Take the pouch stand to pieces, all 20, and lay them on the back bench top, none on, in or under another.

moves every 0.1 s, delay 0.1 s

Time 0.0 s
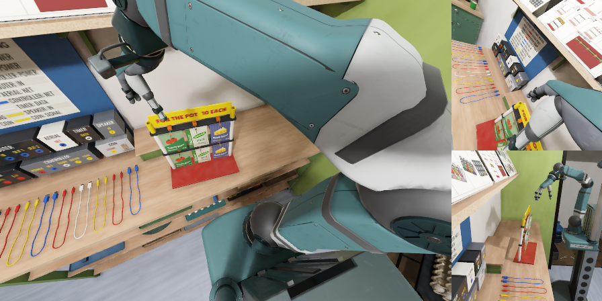C553 R452560328500600499420500560096t515488623i521606624m504606625e546534264 E482553

hold
E510491
E535470
E569440
E601412
E620395
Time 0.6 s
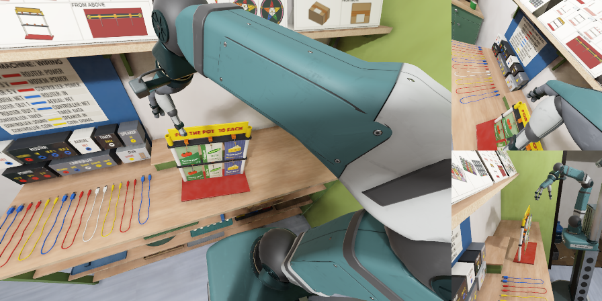C545 R468562333500600499431500573096t515488623i521606624m504606625e550536254 E491544

E622393
E606407
E574436
hold
hold
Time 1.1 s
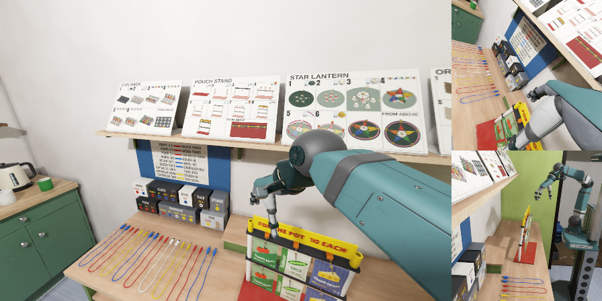C517 R527573333499600499479500598096t515488623i521606624m504606625e556547222 E523517

hold
hold
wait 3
E506500
E523502
E548504
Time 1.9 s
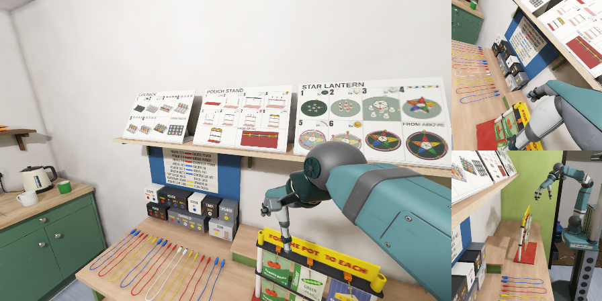C515 R532573331499600499484500599096t515488623i521606624m504606625e555547220 E526515

E576507
E604509
E628511
E649513
E663514
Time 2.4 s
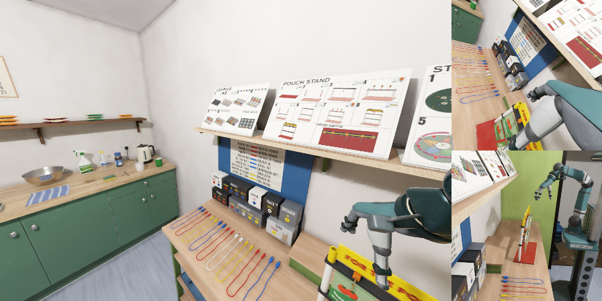C518 R576572305499600500531500595096t515488623i521606624m504606625e545546195 E553517

E672515
E674515
E670515
E659514
E643512
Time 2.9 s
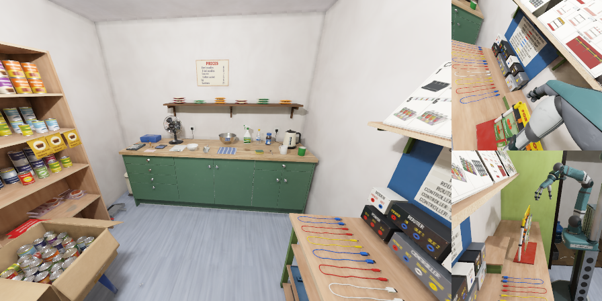C522 R607570216499600500594501534096t515488623i521606624m504606625e502545173 E605522

E622510
E596508
E567506
hold
hold
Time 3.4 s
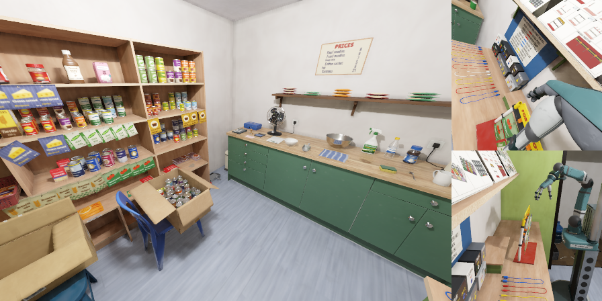C525 R584569160500600501597500477096t515488623i521606624m504606625e472544181 E638525

hold
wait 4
E499500
E492500
E479500
E462501
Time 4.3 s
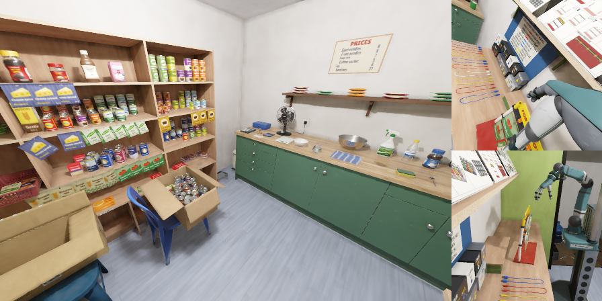C525 R582569158500600501597500475096t515488623i521606624m504606625e471544181 E640525

E445501
E427502
E410502
E393502
E378502
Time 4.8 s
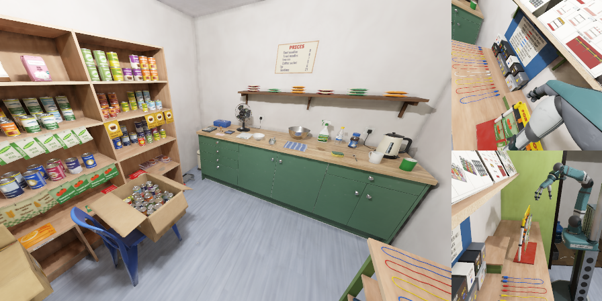C526 R599569185499600501600500504096t515488623i521606624m504606625e486543175 E622525

E364502
E351503
E339503
E329504
E320504
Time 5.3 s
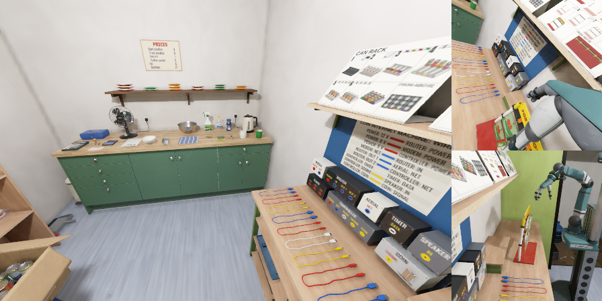C526 R603569262499600500571500570096t515488623i521606624m504606625e525543179 E581526

E314504
E309504
E305504
E303504
E303503
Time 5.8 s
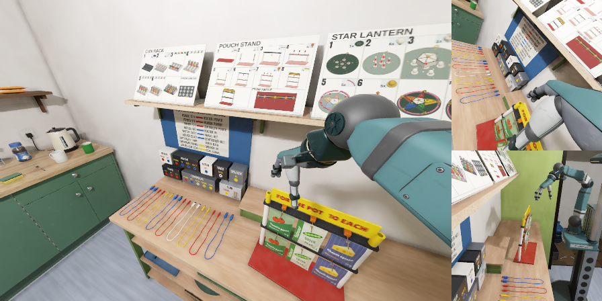C527 R528568333499600499480500598096t515488623i521606624m504606625e556543222 E523527

E305503
E309503
E315504
E322504
E331504
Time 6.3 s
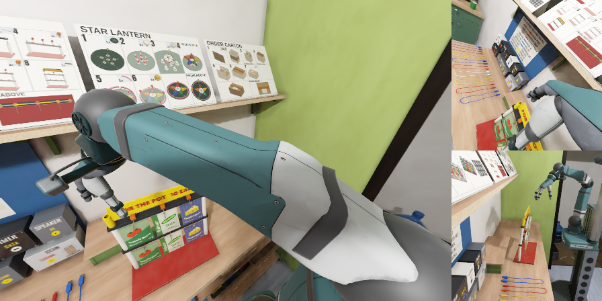C529 R424568305500600499405501532096t515488623i521606624m504606625e533542273 E464528

E341503
E353503
E366502
E381502
E397502
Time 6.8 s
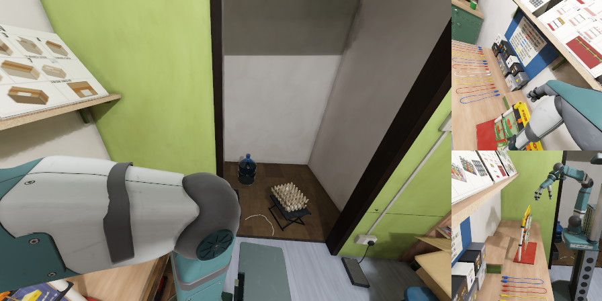C530 R393568222501600500413501450096t515488623i521606624m504606625e489542283 E415529

E413502
E430502
E448501
E467501
hold
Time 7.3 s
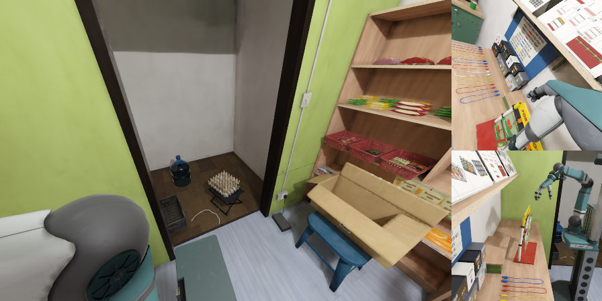C530 R407567174501600500445500417096t515488623i521606624m504606625e466542272 E388530

hold
hold
hold
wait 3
E506501
E522503
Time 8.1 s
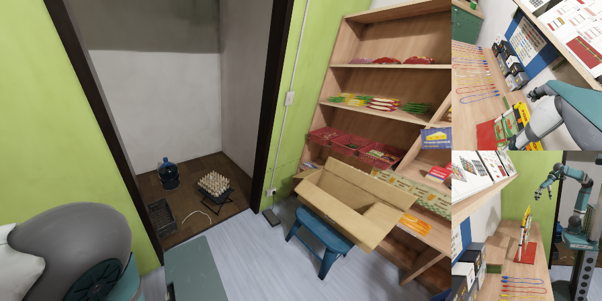C530 R411567169501600500450500413096t515488623i521606624m504606625e463542270 E385530

E548508
E578513
E607519
E632523
E651527
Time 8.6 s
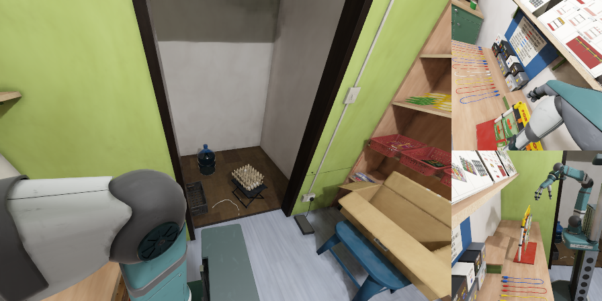C534 R396566203501600500423500436096t515488623i521606624m504606625e479540280 E405533

E663529
E669529
E667529
E658527
E642525
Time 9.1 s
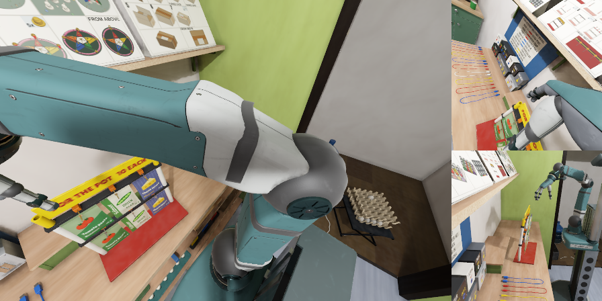C541 R408563286500600499400500509096t515488623i521606624m504606625e522538281 E450541

E620521
E592516
E561511
hold
hold
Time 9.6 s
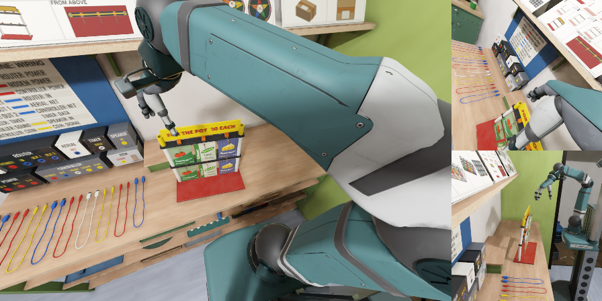C548 R460561331500600499425500566096t515488623i521606624m504606625e548535259 E486548

hold
hold
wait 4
Re500497500
R499500501
Re500495500
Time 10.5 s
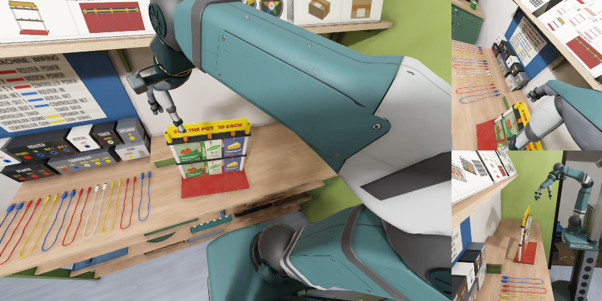C548 R463561332500600499427501568096t515488623i521606624m504606625e549535258 E488548

R500500500
hold
hold
hold
B498500500
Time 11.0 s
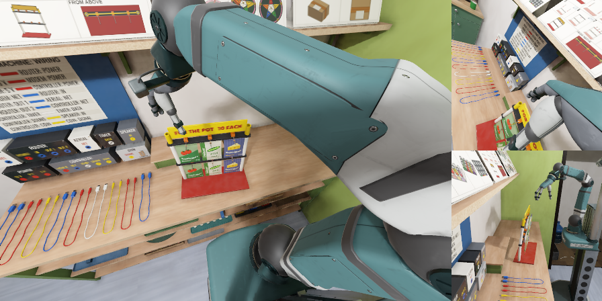C548 R462563332500600499427500568096t515488623i521606624m504606625e549535258 E488548

B489500500
B475500500
B464500500
B464500500
B476500500
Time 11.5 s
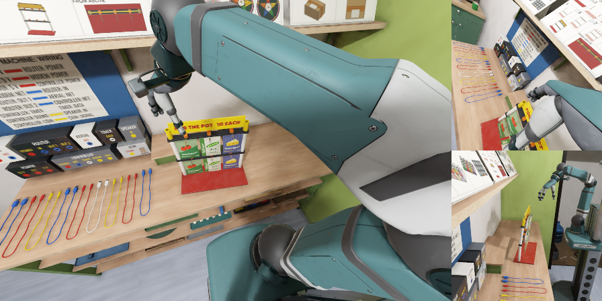C548 R462563332500600499427501568096t515488623i521606624m504606625e549535258 E488548

hold
hold
hold
hold
hold
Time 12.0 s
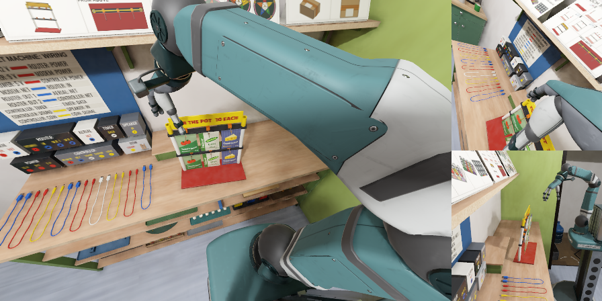C548 R462563332500600499427501568096t515488623i521606624m504606625e549535257 E488548

hold
hold
R500495499e500495500
R500487500e500487500
R500481501e500480500
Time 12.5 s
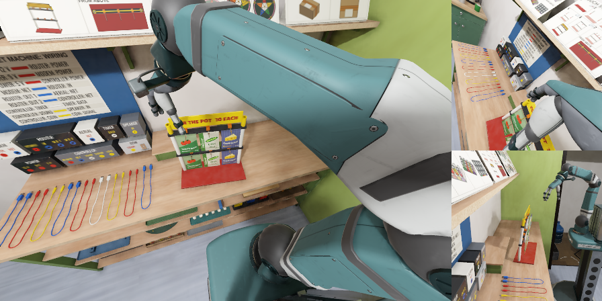C548 R462562332500600499427501568096t515488623i521606624m504606625e549535258 E488548

R500479500e500478500
R500482500e500481500
R500489500
hold
hold
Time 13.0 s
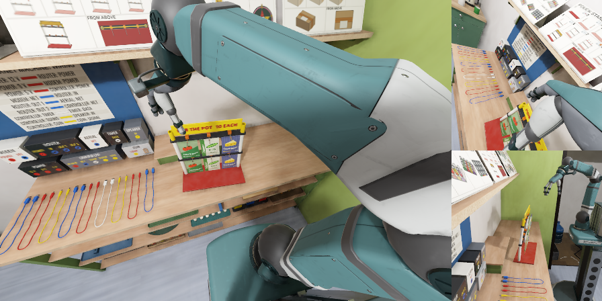C548 R462563332500600499427500568096t515488623i521606624m504606625e549535258 E488548

hold
R501500501t500501500i500499500m500499500
R503502505500502500500
R504505509500504501500t501500500i500498501m500499500
R507508515499507502500t500502501m500497500
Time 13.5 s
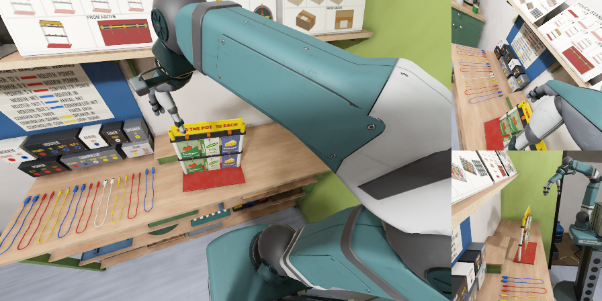C548 R463563333500600499428500570096t515489623i521604624m504605625e549535258 E488548

R510511520499509502500t500505501i500495501m500495500
R513515527499511503500t500504501i500496501m500499500
R515518532499513503500t500509502i500495501m500500501
R516519535500514504500t500504500i500496500m500495500
R517520536500514504500m500490500
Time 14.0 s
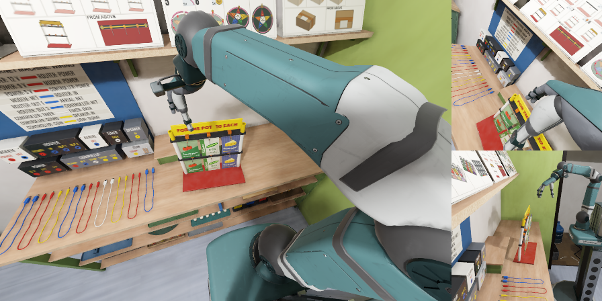C548 R468570346494600497443499582091t515495625i521599626m504603626e546535258 E488548

R519520536500514504500i500498499
R519520537500514504500t500505499i500497500
R519520536500514504500t500505500i500496500m500495500
R519520536500513504500t500506500i500495500m500495500
R518519535501512504500t500505500m500495500
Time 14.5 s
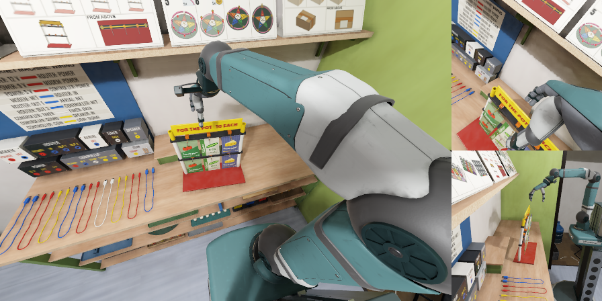C548 R476581364486599499466496594077t516501624i521593626m504591625e541534261 E488548

R517519533501511504500t500505500i500496500m500495500
R515516528501510503500t500505500i500495500m500495500
R512513523500508503500t500505500m500495500
R510509518500506502500t500505500i500496500
R507506513501504501500t500505500
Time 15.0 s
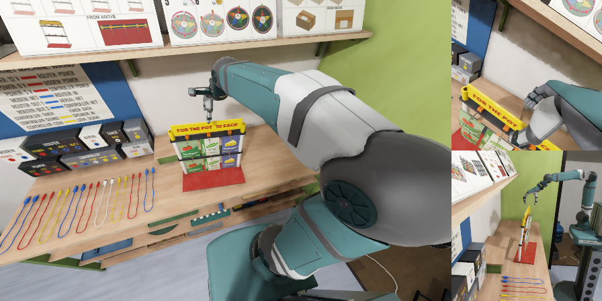C548 R482589379480598501484495599062t516508624i521586625m504584625e537534269 E488548

R505503506t500513499i500491500m500495499
R503501502t500503500i500498500m500498500
Rt500498500m500501500
hold
R500500500t500497500i501500500m500501500
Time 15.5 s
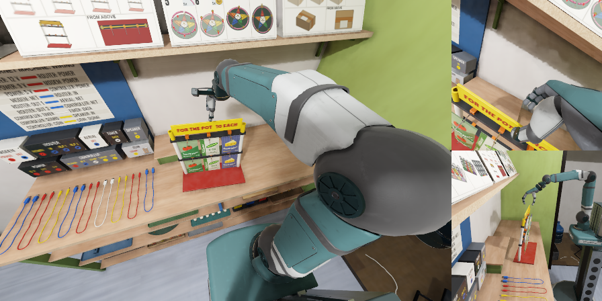C548 R484590381479598503486494599054t515513624i521582626m504582625e536534270 E488548

R499502500i500499500
R498505500i500500499
R497508500500499500500t500508500i499495500m500497500
R496511500t500505500i500495500m500495500
R495514501501499501500t500505500i500495500m500495500
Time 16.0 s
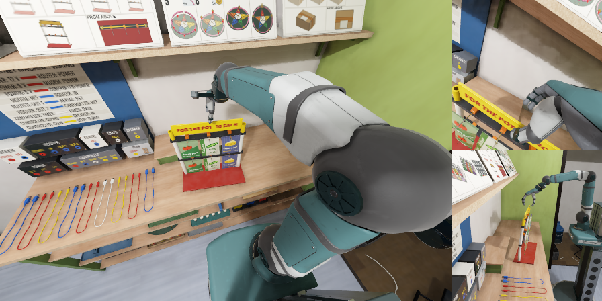C548 R483593381479598503485494599051t515515624i521580625m504581625e536534271 E488548

R494517502t500504500i500495500m500495500
R494518502501499501500i500495500m500495500
R495517501t500503500m500495500
R496514501t500504500i500495500m500495500
R497512501501499500500i500495500m500495500
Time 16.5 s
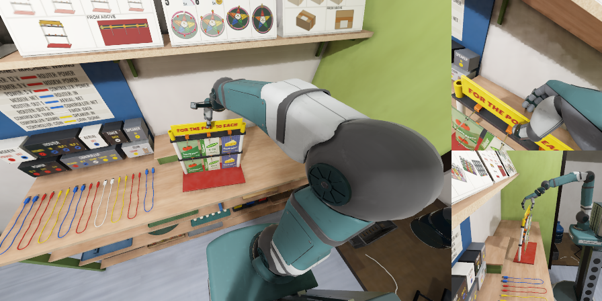C548 R480602382478597504484493598038t516520624i521572625m504573625e535534273 E488548

R497509501t499504500m500495500
R498507501t499504500
Rt500505499i500497499
Rt501513497i500491498m500496499
Rt500503500i500498500m500498500
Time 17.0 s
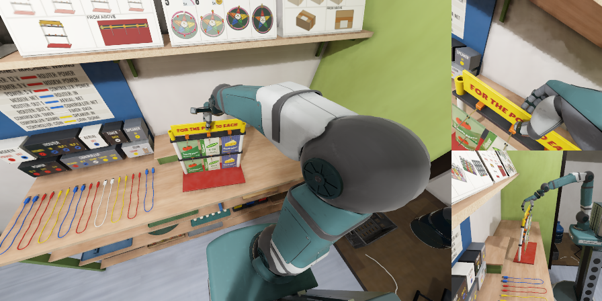C548 R479605383478597504483492598026t515526624i521567625m504567625e534534275 E488548

Rt501508498i500496499m500497499
Rt499499501i500499501m500496500
Rt500501501
Rm500496501
Rt500502501i500497501m500496501
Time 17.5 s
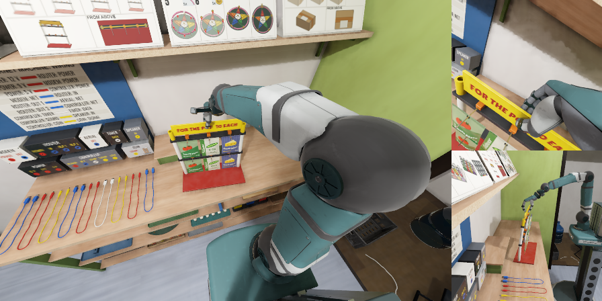C548 R479605383478597504483492598015t515532623i521562625m504562625e534534275 E488548

Rt500503500i500496500m500496500
Rt500504500i500495500m500494500
Rt500504500i500494500m500494500
Rt500504500i500495500m500495500
Rt500502500i500494500m500495500
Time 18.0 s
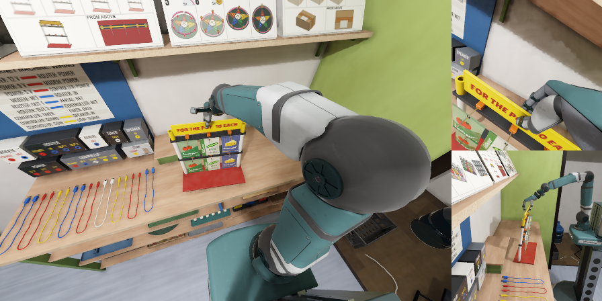C548 R479605383478597504483492598005t516536624i521556626m504555626e534534275 E488548

Rt500506498i500496498m500497498
Rt501517493i499490495m500495496
Rt503528488i499485492m500492495
Rt503529487i499483492m501491495
Rm501490495
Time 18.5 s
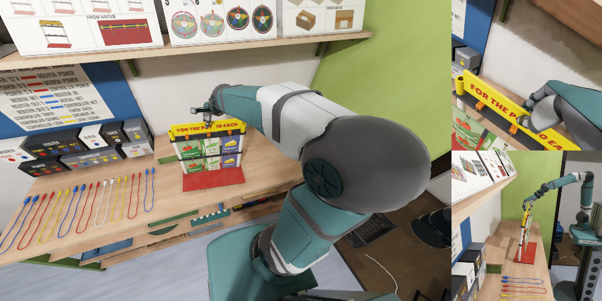C548 R479605383478597504483492598001t515538624i521553625m504554625e534534275 E488548

hold
Rt505527487i503482492
hold
hold
hold
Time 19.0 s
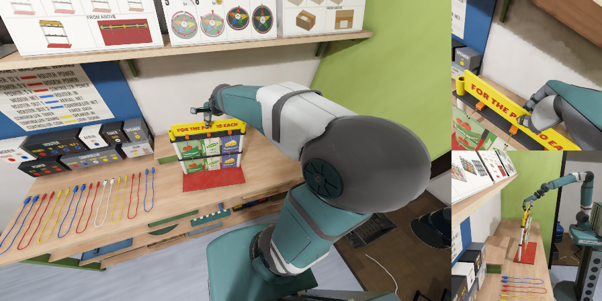C548 R479605383478597504483492598000t515538624i519553625m505554625e534534275 E488548

hold
hold
R500499499
R500498499
R500496499
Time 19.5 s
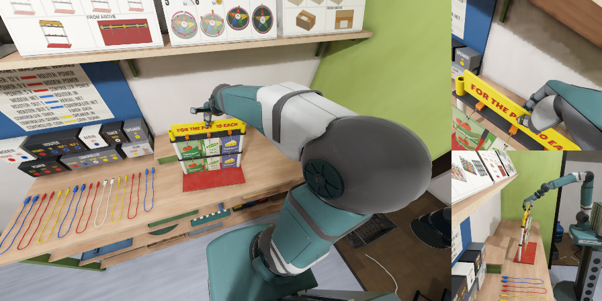C548 R479605383478597504483492598000t515538624i520553625m505554625e534534275 E488548

R501495500
R501494500
R501494499
R501493499
R501492499
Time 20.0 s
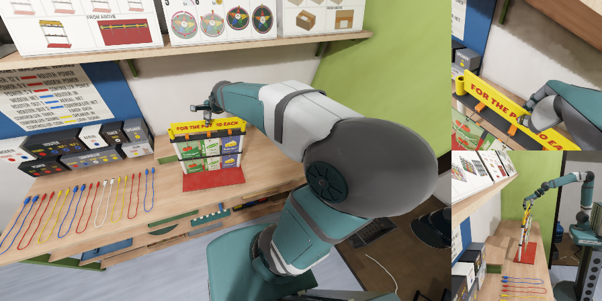C548 R479602382478597504483492598000t515539624i520553625m505554625e534534274 E488548

R501493499
R500493500
R500493500
R500494500
R500494499
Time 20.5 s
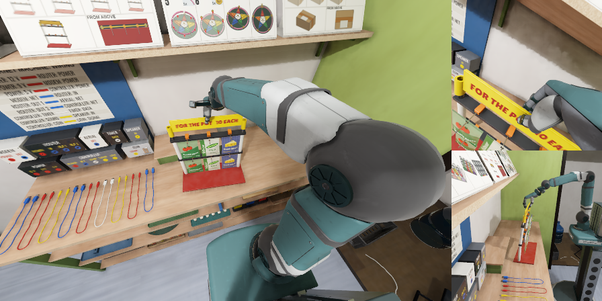C548 R479599382478597504483492598000t515539624i520553625m505554625e535534273 E488548

R500493500
R500493500
R500494499
R500494499
R500494500
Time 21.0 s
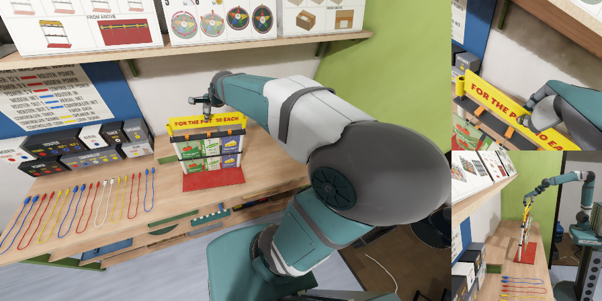C548 R479596382478597504483492598000t515539624i520554625m505554625e535534272 E488548

R500495500500501501500
R500496500
R501497499500500500500
hold
R500499500
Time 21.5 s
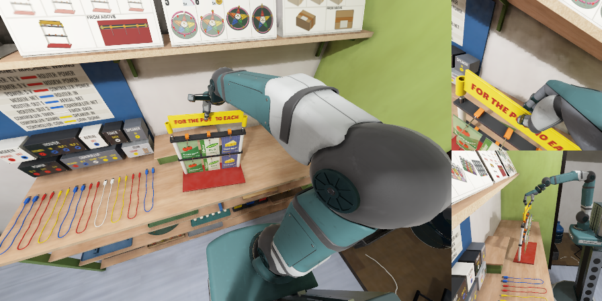C548 R479594382477597504484492598000t515539624i520554625m505554625e535534272 E488548

hold
hold
R504499502500501500500
R510498504500502500500
R517495508500504500500
R523492511500506500500
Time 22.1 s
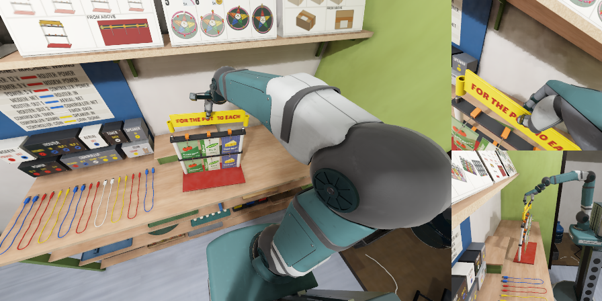C548 R482593383478597505486492599000t515539624i520554625m505554625e535534272 E488548

R530492514500507500500
R537493517500509500500
R542494516499511500500
R545496514499512501500
R546498512499513502500
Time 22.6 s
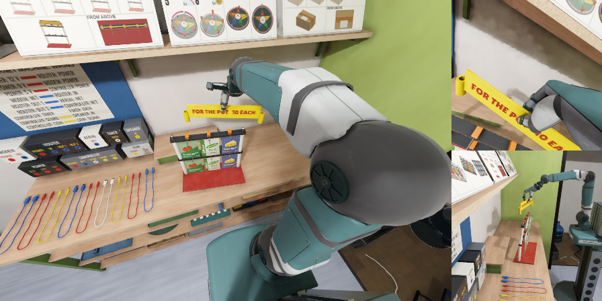C548 R499590391478597507502493600000t515539623i520554625m505554625e536534272 E488548

R548500510499514502500
R549501509499514502500
R550502509499515503500
R550502508499515503500
R550502507499515503500
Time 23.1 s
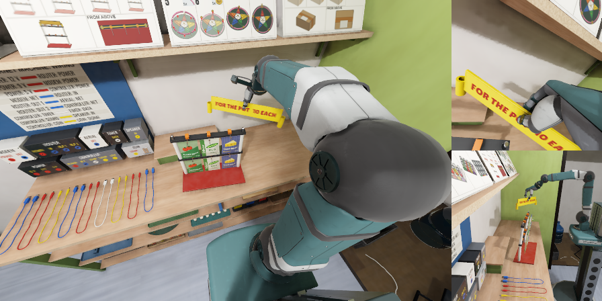C548 R523590396475596512528496596000t515539623i520554625m505554625e536534273 E488548

R550502506499515503500
R551502505499514503500
R551503506500515503500
R549503507500515504500
R545505508500515505500
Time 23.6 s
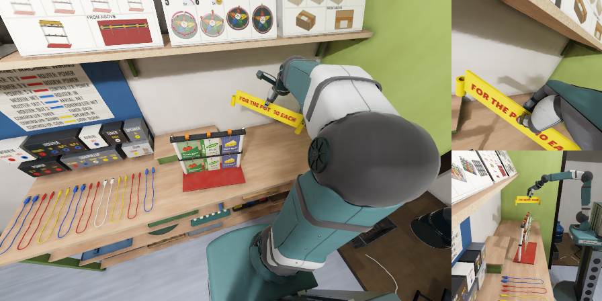C548 R548592400472595517552500585000t515539623i520554625m505554625e537534276 E488548

R542508508500516506500
R537510509501516507500
R533511510501516508500
R529513510501515508500
R526514510502515508500
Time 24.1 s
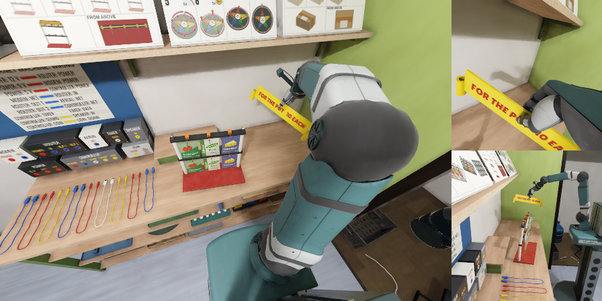C548 R566596405466590526574508567000t515539623i520554625m505554625e540535284 E488548

R523514510502515509500
R521515509502515509500
R519515509502514509500
R516515509502514509500
R514515509503514509500
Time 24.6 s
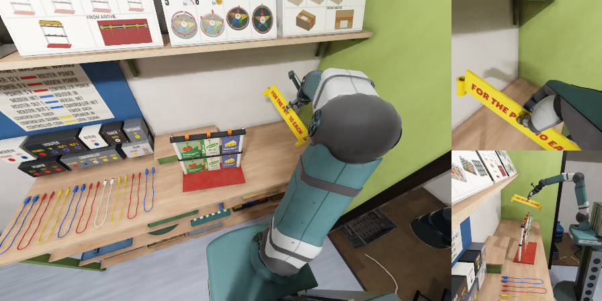C548 R576604411460583539587520546000t515539623i520554625m505554625e544537292 E488548

R513515509503514509500
R512516509502514510500
R512517510502514510500
R511517510503514510500t504525488m500489494
R509517510503514510500
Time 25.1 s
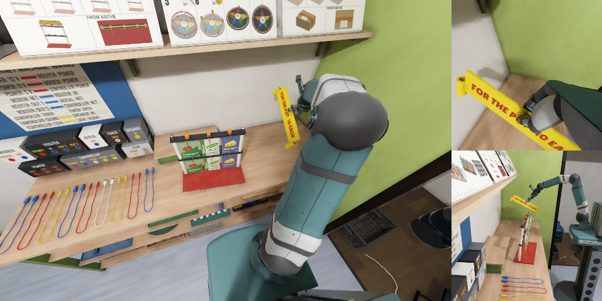C548 R582613417458574553591535524000t515539623i520554625m505554625e548540300 E488548

R508517510503514510500
R507517510503514510500m501490495
R507518510502514510500
R507517510502514510500
R507517510503514510500
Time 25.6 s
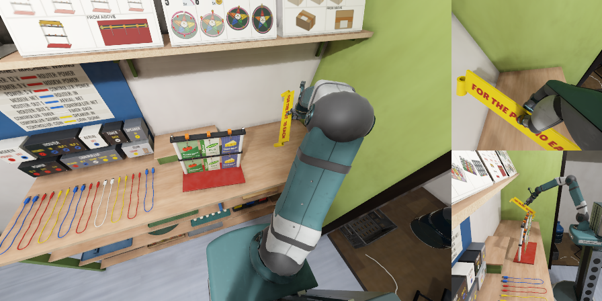C548 R586622423461563567586551502000t515539623i520554625m505554625e551544307 E488548

R507518510503514509500
R507518510502514509500
R507518510502514510500
R507518510503514510500
R507518510503514509500
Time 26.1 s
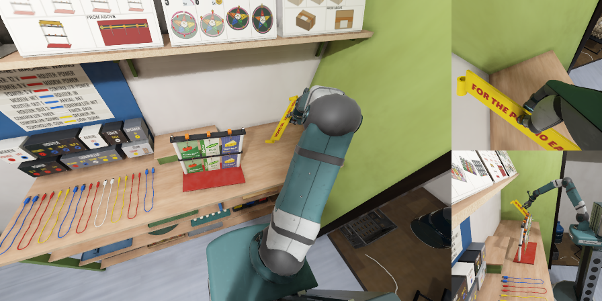C548 R590631430469554578574566484000t515539623i520554625m505554625e554549315 E488548

R506518510502514509500
R506518510502514510500
R506518511503514510500
R506518511503514509500
R506518511502514509500
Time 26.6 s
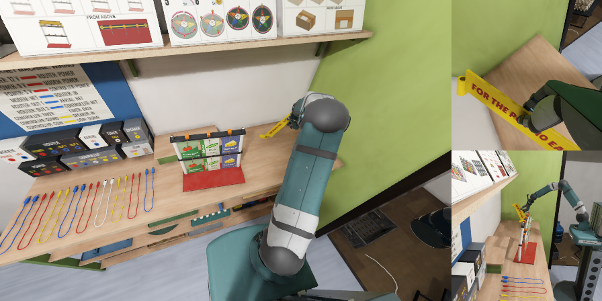C548 R594641436483546587555578470000t515539623i520554625m505554625e556555323 E488548

R506519511502515510500
R506519512502515509500
R506519512502514509500
R506521513502514509500
R506524514503515509500
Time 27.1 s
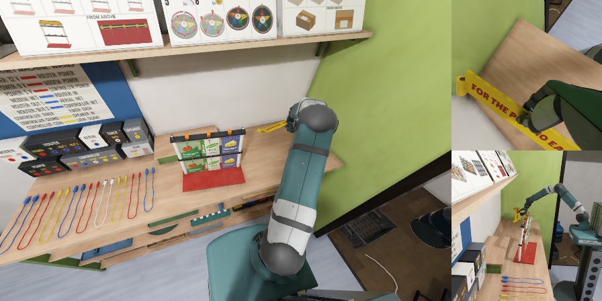C548 R598651442499541591531587461000t515539623i520554625m505554625e559564331 E488548

R507529516503515509500
R507533518502514508500
R507536519502512507500
R507537520502509505500
R507538519501507504500
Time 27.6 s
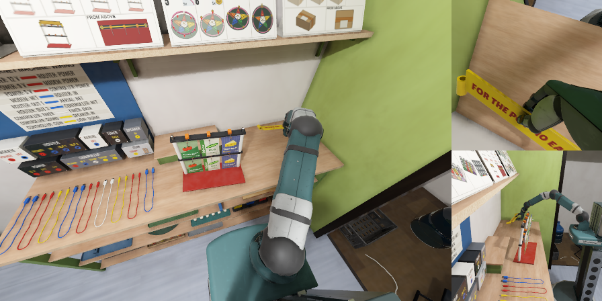C548 R602668452516539591507591460000t515539623i520554625m505554625e562580341 E488548

R506539518501505503500
R505536517501503502500
R503529515501503501500
R502521511501502501500
R502515507
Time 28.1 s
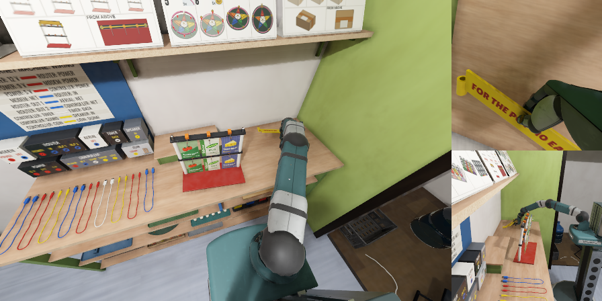C548 R605686461521539590500592460000t515539623i520554625m505554625e564604349 E488548

R502509504501501500500
hold
hold
Rt503525489i500481490
hold
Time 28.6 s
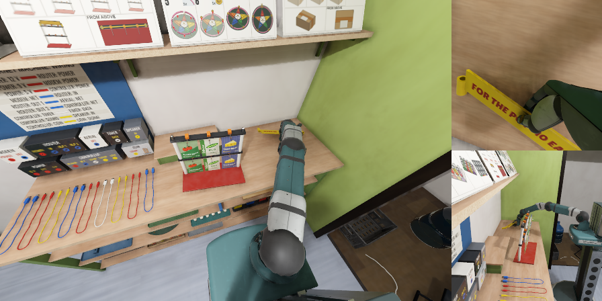C548 R606689462522538590499592461000t515539623i520554625m505554625e564611350 E488548

hold
R500501499
R500502499
R499502499i499482492
R499503499
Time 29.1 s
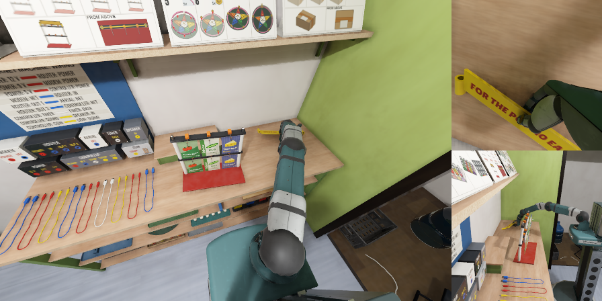C548 R606690462522538590499592461000t515538624i520553625m505553625e564611350 E488548

R500504499
R500504499i497486493m500489494
R500504499
R500504499
R500504499i500482491
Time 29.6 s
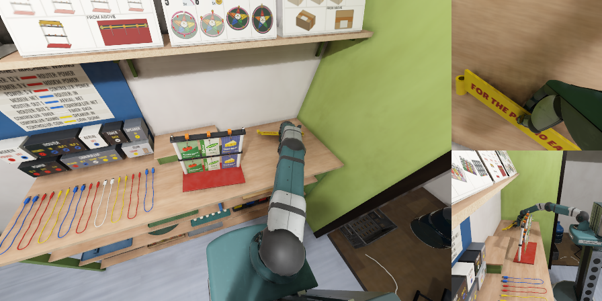C548 R606692462522538590499592461000t515538624i520553625m505554625e564612350 E488548

R500504499i500480491m500490495
R500505499
R500504499
R500504499i498484492m501491495
R500504499t503526488i497485493
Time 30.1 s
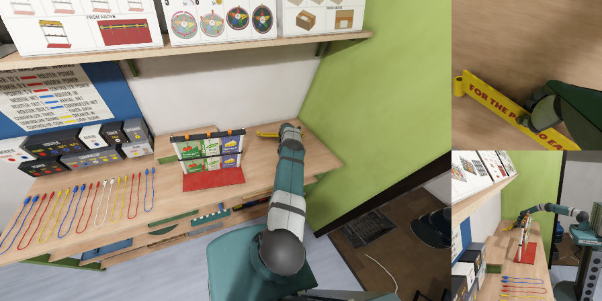C548 R606695461522538590499592461000t516538624i523553625m504553625e564613350 E488548

R500504499
R500500500
Ri500481490
hold
hold
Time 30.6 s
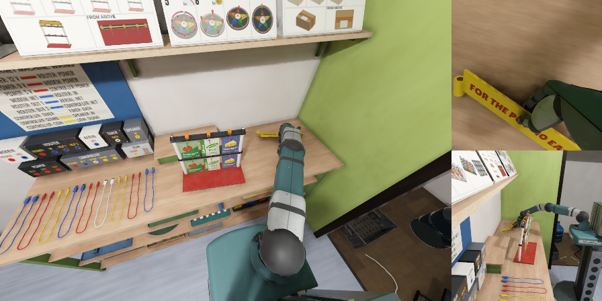C548 R606695461522538590499592461000t515539624i520553625m504554625e564613350 E488548

Ri498484492m500490495
hold
Rt501515494i499491496m500494497
Rt500501500i500499500m501499500
Rt500498500i500502500m501502500
Rt500498500i500502500m500503500
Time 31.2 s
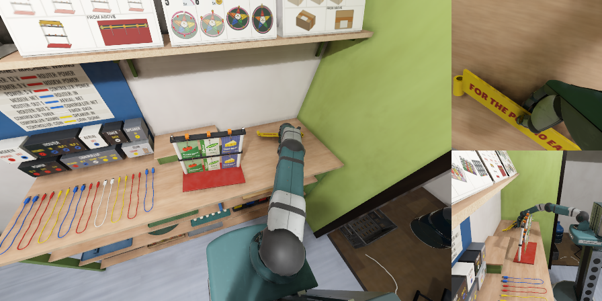C548 R606695461522538590499592461002t516537624i523554625m503554626e564613350 E488548

Rm501502499
hold
Rt500492500i500509500m500509500
Ri499509500m501511500
Rt500494500i499508500m501514500
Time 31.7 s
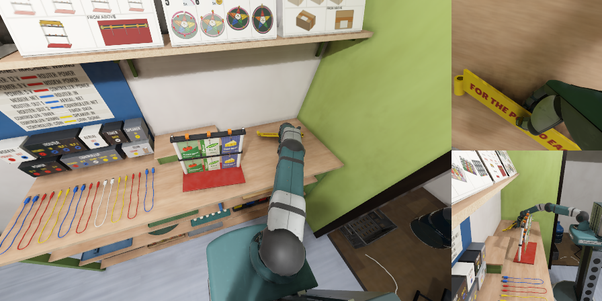C548 R606694462522538590499592461011t516532624i522559625m504557624e564613350 E488548

Ri499504500m501514500
Rm500514501
Rm500513501
R500506494m500513502
R500503488m500513502
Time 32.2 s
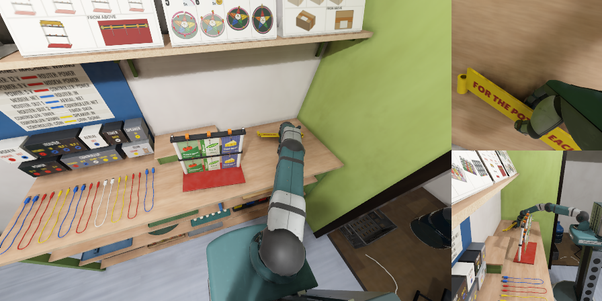C548 R606693462522538590499592461022t516528624i521566625m505564624e564613350 E488548

R501501484
R501500484m499510501
R501499487501501500500m499507501
R501499490m499505501
R501499493m500502501
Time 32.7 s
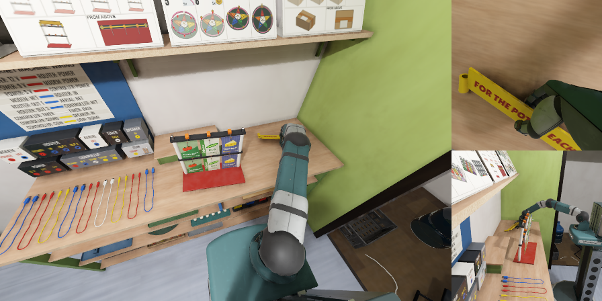C548 R606692455523538590498592461027t516528624i521567625m504573625e565603348 E488548

Ri499498500m500500501
Rm500497500
Rm500495500
Ri500498500m500494499
Rm500495499
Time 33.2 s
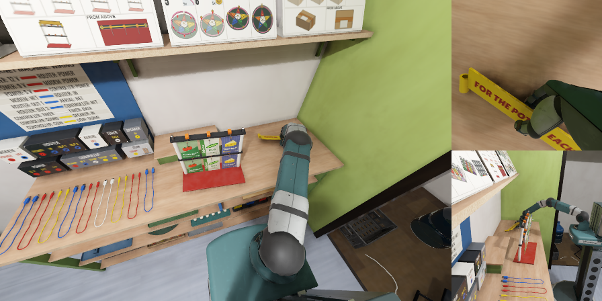C548 R606692454523538590498592462026t516528624i520566626m504570626e565600348 E488548

R500499501t500499500
R500497502
R499495504500499500500t500498500i501500499m500501500
R499492507m500501500
R500490510t500498500i500502499m500502500
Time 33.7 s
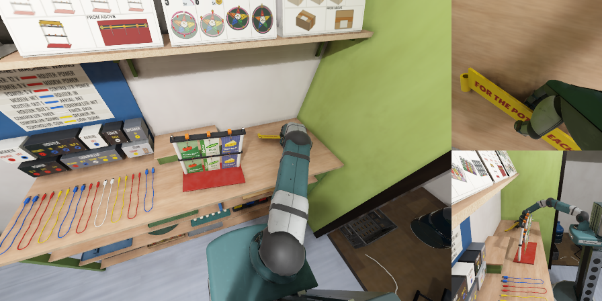C548 R606691455523538590499592462024t516527624i521566626m504567625e565600348 E488548

R500488511i500502500
R500485508i500502500
R500483499
R500482492
R500484488
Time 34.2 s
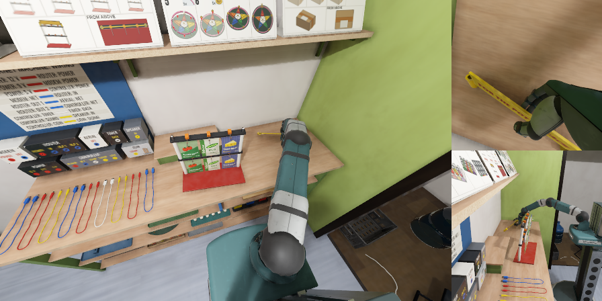C548 R606683458522538590499592462029t515525624i521569625m504569626e564600348 E488548

R499487488
R499490490
R500492493
R500494495
R500496497
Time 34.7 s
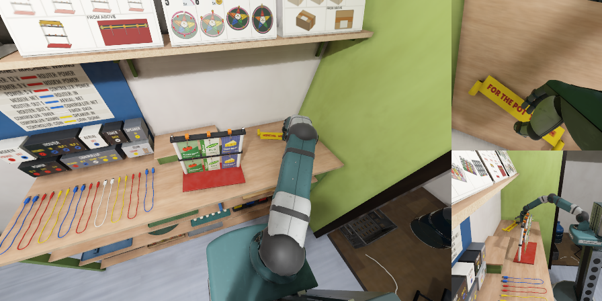C548 R606677453523538590499592462029t515525624i521569625m504569625e564589345 E488548

R500498498500501500500
hold
hold
hold
R498496497499498499500
R496492494499495498500
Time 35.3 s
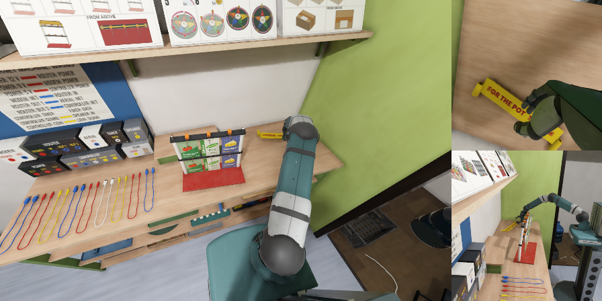C548 R606676452523538590499592462029t515525624i521569625m504569625e564588344 E488548

R493487491499493496500i500499500
R492482488499491495500i500501500
R490478485498488493500t500504500i500498500m500498500
R488475482498486492500t500499500i500501500m500499500
R486473481497486492500t500505499i499497499m500498499
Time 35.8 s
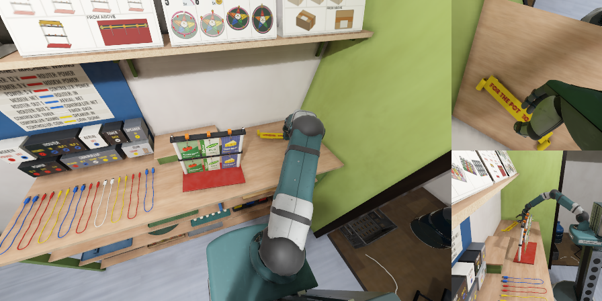C548 R602669447513538592512591460028t515526624i521569625m504569625e562577339 E488548

R486472481497486492500t500499500i500501500m500499500
R487473481497485491500t500504500i500498500m500498500
R487473481498485491500t500499501i500499501m500499501
R487473482498485491500t500504500i500498500m500499500
R486473482497485491500t500499500i500499500
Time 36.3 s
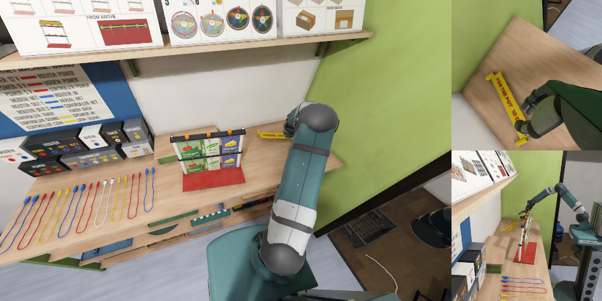C548 R594654436495541591537586463023t516529624i521567625m504566625e557561329 E488548

R486474483497485491500
R487474484497486491500i500499500
R487475486497486492500
R486476486497485491500i500501500
R485479486498485491500t500504500i500499500m500498500
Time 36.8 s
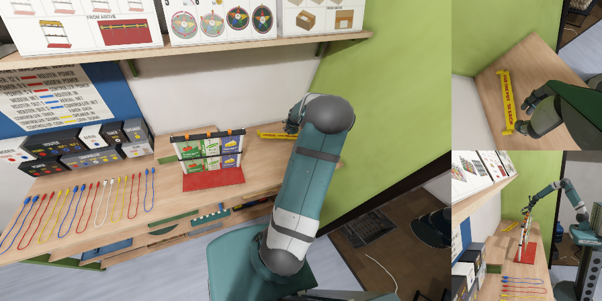C548 R586641427478548585559576473023t515528624i521566625m504566625e553550317 E488548

R485481486498485491500t500499500i500501500m501500500
R484482487497485491500t500503500i500497500m500499500
R484483488497485492500t500499500i500501500
R484484488498485492500i500499500
R484485488498485491500
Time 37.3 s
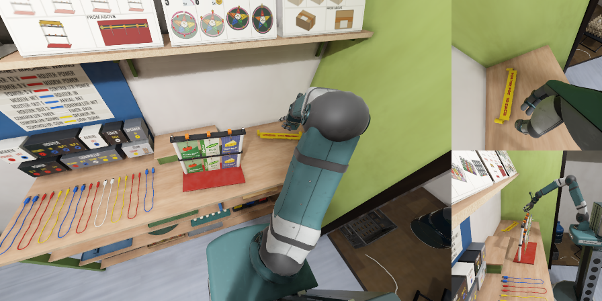C548 R578631419464556575576564488020t515530624i521565625m504565625e549543307 E488548

R485485489498485491500
R485486490498485492500
R484487490497485492500
R484487490497485492500
R484488491498485492500
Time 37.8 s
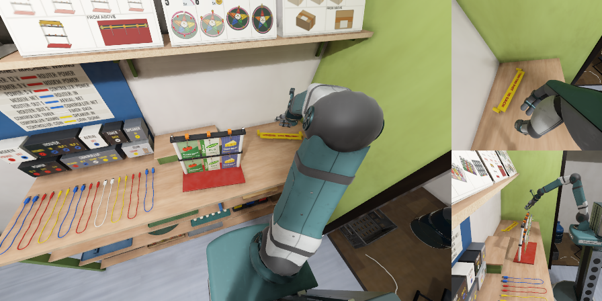C548 R570624412455565561586551509021t515529624i521565625m504565625e545539298 E488548

R484489491498485491500
R484489492498485491500
R484489492498485492500
R484490492498485492500
R484491492499485492500
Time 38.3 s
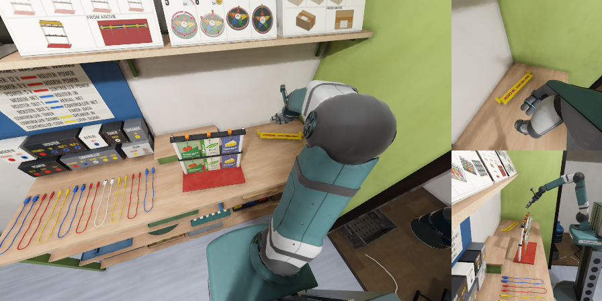C548 R562618407452575546587537531021t515529624i521565625m504565625e542537291 E488548

R484492492499485492500
R483492492498485492500
R483491492498485492500
R484490492499485491500
R484490492499485491500
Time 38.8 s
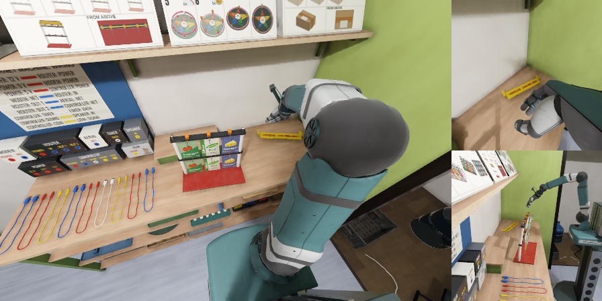C548 R554613402454583530581525554021t515529624i521565625m504565625e540535285 E488548

R484491492499485492500
R483491492499485492500
R483492492499485492500
R484491492499485492500
R484491493499485492500
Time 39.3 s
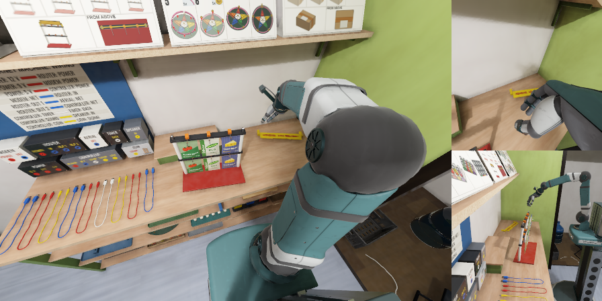C548 R546609397461591517566514574021t515529624i521565625m504565625e538534280 E488548

R483492492499484492500
R483492492499484492500
R483492492499485492500
R483492492500485492500
R483492492500485492500
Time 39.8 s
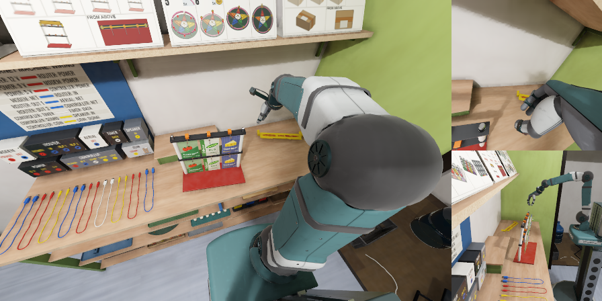C548 R539605392473596506544507590021t515529624i521565625m504565625e537534275 E488548

R483493491500485492500
R482495492500484492500
R481497491500484492500
R479499491500485493500
R477501492500485493500
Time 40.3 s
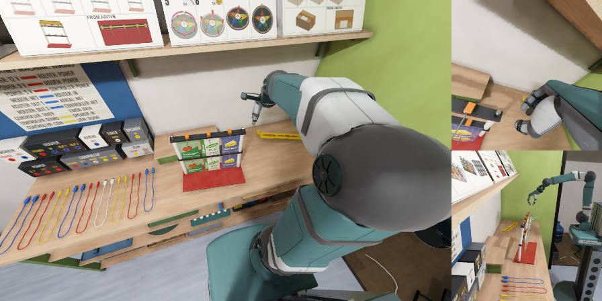C548 R531602387487599501517502599021t515529624i521565625m504565625e536534271 E488548

R474507493500485494500
R472513493500485494500
R473517494500487496500
R476517495501490497500
R481514496501493499500
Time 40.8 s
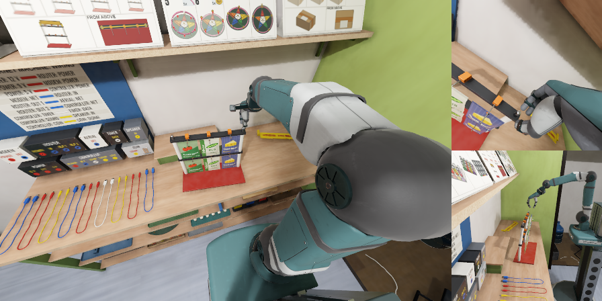C548 R519606383498600499490501600021t515529624i521565625m504565625e536534270 E488548

R485510497500495500500
R491505498
R496502499500499500500
hold
hold
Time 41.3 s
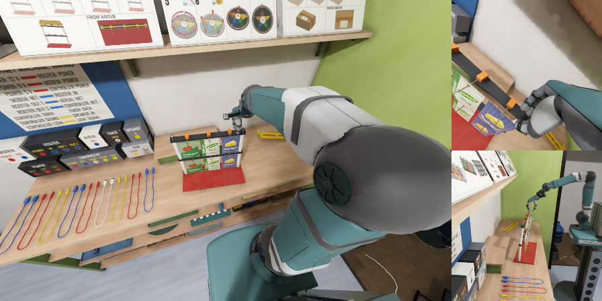C548 R513611382500600500483500598021t515529624i521565625m504565625e536534271 E488548

R500501500
R500503500
R500506499
R500508498500501501500
R500510498
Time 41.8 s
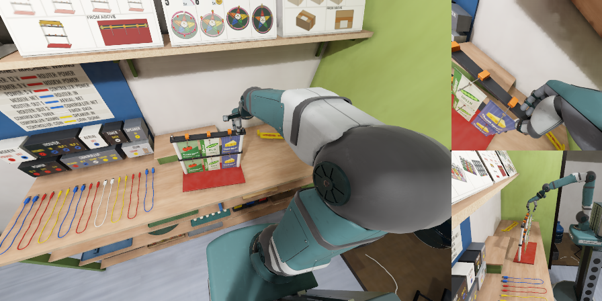C548 R512613382500600500483500598021t515529624i521565625m504565625e536534271 E488548

R500512498
R501513497
R501512495
R501509495
R501508494
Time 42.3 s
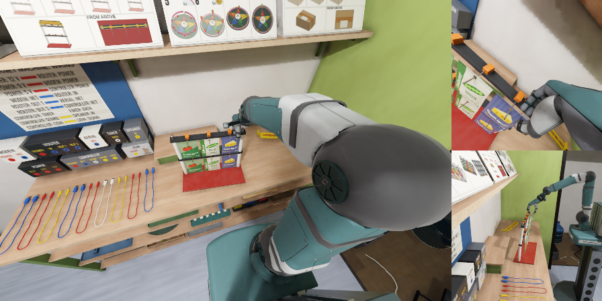C548 R513619380499600500483500599021t515529624i521565625m504565625e536534271 E488548

R501506496
R501504497
hold
hold
hold
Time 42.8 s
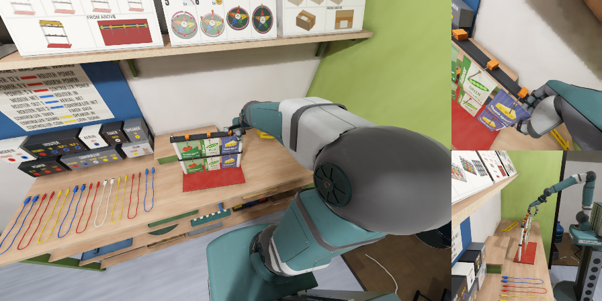C548 R513621378499600500483500599021t515529624i521565625m504565625e536534271 E488548

Rt500504500i500496500m500495500
hold
Ri500496500m500495500
Rt500503500i500496500m500495500
Rt500503500i500496500m500495500
Rt500503500i500496500m500495500
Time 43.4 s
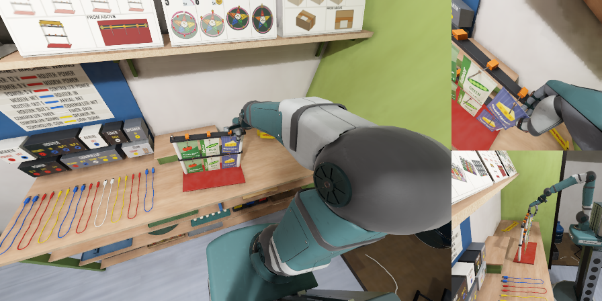C548 R513621378499600500483500599012t516533624i521560625m504559625e536534271 E488548

Rt500503500i500495500m500495500
Rt499504500i500495500m500495500
Ri500495500
Rt500504500i500495500
Rt501505499i500497499m500498499
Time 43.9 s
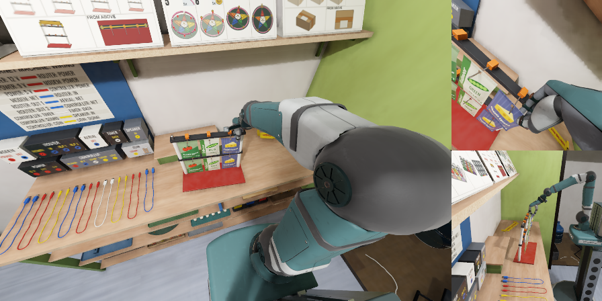C548 R513621378499600500483500599001t515537624i521554626m504552626e536534271 E488548

Rt502515494i499490495m501494497
Rt503525488i498484491m501491494
Rt503527487i498483491m501490494
Rt503527487m501489494
hold
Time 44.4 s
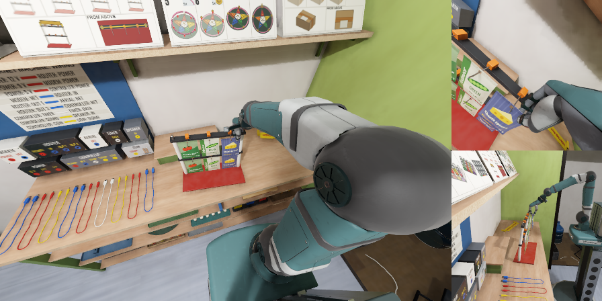C548 R513621378499600500483500599000t516539624i524550624m504551625e536534271 E488548

R500500499
R500499498i497484492
R500499496
R501499494
R501499491
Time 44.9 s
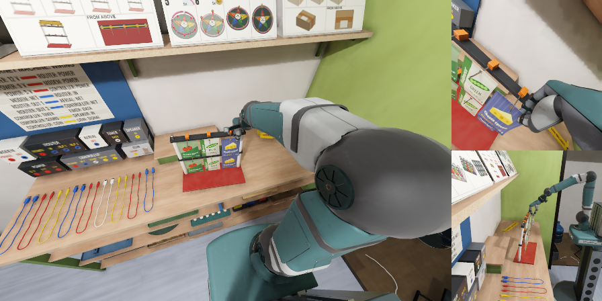C548 R513621378499600500483500599000t516539624i522551625m509551625e536534270 E488548

R502499489500501501500
R502499488t504527487m497488493
R502500488
R501500490
R501500492m503492496
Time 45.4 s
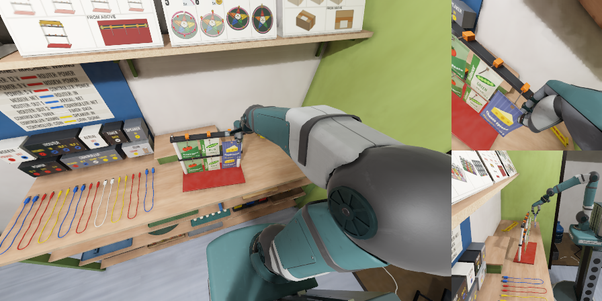C548 R514621372499600500484500599000t515539623i521551625m502550624e537534264 E488548

R501500493
R501500495
R501500497m502490495
hold
hold
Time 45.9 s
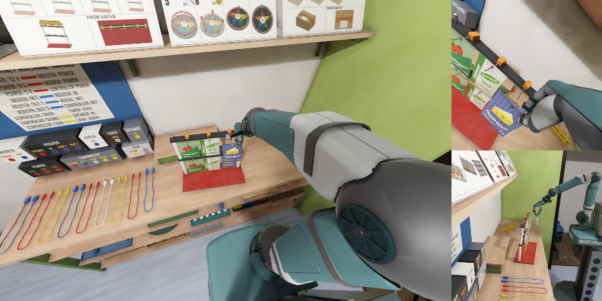C548 R514621369499600500484500599000t516540623i521551625m504550625e538534260 E488548

hold
R506499498500500499500m498489494
R512499497500500498500
R520499496500502497500
R528499497500504497500m502491495
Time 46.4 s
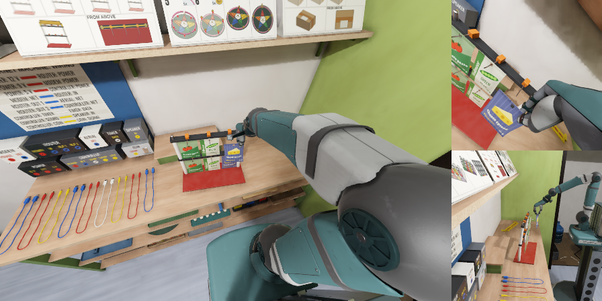C548 R517621368500600500484500599000t516540623i521551625m503550625e538534259 E488548

R535499500500509499500
R539499503500514502500
R540500505500516503500
R540500506500517504500
R539500507500517504500
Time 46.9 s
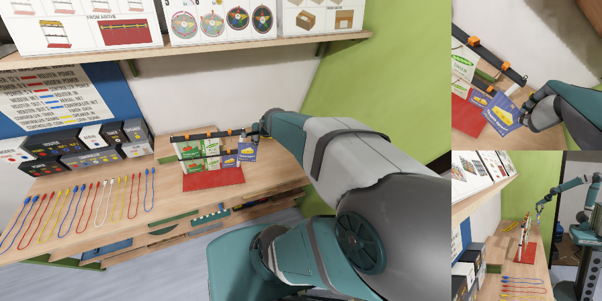C548 R534620368499600500503500600000t516540623i521551625m503549625e536534258 E488548

R536500507500517505500
R532503507501516505500
R528505507501516506500
R524506508501516507500
R521506508502516507500
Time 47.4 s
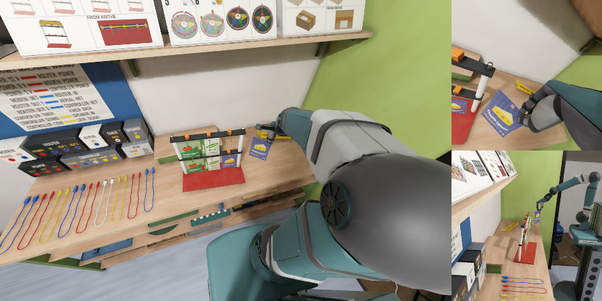C548 R550622372489599502532502595000t516540623i521551625m503549625e535534263 E488548

R517507507502515507500
R515507507502515508500t503527488
R513508508502515508500
R511508508503515508500
R509509508503515509500
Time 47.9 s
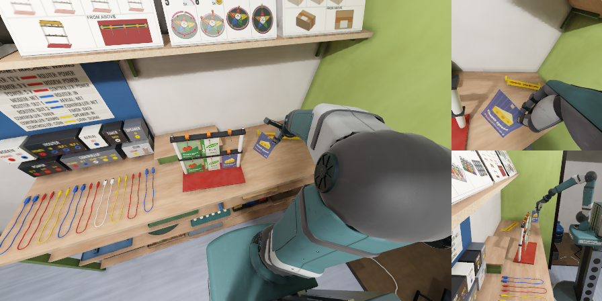C548 R558625377476597510557506582000t516540624i521551625m503550625e536534270 E488548

R508509508502514509500
R508509509502514509500
R507509509503514509500
R506509508503514509500
R505509508503514509500
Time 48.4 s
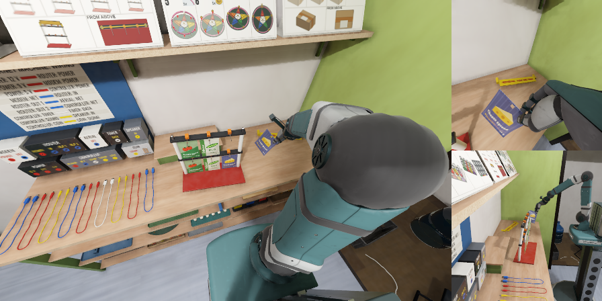C548 R561630382464591522575514564000t516540624i521552625m503550625e538534277 E488548

R505510508503514509500
R505510508503514510500
R504510509503514510500
R504510509503514510500
R504510509503514509500
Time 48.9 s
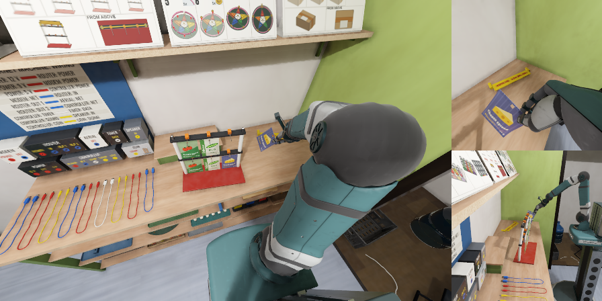C548 R563635387457582537586526544000t516540624i521552625m503550625e541535283 E488548

R504510508503514509500t502527487m502490494
R504510508503514510500
R504511509503514510500
R505510510503514509500
R505510509503514509500
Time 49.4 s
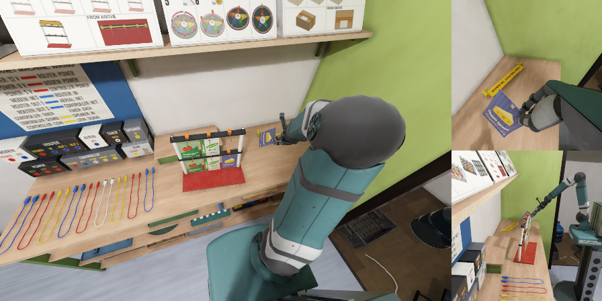C548 R565640393454572553589540523000t515540624i521552625m502549625e543536291 E488548

R504510508503514510500
R503511508503514510500
R503511509503514510500
R504511509503514510500
R503511509503514510500
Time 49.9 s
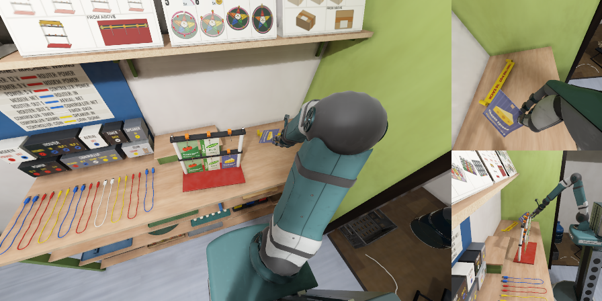C548 R567645398458560568583555503000t515540624i521552625m502549625e545539298 E488548

R502511510503514510500
R502512510503513510500
R502513510503513510500
R501514511503513510500
R500515512503514510500
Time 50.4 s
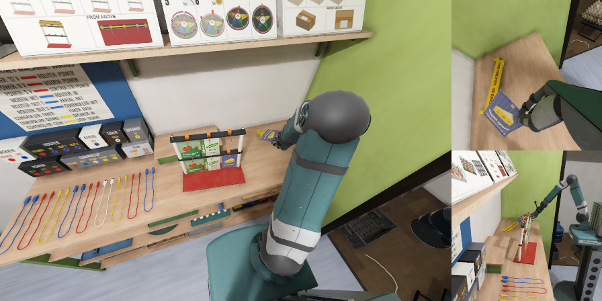C548 R568651404467550580570570486000t515540624i521552625m502549625e547542306 E488548

R499516512503514510500
R499517513503513510500t501527487m503490494
R498518514502513510500
R497519515502513511500
R495522515502513511500
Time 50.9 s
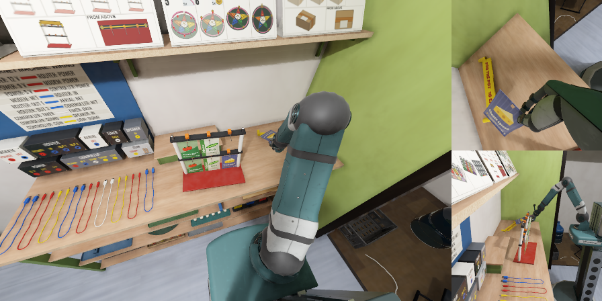C548 R568660411479540589551582475000t515540624i521552625m502549625e548548316 E488548

R492525517503513511500
R489529520503513511500
R486532522502512511500
R484535523502510510500
R484536522502509509500
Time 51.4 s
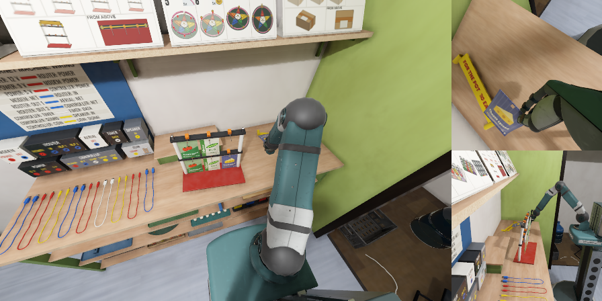C548 R564674421493534594526592469000t515540624i521552625m502549625e547559330 E488548

R485533519501508508500
R488527515501507507500
R492521509501504504500
R496518504501502502500
R499515500
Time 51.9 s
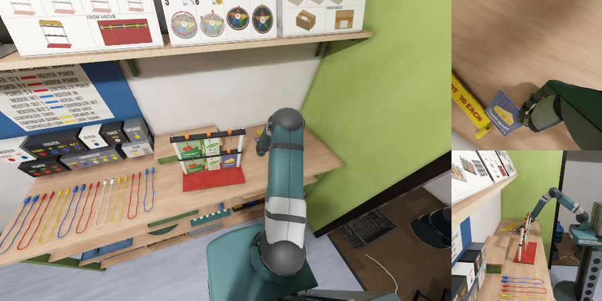C548 R558689430502531595509595469000t515540624i521552625m502549625e545573341 E488548

R500511499500500500500t500527487m503489493
R500506499
hold
Rm499491495
hold
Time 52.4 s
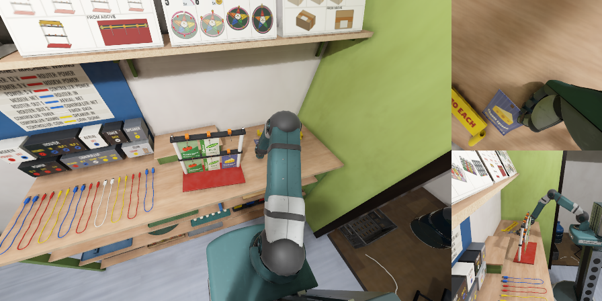C548 R558695431502531595508595469000t515540624i521551625m506550625e545577343 E488548

Rt500520491i499487494m499493496
Rt500507498i499495499m502497499
Rt501499500i500501500m503501500
Rt500497500i500503500m502503500
Ri500504500
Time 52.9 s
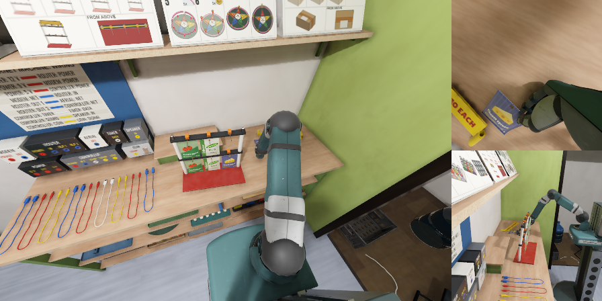C548 R558695431502531595508595469000t515538624i521552626m505551626e545577343 E488548

R500501500i500503500m501503500
Rt500499500m501503500
hold
Rt500495500i500505500m502510500
Rt500493500i500508500m501512500
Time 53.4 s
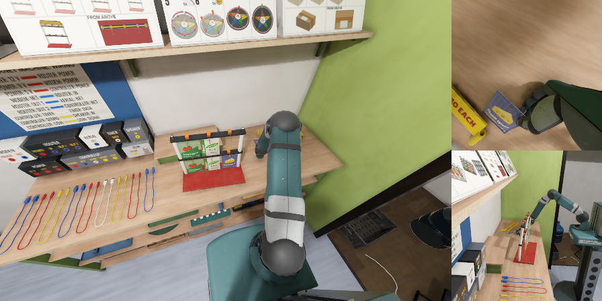C548 R558695431502531595508595469003t515535624i522556625m506551624e545577343 E488548

Rt500494500m500515500
Rt500497500m498518502
Ri499502500m498521503
Rm498522504
R499507495m497521503
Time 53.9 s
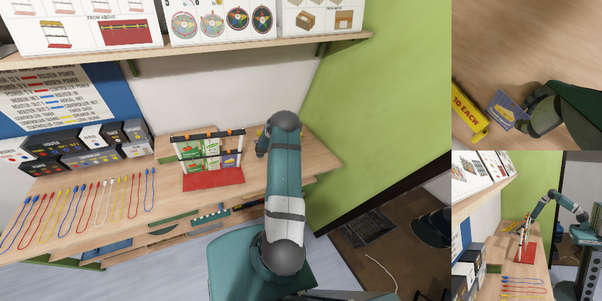C548 R558693432502531595508595469017t515529624i521564625m506557622e545576343 E488548

R499506487m497521503
R498504479m496520503
R499500476
R500496478m497516502
R500493483m498510501
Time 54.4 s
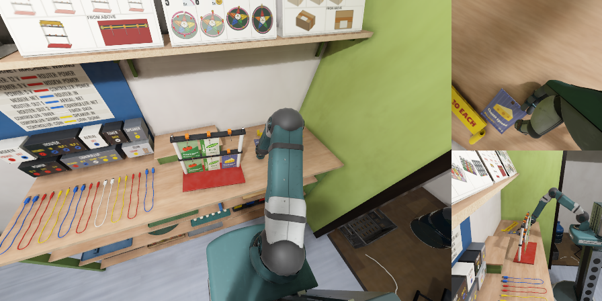C548 R557692426502532595508595468024t515529624i521564625m503570626e545572341 E488548

R500490489m499504500
R500490493m502492500
R500493495m503487499
Rm503487499
R501499499
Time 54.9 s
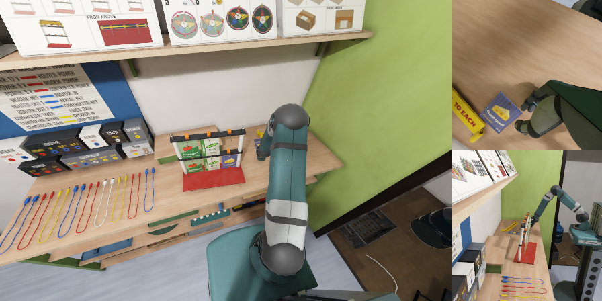C548 R557687420502531595508595469025t515529624i521564625m503573626e545567337 E488548

hold
hold
R501496498500499499500m500499500
R503492495499497497500
R505487491499494495500
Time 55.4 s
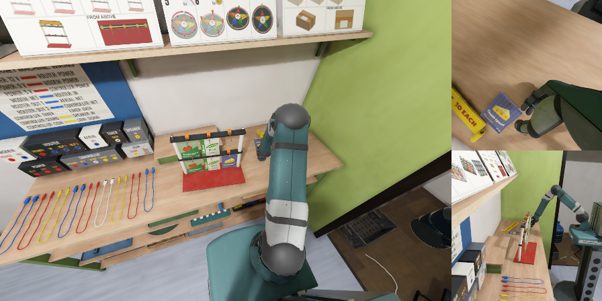C548 R558687419502531595509595469021t515529624i521564625m504565625e545566336 E488548

R506483488499492493500
R506478485499489491500
R507474483498488490500
R509473482498487489500
R510472481498487488500
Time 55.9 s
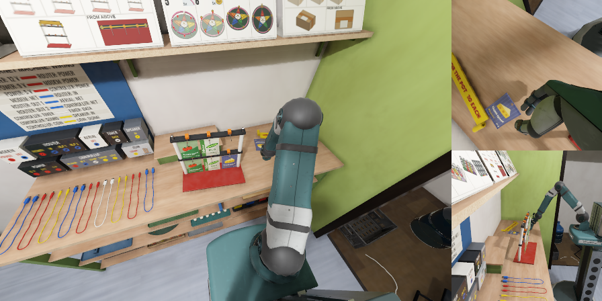C548 R560677413491534594527591470021t515529624i521564625m504565625e546557327 E488548

R509471481498487488500
R508470480497487489500
R507471482497487489500
R506474483497487489500
R504475485497487489500
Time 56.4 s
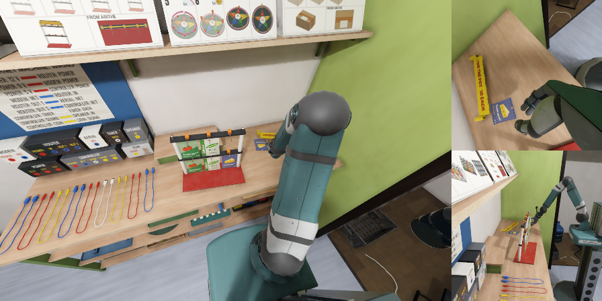C548 R564661402477541588552582476021t515529624i521564625m504565625e546546312 E488548

R503475486497487489500
R502476487497486489500
R501477488497486489500
R499478489498486490500
R498478490498487490500
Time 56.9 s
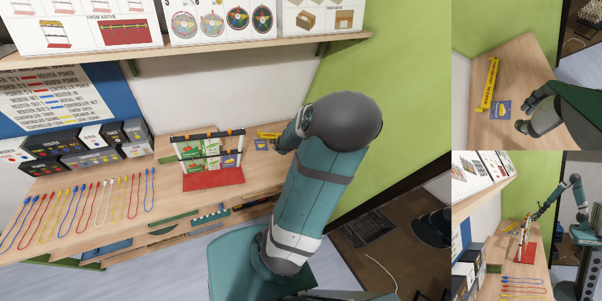C548 R565649394465552578572568488021t515529624i521564625m504565625e544539297 E488548

R496479492497486490500
R495480492497486490500
R494481493497486490500
R494482493497486490500
R493482494497486491500
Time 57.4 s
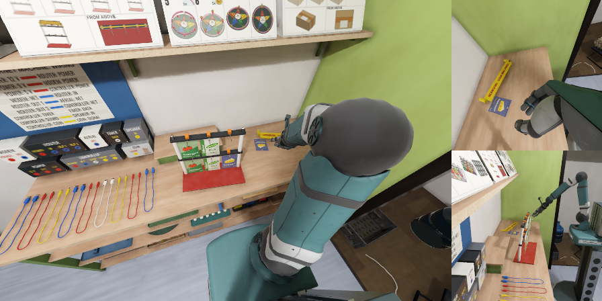C548 R563638389457562565584553506021t515529624i521564625m504565625e541535286 E488548

R492482494498486491500
R491483495498485490500
R491483496498485491500
R491483497498485491500
R490484496497485491500
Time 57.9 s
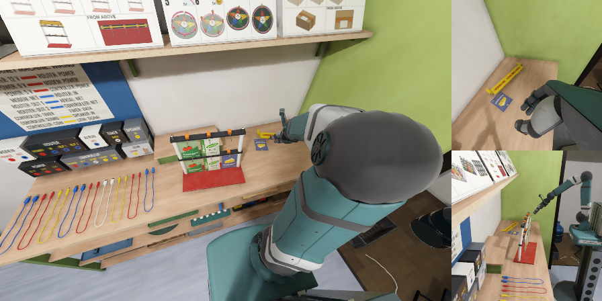C548 R559629385453573550588539527021t515529624i521564625m504565625e538534277 E488548

R489485496497485491500
R489485496498485491500
R489485496499485491500
R489485497498485491500
R489485497498485491500
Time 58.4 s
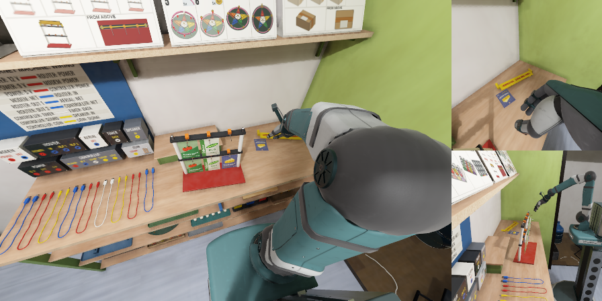C548 R554621382455582534583525550021t515529624i521564625m504565625e536534270 E488548

R489486497498485491500
R488486497498485492500
R487486497499485492500
R487486497499485492500
R486487497499485492500
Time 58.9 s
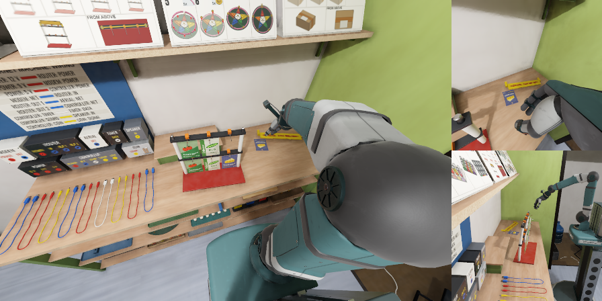C548 R549614380462590520569514571021t515529624i521564625m504565625e535534265 E488548

R485487498499485492500
R483488498499484492500
R481489498499484492500
R480489498499484493500
R477489498500484493500
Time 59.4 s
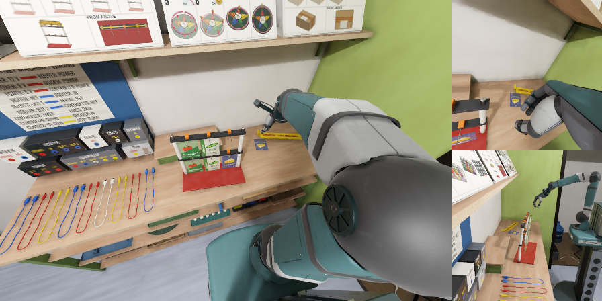C548 R542608378472596509548506587021t515529624i521564625m504565625e535534261 E488548

R474490498500484493500
R470492498500484494500
R466494500500484495500
R460497501501484497500
R454500501501485498500
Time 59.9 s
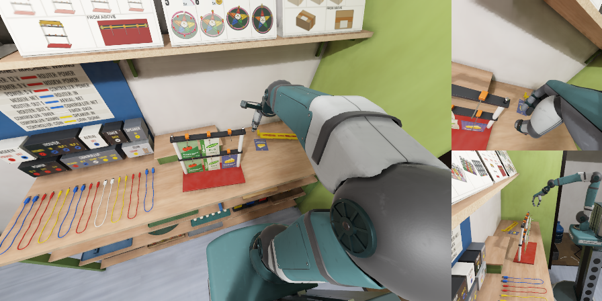C548 R528603377483599502521502598021t515529624i521564625m504565625e537534260 E488548

R451502502501487499500
R451504503500488500500
R451505503500489501500
R453506503501489501500
R459510502501491501500
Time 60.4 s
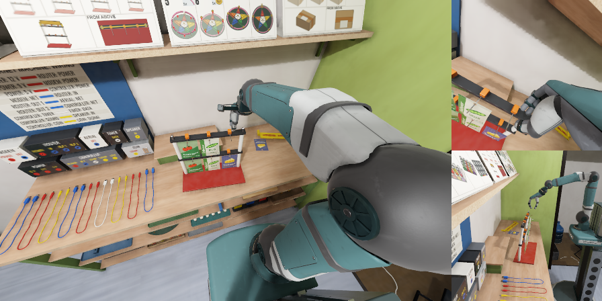C548 R505604378485599499496501600021t515529624i521564625m504565625e537534265 E488548

R468515501500493501500
R478515500500496501500
R486511499500498501500
R492506498
R497502499500499500500
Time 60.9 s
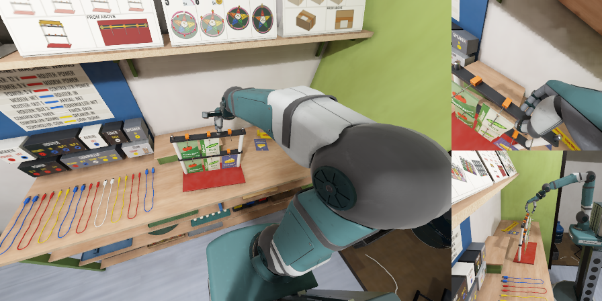C548 R491610378485599498485500599021t515529624i521564625m504565625e536534272 E488548

hold
hold
R499502499
R499504499
R498506499
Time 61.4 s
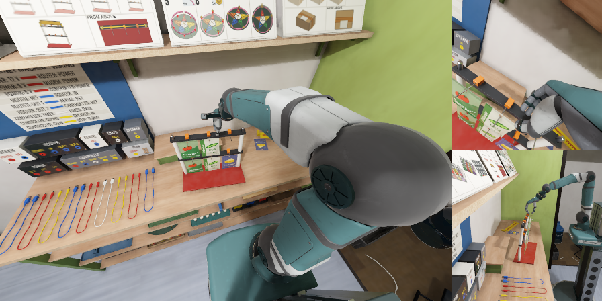C548 R490611378485599498484500599021t515529624i521564625m504565625e535534272 E488548

R498508499
R497511499500500501500
R497512498
R497513496
R498512494
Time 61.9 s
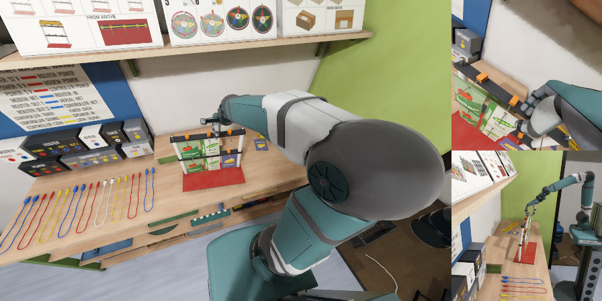C548 R489616377485599497484500599021t515529624i521564625m504565625e535534273 E488548

R499511494
R500508495500500500500
R500506496
R499504497
hold
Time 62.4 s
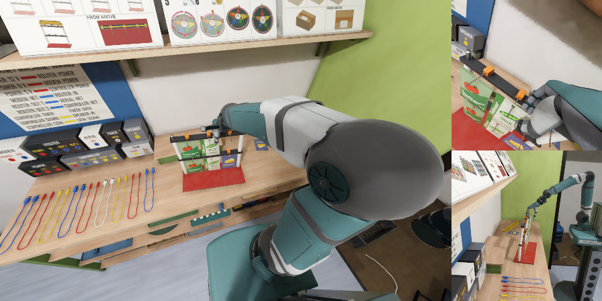C548 R488621375484599497484500599021t515529624i521564625m504565625e535534273 E488548

hold
Rt500504500i500496500m500495500
hold
R500500500500500500500i500496500m500495500
Rt500503500i500495500m500494500
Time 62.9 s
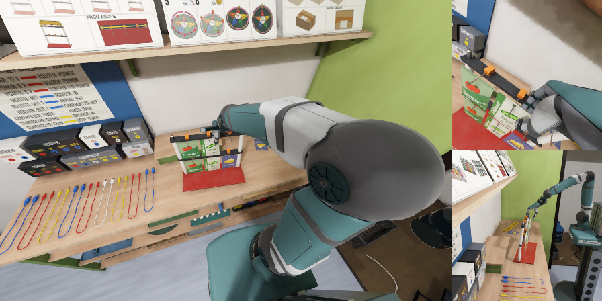C548 R488622374484599497484500599015t515532624i521562625m504561626e535534273 E488548

Rt500503500m500495500
Rt500503500i500495500m500494500
Rt500504500i500495500m500494500
Ri500495500
Rt499504501i500495500
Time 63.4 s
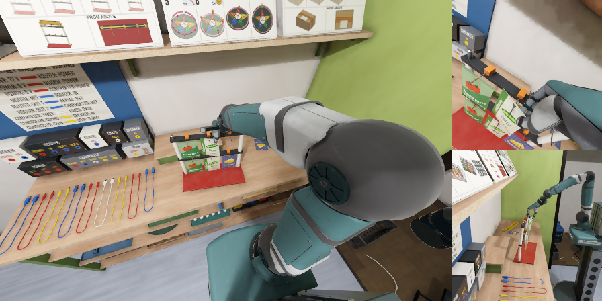C548 R488622374484599497484500599004t516536624i521555626m504553626e535534273 E488548

Rt499500500i500498499m500499499
Rt501511496i500493497m500496498
Rt503522490i499487493m501492495
Rt504529486i499483491m501490494
Rt503527487
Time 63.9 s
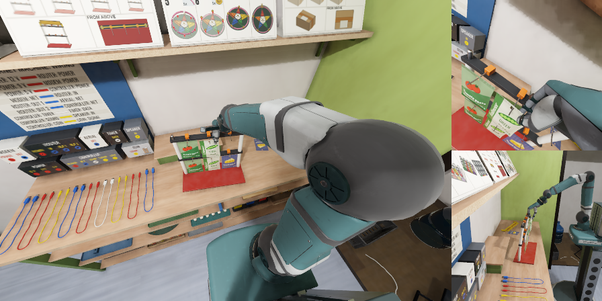C548 R488622374484599497484500599000t515539624i521551625m504551625e535534273 E488548

Ri499482492m500489495
hold
hold
R500499498
R501499496
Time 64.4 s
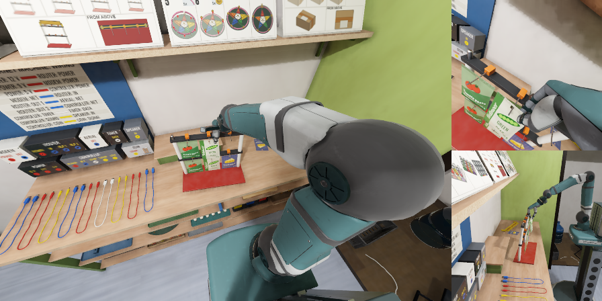C548 R488622374484599497484500599000t516539624i521551625m506550626e535534273 E488548

R501499494
R501499493
R501500490500500501500
R502500488
R502500488
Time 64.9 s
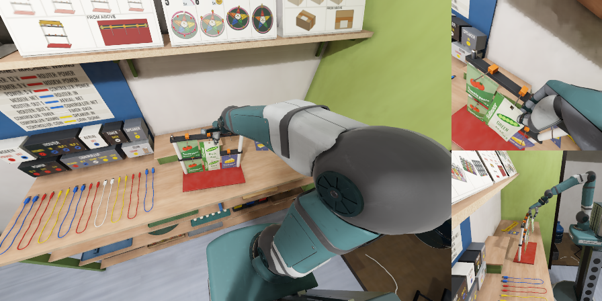C548 R489621371483599497484500599000t516539624i521551625m506550626e536534270 E488548

R501500489499500501500
R501500491
R501499493
R500499494500500501500
R500500496
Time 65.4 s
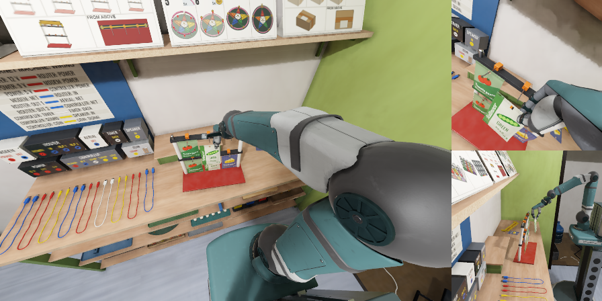C548 R490621366482598497484500599000t516539624i521551625m506550626e538534265 E488548

R500500498
hold
hold
R506500501500500499500
R513499501501500497500
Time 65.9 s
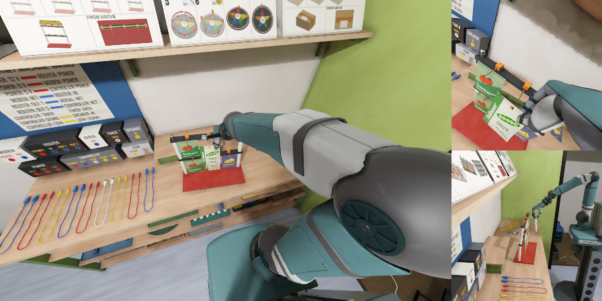C548 R490621365482598497484500599000t516539624i521551625m506550626e539534264 E488548

R521499501501500496500
R528499501501500494500
R536500502501500493500
R542500502502500492500
R546499503501501492500
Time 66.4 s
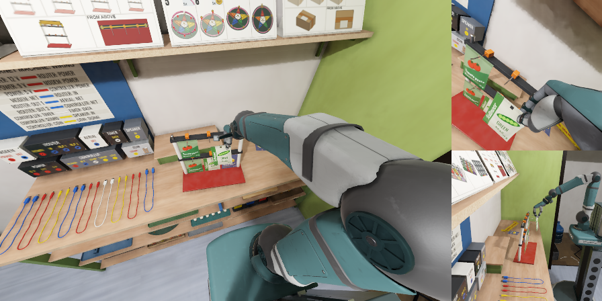C548 R504621365491600499484500599000t516539624i521551625m506550626e539534260 E488548

R547499504500502492500t504526487i498483491m499489493
R548500505500506494500
R549501505500510497500
R548500505500514500500
R546500506500516502500
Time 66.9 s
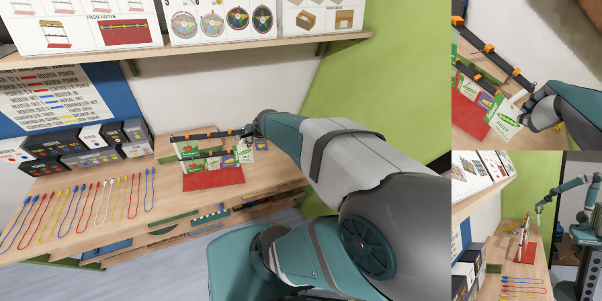C548 R528621367500600500495500600000t517539623i521551625m505549625e537534257 E488548

R544501507500517503500
R542501508500517504500
R539501508501517505500
R535501507501517505500
R529503506501517506500
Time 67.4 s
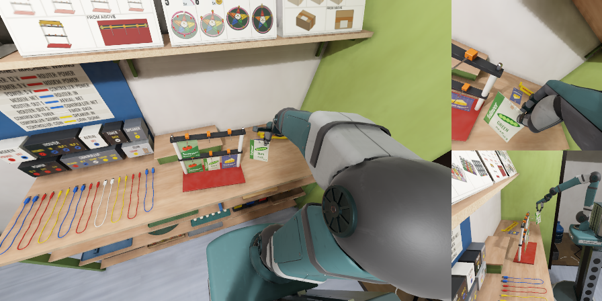C548 R546622371493600501522501597000t517539623i521551625m505549625e535534261 E488548

R525505506501516507500
R522506507502516507500
R519507506502516508500
R517507506502516508500
R517507506503515508500
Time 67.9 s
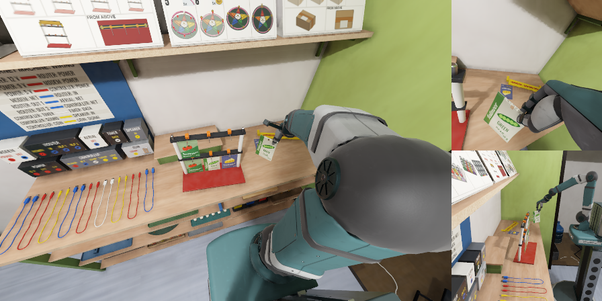C548 R558625375480598507552504585000t517539623i521551625m505549625e536534267 E488548

R515507506503515508500
R514508506503515508500
R513508506503515508500
R512509506503515508500
R511509506503515509500
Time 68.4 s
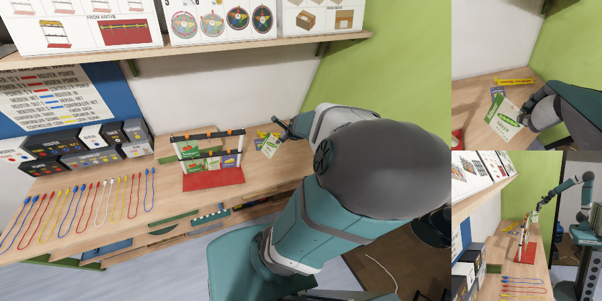C548 R564628379470594518571509570000t517539623i521551625m505549625e538534273 E488548

R510509505503515509500
R510509505503514509500
R509510505503514509500
R509510506503514509500
R510510506504515509500
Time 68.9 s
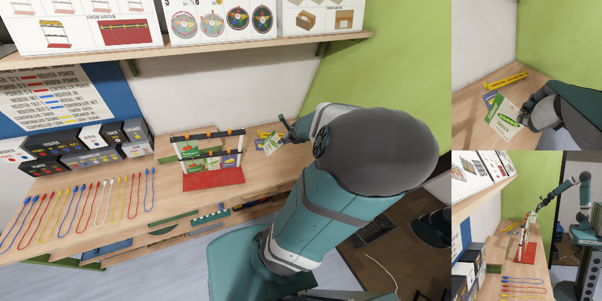C548 R568633382461586532585519549000t517539623i521551625m505549625e540534279 E488548

R510509506504515509500t502526488m500491495
R509510506503514509500
R509510507503514509500
R509510507504514509500
R509509507504514509500
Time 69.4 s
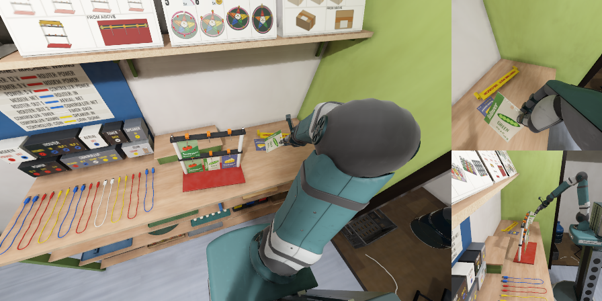C548 R573638387458576550591534525000t517539623i521551625m506549625e543535286 E488548

R509510506504514509500
R509510506504515509500
R508510506504515509500
R508510507504514509500
R508510507504514509500
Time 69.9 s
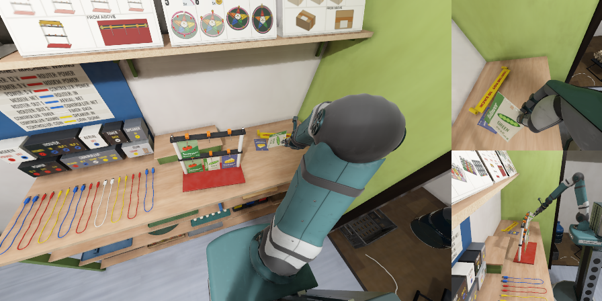C548 R577643391462565566588548503000t517539623i521551625m506549625e546537293 E488548

R508510507504514509500
R508510508504514509500
R507511507504514509500
R507511507504514509500
R507512507504514510500
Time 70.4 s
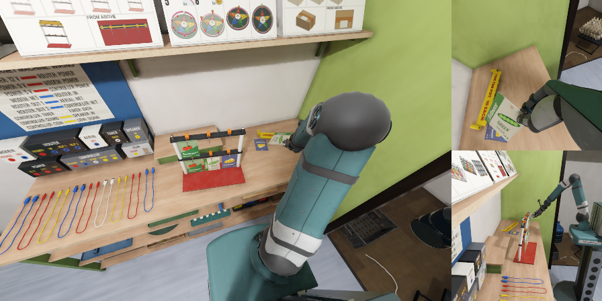C548 R581648396469555578578561487000t517539623i521551625m506549625e549540300 E488548

R507513508504514510500
R507513509504514510500
R507513509504514510500
R507514510504514509500
R507516510504514509500
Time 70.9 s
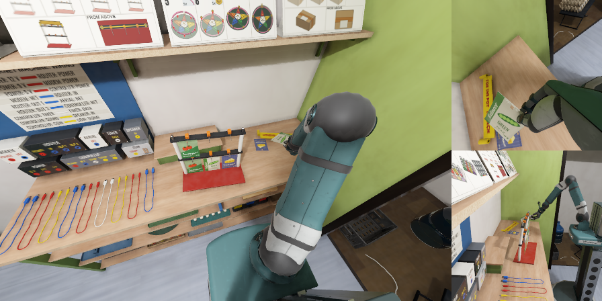C548 R586655401484544588558577473000t517539623i521551625m506549625e552544308 E488548

R506517511504514510500
R505518512504514510500
R504520514504514510500
R503523516504514510500
R501526518504513510500
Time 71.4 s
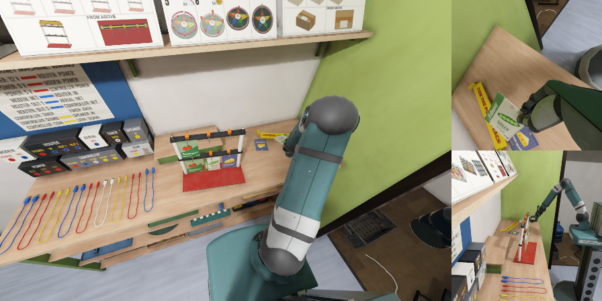C548 R589665408500536593535588467000t517539623i521551625m506549625e555551318 E488548

R500530520504513510500
R498534520504513510500
R497535520504512510500
R498534518503511509500
R498530515502509507500
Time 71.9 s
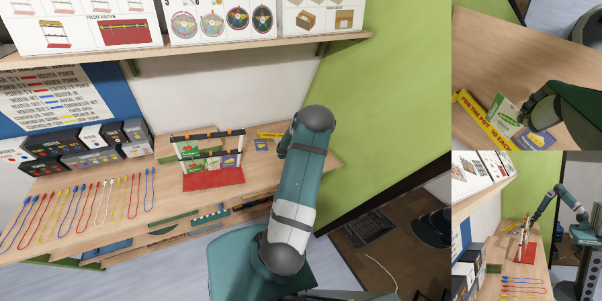C548 R589680418515531594512594467000t517539623i521551625m506549625e558565331 E488548

R498525510501505504500
R499519505501502502500
R499515501
R499512499
R500507499
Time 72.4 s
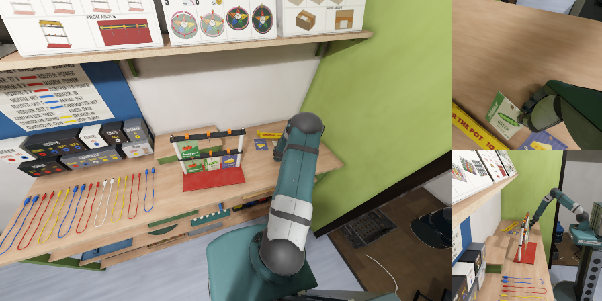C548 R589693423521530593502595469000t517539623i521551625m506549625e559575339 E488548

hold
hold
hold
R500500500t501514495i499492497m499495498
Rt499500500i500499500m500499500
Rt500498500i500502500m500502500
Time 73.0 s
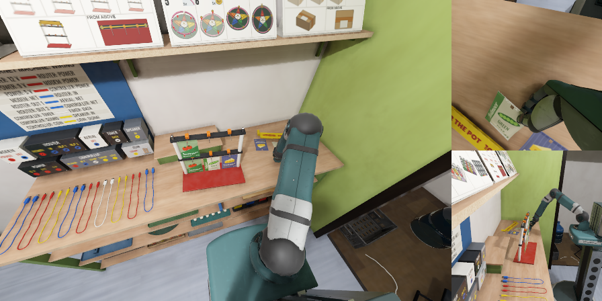C548 R589695422521530593502595469000t517539624i521551625m505549625e559576340 E488548

Rt500497500i500503500m501503500
Rm501503499
Ri500502500
hold
Rm500502501
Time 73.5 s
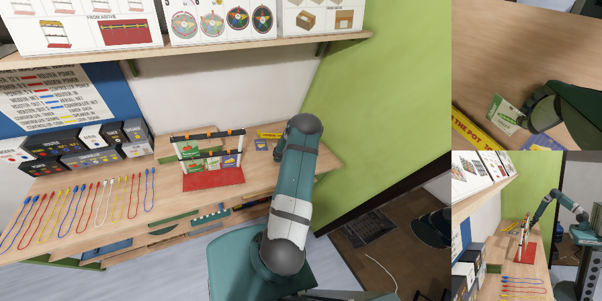C548 R589694423521530593502595469003t516535624i521555625m506552624e559576340 E488548

R500501500t500493500i500509500m500511500
Rt499492500m499514500
Rt499495500i500508500m499517500
Rm498518501
Rm497519502
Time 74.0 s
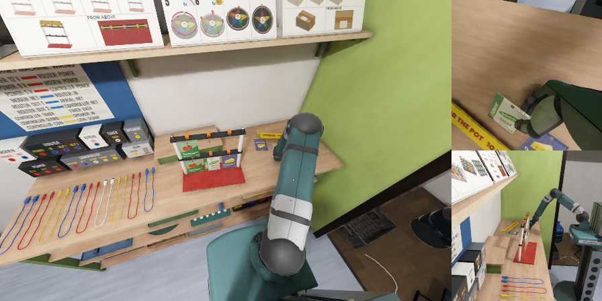C548 R589693424521530593503595469017t516529624i521564625m506557622e559576340 E488548

Rm497519503
R498507491m497519503
R497507483500501500500m496519503
R498504478m497518503
R499499477500501500500m498517503
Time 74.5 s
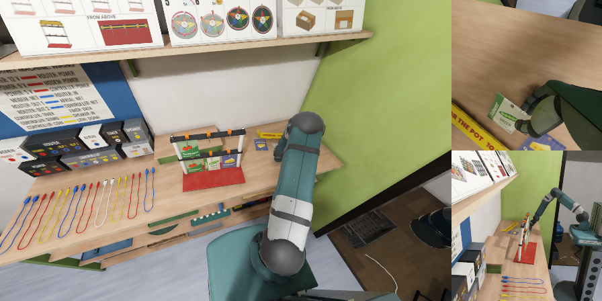C548 R589692420521530593502595469020t515529624i521564625m503564624e559574339 E488548

R499495481500501500500m498514502
R499492486
R499491490m500502501
R499492493m503490499
R499495496m503487499
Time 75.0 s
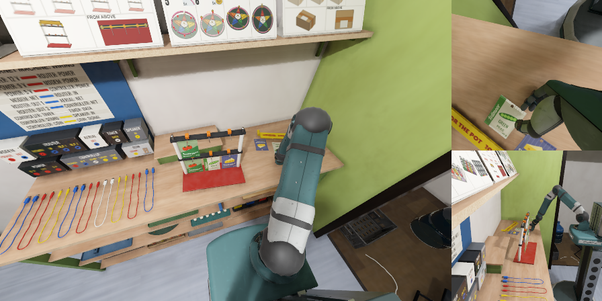C548 R588688412522530593502595468028t515529624i521564625m501579627e559568334 E488548

Rm502488498
Rm501494499
hold
Rm500499500
R500498498
R499495496500498498500
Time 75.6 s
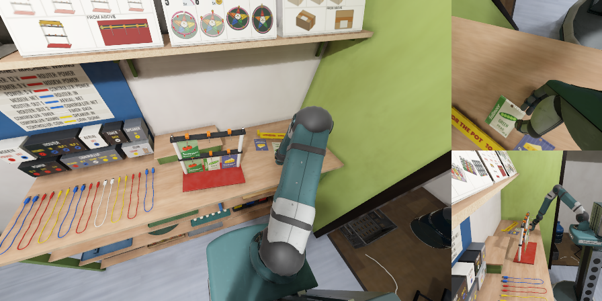C548 R588687412522530593502595469021t515529624i521564625m504565625e558567333 E488548

R499491494499495496500
R498487492498493495500
R497481490497491493500
R496478487497489492500
R496475486496487491500
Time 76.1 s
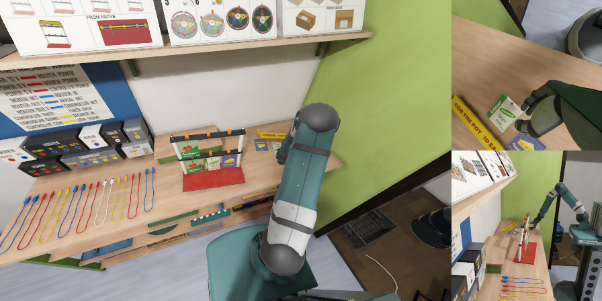C548 R587680407513532594515593467021t515529624i521564625m504565625e557562329 E488548

R496474485496486490500
R496474485496486490500
R496475485496487490500
R496476486496487491500
R495476486496487491500
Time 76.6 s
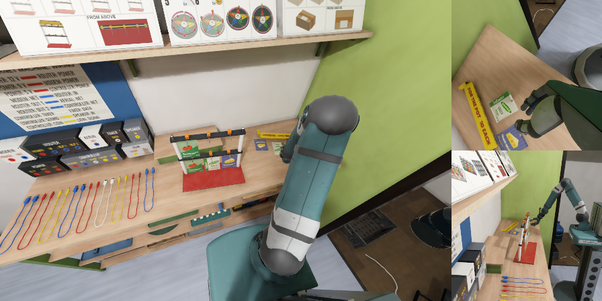C548 R584667399496537593539586467021t515529624i521564625m504565625e554550317 E488548

R495476487496486490500
R495476488496486490500
R494477490497486491500
R493477490497487491500
R493478491496486491500
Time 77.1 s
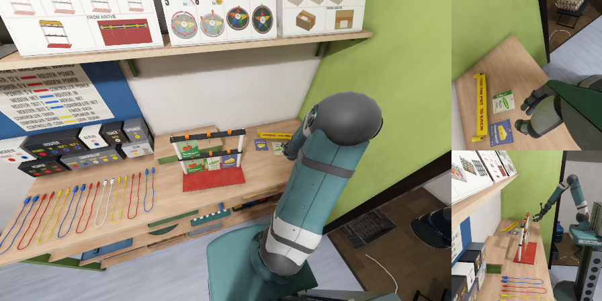C548 R580655392481546587561575474021t515529624i521564625m504565625e550542304 E488548

R492478492496486491500
R491479493496486491500
R490479494497486491500
R490480494497486491500
R490481494497486491500
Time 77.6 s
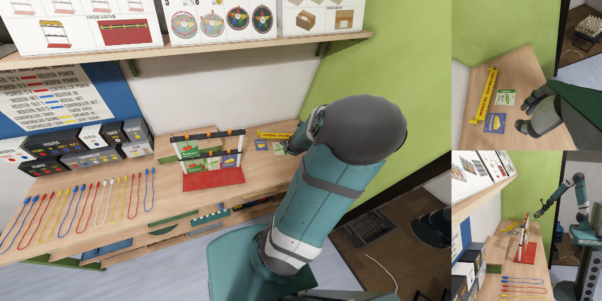C548 R576644388468555577578562488021t515529624i521564625m504565625e545537292 E488548

R490482494496486491500
R489482495496485491500
R488482496497485491500
R488483496497486492500
R488484497497486492500
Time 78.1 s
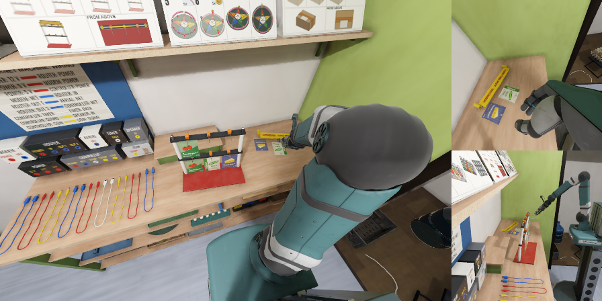C548 R571635384460565565587549505021t515529624i521564625m504565625e541535282 E488548

R487484497497485492500
R487485497497485492500
R487486498498485492500
R487486499498485492500
R486486498498485492500
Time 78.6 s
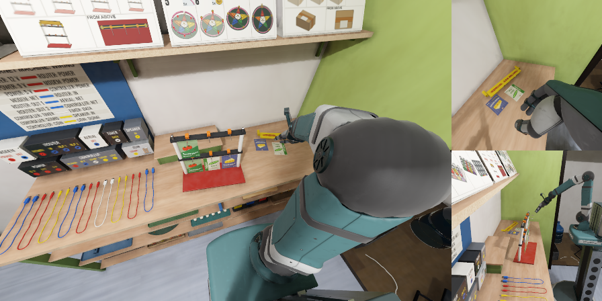C548 R564627382456576548589534529021t515529624i521564625m504565625e538534274 E488548

R486485498498485492500
R486486498498485492500
R487486499498485492500
R487486499498485492500
R487486498498485492500
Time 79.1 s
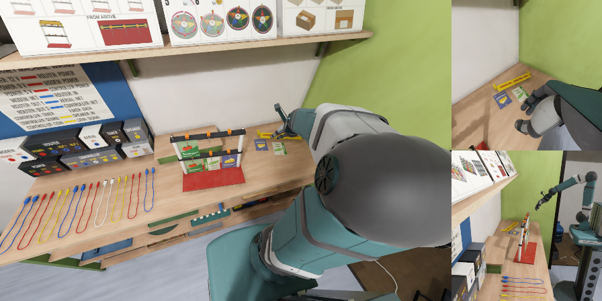C548 R557620380457584533583522551021t515529624i521564625m504565625e536534268 E488548

R486487498498485492500
R486487498498485492500
R485487498498485492500
R484487498499485492500
R483487498499485492500
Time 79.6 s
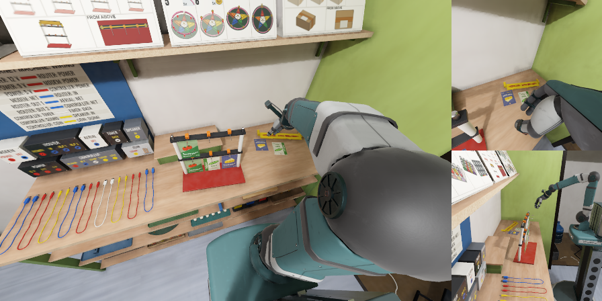C548 R551613378464591519568512572021t515529624i521564625m504565625e535534264 E488548

R481487498499485493500
R480488497499485493500
R479489497499485493500
R477489497499485493500
R474489498500484494500
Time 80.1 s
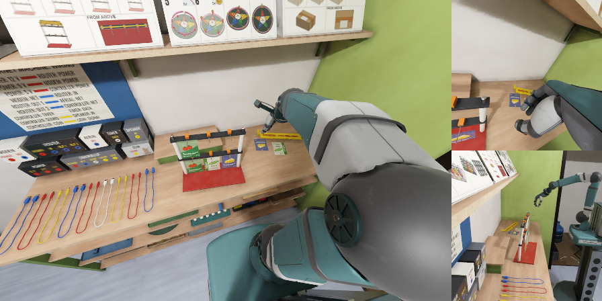C548 R542606376473596508547505588021t515529624i521564625m504565625e535534260 E488548

R470489499500484494500
R465491499501484495500
R459494498501485497500
R454498498501486499500
R452501500501489501500
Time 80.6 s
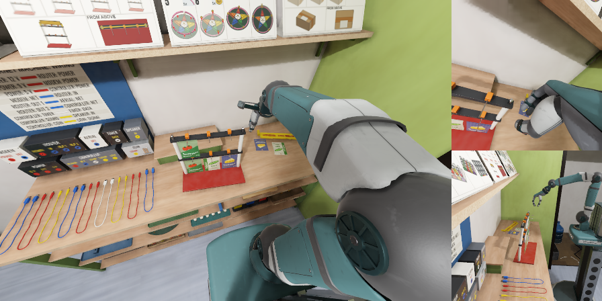C548 R525602375481598503520501598021t515529624i521564625m504565625e537534257 E488548

R452503501501491503500
R451503500501491503500
R451503498500492504500
R450503498500492504500
R450504499500492504500
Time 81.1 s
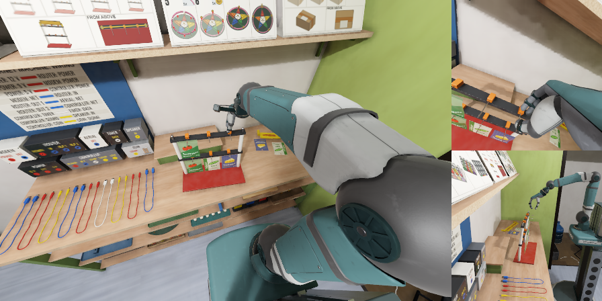C548 R501603375477597500503500600021t515529624i521564625m504565625e538534262 E488548

R451504499500492504500
R452504498500493504500
R453504498500494504500
R458506498500494503500
R466511499500495502500
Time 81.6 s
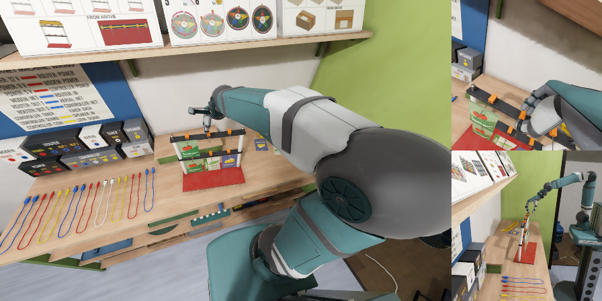C548 R477605374472596497490500599021t515529624i521564625m504565625e536534270 E488548

R475513499500496502500
R483512499
R491508499500499501500
R496503499
hold
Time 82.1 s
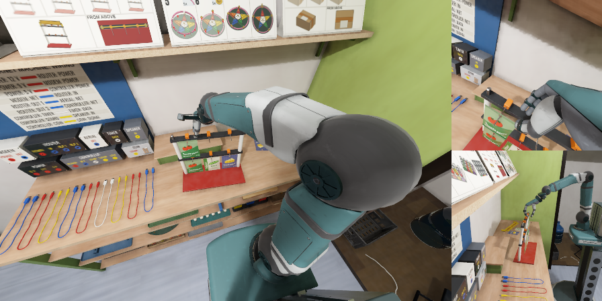C548 R467611374471596496484500599021t515529624i521564625m504565625e533534276 E488548

hold
hold
R499502500
R499504500
R498506501
R498508501
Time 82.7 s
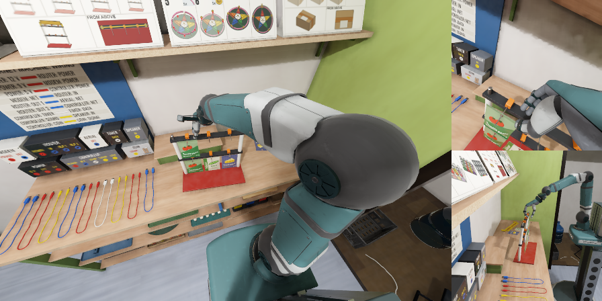C548 R467612374471596495484500599021t515529624i521564625m504565625e533534276 E488548

R497511501
R497513500500500500500
R497514499
R497513497500500501500
R498510495
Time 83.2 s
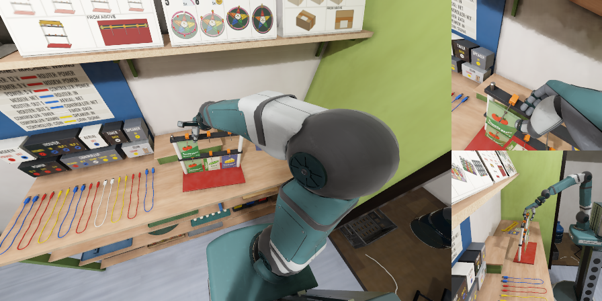C548 R465618374470595495484500599021t515529624i521564625m504565625e531534279 E488548

R499508494
R499507495
R498506498m500501501
R498503499
hold
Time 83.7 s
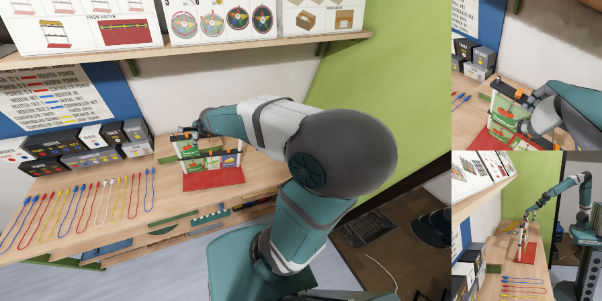C548 R465621372469595495484500599020t515529624i521564625m504564625e531534279 E488548

Rt500503500i500496500m500496500
R499502500499500500500m500495500
Rt500503500i500496500
Rt500503500i500496500m500496500
Rt500503500i500496500m500496500
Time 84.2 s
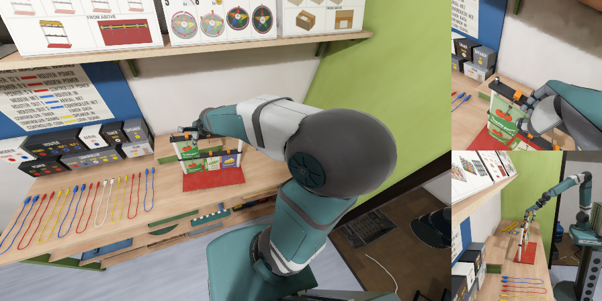C548 R464621372469595495484500599012t516532624i521560625m504558625e530534279 E488548

Ri500496500
Rt499503500i500495500m500497501
Rt499503500i500495500m500497501
Rt500503500i500495500m500496500
Rt500504500i500496500m500497500
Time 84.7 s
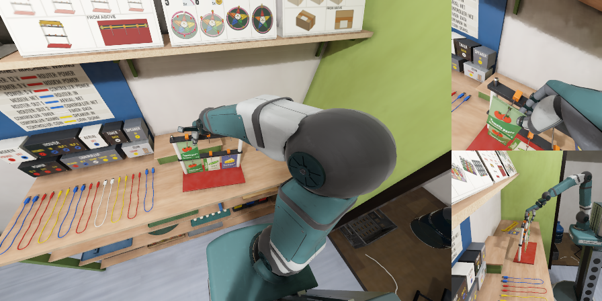C548 R464621372470595495484500599002t515537624i521554625m504553625e530534279 E488548

Rt500501500i500499500m499500500
Rt501510497i499493497m500498499
Rt502520491i499486493m500494496
Rt504528487i498482491m501490495
hold
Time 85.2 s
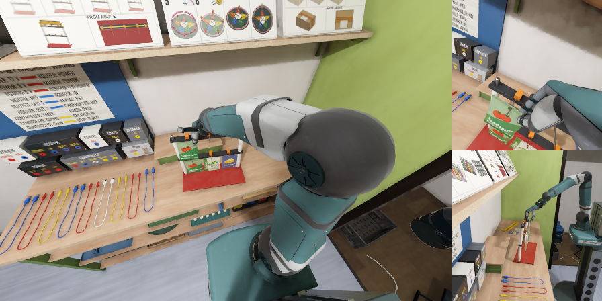C548 R464622372470595495484500599000t515539624i522551625m504552625e530534279 E488548

Rm501490495
R500499498
R500498496
R501498494
R501499492500500501500
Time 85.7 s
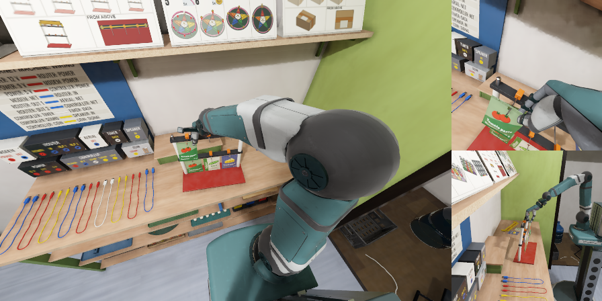C548 R464621371469595495484500599000t515539623i523550625m504551625e531534278 E488548

R501500491
R502500489500500501500
R503500488500500501500
R502500488500500501500
R501500489500500501500
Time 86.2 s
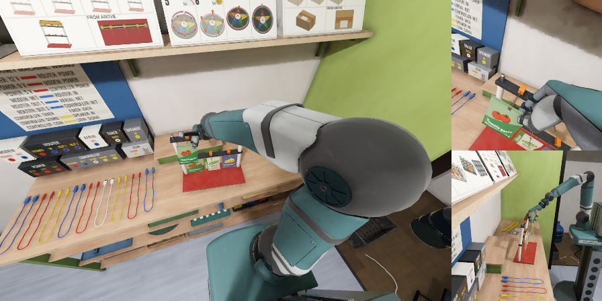C548 R465621365468595495484500599000t515539623i523550625m504551625e533534274 E488548

R501500491
R501499494500500501500
R500499496
R500500497
hold
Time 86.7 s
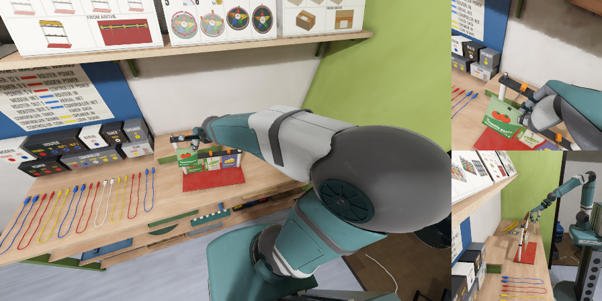C548 R466621362466594495484499599000t515539623i523550625m504551625e535534271 E488548

hold
hold
R506500501500500499500i496483491m501489494
R513499501501500497500
R520499502501500496500
R526499503502500495500
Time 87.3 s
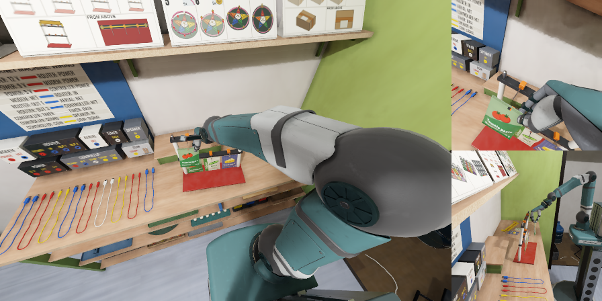C548 R469621362468595495483499599000t515539624i522550625m504551625e536534270 E488548

R534499503502499493500
R541499503502499491500
R545500503502500491500
R546501504502500491500
R547501505501500490500
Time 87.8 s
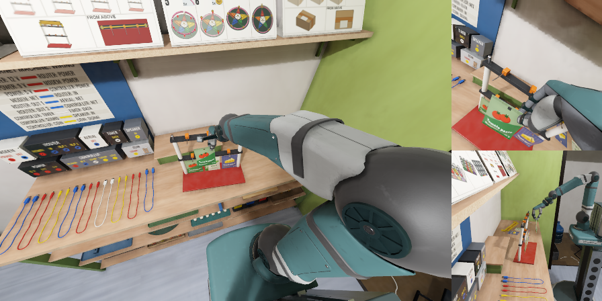C548 R487621363480598499482498598000t515539624i522550625m504551625e539534263 E488548

R548501505501501490500
R548501505501501491500
R547500504500502491500
R548499505499504493500
R549498507500507494500
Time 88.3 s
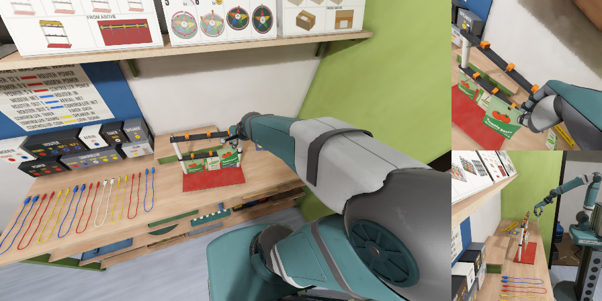C548 R511622365496600500484499599000t515539624i522550625m504551625e539534258 E488548

R549498507500510497500
R548499507499514500500
R545499507499516502500
R543500507500517503500
R541500507501517504500
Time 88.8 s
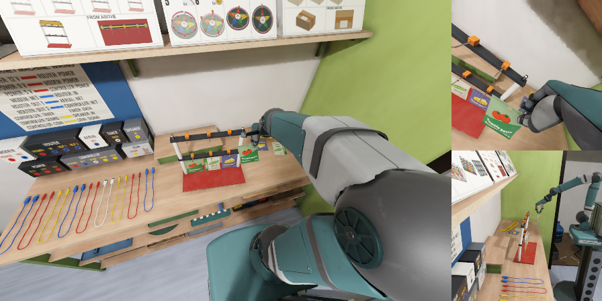C548 R534621369499600499504501600000t515539624i522550625m504551625e536534258 E488548

R539501506501517504500
R536502506501517505500
R533503505501517505500
R531504505501516506500
R530504505501516506500
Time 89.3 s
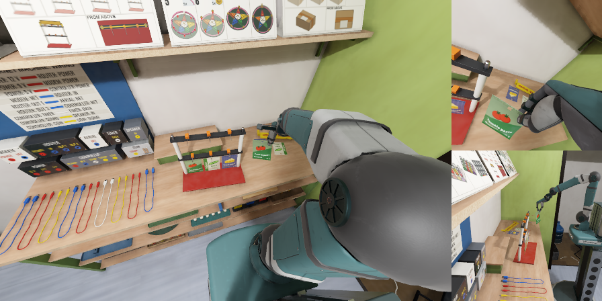C548 R551622372489599502533501594000t515539624i522550625m504551625e535534263 E488548

R528505505502516506500
R527505504502516506500
R525506504502516507500
R524507504503516507500
R523507505503515506500
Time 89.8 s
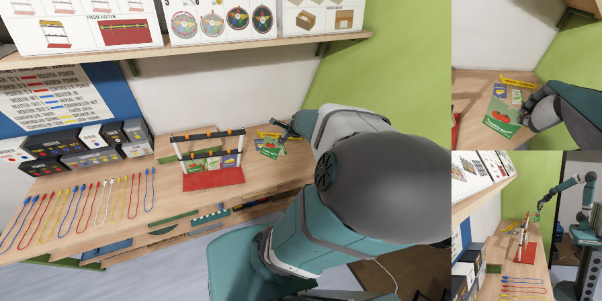C548 R564624375479597510559505580000t515539624i522550625m504551625e536534270 E488548

R523507504503515507500
R522507503503515507500
R521507503503515507500
R520508503503515507500
R520509503504515507500
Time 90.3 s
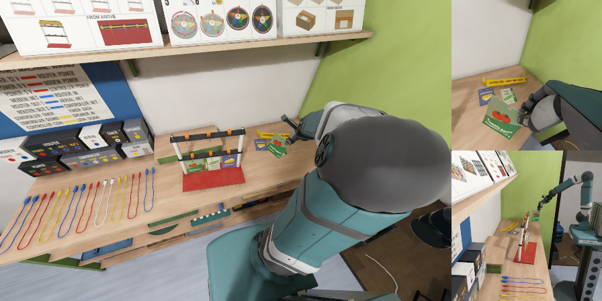C548 R575628378471593522578510561000t515539624i522550625m504551625e539534276 E488548

R519509503504515507500
R519509502504515507500
R520508503504515507500
R521508503504515507500
R520509504504515507500
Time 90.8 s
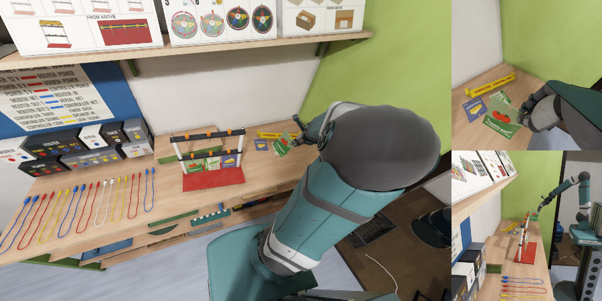C548 R585633381467587537590519538000t515539624i522550625m504551625e543535282 E488548

R520509503504515507500
R520509503504515507500
R520508503505515507500
R520508504505515507500
R520510503505515507500
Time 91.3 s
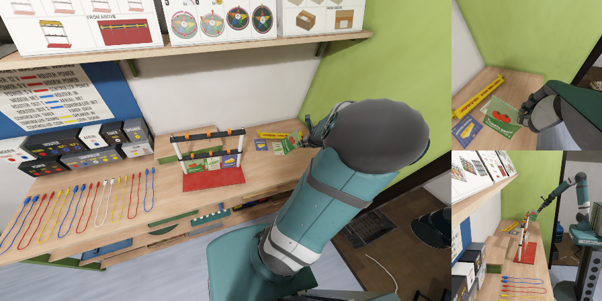C548 R595637383467579553594529515000t515539624i522550625m504551625e548536288 E488548

R521510503505515507500
R521509504505515507500
R520509504505515508500
R520508503505515507500
R521508504505515507500
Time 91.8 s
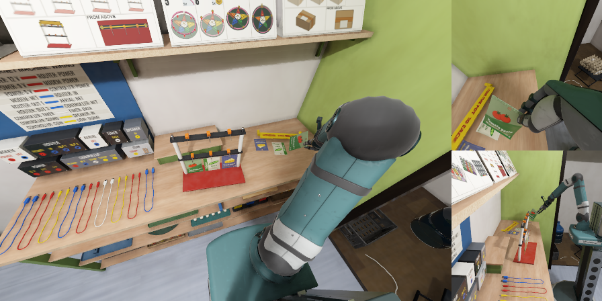C548 R606642387474569567590542492000t515539624i522550625m504551625e554539295 E488548

R521508505505514507500
R520509505505514507500
R520509504506515507500
R520509504506515507500
R520509505506515507500
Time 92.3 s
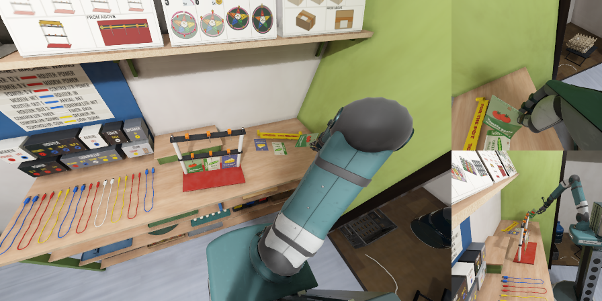C548 R616646390485559579579556474000t515539624i522550625m504551625e560543301 E488548

R521510505505515507500
R521510504505514507500
R520510504506514507500
R520510505506515507500
R519510507506515507500t504527487i497482491m501489493
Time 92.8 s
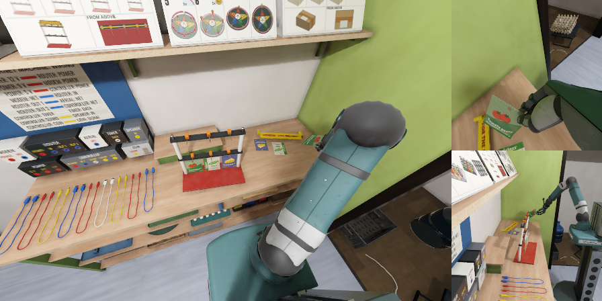C548 R628651393500549587562569461000t515539624i522550625m504551625e566548306 E488548

R518512507506514507500
R518514508506514507500
R517515509507514508500t504527487i498483491m498493496
R516516510507514508500
R515518511507514508500
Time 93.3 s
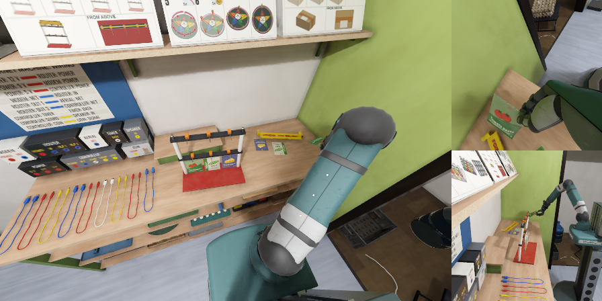C548 R638658398517541590540581456000t516539624i521550625m507550624e572555313 E488548

R514521513507514508500i497482491m499491495
R512525515507513508500
R509529517507513508500m500490495
R507533520507513508500
R505536522507513508500m501489494
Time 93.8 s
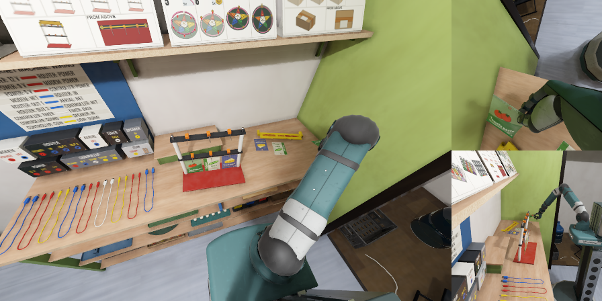C548 R645668404532534588518589459000t515539623i522551625m504551624e579567322 E488548

R504537523506512508500
R503533520506510507500
R502528516505508505500
R500522510503505503500
R499518505501502502500m503489494
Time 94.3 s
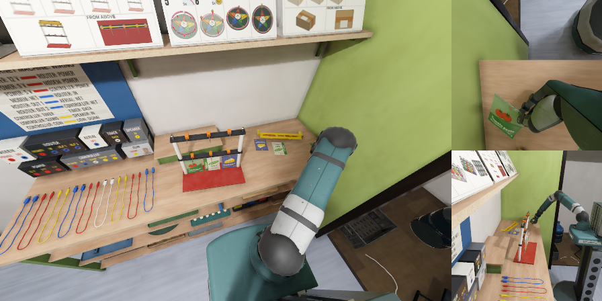C548 R648687416547530583496595469000t515539624i522551625m502549624e583584332 E488548

R499514502
R499512500
R500507500
hold
hold
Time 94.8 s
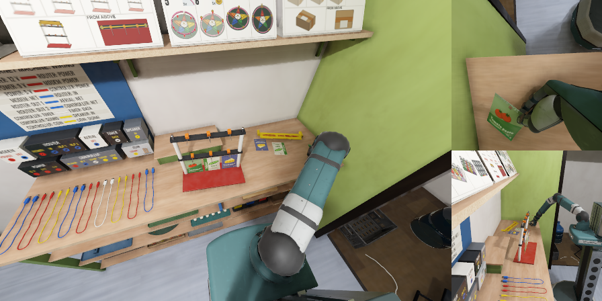C548 R648695417548530582494595469000t516539624i522551625m502549624e584590334 E488548

Rt502521491i498486494m503491495
Rt501507497i499495498m501497498
Rt500499500i500501500m499501500
Rt500497500i500503500m497503500
Rt500497500i500504500m499504500
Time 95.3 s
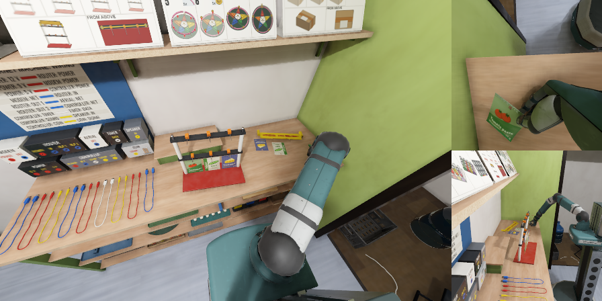C548 R648695417548530582494595469000t516537624i522552625m502549624e584590334 E488548

hold
hold
Rt500502500m499504501
Rt500497500i500507500m499510500
Rt500495500i500509500m499518501
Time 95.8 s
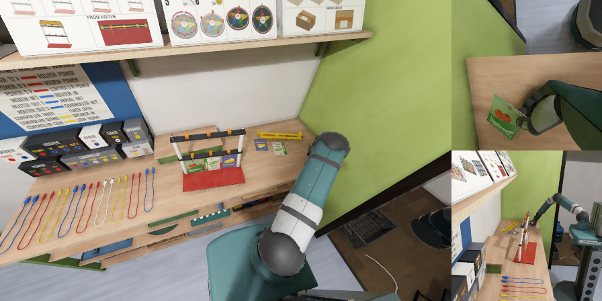C548 R648694417548530582494595469003t516535624i521555625m502550623e584590334 E488548

Rm500518501
R500505498500500500500m502520503
Rm503520503
R500508496m503520504
R500509494m503519504
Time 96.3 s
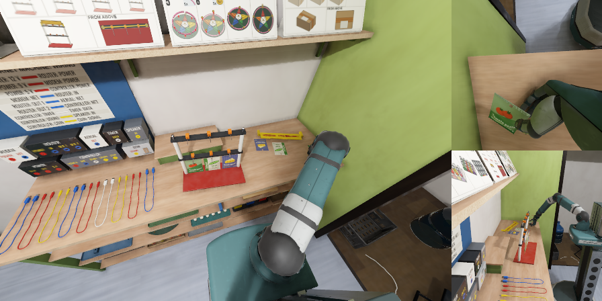C548 R648692419549530582493595470018t516530624i522564625m504560623e584590334 E488548

R499508486500500499500m503518503
R498505479m502518502
R497500477500500499500m502517502
R496496480500500499500m502514502
R497493484m500509501
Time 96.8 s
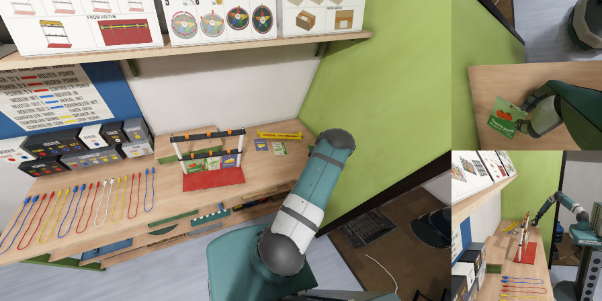C548 R647691411550530581492595469024t516529624i522564625m507573626e583585332 E488548

R498490488501501499500m499503500
R499490492m497491499
R500493495t499500501m498487499
R500497497m498488499
hold
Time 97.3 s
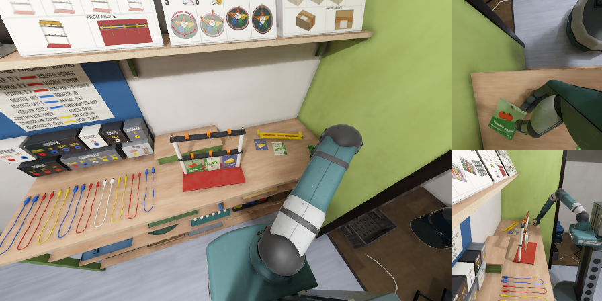C548 R646687406551529581493595470023t515529624i522564625m505569626e582579329 E488548

R500500500
hold
R500500500
R497497499499498499500
R494494498498496498500t500499500i500501500
R489491498497493497500
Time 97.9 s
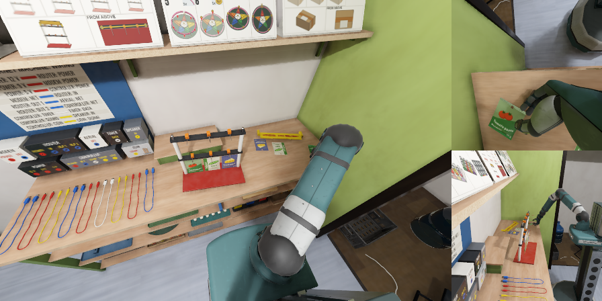C548 R645687406550529582494595470021t515529625i522564625m504565625e582578328 E488548

R486487498496491496500
R483484497495488494500
R480481496495486493500m500501500
R478480495495486493500
R477479495494486493500t500499500i500501500
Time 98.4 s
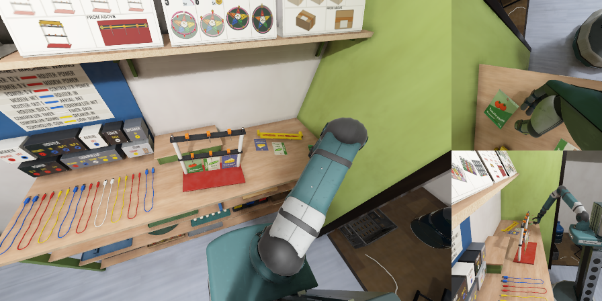C548 R637680405537532587509592463022t515528625i522565625m504565625e578570325 E488548

R477478495494485493500
R477478494494485493500
R477478495494485493500
R477478496495485493500
R477479497495485493500
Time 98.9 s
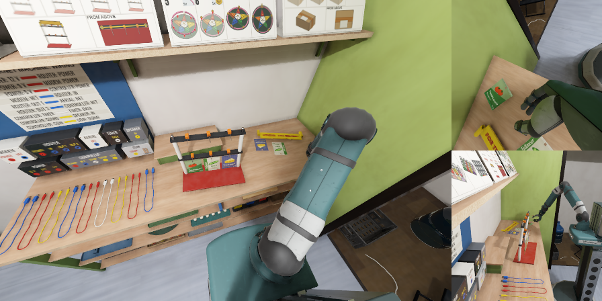C548 R624668401517538591531586459024t515527625i522566625m504566626e570558319 E488548

R478480496495485493500i500501500m500501500
R479480496495485493500
R479480496495485493500
R479481497495485493500
R478482497495485493500t500499500
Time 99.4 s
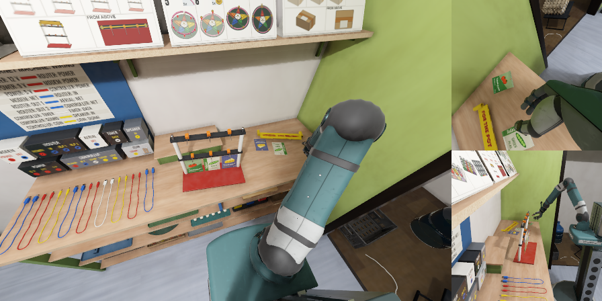C548 R612657399498545589553576463025t515528625i522567625m504567626e563549311 E488548

R479482497495485492500
R479482497495485492500
R480481498495485493500
R480482498495485493500
R480483498496485492500
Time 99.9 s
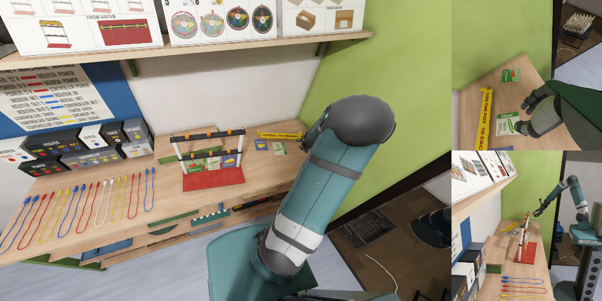C548 R601648397481554582572564474025t515527625i522567625m504567626e556543303 E488548

R480483498496485492500
R480484498496485493500
R480484498495485493500
R481484499496484492500
R482484499496484492500
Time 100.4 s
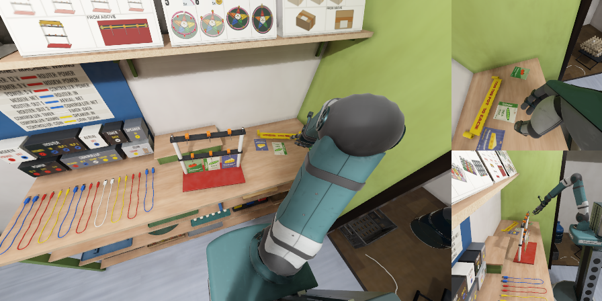C548 R591640395468564570585552492026t515527625i522567625m504567626e550539296 E488548

R482485499496485493500
R482485499496485493500
R482484499496485493500
R482484498496485493500
R481484499497485492500
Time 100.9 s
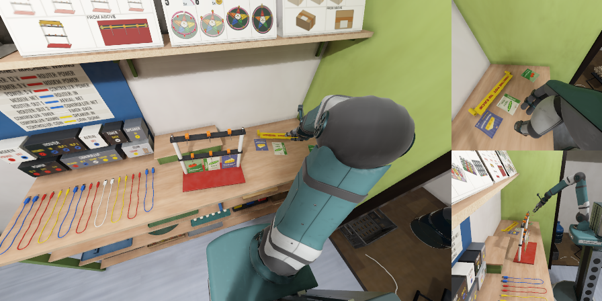C548 R582632393460574554591539513026t515527625i522567625m504567626e545536289 E488548

R481485499497484492500
R481485499497484492500
R482485498497485493500
R482485498497485493500
R482486499497485493500
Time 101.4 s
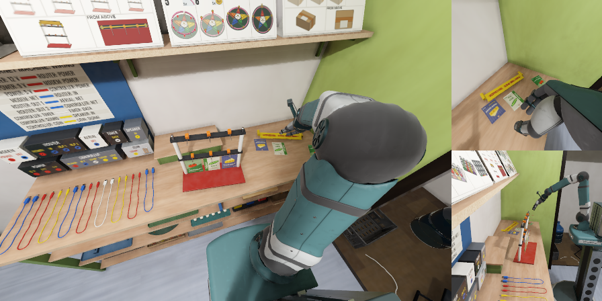C548 R573624391458582540589528535026t515527625i522567625m504567626e542535283 E488548

R482486499497484493500
R482486499497484493500
R482485499497484493500
R481486499498485493500
R480486499498485493500
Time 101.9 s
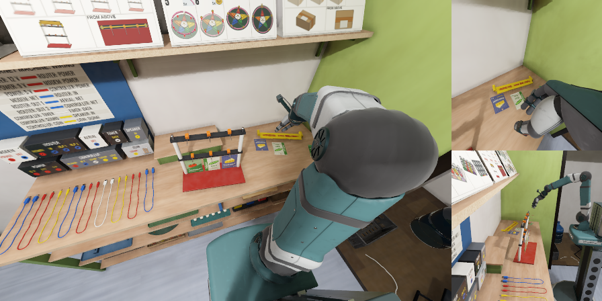C548 R564616389462590522578519560026t515527625i522567625m504567626e539534279 E488548

R480486498498484493500
R480487499498484493500
R479488499498484493500m500501500
R478488500498484493500
R477488500498484494500
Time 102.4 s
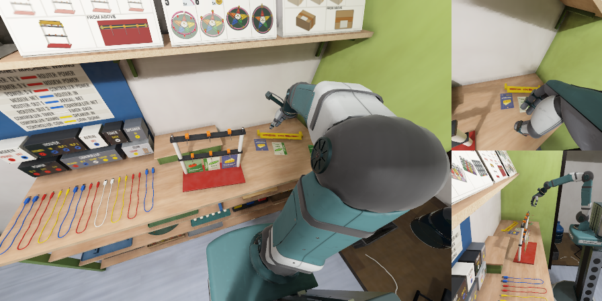C548 R554610388470595508559512580026t515527625i522567625m504567626e538534275 E488548

R475489500498484494500
R474490500498484494500t501499500i499501500
R472491500498484494500
R470493500499484495500t500498500i500502500m500501500
R467495502499484495500
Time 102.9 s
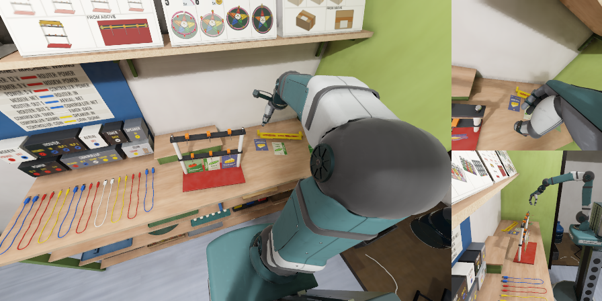C548 R542604387481598498534509594027t515526625i521568625m504568626e537534274 E488548

R463498503498483495500t500498500i500502500m500502500
R459501505498483496500i500501500
R455503505498484497500t500498500i500502500m500502500
R453506504498484497500i500501500
R453508503498484497500i500501500
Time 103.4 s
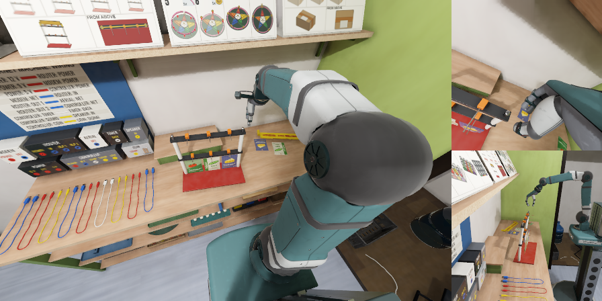C548 R526603388491599491508510599031t515524625i521570625m504570626e536534277 E488548

R459510502499487498500
R467511501499491499500
R477510500499494500500
R485509499500497500500
R492505499
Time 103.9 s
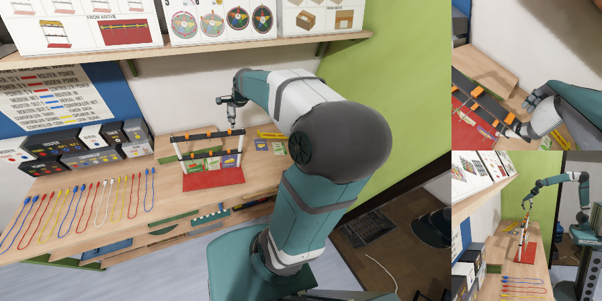C548 R506608390499599487485513598033t515523625i521571625m504571626e533535284 E488548

R497502499
hold
hold
R500502500
R501504500
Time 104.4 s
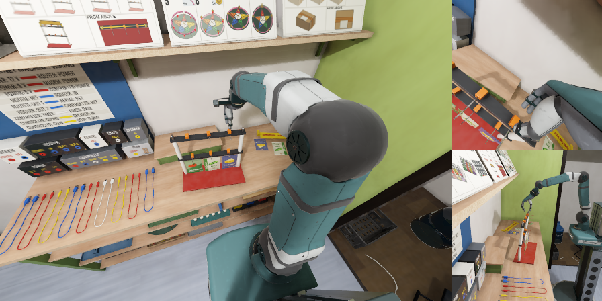C548 R504610389498599487484512598033t515523625i521571625m504571626e533535284 E488548

R502507500
R501509500
R501510500
R501509500
R501507501
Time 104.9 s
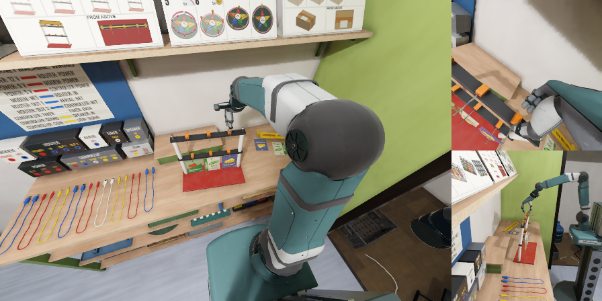C548 R504614389498599487484513598033t515523625i521571625m504571626e533535285 E488548

R501505501
hold
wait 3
R500500500
R500501500
hold
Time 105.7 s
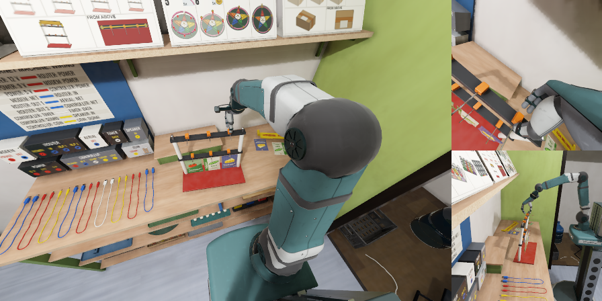C548 R505616390498599487484512598033t515523625i521571625m504571626e533535286 E488548

R501501500
R501502500
R500502500
R500502500
R500502500501500500500
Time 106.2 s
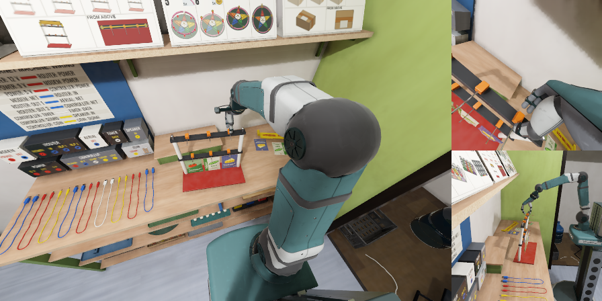C548 R505617390498599487484512598033t515523625i521571625m504571626e533535286 E488548

R501503500
hold
R500502500
R500502500
R500502500
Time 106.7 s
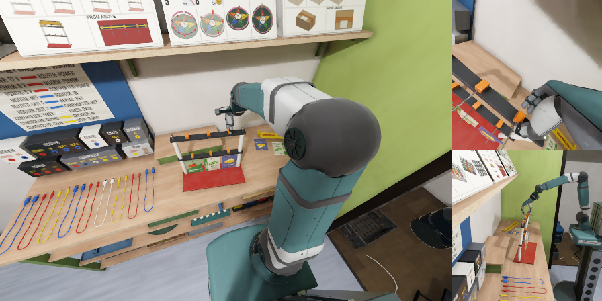C548 R505618390498599488484512598033t515523625i521571625m504571626e533535286 E488548

R500502500
R500503500
R500500500t500500499
hold
hold
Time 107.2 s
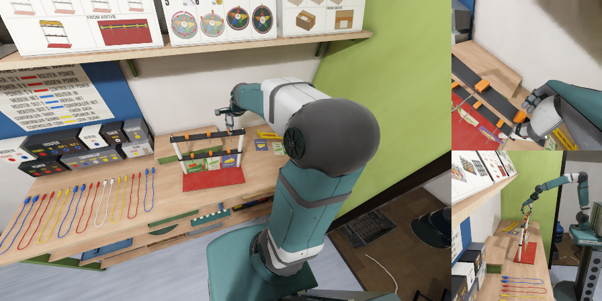C548 R505618390498599488484512598034t515522624i521571625m504571626e533535286 E488548

Rt501500500
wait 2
R499500500t500501500
hold
R498499500
Rt500504500i500495500m500494499
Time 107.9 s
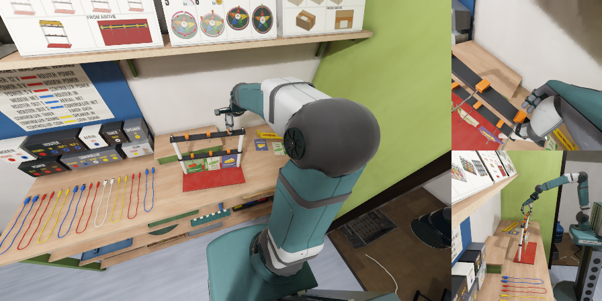C548 R504618390498599488484512598033t515523624i521571625m504571626e533535286 E488548

R499500500500500500500
Rt500504500i500495500m500494500
Rt500503500i500495500m500495500
Rt500503500i500495500m500496500
Rt500503500i500495500m500495500
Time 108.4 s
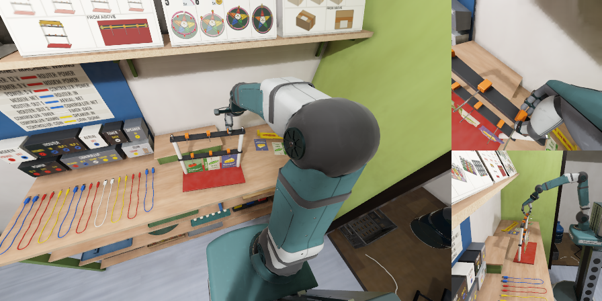C548 R504618390498599488484512598022t515527624i521564625m504563625e532535286 E488548

Rt500501500i500499500m500495500
Ri500499500m501500500
Rt500508498i500495498m501499499
Rt501513497i500492497m501498498
Rt501510498i500494498
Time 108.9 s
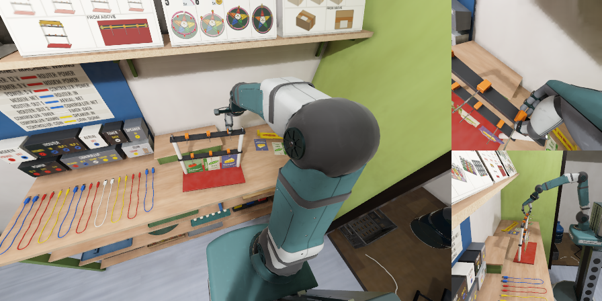C548 R504618390498599488484512598020t515527624i521561625m504561625e532535286 E488548

R500500500t501511497i499494498
R499499500
R499498500
R500496500t501510498
R500495500
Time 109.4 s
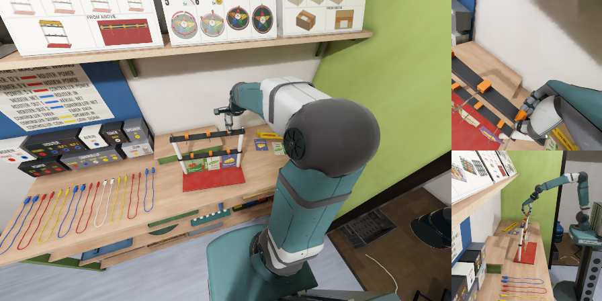C548 R504618389498599488484512598018t515528624i521562625m505561625e532535286 E488548

R500494500
R500494500
R500494499
R500494499
R499494500
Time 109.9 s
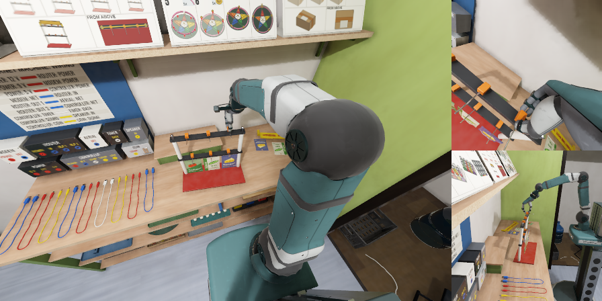C548 R504615389498599488484512598019t515528624i521562625m505561625e533535285 E488548

R500495500
R500495500
R501494500
R500495500
R500496500
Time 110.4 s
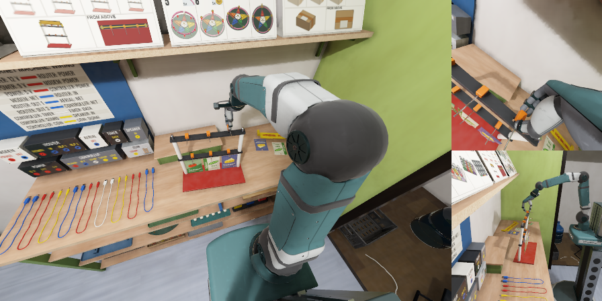C548 R504612389498599488484512598019t515528624i521562625m505561625e533535284 E488548

R500496500
hold
R500498500
R500499500
hold
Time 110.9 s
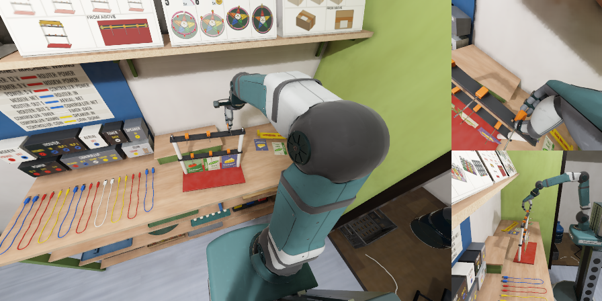C548 R504610389498599488484512598019t515528624i521562625m505561625e533535284 E488548

hold
R505496499500501500500
R510492498500502500500
R517487497500504500500
R523485498500506501500
R530488501501510502500
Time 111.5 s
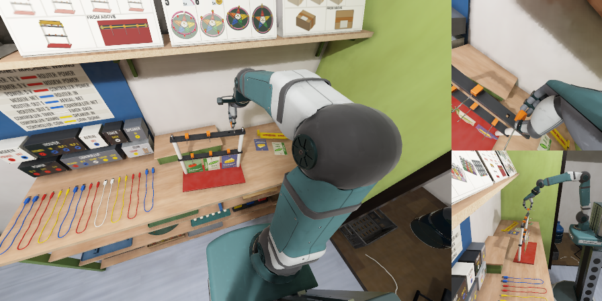C548 R509606388497599488488512599018t515528624i521562625m505561625e534534282 E488548

R535494505501514503500
R537499507501515504500
R537501508501516504500t502512497i500493498m500496499
R537502507502516504500t502513496i500492497m500495498
R537504507502516505500t502515496i500491497
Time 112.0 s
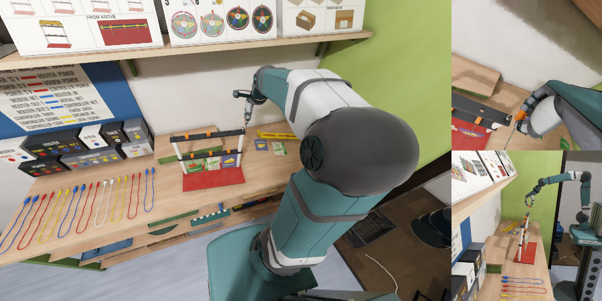C548 R526604391488599492513510599018t515528624i521562625m504561625e536534279 E488548

R536505507503516505500
R535506508503516505500
R532510508504516505500
R529515507505515505500
R525521506506515506500
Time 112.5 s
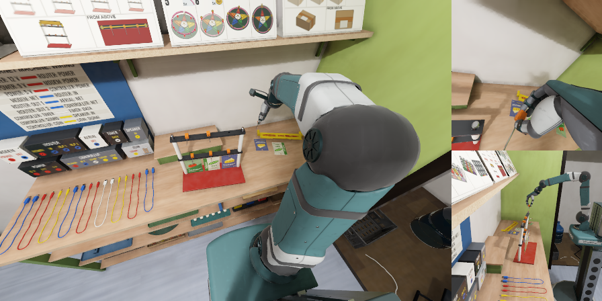C548 R542608396477597503541507591018t516529624i522561625m504561625e537534281 E488548

R521525504507514506500
R515532503507513507500
R510537503508512507500
R507542504510512508500
R504544503510511508500
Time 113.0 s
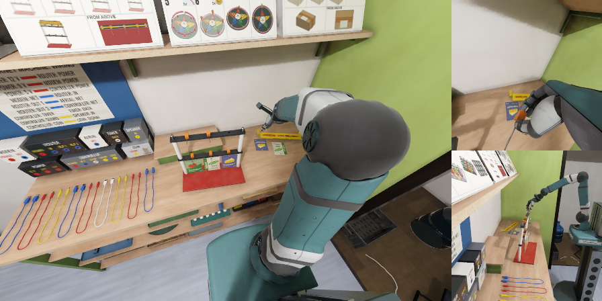C548 R550624399468592522561502579017t516529624i522562625m504561625e539535285 E488548

R502546503510511508500
R501547503510510509500t501512497i499492498m500497499
R500547503510510509500t502513496i499491497
R500546503511509509500t502511497i499492498
R500547503511509510500t502513496i499490497
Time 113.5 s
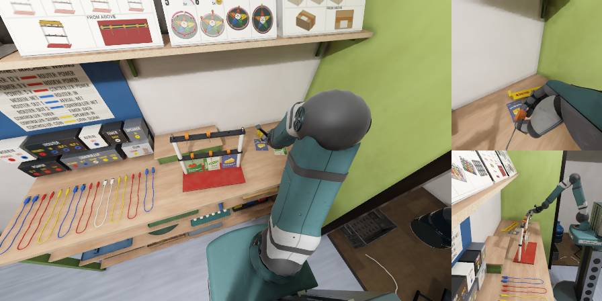C548 R550648402460580545575501566017t515530624i522562625m504560625e542539300 E488548

R500547503510509510500t502511497i499491498
R500547502510508510500t501509498i499492498m500498499
R500546502510508510500t501508498
R500544502510507509500t502510497i499491497
R500541503508505508500t502509497i500493497
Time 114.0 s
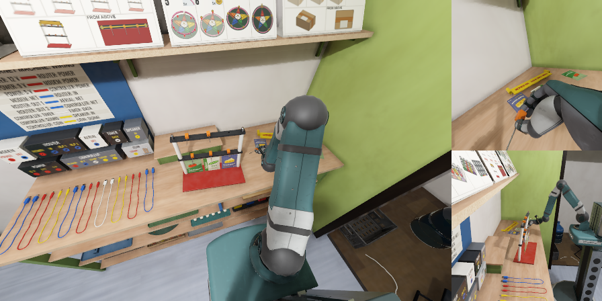C548 R549672404454562564583504555017t515530624i521562626m504560624e546555325 E488548

R499537501505503505500t502510497i500492497
R499533500503502503500t502509498i500493498
R500529499
R500527499m500499500
R500521499t502510498i499490498m500498500
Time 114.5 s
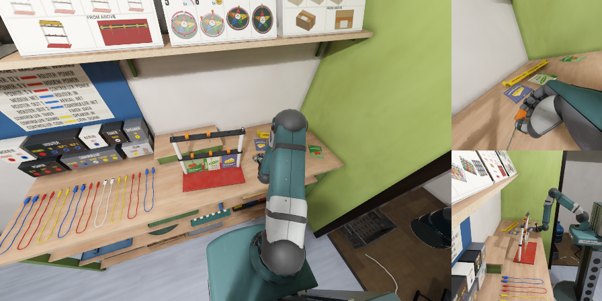C548 R549690405453553570585507552016t515530624i522562626m504559624e548574341 E488548

R499515499
R500507500
hold
Rt502511497i499490496
R500500499
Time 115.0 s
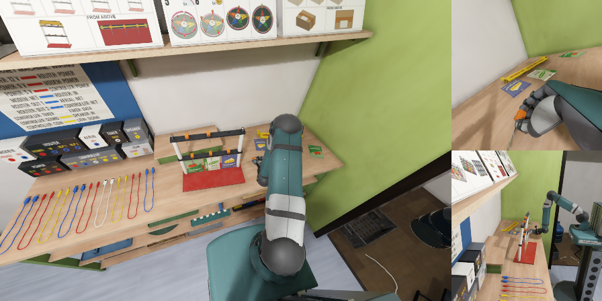C548 R549696405453553570585507552015t515530624i522562626m504558625e548581345 E488548

R500500499500500500500
R500501500
Rt503512497i498489497m500498500
Rt503513496
R499501500
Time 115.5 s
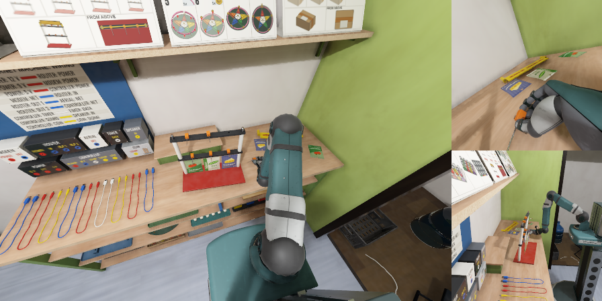C548 R549696405453554570585507552015t515530624i522562626m504558625e548581345 E488548

Ri499488496
R500502499
R500502499
R500502499
R500502500
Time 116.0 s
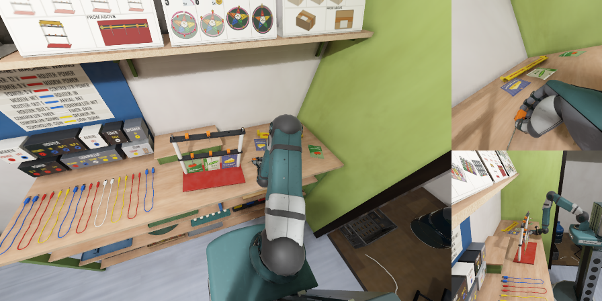C548 R548697404453553570585507552015t515531624i521562626m504558625e548582345 E488548

hold
R500502500
R499503500
R500500500t502514496i499487495
hold
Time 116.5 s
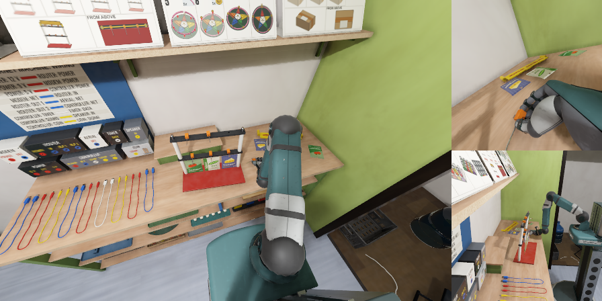C548 R548698404453553570585507552015t516530624i521562626m504558625e548583346 E488548

R500499501m500499499
hold
hold
hold
Rt502511497i499490497
Rt501504499i500497499
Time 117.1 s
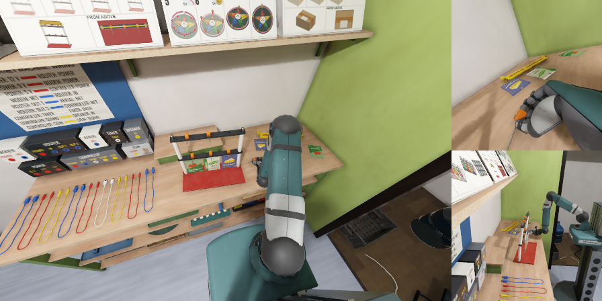C548 R548697404453553570585507552015t515531624i521562626m504558625e548582345 E488548

Rt500499500i500501500m500501500
Rt500497500i500503500m500504500
Rt500495500i500505500m500506500
Rt500486500i500514499m500516500
Rt500489500i500511499
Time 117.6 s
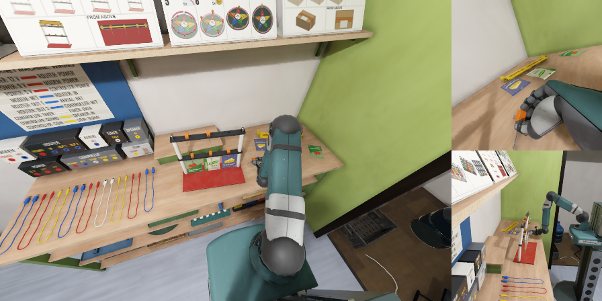C548 R548697404453553570585507552023t515526624i522566626m504562624e548582345 E488548

Rt500494500
Ri499501500m501504501
hold
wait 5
R500497499
R501493498
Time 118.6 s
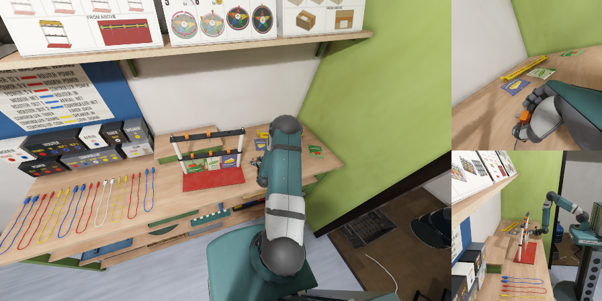C548 R548697404453553570585507552043t515518624i521575625m504575626e548582345 E488548

R502486497
R503480496
R503479495500501500500
R503482495
R502487497
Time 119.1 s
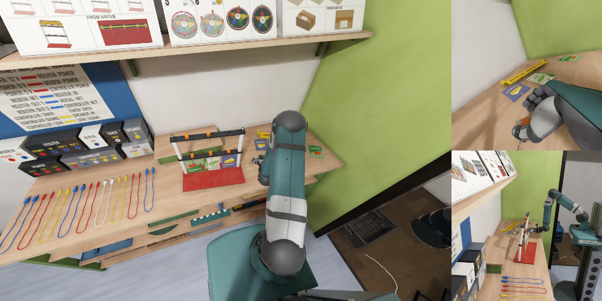C548 R550690403454554571586506551043t515518624i521575625m504575626e549575341 E488548

R501491498
hold
hold
R500500500
hold
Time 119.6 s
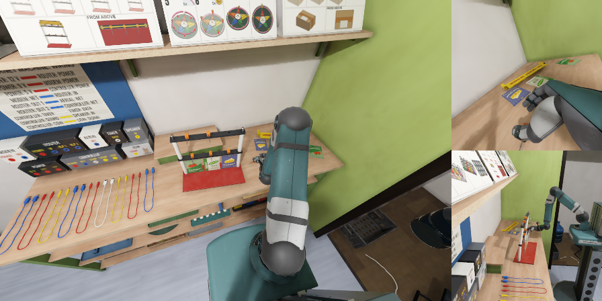C548 R550686402454554571586506551043t515518624i521575625m504575626e548571339 E488548

R500499500
R500494500499499499500
R500487499497498497500t500502500m500499500
R501479498496497495500t500501500
R501472498495497494500
R501465498494496493500i500499500
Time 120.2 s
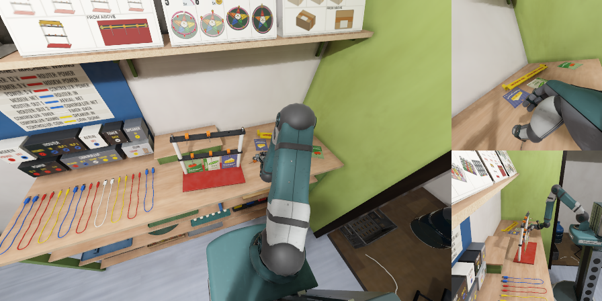C548 R550681401455558568585505552041t515519624i521575625m504575626e548565334 E488548

R501459497493494491500i501500500m500499500
R500456496492493490500t500504500i500497500m500498500
R500455496492493491500t501500500i501500500m500499500
R500455496492493491500t500505500i500497500m500498500
R501455497492493491500t500499500i500500501m500499500
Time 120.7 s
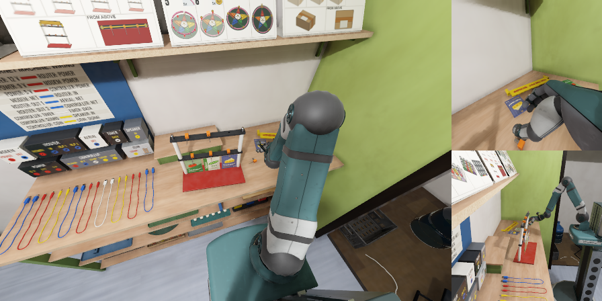C548 R551660399459572555579499561038t515521624i521573625m504573625e544546312 E488548

R502455497492492491500t499500500i500499500m499500500
R502455498492492491500t500501500i500499500m499500500
R502454499491492491500t500500501
R501453499491491492500t501500500m500499500
R499454498492491492500
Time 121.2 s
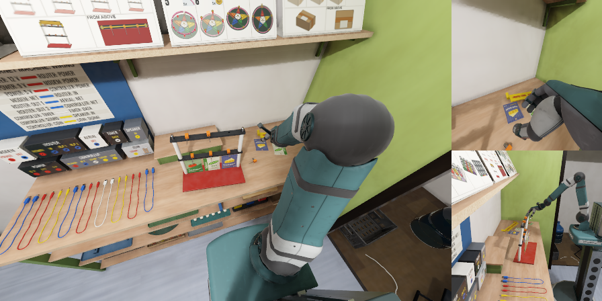C548 R552636397465586538570496572036t515522624i521572625m504572625e540536289 E488548

R497455497492490492500t500501500i500499500
R491457497492488492500
R484461496492487493500m500499500
R475467495493487494500
R468474495493486495500
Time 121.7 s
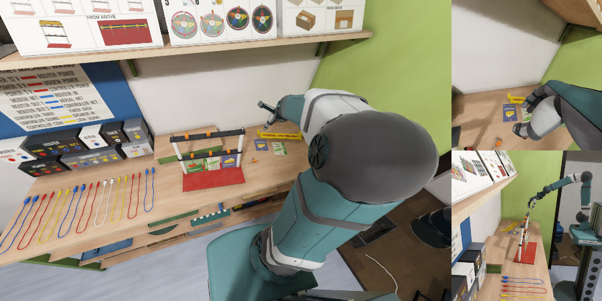C548 R549613394473595519553498584034t515522625i521571625m504571625e538534277 E488548

R461483495494486496500
R457492496495486497500
R454496497496487498500
R453497497497487499500
R453498497497487499500
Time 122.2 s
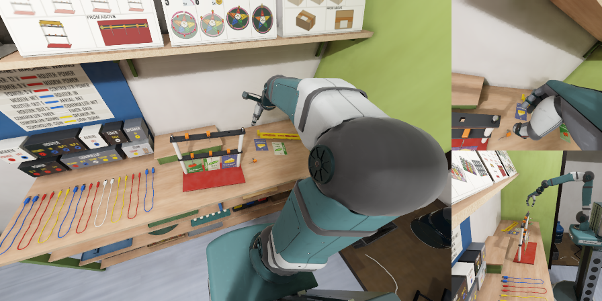C548 R530605391477597503530504595034t515522625i521571625m504571625e536534274 E488548

R453500496497487499500
R452500496497488499500
R452500496498488499500
R451500496498488499500
R451501496498488499500
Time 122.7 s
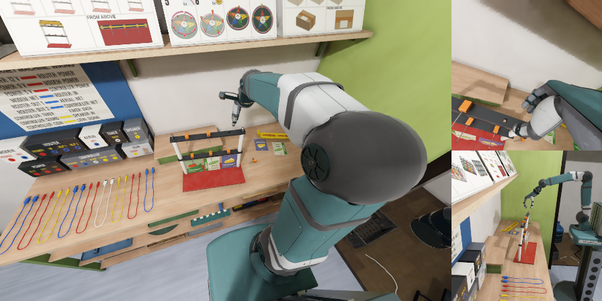C548 R507604388481598493508508599034t515522625i521571625m504571625e535534278 E488548

R454503496498488499500
R457506496498489499500
R464509496499492499500
R472513496499494500500
R480511497500496500500
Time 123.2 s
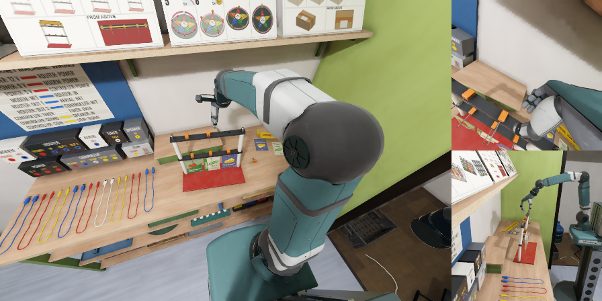C548 R486607386486598486488512599034t515522625i521571625m504571625e531535284 E488548

R486508498
R492504499500499501500
R496502499
hold
hold
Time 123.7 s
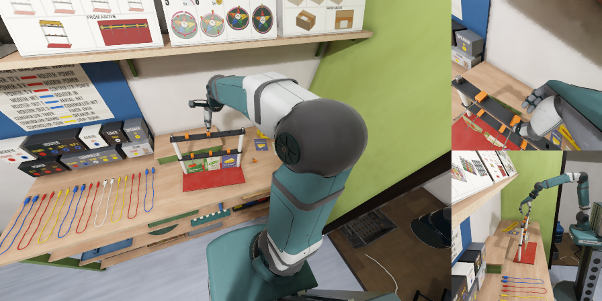C548 R479610386487598486484512598034t515522625i521571625m504571625e529535286 E488548

R500501500
R500503500
R499506500
R499508499
R499509500
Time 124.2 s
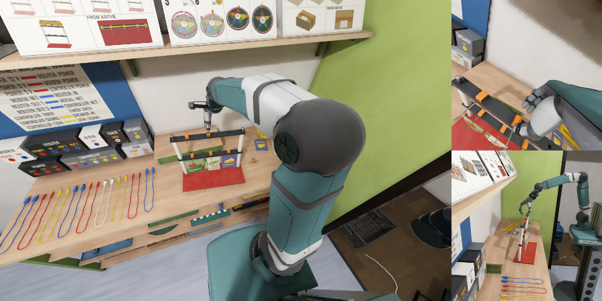C548 R479612385486598486484512598034t515522625i521571625m504571625e529536286 E488548

R499509500
R499508501
R499506501
R500505500
R500505500
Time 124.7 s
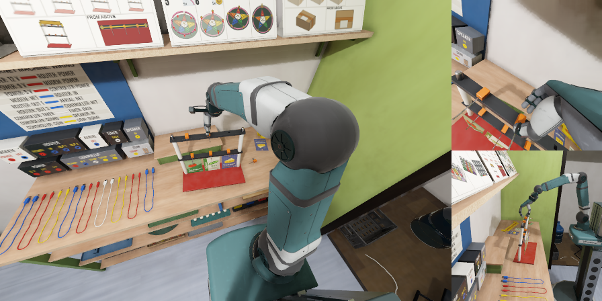C548 R478616386486598485484512598034t515522625i521571625m504571625e528536288 E488548

R500504500
R500504500
hold
hold
Rt500506500i500495500m500495500
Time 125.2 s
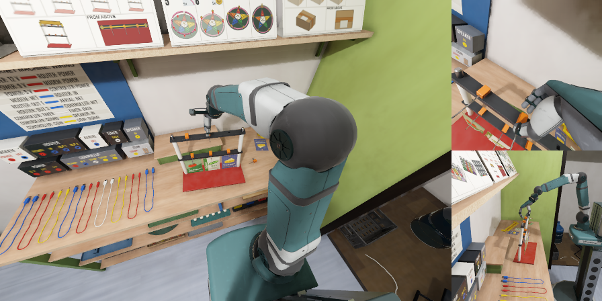C548 R478618386486598486484512598034t515522625i521571625m504571625e528536288 E488548

hold
Rt500506500i500495500m500495500
Rt500506500i500495500m500495500
Rt500505500i500495500m500495500
Rt500500499i500494500m500499500
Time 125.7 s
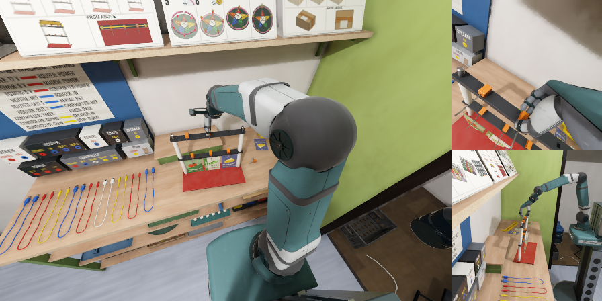C548 R478618386486598486484512598021t515529625i521564626m504565626e528536288 E488548

Ri500496500
Rt500509498i500497499m501497499
Rt501517496i499494497m501495498
Rt502521495i499492497m500493498
Rt501518495i499490497
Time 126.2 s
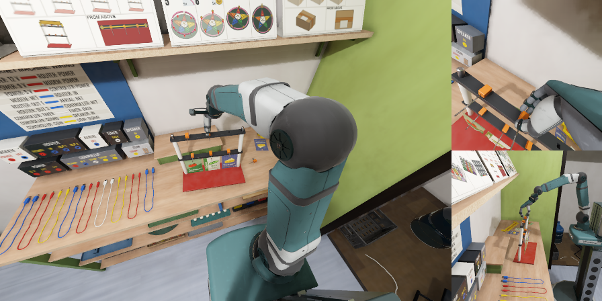C548 R478618386486598486484512598018t516530624i521562625m504564626e528536288 E488548

Rm500493497
R500500500t501516495m501492497
R500499500
R500498500t500513496i500492497m501494498
R500496500t500511497i500493498
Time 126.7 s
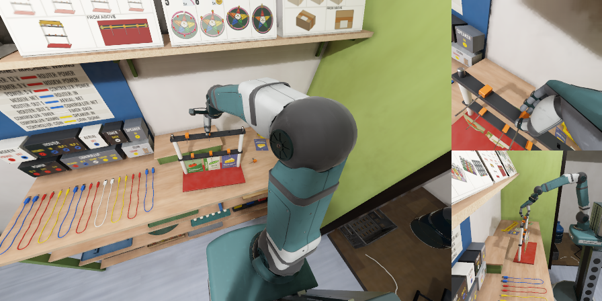C548 R478618385486598485484512598017t516531625i521562626m504564626e528536288 E488548

R500494499
R500494499
R500494500
R500494500
R501494500
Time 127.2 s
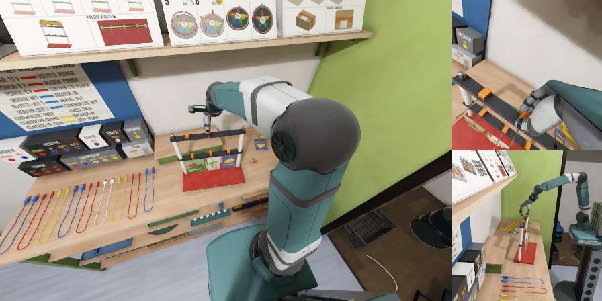C548 R478615385486598485484512598017t516531625i522562625m504564626e528536288 E488548

R501493500
R500493500
R500494500t500511497m500493498
R500495499
R500496499
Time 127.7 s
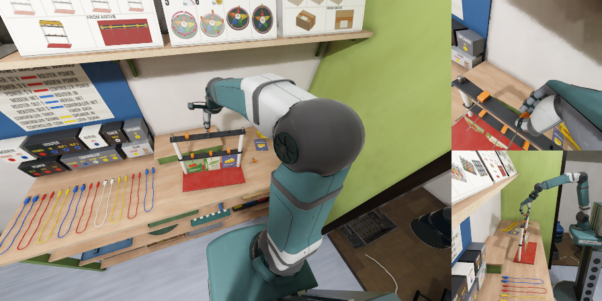C548 R478612385486598486484512598014t516532624i521558625m504564626e529536287 E488548

R500496499i499498499m500492497
hold
hold
hold
R496498497500499500500
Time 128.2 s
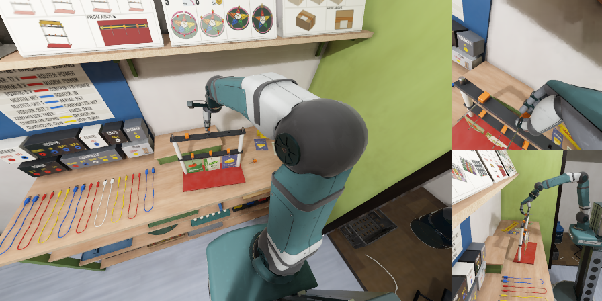C548 R478610385486598485484512598014t516533624i521558624m503564626e529535286 E488548

R493495492500498500500t499511497m501491496
R489490486501496500500
R484487481501494500500
R476489477500491499500
R467492475501488499500
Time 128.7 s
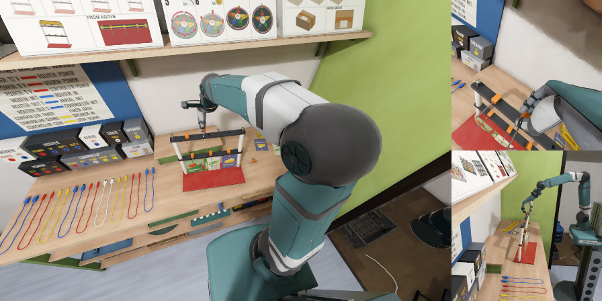C548 R473606378487598486477511597014t516533624i521558624m503564626e530535282 E488548

R462496476502486498500
R461500477502485498500t499513496i500497499m501490496
R460503478503484498500t499515495i500496499
R459503478503483498500i500495499
R458503477503483498500i500496499
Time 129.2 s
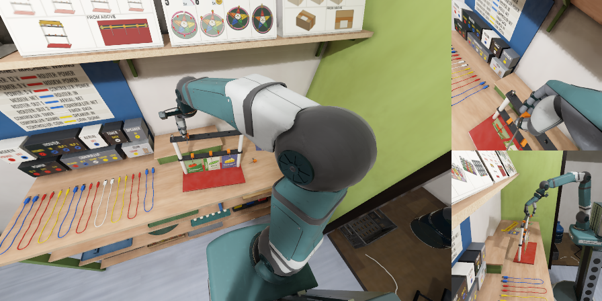C548 R454606367495599487452509587013t516533624i521557624m504564626e528535281 E488548

R458504478503484498500t498515495m501489496
R460506479504484498500
R462509479505484498500
R465514481505484498500
R468518485505485498500
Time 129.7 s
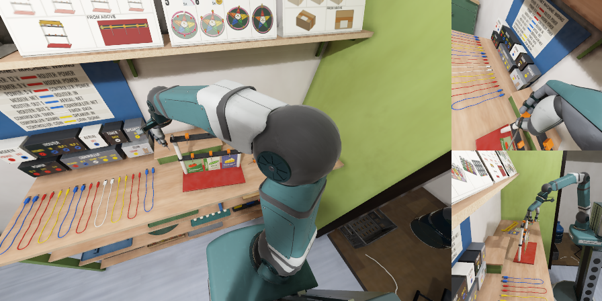C548 R434609357503600495428506569012t516533624i521556624m504564626e521536284 E488548

R472524490506485497500
R476530493507485497500
R481536497507485497500
R484540500508486497500
R487543503508487497500
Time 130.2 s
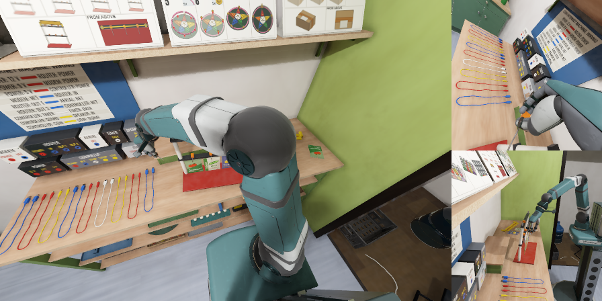C548 R422624354509599508412504547012t516534624i521556624m504564626e512539288 E488548

R489543505508487497500
R490542506508488497500i500499499m501488494
R490542506508488497500
R491543505508488497500
R492543505508488497500
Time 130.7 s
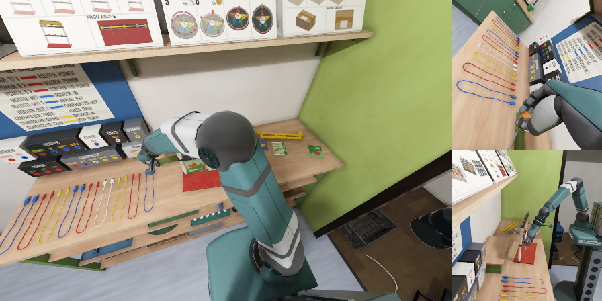C548 R416647357511596525404505526012t516534624i521556624m504564625e500546296 E488548

R492543505508488496500
R492543505508488496500
R493541505507490497500
R494538505506492498500
R496535505504495499500
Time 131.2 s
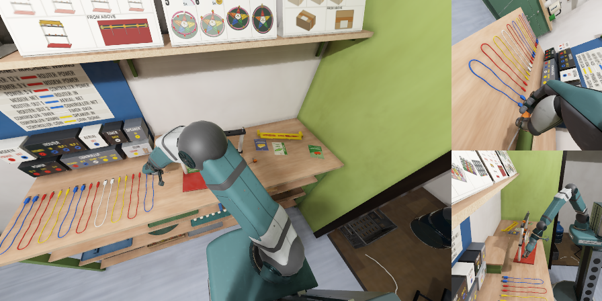C548 R412670361511591540401509507012t516534624i521556624m504564625e489557303 E488548

R497533505503497500500
R498530507
R498528507501500500500
R498527506
R498525506
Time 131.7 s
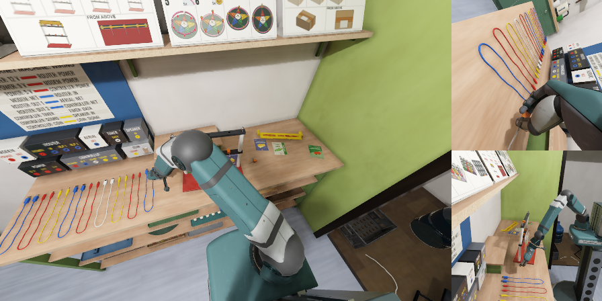C548 R411685364510589544401510504012t516534624i521556624m504564625e481567309 E488548

R498520505500501500500
R499514503
R500507501
Ri500500501m500487495
hold
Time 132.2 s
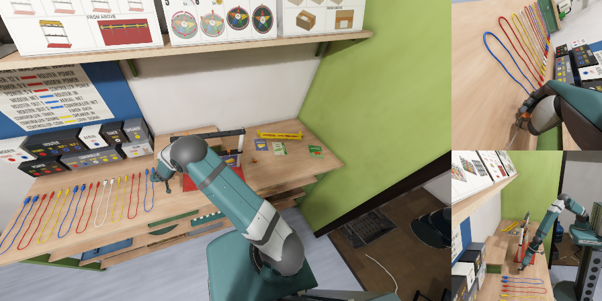C548 R410694366511589544401510505012t516534624i521556624m504564625e478574313 E488548

hold
Rt498513496i499495498m501488495
R500500500
hold
R500501500
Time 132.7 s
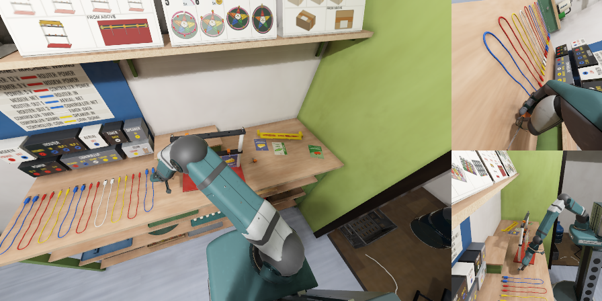C548 R410694366511589544401510505010t516534624i521553623m503564625e478574313 E488548

R500502500
R500503500
R500503500
R500503500
R501503500
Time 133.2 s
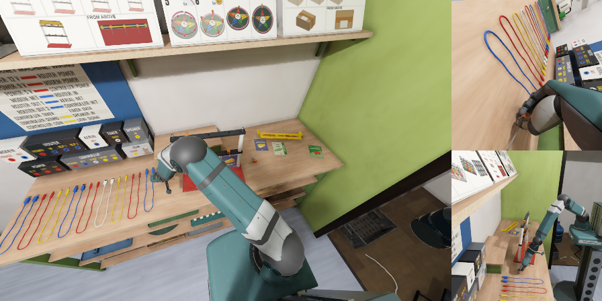C548 R410696366511589544401510505010t516534624i521553623m503564625e477575313 E488548

R501503500
hold
R500500500
hold
hold
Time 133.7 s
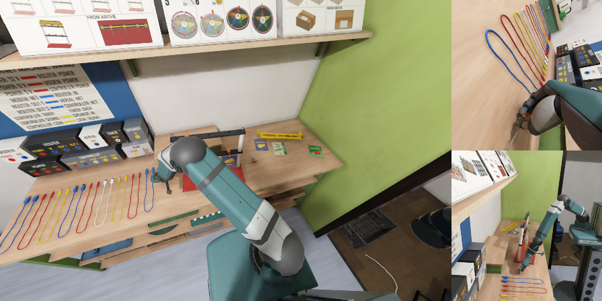C548 R410696366511589544401510505010t516534624i521553623m503564625e477576313 E488548

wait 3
Rt498511497i500499500m501489496
Rt499505499i500499500m501495499
Rt500499500i500501500m500501500
Rt500497500i500503500m500503500
Rt500495499i500505500m500505499
Rt500485499i500519501m500513499
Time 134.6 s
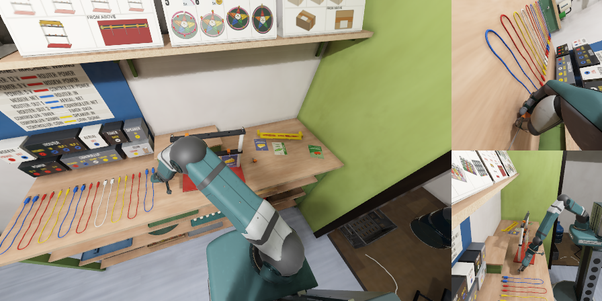C548 R410696366511589544401510505013t516532624i521553623m503566626e477576313 E488548

Rt500487500i500519502m500511500
Rm501505500
Rm501499500
Ri500502500
hold
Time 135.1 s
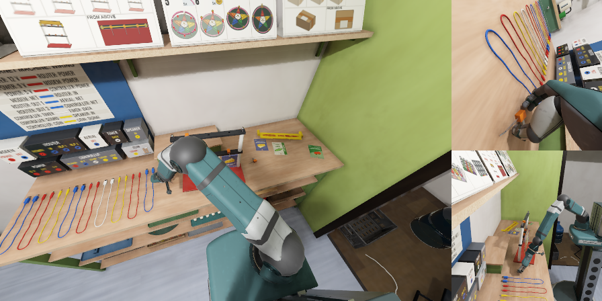C548 R410696366511589544401510505042t515518624i521574625m504576625e477576313 E488548

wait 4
R500497499
R500493499
R499485498
R499477498
R499475498500500500500
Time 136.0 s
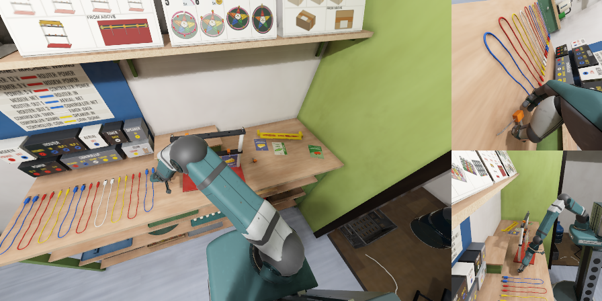C548 R410693366511589544401510505042t515518624i521574625m504575625e478574312 E488548

R500479498
R500486499
R500490499
hold
R500497500
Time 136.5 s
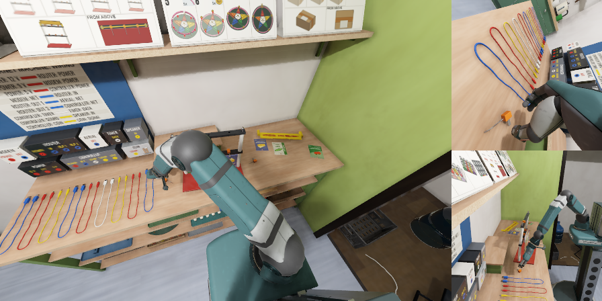C548 R409684365511589544401510504042t515518624i521574625m504575625e481568309 E488548

hold
hold
R501494499499501500500
R502487499498502501500t500501500i500501500
R503479498497504502500t500505500i500498500m500498500
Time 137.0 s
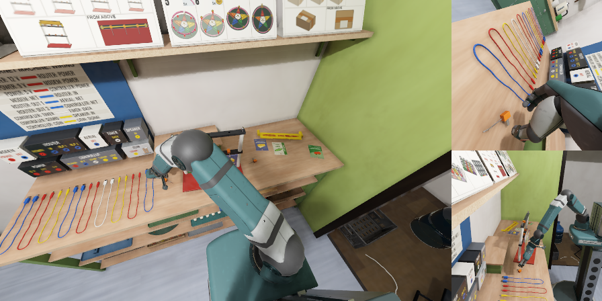C548 R410682365511590543401509505042t515518624i521574625m504575625e482567309 E488548

R504473498496506502500t500501500i500501500m499500500
R505466497495508503500t500505500i500498500m500498500
R505461497494509503500t499500500i500501500m500500501
R505458497493510503500t499499500i500499500m500499500
R505457497493511503500t500499500i500501500
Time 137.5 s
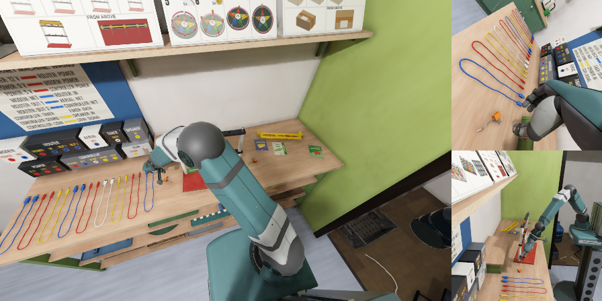C548 R411667363511593535401506516037t516522624i521574625m504574625e489557304 E488548

R506456496493511504500t500499500i500499500
R506456495493510504500i500501500
R507456495493510503500t500504500i500498500m500499500
R506456497493511503500t500501500
R506457497493511504500t500504499
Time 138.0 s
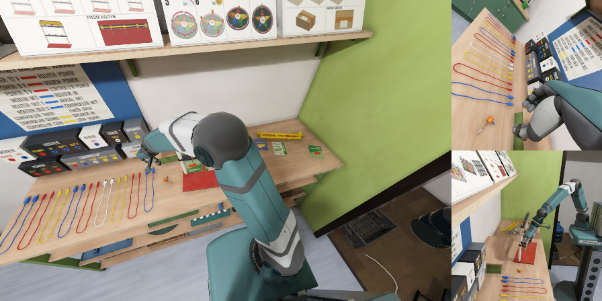C548 R414644360510597520406502534038t515521624i521574625m504573625e499547297 E488548

R506457498493511504500t500499500m500499500
R508457499493511504500t500503500
R510459500493512504500t500498500i500501500
R513463503493513504500t500504500i500498500m500499500
R516468506493514504500t500498500i500499500
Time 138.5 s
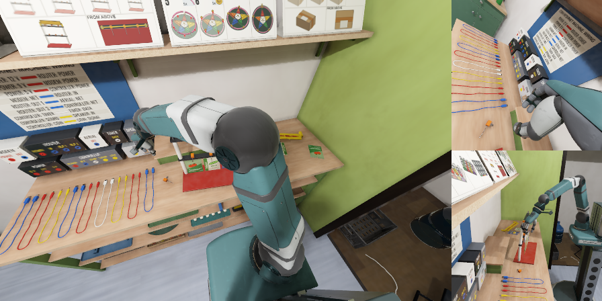C548 R418621359505600506415501553034t515524624i521572625m504572625e509541291 E488548

R518475509493515504500
R519480511493515504500t500499500i500501500
R520485512493515503500t500499500i500500501
R521488513494515503500
R522492515495515504500
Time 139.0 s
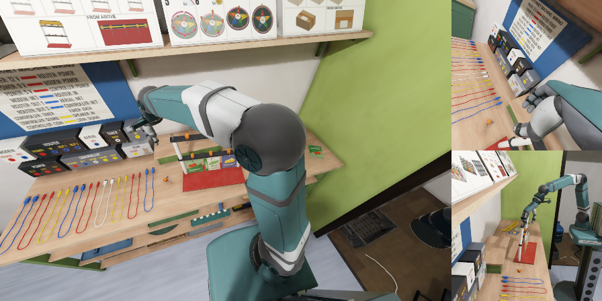C548 R427608362497600493433503574034t515523624i521572625m504571625e515539289 E488548

R523494516495515504500
R523496517495515504500
R523498517495515504500
R524498517495515504500
R525498517495515504500
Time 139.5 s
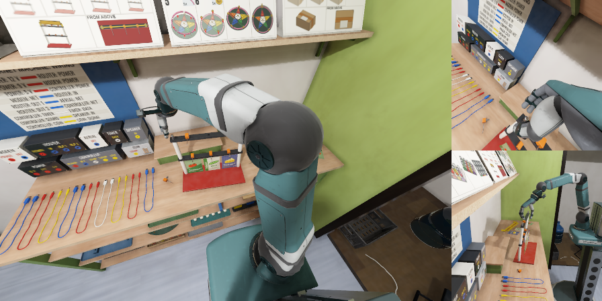C548 R438605370486598486455507589034t515522624i521571626m504571625e520537288 E488548

R526500518496515504500
R526504518496514503500
R524509516497511502500
R521514513499507501500
R517513509500504500500
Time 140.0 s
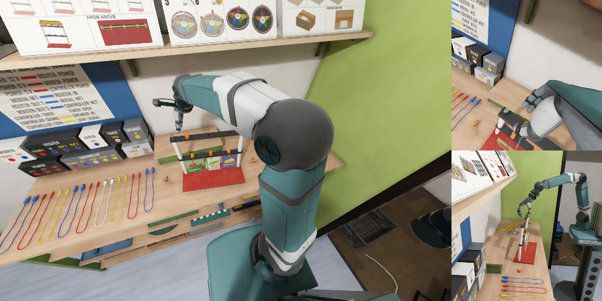C548 R450606378476596483479512597034t515522624i521571626m504571625e522537289 E488548

R512509506500502500500
R507505503500501500500
hold
hold
hold
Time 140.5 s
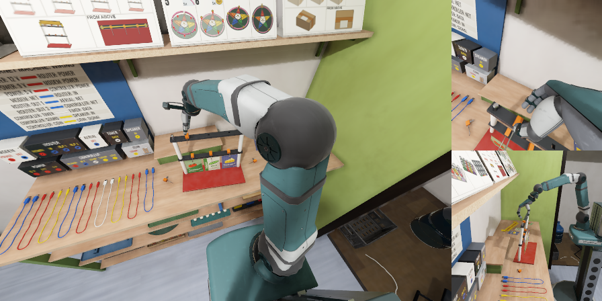C548 R455611381475596484483512598034t515522624i521571626m504571625e523537290 E488548

hold
R500502501
R501504501
R501506500
R501507500
R502508501500500500500
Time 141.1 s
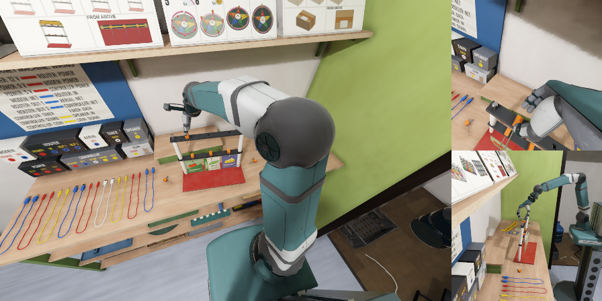C548 R455612381475596484483512598034t515522624i521571626m504571625e523537290 E488548

R502508501
R501507501
R501506501
R501505501
R500504500
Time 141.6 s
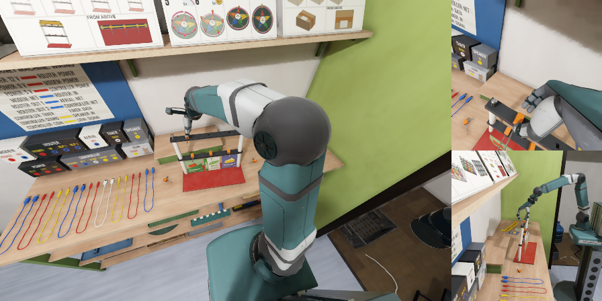C548 R456616382475596484484512598034t515522624i521571626m504571625e523537291 E488548

R500504500
R500504500
hold
hold
Rt500504500i500493499m500495500
hold
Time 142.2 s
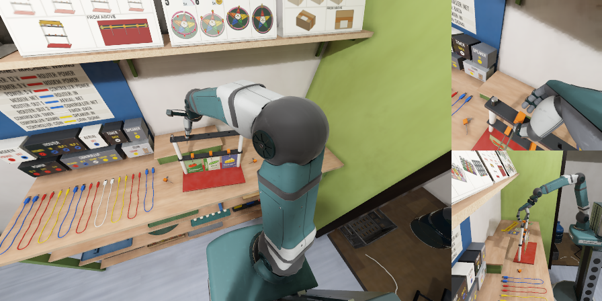C548 R456618382475596484484512598034t515522624i521571626m504571625e522538291 E488548

Rt500504500m500495500
Rt500504500i500496500m500495500
Ri500496500m500495500
Rt500503500m500495500
Rt500499500i500501500m500495500
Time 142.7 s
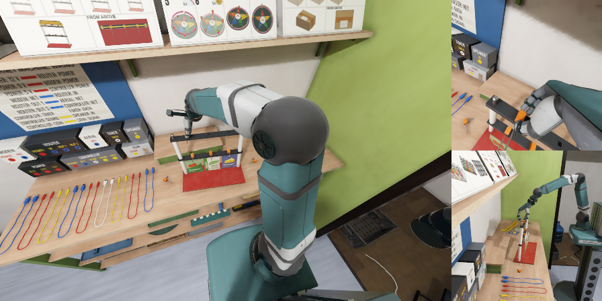C548 R456618382475596484484512598021t515528624i521563625m504563625e522538291 E488548

Rt500502500i500499500m500499500
Rt501509498i500495499m500498499
Rt501516496i500491497m500497498
Rt501516495i500491497m501495497
Rt501515496i500489497m501495498
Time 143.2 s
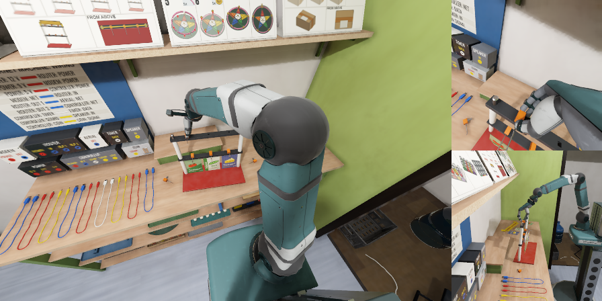C548 R456618382475596484483512598017t515529624i521562625m504561625e522538291 E488548

hold
R501499500m500494498
R501498500t502515496
R501496499
R500494499t504515496i498487496m500498500
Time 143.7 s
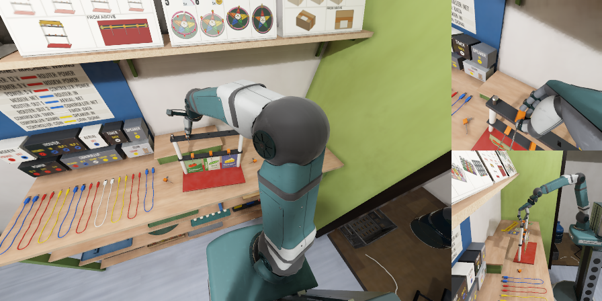C548 R456618382475596484484512598014t514531624i522561626m504558624e522538291 E488548

R500493499
R500494500t502512497i499490497m500498500
R500494500t501512496m500498499
R500494500t501513496i500490496m500497499
R500493500
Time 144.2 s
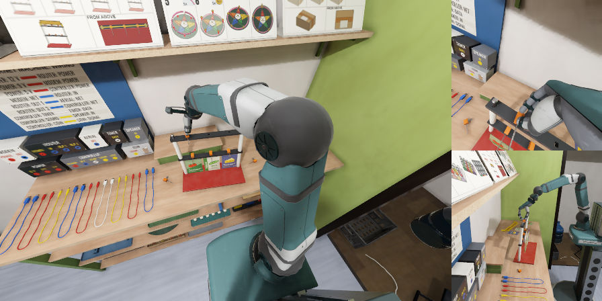C548 R456615381475596484484512598006t515536623i521558625m504555624e523537290 E488548

R500493500t502513496i499489496m500498500
R500493500
R500494500
R500495500
R500496500
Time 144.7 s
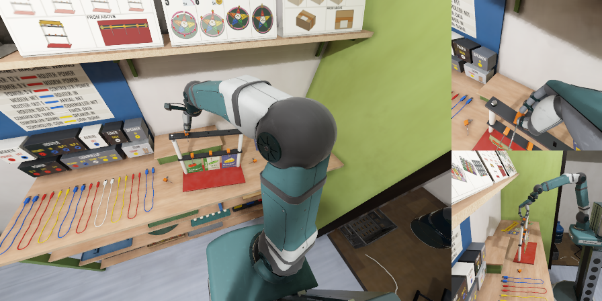C548 R456611382475596484484512598005t515536624i521558625m504553623e523537290 E488548

Rt502514495i499489496m500498499
hold
hold
hold
R501501500
hold
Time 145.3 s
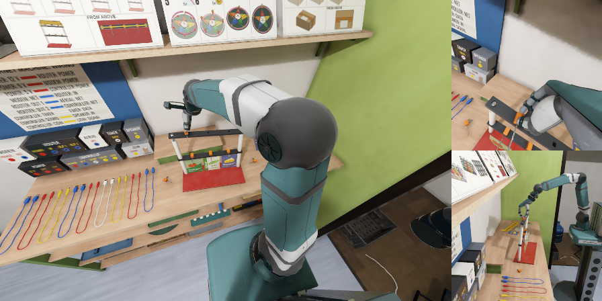C548 R456610381475596484484512598005t515536624i520558625m504553623e524537289 E488548

R501502500
R500503500
R500504500
R500505500
R500505500
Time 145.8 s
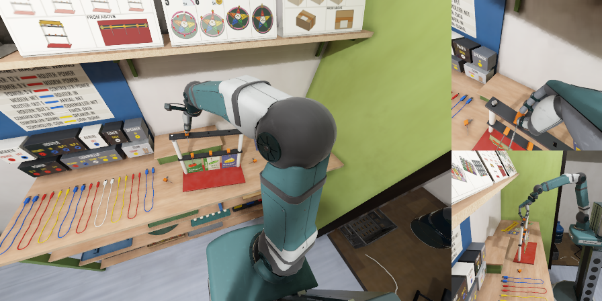C548 R456612382475596484484512598005t515536624i520558625m504552623e523537290 E488548

R499505500
R499505500
R500505500
R500505500
R500504500
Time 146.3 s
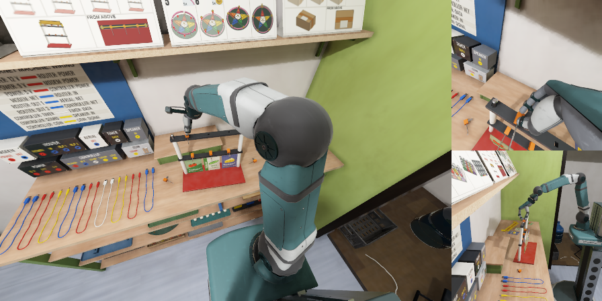C548 R456615382475596484484512598005t515536624i520558625m504552623e523537291 E488548

R500499500
hold
hold
hold
hold
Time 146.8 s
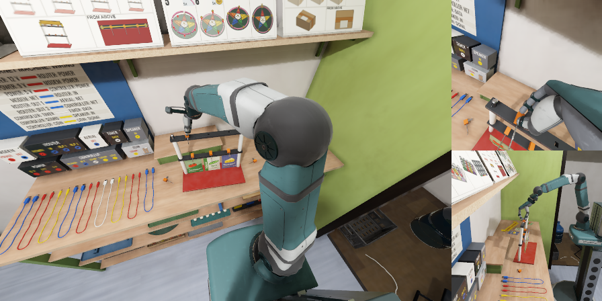C548 R456615382475596484484512598005t515536624i520558625m504552623e523537291 E488548

hold
hold
hold
Rt501511497i500491497m500499500
Rt500504499i500497499
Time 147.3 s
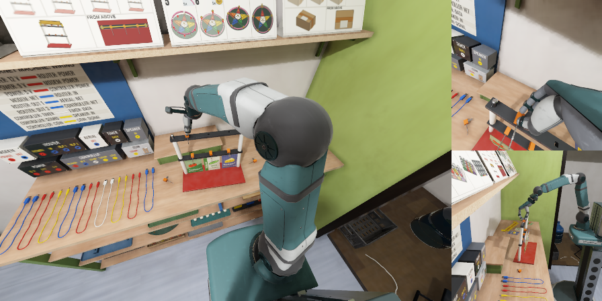C548 R456615382475596484484512598005t515536624i520558625m504552623e523537291 E488548

Rt500499500i500501500m500501500
Rt500497500i500503500m500504500
Rt500494500i500506500m500506500
Rt500488500i500512500m500513501
Rm500515502
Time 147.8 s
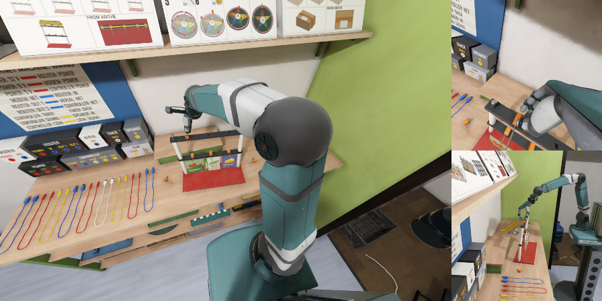C548 R456615382475596484483512598013t515532624i521562625m504556623e523537291 E488548

hold
hold
hold
Rm500501500
R500499500
R500498500
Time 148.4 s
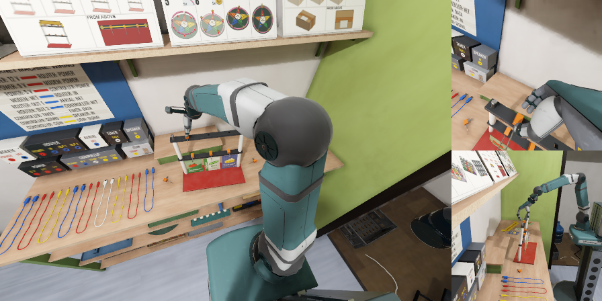C548 R456615382475596484483512598033t514523624i521571625m504570625e523537291 E488548

R500496500
R501495500
R501495500
R500496500
R500497500
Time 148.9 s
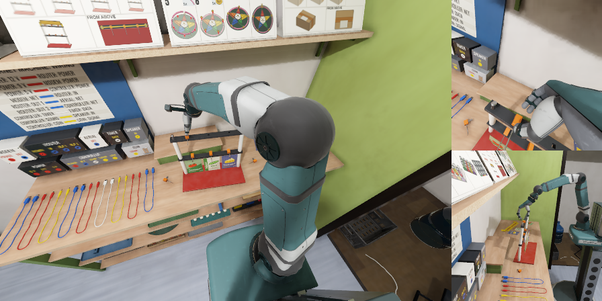C548 R456613382475596484484512598033t514523624i521571625m504570625e523537290 E488548

R500498500
hold
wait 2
Rt500499501i500502501
Rt500492502i499511502m500492496
Rt500480502i497522502m501481479
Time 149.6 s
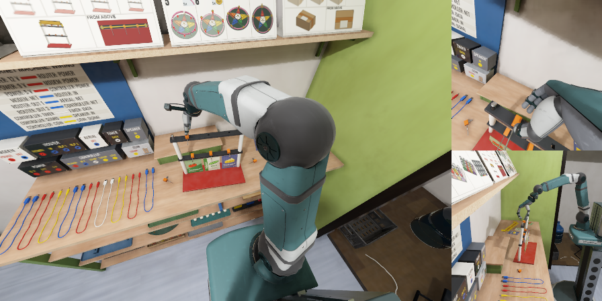C548 R456612382475596484483512598034t514522624i521572626m504570625e523537290 E488548

Rt501474500i496526499m502474461
Rt501474497i496524496m502484460
Rt501482497
Rm501498489
Rm500499493
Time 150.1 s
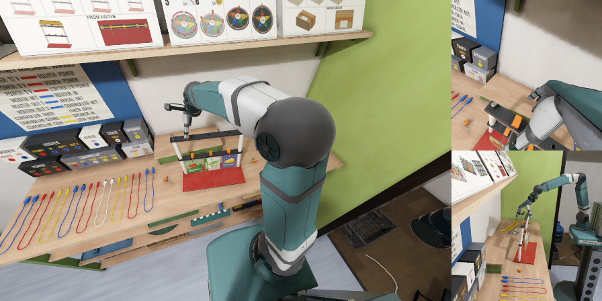C548 R456612382475596484484512598071t515490623i516605624m506545580e523537290 E488548

hold
Rm500500497
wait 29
Rt500502500i500497501
R500501500t500503501i500491503
R500503500500501500500t500510503i500484503m500500498
R500505500t500514501i500486501m500499500
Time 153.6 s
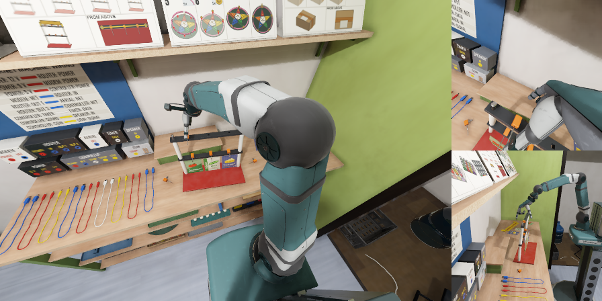C548 R456612382475596484483512598069t515489623i516603625m506544574e523537290 E488548

R500506500t500513500
R500506499500500500500i500495499m500500501
R499505499t499508499i499491499
R499505499t499512500i499490500
R500504500t500513500i500489500
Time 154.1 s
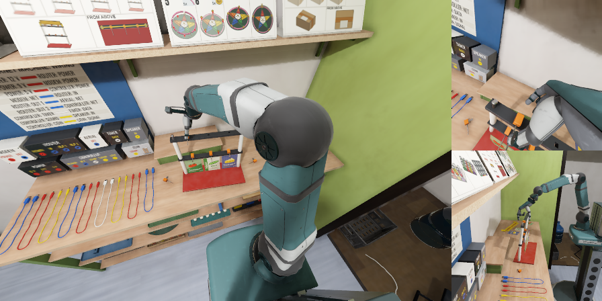C548 R456615381475595484484512598046t515504624i516587626m506543574e523537290 E488548

R500502500t500511500i500495500
R500501500t500509500i500494500
Rt500499500i500496499
Rt501504499i501490498m500500498
Rt501500500i500498500m499500500
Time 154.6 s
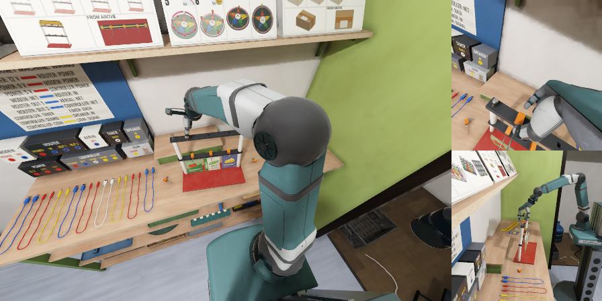C548 R455616381475595484484512598024t515520624i515573625m506544574e523537291 E488548

Rt501507499i501494499m500500499
Rt500499500i500503501m500500501
Rt500505499i500496499m501500500
R501501500t499499501i499503501m500500501
hold
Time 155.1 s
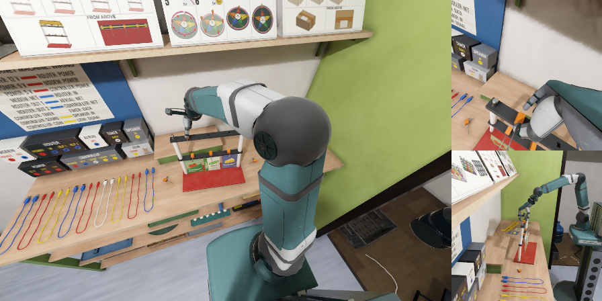C548 R455616381475595484484512598018t516523624i516568625m507544574e523537291 E488548

R500501500500501501500
R500501500
R500502500500500500500
R500502500
R501502500
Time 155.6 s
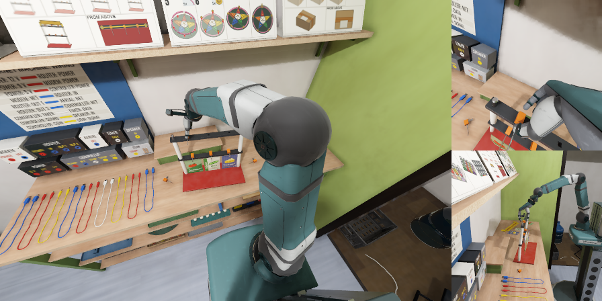C548 R455617381474595484484512598021t515522625i515571626m506544574e523537291 E488548

R501502500
R501502500
R500502500
R500502500
R500502500
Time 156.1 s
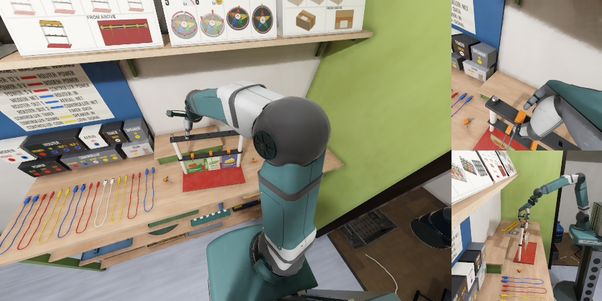C548 R456618381474595484484512598021t515522625i515571626m506544574e522538291 E488548

R500502501
R500500500
R500499500t500501499
hold
hold
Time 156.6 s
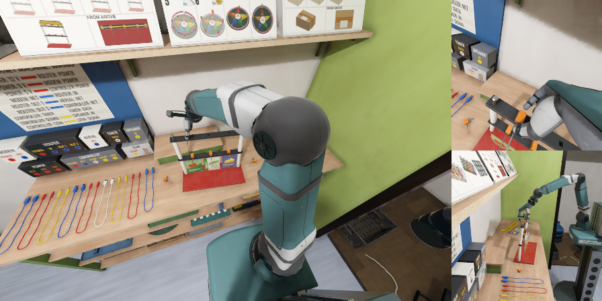C548 R456618381474595484484512598021t515522625i515571626m506544574e522538291 E488548

hold
hold
Rt500504500i500494500
hold
Ri500494500
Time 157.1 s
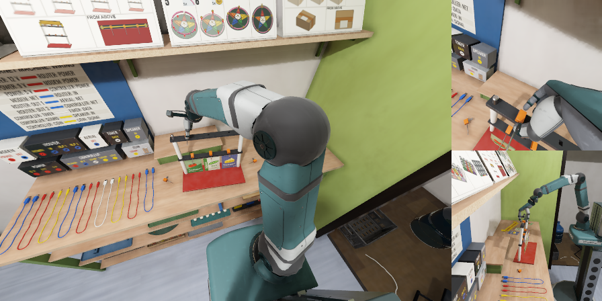C548 R456618381474595484484512598018t515524624i515569626m506544574e522538291 E488548

Rt500503501i500494500
Ri500499500
Rt500504500
Rt500506500
Rt500507500
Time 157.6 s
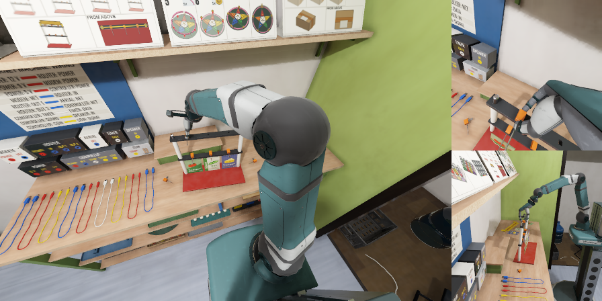C548 R456618381474595484484512598012t515527625i515565626m506544574e522538291 E488548

hold
Rt500503499i500496499
Rt500506498i501491498m500500498
Rt500507497i501490497m500500497
R501501501t500508498i501491498m500500497
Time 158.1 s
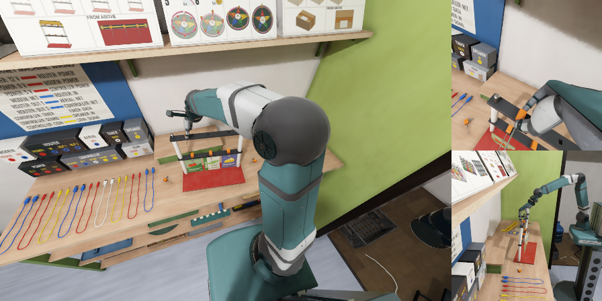C548 R456618381474595484484512598010t515529625i515564626m506544573e522538291 E488548

Rm500500497
Ri501493499m500500497
Rm500500497
hold
Ri501493498m500500497
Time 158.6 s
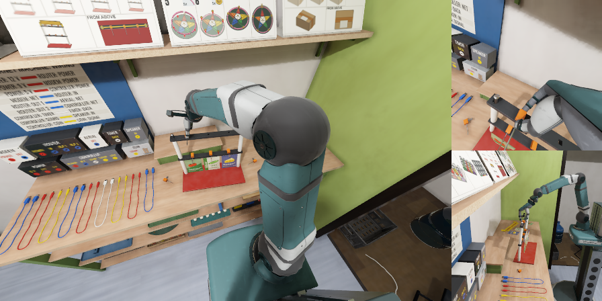C548 R456618381475595484485512598010t515529625i515564626m506544569e522538291 E488548

hold
R500500500
Rm500501498
R500499500
hold
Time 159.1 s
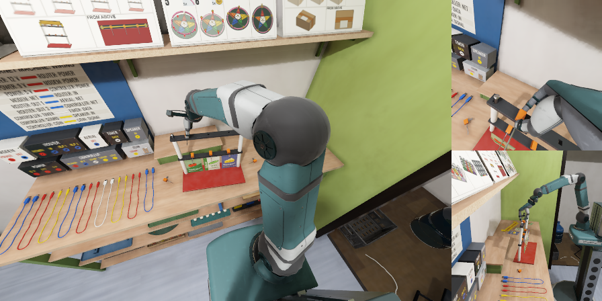C548 R456618381475595484485512598010t515529625i515564626m507545566e522538291 E488548

R500498500
R500497501
R500496501
R500496500
R500495500
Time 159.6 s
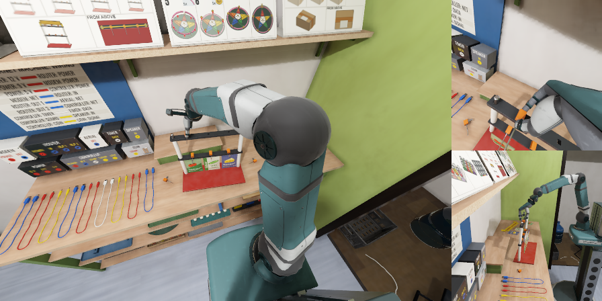C548 R456617382474595484484512598010t515529625i515564626m507545565e523537291 E488548

R500495500
R500496500
hold
R500498500
hold
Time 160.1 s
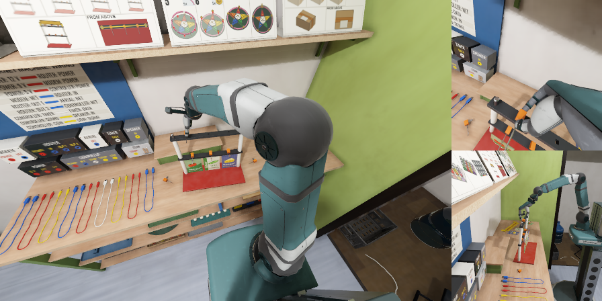C548 R456615381474595484484512598010t515529625i515564626m507545565e523537290 E488548

hold
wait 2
R500499500
R500497500
R500496500
R500496499
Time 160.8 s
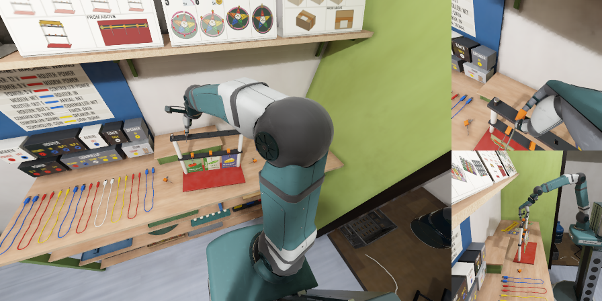C548 R455614382474595484484512598010t515529625i515564626m507545565e523537290 E488548

R500495499
R500494500
R500494500
R501495499
R501496499
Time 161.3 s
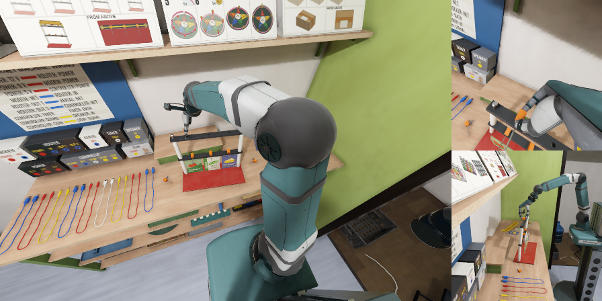C548 R455611381474595484484512598010t515530625i515564626m507545565e523537290 E488548

R500497499
R500497500
hold
R500499500
hold
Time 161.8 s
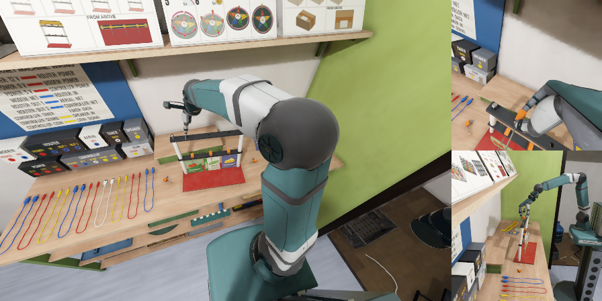C548 R456610381474595484484512598010t515530625i515564626m507545565e524537289 E488548

hold
R497497495500499500500
R494494490500498500500
R491490483501496500500
R487488478501494500500
R483491474501490498500
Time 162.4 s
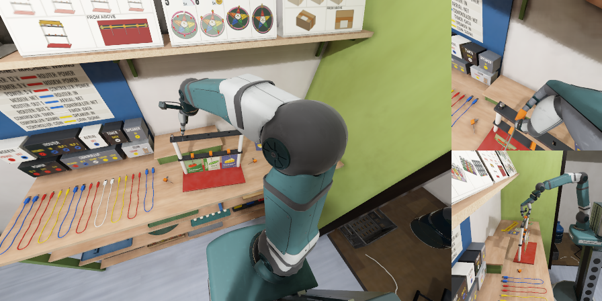C548 R453607376475595484480511597010t515530625i515564626m507545565e525536287 E488548

R479496473502486496500
R477501475503484496500
R478504477504484496500
R479505478504484496500
R479506478504484496500
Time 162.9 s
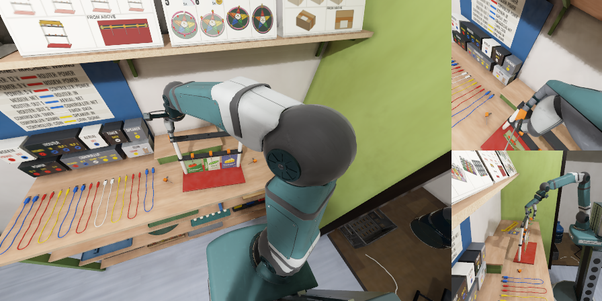C548 R443607363486598484456508590010t515530625i515564626m507545565e524535283 E488548

R478508478504484496500t502508498
R479509479505484496500
R480510481505484496500
R482511482505484496500
R483513483506484496500
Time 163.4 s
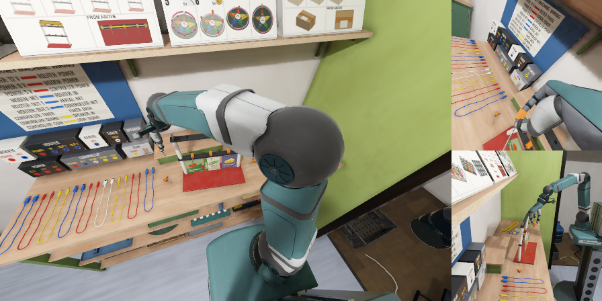C548 R433611353498600491432505574010t516530625i515564626m507545565e521536283 E488548

R484516485506485497500
R485519487507485497500
R486521489508485497500
R487524491508485497500
R488527492508485497500
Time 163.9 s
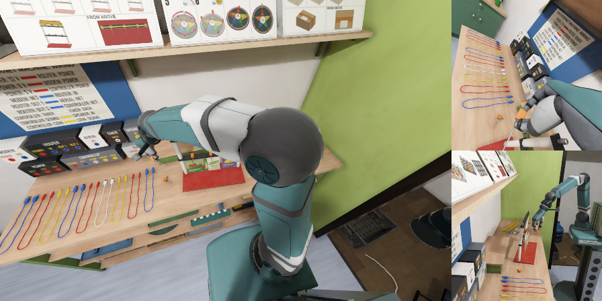C548 R426621347505600505414502552010t516530625i515564626m507545565e517537284 E488548

R490530494509486498500t500508498
R492532496509486498500
R493534498510486498500
R492536500510486498500
R493537499510486498500
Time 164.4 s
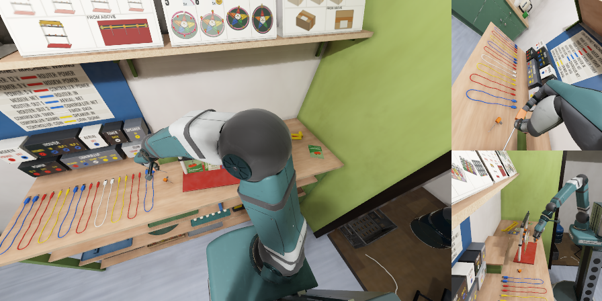C548 R421638346507597523404500528010t516530625i515564626m507545565e510540287 E488548

R493537499510487498500
R493536499511487498500
R493537499511486498500
R494537499511487497500
R494538499511487497500
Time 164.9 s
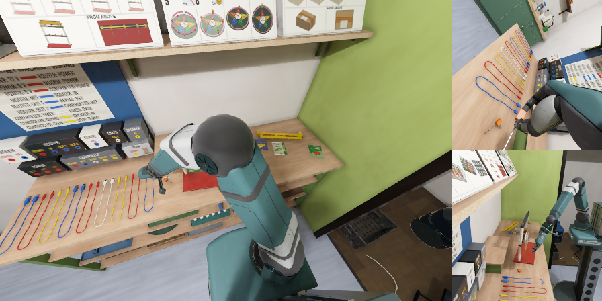C548 R417658347503590543400502503010t516530625i515564626m507545565e499546293 E488548

R494538500511488498500
R495539500510490498500
R496538500507492499500
R497535500505495499500
R499531500503497500500t499508498
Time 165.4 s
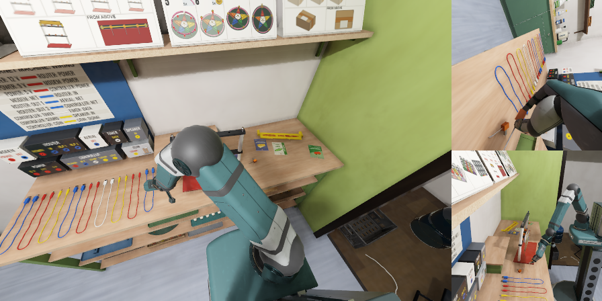C548 R414678348497582558401506486010t516530625i515564626m507545565e487556299 E488548

R500529500
R500527501
R500526501500500500500
R500521501
R500515500
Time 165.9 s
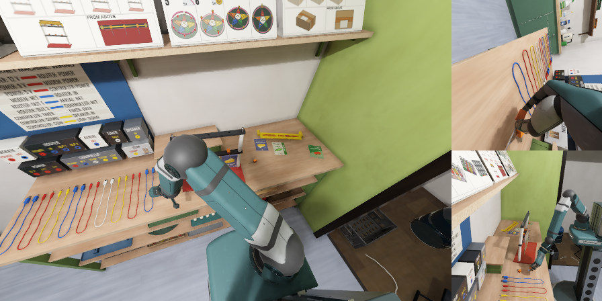C548 R414693348496581559402507484010t515530625i515564626m507545565e479566304 E488548

R500508500
hold
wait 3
R501500500
R501501499
hold
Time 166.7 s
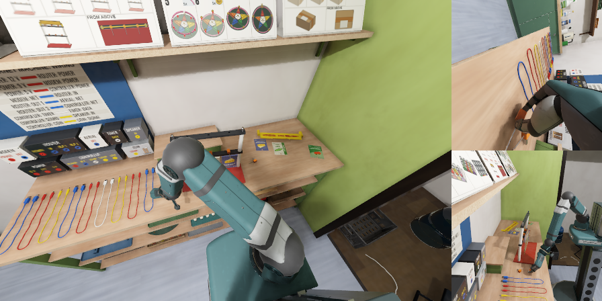C548 R414696348496580559402507484010t515530625i515564626m507545565e477570305 E488548

R500502499
hold
R501502500
R500500500
hold
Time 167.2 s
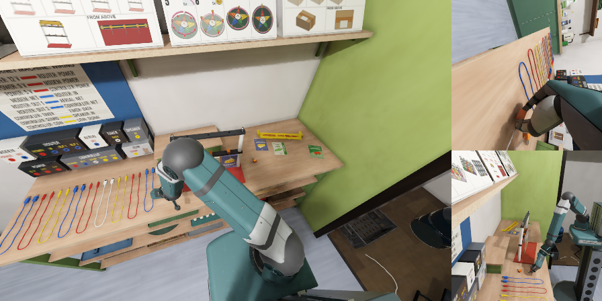C548 R414696348496580559402507484010t515530625i515564626m507545565e476570305 E488548

hold
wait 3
Rt501505499i501495499
Rt500501500i500499500
Rt500498500i500502500
Rt500496500i500504500
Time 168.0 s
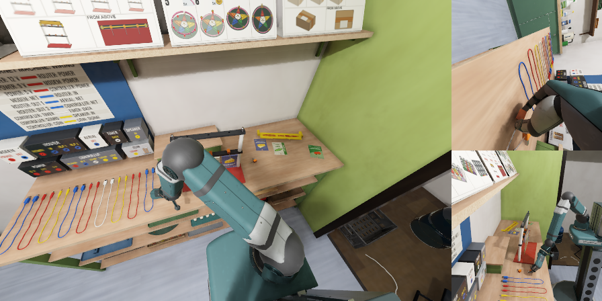C548 R414696348496581559402507484011t515529625i515564626m507545565e476570305 E488548

Rt500492500i500508500m500500501
Rt500489499i500511499m500498504
Rt500492499i499508499m500499503
Ri500504500m500500506
Rm500500506
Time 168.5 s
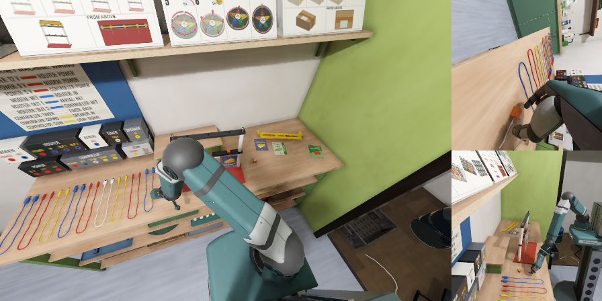C548 R414696348496581559402507484026t515518624i515575625m507544568e476570305 E488548

Ri500499500
Rt501500501
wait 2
Rt500501500
R500498500
R500495500
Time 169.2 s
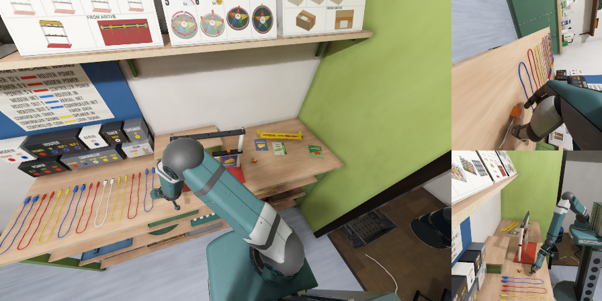C548 R414696348496581559402507484026t515518625i515575625m507543574e476570305 E488548

R501489499
R501481497
R500477495
R500478496500499500500
R500482497
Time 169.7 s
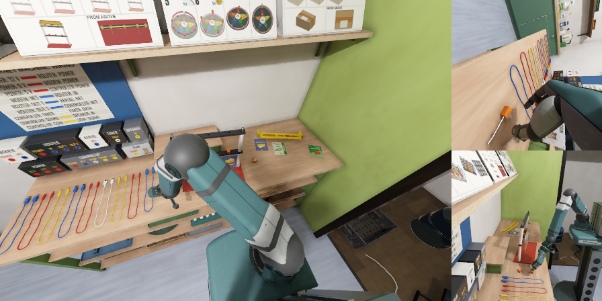C548 R414689347496581559402507484026t515519625i515575625m507544574e480565303 E488548

R500487499
R501492499
hold
hold
hold
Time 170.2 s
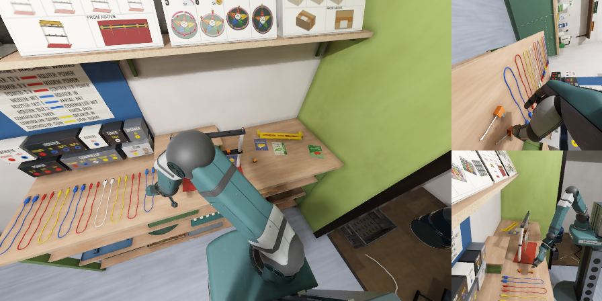C548 R414683346495581559402507483026t515519625i515575625m507544574e483560301 E488548

Rt500499500i500501500m500500501
Rt500494501i501508502m499500508
Rt500484501i503515501m498510530
Rt500477500i505524500m498538547
Rt500477498i505522498m498560541
Rt500483497i504515497m499553521
Rm500526504
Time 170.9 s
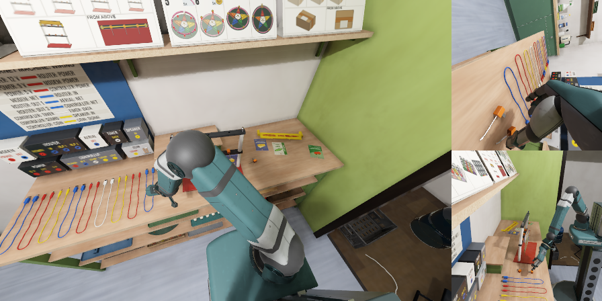C548 R414683346495581559402507483075t515497625i519599626m504575621e483560301 E488548

Rm500511499
Ri500504499
hold
hold
hold
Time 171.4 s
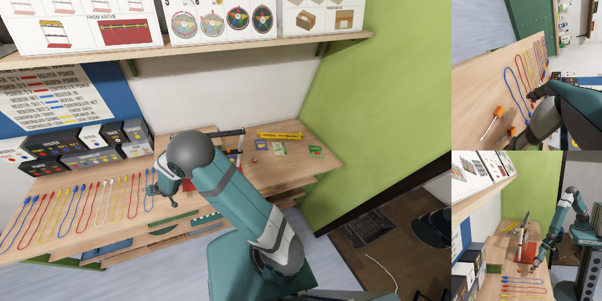C548 R414683346495581559402507483096t515488623i521603625m504606625e483560301 E488548

hold
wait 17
R501494500499501500500i500501500m500499500
R503487500497503501500t500502501i500499500m500497500
R506480501496505501500
R507474501495507502500t500504501i500497501m500499500
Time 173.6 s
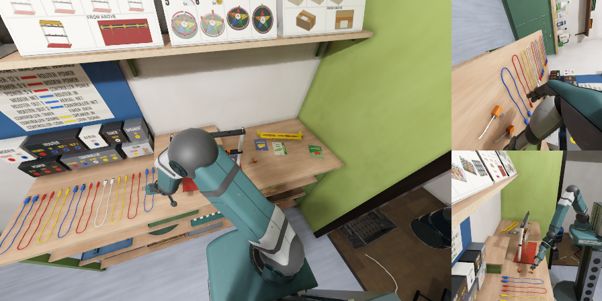C548 R415680346496582557401506486096t515489623i521604625m504605625e485558300 E488548

R509466501493508503500t500503501m500497501
R510460501492510503500t500505501i500495501m500495501
R511458501492510503500t500505501m500498500
R512457502492511503500t500505500i500496500m500496500
R512457502492511503500t500499500i500501500m500501500
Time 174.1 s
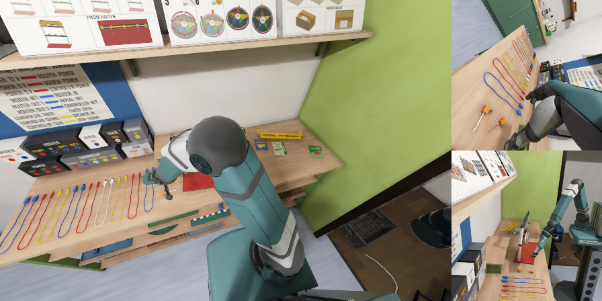C548 R420660346500589546400499502090t515495625i521598626m504601626e497547294 E488548

R512456502492511503500t500503500i500498500m500498500
R512456502492511504500i500496500m500496500
R511456503492511504500t500503500i500497500
R511456503492511503500t500502500i500497500m500495500
R512456503492512503500t500502500i500497500m500495500
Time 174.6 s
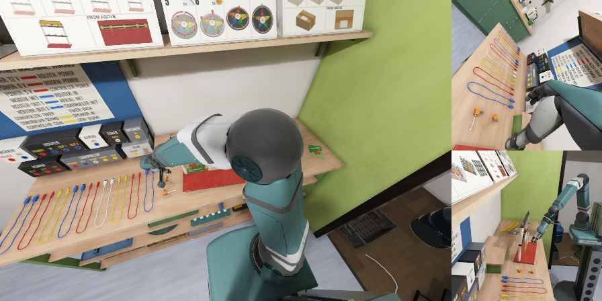C548 R426637346502595532403494523082t515499625i521595626m504596625e513539286 E488548

R514458505492513504500m500495500
R517461507492514504500t500507500i500497500m500495500
R518466510493514504500t500502500i500497500m500495500
R519470513493514504500t500507500m500495500
R521475515493515504500t500501500i500497500m500496500
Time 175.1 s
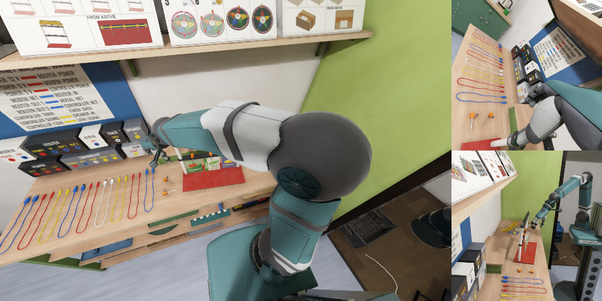C548 R434617349500598518412492546071t515504625i521590626m504588625e525535278 E488548

R523479517494515504500t500502500m500496500
R524484519495515504500t500501500i500497500
R525488520495515504500m500497500
R525490522495515504500i500497500
R525492525496515505500t500506500i500497500m500497500
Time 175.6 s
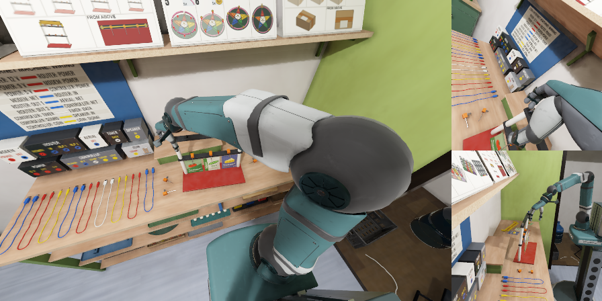C548 R445608356496600508427492568064t515507625i521587626m504584626e531534275 E488548

R526495525496515505500t500501500
R527497525496516504500t500501500i500497500m500497500
R528498525496515504500t500501499i500496499
R528499526497515505500
R529499526497516505500t500502500i500496500m500499500
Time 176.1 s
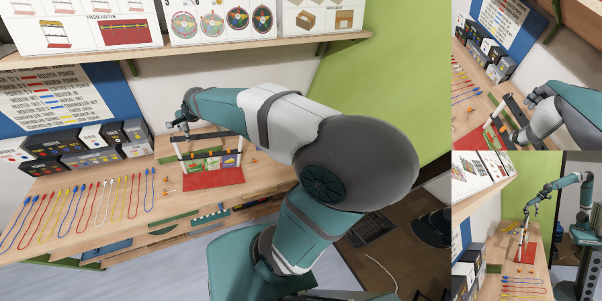C548 R459605369488599502452493587056t515510625i521581625m504580626e532534275 E488548

R530500526497516505500t500505500i500497500m500498500
R530503525497515505500
R530506524498514504500i500498500
R527511519499510502500i500499500
R523515514500507501500
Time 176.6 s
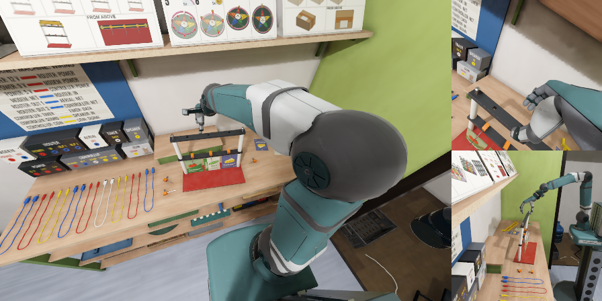C548 R473607382479598501478495597048t516515625i521578625m504578626e532534278 E488548

R517514509500504500500
R512510506500502500500
R507505503i500501500
hold
R501500500500500500500
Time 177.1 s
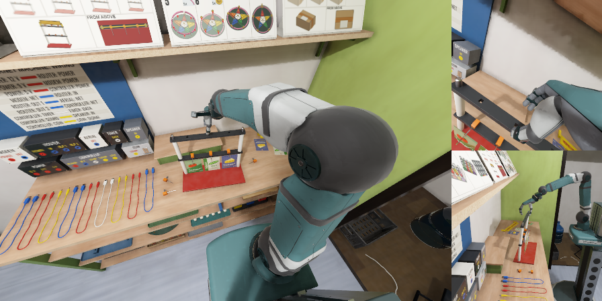C548 R479612385479598502483495598048t515515625i521578625m504578626e532534280 E488548

hold
Rt500501500i500499500m500499500
R501502501
R501505500
R501508500t500501500
R501510500m500499500
R501511500t500505500i500497500m500498500
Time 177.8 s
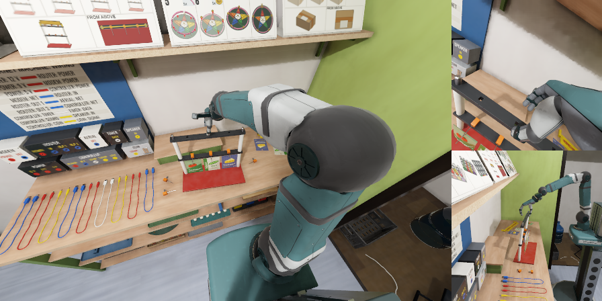C548 R479614385479598502484495599047t516516625i521577625m504577626e531534281 E488548

R501513499t499500500i501500500m500499500
R501513499t500506499i500496500m500498499
R501511500501500500500t500501500i500499500m500499500
R501508500t499500500
R501506500t500498500i500501500
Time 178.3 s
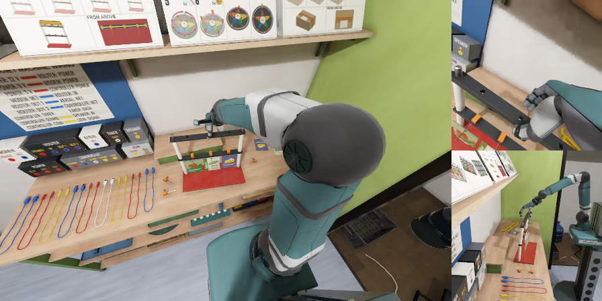C548 R479620385479598502484495598041t515520624i521575625m504575625e531535283 E488548

hold
hold
Rt500505500i500495500m500495500
Rt500505500
Rm500495500
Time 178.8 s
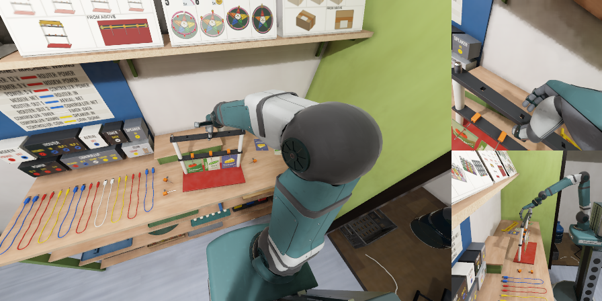C548 R480622385479598503484494598042t515519624i521575625m504575625e530535283 E488548

Rt500504500i500495500m500495500
Rm500495500
Rt500503500i500495500m500494500
Rt500504500i500495500m500494500
Rt500504500i500495500m500494500
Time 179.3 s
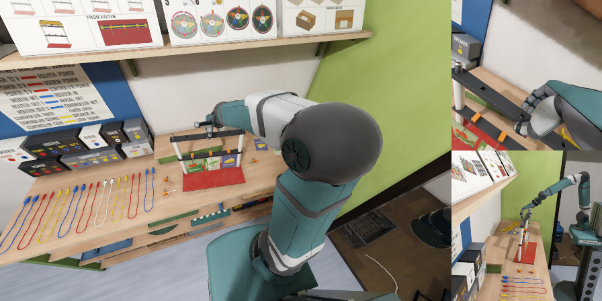C548 R480622385479598503484494598027t515525624i521567625m504566626e530535283 E488548

Rt500499500i500495500m500500499
Rt500504499i500498499m500498498
Rt501512497i500495498m500496498
Rt501519495i500492497m500494498
Rt502520495i500490497m500493498
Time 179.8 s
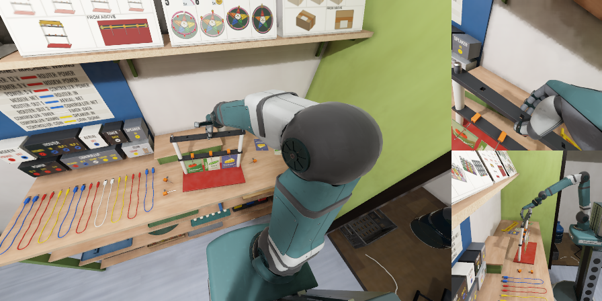C548 R480622385479598503484494598022t515526624i521563625m504563625e531535283 E488548

hold
R501499500i499489497
R501498500t501518495
R500496500i499489496m501492497
R500495500
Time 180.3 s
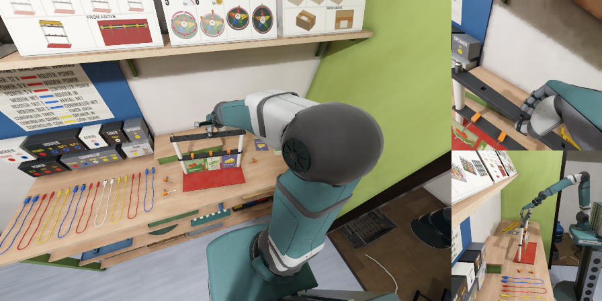C548 R480622385479598503484494598021t515527624i521563625m504563626e531535283 E488548

R500495499
R500494499
R500493500
R501494500
R501494499
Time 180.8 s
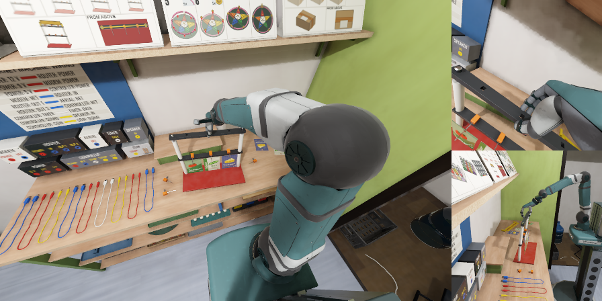C548 R480619385479598503484494598021t515527624i521563625m505563626e531535282 E488548

R501494499
R500493500
R500493500
R500493500
R501494500
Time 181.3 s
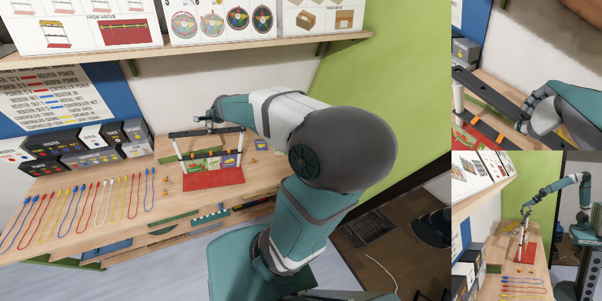C548 R480616385479598503484494598021t515527624i521563625m505563626e532534280 E488548

R500494500
R500494500
R500494499
R500494499
R500493500
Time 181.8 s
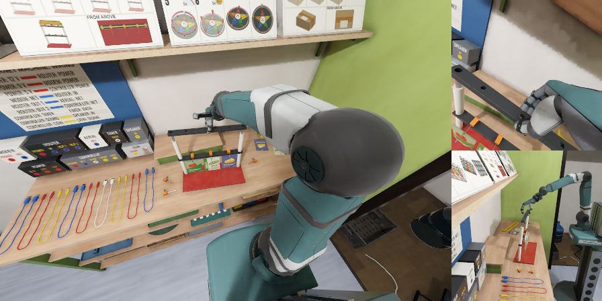C548 R480612385479598503484494598021t515527624i521563625m505563626e532534279 E488548

R500494500
R500495500
hold
R500498500
hold
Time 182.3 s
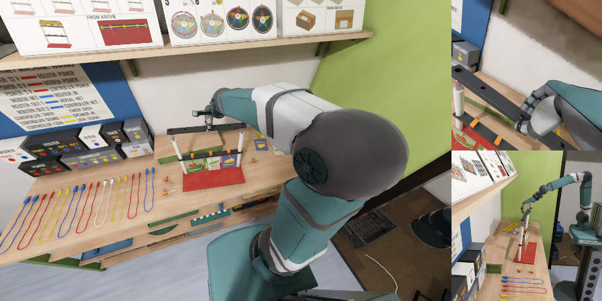C548 R480610385479598503484494598021t515527624i521563625m505563626e533534278 E488548

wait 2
R501495497
R502491492
R503492485499499500500
R505497478497499499500
R507504473496499498500
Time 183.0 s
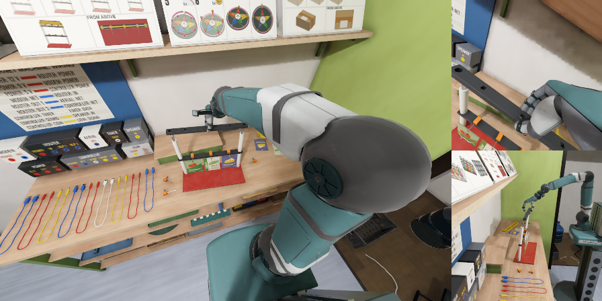C548 R481608382479598502483494598021t515527624i521563625m505563626e534534275 E488548

R507511470495499498500
R505522474495499498500
R503531480495499499500
R502536485495500499500
R502538487496500499500
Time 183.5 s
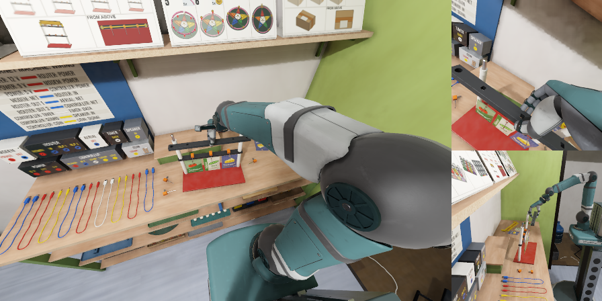C548 R484618367483598493482503598021t515527624i521563625m505563626e537534268 E488548

R502538487496500499500
R503538487496500499500t502518495
R503538488496500499500
R503538489496500499500
R502538490497500499500
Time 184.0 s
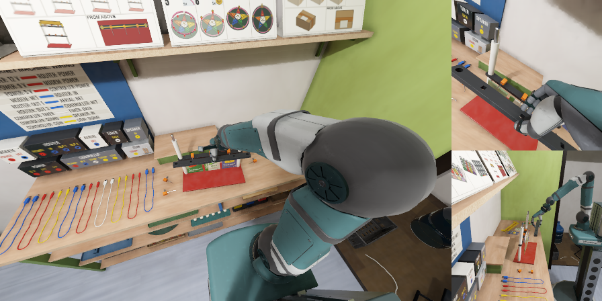C548 R485639360485598486482511598021t516527624i521563625m505563625e534534274 E488548

R502537492497500499500
R502537493
R502538493
R502539495
R502540496
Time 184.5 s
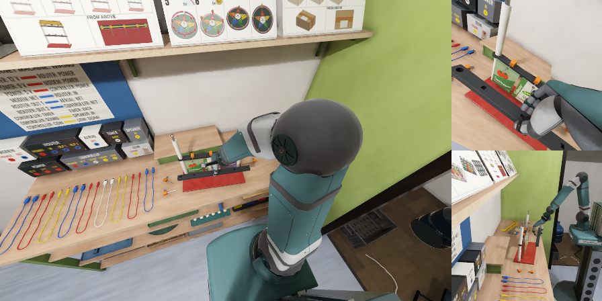C548 R487660356486597483482515597021t516527624i521563625m505563625e528536286 E488548

R501539496
R502536496
R503533495
R503532495501500501500
R503529494502500501500
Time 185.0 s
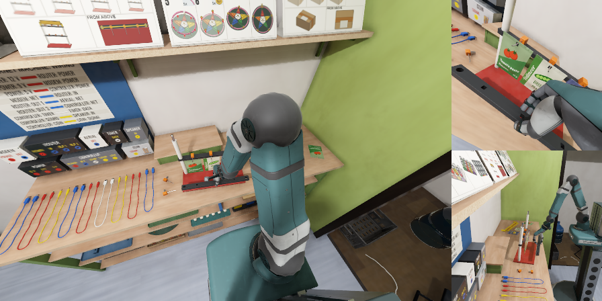C548 R488679354486597483482514597021t516527624i521563625m505563625e520542303 E488548

R503527494502501502500
R503525494502501502500
R503523495502500501500
R502518496502500501500
R502513497
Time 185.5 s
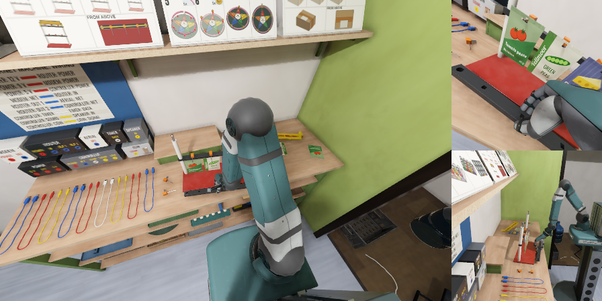C548 R489693351483598487482510598021t516527624i521563625m505563625e513552316 E488548

R501506498
Rm500493498
hold
hold
R500500500
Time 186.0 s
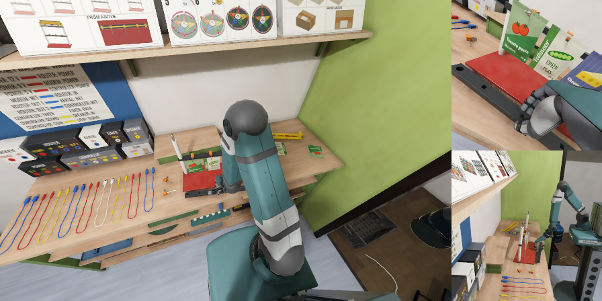C548 R489696350483598487483510598021t516527624i521563625m505563626e511555320 E488548

R500501500
R500502499501500501500
R501503500
R501503500
R501503500
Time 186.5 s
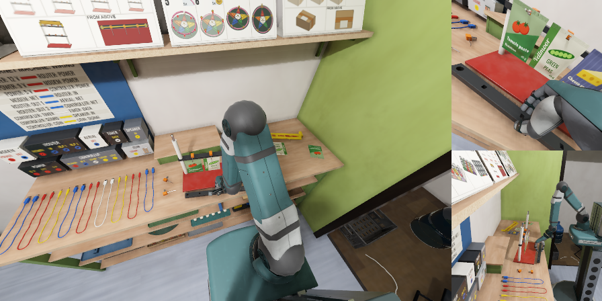C548 R489697350482598488483509598021t516527624i521563625m505563626e511556321 E488548

R501503499501500500500
R501504499
R500500500500500500500
hold
R499499500
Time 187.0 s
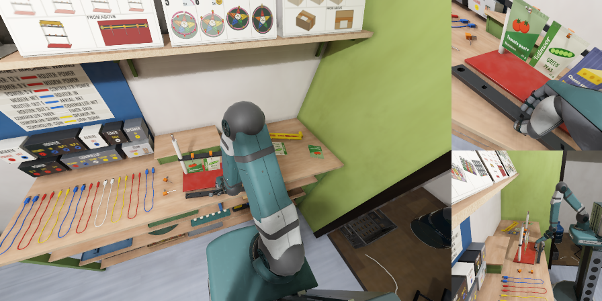C548 R489698350482598489483508598021t516527624i521563625m505562626e510557322 E488548

hold
hold
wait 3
R500500500501500501500
R500501500
R500501499
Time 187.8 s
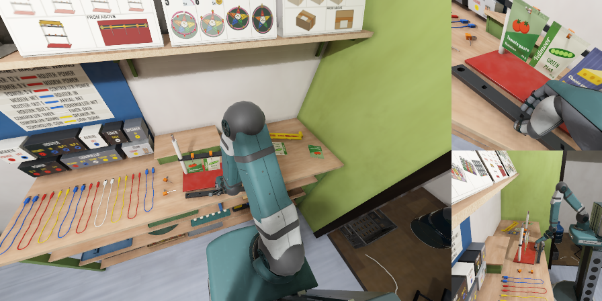C548 R489698350482598490483507598021t516527624i521563625m505563626e510557322 E488548

R500500500
hold
Rt500519494i500490497
hold
hold
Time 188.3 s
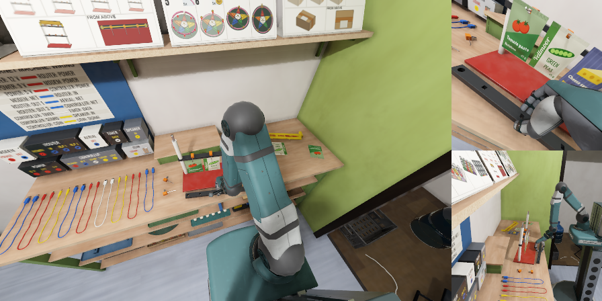C548 R489698350482598490483507598021t516527624i521563625m505562626e510557322 E488548

hold
Rt500517495i499491497m500494497
Rt500508498i500496499m500497499
Rt500499500i500501500m500501500
Rt500497500i500503500m500503500
Rt500496500i500505500m500505500
Rt500494500i500508500m500510500
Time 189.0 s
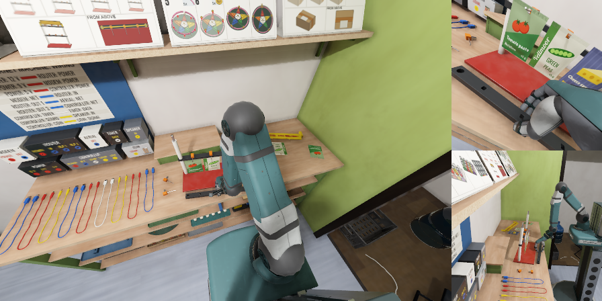C548 R489698350481598490483507598025t516524625i522565625m505563626e510557322 E488548

Rm500512500
Rt499498500m500512500
R499500500t499501500m499511500
Rm499510501
hold
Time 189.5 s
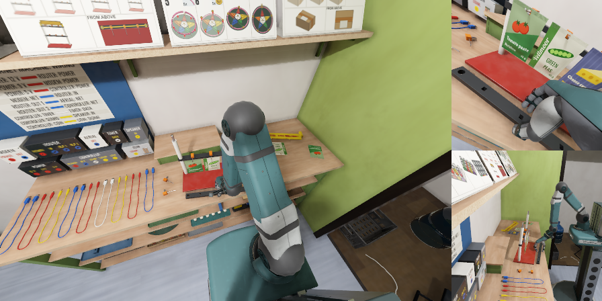C548 R489697350481598490483507598037t515520624i522572625m504571624e510557322 E488548

R499499501499500500500m499508502
R499496502
R499491503498500499500m499507503
R499485503497500498500m500505502
R499482503497500498500m500500501
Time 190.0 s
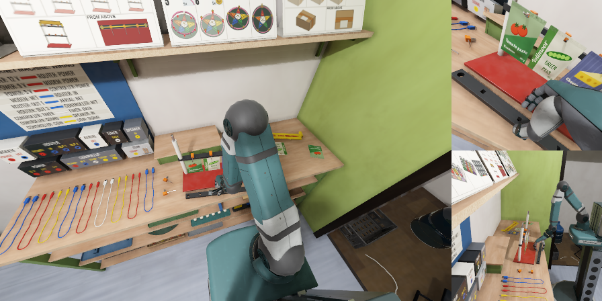C548 R489695351482598488483509598040t515521625i522572625m503579626e512555320 E488548

R499481503497500499500m501494499
R499484503498500499500
R499489502498500499500m500495499
R499494501m500498500
hold
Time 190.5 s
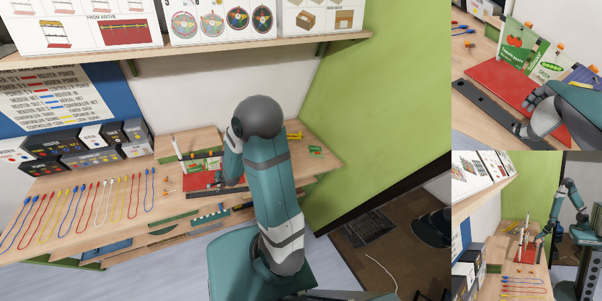C548 R489687352484597484483513598037t515521625i522572625m504573625e516548312 E488548

hold
R501494502
R501488503500501500500
R501480503
R501473504499502500500
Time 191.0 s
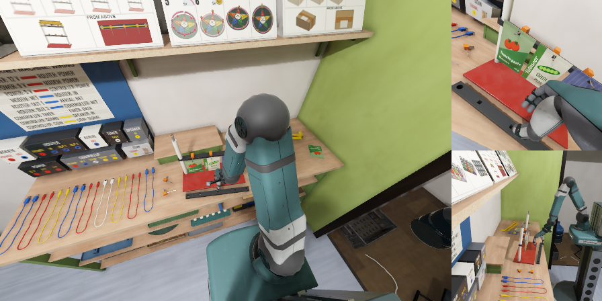C548 R489684353484597484484514598037t515521625i522572625m504573626e517546309 E488548

R502465506499502500500
R502458507499502500500
R502455507499502500500
R503455507498503500500
R508455508499505500500
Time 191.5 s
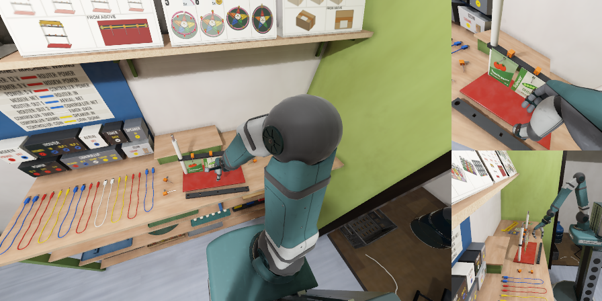C548 R490665356484597483487515598037t515521625i522572625m504573626e526537292 E488548

R513457510500506501500t500499500i499501500m500501500
R521462511501509502500
R529467513501512503500i500502500
R535472515502515503500t500499500
R539476517503516503500t500498500i500502500m500501500
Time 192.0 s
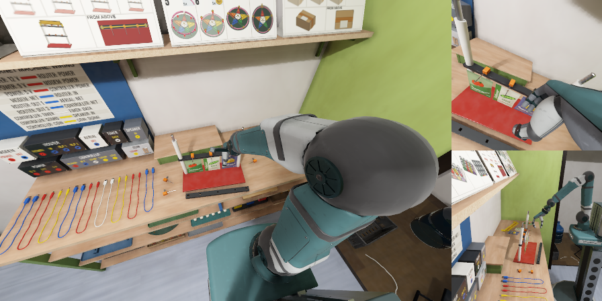C548 R500642362477597487504514599039t515520625i521574625m504574626e535534274 E488548

R540480517504516503500i500501500
R540482516505516504500t500497500i500502500m500503500
R537486514505516504500
R533490513505515505500t500496500i500504500m500504500
R530496514506515505500i500503500
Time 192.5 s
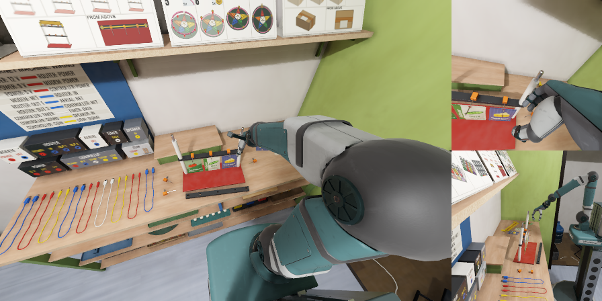C548 R518632370468595503532508594044t515517625i521576625m504576626e537534266 E488548

R527499514507515506500t500496500i500505500m500504500
R525501513508515507500i500503500
R523502512508514507500t500495500i500505500m500505500
R521503512508513507500
R520504512508513507500t501495500i500504500m500505500
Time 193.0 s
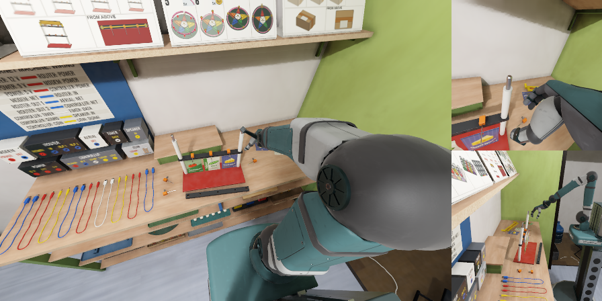C548 R530631378460588524555502583056t515512625i521582625m504582626e536534268 E488548

R518505512509512508500
R514505512510511508500i500503500
R509506512512510509500
R505506512513509509500t500499500i500501500
R499507512512507509500
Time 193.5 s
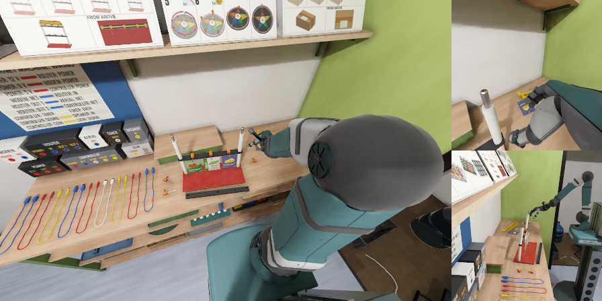C548 R536633385454575548571498571064t515508625i521586625m504586626e537534275 E488548

R495506511512505509500
R494506509511504508500
R495505507510503507500
R496504506507502506500
R497503504505501504500
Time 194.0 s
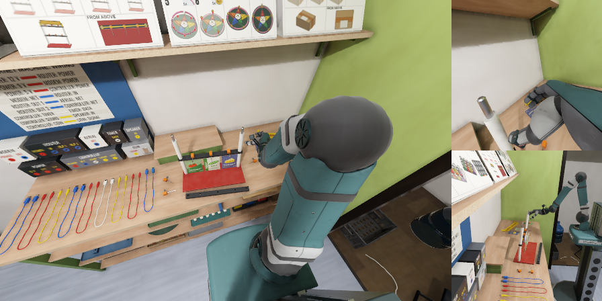C548 R534635391449558564576496565064t515507625i521586625m504586626e537536288 E488548

hold
hold
hold
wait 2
R498501501501500501500i500499500
R496502501502500502500m500499500
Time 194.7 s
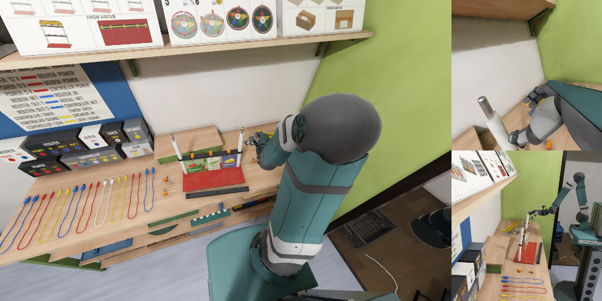C548 R533636392447553567577496564064t515507625i521586625m504586626e537537292 E488548

R493505501503499502500t500505500i500497500m500498500
R491507500503499502500t500504500i500496500m500496500
R489508500504499504500i500497500m500499500
R488509501505499505500t500503500i500496500m500496500
R487510502506498504500i500498500m500499500
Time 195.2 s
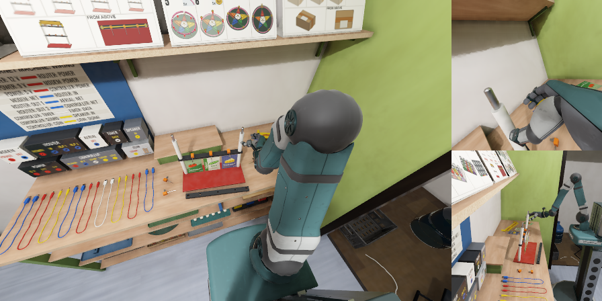C548 R528639392444546569576496565057t515511625i521582625m504583626e537538298 E488548

R486510501506498504500t500507499i500495500m500497499
R487508500505498504500t500501500i500499500
R489506500504498504500t500505500i500496500m500497500
R492505500503499503500t500501500i500499500m500499500
R495504500t500506499i500495499m500498500
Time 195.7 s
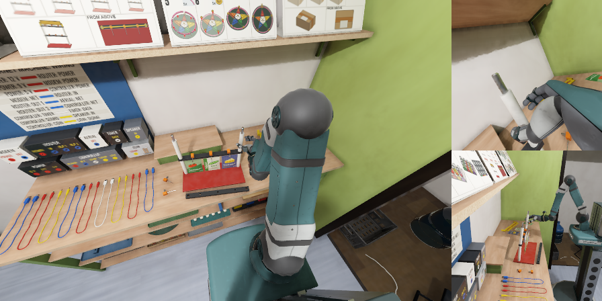C548 R522643393439536571574496567048t516516624i521578625m504580625e535543309 E488548

R498502500501500501500t499499500i500501500
R499500500i500501500
hold
Rt500504500i500496500m500496500
hold
Rt500505500i500495500m500496500
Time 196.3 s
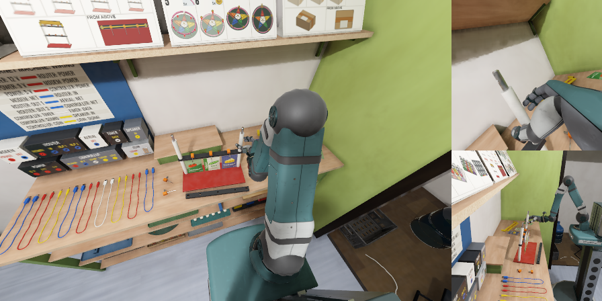C548 R521643393438534571574496567047t515516624i521578625m504578625e534545312 E488548

Rt500504500i500496500m500496500
Rt500504500i500496500m500496500
Rt500504500i500496500m500496500
Rt500504500i500496500m500496500
Rt500504500i500496500m500496500
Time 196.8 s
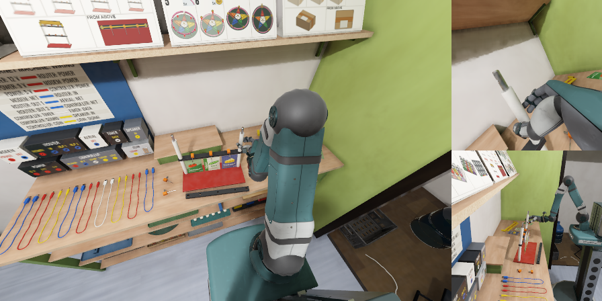C548 R521643393438534571574496567032t515524624i521570625m504571625e534545312 E488548

Rt500504500i500496500m500496500
Rt500504500i500496500m500496500
Rt500504500i500496500m500496500
Rt500504500i500496500m500496500
Rt500499500i500495500m500496500
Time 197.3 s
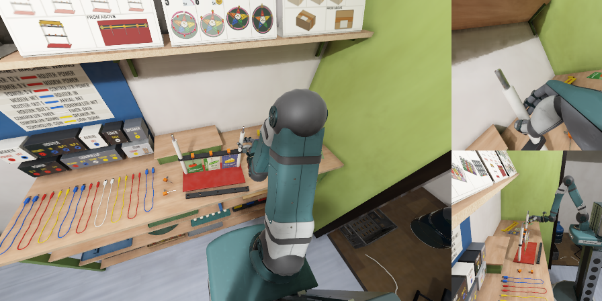C548 R521643393438534571574496567021t515529624i521564625m504565625e534545312 E488548

Rt500499500i500501500m500496500
Rt500506498i500498499m500500499
Rt501513497i500496498m500500499
Rt501517496i499492498m500498499
Rt501514497
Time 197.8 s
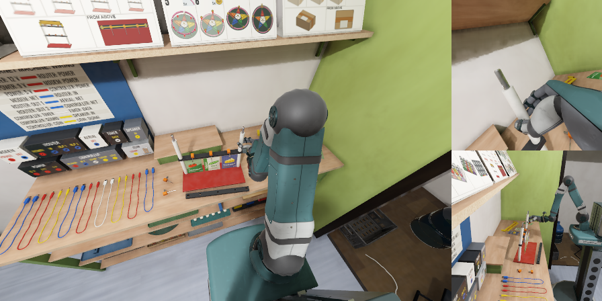C548 R521643393438534571574496567019t515529624i521562625m504563625e534545312 E488548

Rt501512497m500496499
Ri500490497m500495498
hold
hold
hold
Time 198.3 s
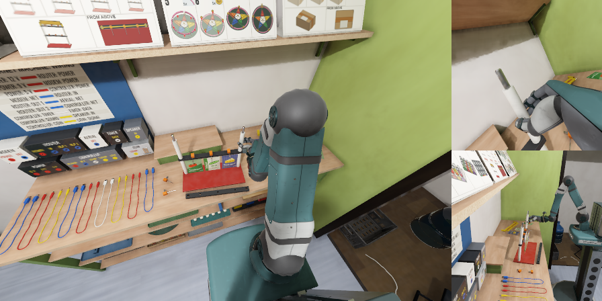C548 R521643393438534571574496567017t515532624i521563626m504563625e534545312 E488548

hold
R500499500
R500498500
R500497500500500500500
R500496500
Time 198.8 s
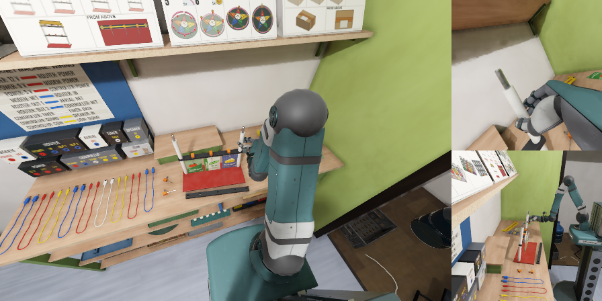C548 R521643393438534571574496567017t515531624i522562625m504563625e534545311 E488548

R500494500
R500494500
R500493501
R500494501
R500494501
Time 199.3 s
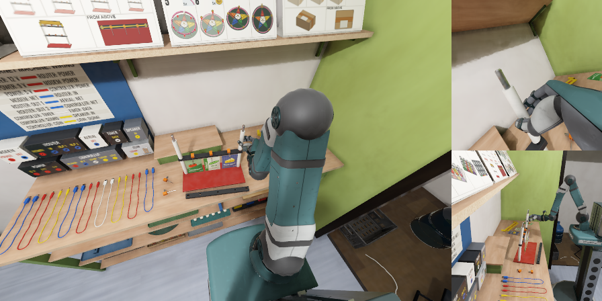C548 R521640393438534571574496567017t515531624i522562625m504563625e534543308 E488548

R500494501
R500493501
R500494501
R500494500
R500494500
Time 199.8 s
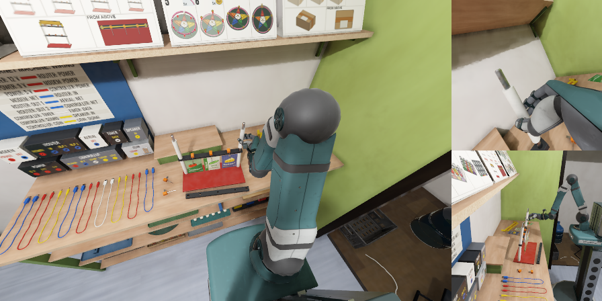C548 R521637393438534571574496567017t515531624i522562625m504563625e535541305 E488548

R500494500
R500495500
R500495501
R500496500
R500497500
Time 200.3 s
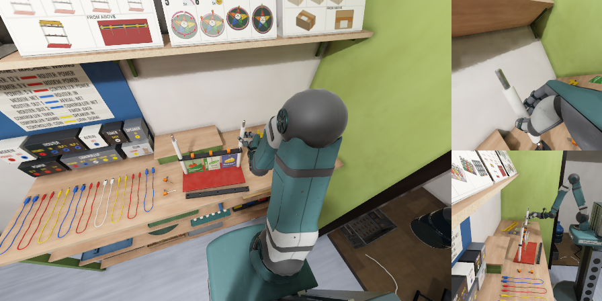C548 R521634394438534571574496567017t515531624i522562625m504563625e535540301 E488548

hold
hold
hold
R503497505499500499500
R507495511498501497500
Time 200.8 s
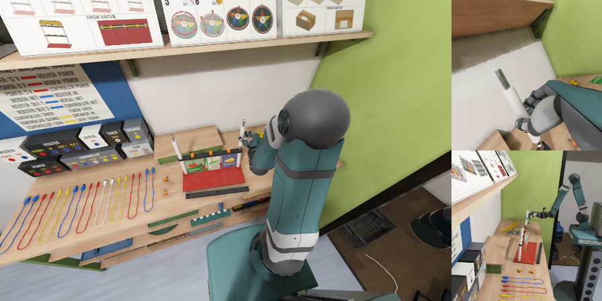C548 R521633394438534571574496567017t515531624i522562625m504563625e535539300 E488548

R511492518497502496500
R514491523497502494500
R514493526495500490500
R513496527493499487500
R511499525493497485500
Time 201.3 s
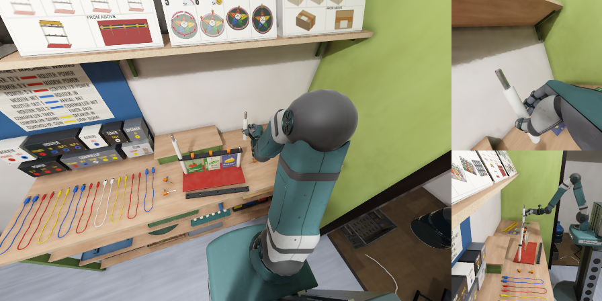C548 R527630405444547568574491567017t515531624i522562625m504563625e536539299 E488548

R508503522494496484500
R505505519494495484500
R504506518493494485500
R503506518493494485500
R503507518494493486500
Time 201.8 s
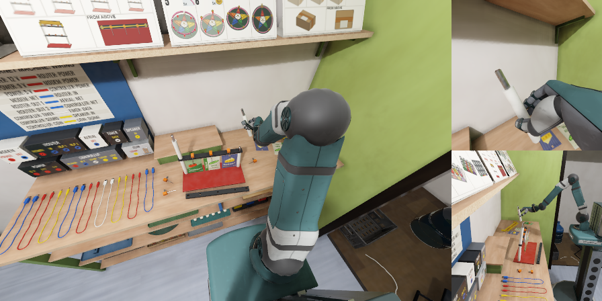C548 R530633415453567558565481574017t515531624i522562625m504563625e537540303 E488548

R503507518494493486500
R503507518494492486500
R503506518494492486500
R503507518494492486500
R502506518494491487500
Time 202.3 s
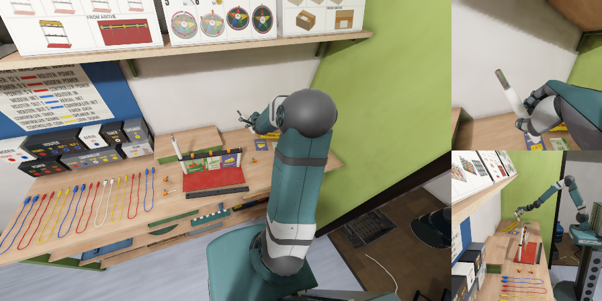C548 R532638425468585542546475585017t515531624i522562625m504563625e537544310 E488548

R501506518494491487500
R501507518494491487500
R501508518494490487500
R501509518494490487500
R501510518494490488500
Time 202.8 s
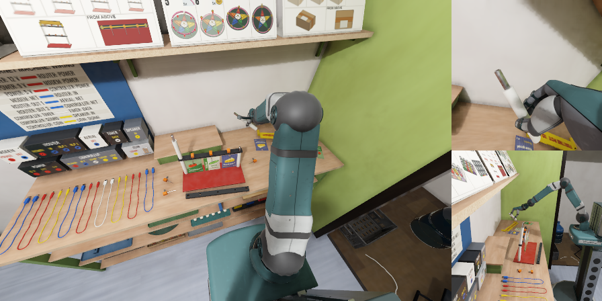C548 R533643434484595527524477594017t515531624i522562625m504563625e537549319 E488548

R501511518494489488500
R500512518495489488500
R499513518495489488500
R499514518495488489500
R499516517496488489500
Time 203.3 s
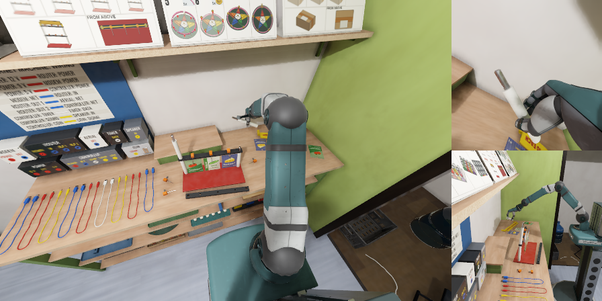C548 R534649444501599515499485599017t515531624i522562625m504563625e537558329 E488548

R498518517496488489500
R498519517496487489500
R498521516497487489500
R497525516497487489500
R495528516498487490500
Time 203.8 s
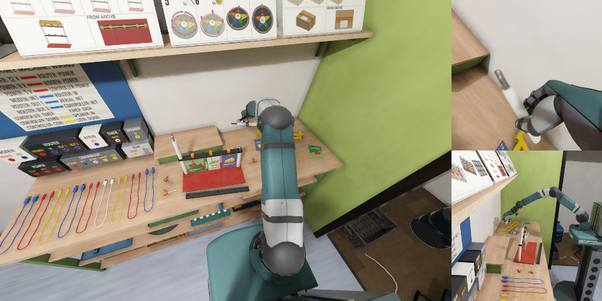C548 R534660452519598510474495596017t515531624i522562625m504563625e536570339 E488548

R494531517498487490500
R493533517499486490500
R492535516499486490500
R492535515500488491500
R494534511500491494500
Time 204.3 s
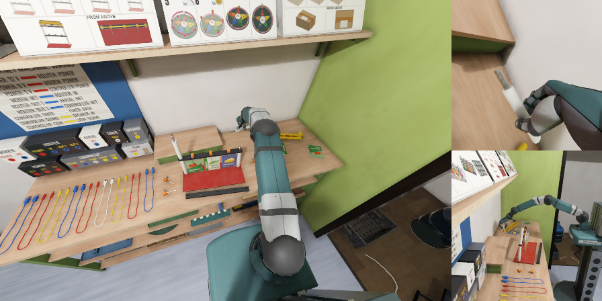C548 R531677461534593513451506587017t515531624i522562625m504563625e534589349 E488548

R497533507500494496500
R498530503500497498500
R499527502
R499521501
R500515500
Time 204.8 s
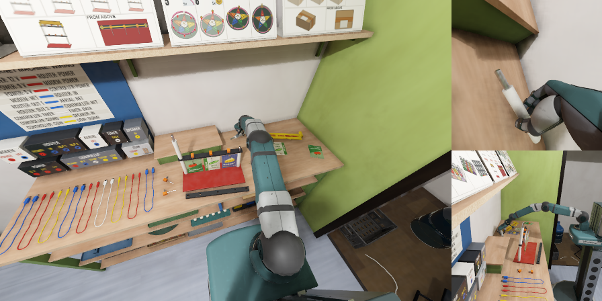C548 R530693464538591515445509583017t515531624i522562625m504563625e533605353 E488548

R500508499
hold
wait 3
R500500500
R500501500
hold
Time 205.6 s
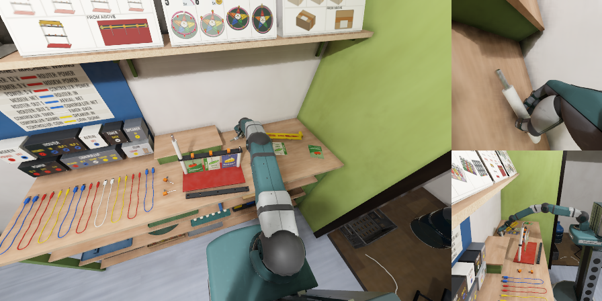C548 R530697464538591515445509583017t515531624i522562625m504563625e533608354 E488548

R500502500
R500503501
R500503501
R499502500500499500500
R499502499
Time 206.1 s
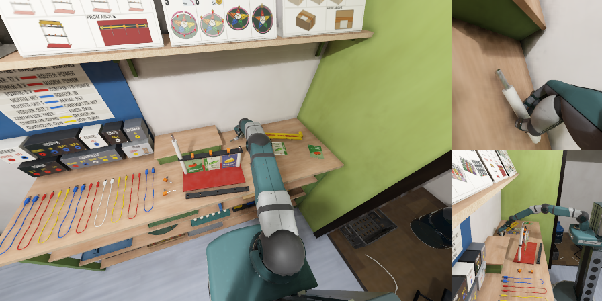C548 R530698464538591515445509583017t515531624i522562625m504563625e533609354 E488548

R499502500
R500503500500500500500
R500500500
hold
hold
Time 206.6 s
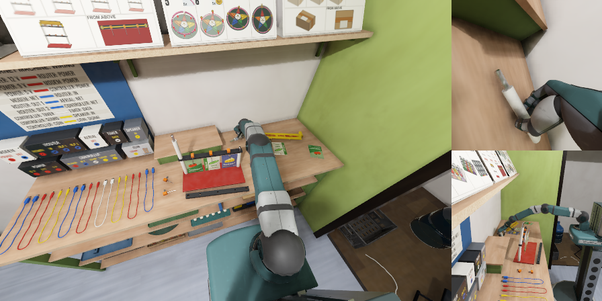C548 R530698465538591516445509583017t515531625i521562625m504563625e532610354 E488548

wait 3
Rt501506498i499495498m500498499
Rt500499500i500499500m500499500
Rt500498500i500502500m500502500
Rt500497500i500505500m500505500
Rt500495500i500507500m500507500
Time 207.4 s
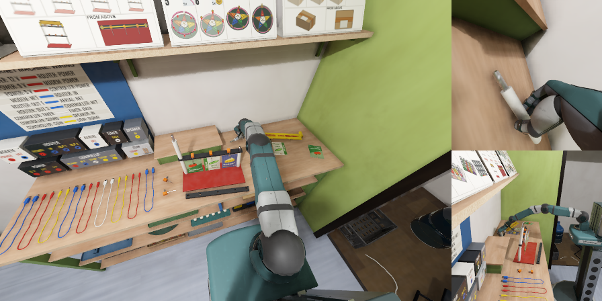C548 R530698464538591516445509583020t515528625i521562625m504564625e532610354 E488548

Ri500507500m500504500
Rt500498500i500506501
hold
Ri500503501
Ri500503500
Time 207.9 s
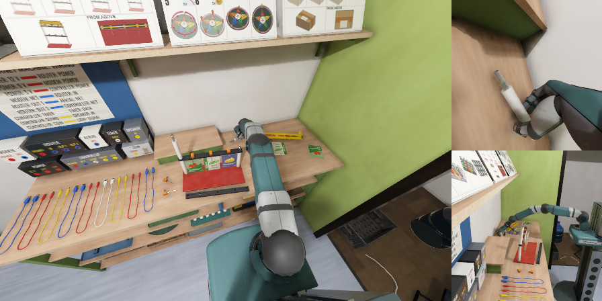C548 R530698465538591516445509583030t515524625i521570626m504569625e532609354 E488548

R500499500
R500497500i500502500
R500494500i500499500
R500492499i500497500
R499492499
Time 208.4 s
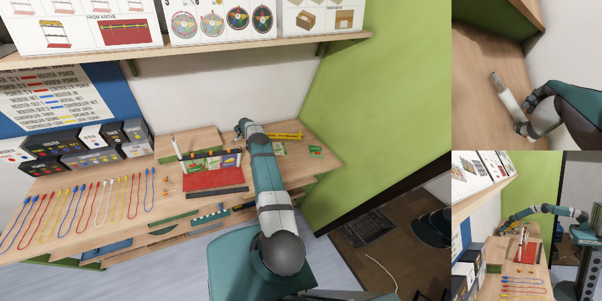C548 R530696464538591516445509583031t515525625i521571625m504569625e532608354 E488548

R499491499
R499489500
R499486500
R498485500500499500500
R498485499
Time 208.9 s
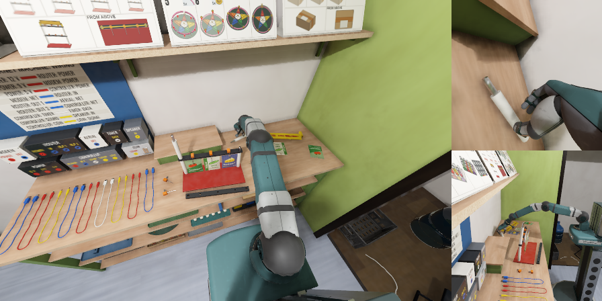C548 R529690464538591516444509583030t515525625i521569625m504569625e532604353 E488548

R499489499
R499491500
R500495500
R500498500
hold
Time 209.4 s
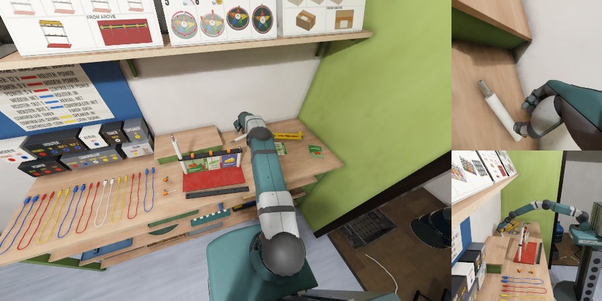C548 R528686464538591516444509582030t515525625i521569625m504569625e532600352 E488548

hold
R500494497500501501500
R500487495501502502500t500499500i500501500m500501501
R500479492501504503500
R501474489501505504500m500501500
R502466487501506505500i500501500
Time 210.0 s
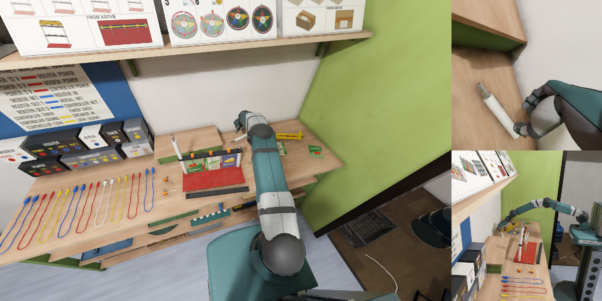C548 R528681462536592516446507584031t515524625i521570625m504570626e532593351 E488548

R503461485500507506500t500499500i500501500m500501500
R502458484501508507500i500501500
R500458483501509507500t500498500i500502500m500502500
R497459480501509508500
R494461477502510509500t500498500i500502500m500502500
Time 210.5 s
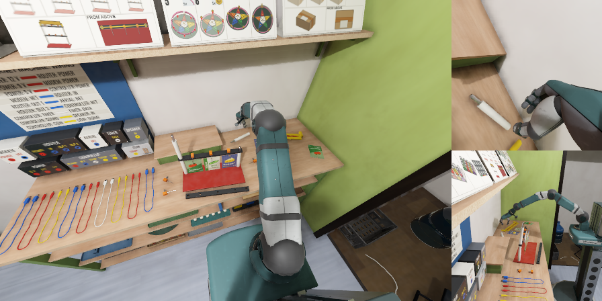C548 R529661454528595514458499591033t515523625i521571625m504571625e533574342 E488548

R490465474503511511500
R487469472503511512500t500498500i500502500m500502500
R485474472503511513500
R483478473503510513500t500498500i500502500m501502500
R481482472503510513500
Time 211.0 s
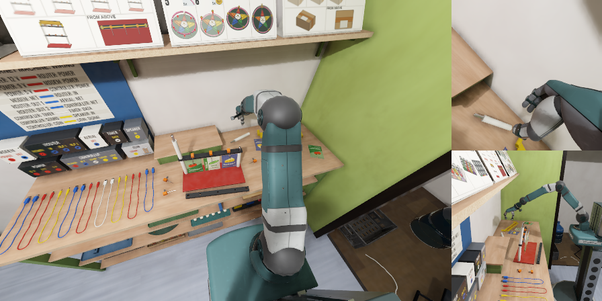C548 R523644442513598515476488596038t515521625i521574626m504573625e532555326 E488548

R480485471503509514500t500498500i500502500m500502500
R479488471503509514500i500501500
R478490471503508515500t500498500i500501500m500502500
R477491472503508515500i500501500
R477492472502507515500t501498500i500502500m500502500
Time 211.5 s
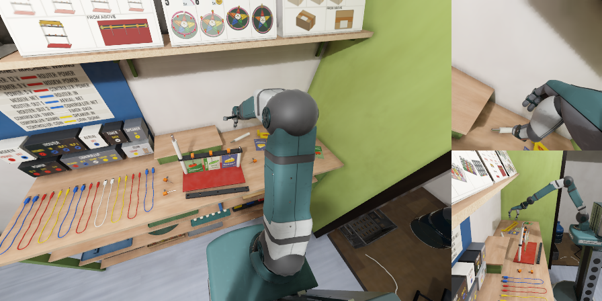C548 R511635425488597522499477597043t515518625i521576626m504576625e531545311 E488548

R477492471502507515500
R477491471502506516500t500498500i500502500m500502500
R476491471502506516500t500498500
R476492471502505516500t500498500i500502500
R474494471501504517500i500501500m500501500
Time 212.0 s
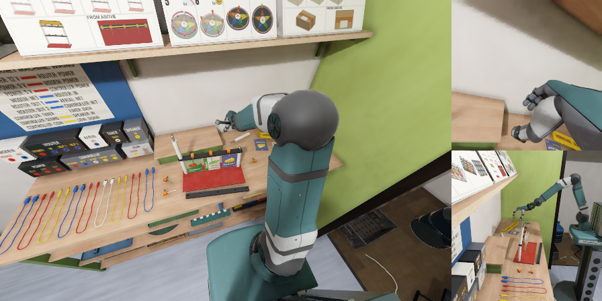C548 R499630410465589530518475595048t515516625i521578626m504578625e530539298 E488548

R472496472501503517500t500498500i500501500m500501500
R469499472501502517500m500501500
R467502473501501517500i500501500m500501500
R465505474501499517500
R463508475501498517500
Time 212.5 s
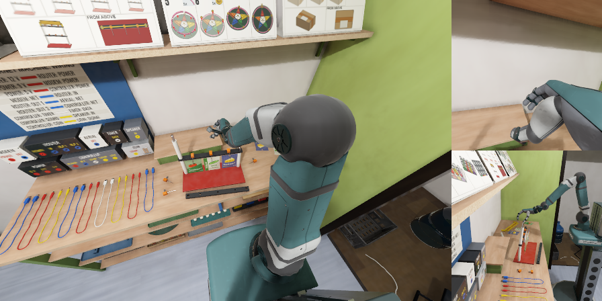C548 R483628396441573534530481593051t515514625i521579626m504580625e529536290 E488548

R462511477501497516500
R461513480501496515500
R461515481501495515500
R461515483501495514500
R466514485500495512500
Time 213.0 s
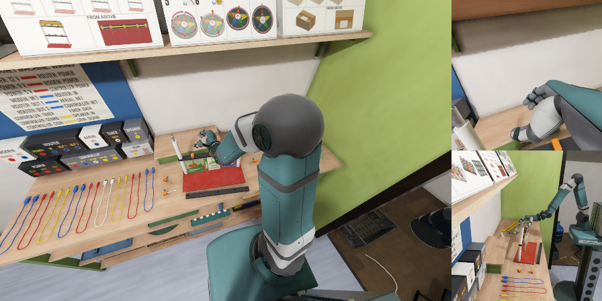C548 R463633384421552532530488595052t515514625i521580626m504580625e522539296 E488548

R472511487500496510500
R480507490500497508500
R486505493500498506500
R492503496
hold
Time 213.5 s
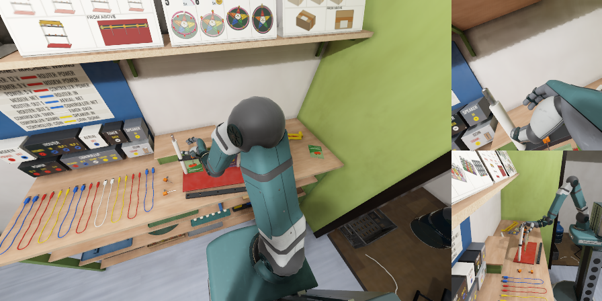C548 R450638378412538527526492596052t515514625i521580626m504580625e513544304 E488548

hold
hold
R498500500
R496501501499499500500i500499500m500499500
R493502502
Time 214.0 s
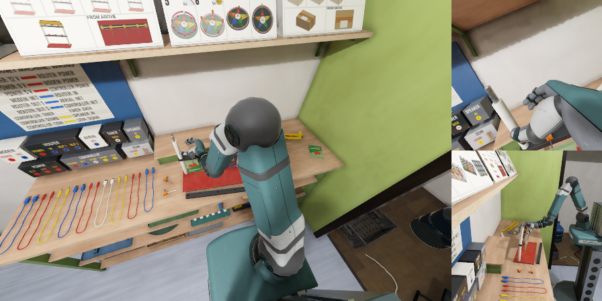C548 R449638378411538526525492596052t515514625i521580626m504580625e512545304 E488548

R490504502500499500500t500502500
R488505503500498500500t500501500i500499500m500499500
R486505503500498500500
R487504502500498500500t500505500i500497500m500498500
R489503502t500501500i500499500m500499500
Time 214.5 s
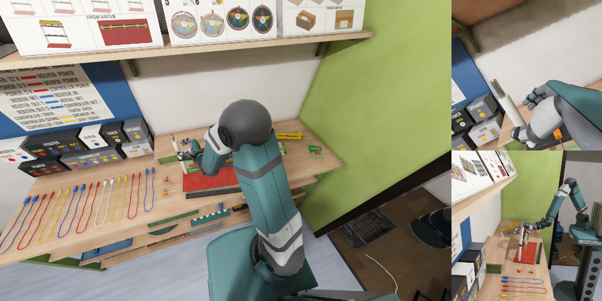C548 R443640379410538524523493597049t515515625i521579626m504579625e509547306 E488548

R492502502500499500500
R494502501
hold
R499501500
Rt500505500i500495500m500495500
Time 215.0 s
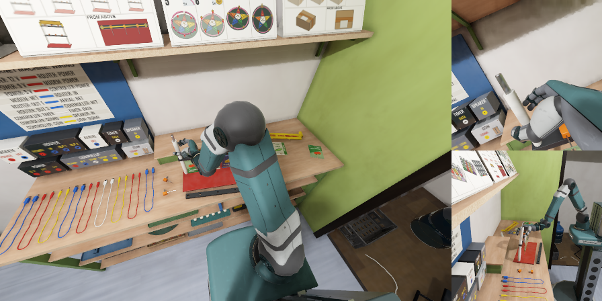C548 R439641380410538522521493598047t515516625i521578626m504578625e507549308 E488548

hold
Ri500495500m500495500
Rt500505500i500494500m500495500
Rt500505500i500494500m500495500
Rt500505500i500494500m500495500
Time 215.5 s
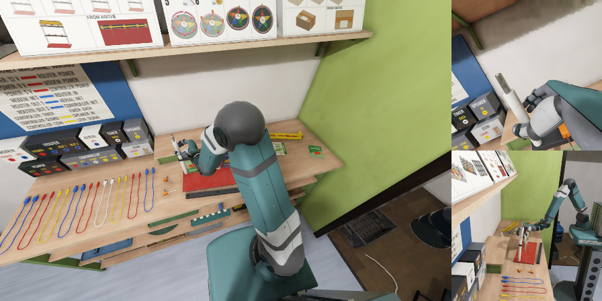C548 R439642380410538522521493598034t515522625i521570626m504571625e507549308 E488548

Rt500505500i500494500m500495500
Rt500505500i500494500m500495500
Rt500505500i500494500m500495500
Rt500506500i500494500m500495500
Rt500501500i500494500m500495500
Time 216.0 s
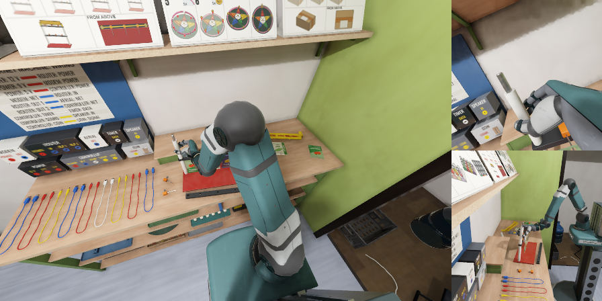C548 R439642380410538522521493598019t515528625i521562626m504563625e507549308 E488548

Rt500503499i500498499m500499499
Rt500508498i500496498m500499499
Rt501515496i499494497m500498498
Rt501516495i499491497m500496498
hold
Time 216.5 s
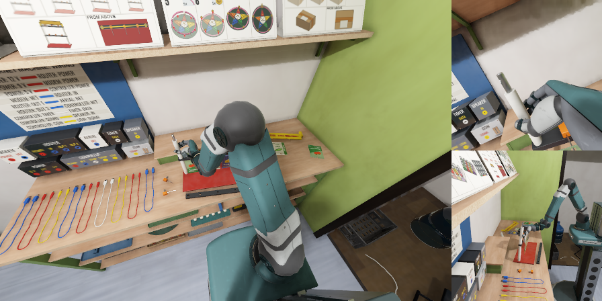C548 R439642380410538522521493598016t515530625i521560625m504562625e507549308 E488548

hold
Rt501513496m500495498
hold
R500499500
R500498500
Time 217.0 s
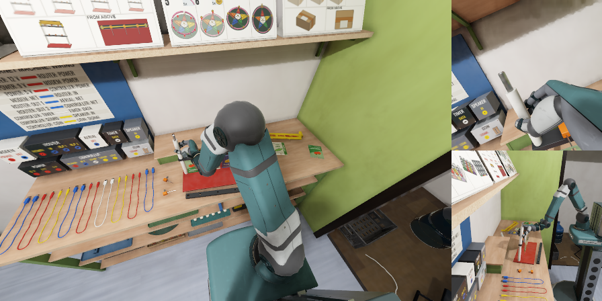C548 R439642380410538522521493598016t515531624i521560625m504562625e507549308 E488548

R500497500
R501496500
R501495500
R500495500
R500494499
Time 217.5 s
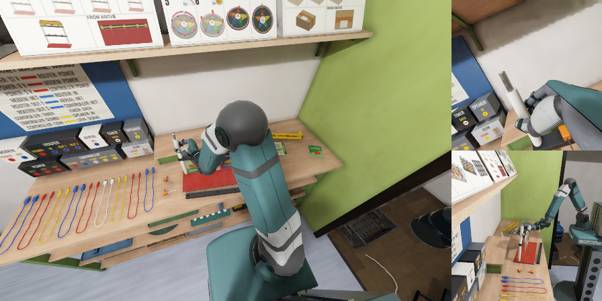C548 R440640380410538522521493597016t515531624i521560625m504562625e508548307 E488548

R500494499
R500494500
R500494500
R500494500
R501494499
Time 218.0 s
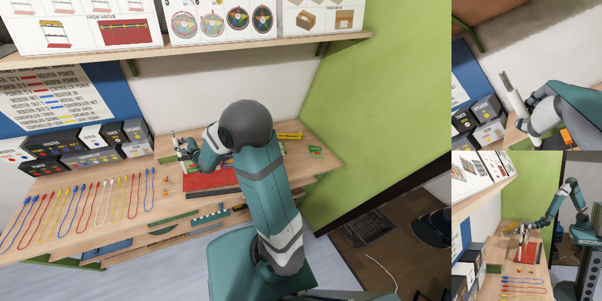C548 R440637380410538522521493598016t515531624i521560625m504562625e509546305 E488548

R500493499
R500494500
R500494500500500500500
R500494500
R499494500
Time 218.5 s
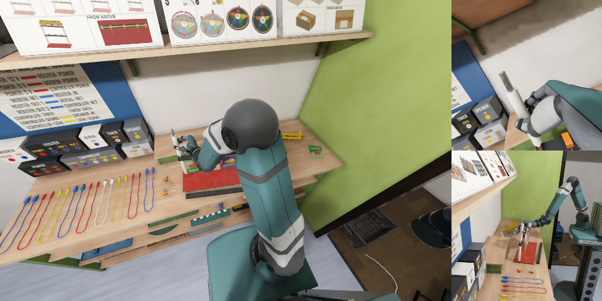C548 R440634379410538522521493598015t515531624i521560625m504562625e511545302 E488548

R499495500
R500496500
R501497500
R501497500
hold
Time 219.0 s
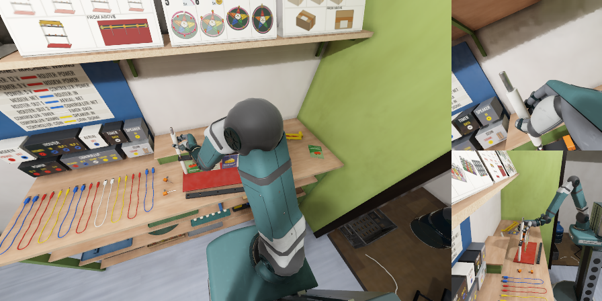C548 R440631379410538522521493598015t515531624i521560625m504562625e512544301 E488548

hold
hold
R505497503500501499500
R510493506500502498500
R516488509501503497500t500513497i500491497
R521486512501504496500
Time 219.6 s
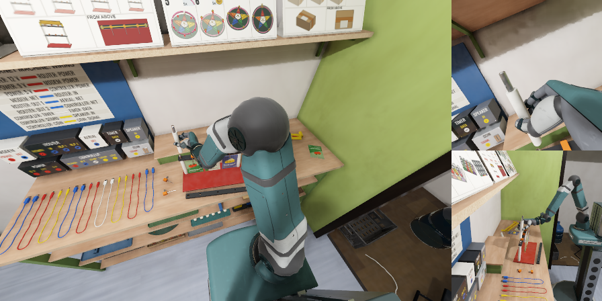C548 R442630381411539523522493597015t515531624i521560625m504562625e514542300 E488548

R527487517501505493500
R532489520502505490500
R536493522502505487500
R538496523502504485500
R539496524501504484500
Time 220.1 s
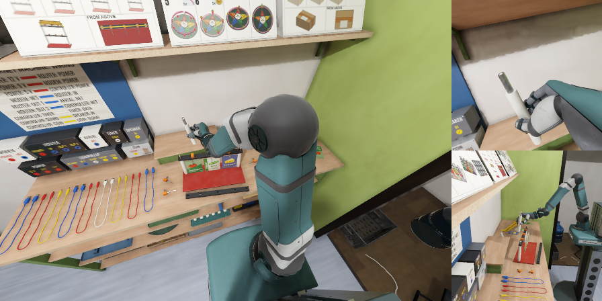C548 R458625391421553532528485595015t515531625i522559625m504562625e521539295 E488548

R539496525501504484500
R539496525500503485500
R539497525500503485500
R539497524499502485500
R539498524499502485500
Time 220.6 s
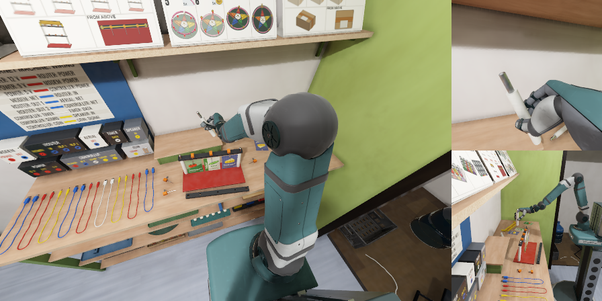C548 R479624404441572536528476593015t515531625i522559625m504562625e527538295 E488548

R539499525498501484500
R538501526498500483500
R536504525498498483500
R534506523497497484500
R531509523497496484500t502513496
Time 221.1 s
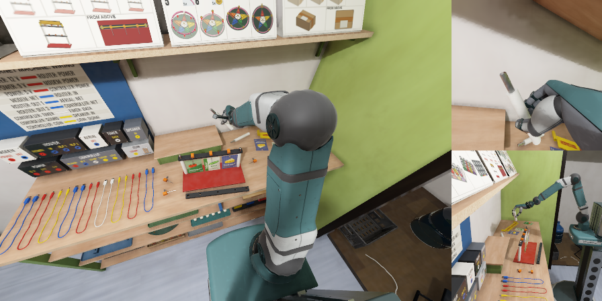C548 R498625417464588532519473594015t515531625i522559625m504562625e530539300 E488548

R528511523497495484500
R525514523496494485500
R524514522496494485500
R522515521496493485500
R522515521496492486500
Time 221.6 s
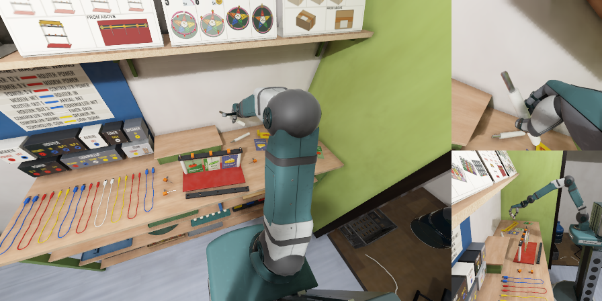C548 R512632428488597523501477597015t515531624i522559625m504562625e531545311 E488548

R521516521496492486500
R521517521496491486500
R521517520496491486500
R521517520495490487500
R520519519495490487500
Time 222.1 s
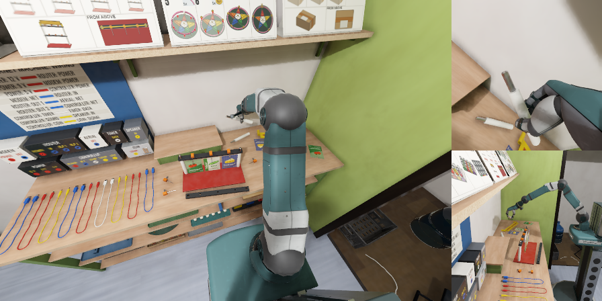C548 R524641439510598515480488597015t515531624i522559625m504562625e533553324 E488548

R518521518496490488500
R515525516496489488500
R513528515497488489500
R509534512498488489500
R505539508498488490500
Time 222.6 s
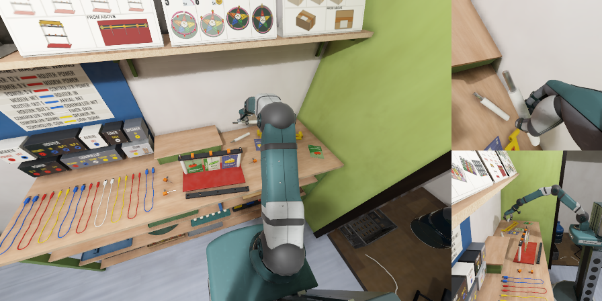C548 R532653447527596511461501592014t515531624i522559625m504562625e535565336 E488548

R502542505499488490500
R499544503500488491500
R497544501500490493500
R495541501501492494500
R496537500501494496500
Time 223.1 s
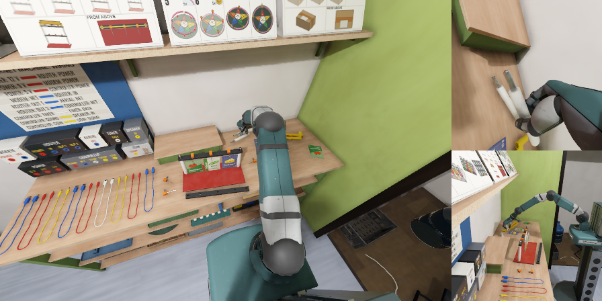C548 R533677450541590516443511581014t516532624i522559625m504562625e534578344 E488548

R497533499500496498500
R497529498500498499500
R497525498
R498520498
R499514499
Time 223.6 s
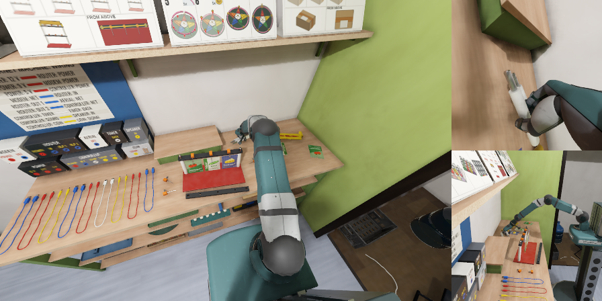C548 R532693450543588519439513578014t516532624i522559625m504562625e533588349 E488548

R499507500
hold
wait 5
R500500500
R500501501
R500502501
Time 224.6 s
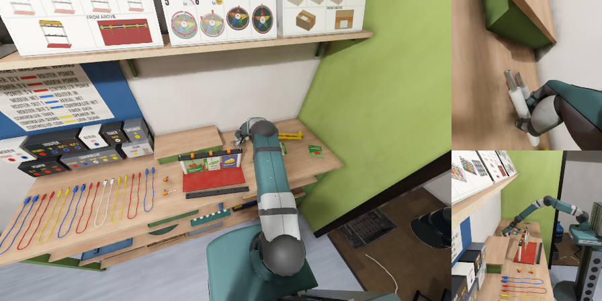C548 R532696450543588519439513578014t516532624i522559625m504562625e533591350 E488548

R500503500
R500503500
R500503500
R500503500
R501503500
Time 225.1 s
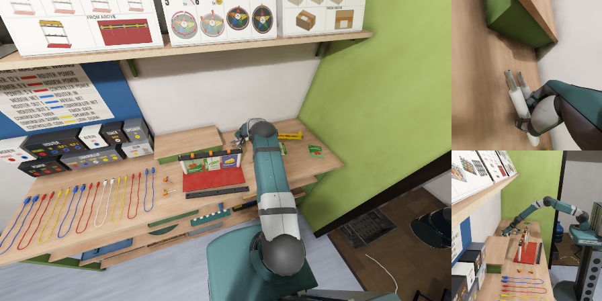C548 R532698450543588519439513578014t516532624i522559625m504562625e533592350 E488548

R501503500
R500500500
R500500500500500500500
hold
hold
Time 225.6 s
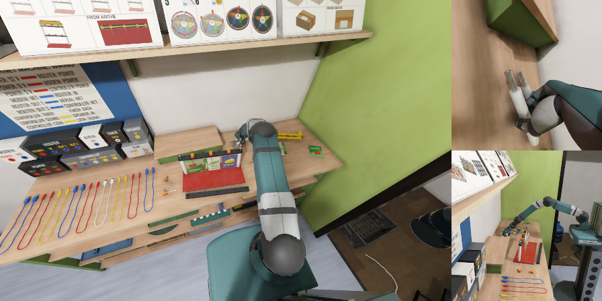C548 R532698450543588519439513578014t516532624i522558625m504562625e533592350 E488548

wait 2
Rt500510497i499494498m501496499
R501500500t500504499i500498499m500498499
Rt500499500i500501500m500501500
Rt500497500i500503500m500503500
Rt500496500i500505500m500505500
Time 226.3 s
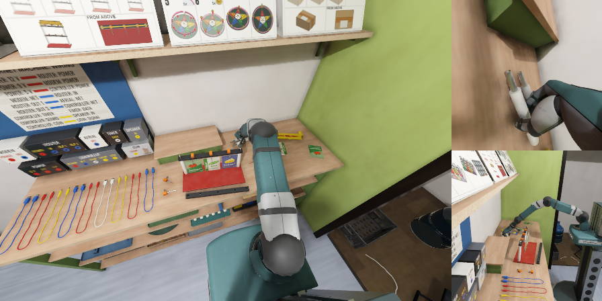C548 R532698450543588519439513578016t515530624i522559625m504563625e533592350 E488548

Rt500494500i500510500m500507500
Rt500496500i500511500m500505500
Ri500510501
Ri499508501m500499500
Rm500499500
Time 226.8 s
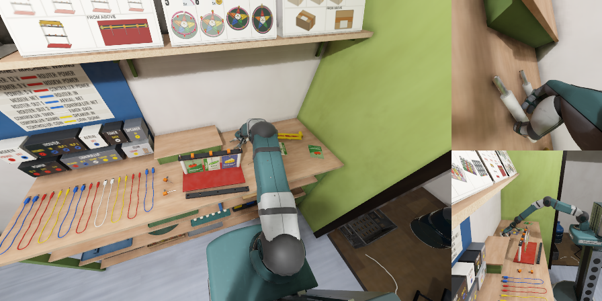C548 R532698451543588519439512578030t515525624i521569625m504570625e533592350 E488548

hold
R500498500i500503501
R500495500i501502501
R500492500i501498500
R500491500i501496499
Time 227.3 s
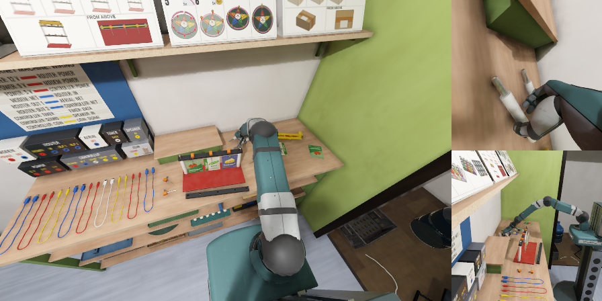C548 R532697450543588519439513578033t515524624i521574626m504569625e533591350 E488548

R501489501i500496499
R502488502i500497500
R503486503500501500500
R504485504
R503487503
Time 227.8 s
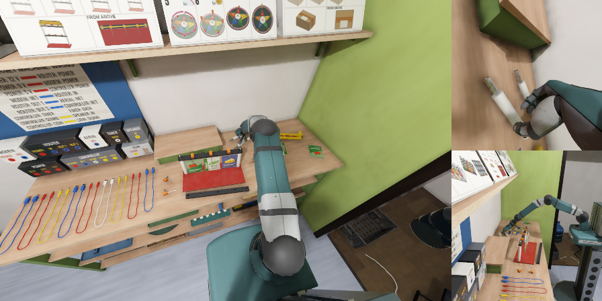C548 R532691451543588519439512578030t515524624i521569625m504569625e533588349 E488548

R502491502
R501495501
hold
hold
hold
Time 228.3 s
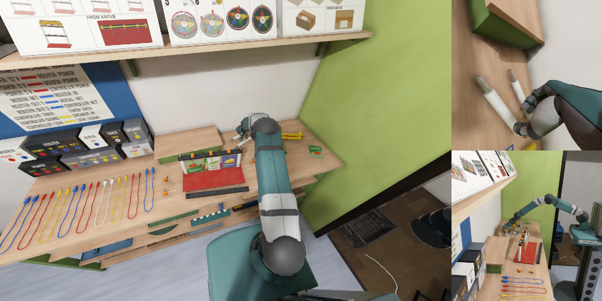C548 R533687452543588519440513579030t515524624i521569625m504569625e534586348 E488548

R501493499500501501500t500501500
R501486499500503502500i500499500
R500479498500504503500t500505499i500497499m500499500
R500474498500504503500t500501500i500499500m500501500
R501466497499506504500t500504499i500497499m500499500
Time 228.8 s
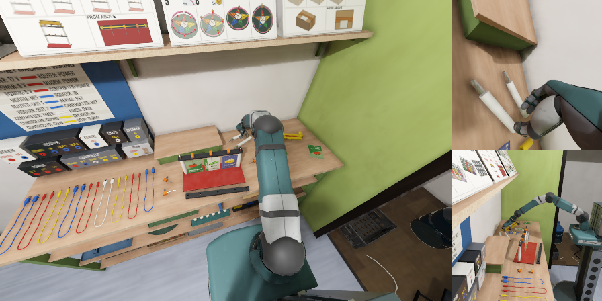C548 R533681451541590517443510581027t515527624i521567625m504569625e534583347 E488548

R502460496499507505500t500501500i500499500m500498500
R501457494499508506500t500503500m500499500
R499457493499508506500t500500501m500497501
R495458489499508507500t500502500i500499500m500499500
R491461484500509508500t499500500m500498500
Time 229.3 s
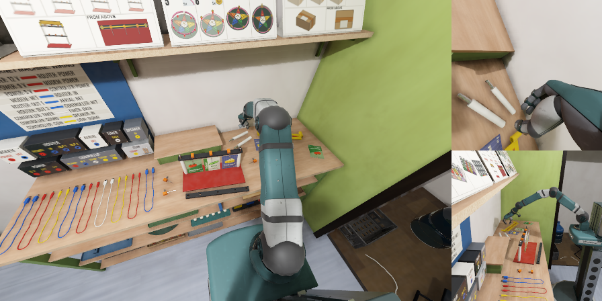C548 R533659448534594511453506588023t515529624i521566625m504567626e534571340 E488548

R485466478500509509500t500504499i500498500
R481472475499508509500t500499500i500502500
R477479473499508509500t500504500i500499500m500499500
R474484470499507509500t500498500i500500501
R472487469499506509500
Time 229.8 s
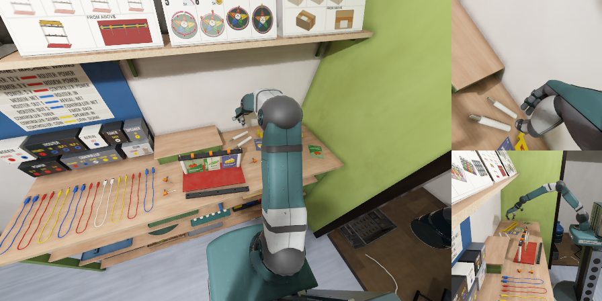C548 R523644435519598507467500594019t515531624i521565625m504565625e532556327 E488548

R471490468498506509500
R472492468498506509500
R472492468498506509500
R471491468498505509500
R470491468498505509500
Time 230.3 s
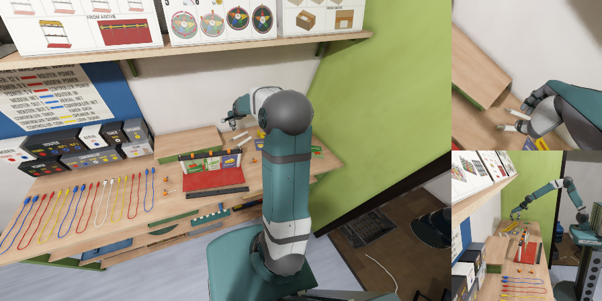C548 R508639418504600504478497597021t515529624i521565626m504565625e529546314 E488548

R471492467498505509500
R472492467498504508500
R471492468498504508500
R470494469498503508500
R469498468497503508500
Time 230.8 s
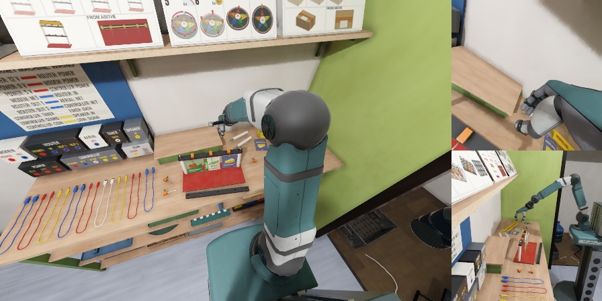C548 R493635401488599501486497599021t515529624i521565626m504565625e528540300 E488548

R468503468497502508500
R468509469498501507500
R468514470498499506500
R469517472498498505500
R471518476498498505500
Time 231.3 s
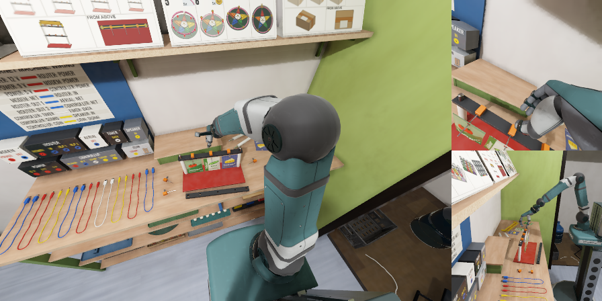C548 R476639385476597498488499599021t515529624i521565626m504565625e526537293 E488548

R476520482499498504500
R481521488499498502500
R487518493500498501500
R492513496
R496507498
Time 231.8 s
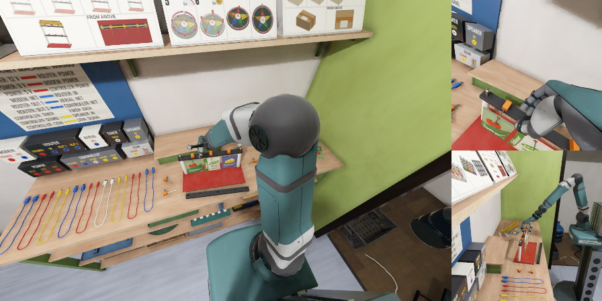C548 R467649378472596496484500599021t515529624i521565626m504565625e522539295 E488548

R498502499500500500500
hold
hold
R500502500
R499504500
R498506499500500500500
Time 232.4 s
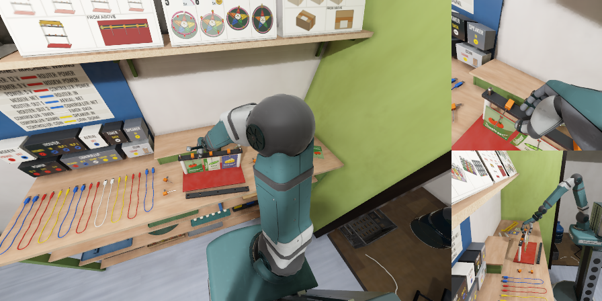C548 R466650377472596496484500599021t515529624i521565626m504565625e521540297 E488548

R498508499
R498510499500500500500
R497511498
R497512496500500501500
R497511495500500501500
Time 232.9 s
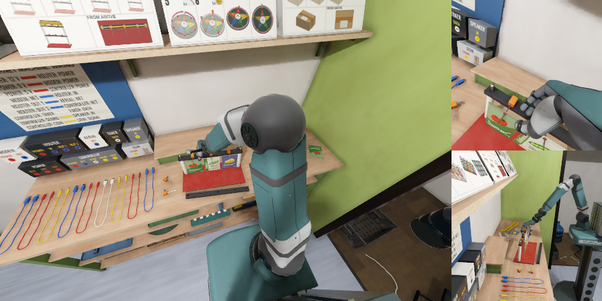C548 R465654377471596495484500599021t515529624i521565626m504565625e519541299 E488548

R498509494
R498508495499500501500
R498506496
R499504497
hold
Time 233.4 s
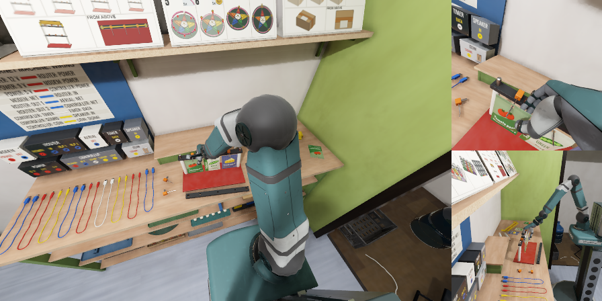C548 R464659374470595494484501599021t515529624i521565626m504564625e517542301 E488548

hold
R499501500500500500500
Rt500504500i500493499m500496500
hold
Ri500494500m500496501
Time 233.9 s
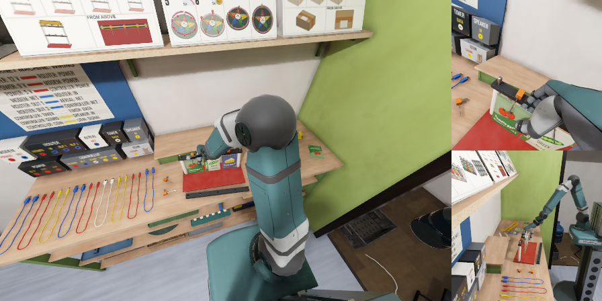C548 R463660374470595495484500599020t515529624i521563626m504563625e517542301 E488548

Rt500503500i500495500m500496500
Ri500496500m500495500
Rt500503501i500494500m500495500
Rt500503500i500495500m500495500
Rt500504500i500496500m500495500
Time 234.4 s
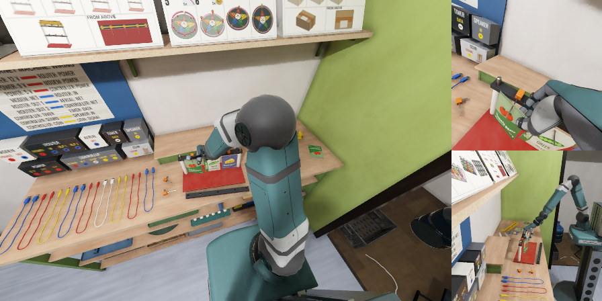C548 R463660374470595495484500599007t515534624i521555626m504556625e517542301 E488548

Rt500505500m500495500
Rt500503500m500499500
Rt501510497i499492497m500497498
Rt502520491i498485493m500494495
Rt503528486i498480490m501490494
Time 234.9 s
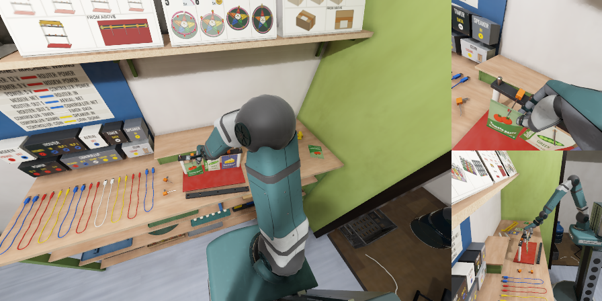C548 R463660374470595495484500599000t515537625i521551626m504553626e517542301 E488548

hold
Ri500480491
hold
Ri498480490
hold
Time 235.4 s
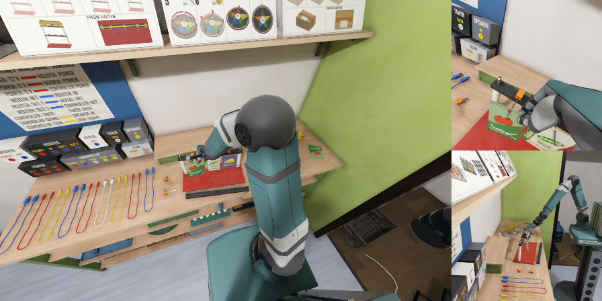C548 R463660374470595495484500599000t515539623i521549625m506552625e517542301 E488548

hold
R501499498
R501498497
R501498495
R501499493500500501500
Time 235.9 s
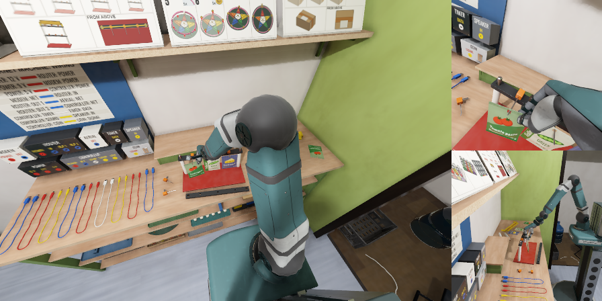C548 R464659373470595495484500599000t515539623i522549625m506552625e517542301 E488548

R501500490
R502500489500500501500
R502499489
R502499489500500501500
R502500490
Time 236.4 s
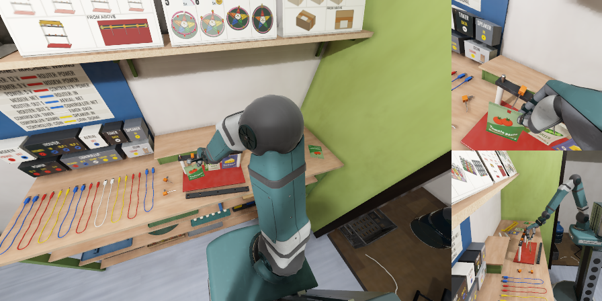C548 R464659368468595495484500599000t515539623i522549625m506552625e518541298 E488548

R501500491499500501500t504527488i497482491
R500500493
R501500495500500501500
hold
R500500499
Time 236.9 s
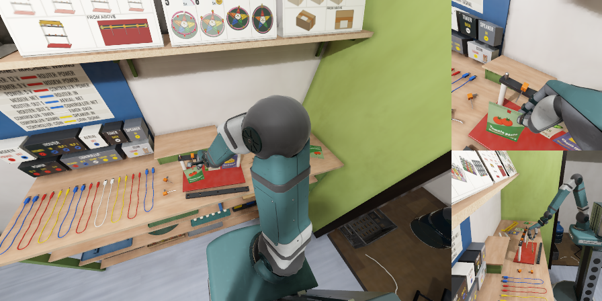C548 R465659364467594495484500599000t515539624i522549625m506552625e519540296 E488548

hold
hold
R506498499500500499500
R513497499501500498500
R520495498501500497500
R527494499501501496500
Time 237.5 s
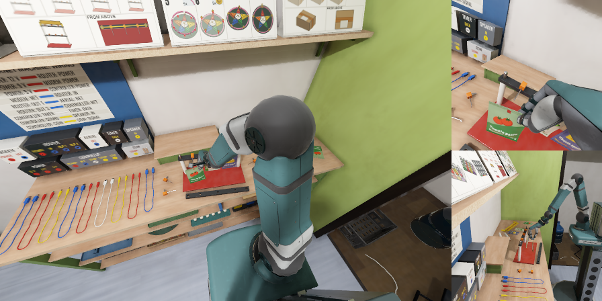C548 R468659364468595495484500599000t515539624i522549625m506552625e520539294 E488548

R534495501502500494500t505527487m499490495
R540496504502500492500
R543497506502500491500
R545497507502500491500m500491496
R547498507502500490500
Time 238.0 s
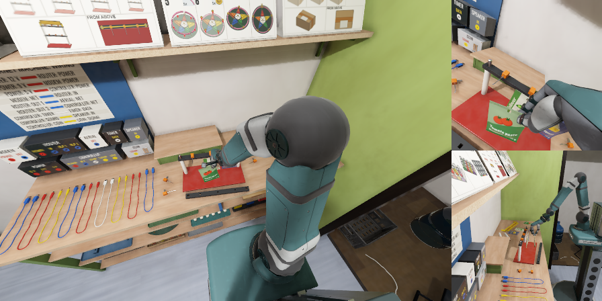C548 R486656365479598498484498599000t516539624i522549625m504551625e527536289 E488548

R548499507501500490500
R548499508501500490500
R547498509500501491500
R547497509500503492500
R547497509500506494500
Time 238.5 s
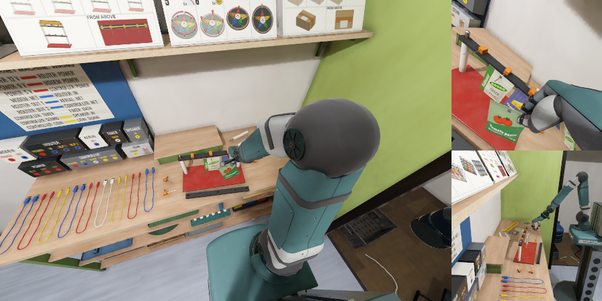C548 R510656368495600501484499599000t516539624i522549625m503551625e533535286 E488548

R548497508499510497500
R548496506499513500500
R545496505500515502500
R543497504500516503500
R541498504500517504500
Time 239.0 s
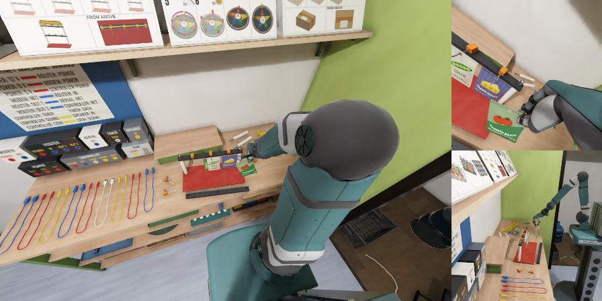C548 R531654371499600500500500600000t516539624i522549625m503551625e536535285 E488548

R539498504500517505500
R535499504501517505500
R531500504501516506500
R528500505501516506500
R526500505502516506500
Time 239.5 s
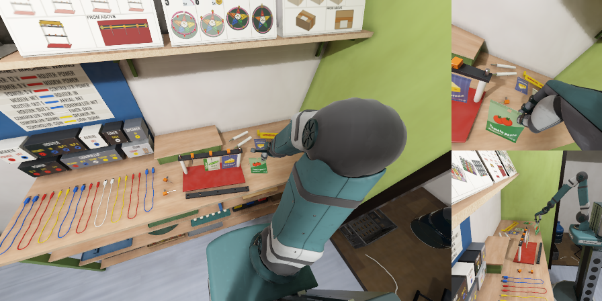C548 R550653374489599502532501595000t516539624i522549625m503551625e539535286 E488548

R524501505502516507500
R523502506502516507500
R522502506502515507500
R520503505502515507500
R519502504503515507500
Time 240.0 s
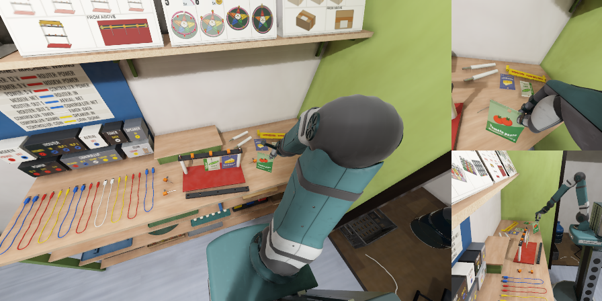C548 R561654378478597510558505581000t516539624i522549625m503551625e543536290 E488548

R518502504503515508500
R517503504503515508500
R517503504503515508500
R518502505503515508500
R517503506503515508500
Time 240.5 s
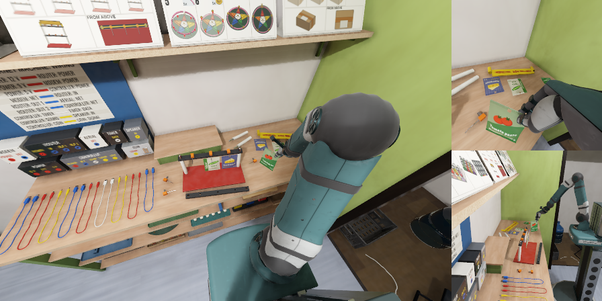C548 R570655381468592523577511563000t516539624i522549625m503551625e546538294 E488548

R517503506503515508500
R516503506504515508500
R516503505504515507500t503527487i497481490m501491495
R517503504504514507500
R517503505504514508500
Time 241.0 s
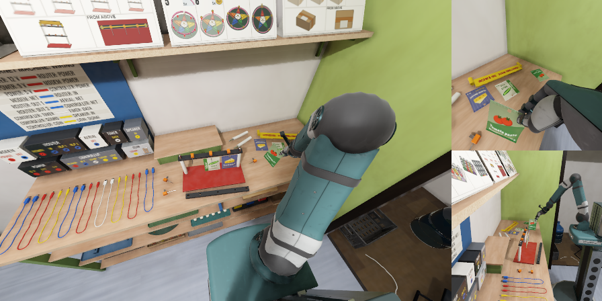C548 R578657385463585538589521541000t515539624i522549625m503551625e549540299 E488548

R517503505504515508500
R517504505504515508500
R517504505504515508500
R516504505504514508500
R516503505504514508500
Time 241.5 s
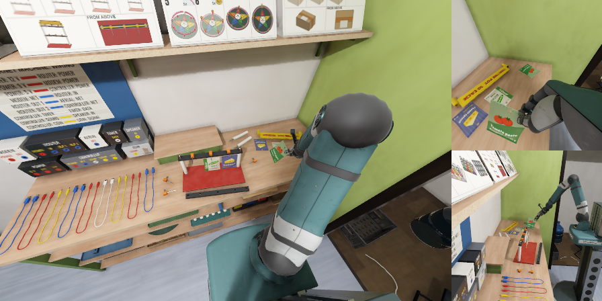C548 R586658388464576554593532517000t515539624i521549625m502551625e553542303 E488548

R516503506504515508500
R517504505504515508500
R517503506505514508500
R516503506505514508500
R516503506505514508500
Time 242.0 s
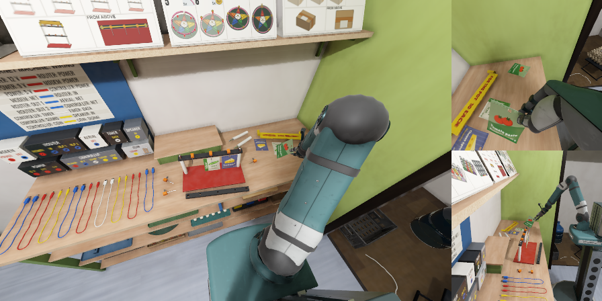C548 R595660392469566568589546496000t515539624i521549625m502551625e557545307 E488548

R516504505505514508500
R516503506505515508500
R517504506505515508500
R517504506505514508500
R517505507505514508500
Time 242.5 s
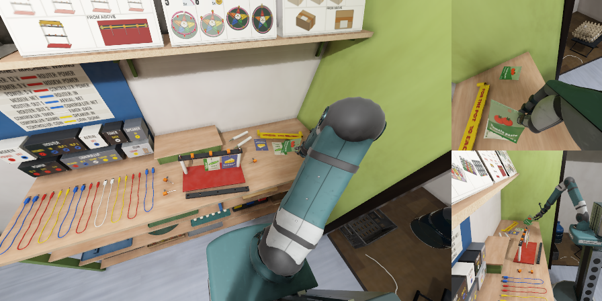C548 R604661396480556581577560478000t515539624i521549625m502551625e561548311 E488548

R516504507505514508500
R515504507505514508500
R515503507505514508500
R514505508505514508500
R514507508506514508500
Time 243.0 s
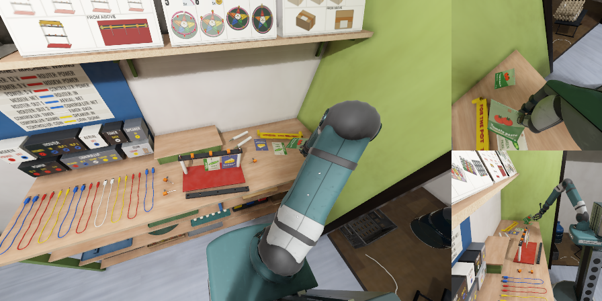C548 R612663400494546589560573466000t515539624i521549625m502551625e565552315 E488548

R513508509506514508500
R512509510506514509500t503527487m502490494
R511511511505514509500
R510514512505514509500
R508516513506514509500
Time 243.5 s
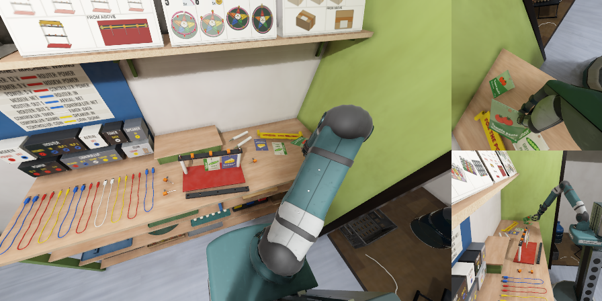C548 R620668406511537592538584461000t515538624i521549625m502550624e568558320 E488548

R505519515506513509500
R502523517506513509500
R499526518506513509500
R497528518506512509500
R497527516505511508500
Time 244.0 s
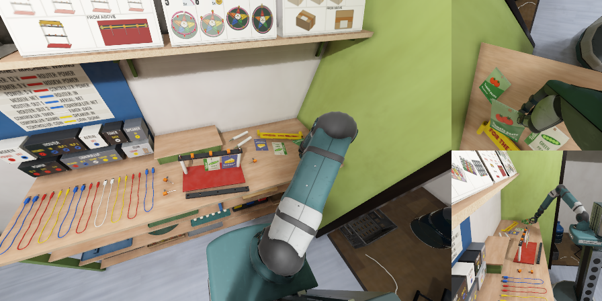C548 R622678414528531591513593464000t515538624i521549625m502550624e571569329 E488548

R497525513504509507500
R498521509503506504500
R499517504t502527488i497480490
R500514501500501500500
R500511500
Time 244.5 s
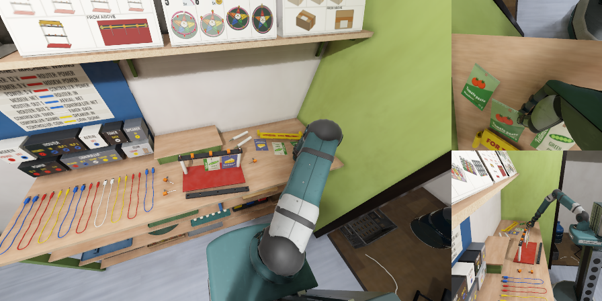C548 R622691420537529588499595470000t515538624i521549625m502550624e573580336 E488548

R500507499500500500500
hold
hold
Rt502528487m503491495
Rt501522491i498485493m503492496
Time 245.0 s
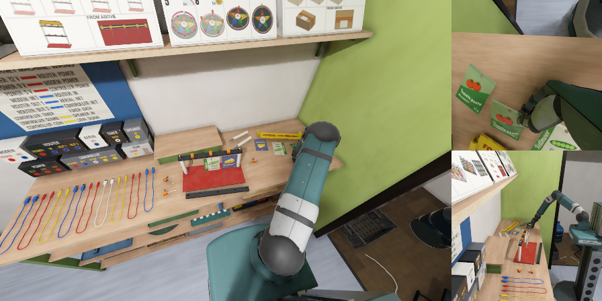C548 R622694420537529588498595470000t515538624i522549625m502550624e573582337 E488548

Rt500508498i499495498m501498499
Rt500499500i500501500m499501500
Rt500497500i501504501m499503500
Rt500496500i501504500m499504500
Ri501504500
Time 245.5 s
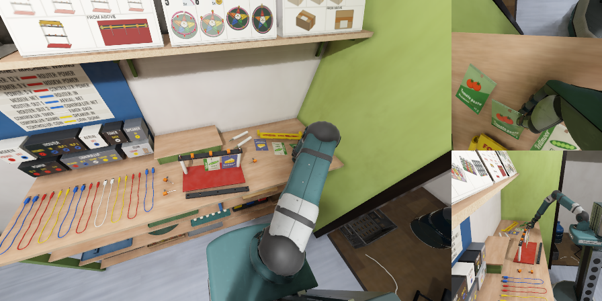C548 R622694420537529588498595470001t515536624i521551626m502552625e573582337 E488548

Rt500499500i500502500m499502500
Rt500502500i500501500m499502500
Rt500498500i500508500m498509500
Rt500495500i500510500m499511500
Rm500514501
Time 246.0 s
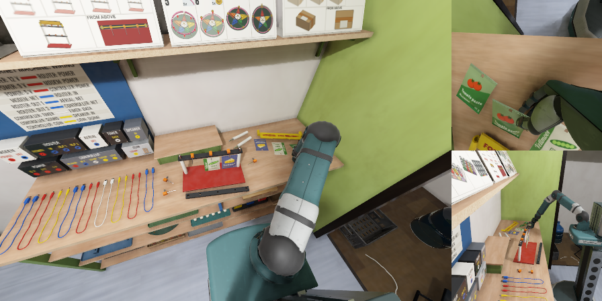C548 R622693420537529588498595470008t515533624i522557625m501555623e573582337 E488548

Rm501516502
Rm503516502
R500506497m503516502
R500506495m503516502
R500505488500500500500m503516503
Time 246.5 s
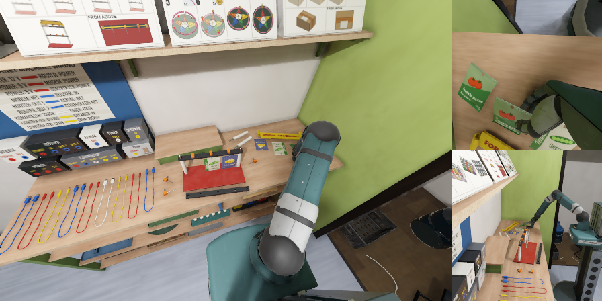C548 R622692421537529588497595470019t515529624i522564626m504561623e573581337 E488548

R500503479500501499500
R499499477m502514503
R499494480500501499500
R499491486m501507501
R499488490m499498500
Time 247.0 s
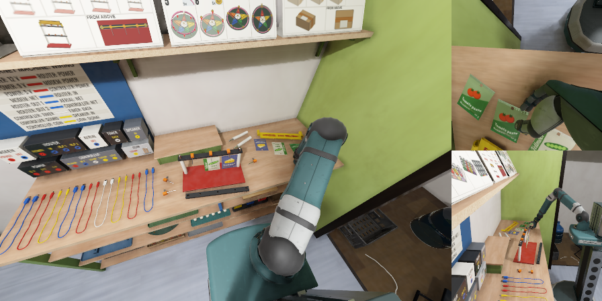C548 R621690412539529587497595469027t515529624i522564626m507576627e573576333 E488548

R499490493m497490499
R500493495m497489499
hold
Rm500496499
R500500500
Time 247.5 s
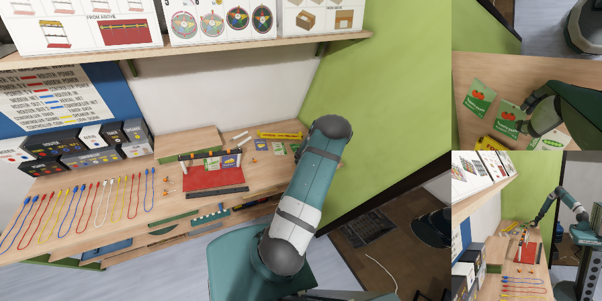C548 R621687409539529587497595470022t515528624i522564626m504566626e572572331 E488548

hold
R500499499
R498498497499499499500
R496496495498496498500
R494493492498494496500
R492490488497492495500
R489487485496489493500
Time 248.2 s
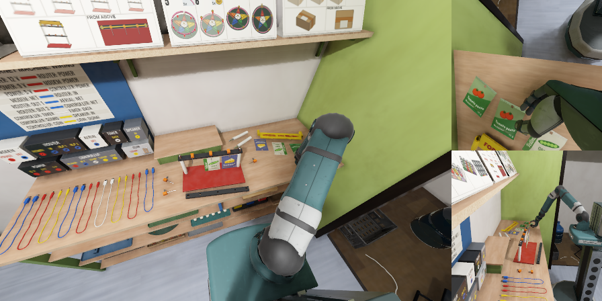C548 R620685408537530588501595468022t515529624i522564626m504565625e571569329 E488548

R487486483495487492500
R486486482494487492500
R486485481494487492500
R486485481494486491500
R486485482495486491500
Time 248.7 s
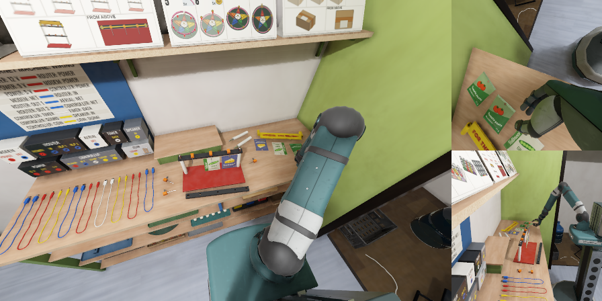C548 R612678398520534592523590462022t515529624i522564626m504565625e568560322 E488548

R486485483495487492500
R486485483494487492500
R486485483494486492500
R485485483494486492500
R485485485495486492500
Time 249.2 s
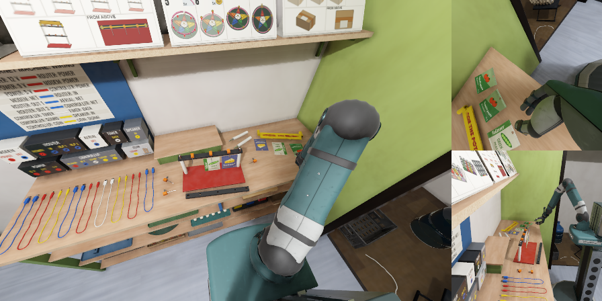C548 R604670388503542591546580462022t515529624i522564626m504565625e563550313 E488548

R485486488495486492500
R485487491495485492500
R485487492495485492500
R485488493495486492500
R485490495495486493500
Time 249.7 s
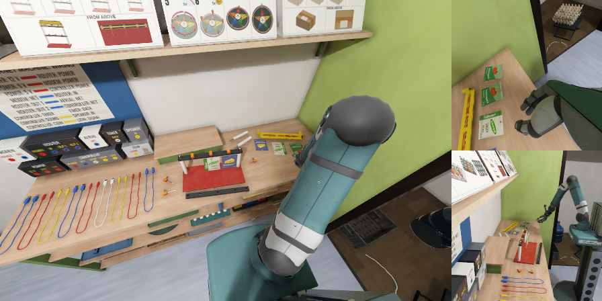C548 R596663382486551585567568470022t515529624i522564626m504565625e557544304 E488548

R485490497495485492500
R484490498496485492500
R484490499496486493500
R484491499496486493500
R485491500496485492500
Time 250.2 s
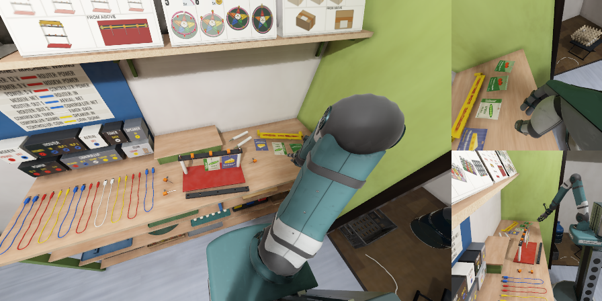C548 R588658379473561575582555485022t515529624i522564626m504565625e552540297 E488548

R485491501496485492500
R485492503496485492500
R484492503497485493500
R484492503497485493500
R484492503497485493500
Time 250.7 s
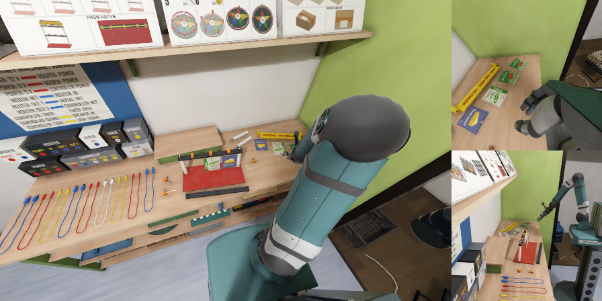C548 R580653379463570561590542506022t515529624i522564626m504565625e548538293 E488548

R484492504497485492500
R484493504497485492500
R484493504497485493500
R484493503497485493500
R484493503497485492500
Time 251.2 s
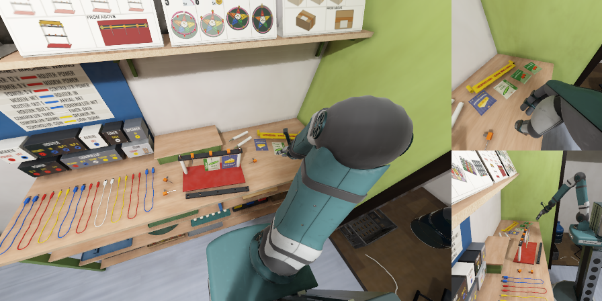C548 R572650380459579546591530529022t515529624i522564626m504565625e545536289 E488548

R485493504498485492500
R484493504498485492500
R483493503497485493500
R483493503497485493500
R483494504498485493500
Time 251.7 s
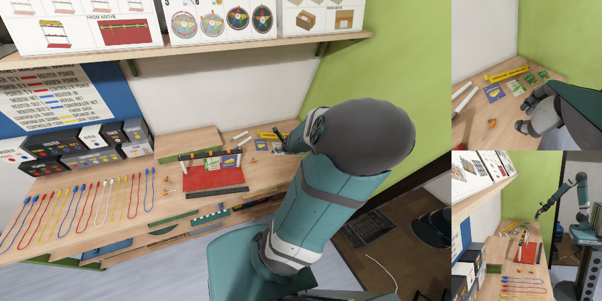C548 R564646381461587531583519552022t515529624i522564626m504565625e542535286 E488548

R484494504498485492500
R483493504498485492500
R483493504498485492500
R482494504499485493500
R482495504499485493500
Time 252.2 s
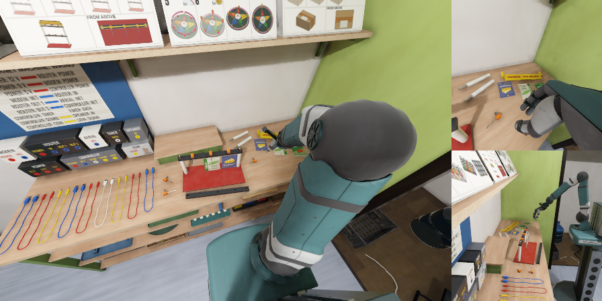C548 R556643382467593517567511573022t515529624i522564626m504565625e540535285 E488548

R482495503499485493500
R481495503499485493500
R479495502499484493500
R476495502499484493500
R474495501499484493500
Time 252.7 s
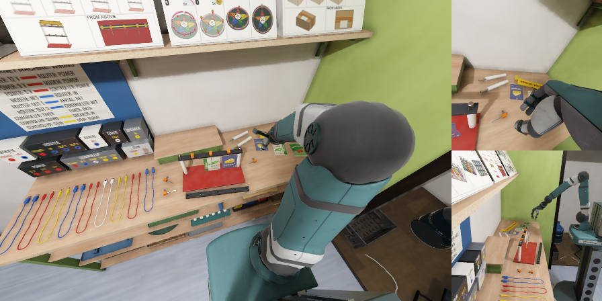C548 R547641383477597507546504589022t515529624i522564626m504565625e538535283 E488548

R470497501500484494500
R466499502500485495500
R460502501500486497500
R454504499500487499500
R451505498501488500500
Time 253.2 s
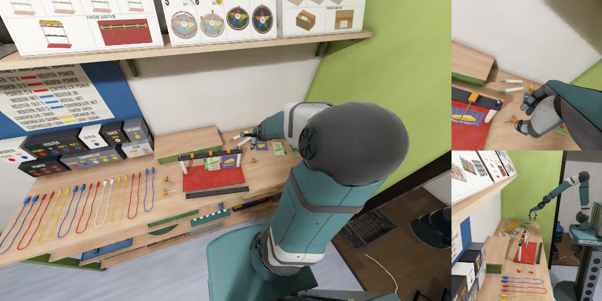C548 R531640383486599501519501598022t515529624i522564626m504565625e536535283 E488548

R451505497501488501500
R451505497500489501500
R452504498500490501500
R453505498500490501500
R455506498500491501500
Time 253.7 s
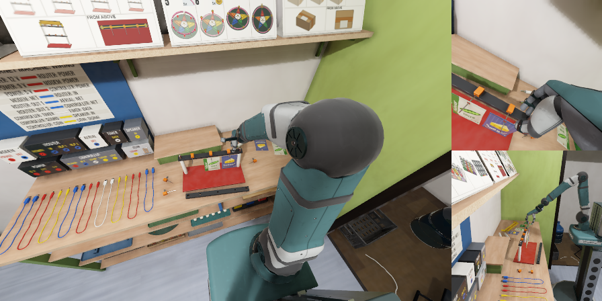C548 R507642382487599499498501600022t515529624i522564626m504565625e533535286 E488548

R462510498500493501500
R471512498500494501500
R481513498
R488510499501498501500
R493506499
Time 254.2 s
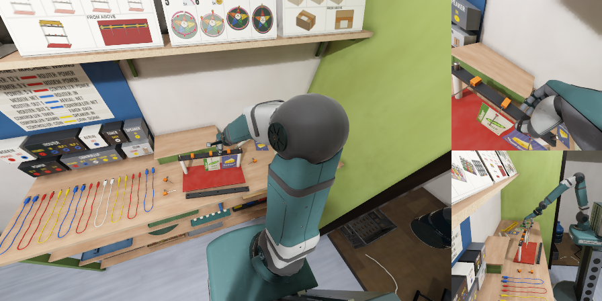C548 R491647381486599497485501599022t515529624i522564626m504565625e528537293 E488548

hold
hold
hold
R500502500
R500504499
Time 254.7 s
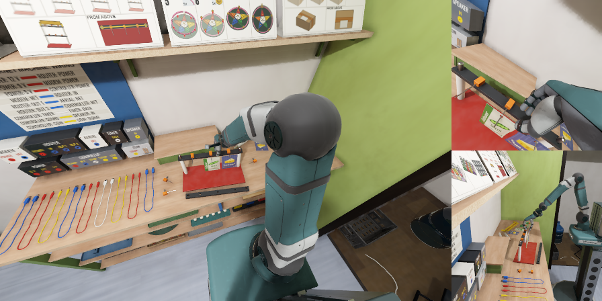C548 R489649381485599498484500599022t515529624i522564626m504565625e527538294 E488548

R499507499
R498509499
R498511498
R499512497500500500500
R499513496
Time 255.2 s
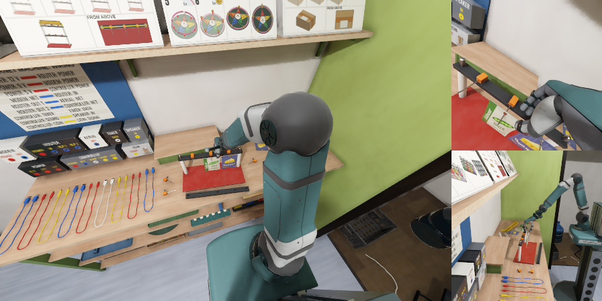C548 R488654380485599497484500599022t515529624i522564626m504565625e526538296 E488548

R499512496
R499510495500500501500
R499509494
R499506495
R500504497
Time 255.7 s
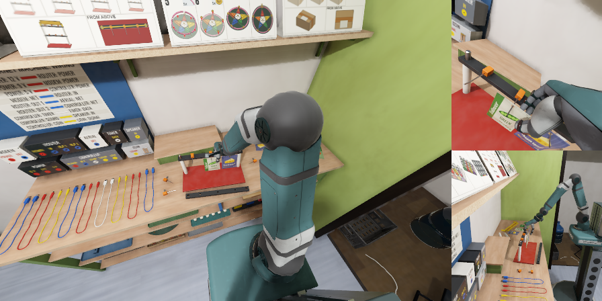C548 R488659378484599497484500599022t515529624i522564626m504565625e525540299 E488548

hold
hold
hold
Rt500505500i500494500m500495500
hold
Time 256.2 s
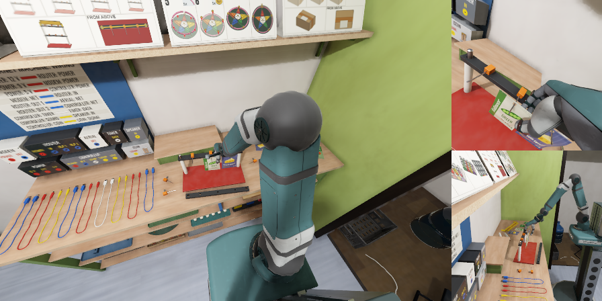C548 R488660377484599497484500599021t515529624i522564626m504565625e525540299 E488548

Ri500493500m500495500
Rt500505500i500493499m500495500
Rt500504500i500493499m500495500
Rt500504500i500494500m500495500
Rt500505500m500495500
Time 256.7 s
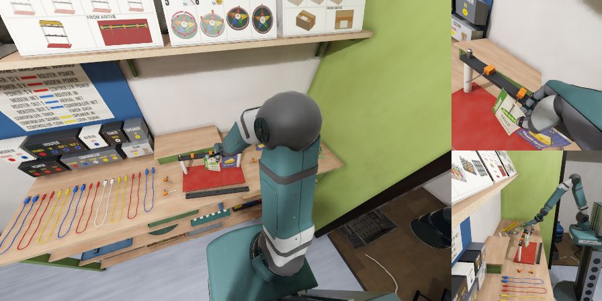C548 R488660377484599497484500599005t515536624i522554625m504556625e525540299 E488548

Rt500505500m500495500
Rt501505498i499496498m500499499
Rt502515494i498489495m500496497
Rt503525488i498482491m500493495
Rt504528486i498481490m500491495
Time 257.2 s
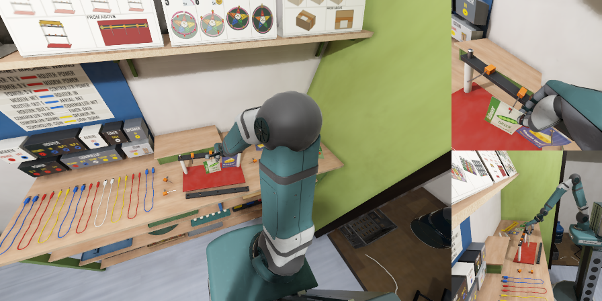C548 R488660377484599497484500599000t515539624i521551625m504553625e525540299 E488548

Rt504527487i499480490
hold
hold
R500500499
R500499497
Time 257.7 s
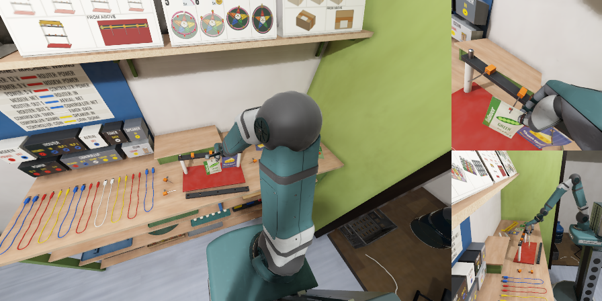C548 R488660377484599497484500599000t514540623i520551625m503553624e525540299 E488548

R501499494
R502499492
R502499491
R501499490
R501499489
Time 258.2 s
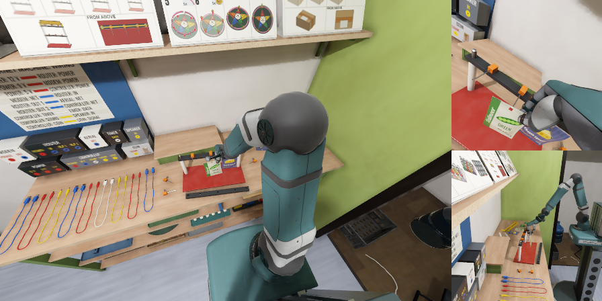C548 R489660374484599497484500599000t514540623i520551625m503553624e525539297 E488548

R502499489500500501500
R502499490
R501499492
R501500493499500500500
R500500496
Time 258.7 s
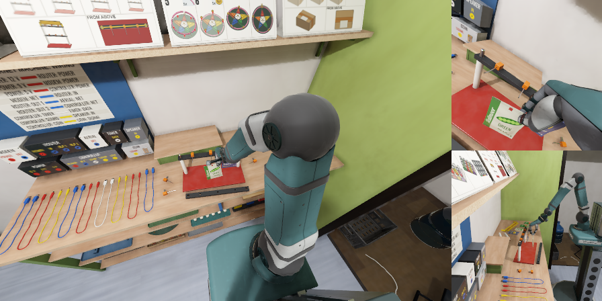C548 R490659369483599497484500599000t514540623i520551625m503553624e527538293 E488548

R500500498
hold
Rt503526488
hold
hold
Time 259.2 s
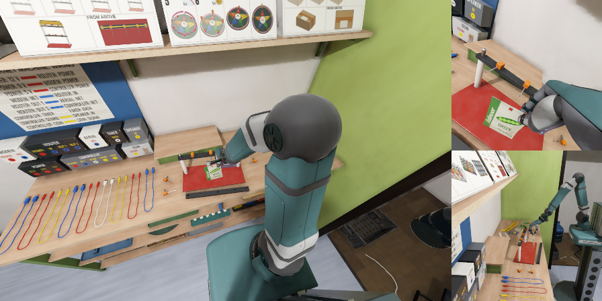C548 R490659368483599497484501599000t514540624i520551625m503553624e527537293 E488548

hold
hold
R506499500501500499500
R513498501501500498500
R521497502501500496500
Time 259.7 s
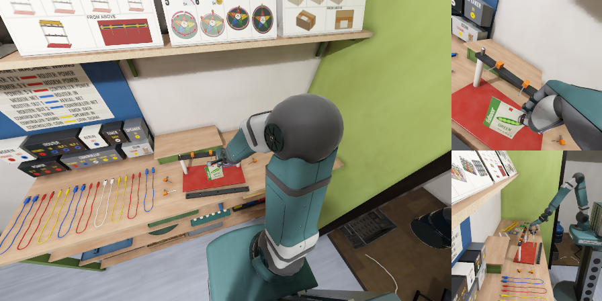C548 R491659368484599497484500599000t514540624i520551625m503553624e527537292 E488548

R527498503501500495500
R534497504501500493500
R540494504502500492500
R544493504502501492500
R546494504501503493500
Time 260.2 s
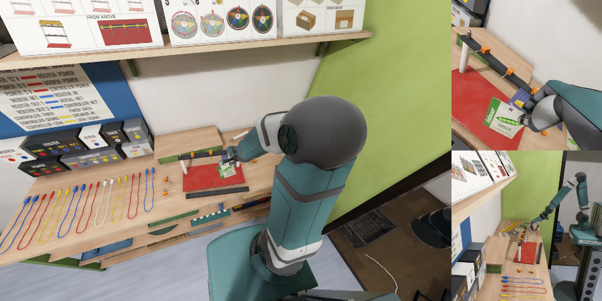C548 R508657370495600500484499599000t514540624i520551625m503553624e531536289 E488548

R547495504500507495500
R548495504499510498500
R547495504499514500500
R545495504500516502500
R543496503500517503500
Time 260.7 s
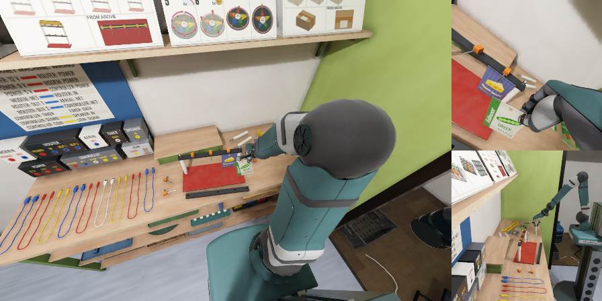C548 R531654372499600500501500600000t514540624i520551625m503553624e536535285 E488548

R541498503500517504500
R536499503501517505500
R531499503501517506500
R527499503501516506500
R523501502501516507500
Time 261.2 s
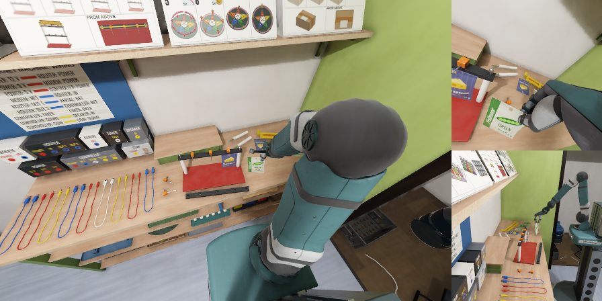C548 R548653374489599502531501595000t514540624i520551625m503553624e539535286 E488548

R520502502502516507500
R519501502502515507500
R518502501502515507500
R516503501502515508500
R515503501502515508500
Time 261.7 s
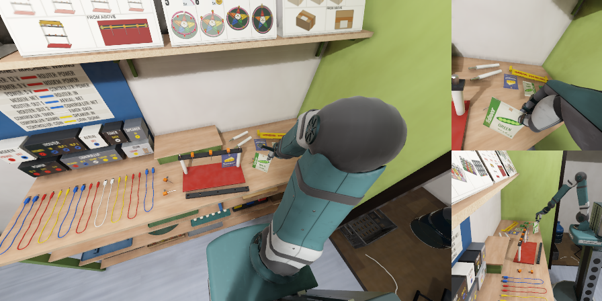C548 R557654375477597510556504583000t514540624i520551625m503553624e541536288 E488548

R514503501502515508500
R513503500502515508500
R512503500503515508500
R512503501503515508500
R512504501503515508500
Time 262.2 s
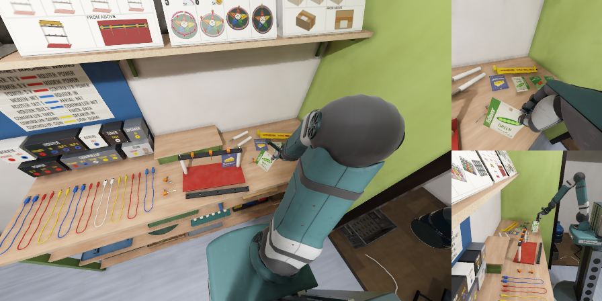C548 R563656376467592522575511565000t514540624i520551625m503553624e543536291 E488548

R512503501503515508500
R511503500503514508500
R511503500503514508500
R510504500503515508500
R510504501503515508500
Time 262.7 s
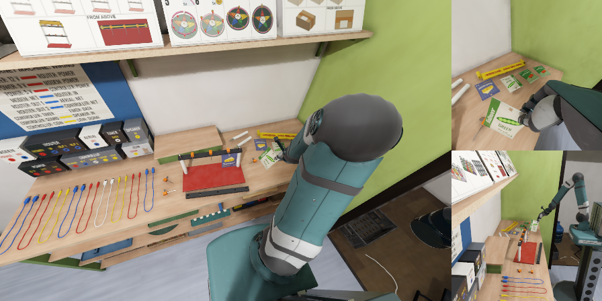C548 R569657377461584537588521543000t514540623i520551625m503553624e546537293 E488548

R511504501503515508500
R511504501504515508500
R510503501504515508500
R510504500503514508500t502526488
R510504500503514508500
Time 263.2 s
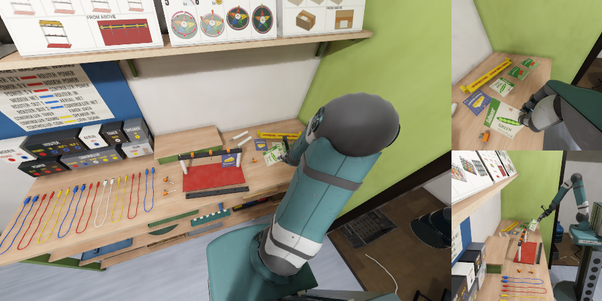C548 R574659378460575553592534521000t514540623i520551625m503553624e548539296 E488548

R510504501504515508500
R510504501504515509500
R509504500504515508500
R510503500504514508500
R510504500504514508500
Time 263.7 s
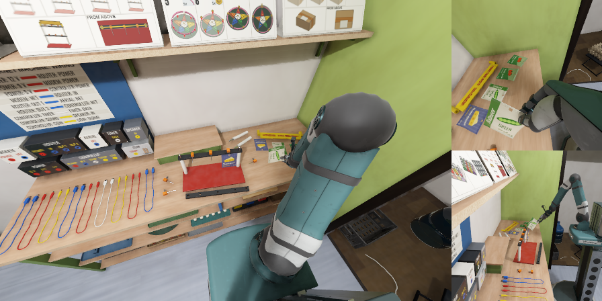C548 R579661379465565568588548499000t513540623i520551625m503553624e550540299 E488548

R509504501504514509500
R509504501504515509500
R509504501504514509500
R509504501504514508500
R509505501504514508500
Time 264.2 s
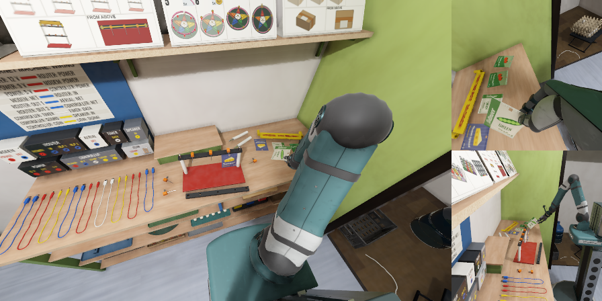C548 R584663381475554580576562482000t513540623i520551625m503553624e553542302 E488548

R509506501504515509500
R509506501505515509500
R508507502505514508500
R507507502504514508500
R507508502504514509500
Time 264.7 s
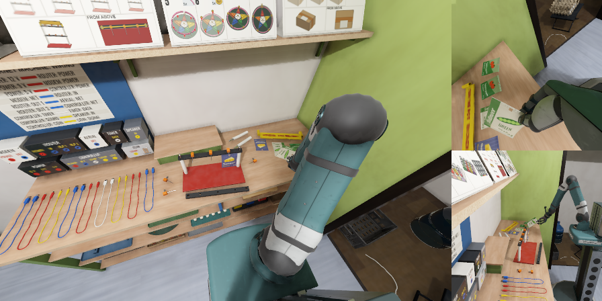C548 R589666382490544589559575470000t513540623i520551625m503553624e555544306 E488548

R507509502504514509500
R506511502505514509500
R506512503505514509500
R505513503505514509500
R504515503505514509500
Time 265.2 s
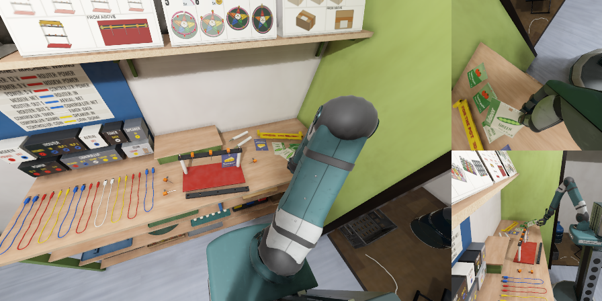C548 R593671383507536593536586464000t513540623i520551625m503553624e558548311 E488548

R503519504505513509500
R502521504504513509500
R501523504504513510500
R500523504505513509500
R500522505504512508500
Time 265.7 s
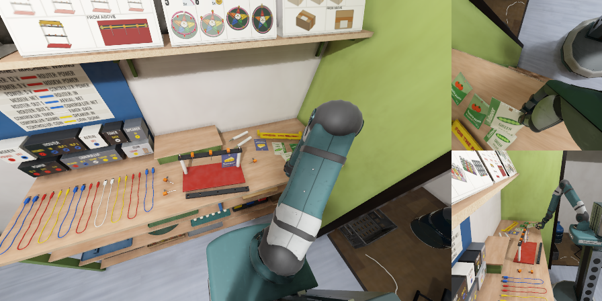C548 R595682386524531592511593465000t513540623i520551625m503553624e561555320 E488548

R500521504503510507500
R500519503502506504500
R500517501501503502500
R501514500
R500511499
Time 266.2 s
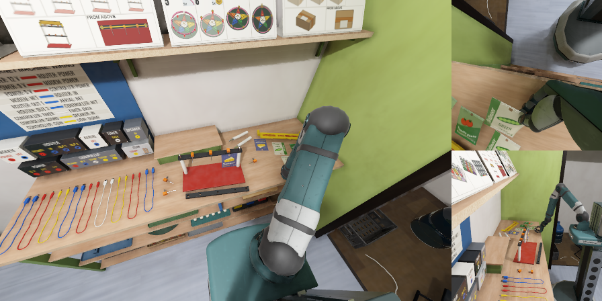C548 R595692387533530590499595469000t513540623i520551625m503553624e564563328 E488548

R500507500500500500500
hold
R500500500
hold
Rt502520491i499485493m501494497
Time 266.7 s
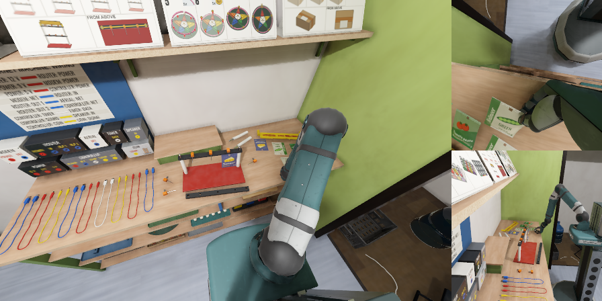C548 R595694387533530590498595469000t513540624i520550625m503553624e565566330 E488548

Rt501507498i500495498m500498499
Rt500499500i499501500m500501500
Rt499497500i498504500m500503500
Rm500504500
hold
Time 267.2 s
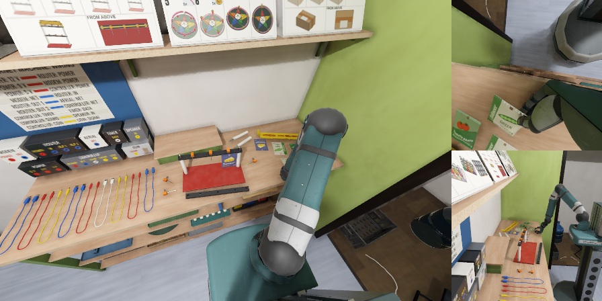C548 R595694387533530590498595469002t514537624i520553625m503553624e565566330 E488548

Rt500495500i500507500m499508501
Rt501493500i500510500m500511501
Rm500514501
Rt501496500m500516502
Rm501517502
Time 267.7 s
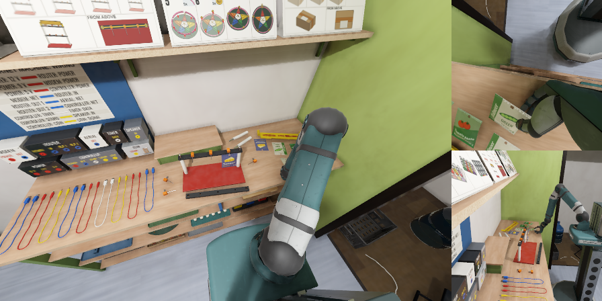C548 R595693388533530590498595469015t514530624i521563625m504556623e565565330 E488548

Ri501501500m501518503
R500505495m502518503
R498505488500500499500m502518503
R497503480500501499500t501500501m501518503
R496498477
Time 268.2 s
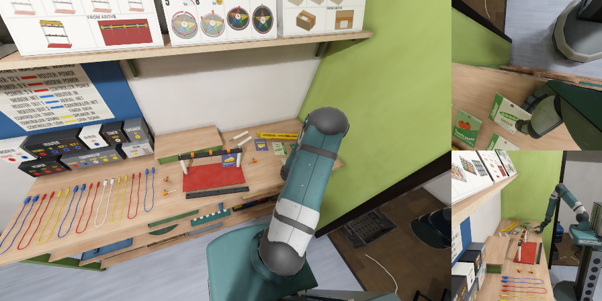C548 R595692386533530589498595469020t514529624i521564625m505563624e565564329 E488548

R497494479501501499500m500516502
R498491484m500510501
R498489489m500503500
R499490492m499491499
R499493494500500500500m499487499
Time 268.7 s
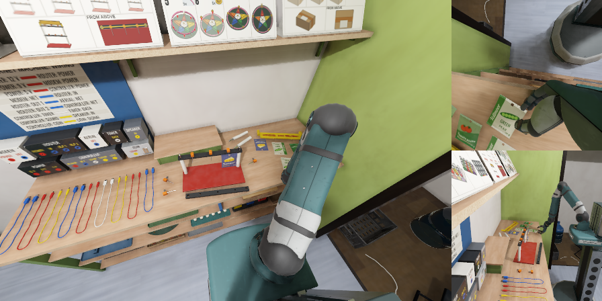C548 R593688377535530589498595469027t515529625i521564625m505578627e564560324 E488548

hold
Rm500494499
hold
hold
R500498500499498499500
R500496500499496497500
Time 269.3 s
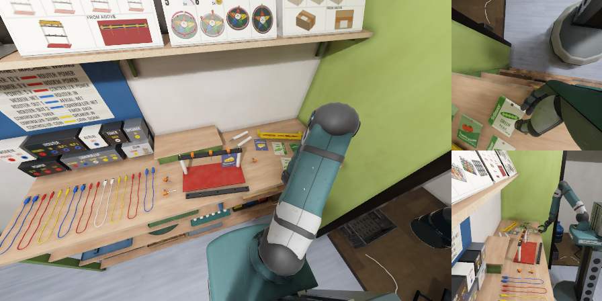C548 R593687376535530589498595469021t515529625i521564625m504565625e563558323 E488548

R499493500498494496500
R499490500497492495500
R499487501496489493500
R498486502496487492500
R498486502495487491500
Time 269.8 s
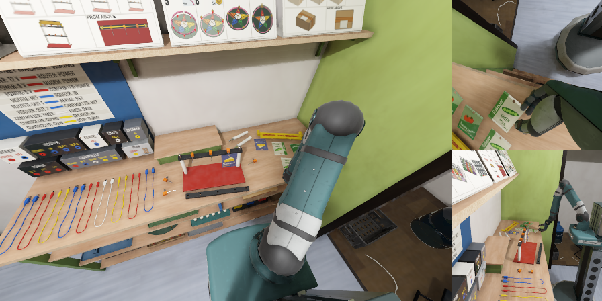C548 R592683376527531591508594466021t515529625i521564625m504565625e562555319 E488548

R499485503495486491500
R499484503495486491500
R498483502495486491500
R498484502495486491500
R497485502495486491500
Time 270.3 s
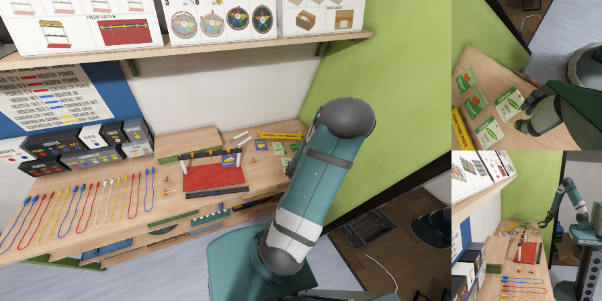C548 R591675378508537593534586463021t515529625i521564625m504565625e559549312 E488548

R497485503495486491500
R497486503495486491500
R496486502496486491500
R494487502496486492500
R493488503496486492500
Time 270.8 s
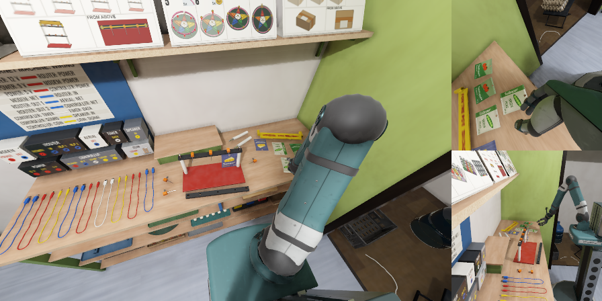C548 R589667379491545589557575468021t515529625i521564625m504565625e556544306 E488548

R493488503496486492500
R493488503495486492500
R492488502496485492500
R491489502496485491500
R490490502496485492500
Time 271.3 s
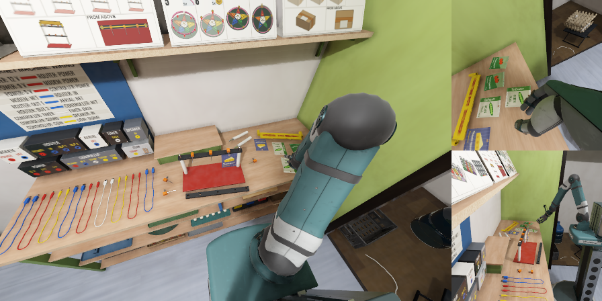C548 R584661379476555580575563479021t515529625i521564625m504565625e552541300 E488548

R490491502496486492500
R489490503497485492500
R488491503496485492500
R489491504496485492500
R488492503497485492500
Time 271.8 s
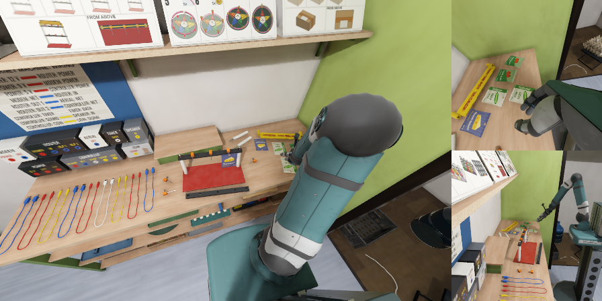C548 R579656380465565567587549498021t515529625i521564625m504565625e549539296 E488548

R487492503497485492500
R486492503497485492500
R486493503497485492500
R486493503497485492500
R486492502497485492500
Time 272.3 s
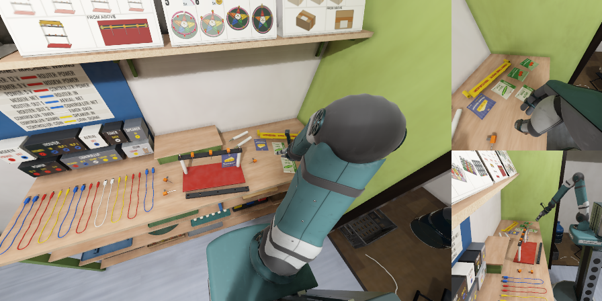C548 R572653381459575553591536520021t515529625i521564625m504565625e546537292 E488548

R486492502497485492500
R485493502498485492500
R485493503498485492500
R485493502497485492500
R485493502497485492500
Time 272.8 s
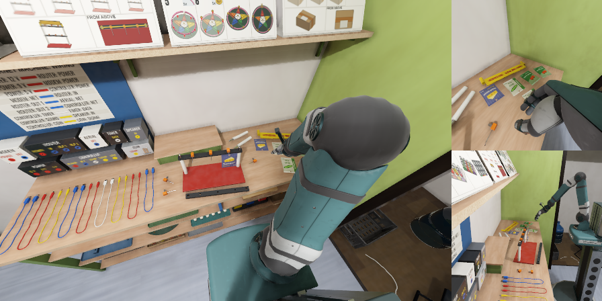C548 R565649381459583537587524544021t515529625i521564625m504565625e543536289 E488548

R485493502498485492500
R485493503498485492500
R485493503498485492500
R485493503498485492500
R484492503498485492500
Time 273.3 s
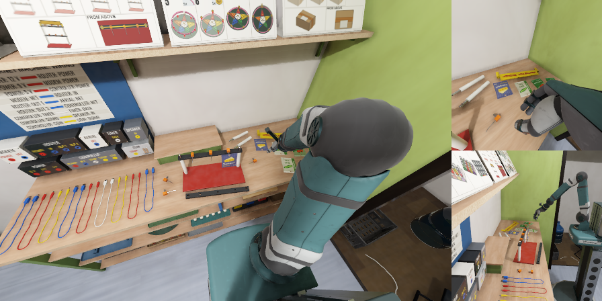C548 R558646382464590522574514566021t515529625i521564625m504565625e541535286 E488548

R484493503498485492500
R483494503499485492500
R483495503499485493500
R482496503499485493500
R481496503499485493500
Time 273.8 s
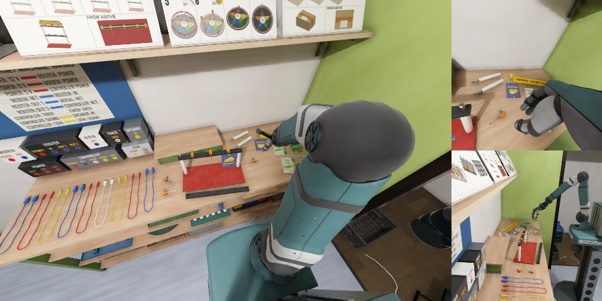C548 R550642382473596511555506584021t515529625i521564625m504565625e539535284 E488548

R480496502499484492500
R479496502499484493500
R478497502499485493500
R476498502500485493500
R473500502500484494500
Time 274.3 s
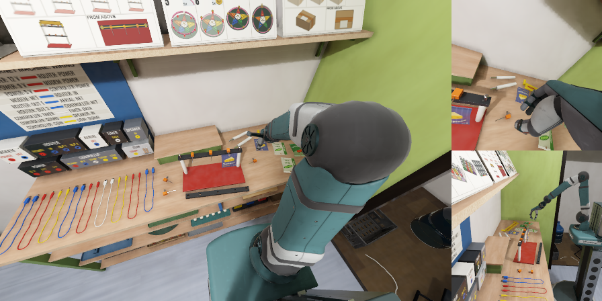C548 R541641383485599503529502596021t515529625i521564625m504565625e538535284 E488548

R468502502500484494500
R464505502500484495500
R461507502500484495500
R461509501500484496500
R465512501500487497500
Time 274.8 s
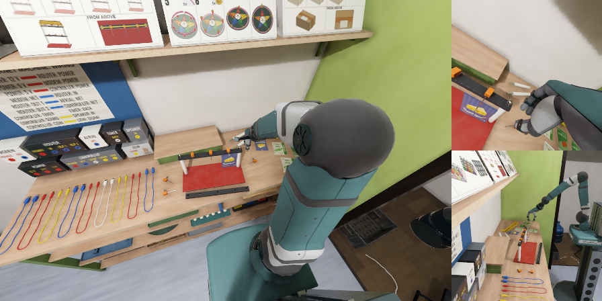C548 R525642384496600500500500600021t515529625i521564625m504565625e535535286 E488548

R471514500501491499500
R480514499501495500500
R487511498500497500500
R493506498
hold
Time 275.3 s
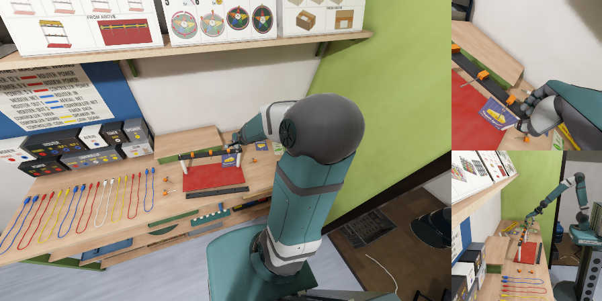C548 R513649384499600500484500599021t515529625i521564625m504565625e533537292 E488548

hold
hold
R500502501
R500504502
R500506503
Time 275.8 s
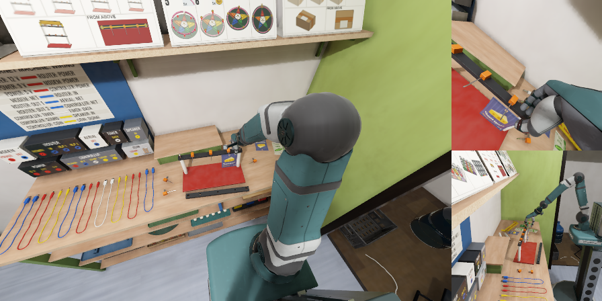C548 R512650384499600500484500599021t515529625i521564625m504565625e532537293 E488548

R500508503
R500510503
R500511503
R500512502
R500512499
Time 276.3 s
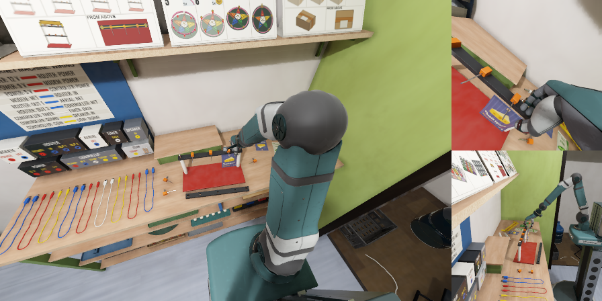C548 R512655386499600500484500599021t515529625i521564625m504565625e532538297 E488548

R500510497
R500508496
R500506496
R501504496
hold
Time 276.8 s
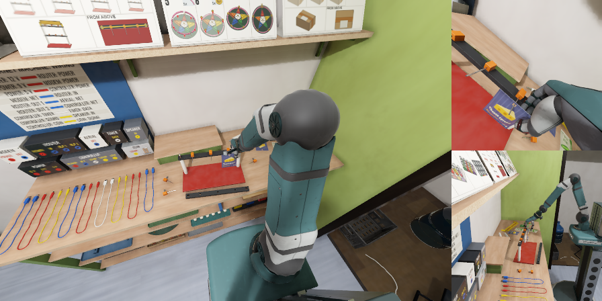C548 R512659384499600500484500599021t515529625i521564625m504565625e531539300 E488548

hold
Rt500506499i500496500m500496500
hold
Ri500496500m500496500
Rt500504500i500496500m500495500
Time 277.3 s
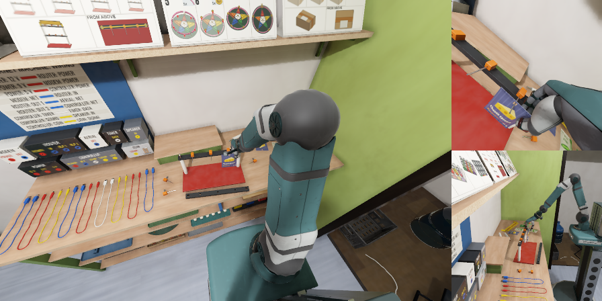C548 R512659384499600500484500599013t515534624i521561625m504562625e531539300 E488548

Ri500496500
Rt500503500i500496500m500495500
Rt500504500i500495500m500495500
Ri500495500m500495500
Rt500504500i500495500m500495500
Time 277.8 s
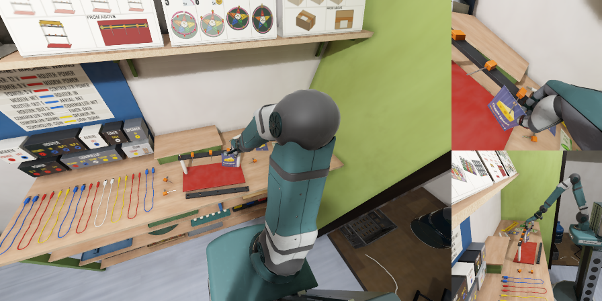C548 R512659384499600500484500599004t515538624i522556625m504556625e531539300 E488548

Rt500504498i499497498m500499499
Rt502515494i499491496m500497498
Rt503525488i498485492m500493495
Rt504527487i498483492m500492495
Ri499483492m500491496
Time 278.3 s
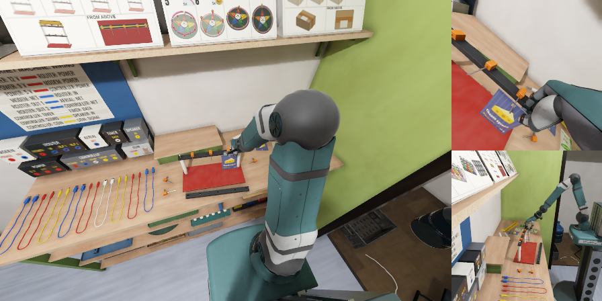C548 R512659384499600500484500599000t515541623i520553625m504553624e531539300 E488548

Rt503525488
hold
Ri501483492m501492495
hold
R500500499
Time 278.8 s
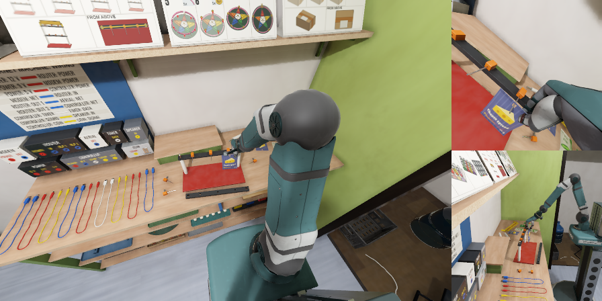C548 R512659384499600500484500599000t514541623i518553625m503552625e531539300 E488548

R500499497
R501498494
R501499492
R502500490
R502500489
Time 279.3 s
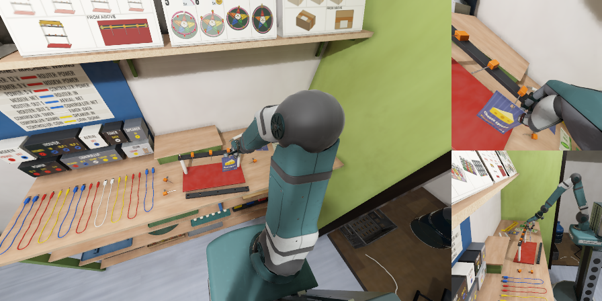C548 R513659381499600500484500599000t515541623i524552625m503553624e531539298 E488548

R501499488
R501499489
R501500490
R501500493
R501499494
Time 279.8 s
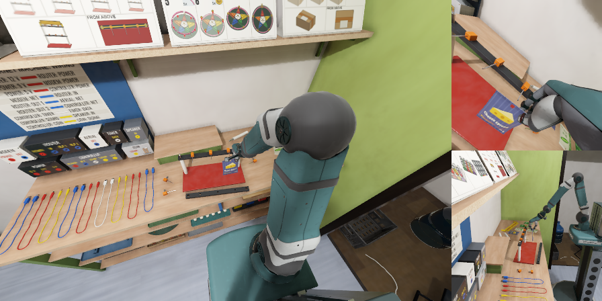C548 R514659375499600500484500599000t515541623i524552625m503553624e532537294 E488548

R501499496
R500499498
hold
hold
hold
R506499499
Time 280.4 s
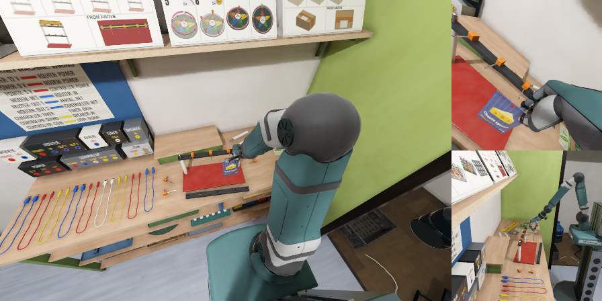C548 R514659374499600500484500599000t515541623i524552625m503553624e532537293 E488548

R513497499500502499500t504526488m501490495
R521496498500503498500
R528495498500505498500
R535494500500509499500
R540494501500513501500i495483491
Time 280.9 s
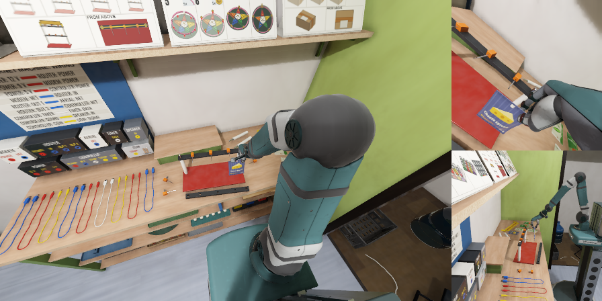C548 R524657373501600500490500599000t516541623i524552625m503553625e534536290 E488548

R540493502500515503500
R537494502500516504500
R535495502500516505500
R533497501500517505500
R528498501501516506500
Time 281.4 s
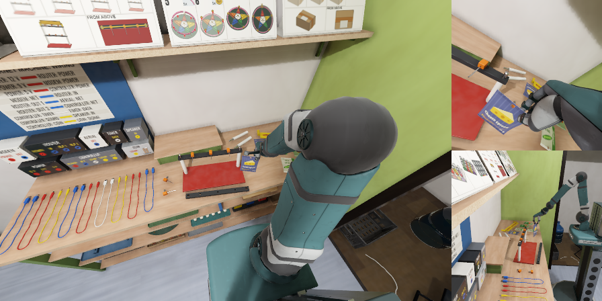C548 R542654374494600500518501598000t516541623i523552625m503553624e538535287 E488548

R523499501501516507500
R520501501501516507500
R518502501501515508500
R515501501501515508500
R514501501502515508500
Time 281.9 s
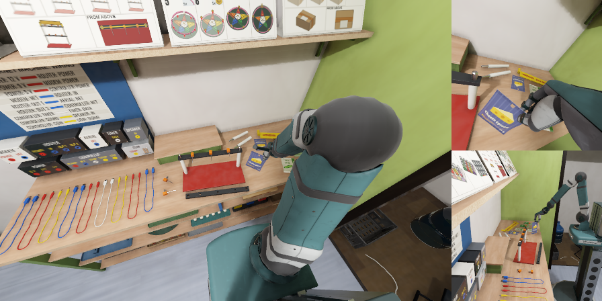C548 R552654375481598506545504589000t516541623i523552625m503553624e540536288 E488548

R513502501502515508500
R512503501502515508500
R511503501502515508500
R510502501502515508500
R510502501502515509500
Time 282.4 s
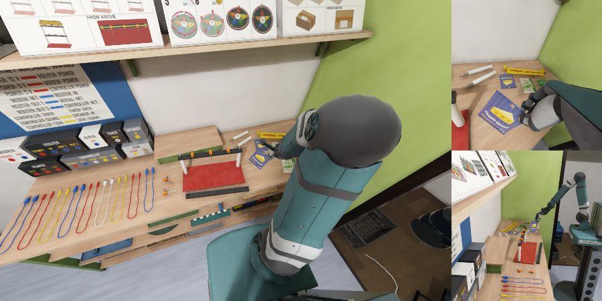C548 R557655376469594516567510573000t516541623i523552625m503553624e542536290 E488548

R509502501502515509500
R509503501502514508500
R508503501503514508500
R508503501503515509500
R508503500502515509500
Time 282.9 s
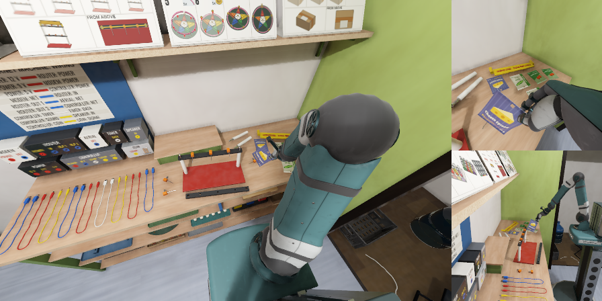C548 R561656378460587530582519554000t516541623i523552625m503553624e543537292 E488548

R507503500502514509500
R507503500503514509500m502489494
R507503500503515509500
R506504500503515509500
R506505500503514509500m500491495
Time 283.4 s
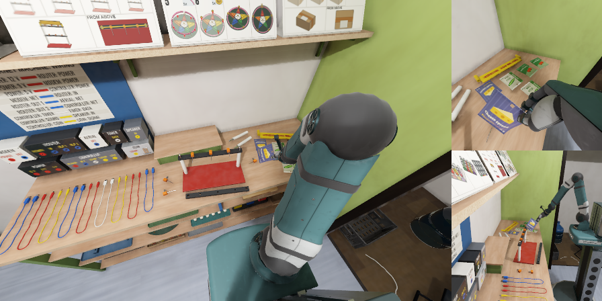C548 R564658379456578545589532531000t516541623i523552625m505553624e545538294 E488548

R506505500503514509500
R506504500502514509500
R506504500502514509500
R505504501503515509500
R505505501503515509500
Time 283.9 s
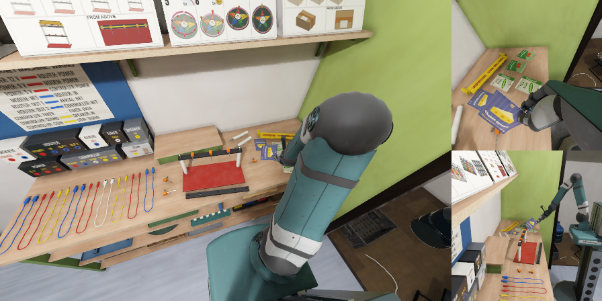C548 R567660379458568560588546509000t516541623i523552625m505553625e546539297 E488548

R505505501503514509500
R505505501503514509500
R504506501503514509500
R503506501503514509500
R503506501503514509500
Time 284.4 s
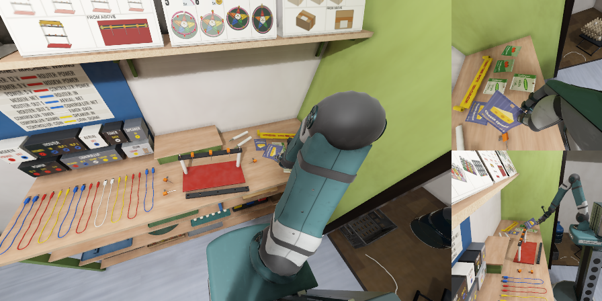C548 R570663381465557574579561490000t516541623i523552625m505553624e548540300 E488548

R503506502503514509500
R503506502503514509500
R503507502503515510500
R502508502503515510500
R502508503503514509500
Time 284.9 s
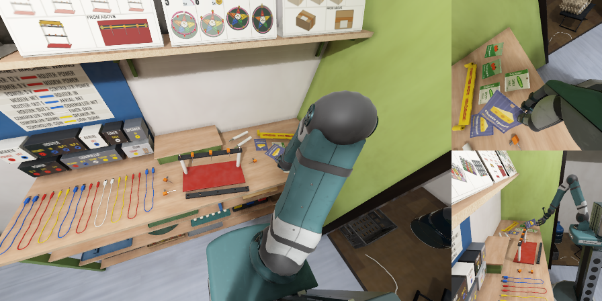C548 R572666382477548585562575475000t516541623i523552625m505553624e549542305 E488548

R501509503503514509500
R500510504503514509500
R499511504503514510500
R497513504503514510500
R495516505503513510500
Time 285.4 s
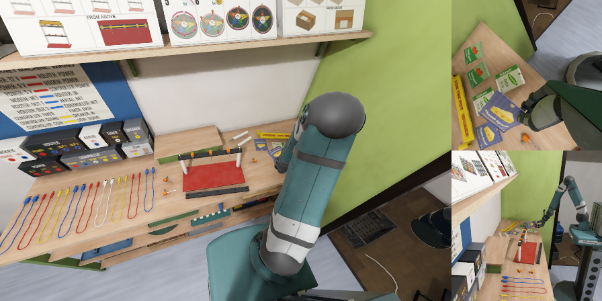C548 R572671384492540591539585466000t516541623i523552625m505553624e550545310 E488548

R492519507504513510500
R490522509504513511500
R488524509503512511500
R488524508502511510500t504526487i497482490
R490522507502509508500
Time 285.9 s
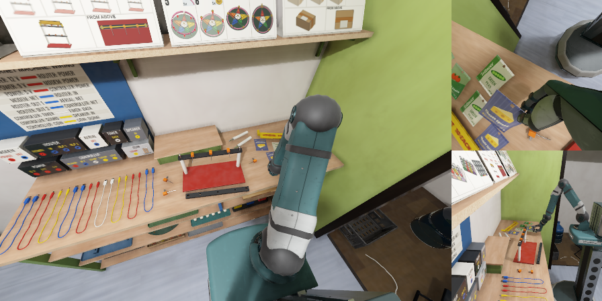C548 R568682388507534594514593465000t516541623i523552625m505553624e550553322 E488548

R494520504501506505500
R497518502i500484492m500492496
R498515501500501501500
R499511500
R499506500
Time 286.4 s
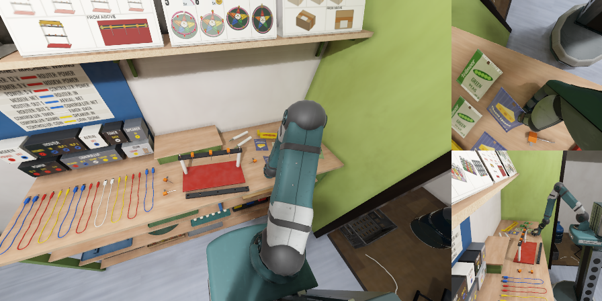C548 R566692390512534593504594466000t516542623i518553624m505552624e550561330 E488548

R500502499
hold
hold
Rt503519492i501487495m500495498
Rt501507498i501496499m500498500
Rt500499500i500501500m500501500
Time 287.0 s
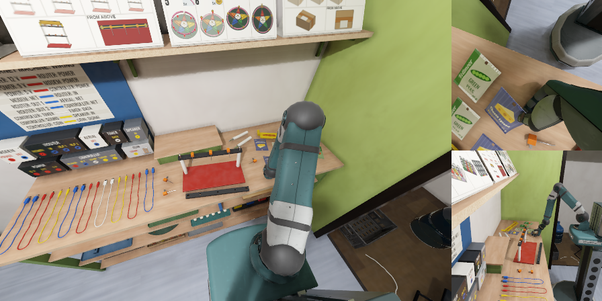C548 R566693390512534593505594466000t516542623i518553624m505552624e550562332 E488548

Rt500498500i500502500m500502500
hold
hold
Rt500495500i500504500m500505500
Rt500491500i501508500m500508500
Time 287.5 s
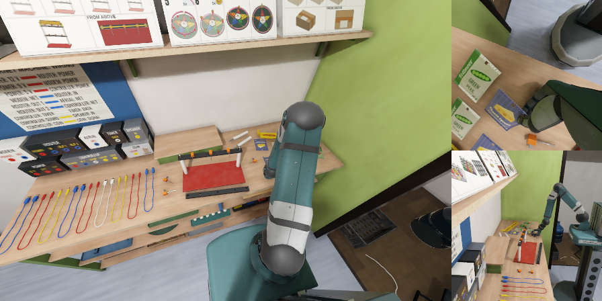C548 R566693390512534593505594466002t516539624i518556625m505555625e550562332 E488548

Rm499508500
Rt500494501i502505501m499506501
hold
Ri502501500
R500500499
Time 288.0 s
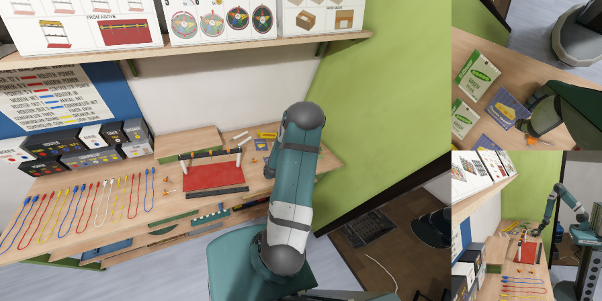C548 R566693390512534593505594466020t515530624i520564626m504564625e550562332 E488548

R499499491
R498497483
R498492480
R498488483500501500500
R499488487
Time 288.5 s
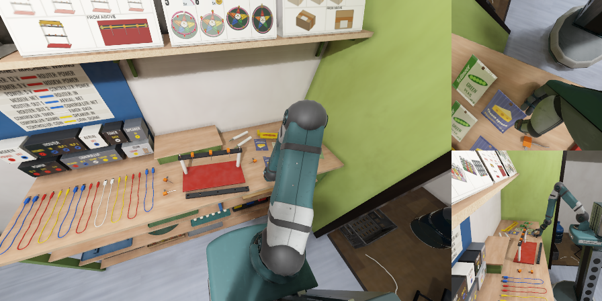C548 R565691384512534593505594466021t515529625i521565625m504565625e550560329 E488548

R499489490
R500491493
R500494495
R500497497
hold
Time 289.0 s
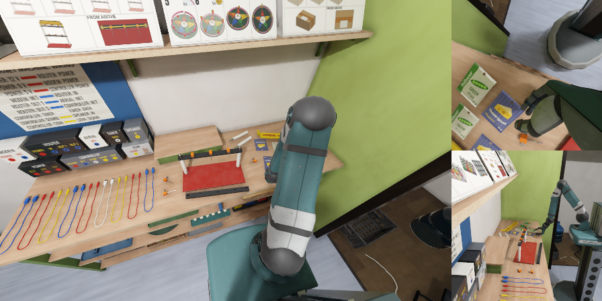C548 R565686379513534593504594465021t515529625i521565625m504565625e549555324 E488548

hold
R500498501500498499500
R501495502500496497500t500499500i500501500m500501500
R502492502499494495500
R503489502498492494500m500501500
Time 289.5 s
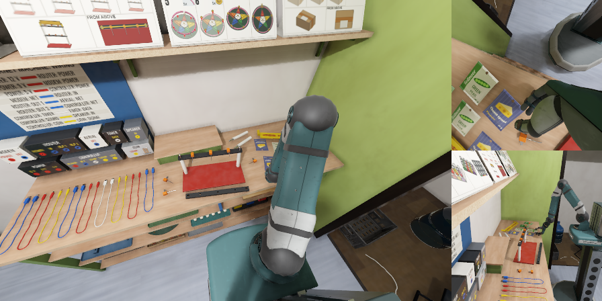C548 R565684379510534594509593466021t515529625i521565625m504565625e549554323 E488548

R504487502498490492500t500499500
R505485503498488491500t500498500i500501500m500501500
R505485503497487490500
R505484503497487490500i500502500m500502500
R505484503497487490500t500499500i500501500
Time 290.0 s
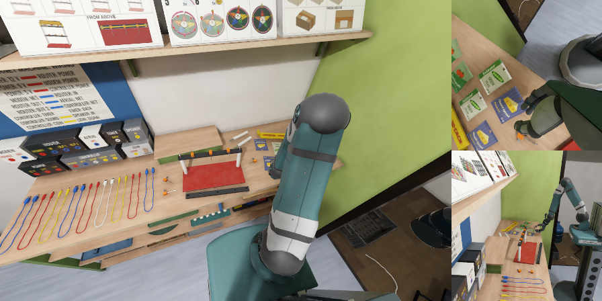C548 R567677381496537593530589465025t515527625i521566625m504566625e549549317 E488548

R505484503497487490500t500499500i500502500m500502500
R505484503497486490500i500501500
R504484503497486490500t500498500i500501500m500501500
R502485503497486491500i500501500
R501486503497487491500t500498500i500502500m500502500
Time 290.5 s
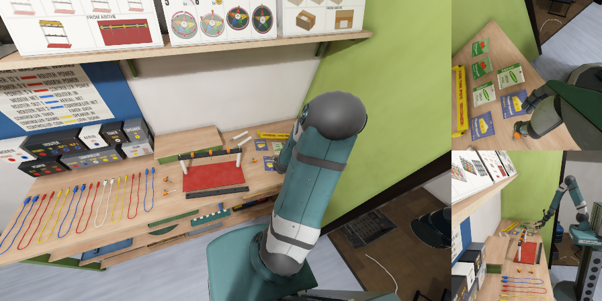C548 R568669382480545587554579472028t515526625i521568625m504568626e549544309 E488548

R500487503497486491500
R499488503497486491500t500498500i500502500
R499488503497486491500
R498488503497486491500t500498500i500501500m500502500
R497488504497486491500i500501500
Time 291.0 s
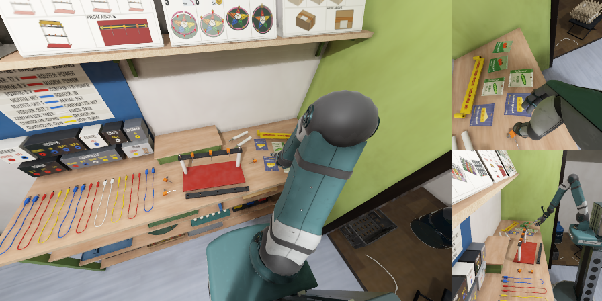C548 R568662383467554577572567484033t515523624i521571625m504570626e547541303 E488548

R496488504497486492500t500498500i500502500m500502500
R495489503497486492500
R494489503497485491500t500498500i500502500m500502500
R493490503497485491500
R493490503497485492500t500498500i500502500m500502500
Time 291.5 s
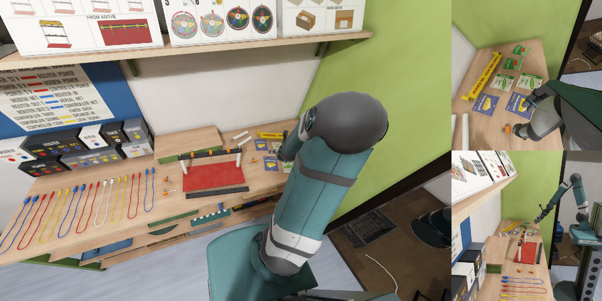C548 R565657384457564564584554501037t515521624i521573625m504573626e546539298 E488548

R492491503497486492500
R491491503498486492500t500498500i500502500m500502500
R490492503498485492500
R490492503498485492500t501497500i500502500m500502500
R490492503497485492500
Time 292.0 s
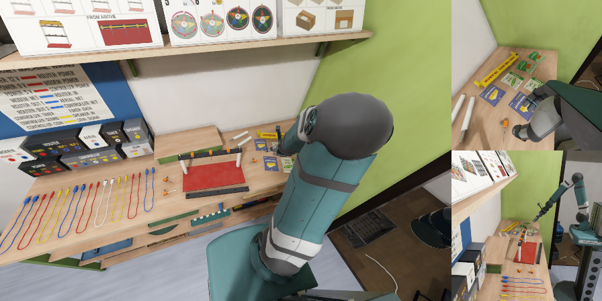C548 R560653385453574548588542523042t515519624i521575625m504576626e544538294 E488548

R490491503497485492500t500497500i500502500m500502500
R489491503498485492500
R489492503498485493500t500498500i500502500m500502500
R489493503498485493500
R489493503498485493500t500498500i500502500m500502500
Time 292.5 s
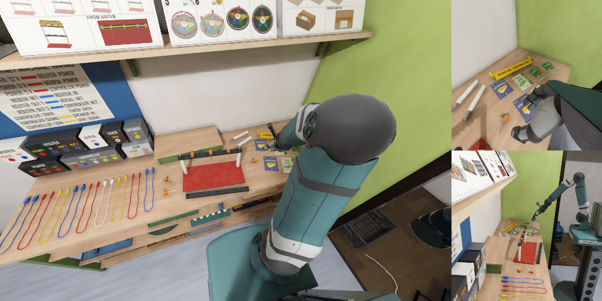C548 R555648386453582531584531545048t515516624i521578625m504578626e542537292 E488548

R488492503498485493500
R488492503499485492500t500498500i500502500m500502500
R488493503499485492500
R488493503498485493500t500498500i500502500m500502500
R487494503498485493500t500498500
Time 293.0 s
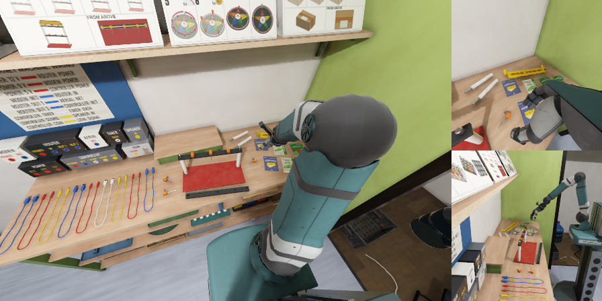C548 R550645387459590516572521566052t515514624i521580625m504581626e540536290 E488548

R487494502498485493500t500497500i500503500m500502500
R487494502499485493500
R486493503499485493500t500497500i500503500m500503500
R485494504499485493500
R484495503499484493500t500497500i500503500m500503500
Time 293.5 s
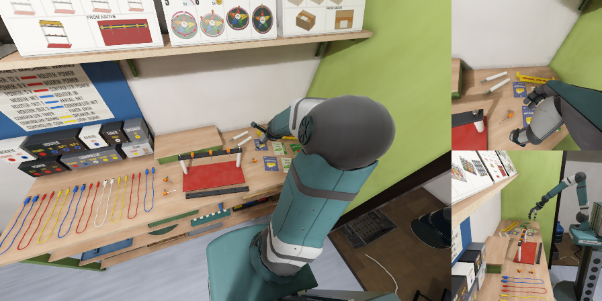C548 R544642387469595504553514584059t515510624i521584625m504584626e539536289 E488548

R484495503499484493500
R482495503499485493500t500496500i500504500m500504500
R480496503499485494500
R478497504499484494500t500495500i500505500m500505500
R475498505499484494500
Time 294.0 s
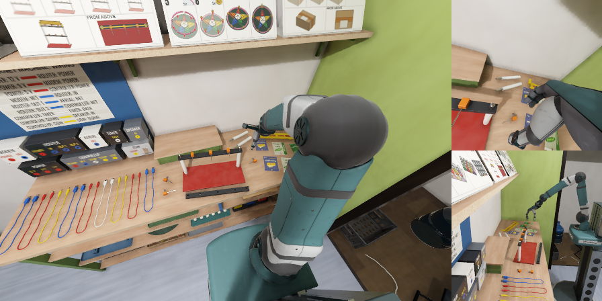C548 R535639389481598495529511595068t515506624i522588625m504588626e537536290 E488548

R470500505499484495500t500494500i500505500m500505500
R464503507500484496500t500494500i500505500m500505500
R459506508500484496500t500494500i500505500m500506500
R457507509499484497500t500493500i500506500m500507500
R458508508499486497500i500506500m500506500
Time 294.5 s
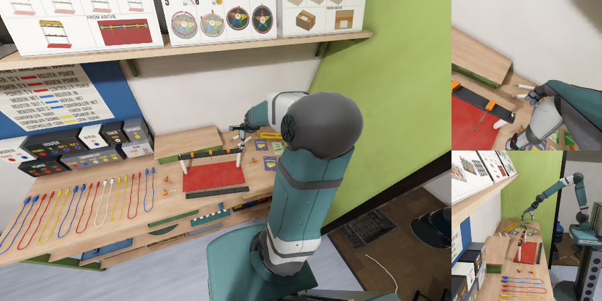C548 R519641392493599489500511599084t515497625i522596625m504596626e534537294 E488548

R464512505500489498500t501494499i499504500m500507499
R472514502500492499500t501495498i499505499m500506499
R480514500500495500500t500495499i500505499m500506500
R487512499m500503500
Rt500498500
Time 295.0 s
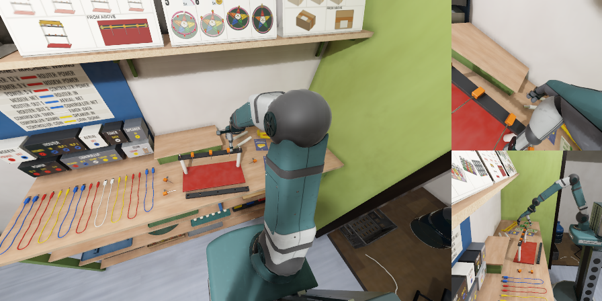C548 R504647394498599488484512598096t515489623i521605624m504606625e529540302 E488548

R498502499
R499500500500500500500
hold
R500500500
Ri499500500m500494500
Ri497500500m500467494
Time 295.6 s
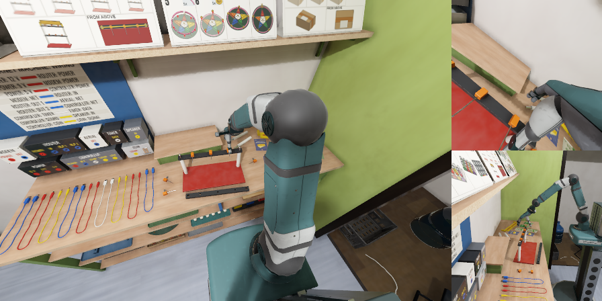C548 R503648394498599488484512598096t515488623i521606624m504606625e529541303 E488548

Ri495500500m501444473
Ri495500500m502448457
Ri498500500m500471460
Ri498500500m500491475
Ri499500500m501498490
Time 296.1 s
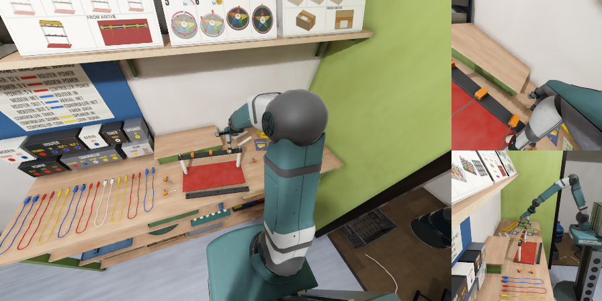C548 R503648394498599488484512598073t515488623i517605624m505545586e529541303 E488548

Rm501499495
hold
R500501500t500508502i500492502m500500497
R500502499t500504501i500496501m500500499
R500504499t500506501i500494501
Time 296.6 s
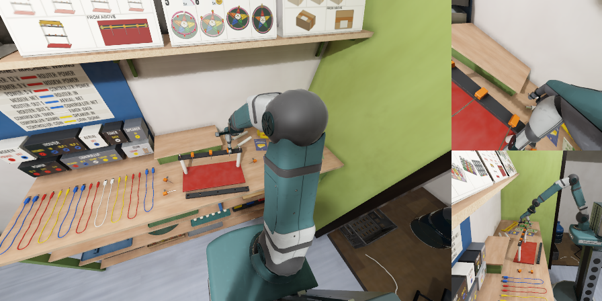C548 R503649394498599488484512598070t515489623i516603625m506543575e529541303 E488548

R500505499t500511502i500490502m500500498
R500506500t499505500i499495500m500500501
R500507500t499510500i499490500m500500501
R500508499t500507499m500500501
R501508499t500508499i500491499
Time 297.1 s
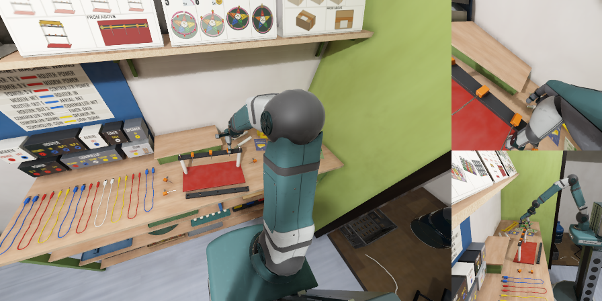C548 R503651393498599488484512598052t515501625i515592626m506543574e528541304 E488548

R501507500t500509499i500491499
R500506500t500510500i500490500
R500505500t500511500i500488500
R500504500t500510500i500495500
Rt500507500i500495500
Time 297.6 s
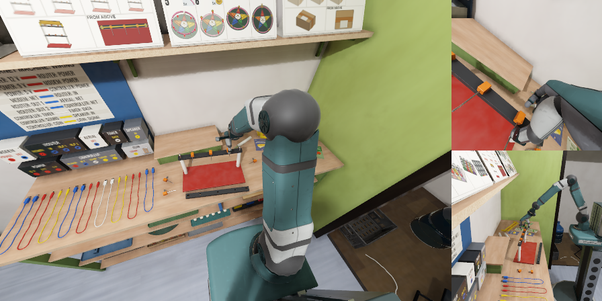C548 R503655393498599488484512598031t515515624i515577626m506543574e528542306 E488548

Ri501493499
Ri500497500
Rt501507499i501492499m500500499
Rt500501500i499502500m500500501
Rm500500501
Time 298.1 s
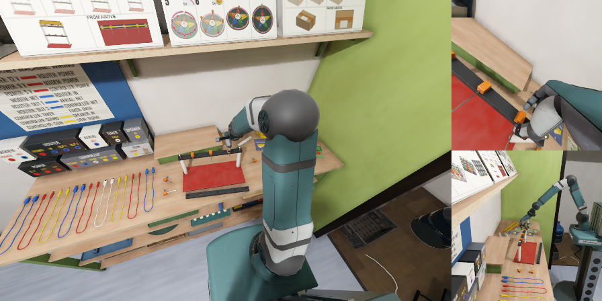C548 R503656393498599488484512598019t515523624i516569625m506543574e528543307 E488548

Rm500500501
R500501501t500498500
hold
R500502500
R500502500
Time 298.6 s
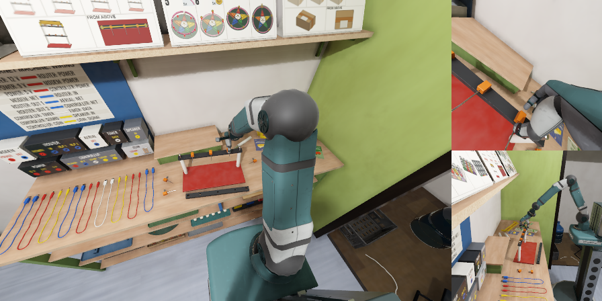C548 R503656393498599488484512598021t515522624i515571625m506543575e528543307 E488548

R500502500499500500500
R500502500
R500502500
R500500500
R500499500t500501500
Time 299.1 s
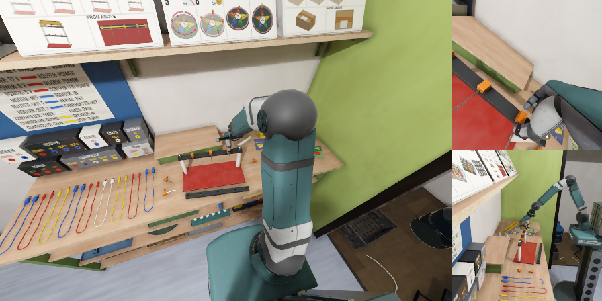C548 R503657393498599487484513598021t515521624i515571625m506543575e528543308 E488548

hold
hold
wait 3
R500499500t500505500i500496500
hold
hold
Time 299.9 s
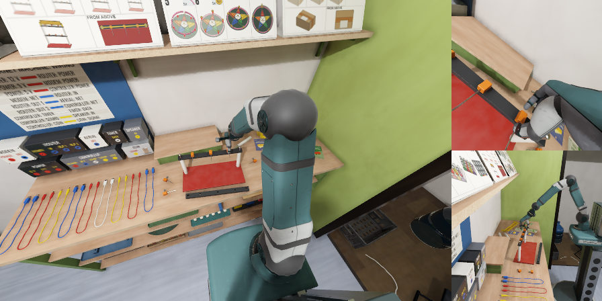C548 R503656393498599487484513598020t515523624i515571625m506543575e528543307 E488548

Rt500504500i500496500
Rt500504500i500496500
Rt500504500i500496500
Rt500504500i500496500
Rt500502500i500496500
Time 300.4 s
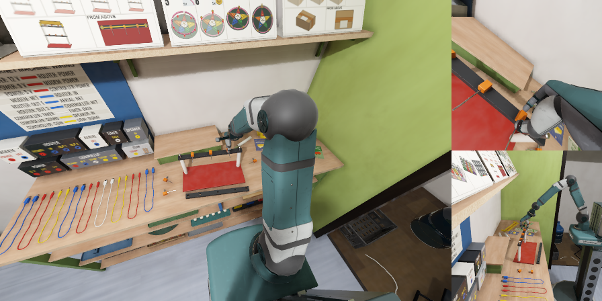C548 R503656393498599487484513598011t515528624i515565625m506543575e528543307 E488548

Ri500499500
Rt501505499i501496499m500500498
Rt501507498i501495498m500500497
Rt501509498i501493498m500500497
Rt500508498m500500497
Rm500500497
R500500501m500500497
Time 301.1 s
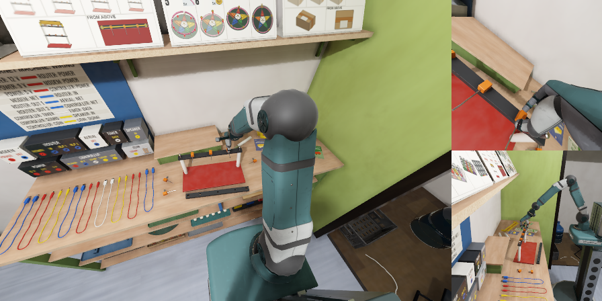C548 R503656393498599487484513598009t515530624i516563625m506543571e528543307 E488548

R500499501m500500497
R501498500
R500497500m500500497
R500497500
R500497500
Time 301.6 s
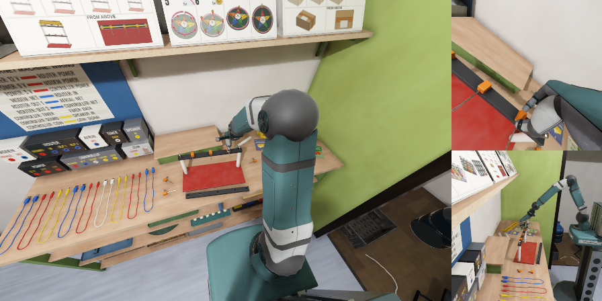C548 R503655393498599487484513598009t515530624i516563625m507544567e528543307 E488548

R500497500t501507498m500501498
R500496500
R500495500
R500494500
R500494500
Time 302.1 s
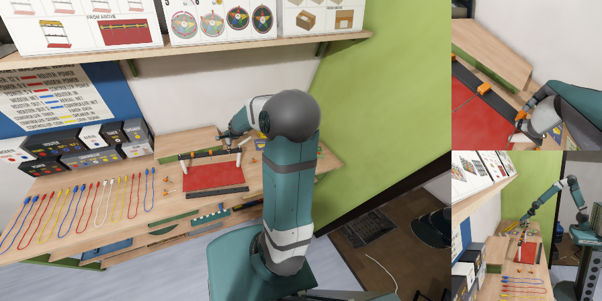C548 R503654393498599487484512598009t515530624i516563625m507545564e528542306 E488548

R500494500
R500494500
R500494500
R500495500
R500496500
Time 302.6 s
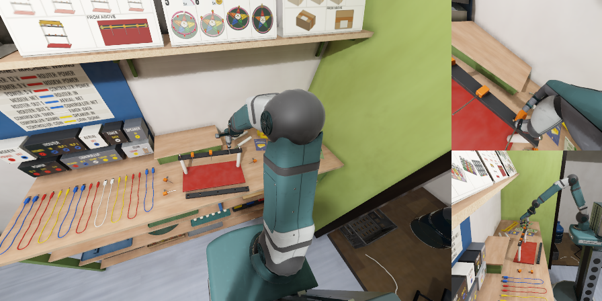C548 R503650393498599487484512598009t515530624i516563625m507545564e528541304 E488548

R500496500
R500497500
R500498500
hold
hold
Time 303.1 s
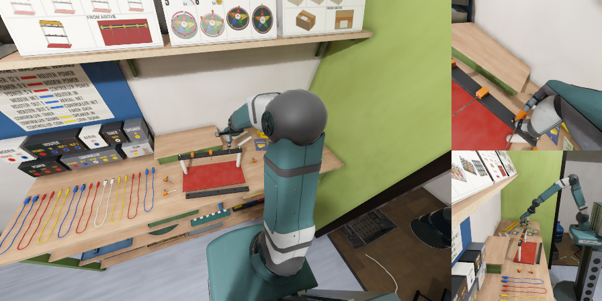C548 R503649393498599487484512598009t515530624i516563625m507545564e529541303 E488548

R505494498
R511488496500502500500
R520485495501505501500
R527486496501508502500
R533492497502512503500
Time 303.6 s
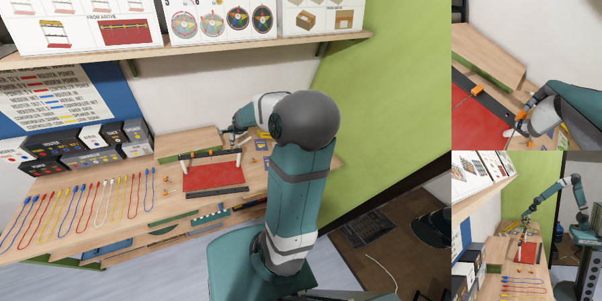C548 R509644392497599488489511599009t515530624i516563625m507545564e531539299 E488548

R538498498502515504500
R541501499503516504500
R543502500503516504500
R543503501504516504500
R543504501504517504500
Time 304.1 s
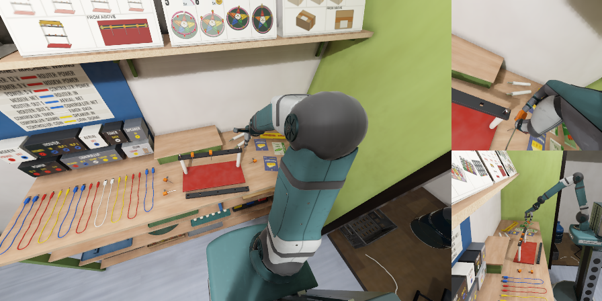C548 R528643392487599495516507598009t515530624i516563625m507545564e535537294 E488548

R543504500504517504500
R543504500504516504500
R542506500505516504500
R542509500505516504500
R542510500505516504500
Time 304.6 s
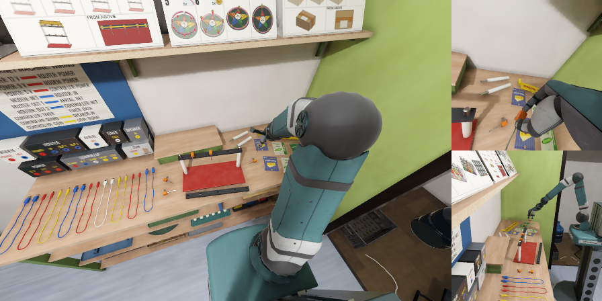C548 R547645392479598507542502591009t515530624i516563625m507545564e540537294 E488548

R541511500506516505500
R541512500506516505500
R540512500506516504500
R539514500507516504500
R538516501507515505500
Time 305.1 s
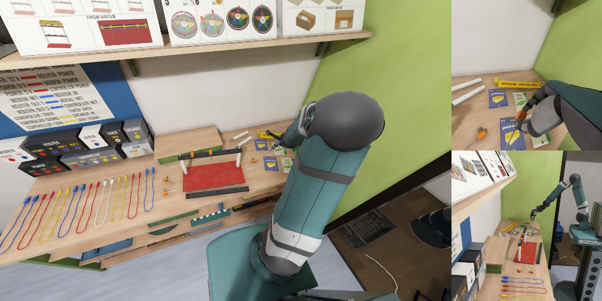C548 R569652394475593526568498573009t515530624i516563625m507545564e546539299 E488548

R539516501508515505500
R540516500508515504500
R540516500508515504500
R539516500508515505500
R540516501509515505500
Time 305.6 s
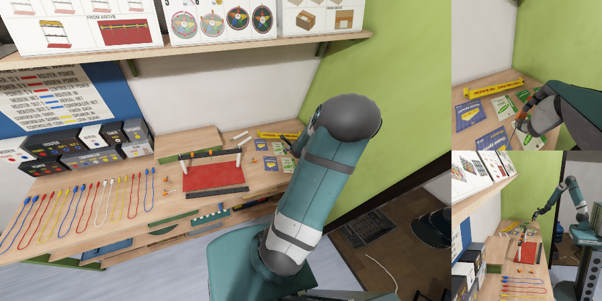C548 R589660395476586545586497551009t515530624i515563625m507545564e555545308 E488548

R541517501509515505500
R542517501510514504500
R542517501510514504500
R542518502510514504500
R543520502510513505500
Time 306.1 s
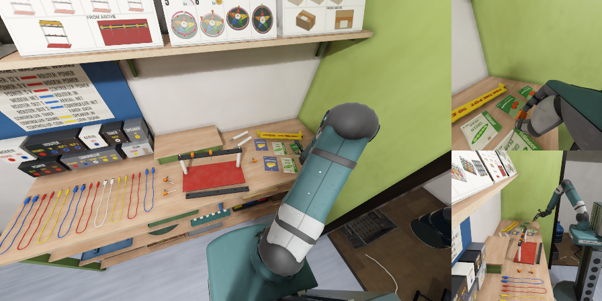C548 R610668397483575564596499526009t515530624i515563625m507545564e567554316 E488548

R544520502511513505500
R544519502511513504500
R544520501511512504500
R542523500510511504500
R534525501508509503500
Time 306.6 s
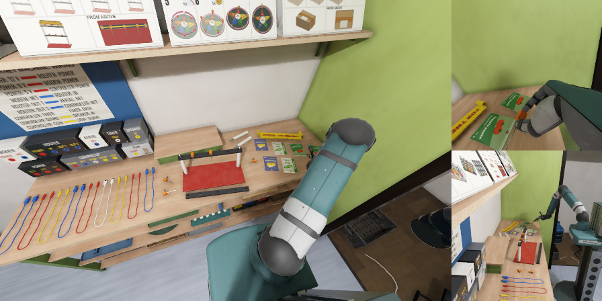C548 R633679400494559580600505504009t515530624i515563625m507545564e580569323 E488548

R526526502506506501500
R517526501503503500500
R511524500501502500500
R507519500
R505515500
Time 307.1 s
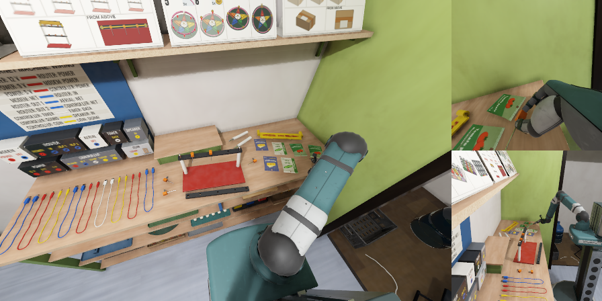C548 R643692401499553585600507496009t515530624i515563625m507545564e589584327 E488548

R503509500
hold
R501500499
hold
hold
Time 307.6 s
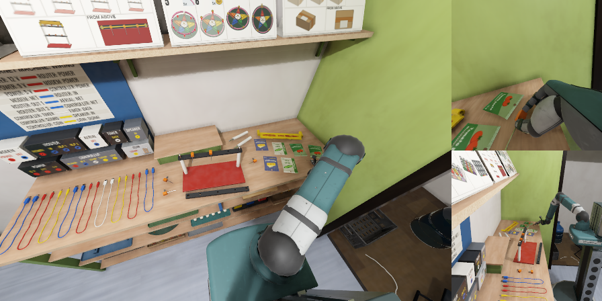C548 R645695401499553585600507496009t515530624i515563625m507545564e590588328 E488548

R500500500
R500501500
R500502500
R500502499
R500502499
R500502498500500500500
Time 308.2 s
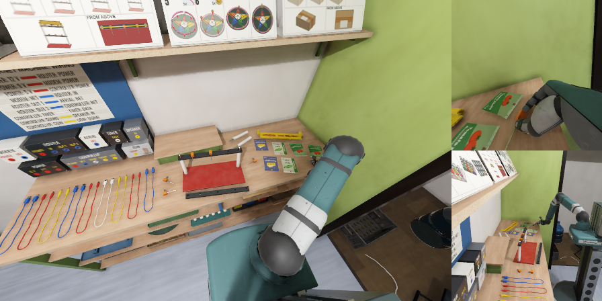C548 R645696401500554584600507496009t515530624i515563625m507545564e590589328 E488548

R501503498
R500503498
R500502499500500500500
R500502499
R501502499
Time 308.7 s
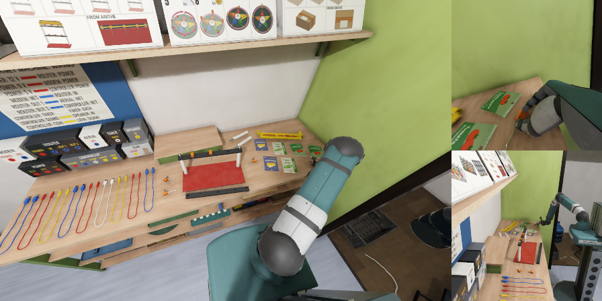C548 R645697400500554584600507496009t515530624i515563625m507545564e591589328 E488548

hold
hold
hold
Rt501503499i500497499
Rt500499500i500499500
Rt500498500i500502500
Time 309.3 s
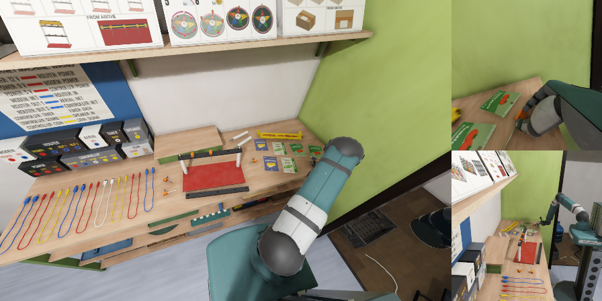C548 R645697400500554584600507496009t515530624i515563625m507545564e591590328 E488548

Rt500496500i500504500
Rt500490500i500511500m500500502
Rt500490500i500510500m500499505
Rt500493500m500499507
Rm500499507
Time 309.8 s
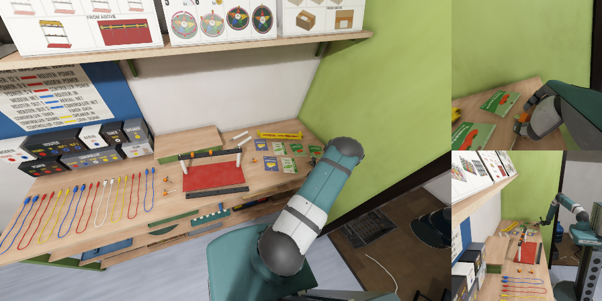C548 R645697400500554584600507496022t515521624i515572625m507544566e591590328 E488548

hold
Rm500500503
hold
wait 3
R500499500
R499496499
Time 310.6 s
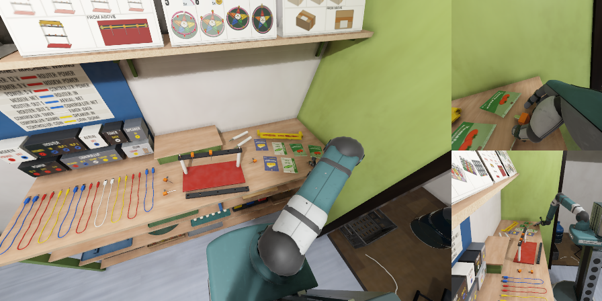C548 R645697400500554584600507496026t515518624i515575625m507543574e591590328 E488548

R499490497
R500482495500501500500
R501478495
R500479495
R500484496
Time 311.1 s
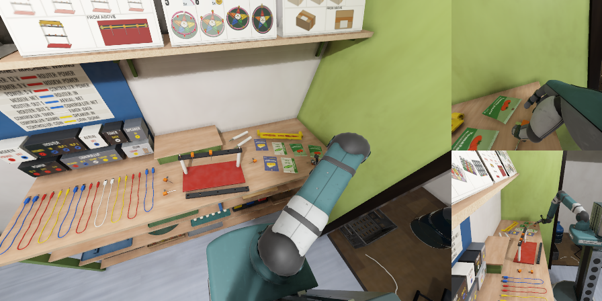C548 R645690398501554584600507495026t515518624i515575625m507543574e590584326 E488548

R501489498
R501494499
hold
R499499500500500500500
hold
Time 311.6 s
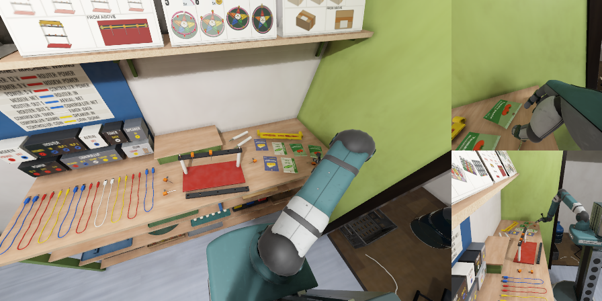C548 R645686397501554584600507494026t515518624i515575625m507543574e589579324 E488548

hold
R496494500
R491486501500499500500
R484477501500498500500
R477471500499497500500
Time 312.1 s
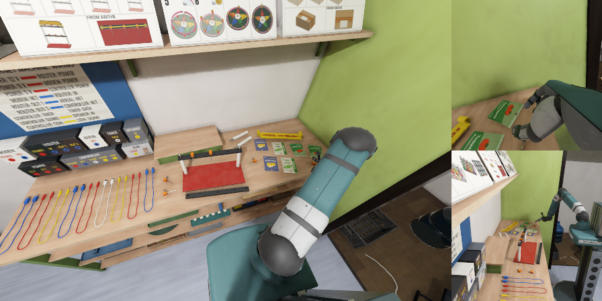C548 R642682397500554584600507495026t515518624i515575625m507543574e587577323 E488548

R467467499497494499500
R459465500495492498500
R454470500493490497500
R453476500490488495500
R455482500489486495500
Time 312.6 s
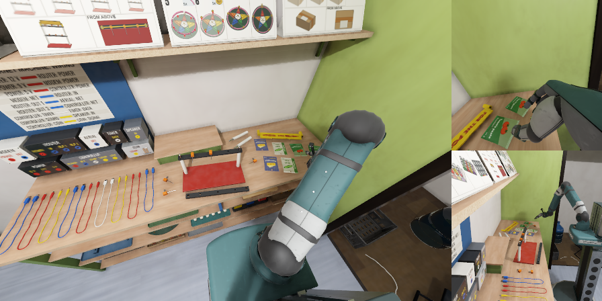C548 R626666396493559580600504506026t515518624i515575625m507543574e575559317 E488548

R457484500489486495500
R458485500490486495500
R458485500490486494500
R458485500490486494500
R459485500490486495500
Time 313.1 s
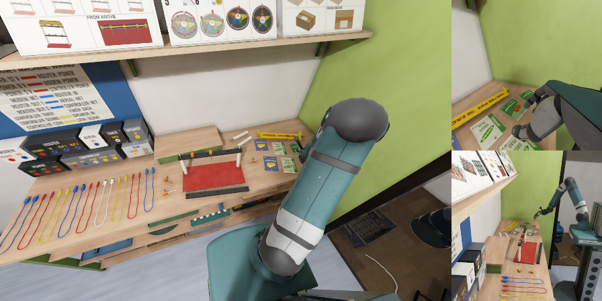C548 R601658394481576562594496533026t515518624i515575625m507543574e561548309 E488548

R461486501491486495500
R462487502492485494500
R461486502492485494500
R461486501492485495500
R461487500492485495500
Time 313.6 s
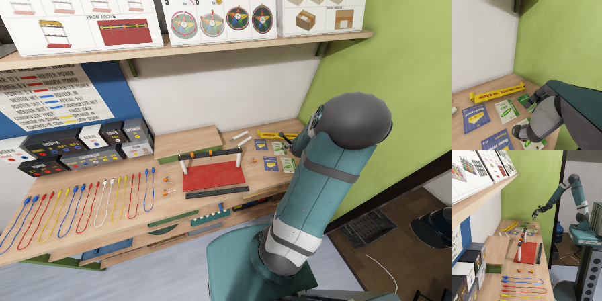C548 R581650393476587544582494557026t515518624i515575625m507543574e551541301 E488548

R462488500492485495500
R462489501493485495500
R461489501494484495500
R459490500494484495500
R458490500494484495500t500501500
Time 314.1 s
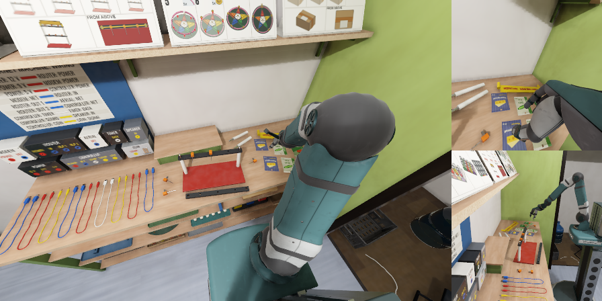C548 R562645392476594525562495578026t515518624i515575625m507543574e543537293 E488548

R456492501494484496500
R454493502495484496500
R451494502495483496500t500504500i500496500m500500499
R449495501495483497500t499500500i500501500m499500500
R445498500495484498500t500504500i500496500m500500499
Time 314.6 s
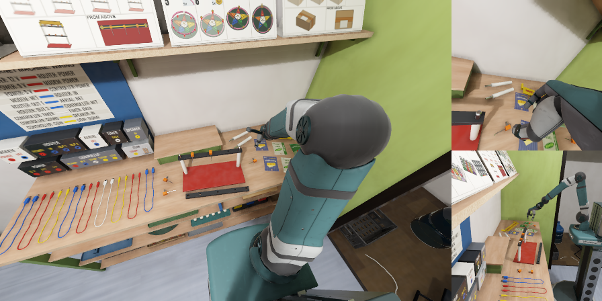C548 R539641391479597509536499593023t515521624i515573625m507543574e538536290 E488548

R442500500495484498500t500501500i500499500m500500501
R440502500495484499500t500504499i500495499m500500499
R438502501496485499500t500499500i499500500m500500501
R436502500496485499500t500499500
R437503498496486499500i500501501
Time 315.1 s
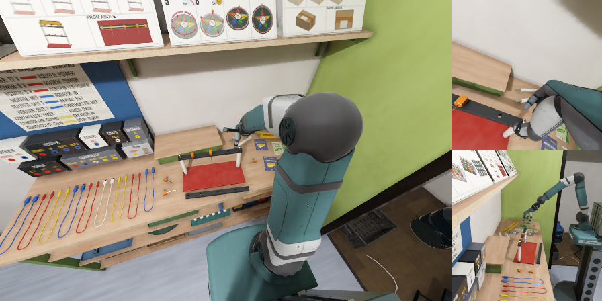C548 R513641391482598496510506599019t515523624i515571625m506543573e533537293 E488548

R442504498497487499500
R449507498497489499500
R460510499498492500500
R469512500499495501500
R477512499500496501500
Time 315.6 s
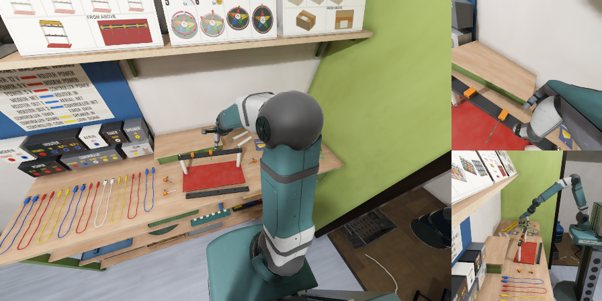C548 R486645390487598486488512598021t515522624i515572626m506543574e526540300 E488548

R483510498
R490506498501498501500
hold
R499500499500500500500
R500500500
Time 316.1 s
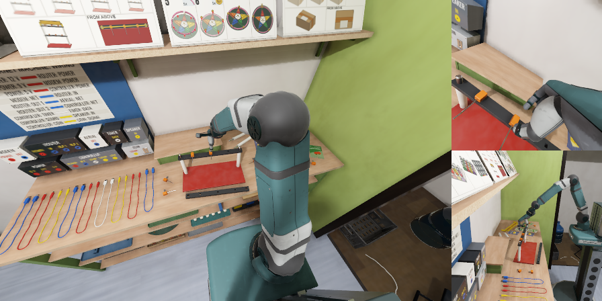C548 R480648389487598486484511598021t515522624i515572626m506543574e522542303 E488548

hold
hold
R500501500
R499503500
R499506501
R499507501
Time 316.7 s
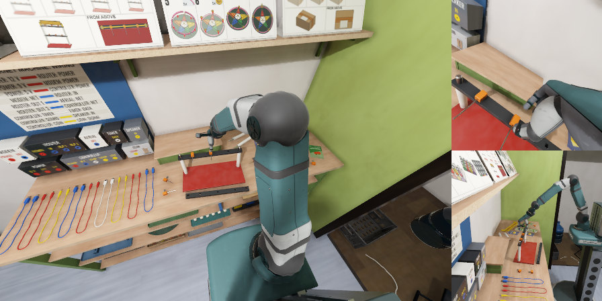C548 R479649390487598486484512598021t515522624i515572626m506543574e522542304 E488548

R499508501
R499510501
R499510501
R500508501
R500505501500500500500
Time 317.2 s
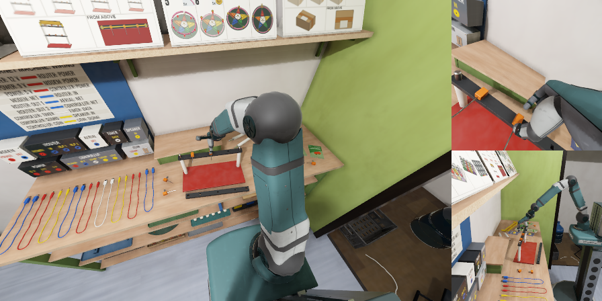C548 R479654390487598486484512598021t515522624i515572626m506543574e521544306 E488548

R500504500
hold
R500501500
hold
hold
hold
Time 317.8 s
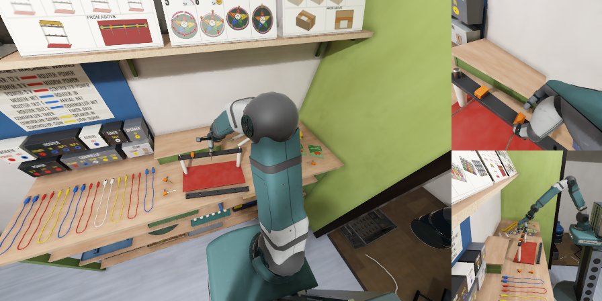C548 R479655390487598486484512598021t515522624i515572626m506543574e520544308 E488548

hold
R500501500
R501502500
R501503500
hold
R500502500
hold
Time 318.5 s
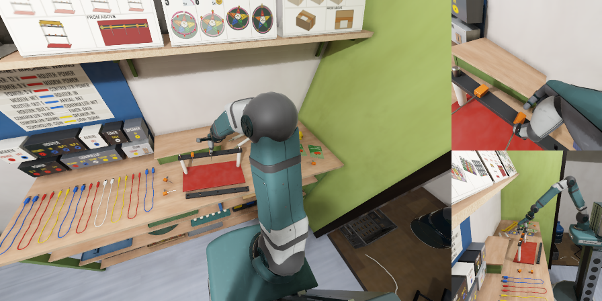C548 R479656390487598486484512598021t515522624i515572626m506543574e520545308 E488548

R500500500
Rt500501500
hold
hold
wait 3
R500499500t500501501
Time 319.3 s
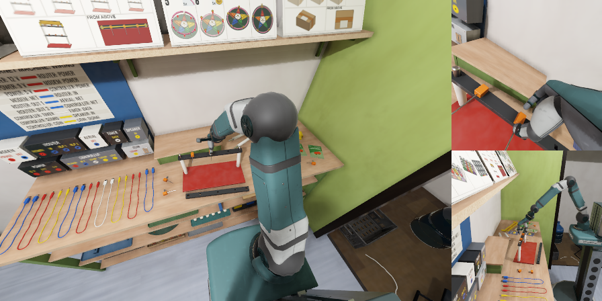C548 R479656390487598486484512598021t515522624i515572626m506543574e520545308 E488548

hold
hold
hold
Rt500507499i500494499
hold
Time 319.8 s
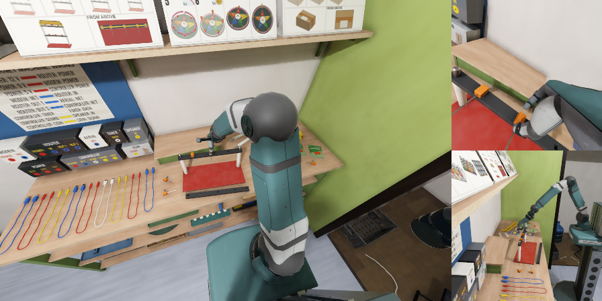C548 R479656390487598486484512598021t515522625i515572626m506543574e520545308 E488548

Rt500507499i500494500
Rt500505499i500496500
Rt500499500i500496500
Rt500499500i500495500
Ri500496500
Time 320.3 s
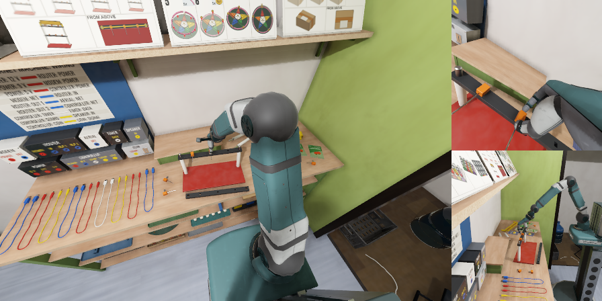C548 R479656390487598486484512598012t515527624i516564625m506543574e520544308 E488548

Ri500496500
Ri500495500
Rt500502500i500499500
Rt500507499i500496499m500500499
Rt501510498i501495498m500500497
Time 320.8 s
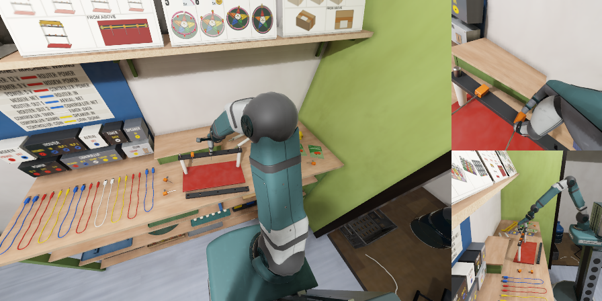C548 R479656390487598486484512598012t515525625i515560626m506543574e520545308 E488548

Rt500510498i501493498
Rm500500497
Rm500500497
Rm500500497
Rm500500497
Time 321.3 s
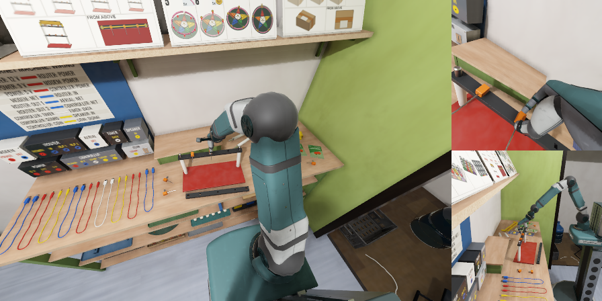C548 R479656390487598486484512598010t515527625i516560626m506544571e520544308 E488548

hold
R500500500m500500497
R500499500
R500498500
Rm500501498
R500497500
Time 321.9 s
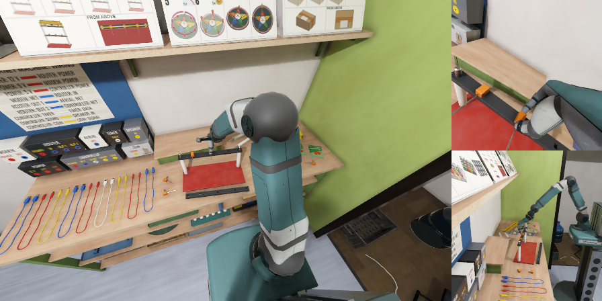C548 R479656390487598486484512598010t515527624i516560626m507544566e520544308 E488548

R500497500
R501496501
R501496501
R500495500
R499494500
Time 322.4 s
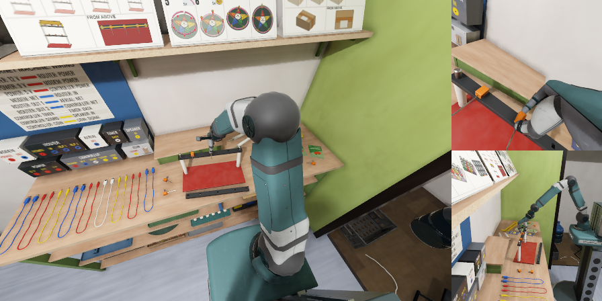C548 R479654390487598486484512598010t515527624i516560626m507545565e521544307 E488548

R500494500
R500494500
R500494500
R500493500
R500494500
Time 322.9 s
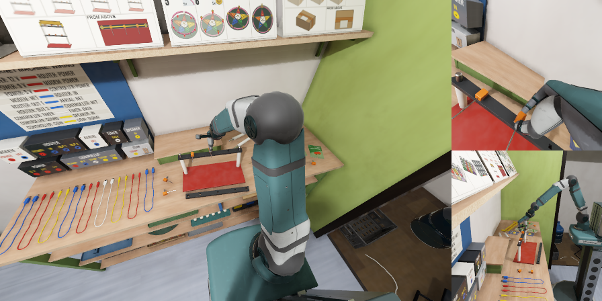C548 R479651390487598486484512598010t515527624i516560626m507545565e521543305 E488548

R500496500
R500497500
R500497500
hold
hold
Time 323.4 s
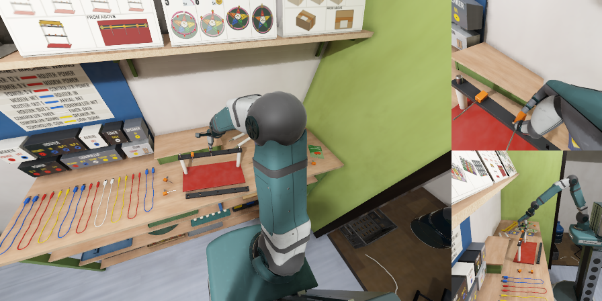C548 R479649390487598486484512598010t515527624i516560626m507545565e522542304 E488548

Rt502508499
hold
hold
R498495498500499500500
R496488496500498500500
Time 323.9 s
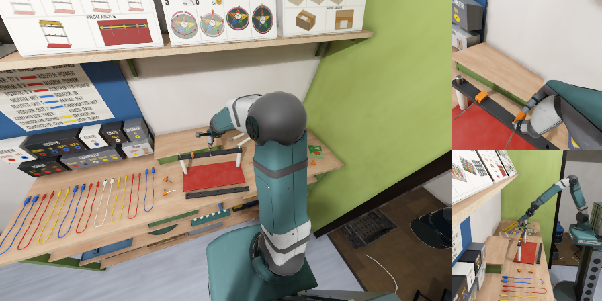C548 R479649390487598486484512598010t516528625i516560626m507545565e522542304 E488548

R490484491500496499500
R484485485501492498500
R477490481502488498500
R473496479503486497500
R471499478503484497500
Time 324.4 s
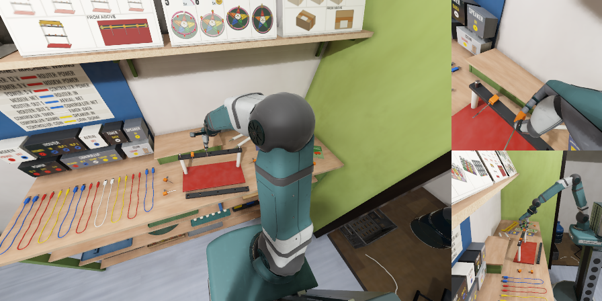C548 R473642384491599486473511596010t516528625i515560626m507545565e522540298 E488548

R471501477503484496500
R472502476504484496500
R472502476504484497500
R474503477505484497500
R475505478505484497500
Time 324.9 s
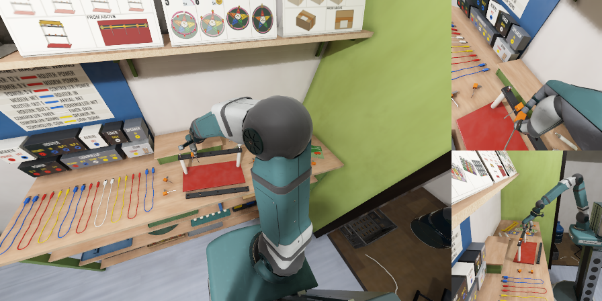C548 R459643373501600492447507584010t516528625i515560626m507545565e519539295 E488548

R477507480506484497500t500508498
R478509481506484497500
R480511481506484497500
R481511481506484497500
R481512481507484497500
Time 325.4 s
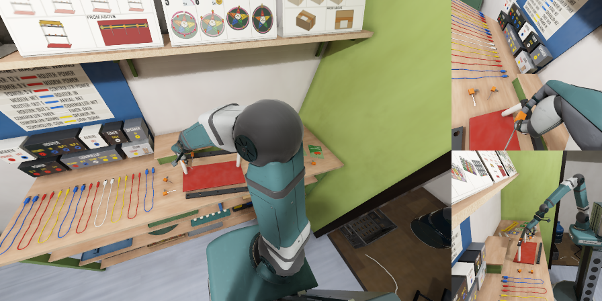C548 R448647363508600505425503566010t515528625i515560626m507545565e515540293 E488548

R481513481507484498500
R483514481507485498500
R485515482508485498500
R486515482508485498500
R485515482508485498500
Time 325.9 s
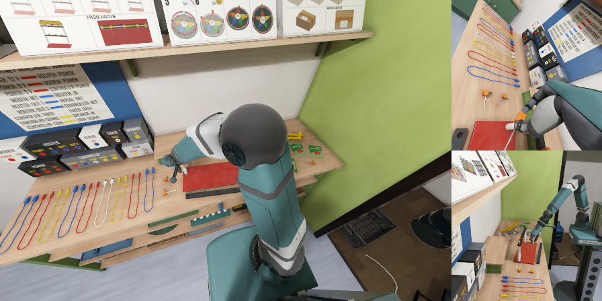C548 R439654355509597521409500542010t515528625i515560626m507545565e510541293 E488548

R485515482508485498500
R485516482509485498500
R485516483509485498500
R486517483509486498500
R487517483509486498500
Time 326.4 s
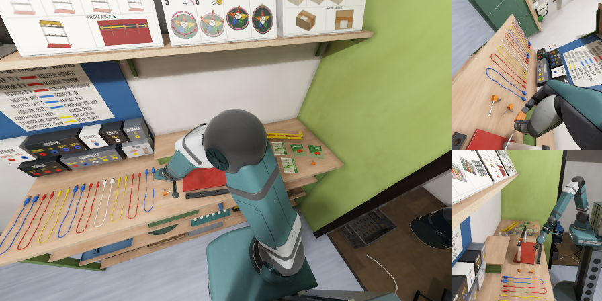C548 R431662347505592539401499515010t515528625i515560626m507545565e503544293 E488548

R486517482509486498500
R486519482510486499500
R487521482510486499500
R488524482510486499500
R489527483509487499500
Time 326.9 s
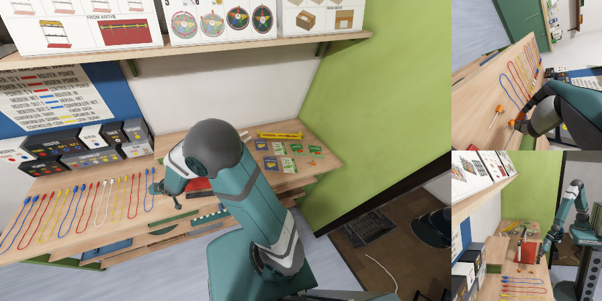C548 R424672339496584555401502489010t515528625i515560626m507545565e494549294 E488548

R491528485508489499500
R494528488506492500500
R496528489505493500500
R496528490505494500500
R496525491504495501500
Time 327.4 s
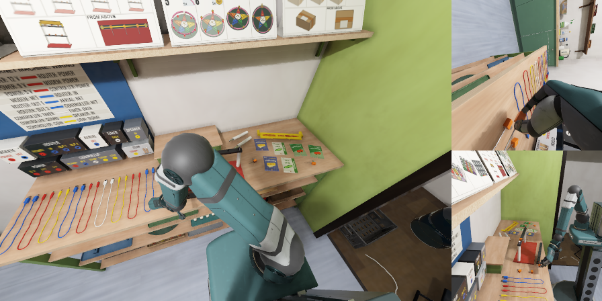C548 R420686332486576564404507471010t515528625i515560626m507545565e481559296 E488548

R497519493503496501500
R499511496
R500504498
hold
hold
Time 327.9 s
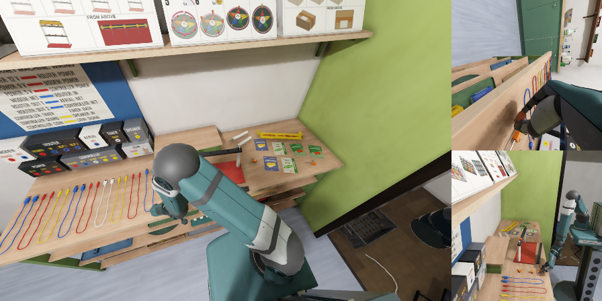C548 R418695329482573566406507466010t515528625i515560626m507545565e475567297 E488548

hold
R500500500
R500501501
hold
R500502501
hold
R500502501
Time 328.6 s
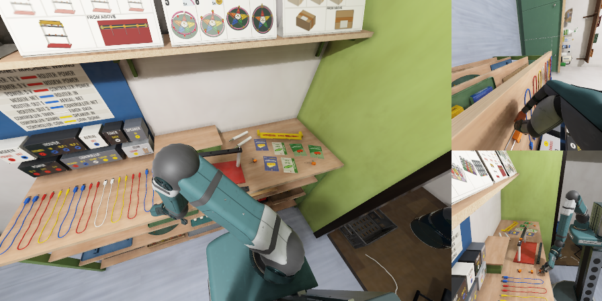C548 R418695329482573566406507466010t515528625i515560626m507545565e475567298 E488548

R500502501
R500502501
R500502500t499508498
R500502500
hold
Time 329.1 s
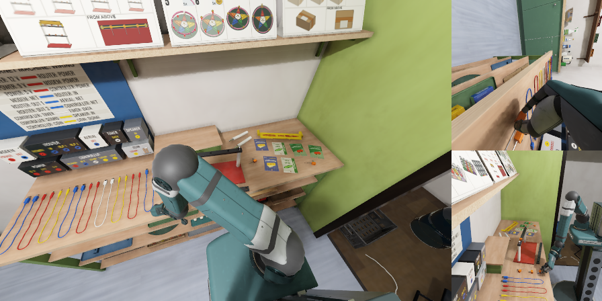C548 R418696330482573566406507466010t515528625i515560626m507545565e474568298 E488548

R500501501
hold
hold
Rt501507498
Rt501503499i501497499
Rt500499500i500501500
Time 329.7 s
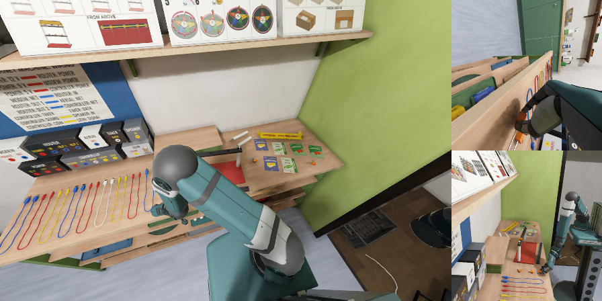C548 R418697330482572566406507466010t514528625i515560626m507545565e474568298 E488548

Rt500498500i500503500
Rt500496500i499505500
Rt500488500i499515500m500499503
Rt501491500i500513500m500499505
Rt501495500m500500504
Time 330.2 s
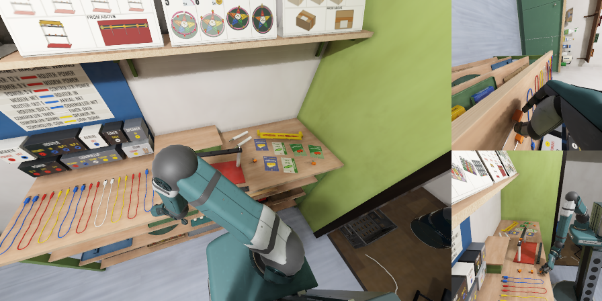C548 R418697330482572566406507466015t514525625i515564626m507545565e474568298 E488548

Ri500502500m500500506
Rt501501500m500500505
hold
hold
hold
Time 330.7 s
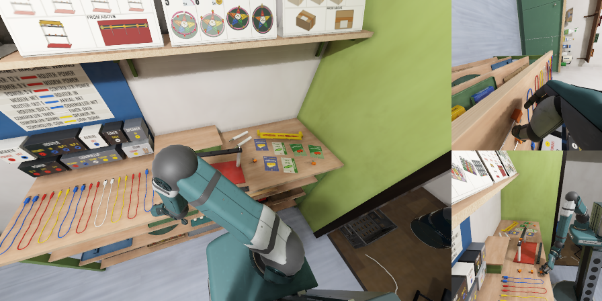C548 R418697330482573566406507466027t515518625i515575626m507544574e474568298 E488548

Rm500500501
hold
R500498500
R501494499500499500500
R501486498
R502479496500499500500
R502478495
R501480496500499500500
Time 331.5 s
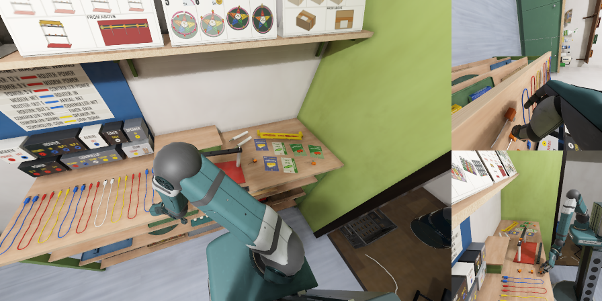C548 R418693329482572567406508466027t515518625i515575626m507544574e477564296 E488548

R501485498
R501489499
R501494499
hold
hold
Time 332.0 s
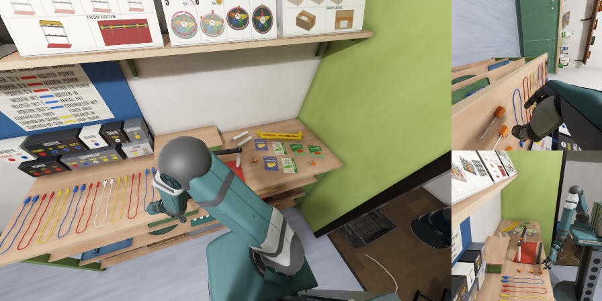C548 R419684328481572566407508465027t515518625i515575626m507544574e482558294 E488548

hold
hold
R501494502499502500500
R501487504497503500500
R502478507495506501500
R503473509493508501500
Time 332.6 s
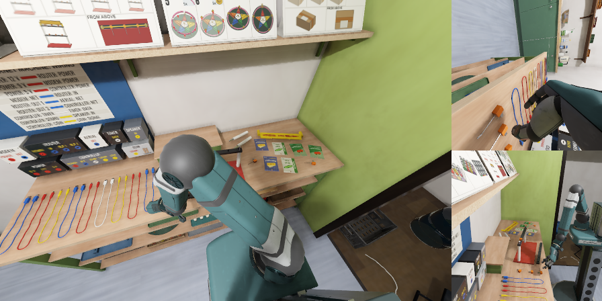C548 R419683328482573566406507466027t515518625i515575626m507544574e484556293 E488548

R504468511492510501500
R505465513490512502500
R507467515490513502500
R509472516490513502500t500501500
R509478516490514502500
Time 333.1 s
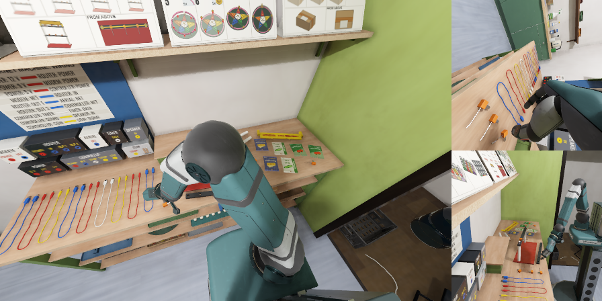C548 R422666334491583555401500485027t515518625i515575626m507544574e497546290 E488548

R509481517490514502500
R510484518491514502500
R511487518491514503500i500499500
R510489517491514503500
R510489517491514503500t500501500
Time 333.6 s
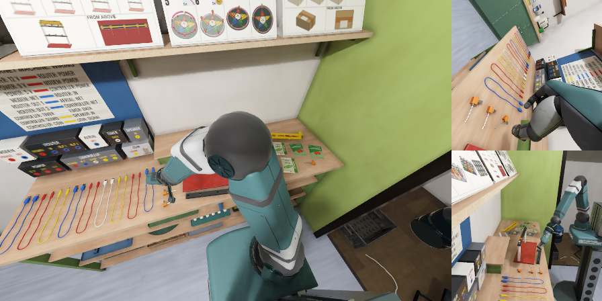C548 R427656342500591541401495511026t515519625i515575626m507544574e505542289 E488548

R512490518491514502500
R513491518491514502500i500499500
R512491518492514503500
R512493518492514503500
R513494518492515503500
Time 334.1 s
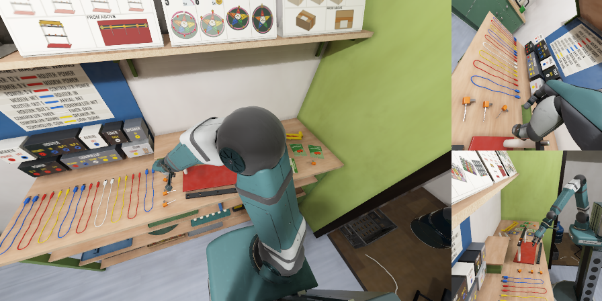C548 R432652349504597526406494534025t515520625i515574626m507544574e510541290 E488548

R513493519492515503500t500501500
R513492519492515503500
R514492518493515503500i500499500
R513493518493515503500
R513493518493515503500
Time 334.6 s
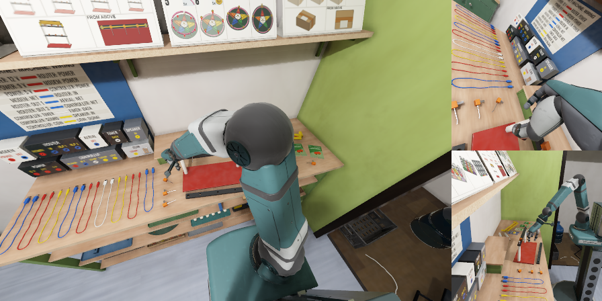C548 R439648358502600509421496561024t516520625i515574626m507544574e513540292 E488548

R512494518493515504500
R513493518493515504500t500501500i500499500
R513493518493515503500
R512493517493514504500
R512495518494515504500
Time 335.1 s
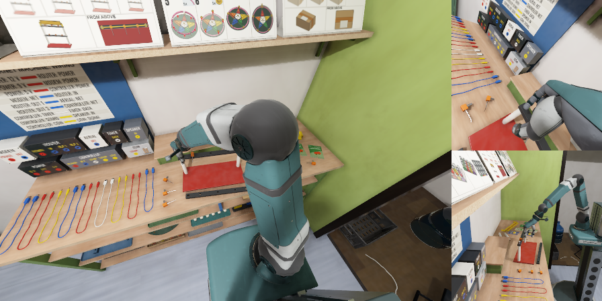C548 R445644367496600495441502581023t516521625i515572626m507544574e515540294 E488548

R513495518494515504500
R514498519494515504500
R513501520494514504500t500501500
R511505520495513503500
R509507520496512503500
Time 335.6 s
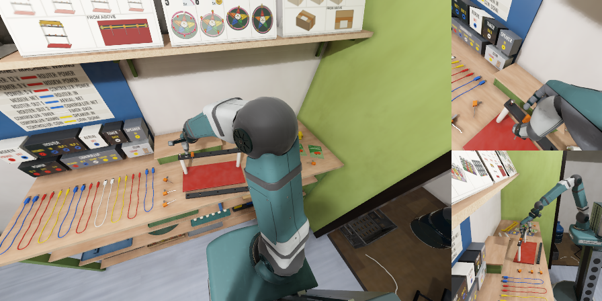C548 R451643376486598486465508593022t516521625i515572626m507544574e515541298 E488548

R508510519498510503500
R507511518499508503500
R505511515499507503500
R504508511499505502500
R503504506
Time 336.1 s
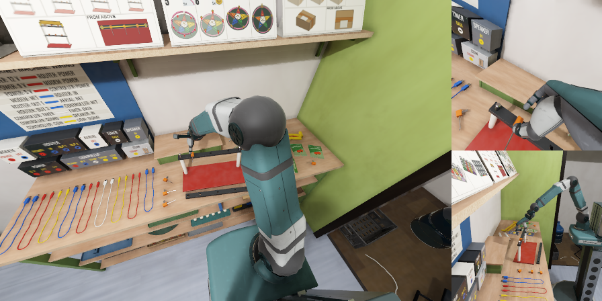C548 R453648385477596484481512598021t516522625i515572626m507544574e514545305 E488548

R502501502500501500500
hold
hold
R500502500
R500503499
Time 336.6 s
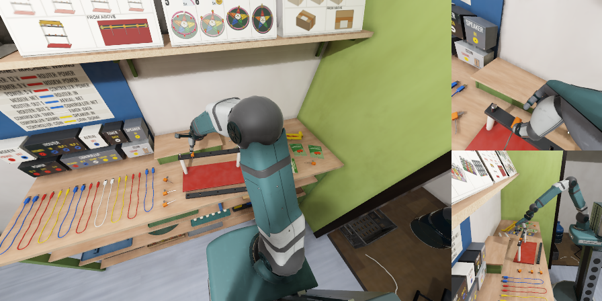C548 R454649387476596484484512598021t516522625i515572626m507544574e514545306 E488548

R500505499
R501507500
R501509500
R501510499
R501509498
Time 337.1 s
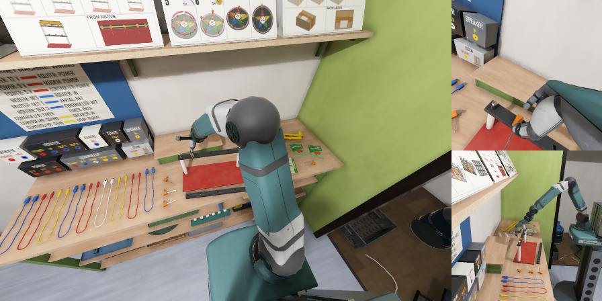C548 R454652386476596484483512598021t516522625i515572626m507544574e513546307 E488548

R501507499
R501505499500501501500
R501504499
hold
hold
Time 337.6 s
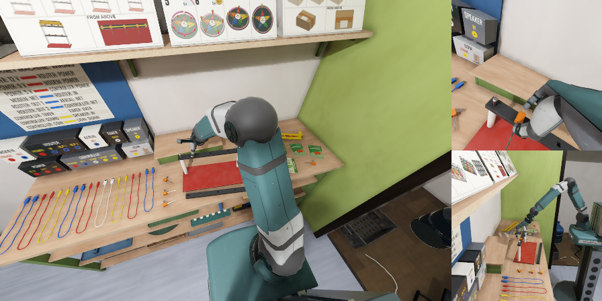C548 R455656386475596484484512598021t516522625i515572626m507544574e512547308 E488548

hold
R500501500
hold
R500501500
R500501500500499500500
R500502500
R500502500
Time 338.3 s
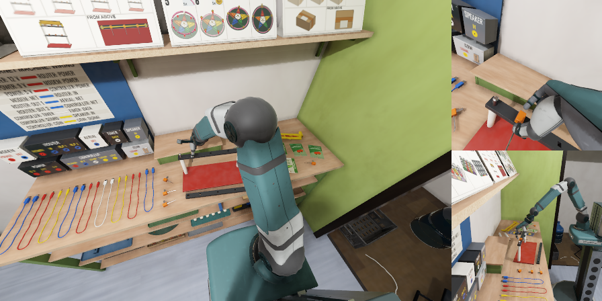C548 R455656386476596484484512598022t516522625i515572626m507544574e512547308 E488548

R500502500500500500500
Rt499500500
R500499500
hold
Rt499501499
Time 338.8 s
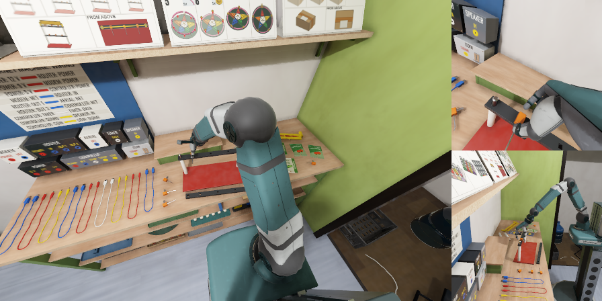C548 R455657386476596484484512598022t515522625i515572626m507544574e512547309 E488548

hold
hold
hold
Rt501499501
R501499500
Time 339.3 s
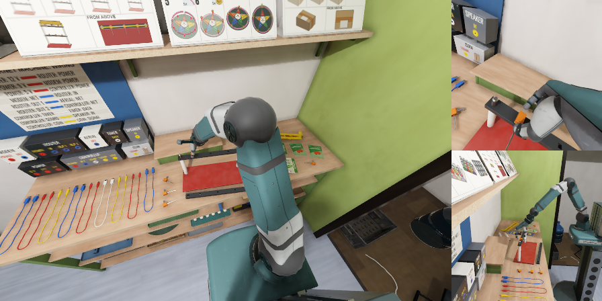C548 R455656386476596484484512598021t515523624i515572626m507544574e512547309 E488548

hold
hold
hold
Rt500506500i500493500
hold
Rt500506499i500493499
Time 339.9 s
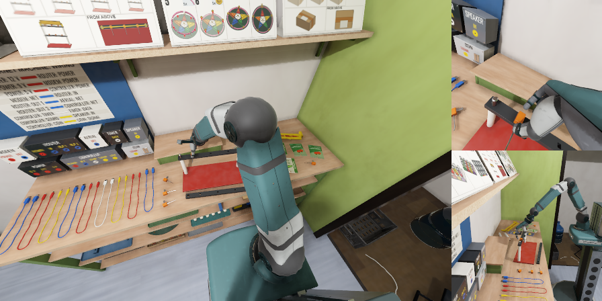C548 R455656386476596484484512598020t515523625i515571626m507544574e512547308 E488548

Rt499506499i500493499
Ri500494500
hold
Rt500502499i500498499
Rt501506498i501495497m500500497
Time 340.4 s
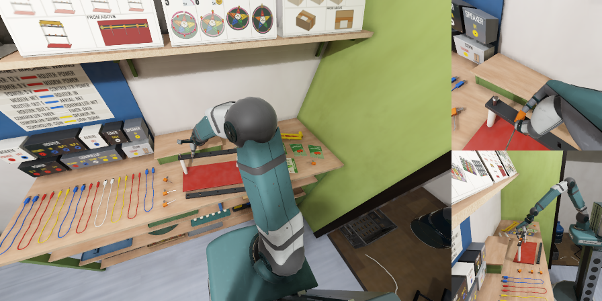C548 R455656386476596484484512598010t515528624i515562626m507544574e512547308 E488548

R500500500i501495498
Rt501508499i501494499m500500497
Ri501494499m500500497
Rm500500497
Rm500500497
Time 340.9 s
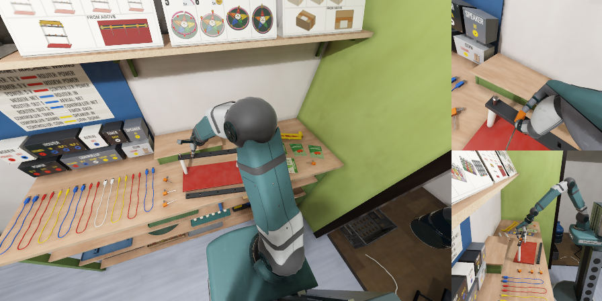C548 R455656386476596484484512598009t515529624i516562625m507544571e512547308 E488548

hold
R500499500t501506498m500500497
R500498500
R500498500
R500498500m500500498
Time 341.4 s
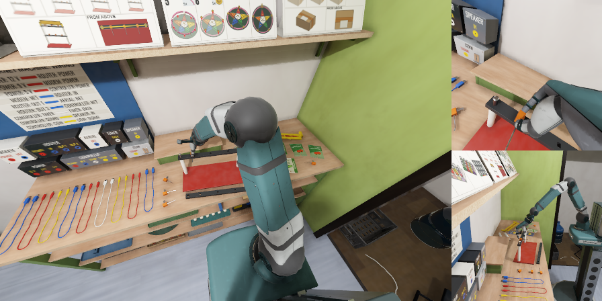C548 R455656386476596484484512598009t515529624i516562625m507544567e512547308 E488548

R500497500
R500496500
R500496500
R501496501
R501495501
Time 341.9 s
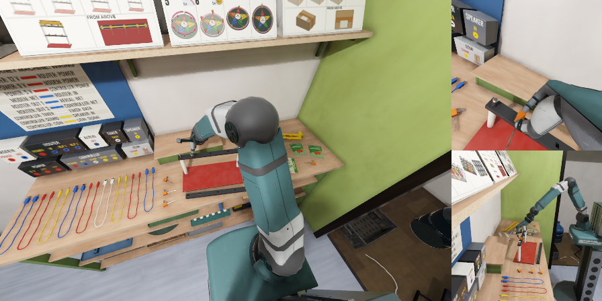C548 R455654386476596484484512598009t515529624i516562625m507544565e512546308 E488548

R500494500
R500494500
R500494500
R500494500
R500494500
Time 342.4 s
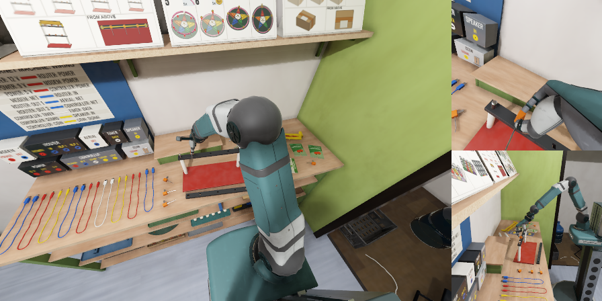C548 R455651386476596484484512598009t516529624i516562625m507544565e513545306 E488548

R500495500
R500496500
R500497500
R500497500
hold
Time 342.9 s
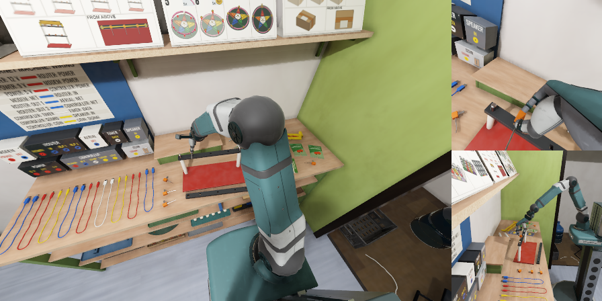C548 R455649386476596484484512598009t516529624i516562625m507544565e514545305 E488548

hold
hold
R497494500500499500500
R494487499500498500500
R487482498501496499500
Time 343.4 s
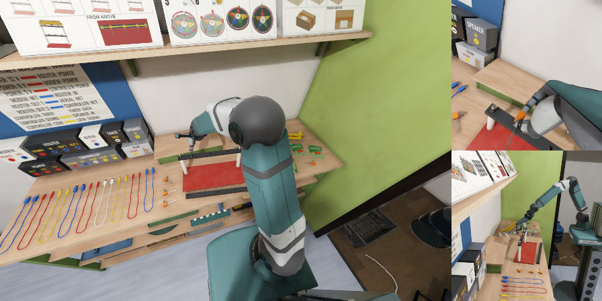C548 R454647386476596484483512598009t516529624i516562625m507544565e514545305 E488548

R481482499502493498500
R476488498502489496500
R472493498503487496500
R470496498504485496500
R470497497505485495500
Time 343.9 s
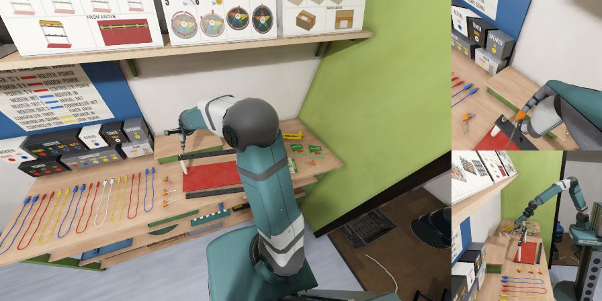C548 R443640385484598485467509594009t516529624i516562625m507544565e511545304 E488548

R471499496505485495500
R471501497505485496500
R472503497506485496500
R473504496506485496500
R475505496507485496500
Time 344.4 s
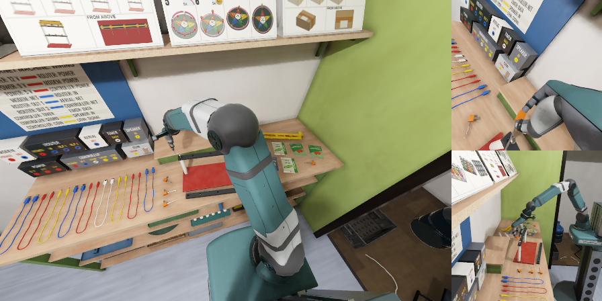C548 R429641384497600492442505581009t516529624i516562625m507544565e504549307 E488548

R476506497507486496500
R477507497507486497500
R477508497508486497500
R477509497508485497500
R478509497508486497500
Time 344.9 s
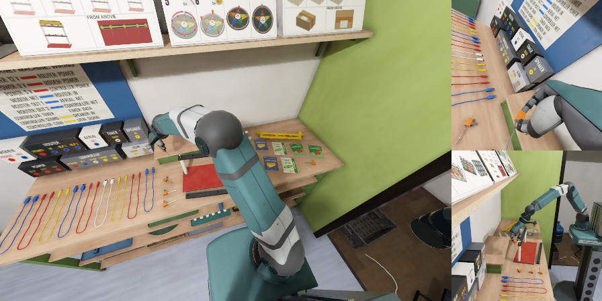C548 R416644383504600505423500563009t516529624i516562625m507544565e497554309 E488548

R479511497508486497500
R480512497508486497500
R481513498509486496500
R482515498509486496500
R485517499509487497500
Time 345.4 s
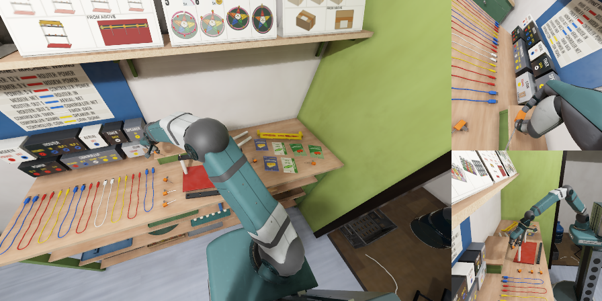C548 R407650383508598521410498543009t516529624i516562625m507544565e490560310 E488548

R487521500509487497500
R489525500510487496500
R492528502510487496500
R496532504510488496500
R499535505511488496500
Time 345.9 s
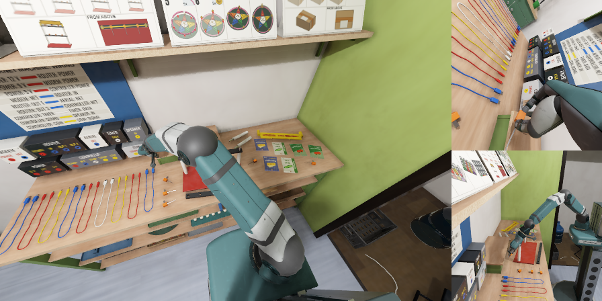C548 R400663384508591541402500518009t516529624i516562625m507544565e484567313 E488548

R499537506511488496500
R500538506510489495500
R501538505509491496500
R502537503507493497500
R502532501504496499500
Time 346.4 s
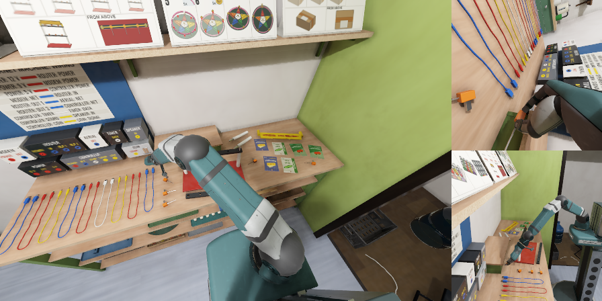C548 R400683388505581558400507500009t516529624i516562625m507544565e479578317 E488548

R502526501
R502520501
R501515500500500500500
R501508500
hold
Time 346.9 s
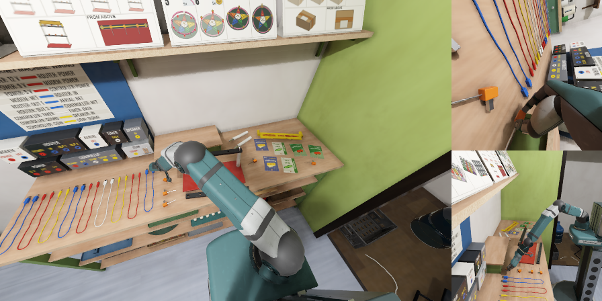C548 R401695388505580560400508498009t516529624i516562625m507544565e476587320 E488548

hold
R500500499
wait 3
R500501501
hold
R501501501
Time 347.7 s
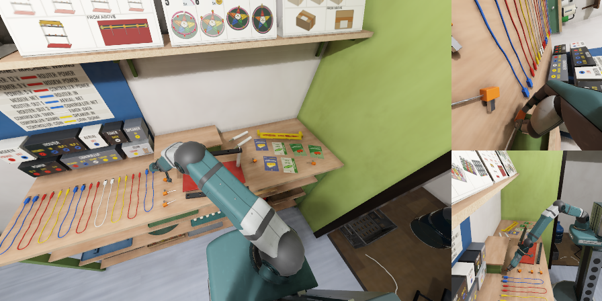C548 R400695388505580560400508498009t516529624i516562625m507544565e475587320 E488548

R501501500
R501502500
R501502500
R500502501
hold
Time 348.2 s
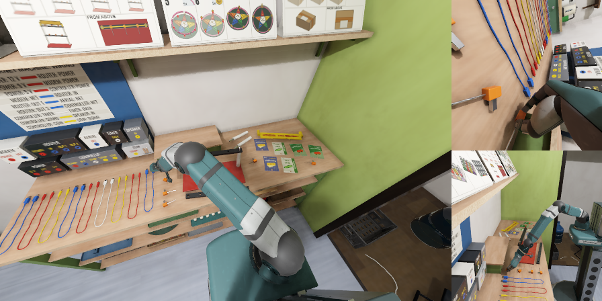C548 R401696388505580560400508498009t516529624i516562625m507544565e475588320 E488548

R500501501
hold
hold
hold
Rt500503500i500496499
Rt501500500i500499500
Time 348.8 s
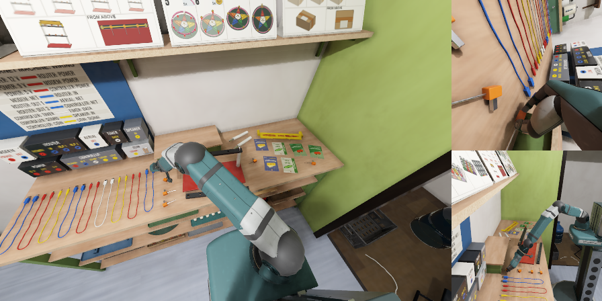C548 R401696389505580560400508498009t516529624i516562625m507544565e475588320 E488548

Rt500498500i500502500
Rt500496500i500505500
Rt500490500i500513500m500500502
hold
R501500500t500494500i500508500m499499507
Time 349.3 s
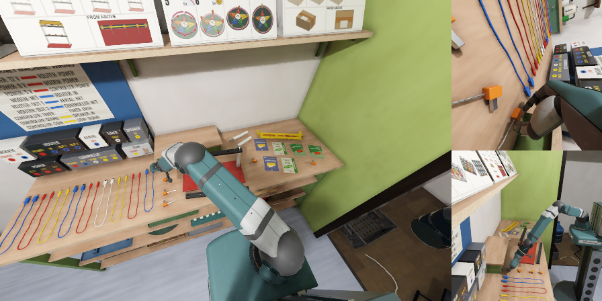C548 R401696389505580560400508498020t516522624i515570626m507544566e475588320 E488548

Rm499499507
hold
Rm500500503
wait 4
R500498500
R500495499
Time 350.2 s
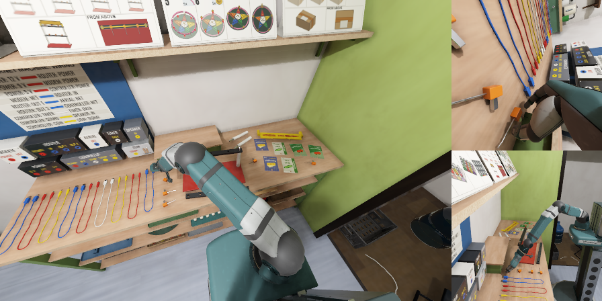C548 R401696389505580560400508498026t516518624i515575626m506543574e475588320 E488548

R499488498
R499481497
R499477496
R500478497
R501482498
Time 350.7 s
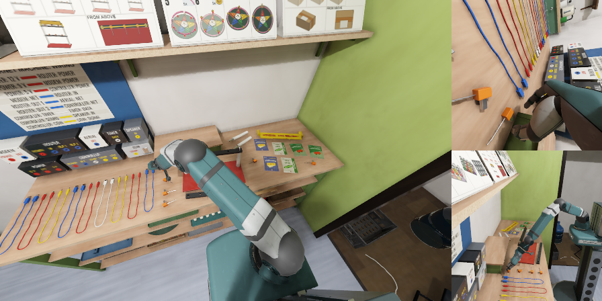C548 R400689387504580560400507498026t516518624i515575626m506543574e477583319 E488548

R501488498
R500493499
R500497500
hold
hold
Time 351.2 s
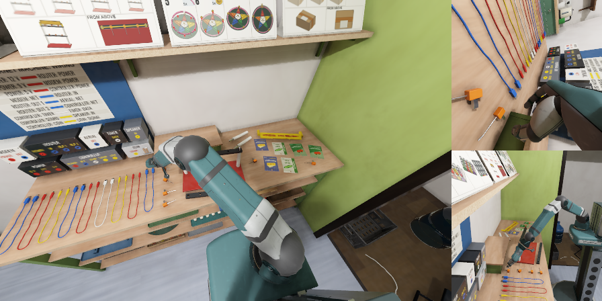C548 R401684387504580560400507497026t516518624i515575626m506543574e478579317 E488548

R500492500499501500500
R501484500498503501500
R502475499496505503500
R502469499494507504500
R503461499492509505500
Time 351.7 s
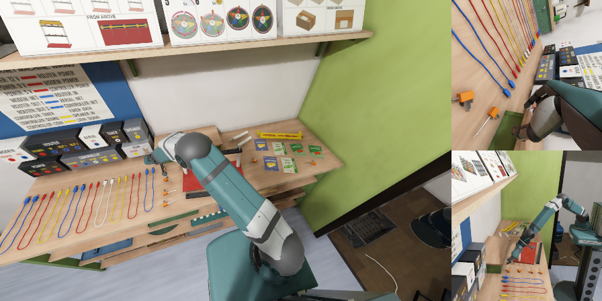C548 R401677386505582557400505501026t516518624i515575626m506543574e480575316 E488548

R504455500491511505500
R508455500490512505500
R513459501490513506500
R518467501491513506500
R522474501492513505500
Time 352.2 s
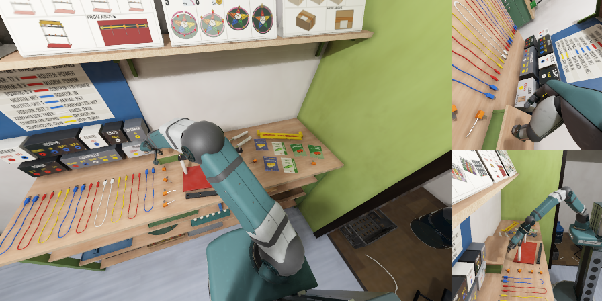C548 R405654386506591541403496524026t516518624i515575626m506543574e488563311 E488548

R526480502492513505500
R529483502492514505500
R532485502492514505500
R534487502492514504500
R534488502492514504500
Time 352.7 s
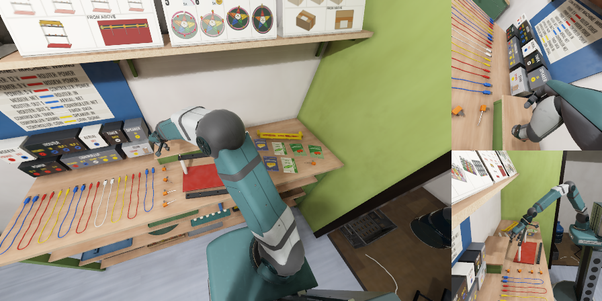C548 R420645385505597525412492548026t516518624i515575626m506543574e498553307 E488548

R533489503493514505500
R533490503493514505500
R533492503493514505500
R533495504494515505500
R533498504494515505500
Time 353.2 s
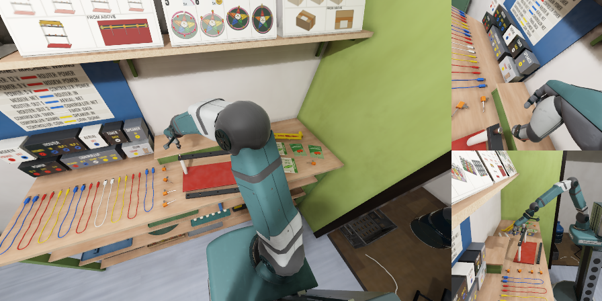C548 R437640386501599512429492570026t516518624i515575626m506543574e508546303 E488548

R534500503494515505500
R535502503495515505500
R534504504495514505500
R534506504495515505500
R534507504495515505500
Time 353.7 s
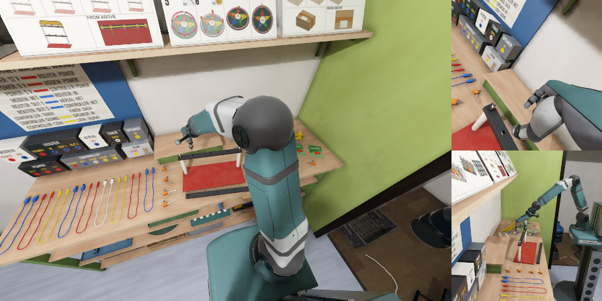C548 R454641387492600502451494587026t516518624i515575626m506543574e515542301 E488548

R535508503496515505500
R534508503496514505500
R533509504497513504500
R530512506498511503500
R527514506499508502500
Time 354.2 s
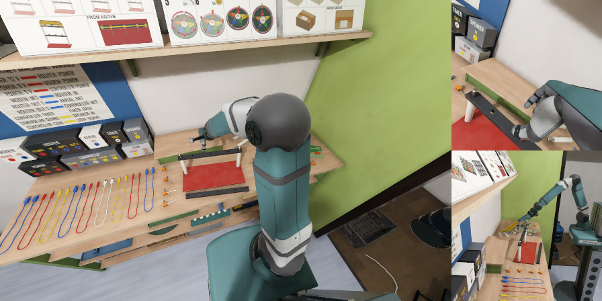C548 R471645388483599498476497597026t516518624i515575626m506543574e521541300 E488548

R521513505499506501500
R515510503
R509506502500501500500
hold
R502500501500500500500
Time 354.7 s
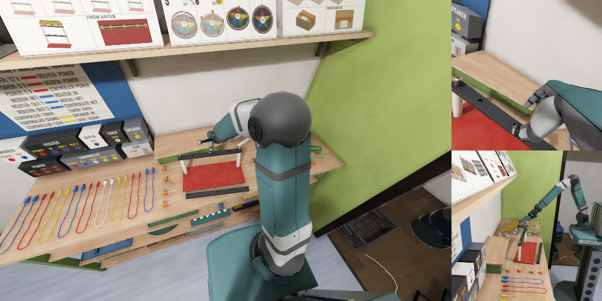C548 R478650390481598499483498599026t516518624i515575626m506543574e522541302 E488548

R501500500
hold
Rt500497501i500504501m500500505
Rt499488501i502514501m499505522
Rt500478500i504523500m498527543
Rt500475499i505522499m498552545
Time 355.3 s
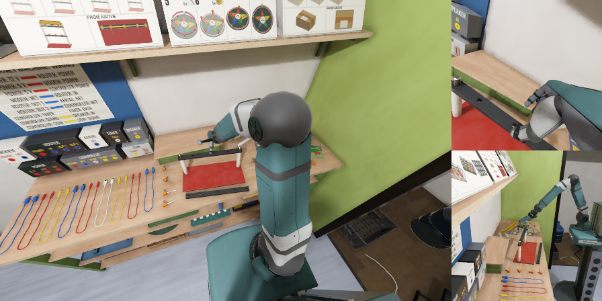C548 R479650390482598499483498599038t515512625i516584627m506544588e523541302 E488548

Rt500480497m499553528
Rt500489498i502509498m500539509
Rm500519501
Rm500509500
hold
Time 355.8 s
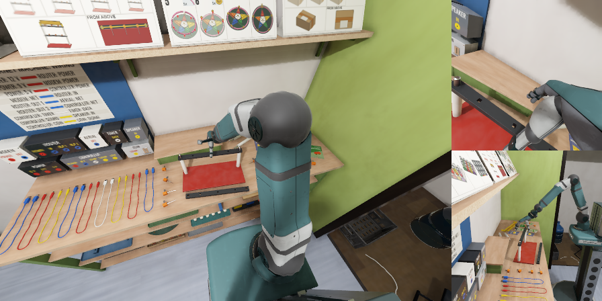C548 R479650390482598499483498599096t515488623i521605624m504604626e523541302 E488548

Rt500502501i500498501m500498500
R500502500
R500504500t500504501i500495501m500495500
R501506500t500505501i500495501m500496500
R501507500t500511501i501490500m500491500
R501509500t500512501i501490500m500489500
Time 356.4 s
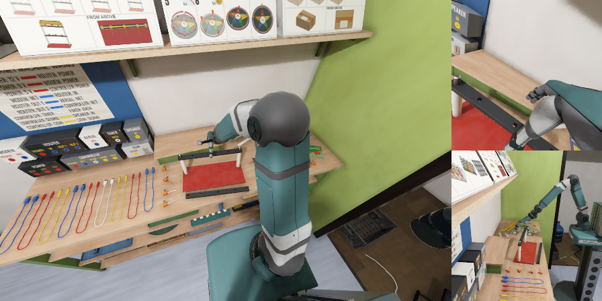C548 R479652390482598499483498599095t515491624i521600626m504602626e522542303 E488548

R501511500500500500500t500502501i500501500m500501500
R501512500t500497499i500499500m500497500
R501512499t500503498i500490500m500489500
R501511499i500491499m500489499
R500509499t500508499i500491499m500489499
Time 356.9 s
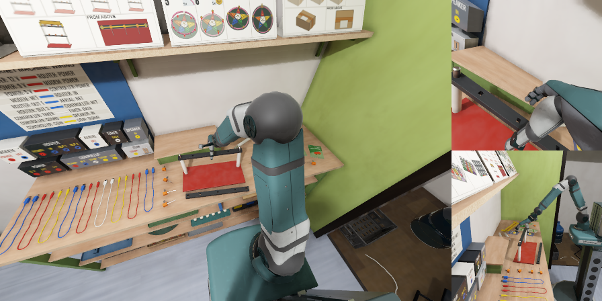C548 R479658390482598499483498599078t515499625i521591626m504592626e521544306 E488548

R500506500t500509500i500490500m500489500
R500504500t500511500i500495500m500495500
Rt500511500i500495500m500495500
Rt500500499m500499500
Rt500503499i500493499m500495499
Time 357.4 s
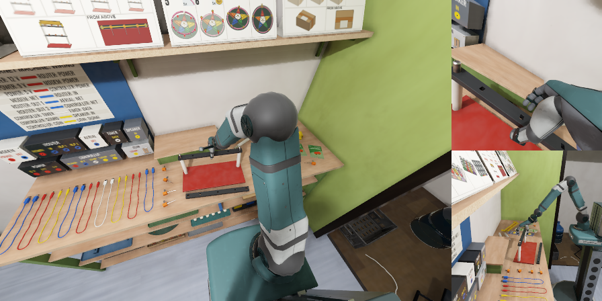C548 R479661390482598499483498599050t515514625i521578625m504578625e520545308 E488548

Rt500504500i500495500m500495500
Rt500505500i500495500m500495500
Rt500504500i500496500m500496500
Rt500504500i500496500m500496500
Rt500504500i500496500m500496500
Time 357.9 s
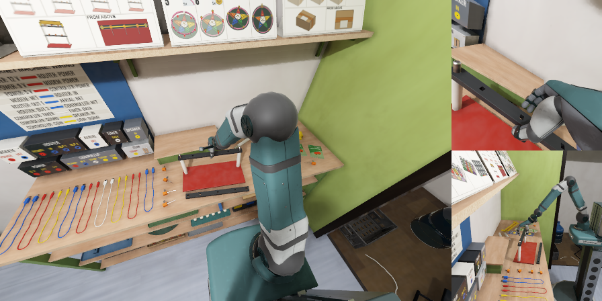C548 R479661390482598499483498599039t515518624i521571625m504572625e520545308 E488548

Rt500504500i500496500m500496500
Rt500504500i500496500m500496500
Rt500504500i500496500m500496500
Rt500504500i500496500m500496500
Rt500504500i500496500m500496500
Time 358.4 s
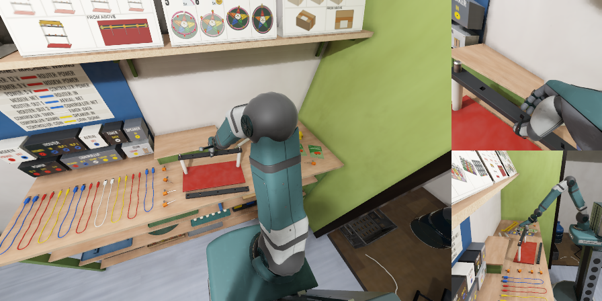C548 R479661390482598499483498599027t516524624i521565625m504566625e520545308 E488548

Rt500499500i500496500m500496500
Rt500501500i500499500m499500500
Rt500509498i500496498m500499499
Rt501517496i500493498m500498499
Rt501520495i499490497m501495498
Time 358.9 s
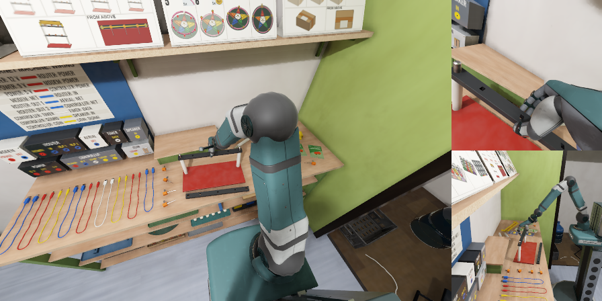C548 R479660390482598499483498599024t515524624i521562625m504563625e520545308 E488548

Ri499489497m500494498
Ri499487496m500493497
hold
R500499500
R500498500t502518495
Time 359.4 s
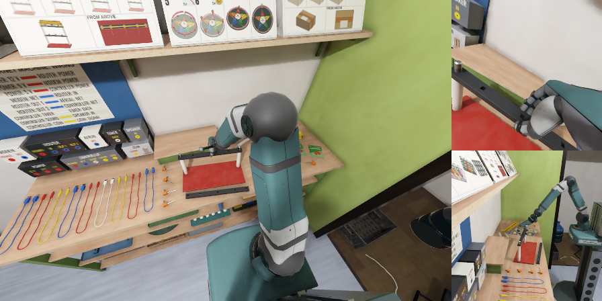C548 R479660390482598499483498599021t515527624i521562625m504563625e520545308 E488548

R501497500
R501496500
R500495500
R500494500
R500493500
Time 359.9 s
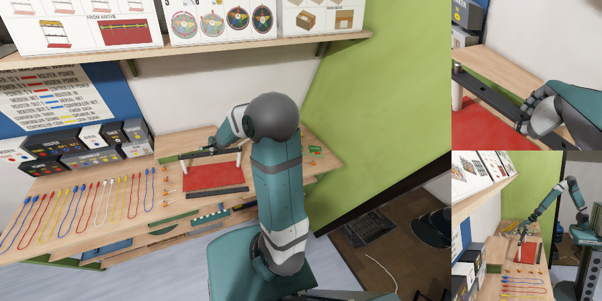C548 R479659390482598499483498599021t515527624i521562625m504563625e521544307 E488548

R500493500
R500493500
R500493500
R501494500
R501494499
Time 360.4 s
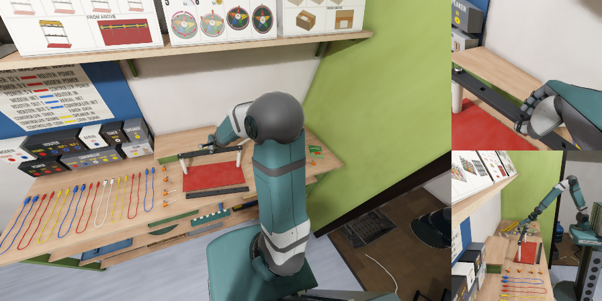C548 R479656390482598499483498599021t515527624i521562625m504563625e521543305 E488548

R501494499
R500493499
R500493500
R500493500
R501494500
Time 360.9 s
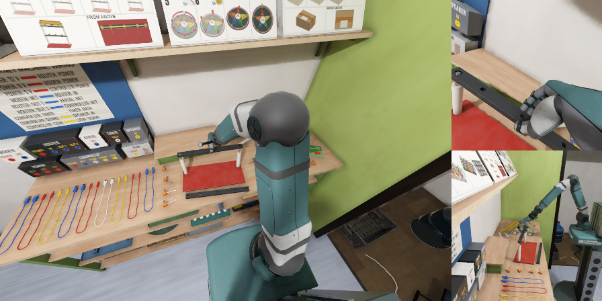C548 R479652389482598499483498599021t515527624i521562625m504563625e522542303 E488548

R501494500
R500494500
R500495499
R500496499
R500497500
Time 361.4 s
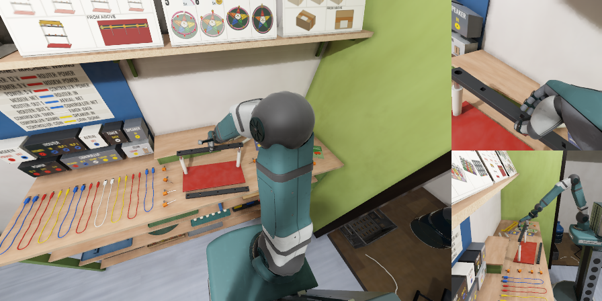C548 R480650389482598499484498599021t515527624i521562625m504563625e523541301 E488548

R500498500
hold
hold
R500499500
hold
R500499501
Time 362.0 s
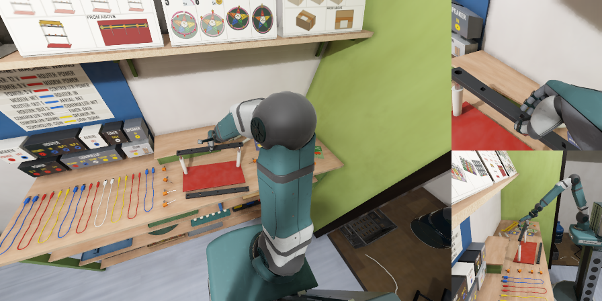C548 R480649389482598499483498599021t515527624i521562625m504563625e523540300 E488548

R497498505
R493497511
R487498517501499500500
R483501522502498501500
R482511523505497501500m501494499
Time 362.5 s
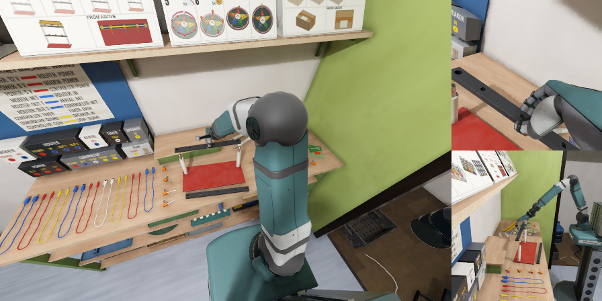C548 R475648395481598500482497598021t515527624i521562625m504563625e522542303 E488548

R482520522507497502500
R483527518507497502500
R486531514506498501500
R491533509504498501500
R495534505
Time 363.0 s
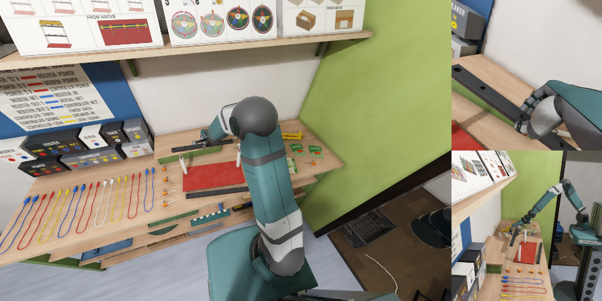C548 R467661405479598508478487597021t515527624i521562625m505563626e515551316 E488548

R498535502
R500535501
R501534501
R500533501
R499530501
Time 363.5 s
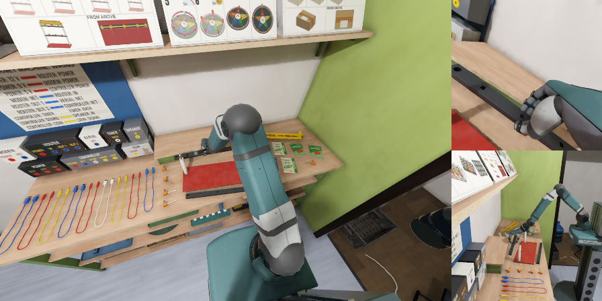C548 R466679406479597509477486596021t515527624i521562625m505563626e510561326 E488548

R499526502
R499522502
R498520504
R497523506
R495526506
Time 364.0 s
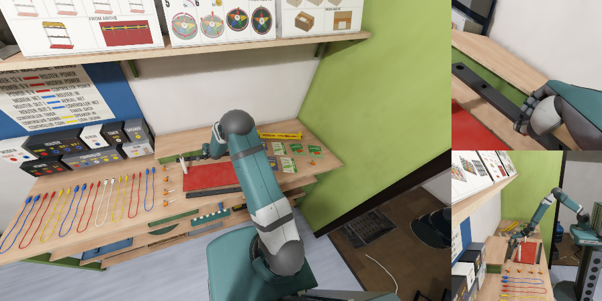C548 R466688409478597514477481595021t517526625i521561625m506561626e507569334 E488548

R492525505
R491505504
R493496501
hold
hold
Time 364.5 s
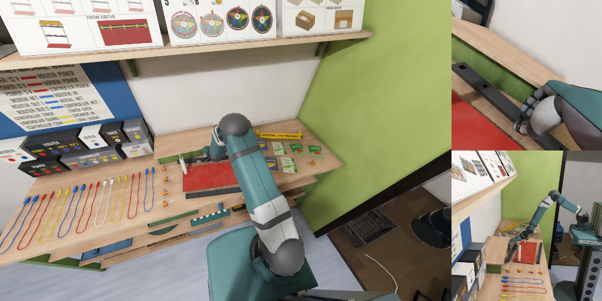C548 R466695408478597510478485596021t517525625i521561625m504560626e506573335 E488548

R494497502
hold
R495498501
R496499501
R497500500
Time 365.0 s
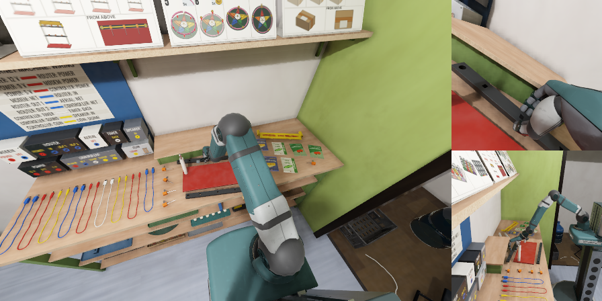C548 R466696407478597510478485597021t517525625i521561625m504561626e506574335 E488548

R497500500
R498500499
hold
hold
hold
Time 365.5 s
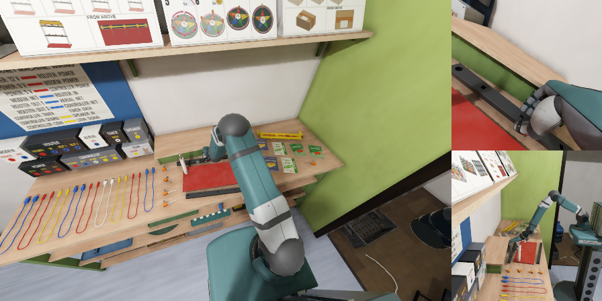C548 R465696407479597509477486596021t516526625i521561625m505561626e506574335 E488548

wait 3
R500500500
R500501500
R499502500
R499502500
R500502500
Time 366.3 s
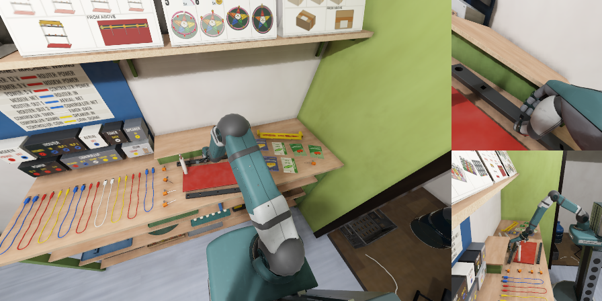C548 R465697407479597509477486596021t516526625i521561625m505562626e505574335 E488548

R501503500
R501503500
R500503500t503519494m500495497
R500503500
hold
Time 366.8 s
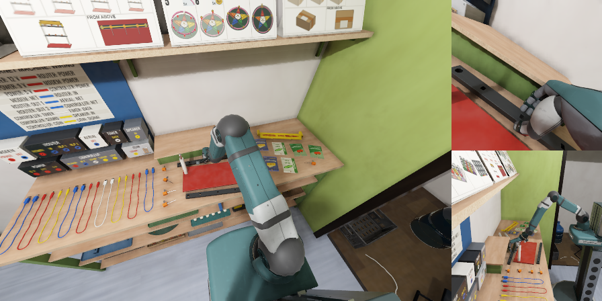C548 R465698407479597509477486596021t516526624i521561625m505562625e505575336 E488548

R500500500
R500499500
hold
hold
hold
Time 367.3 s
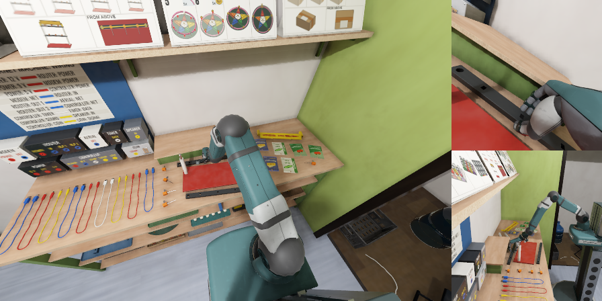C548 R465698407479597509477486596021t517526624i521562625m505562625e505575336 E488548

hold
Rt502516496i499490496m500495498
R501500500t501507499i500496499m500498500
Rt500499500i500501500m500501500
Rt500497500i500503500m500503500
Rt500495500i500504500m500505500
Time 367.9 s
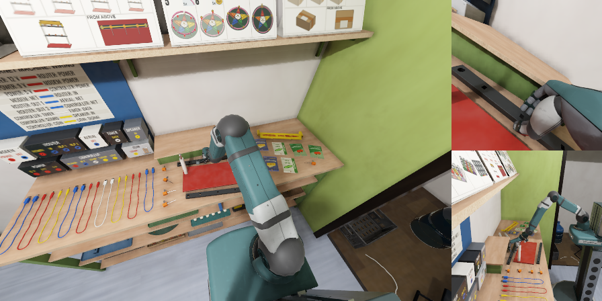C548 R465698407479597509477486596023t517525624i521563626m504563626e505575336 E488548

Rt499494500i500509500m500508500
Rt499498500i500507500
Rt499501500
Ri500501500m500503500
Rt499502500
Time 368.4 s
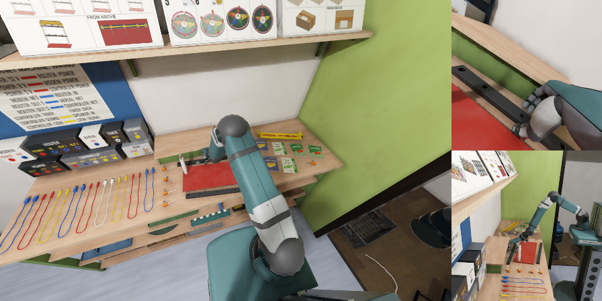C548 R465698407479597509477486596035t516522624i521572626m504571625e505575336 E488548

Rt498501500m499503500
R500498501502500501500
R500496500503500501500
R500494498504500502500m500502500
R500491497505500503500
R502490494505500503500t501500500
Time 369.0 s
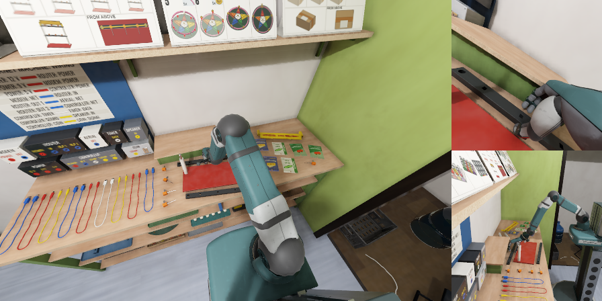C548 R465697406477596513478481596035t514522624i521572626m504572625e505575335 E488548

R503489492504500502500
R504490492502500501500
R503493493501500501500m501500500
R502495494501500501500m500499500
R501497495501500501500m500498500
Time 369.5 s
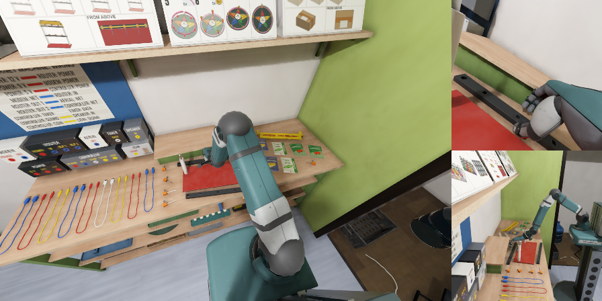C548 R467692403474595519479476595036t515522624i521572626m504573625e506571333 E488548

R501498497
hold
hold
R505499497499502502500
R512499493498504503500
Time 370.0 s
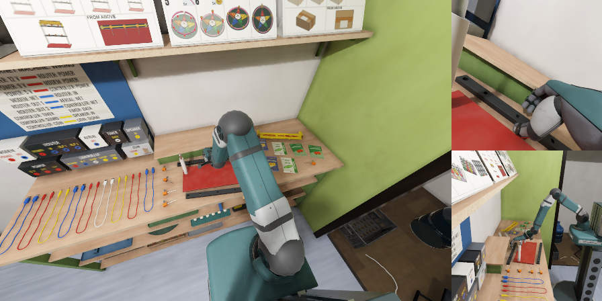C548 R467691402473594519479475595035t515522624i521572626m504571625e507570332 E488548

R519498487498506504500
R524498483497508505500
R531498480496510506500
R536498478495512507500
R538497477495513508500
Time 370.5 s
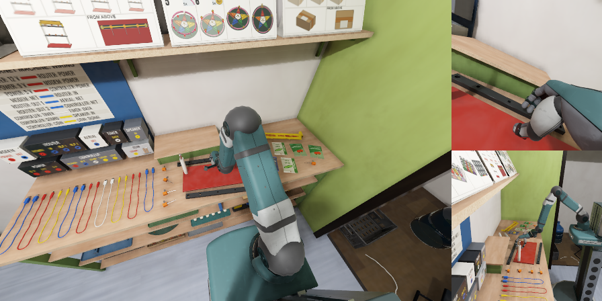C548 R480690394467592519496479598035t515522624i521572626m504571625e511566331 E488548

R539497478496514508500
R538498478496514508500
R537499477496514508500
R535498481497514508500
R533498486498514508500t500499500m500501500
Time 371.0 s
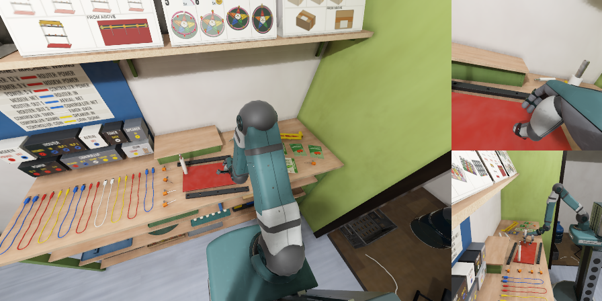C548 R499689381458588522524488596035t515522624i521572626m504571625e520561329 E488548

R530499492499514508500
R529499496500514509500t500498500i500501500
R527499500501514509500t500499500m500501500
R526499504502513509500t500498500i500502500m500501500
R525499506503513509500t500499500m500501500
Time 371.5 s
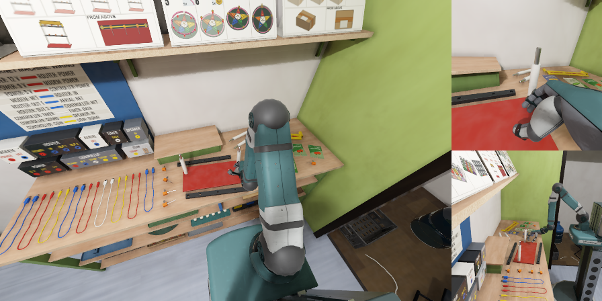C548 R513687379451580533549494587037t515521624i521573626m504573625e528561331 E488548

R524498507503513510500t500498500i500502500m500503500
R522496508504512510500t500498500i500502500
R518493510506511510500t500496500i500504500m500504500
R513489512508509510500
R510487512509508510500t500496500i500504500m500504500
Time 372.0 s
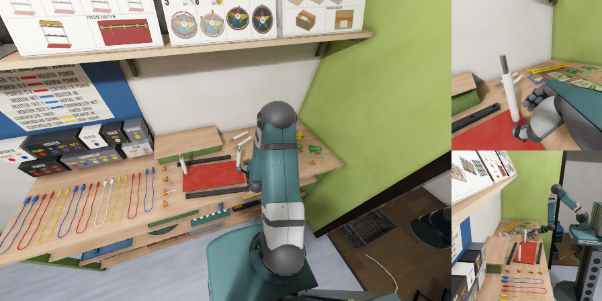C548 R524684384446567551567498574044t515518624i521576626m504577625e534564334 E488548

R507488511509506508500
R505489510508505507500t500497500i500502500
R504492507506503505500m500501500
R503494505504502504500
hold
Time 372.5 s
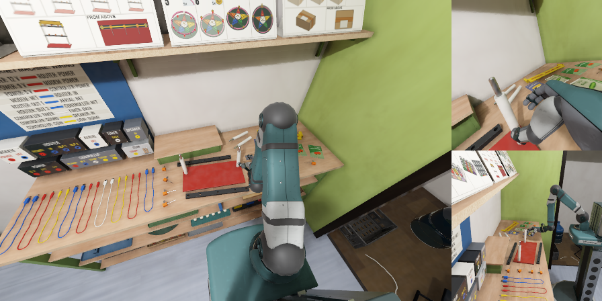C548 R527678390444553564574498567051t515514624i521580626m504580625e536566336 E488548

hold
R500500500500500500500
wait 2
R499500501
R497501502500499500500t500501500m500499500
R495502505
R494502507500498500500t501502500i500499500
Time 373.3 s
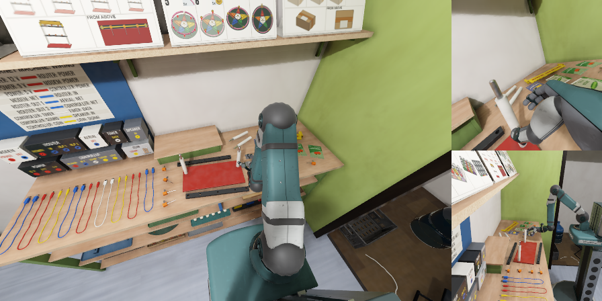C548 R526678391443551564574498567051t515514624i521580626m504580625e536566336 E488548

R493503508m500499500
R492503508500498500500
R492502508500498500500t500505500i500497500m500498500
R493502507t500501500i500499500m500499500
R495501505500499500500
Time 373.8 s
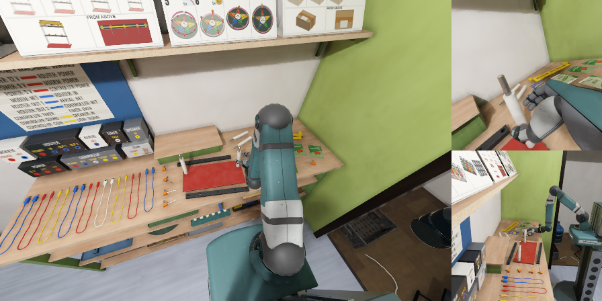C548 R522679395441551562572498569046t515517624i521578626m504578625e534568337 E488548

R497501503
hold
R499500500
Rt500504500i500494500m500495500
hold
Rt500504500i500494500m500495500
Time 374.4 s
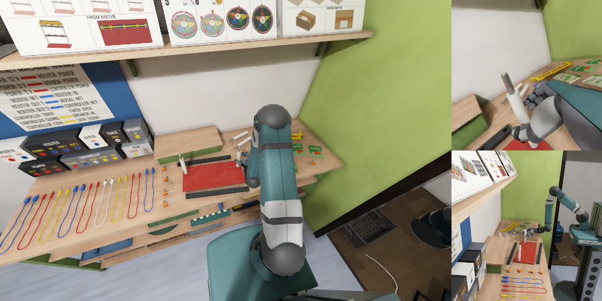C548 R521680396440551562571498570045t515517624i521577626m504577625e533568338 E488548

Rt500504500i500494500m500495500
Rt500504500i500494500m500495500
Ri500494500m500495500
Rt500504500i500494500m500495500
Rt500504500i500494500m500495500
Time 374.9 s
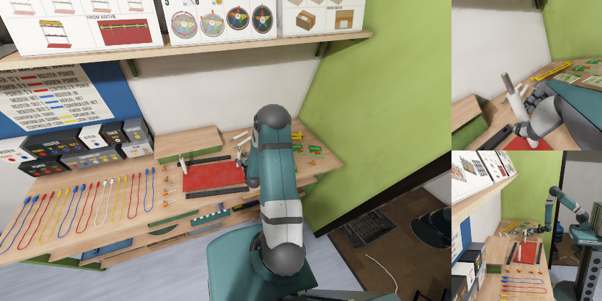C548 R521680396440551562571498570030t515523624i521567626m504569625e533568338 E488548

Rt500504500i500494500m500495500
Rt500504500i500494500m500495500
Rt500505500i500494500m500495500
Rt499500500i500493500m500495500
Ri500499499m500497500
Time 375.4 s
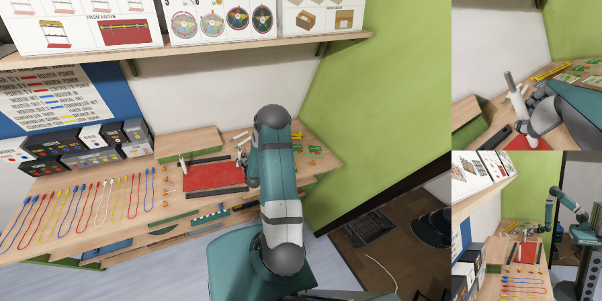C548 R521680396440551562571498570018t516527625i521559626m504561626e533568338 E488548

Rt500507498i500495498m500499499
Rt501514497i500494498m500499499
Rt501517496i499492497m500498498
Ri499491496m500496498
Ri499490496m500494498
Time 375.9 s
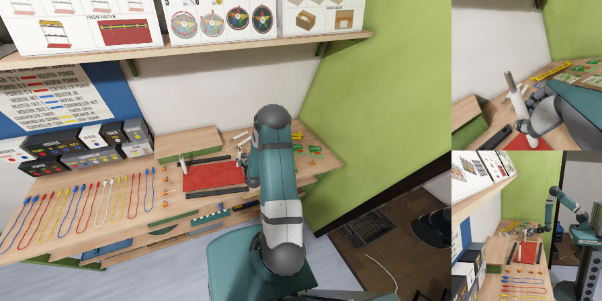C548 R521680396440551562571498570015t516529624i521557626m504560625e533568338 E488548

R500499500
R501498500t501512497i500492498m501496499
R500497501t501511497i500493498m501497499
R500495501
R500494500t501513497i499492497m500496498
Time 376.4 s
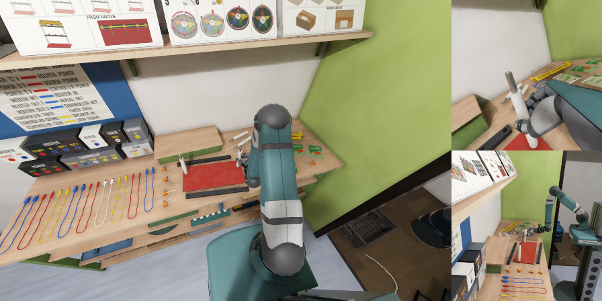C548 R521679396440551562571499570015t515529624i522556626m504560625e533568337 E488548

R500494500
R500494500
R500494500t501514496i499491497
R500494500t501515496
R500494500
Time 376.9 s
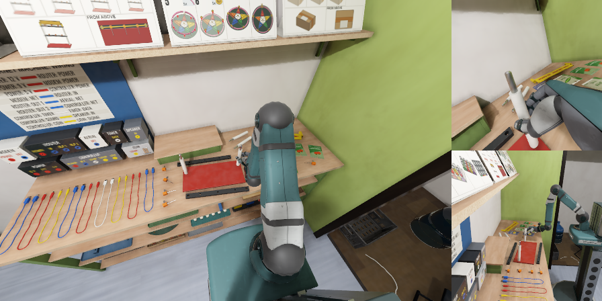C548 R521676396440551562571498570014t516529625i521556626m504559625e533565335 E488548

R500494500m500495498
R500494500
R500494500
R500494500
R500494499
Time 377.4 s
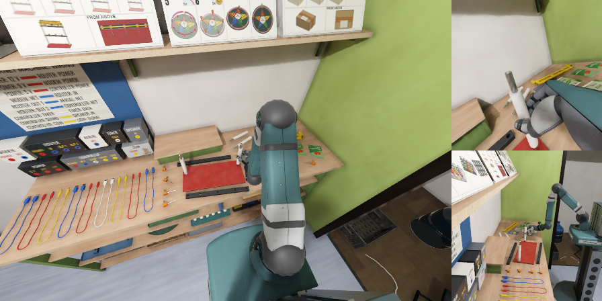C548 R521673396440551562571498570014t516529624i521556626m504560625e533562333 E488548

R500494499
R500495500
R500496500
R500496500
R500496500
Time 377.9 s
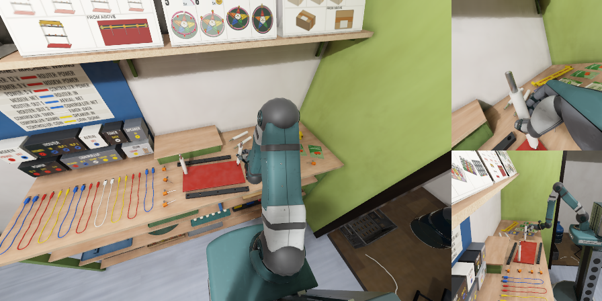C548 R521670396440551562571498570014t516529624i521556626m504560625e533559330 E488548

hold
R500499500
hold
hold
R500498502499499497500
R501496506499498495500
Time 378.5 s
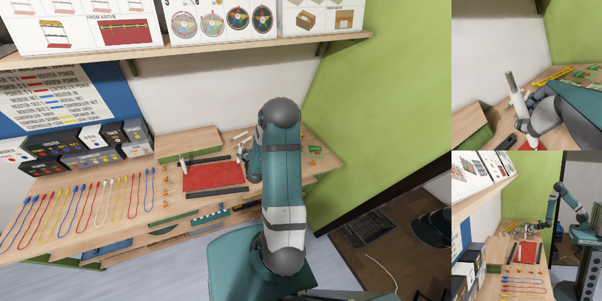C548 R521669396441552562571498570014t516529624i521556626m504560625e533558330 E488548

R503494509498497493500
R504493512497497490500
R504494513497495488500
R504496513496494486500
R504498513495493485500
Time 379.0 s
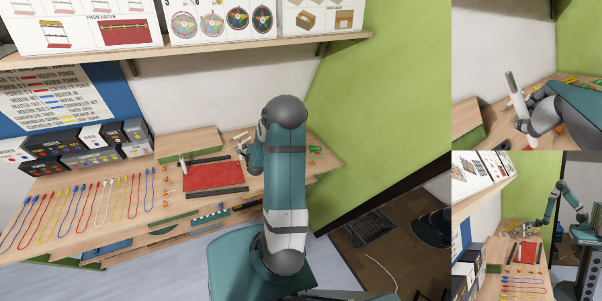C548 R522667402447564555565489575014t515529624i521556626m504560625e534555326 E488548

R504499513495493485500
R504501512495492485500
R504502512495492485500
R503501512495491485500
R503501512495491485500
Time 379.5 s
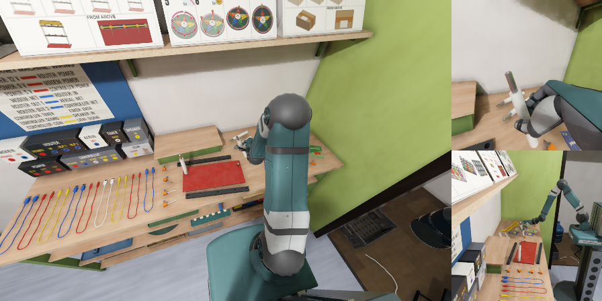C548 R525668408460582542550481585014t515529624i521556626m504560625e535553323 E488548

R503502512495491486500
R503503512495490486500
R502503511495490486500
R502504511495490487500
R502504511496489487500
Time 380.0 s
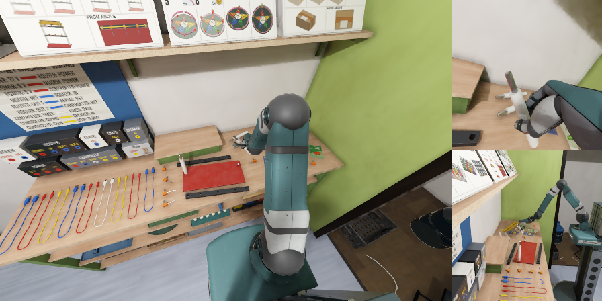C548 R527670414477593528528479594014t516529624i521556626m504560625e535554324 E488548

R502504511497489487500
R502504511497489487500
R502505511497488487500
R502506510498488487500
R502508510498488487500
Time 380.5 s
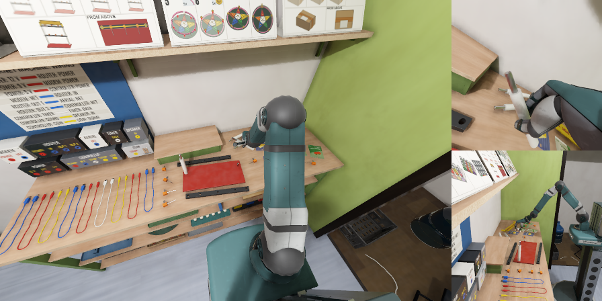C548 R528673419496598519502481598014t516529624i521556626m504560625e535557328 E488548

R501509509499488487500
R501510509500488487500
R501511508501488488500
R501512507501488488500
R501512507502488487500
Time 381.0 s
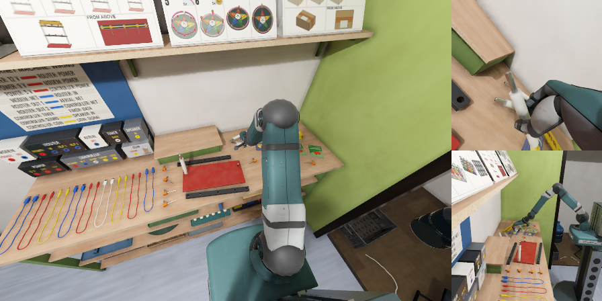C548 R530679424515597520476484596014t516529624i521556626m504560625e534561332 E488548

R501513507503488487500
R500515507503488487500
R500516507503488488500
R500516506503490489500
R501517505502491490500
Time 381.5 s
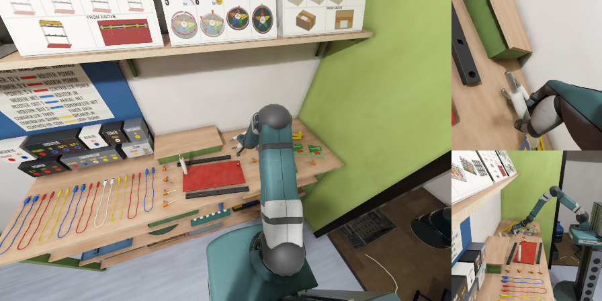C548 R531686429532590530453488587014t516529624i521556626m504560625e533568338 E488548

R501518504502492491500
R500519504501494494500
R500517502501496496500
R501513501500498497500
R501507500500499499500
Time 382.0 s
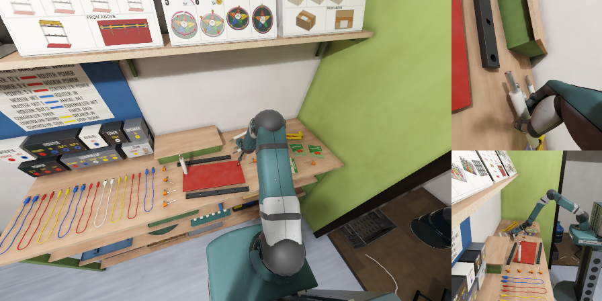C548 R532696430539585535442493581014t516529624i521556626m504560625e533576343 E488548

hold
hold
R500500500
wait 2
R499501500
hold
R500502500
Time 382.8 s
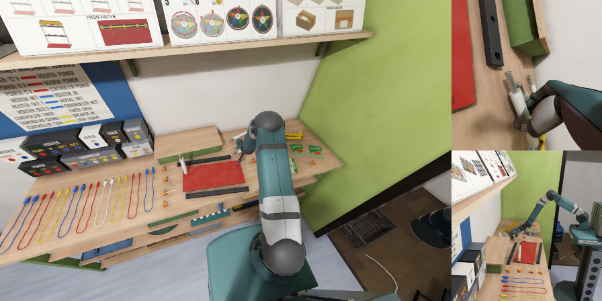C548 R532697431540585536442493581014t516529624i521556626m504560625e533578344 E488548

R500503500
R500504500
R500503500
R500503500
R500503501
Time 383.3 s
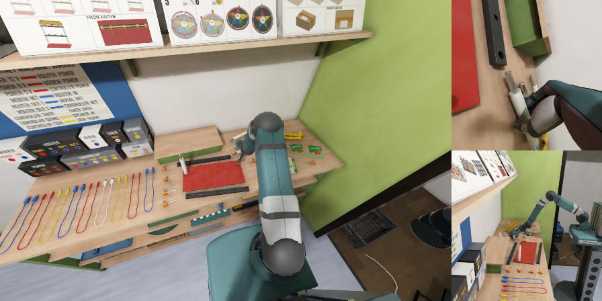C548 R532699431540585536442493581014t516529624i521556626m504560625e533579345 E488548

R500500500
hold
hold
hold
hold
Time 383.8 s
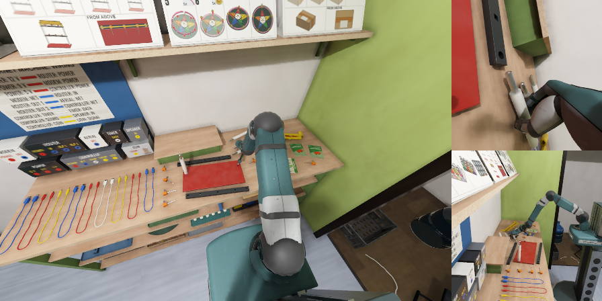C548 R531699431539585536442493581014t516529624i521556626m504559625e533579345 E488548

hold
hold
hold
hold
hold
R500501500
hold
R500502500
hold
R500500500
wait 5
Rt502511497i500494498m500497499
Rt501504499i500498499m500499499
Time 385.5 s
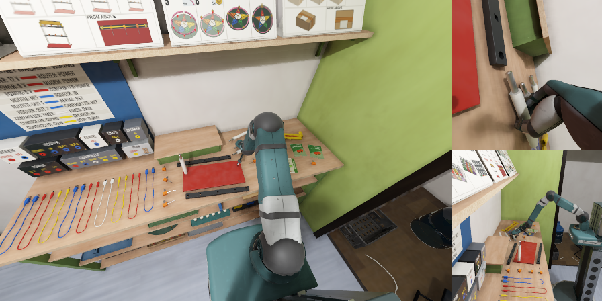C548 R531699431539585536442493581014t516529624i521555626m504559625e533579345 E488548

Rt500499500i500501500m500501500
Rt499497500i500503500m500503500
Rt500495500i500505500m500505500
Rt499493500i500514500m500508500
Ri500516499
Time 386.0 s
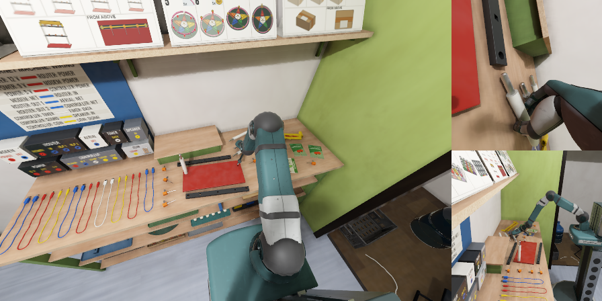C548 R531699431539585536442493581022t516524625i521559625m504563625e533579345 E488548

Rt500499499i500512499
Rt500503500i500502500
Rt500504500
hold
Ri500498500
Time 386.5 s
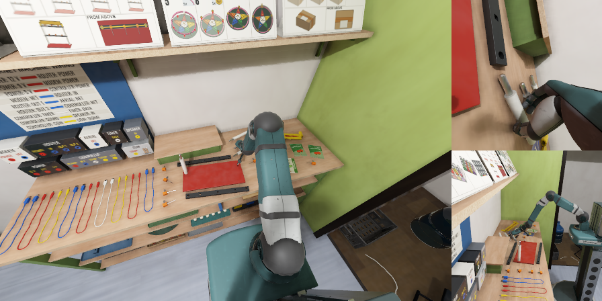C548 R531699431539585536442493581031t515524625i521570625m504569625e533579345 E488548

hold
hold
hold
R500497500
R500494500
R500493500
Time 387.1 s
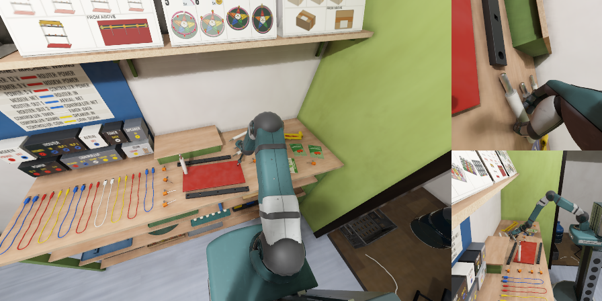C548 R531698431539585536442493581030t515524625i521569625m504569625e533579344 E488548

R500492500
R500491500
R500489500
R500487499
R499485498
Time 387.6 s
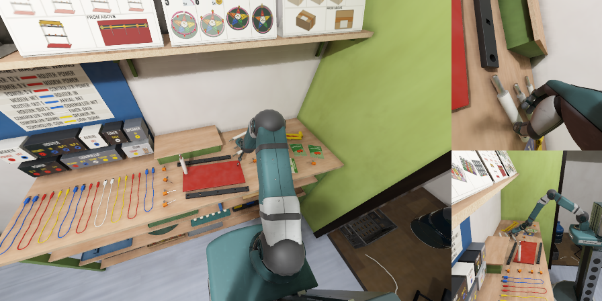C548 R531694431539585536442493581030t515524625i521569625m504569625e533575343 E488548

R499484499
R499485499
R499489499
R499493499
R499496500
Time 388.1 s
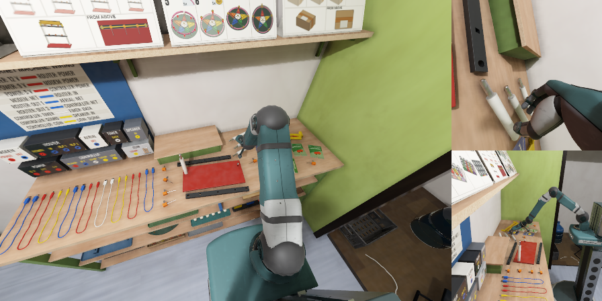C548 R531686430539585536441493581030t515524625i521569625m504569625e533570339 E488548

hold
hold
R498497496500501502500
R496493492500503504500
R494489487499505507500
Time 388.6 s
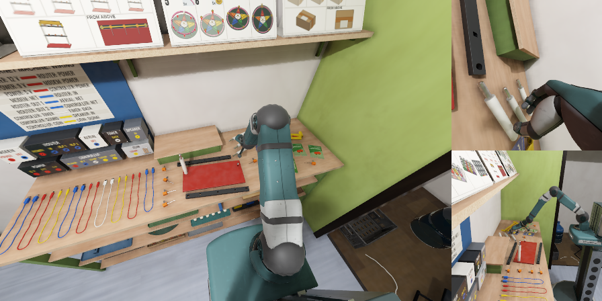C548 R530685429539585535442493581030t515524625i521569625m504569625e532568338 E488548

R492487484499507509500m500501500
R488488481499508512500
R484490479500509514500t500499500i500501500
R481492479501509515500
R479494479501509516500t500498500i500502500m501501500
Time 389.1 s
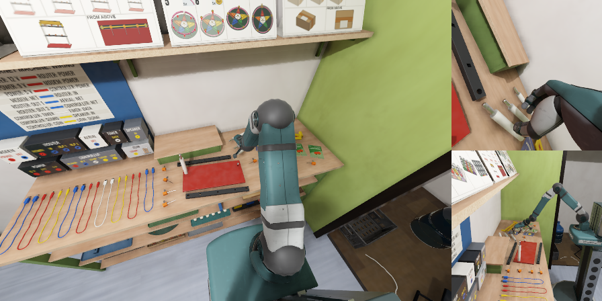C548 R524679420526592531455483588030t515524625i521569625m504569625e531561332 E488548

R478496480501509517500
R478497481501509517500i500502500m500502500
R478498480501508517500t500499500i500501500
R478499480501508517500t500498500i500501500m500502500
R477500479501507517500i500501500
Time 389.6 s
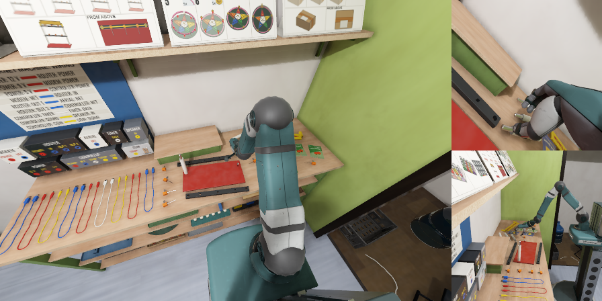C548 R512677410502595530477471593034t515523625i521572625m504571625e528557327 E488548

R478501479501507517500t500498500i500502500m500502500
R478500480500506517500
R479500480500506517500t500498500i500502500m500502500
R478500480500506518500i500501500
R477501481500505518500t500498500i500501500m500502500
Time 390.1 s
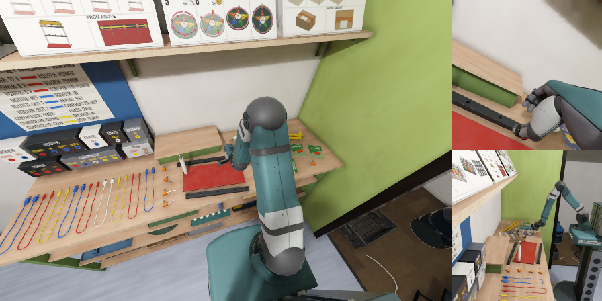C548 R499676398474591533501466594039t515520625i521574625m504574625e523556326 E488548

R476501483500504518500i500501500m500501500
R476501484500504519500t500498500i500502500m500501500
R476501485500503519500m500501500
R476502486500503519500t500498500i500502500m500502500
R476502487501502519500
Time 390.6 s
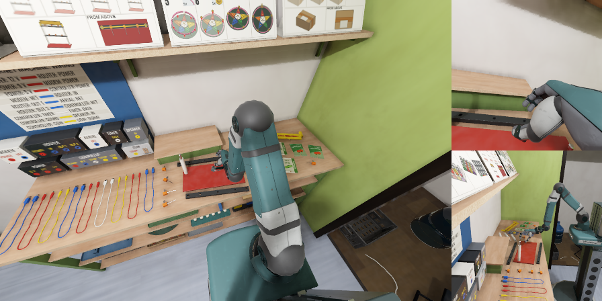C548 R487676390450579536518469593043t515518625i521576625m504576625e517559327 E488548

R476503488501501518500t500498500m500502500
R476503488500501518500i500501500m500501500
R476502489500501519500t500498500i500502500m500501500
R476502490500500519500m500501500
R476503492500499519500i500502500m500502500
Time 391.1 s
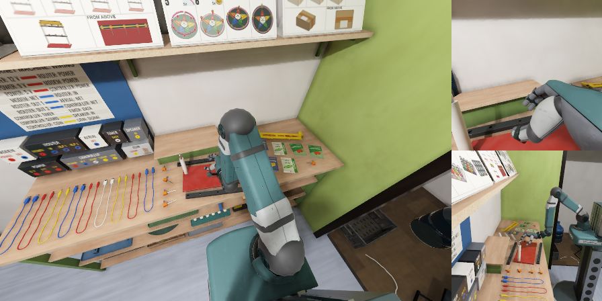C548 R473677383426555538531478593048t515515625i521578625m504578625e508567331 E488548

R476503492500499519500
R477503492499498519500t500498500
R477503493499498518500i500501500m500501500
R477504495498497515500
R476504499498497512500
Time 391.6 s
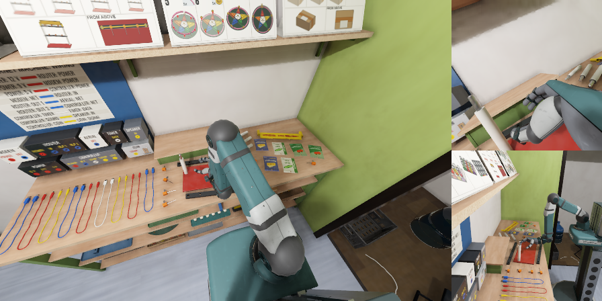C548 R460677379411528535534491594052t515514625i521580625m504580625e498579334 E488548

R477504502498497509500
R481504504499498506500
R485504504499498503500
R492502502
R497500501
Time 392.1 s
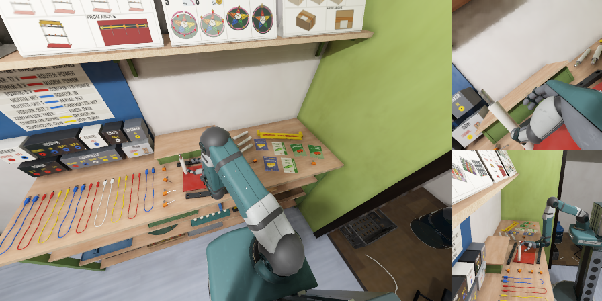C548 R449679380406517530531498595052t515513625i521580625m504580625e492585334 E488548

hold
hold
R499501500
R496502501t501501500i500499500m500499500
R493502502501499501500
R491501503
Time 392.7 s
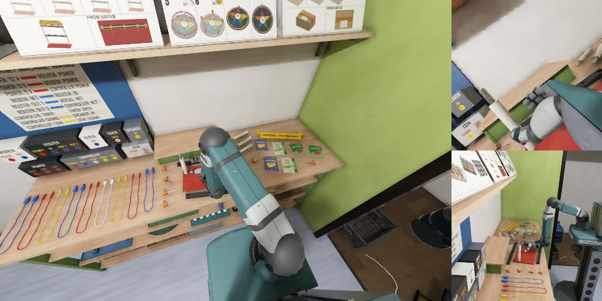C548 R448679381406518530530498595052t515513625i521580625m504580625e491585334 E488548

R488501504500498500500t500505500i500497500m500499500
R487501504t500501500i500499500
R488501503500498500500t500505500i500497500m500498500
R490501503t500499500i499500500m500499500
R493502503i499500500
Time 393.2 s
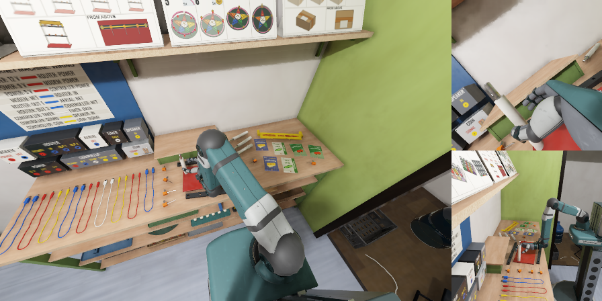C548 R442680382405517528527497596047t515516625i521578625m504579625e489587333 E488548

R496502501i500501500
R498501500t500499500
hold
hold
Rt500505500i500495500m500495500
hold
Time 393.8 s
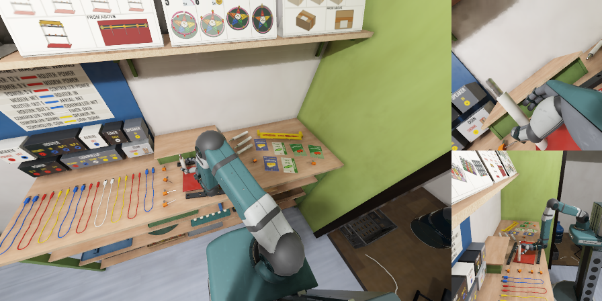C548 R440681383405517527527497596048t515516625i521578625m504578625e489588333 E488548

Rt500505500i500495500m500495500
Rt500505500i500495500m500495500
Rt500505500i500495500m500495500
Ri500495500m500495500
Rt500505500i500495500m500495500
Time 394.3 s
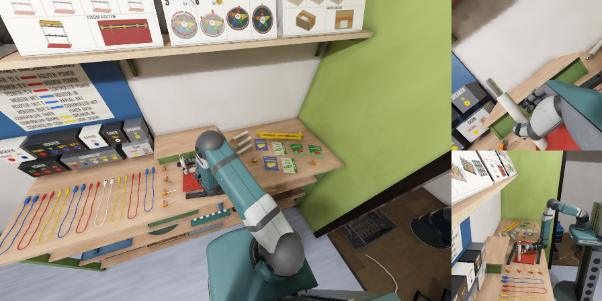C548 R440681383405517527527497596033t515523625i521570625m504570625e489588333 E488548

Rt500500499i500495500m500495500
Rt500499500i500495500m500495500
Ri500495500m500495500
Ri500495500m500495500
Ri500494500m500495500
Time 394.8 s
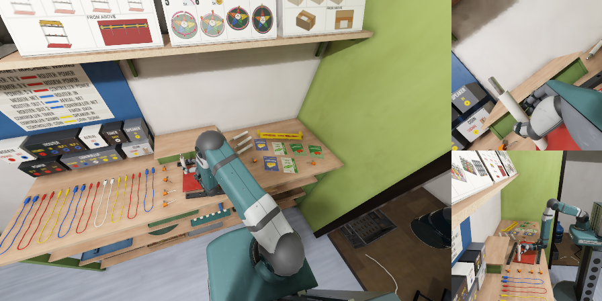C548 R440681383405517527527497596025t515523625i521563626m504563625e489588333 E488548

Ri500494500m500495500
Ri500494500m500495500
Ri500499500m500495500
Rm500494499
R500500500500500500500t500509499i500495499m500499499
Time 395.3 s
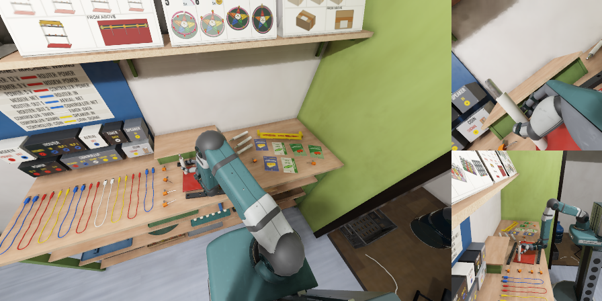C548 R440681383405517527527497596020t515522625i521556626m504556626e489588333 E488548

Rt501515497i500492497m500498498
Rt501519496i499489496m500497497
Rt501517496m500495497
R500499500t501516496
R500498500
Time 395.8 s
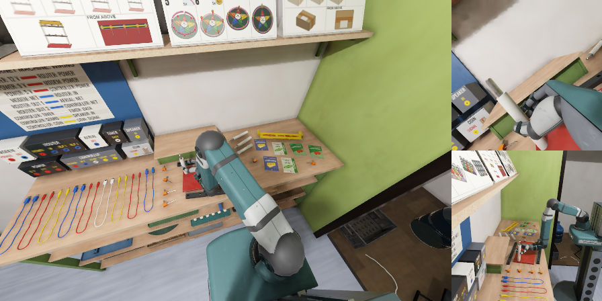C548 R440681383405517527527497596017t515524625i521556626m504556625e489588333 E488548

R500496500
R500495500
R500495500
R500495500
R501494500
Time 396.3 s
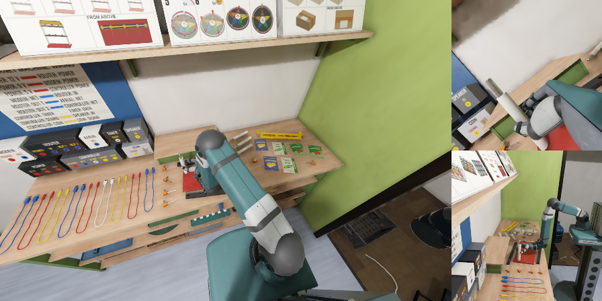C548 R440679383405517527527497596017t515524625i521556626m504556625e489586332 E488548

R501494500
R500494499
R500494499
R500494500
R500494500
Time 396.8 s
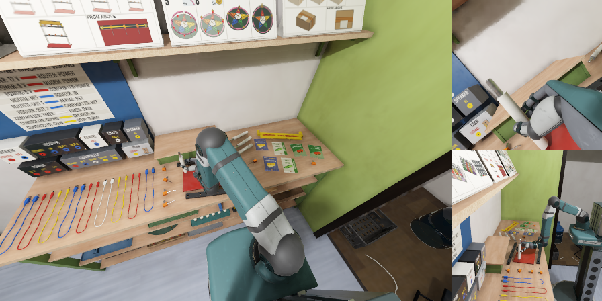C548 R440676383405517527527497596017t515524625i521556626m504556625e490583331 E488548

R500494500
R500494500
R500494500
R500494500
R500494500
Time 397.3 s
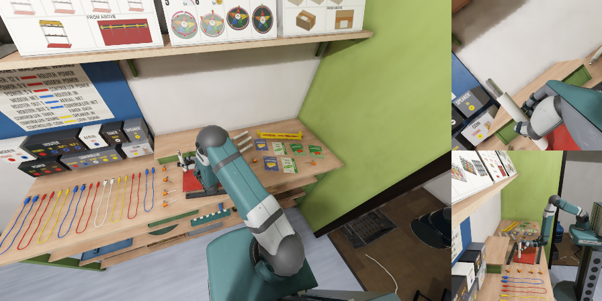C548 R440673383405517527527497596017t515524625i521556626m504556625e491581330 E488548

R500495500
R500496500
R500497500
R500497500
hold
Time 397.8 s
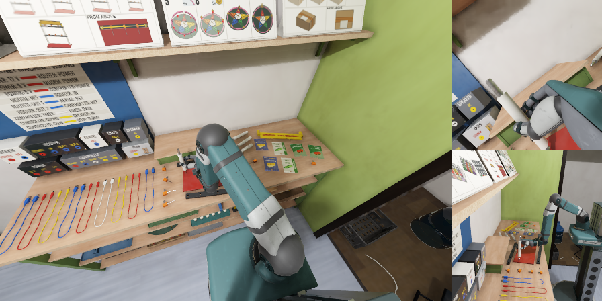C548 R440671383405517527527497596017t515524625i521556626m504556625e491578329 E488548

hold
hold
R507498500500501499500
R514496500500502497500
R523495501500503493500
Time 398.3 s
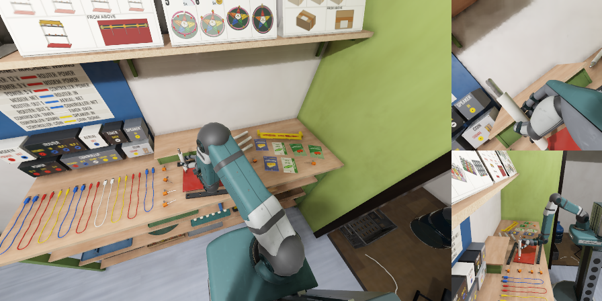C548 R442670383406518528527497596017t515524625i521556626m504556625e492577329 E488548

R529495502501504490500
R533498502501504486500
R536501503500504484500
R538501503500504482500
R539500503500503482500
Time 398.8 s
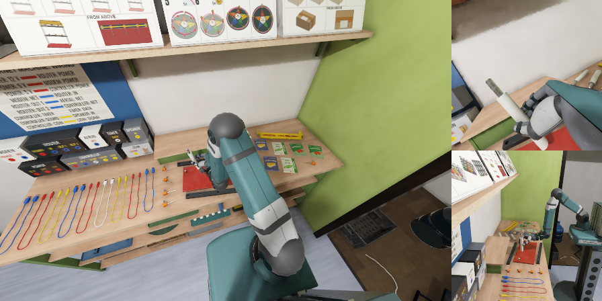C548 R459669384414539534532489594017t515524625i521556626m504556625e501569329 E488548

R539500504499503481500
R539500504498503481500
R540501505498502481500
R540501505497502482500
R541502504496501482500
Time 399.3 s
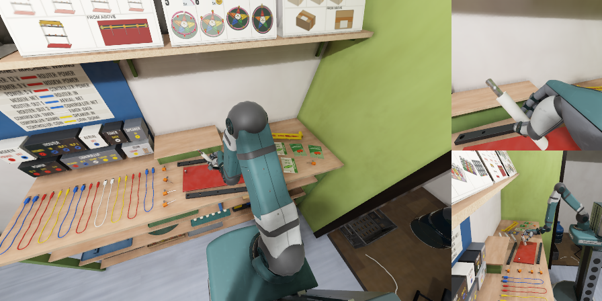C548 R480671386434566536531480593017t515524625i521556626m504556625e513559325 E488548

R542503502496500481500
R542504502496500481500
R542505502495499482500
R543506500494499482500m501496499
R544506499494498482500
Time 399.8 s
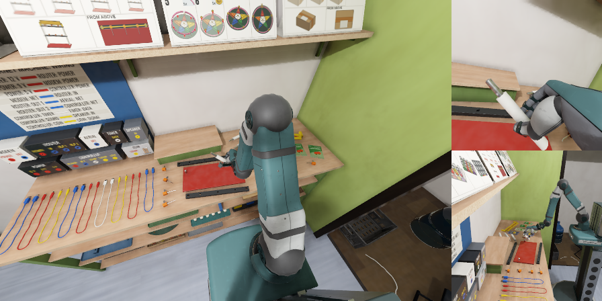C548 R502674387460587530524478595017t515524625i521556626m504556625e524552321 E488548

R544507497494497483500
R544508497494497483500
R544509495493497484500
R545509493493497485500
R545510492493496485500
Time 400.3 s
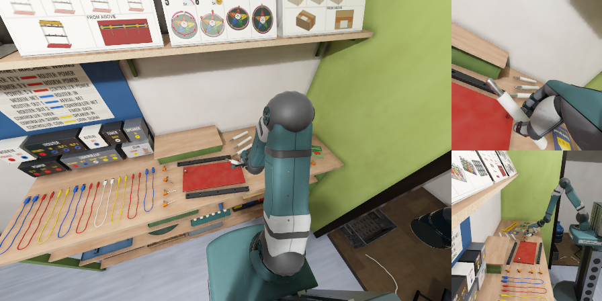C548 R523679385484597519513483598017t515524625i521556626m504556626e533549319 E488548

R545510493492496486500
R544511494491496487500
R541512493492495488500
R533514494494496490500
R526516496496497493500
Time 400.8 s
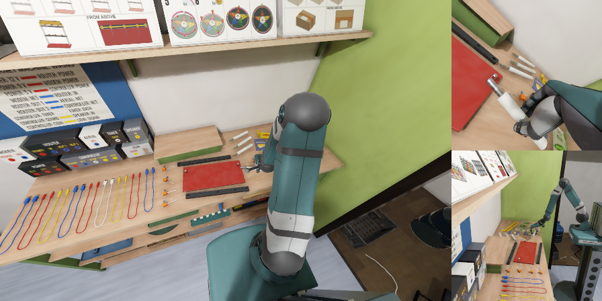C548 R548685380509599504501496600017t515524625i521556626m504556626e542550320 E488548

R519518497497498495500
R514518498499498496500
R510516499
R508514499499499498500
hold
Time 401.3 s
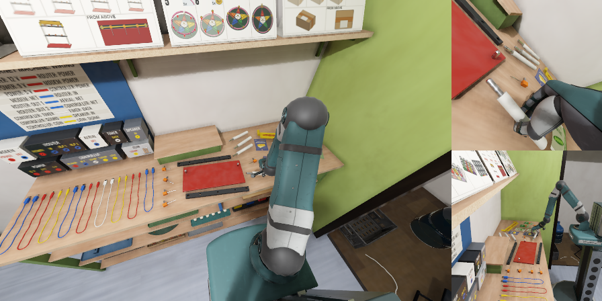C548 R556694379517599501498499600017t515525625i521556626m504556626e547557327 E488548

R502502500
R500500500
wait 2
R500500499
hold
R500501499
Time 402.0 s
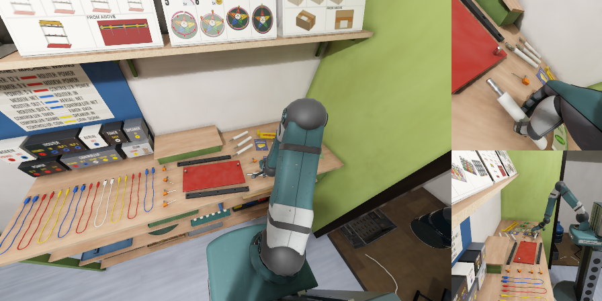C548 R557696379517598500497500600017t515525625i521556626m504556626e548558328 E488548

R500503499
R500504499
R499503500
R499503500
R500503500
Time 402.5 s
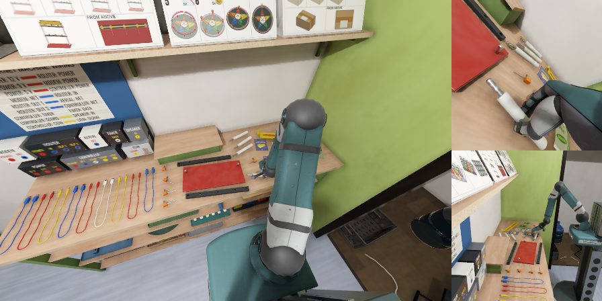C548 R557697379517598500497500600017t515525625i521556626m504556626e548559329 E488548

R500504500
R500503500
R500503500
hold
R500500500
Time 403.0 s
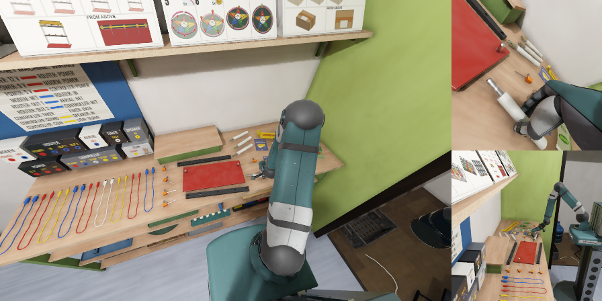C548 R557699379517598500497500600017t515524625i521555626m504556626e549561331 E488548

hold
hold
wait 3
Rt502511498i500492497m500496498
Rt501504499i500497499m500499499
Rt500499500i500501500m500501500
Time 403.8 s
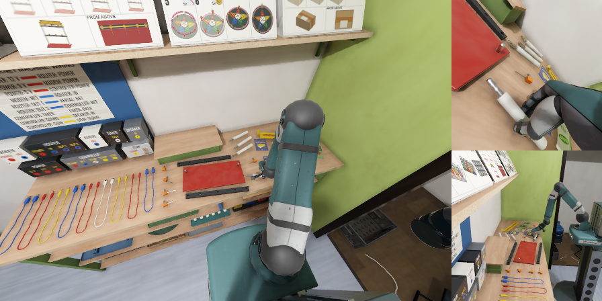C548 R557699379517598500497500600017t515524625i521555626m504556626e549560330 E488548

Rt500497500i499503500m500504500
Rt500496500i500506500m500506500
Rt500489499i500523500m500513499
Rt500492500i500522499m500514500
Rt500499500i500519498m500511500
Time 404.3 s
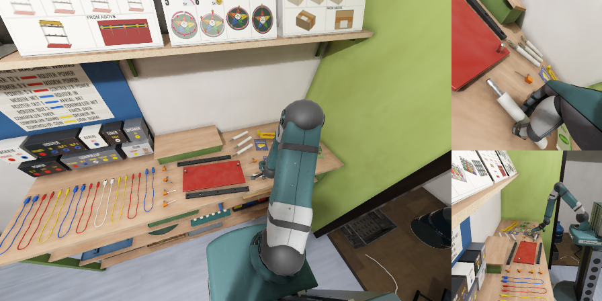C548 R557699379517598500497500600030t515518625i521562626m504563625e549560330 E488548

Rt500505500i500507498
Rt500506500i500497500
Ri500494501
hold
hold
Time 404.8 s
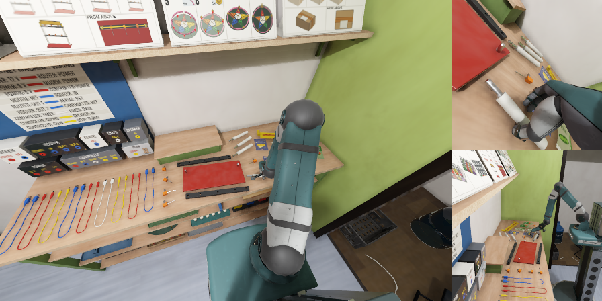C548 R557699379517598500497500600041t515519624i521577625m504574625e549561330 E488548

hold
hold
R500497500
R500495500
R500494500
R500493500501500500500
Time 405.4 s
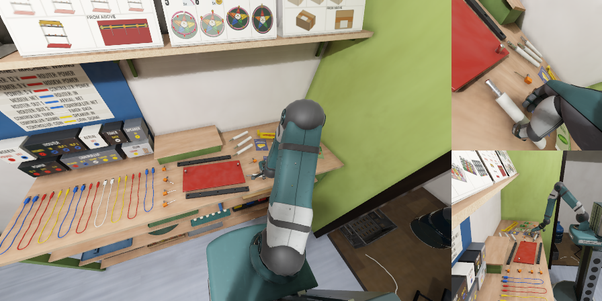C548 R557698379517598500497500600040t515520625i521574625m504574625e548560330 E488548

R500492500
R500492500
R500490500
R500487500
R500486500
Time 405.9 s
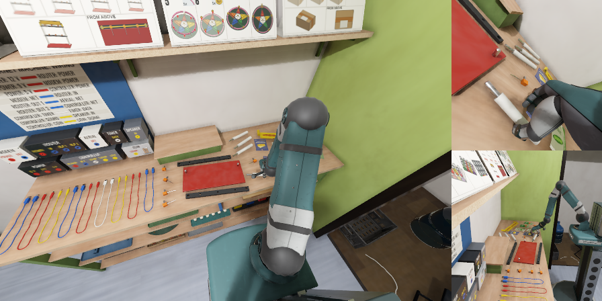C548 R557694379517598501497499600040t515520625i521574625m504574625e548556326 E488548

R500485500
R500488500
R500491500
R500495500
hold
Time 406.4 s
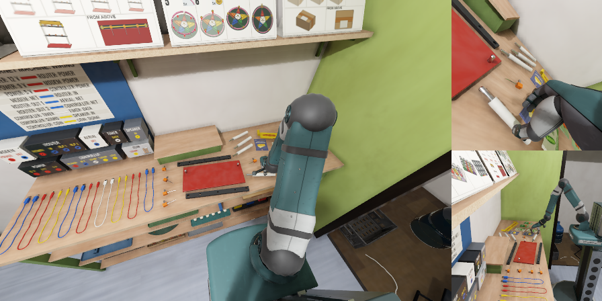C548 R557687379517598501497499600040t515520625i521574625m504574625e547552321 E488548

hold
R501494500t500498500i500501500m500502500
R503486500500502501500t500494500i500505500m500506500
R506477500500504502500
R509471499500505502500t500495500i500506500m500505500
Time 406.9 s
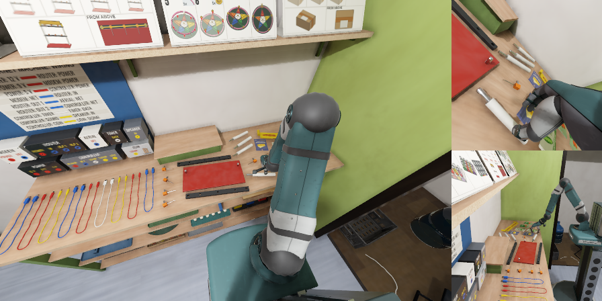C548 R557685379517598501498499600041t515519625i521574625m504575625e546549318 E488548

R515466498500507502500t500493500i500507501m500506500
R521464497500509502500t500495500i500505500
R530467494500511503500t500492500i500508500m500508500
R538473490500514503500t500495500i500504500m500505500
R544480488500515503500t500493500i500507500m500507500
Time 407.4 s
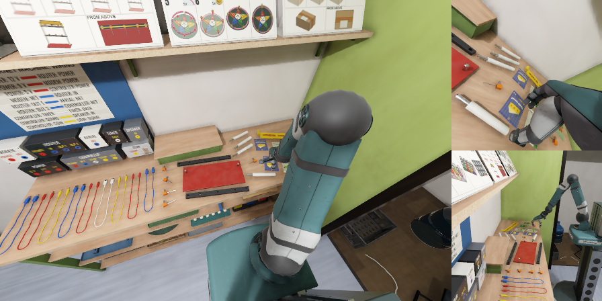C548 R566667378512599499513499599061t515509625i521585625m504585625e546541302 E488548

R547484487500515502500t500495500i500505500m500505500
R549486487501515502500t500493500i500506500m500506500
R550485487501515502500t500494500i500506500m500506500
R550485485501515502500t500494500i500506500m500506500
R550484484501515502500t500494500i500506500m500506500
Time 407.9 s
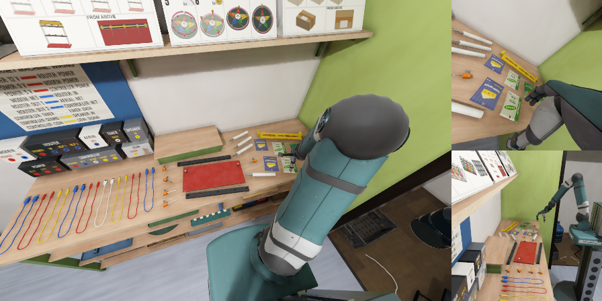C548 R589657371507600498540499592080t515499625i521594626m504594625e550538294 E488548

R550484483501515502500m500505500
R550485484501514502500t501495499i500505500m500506500
R550486485501514501500
R548487486501513501500t500496499i500504499m500504500
R541489487501511501500t500497499
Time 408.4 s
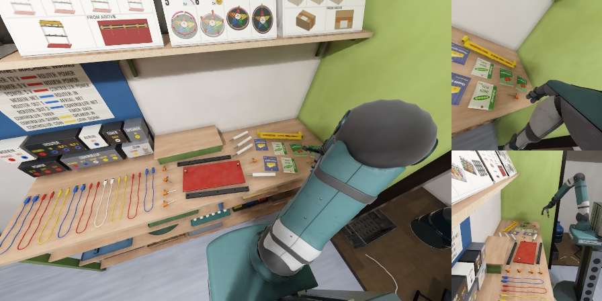C548 R614649364502600498563500578096t515492624i521603625m504603626e554538290 E488548

R534491489501508501500t500497499i500502499m500503499
R525494491500506500500m500502500
R517496492500504500500
R510498495i500501500
R504499498500501500500
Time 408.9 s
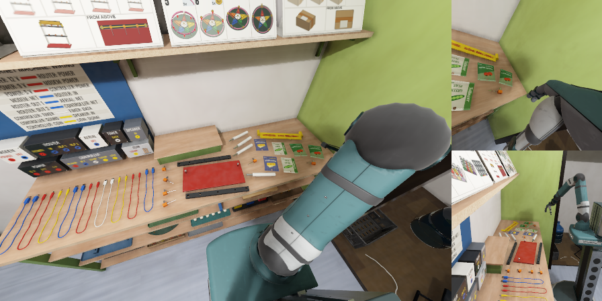C548 R629645359500600499573500568096t515488623i521605624m504607625e558539290 E488548

hold
hold
hold
hold
hold
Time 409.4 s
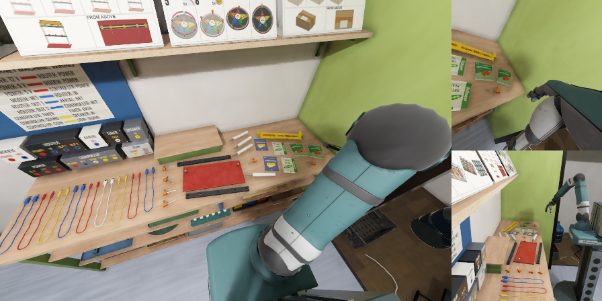C548 R630645359500600499574501567096t515488623i521606624m504607626e559539290 E488548

hold
hold
hold
hold
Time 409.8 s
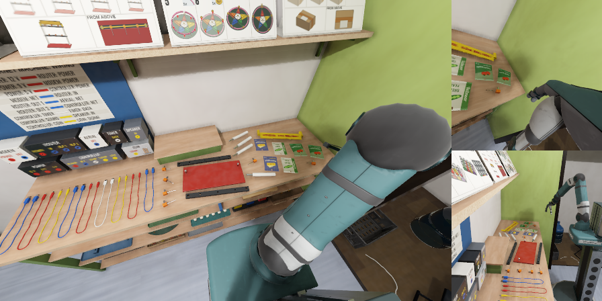C548 R630645359500600499574500567096t515488623i521606624m504607626e559539290 E488548

hold
hold
hold
hold
hold
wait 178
done
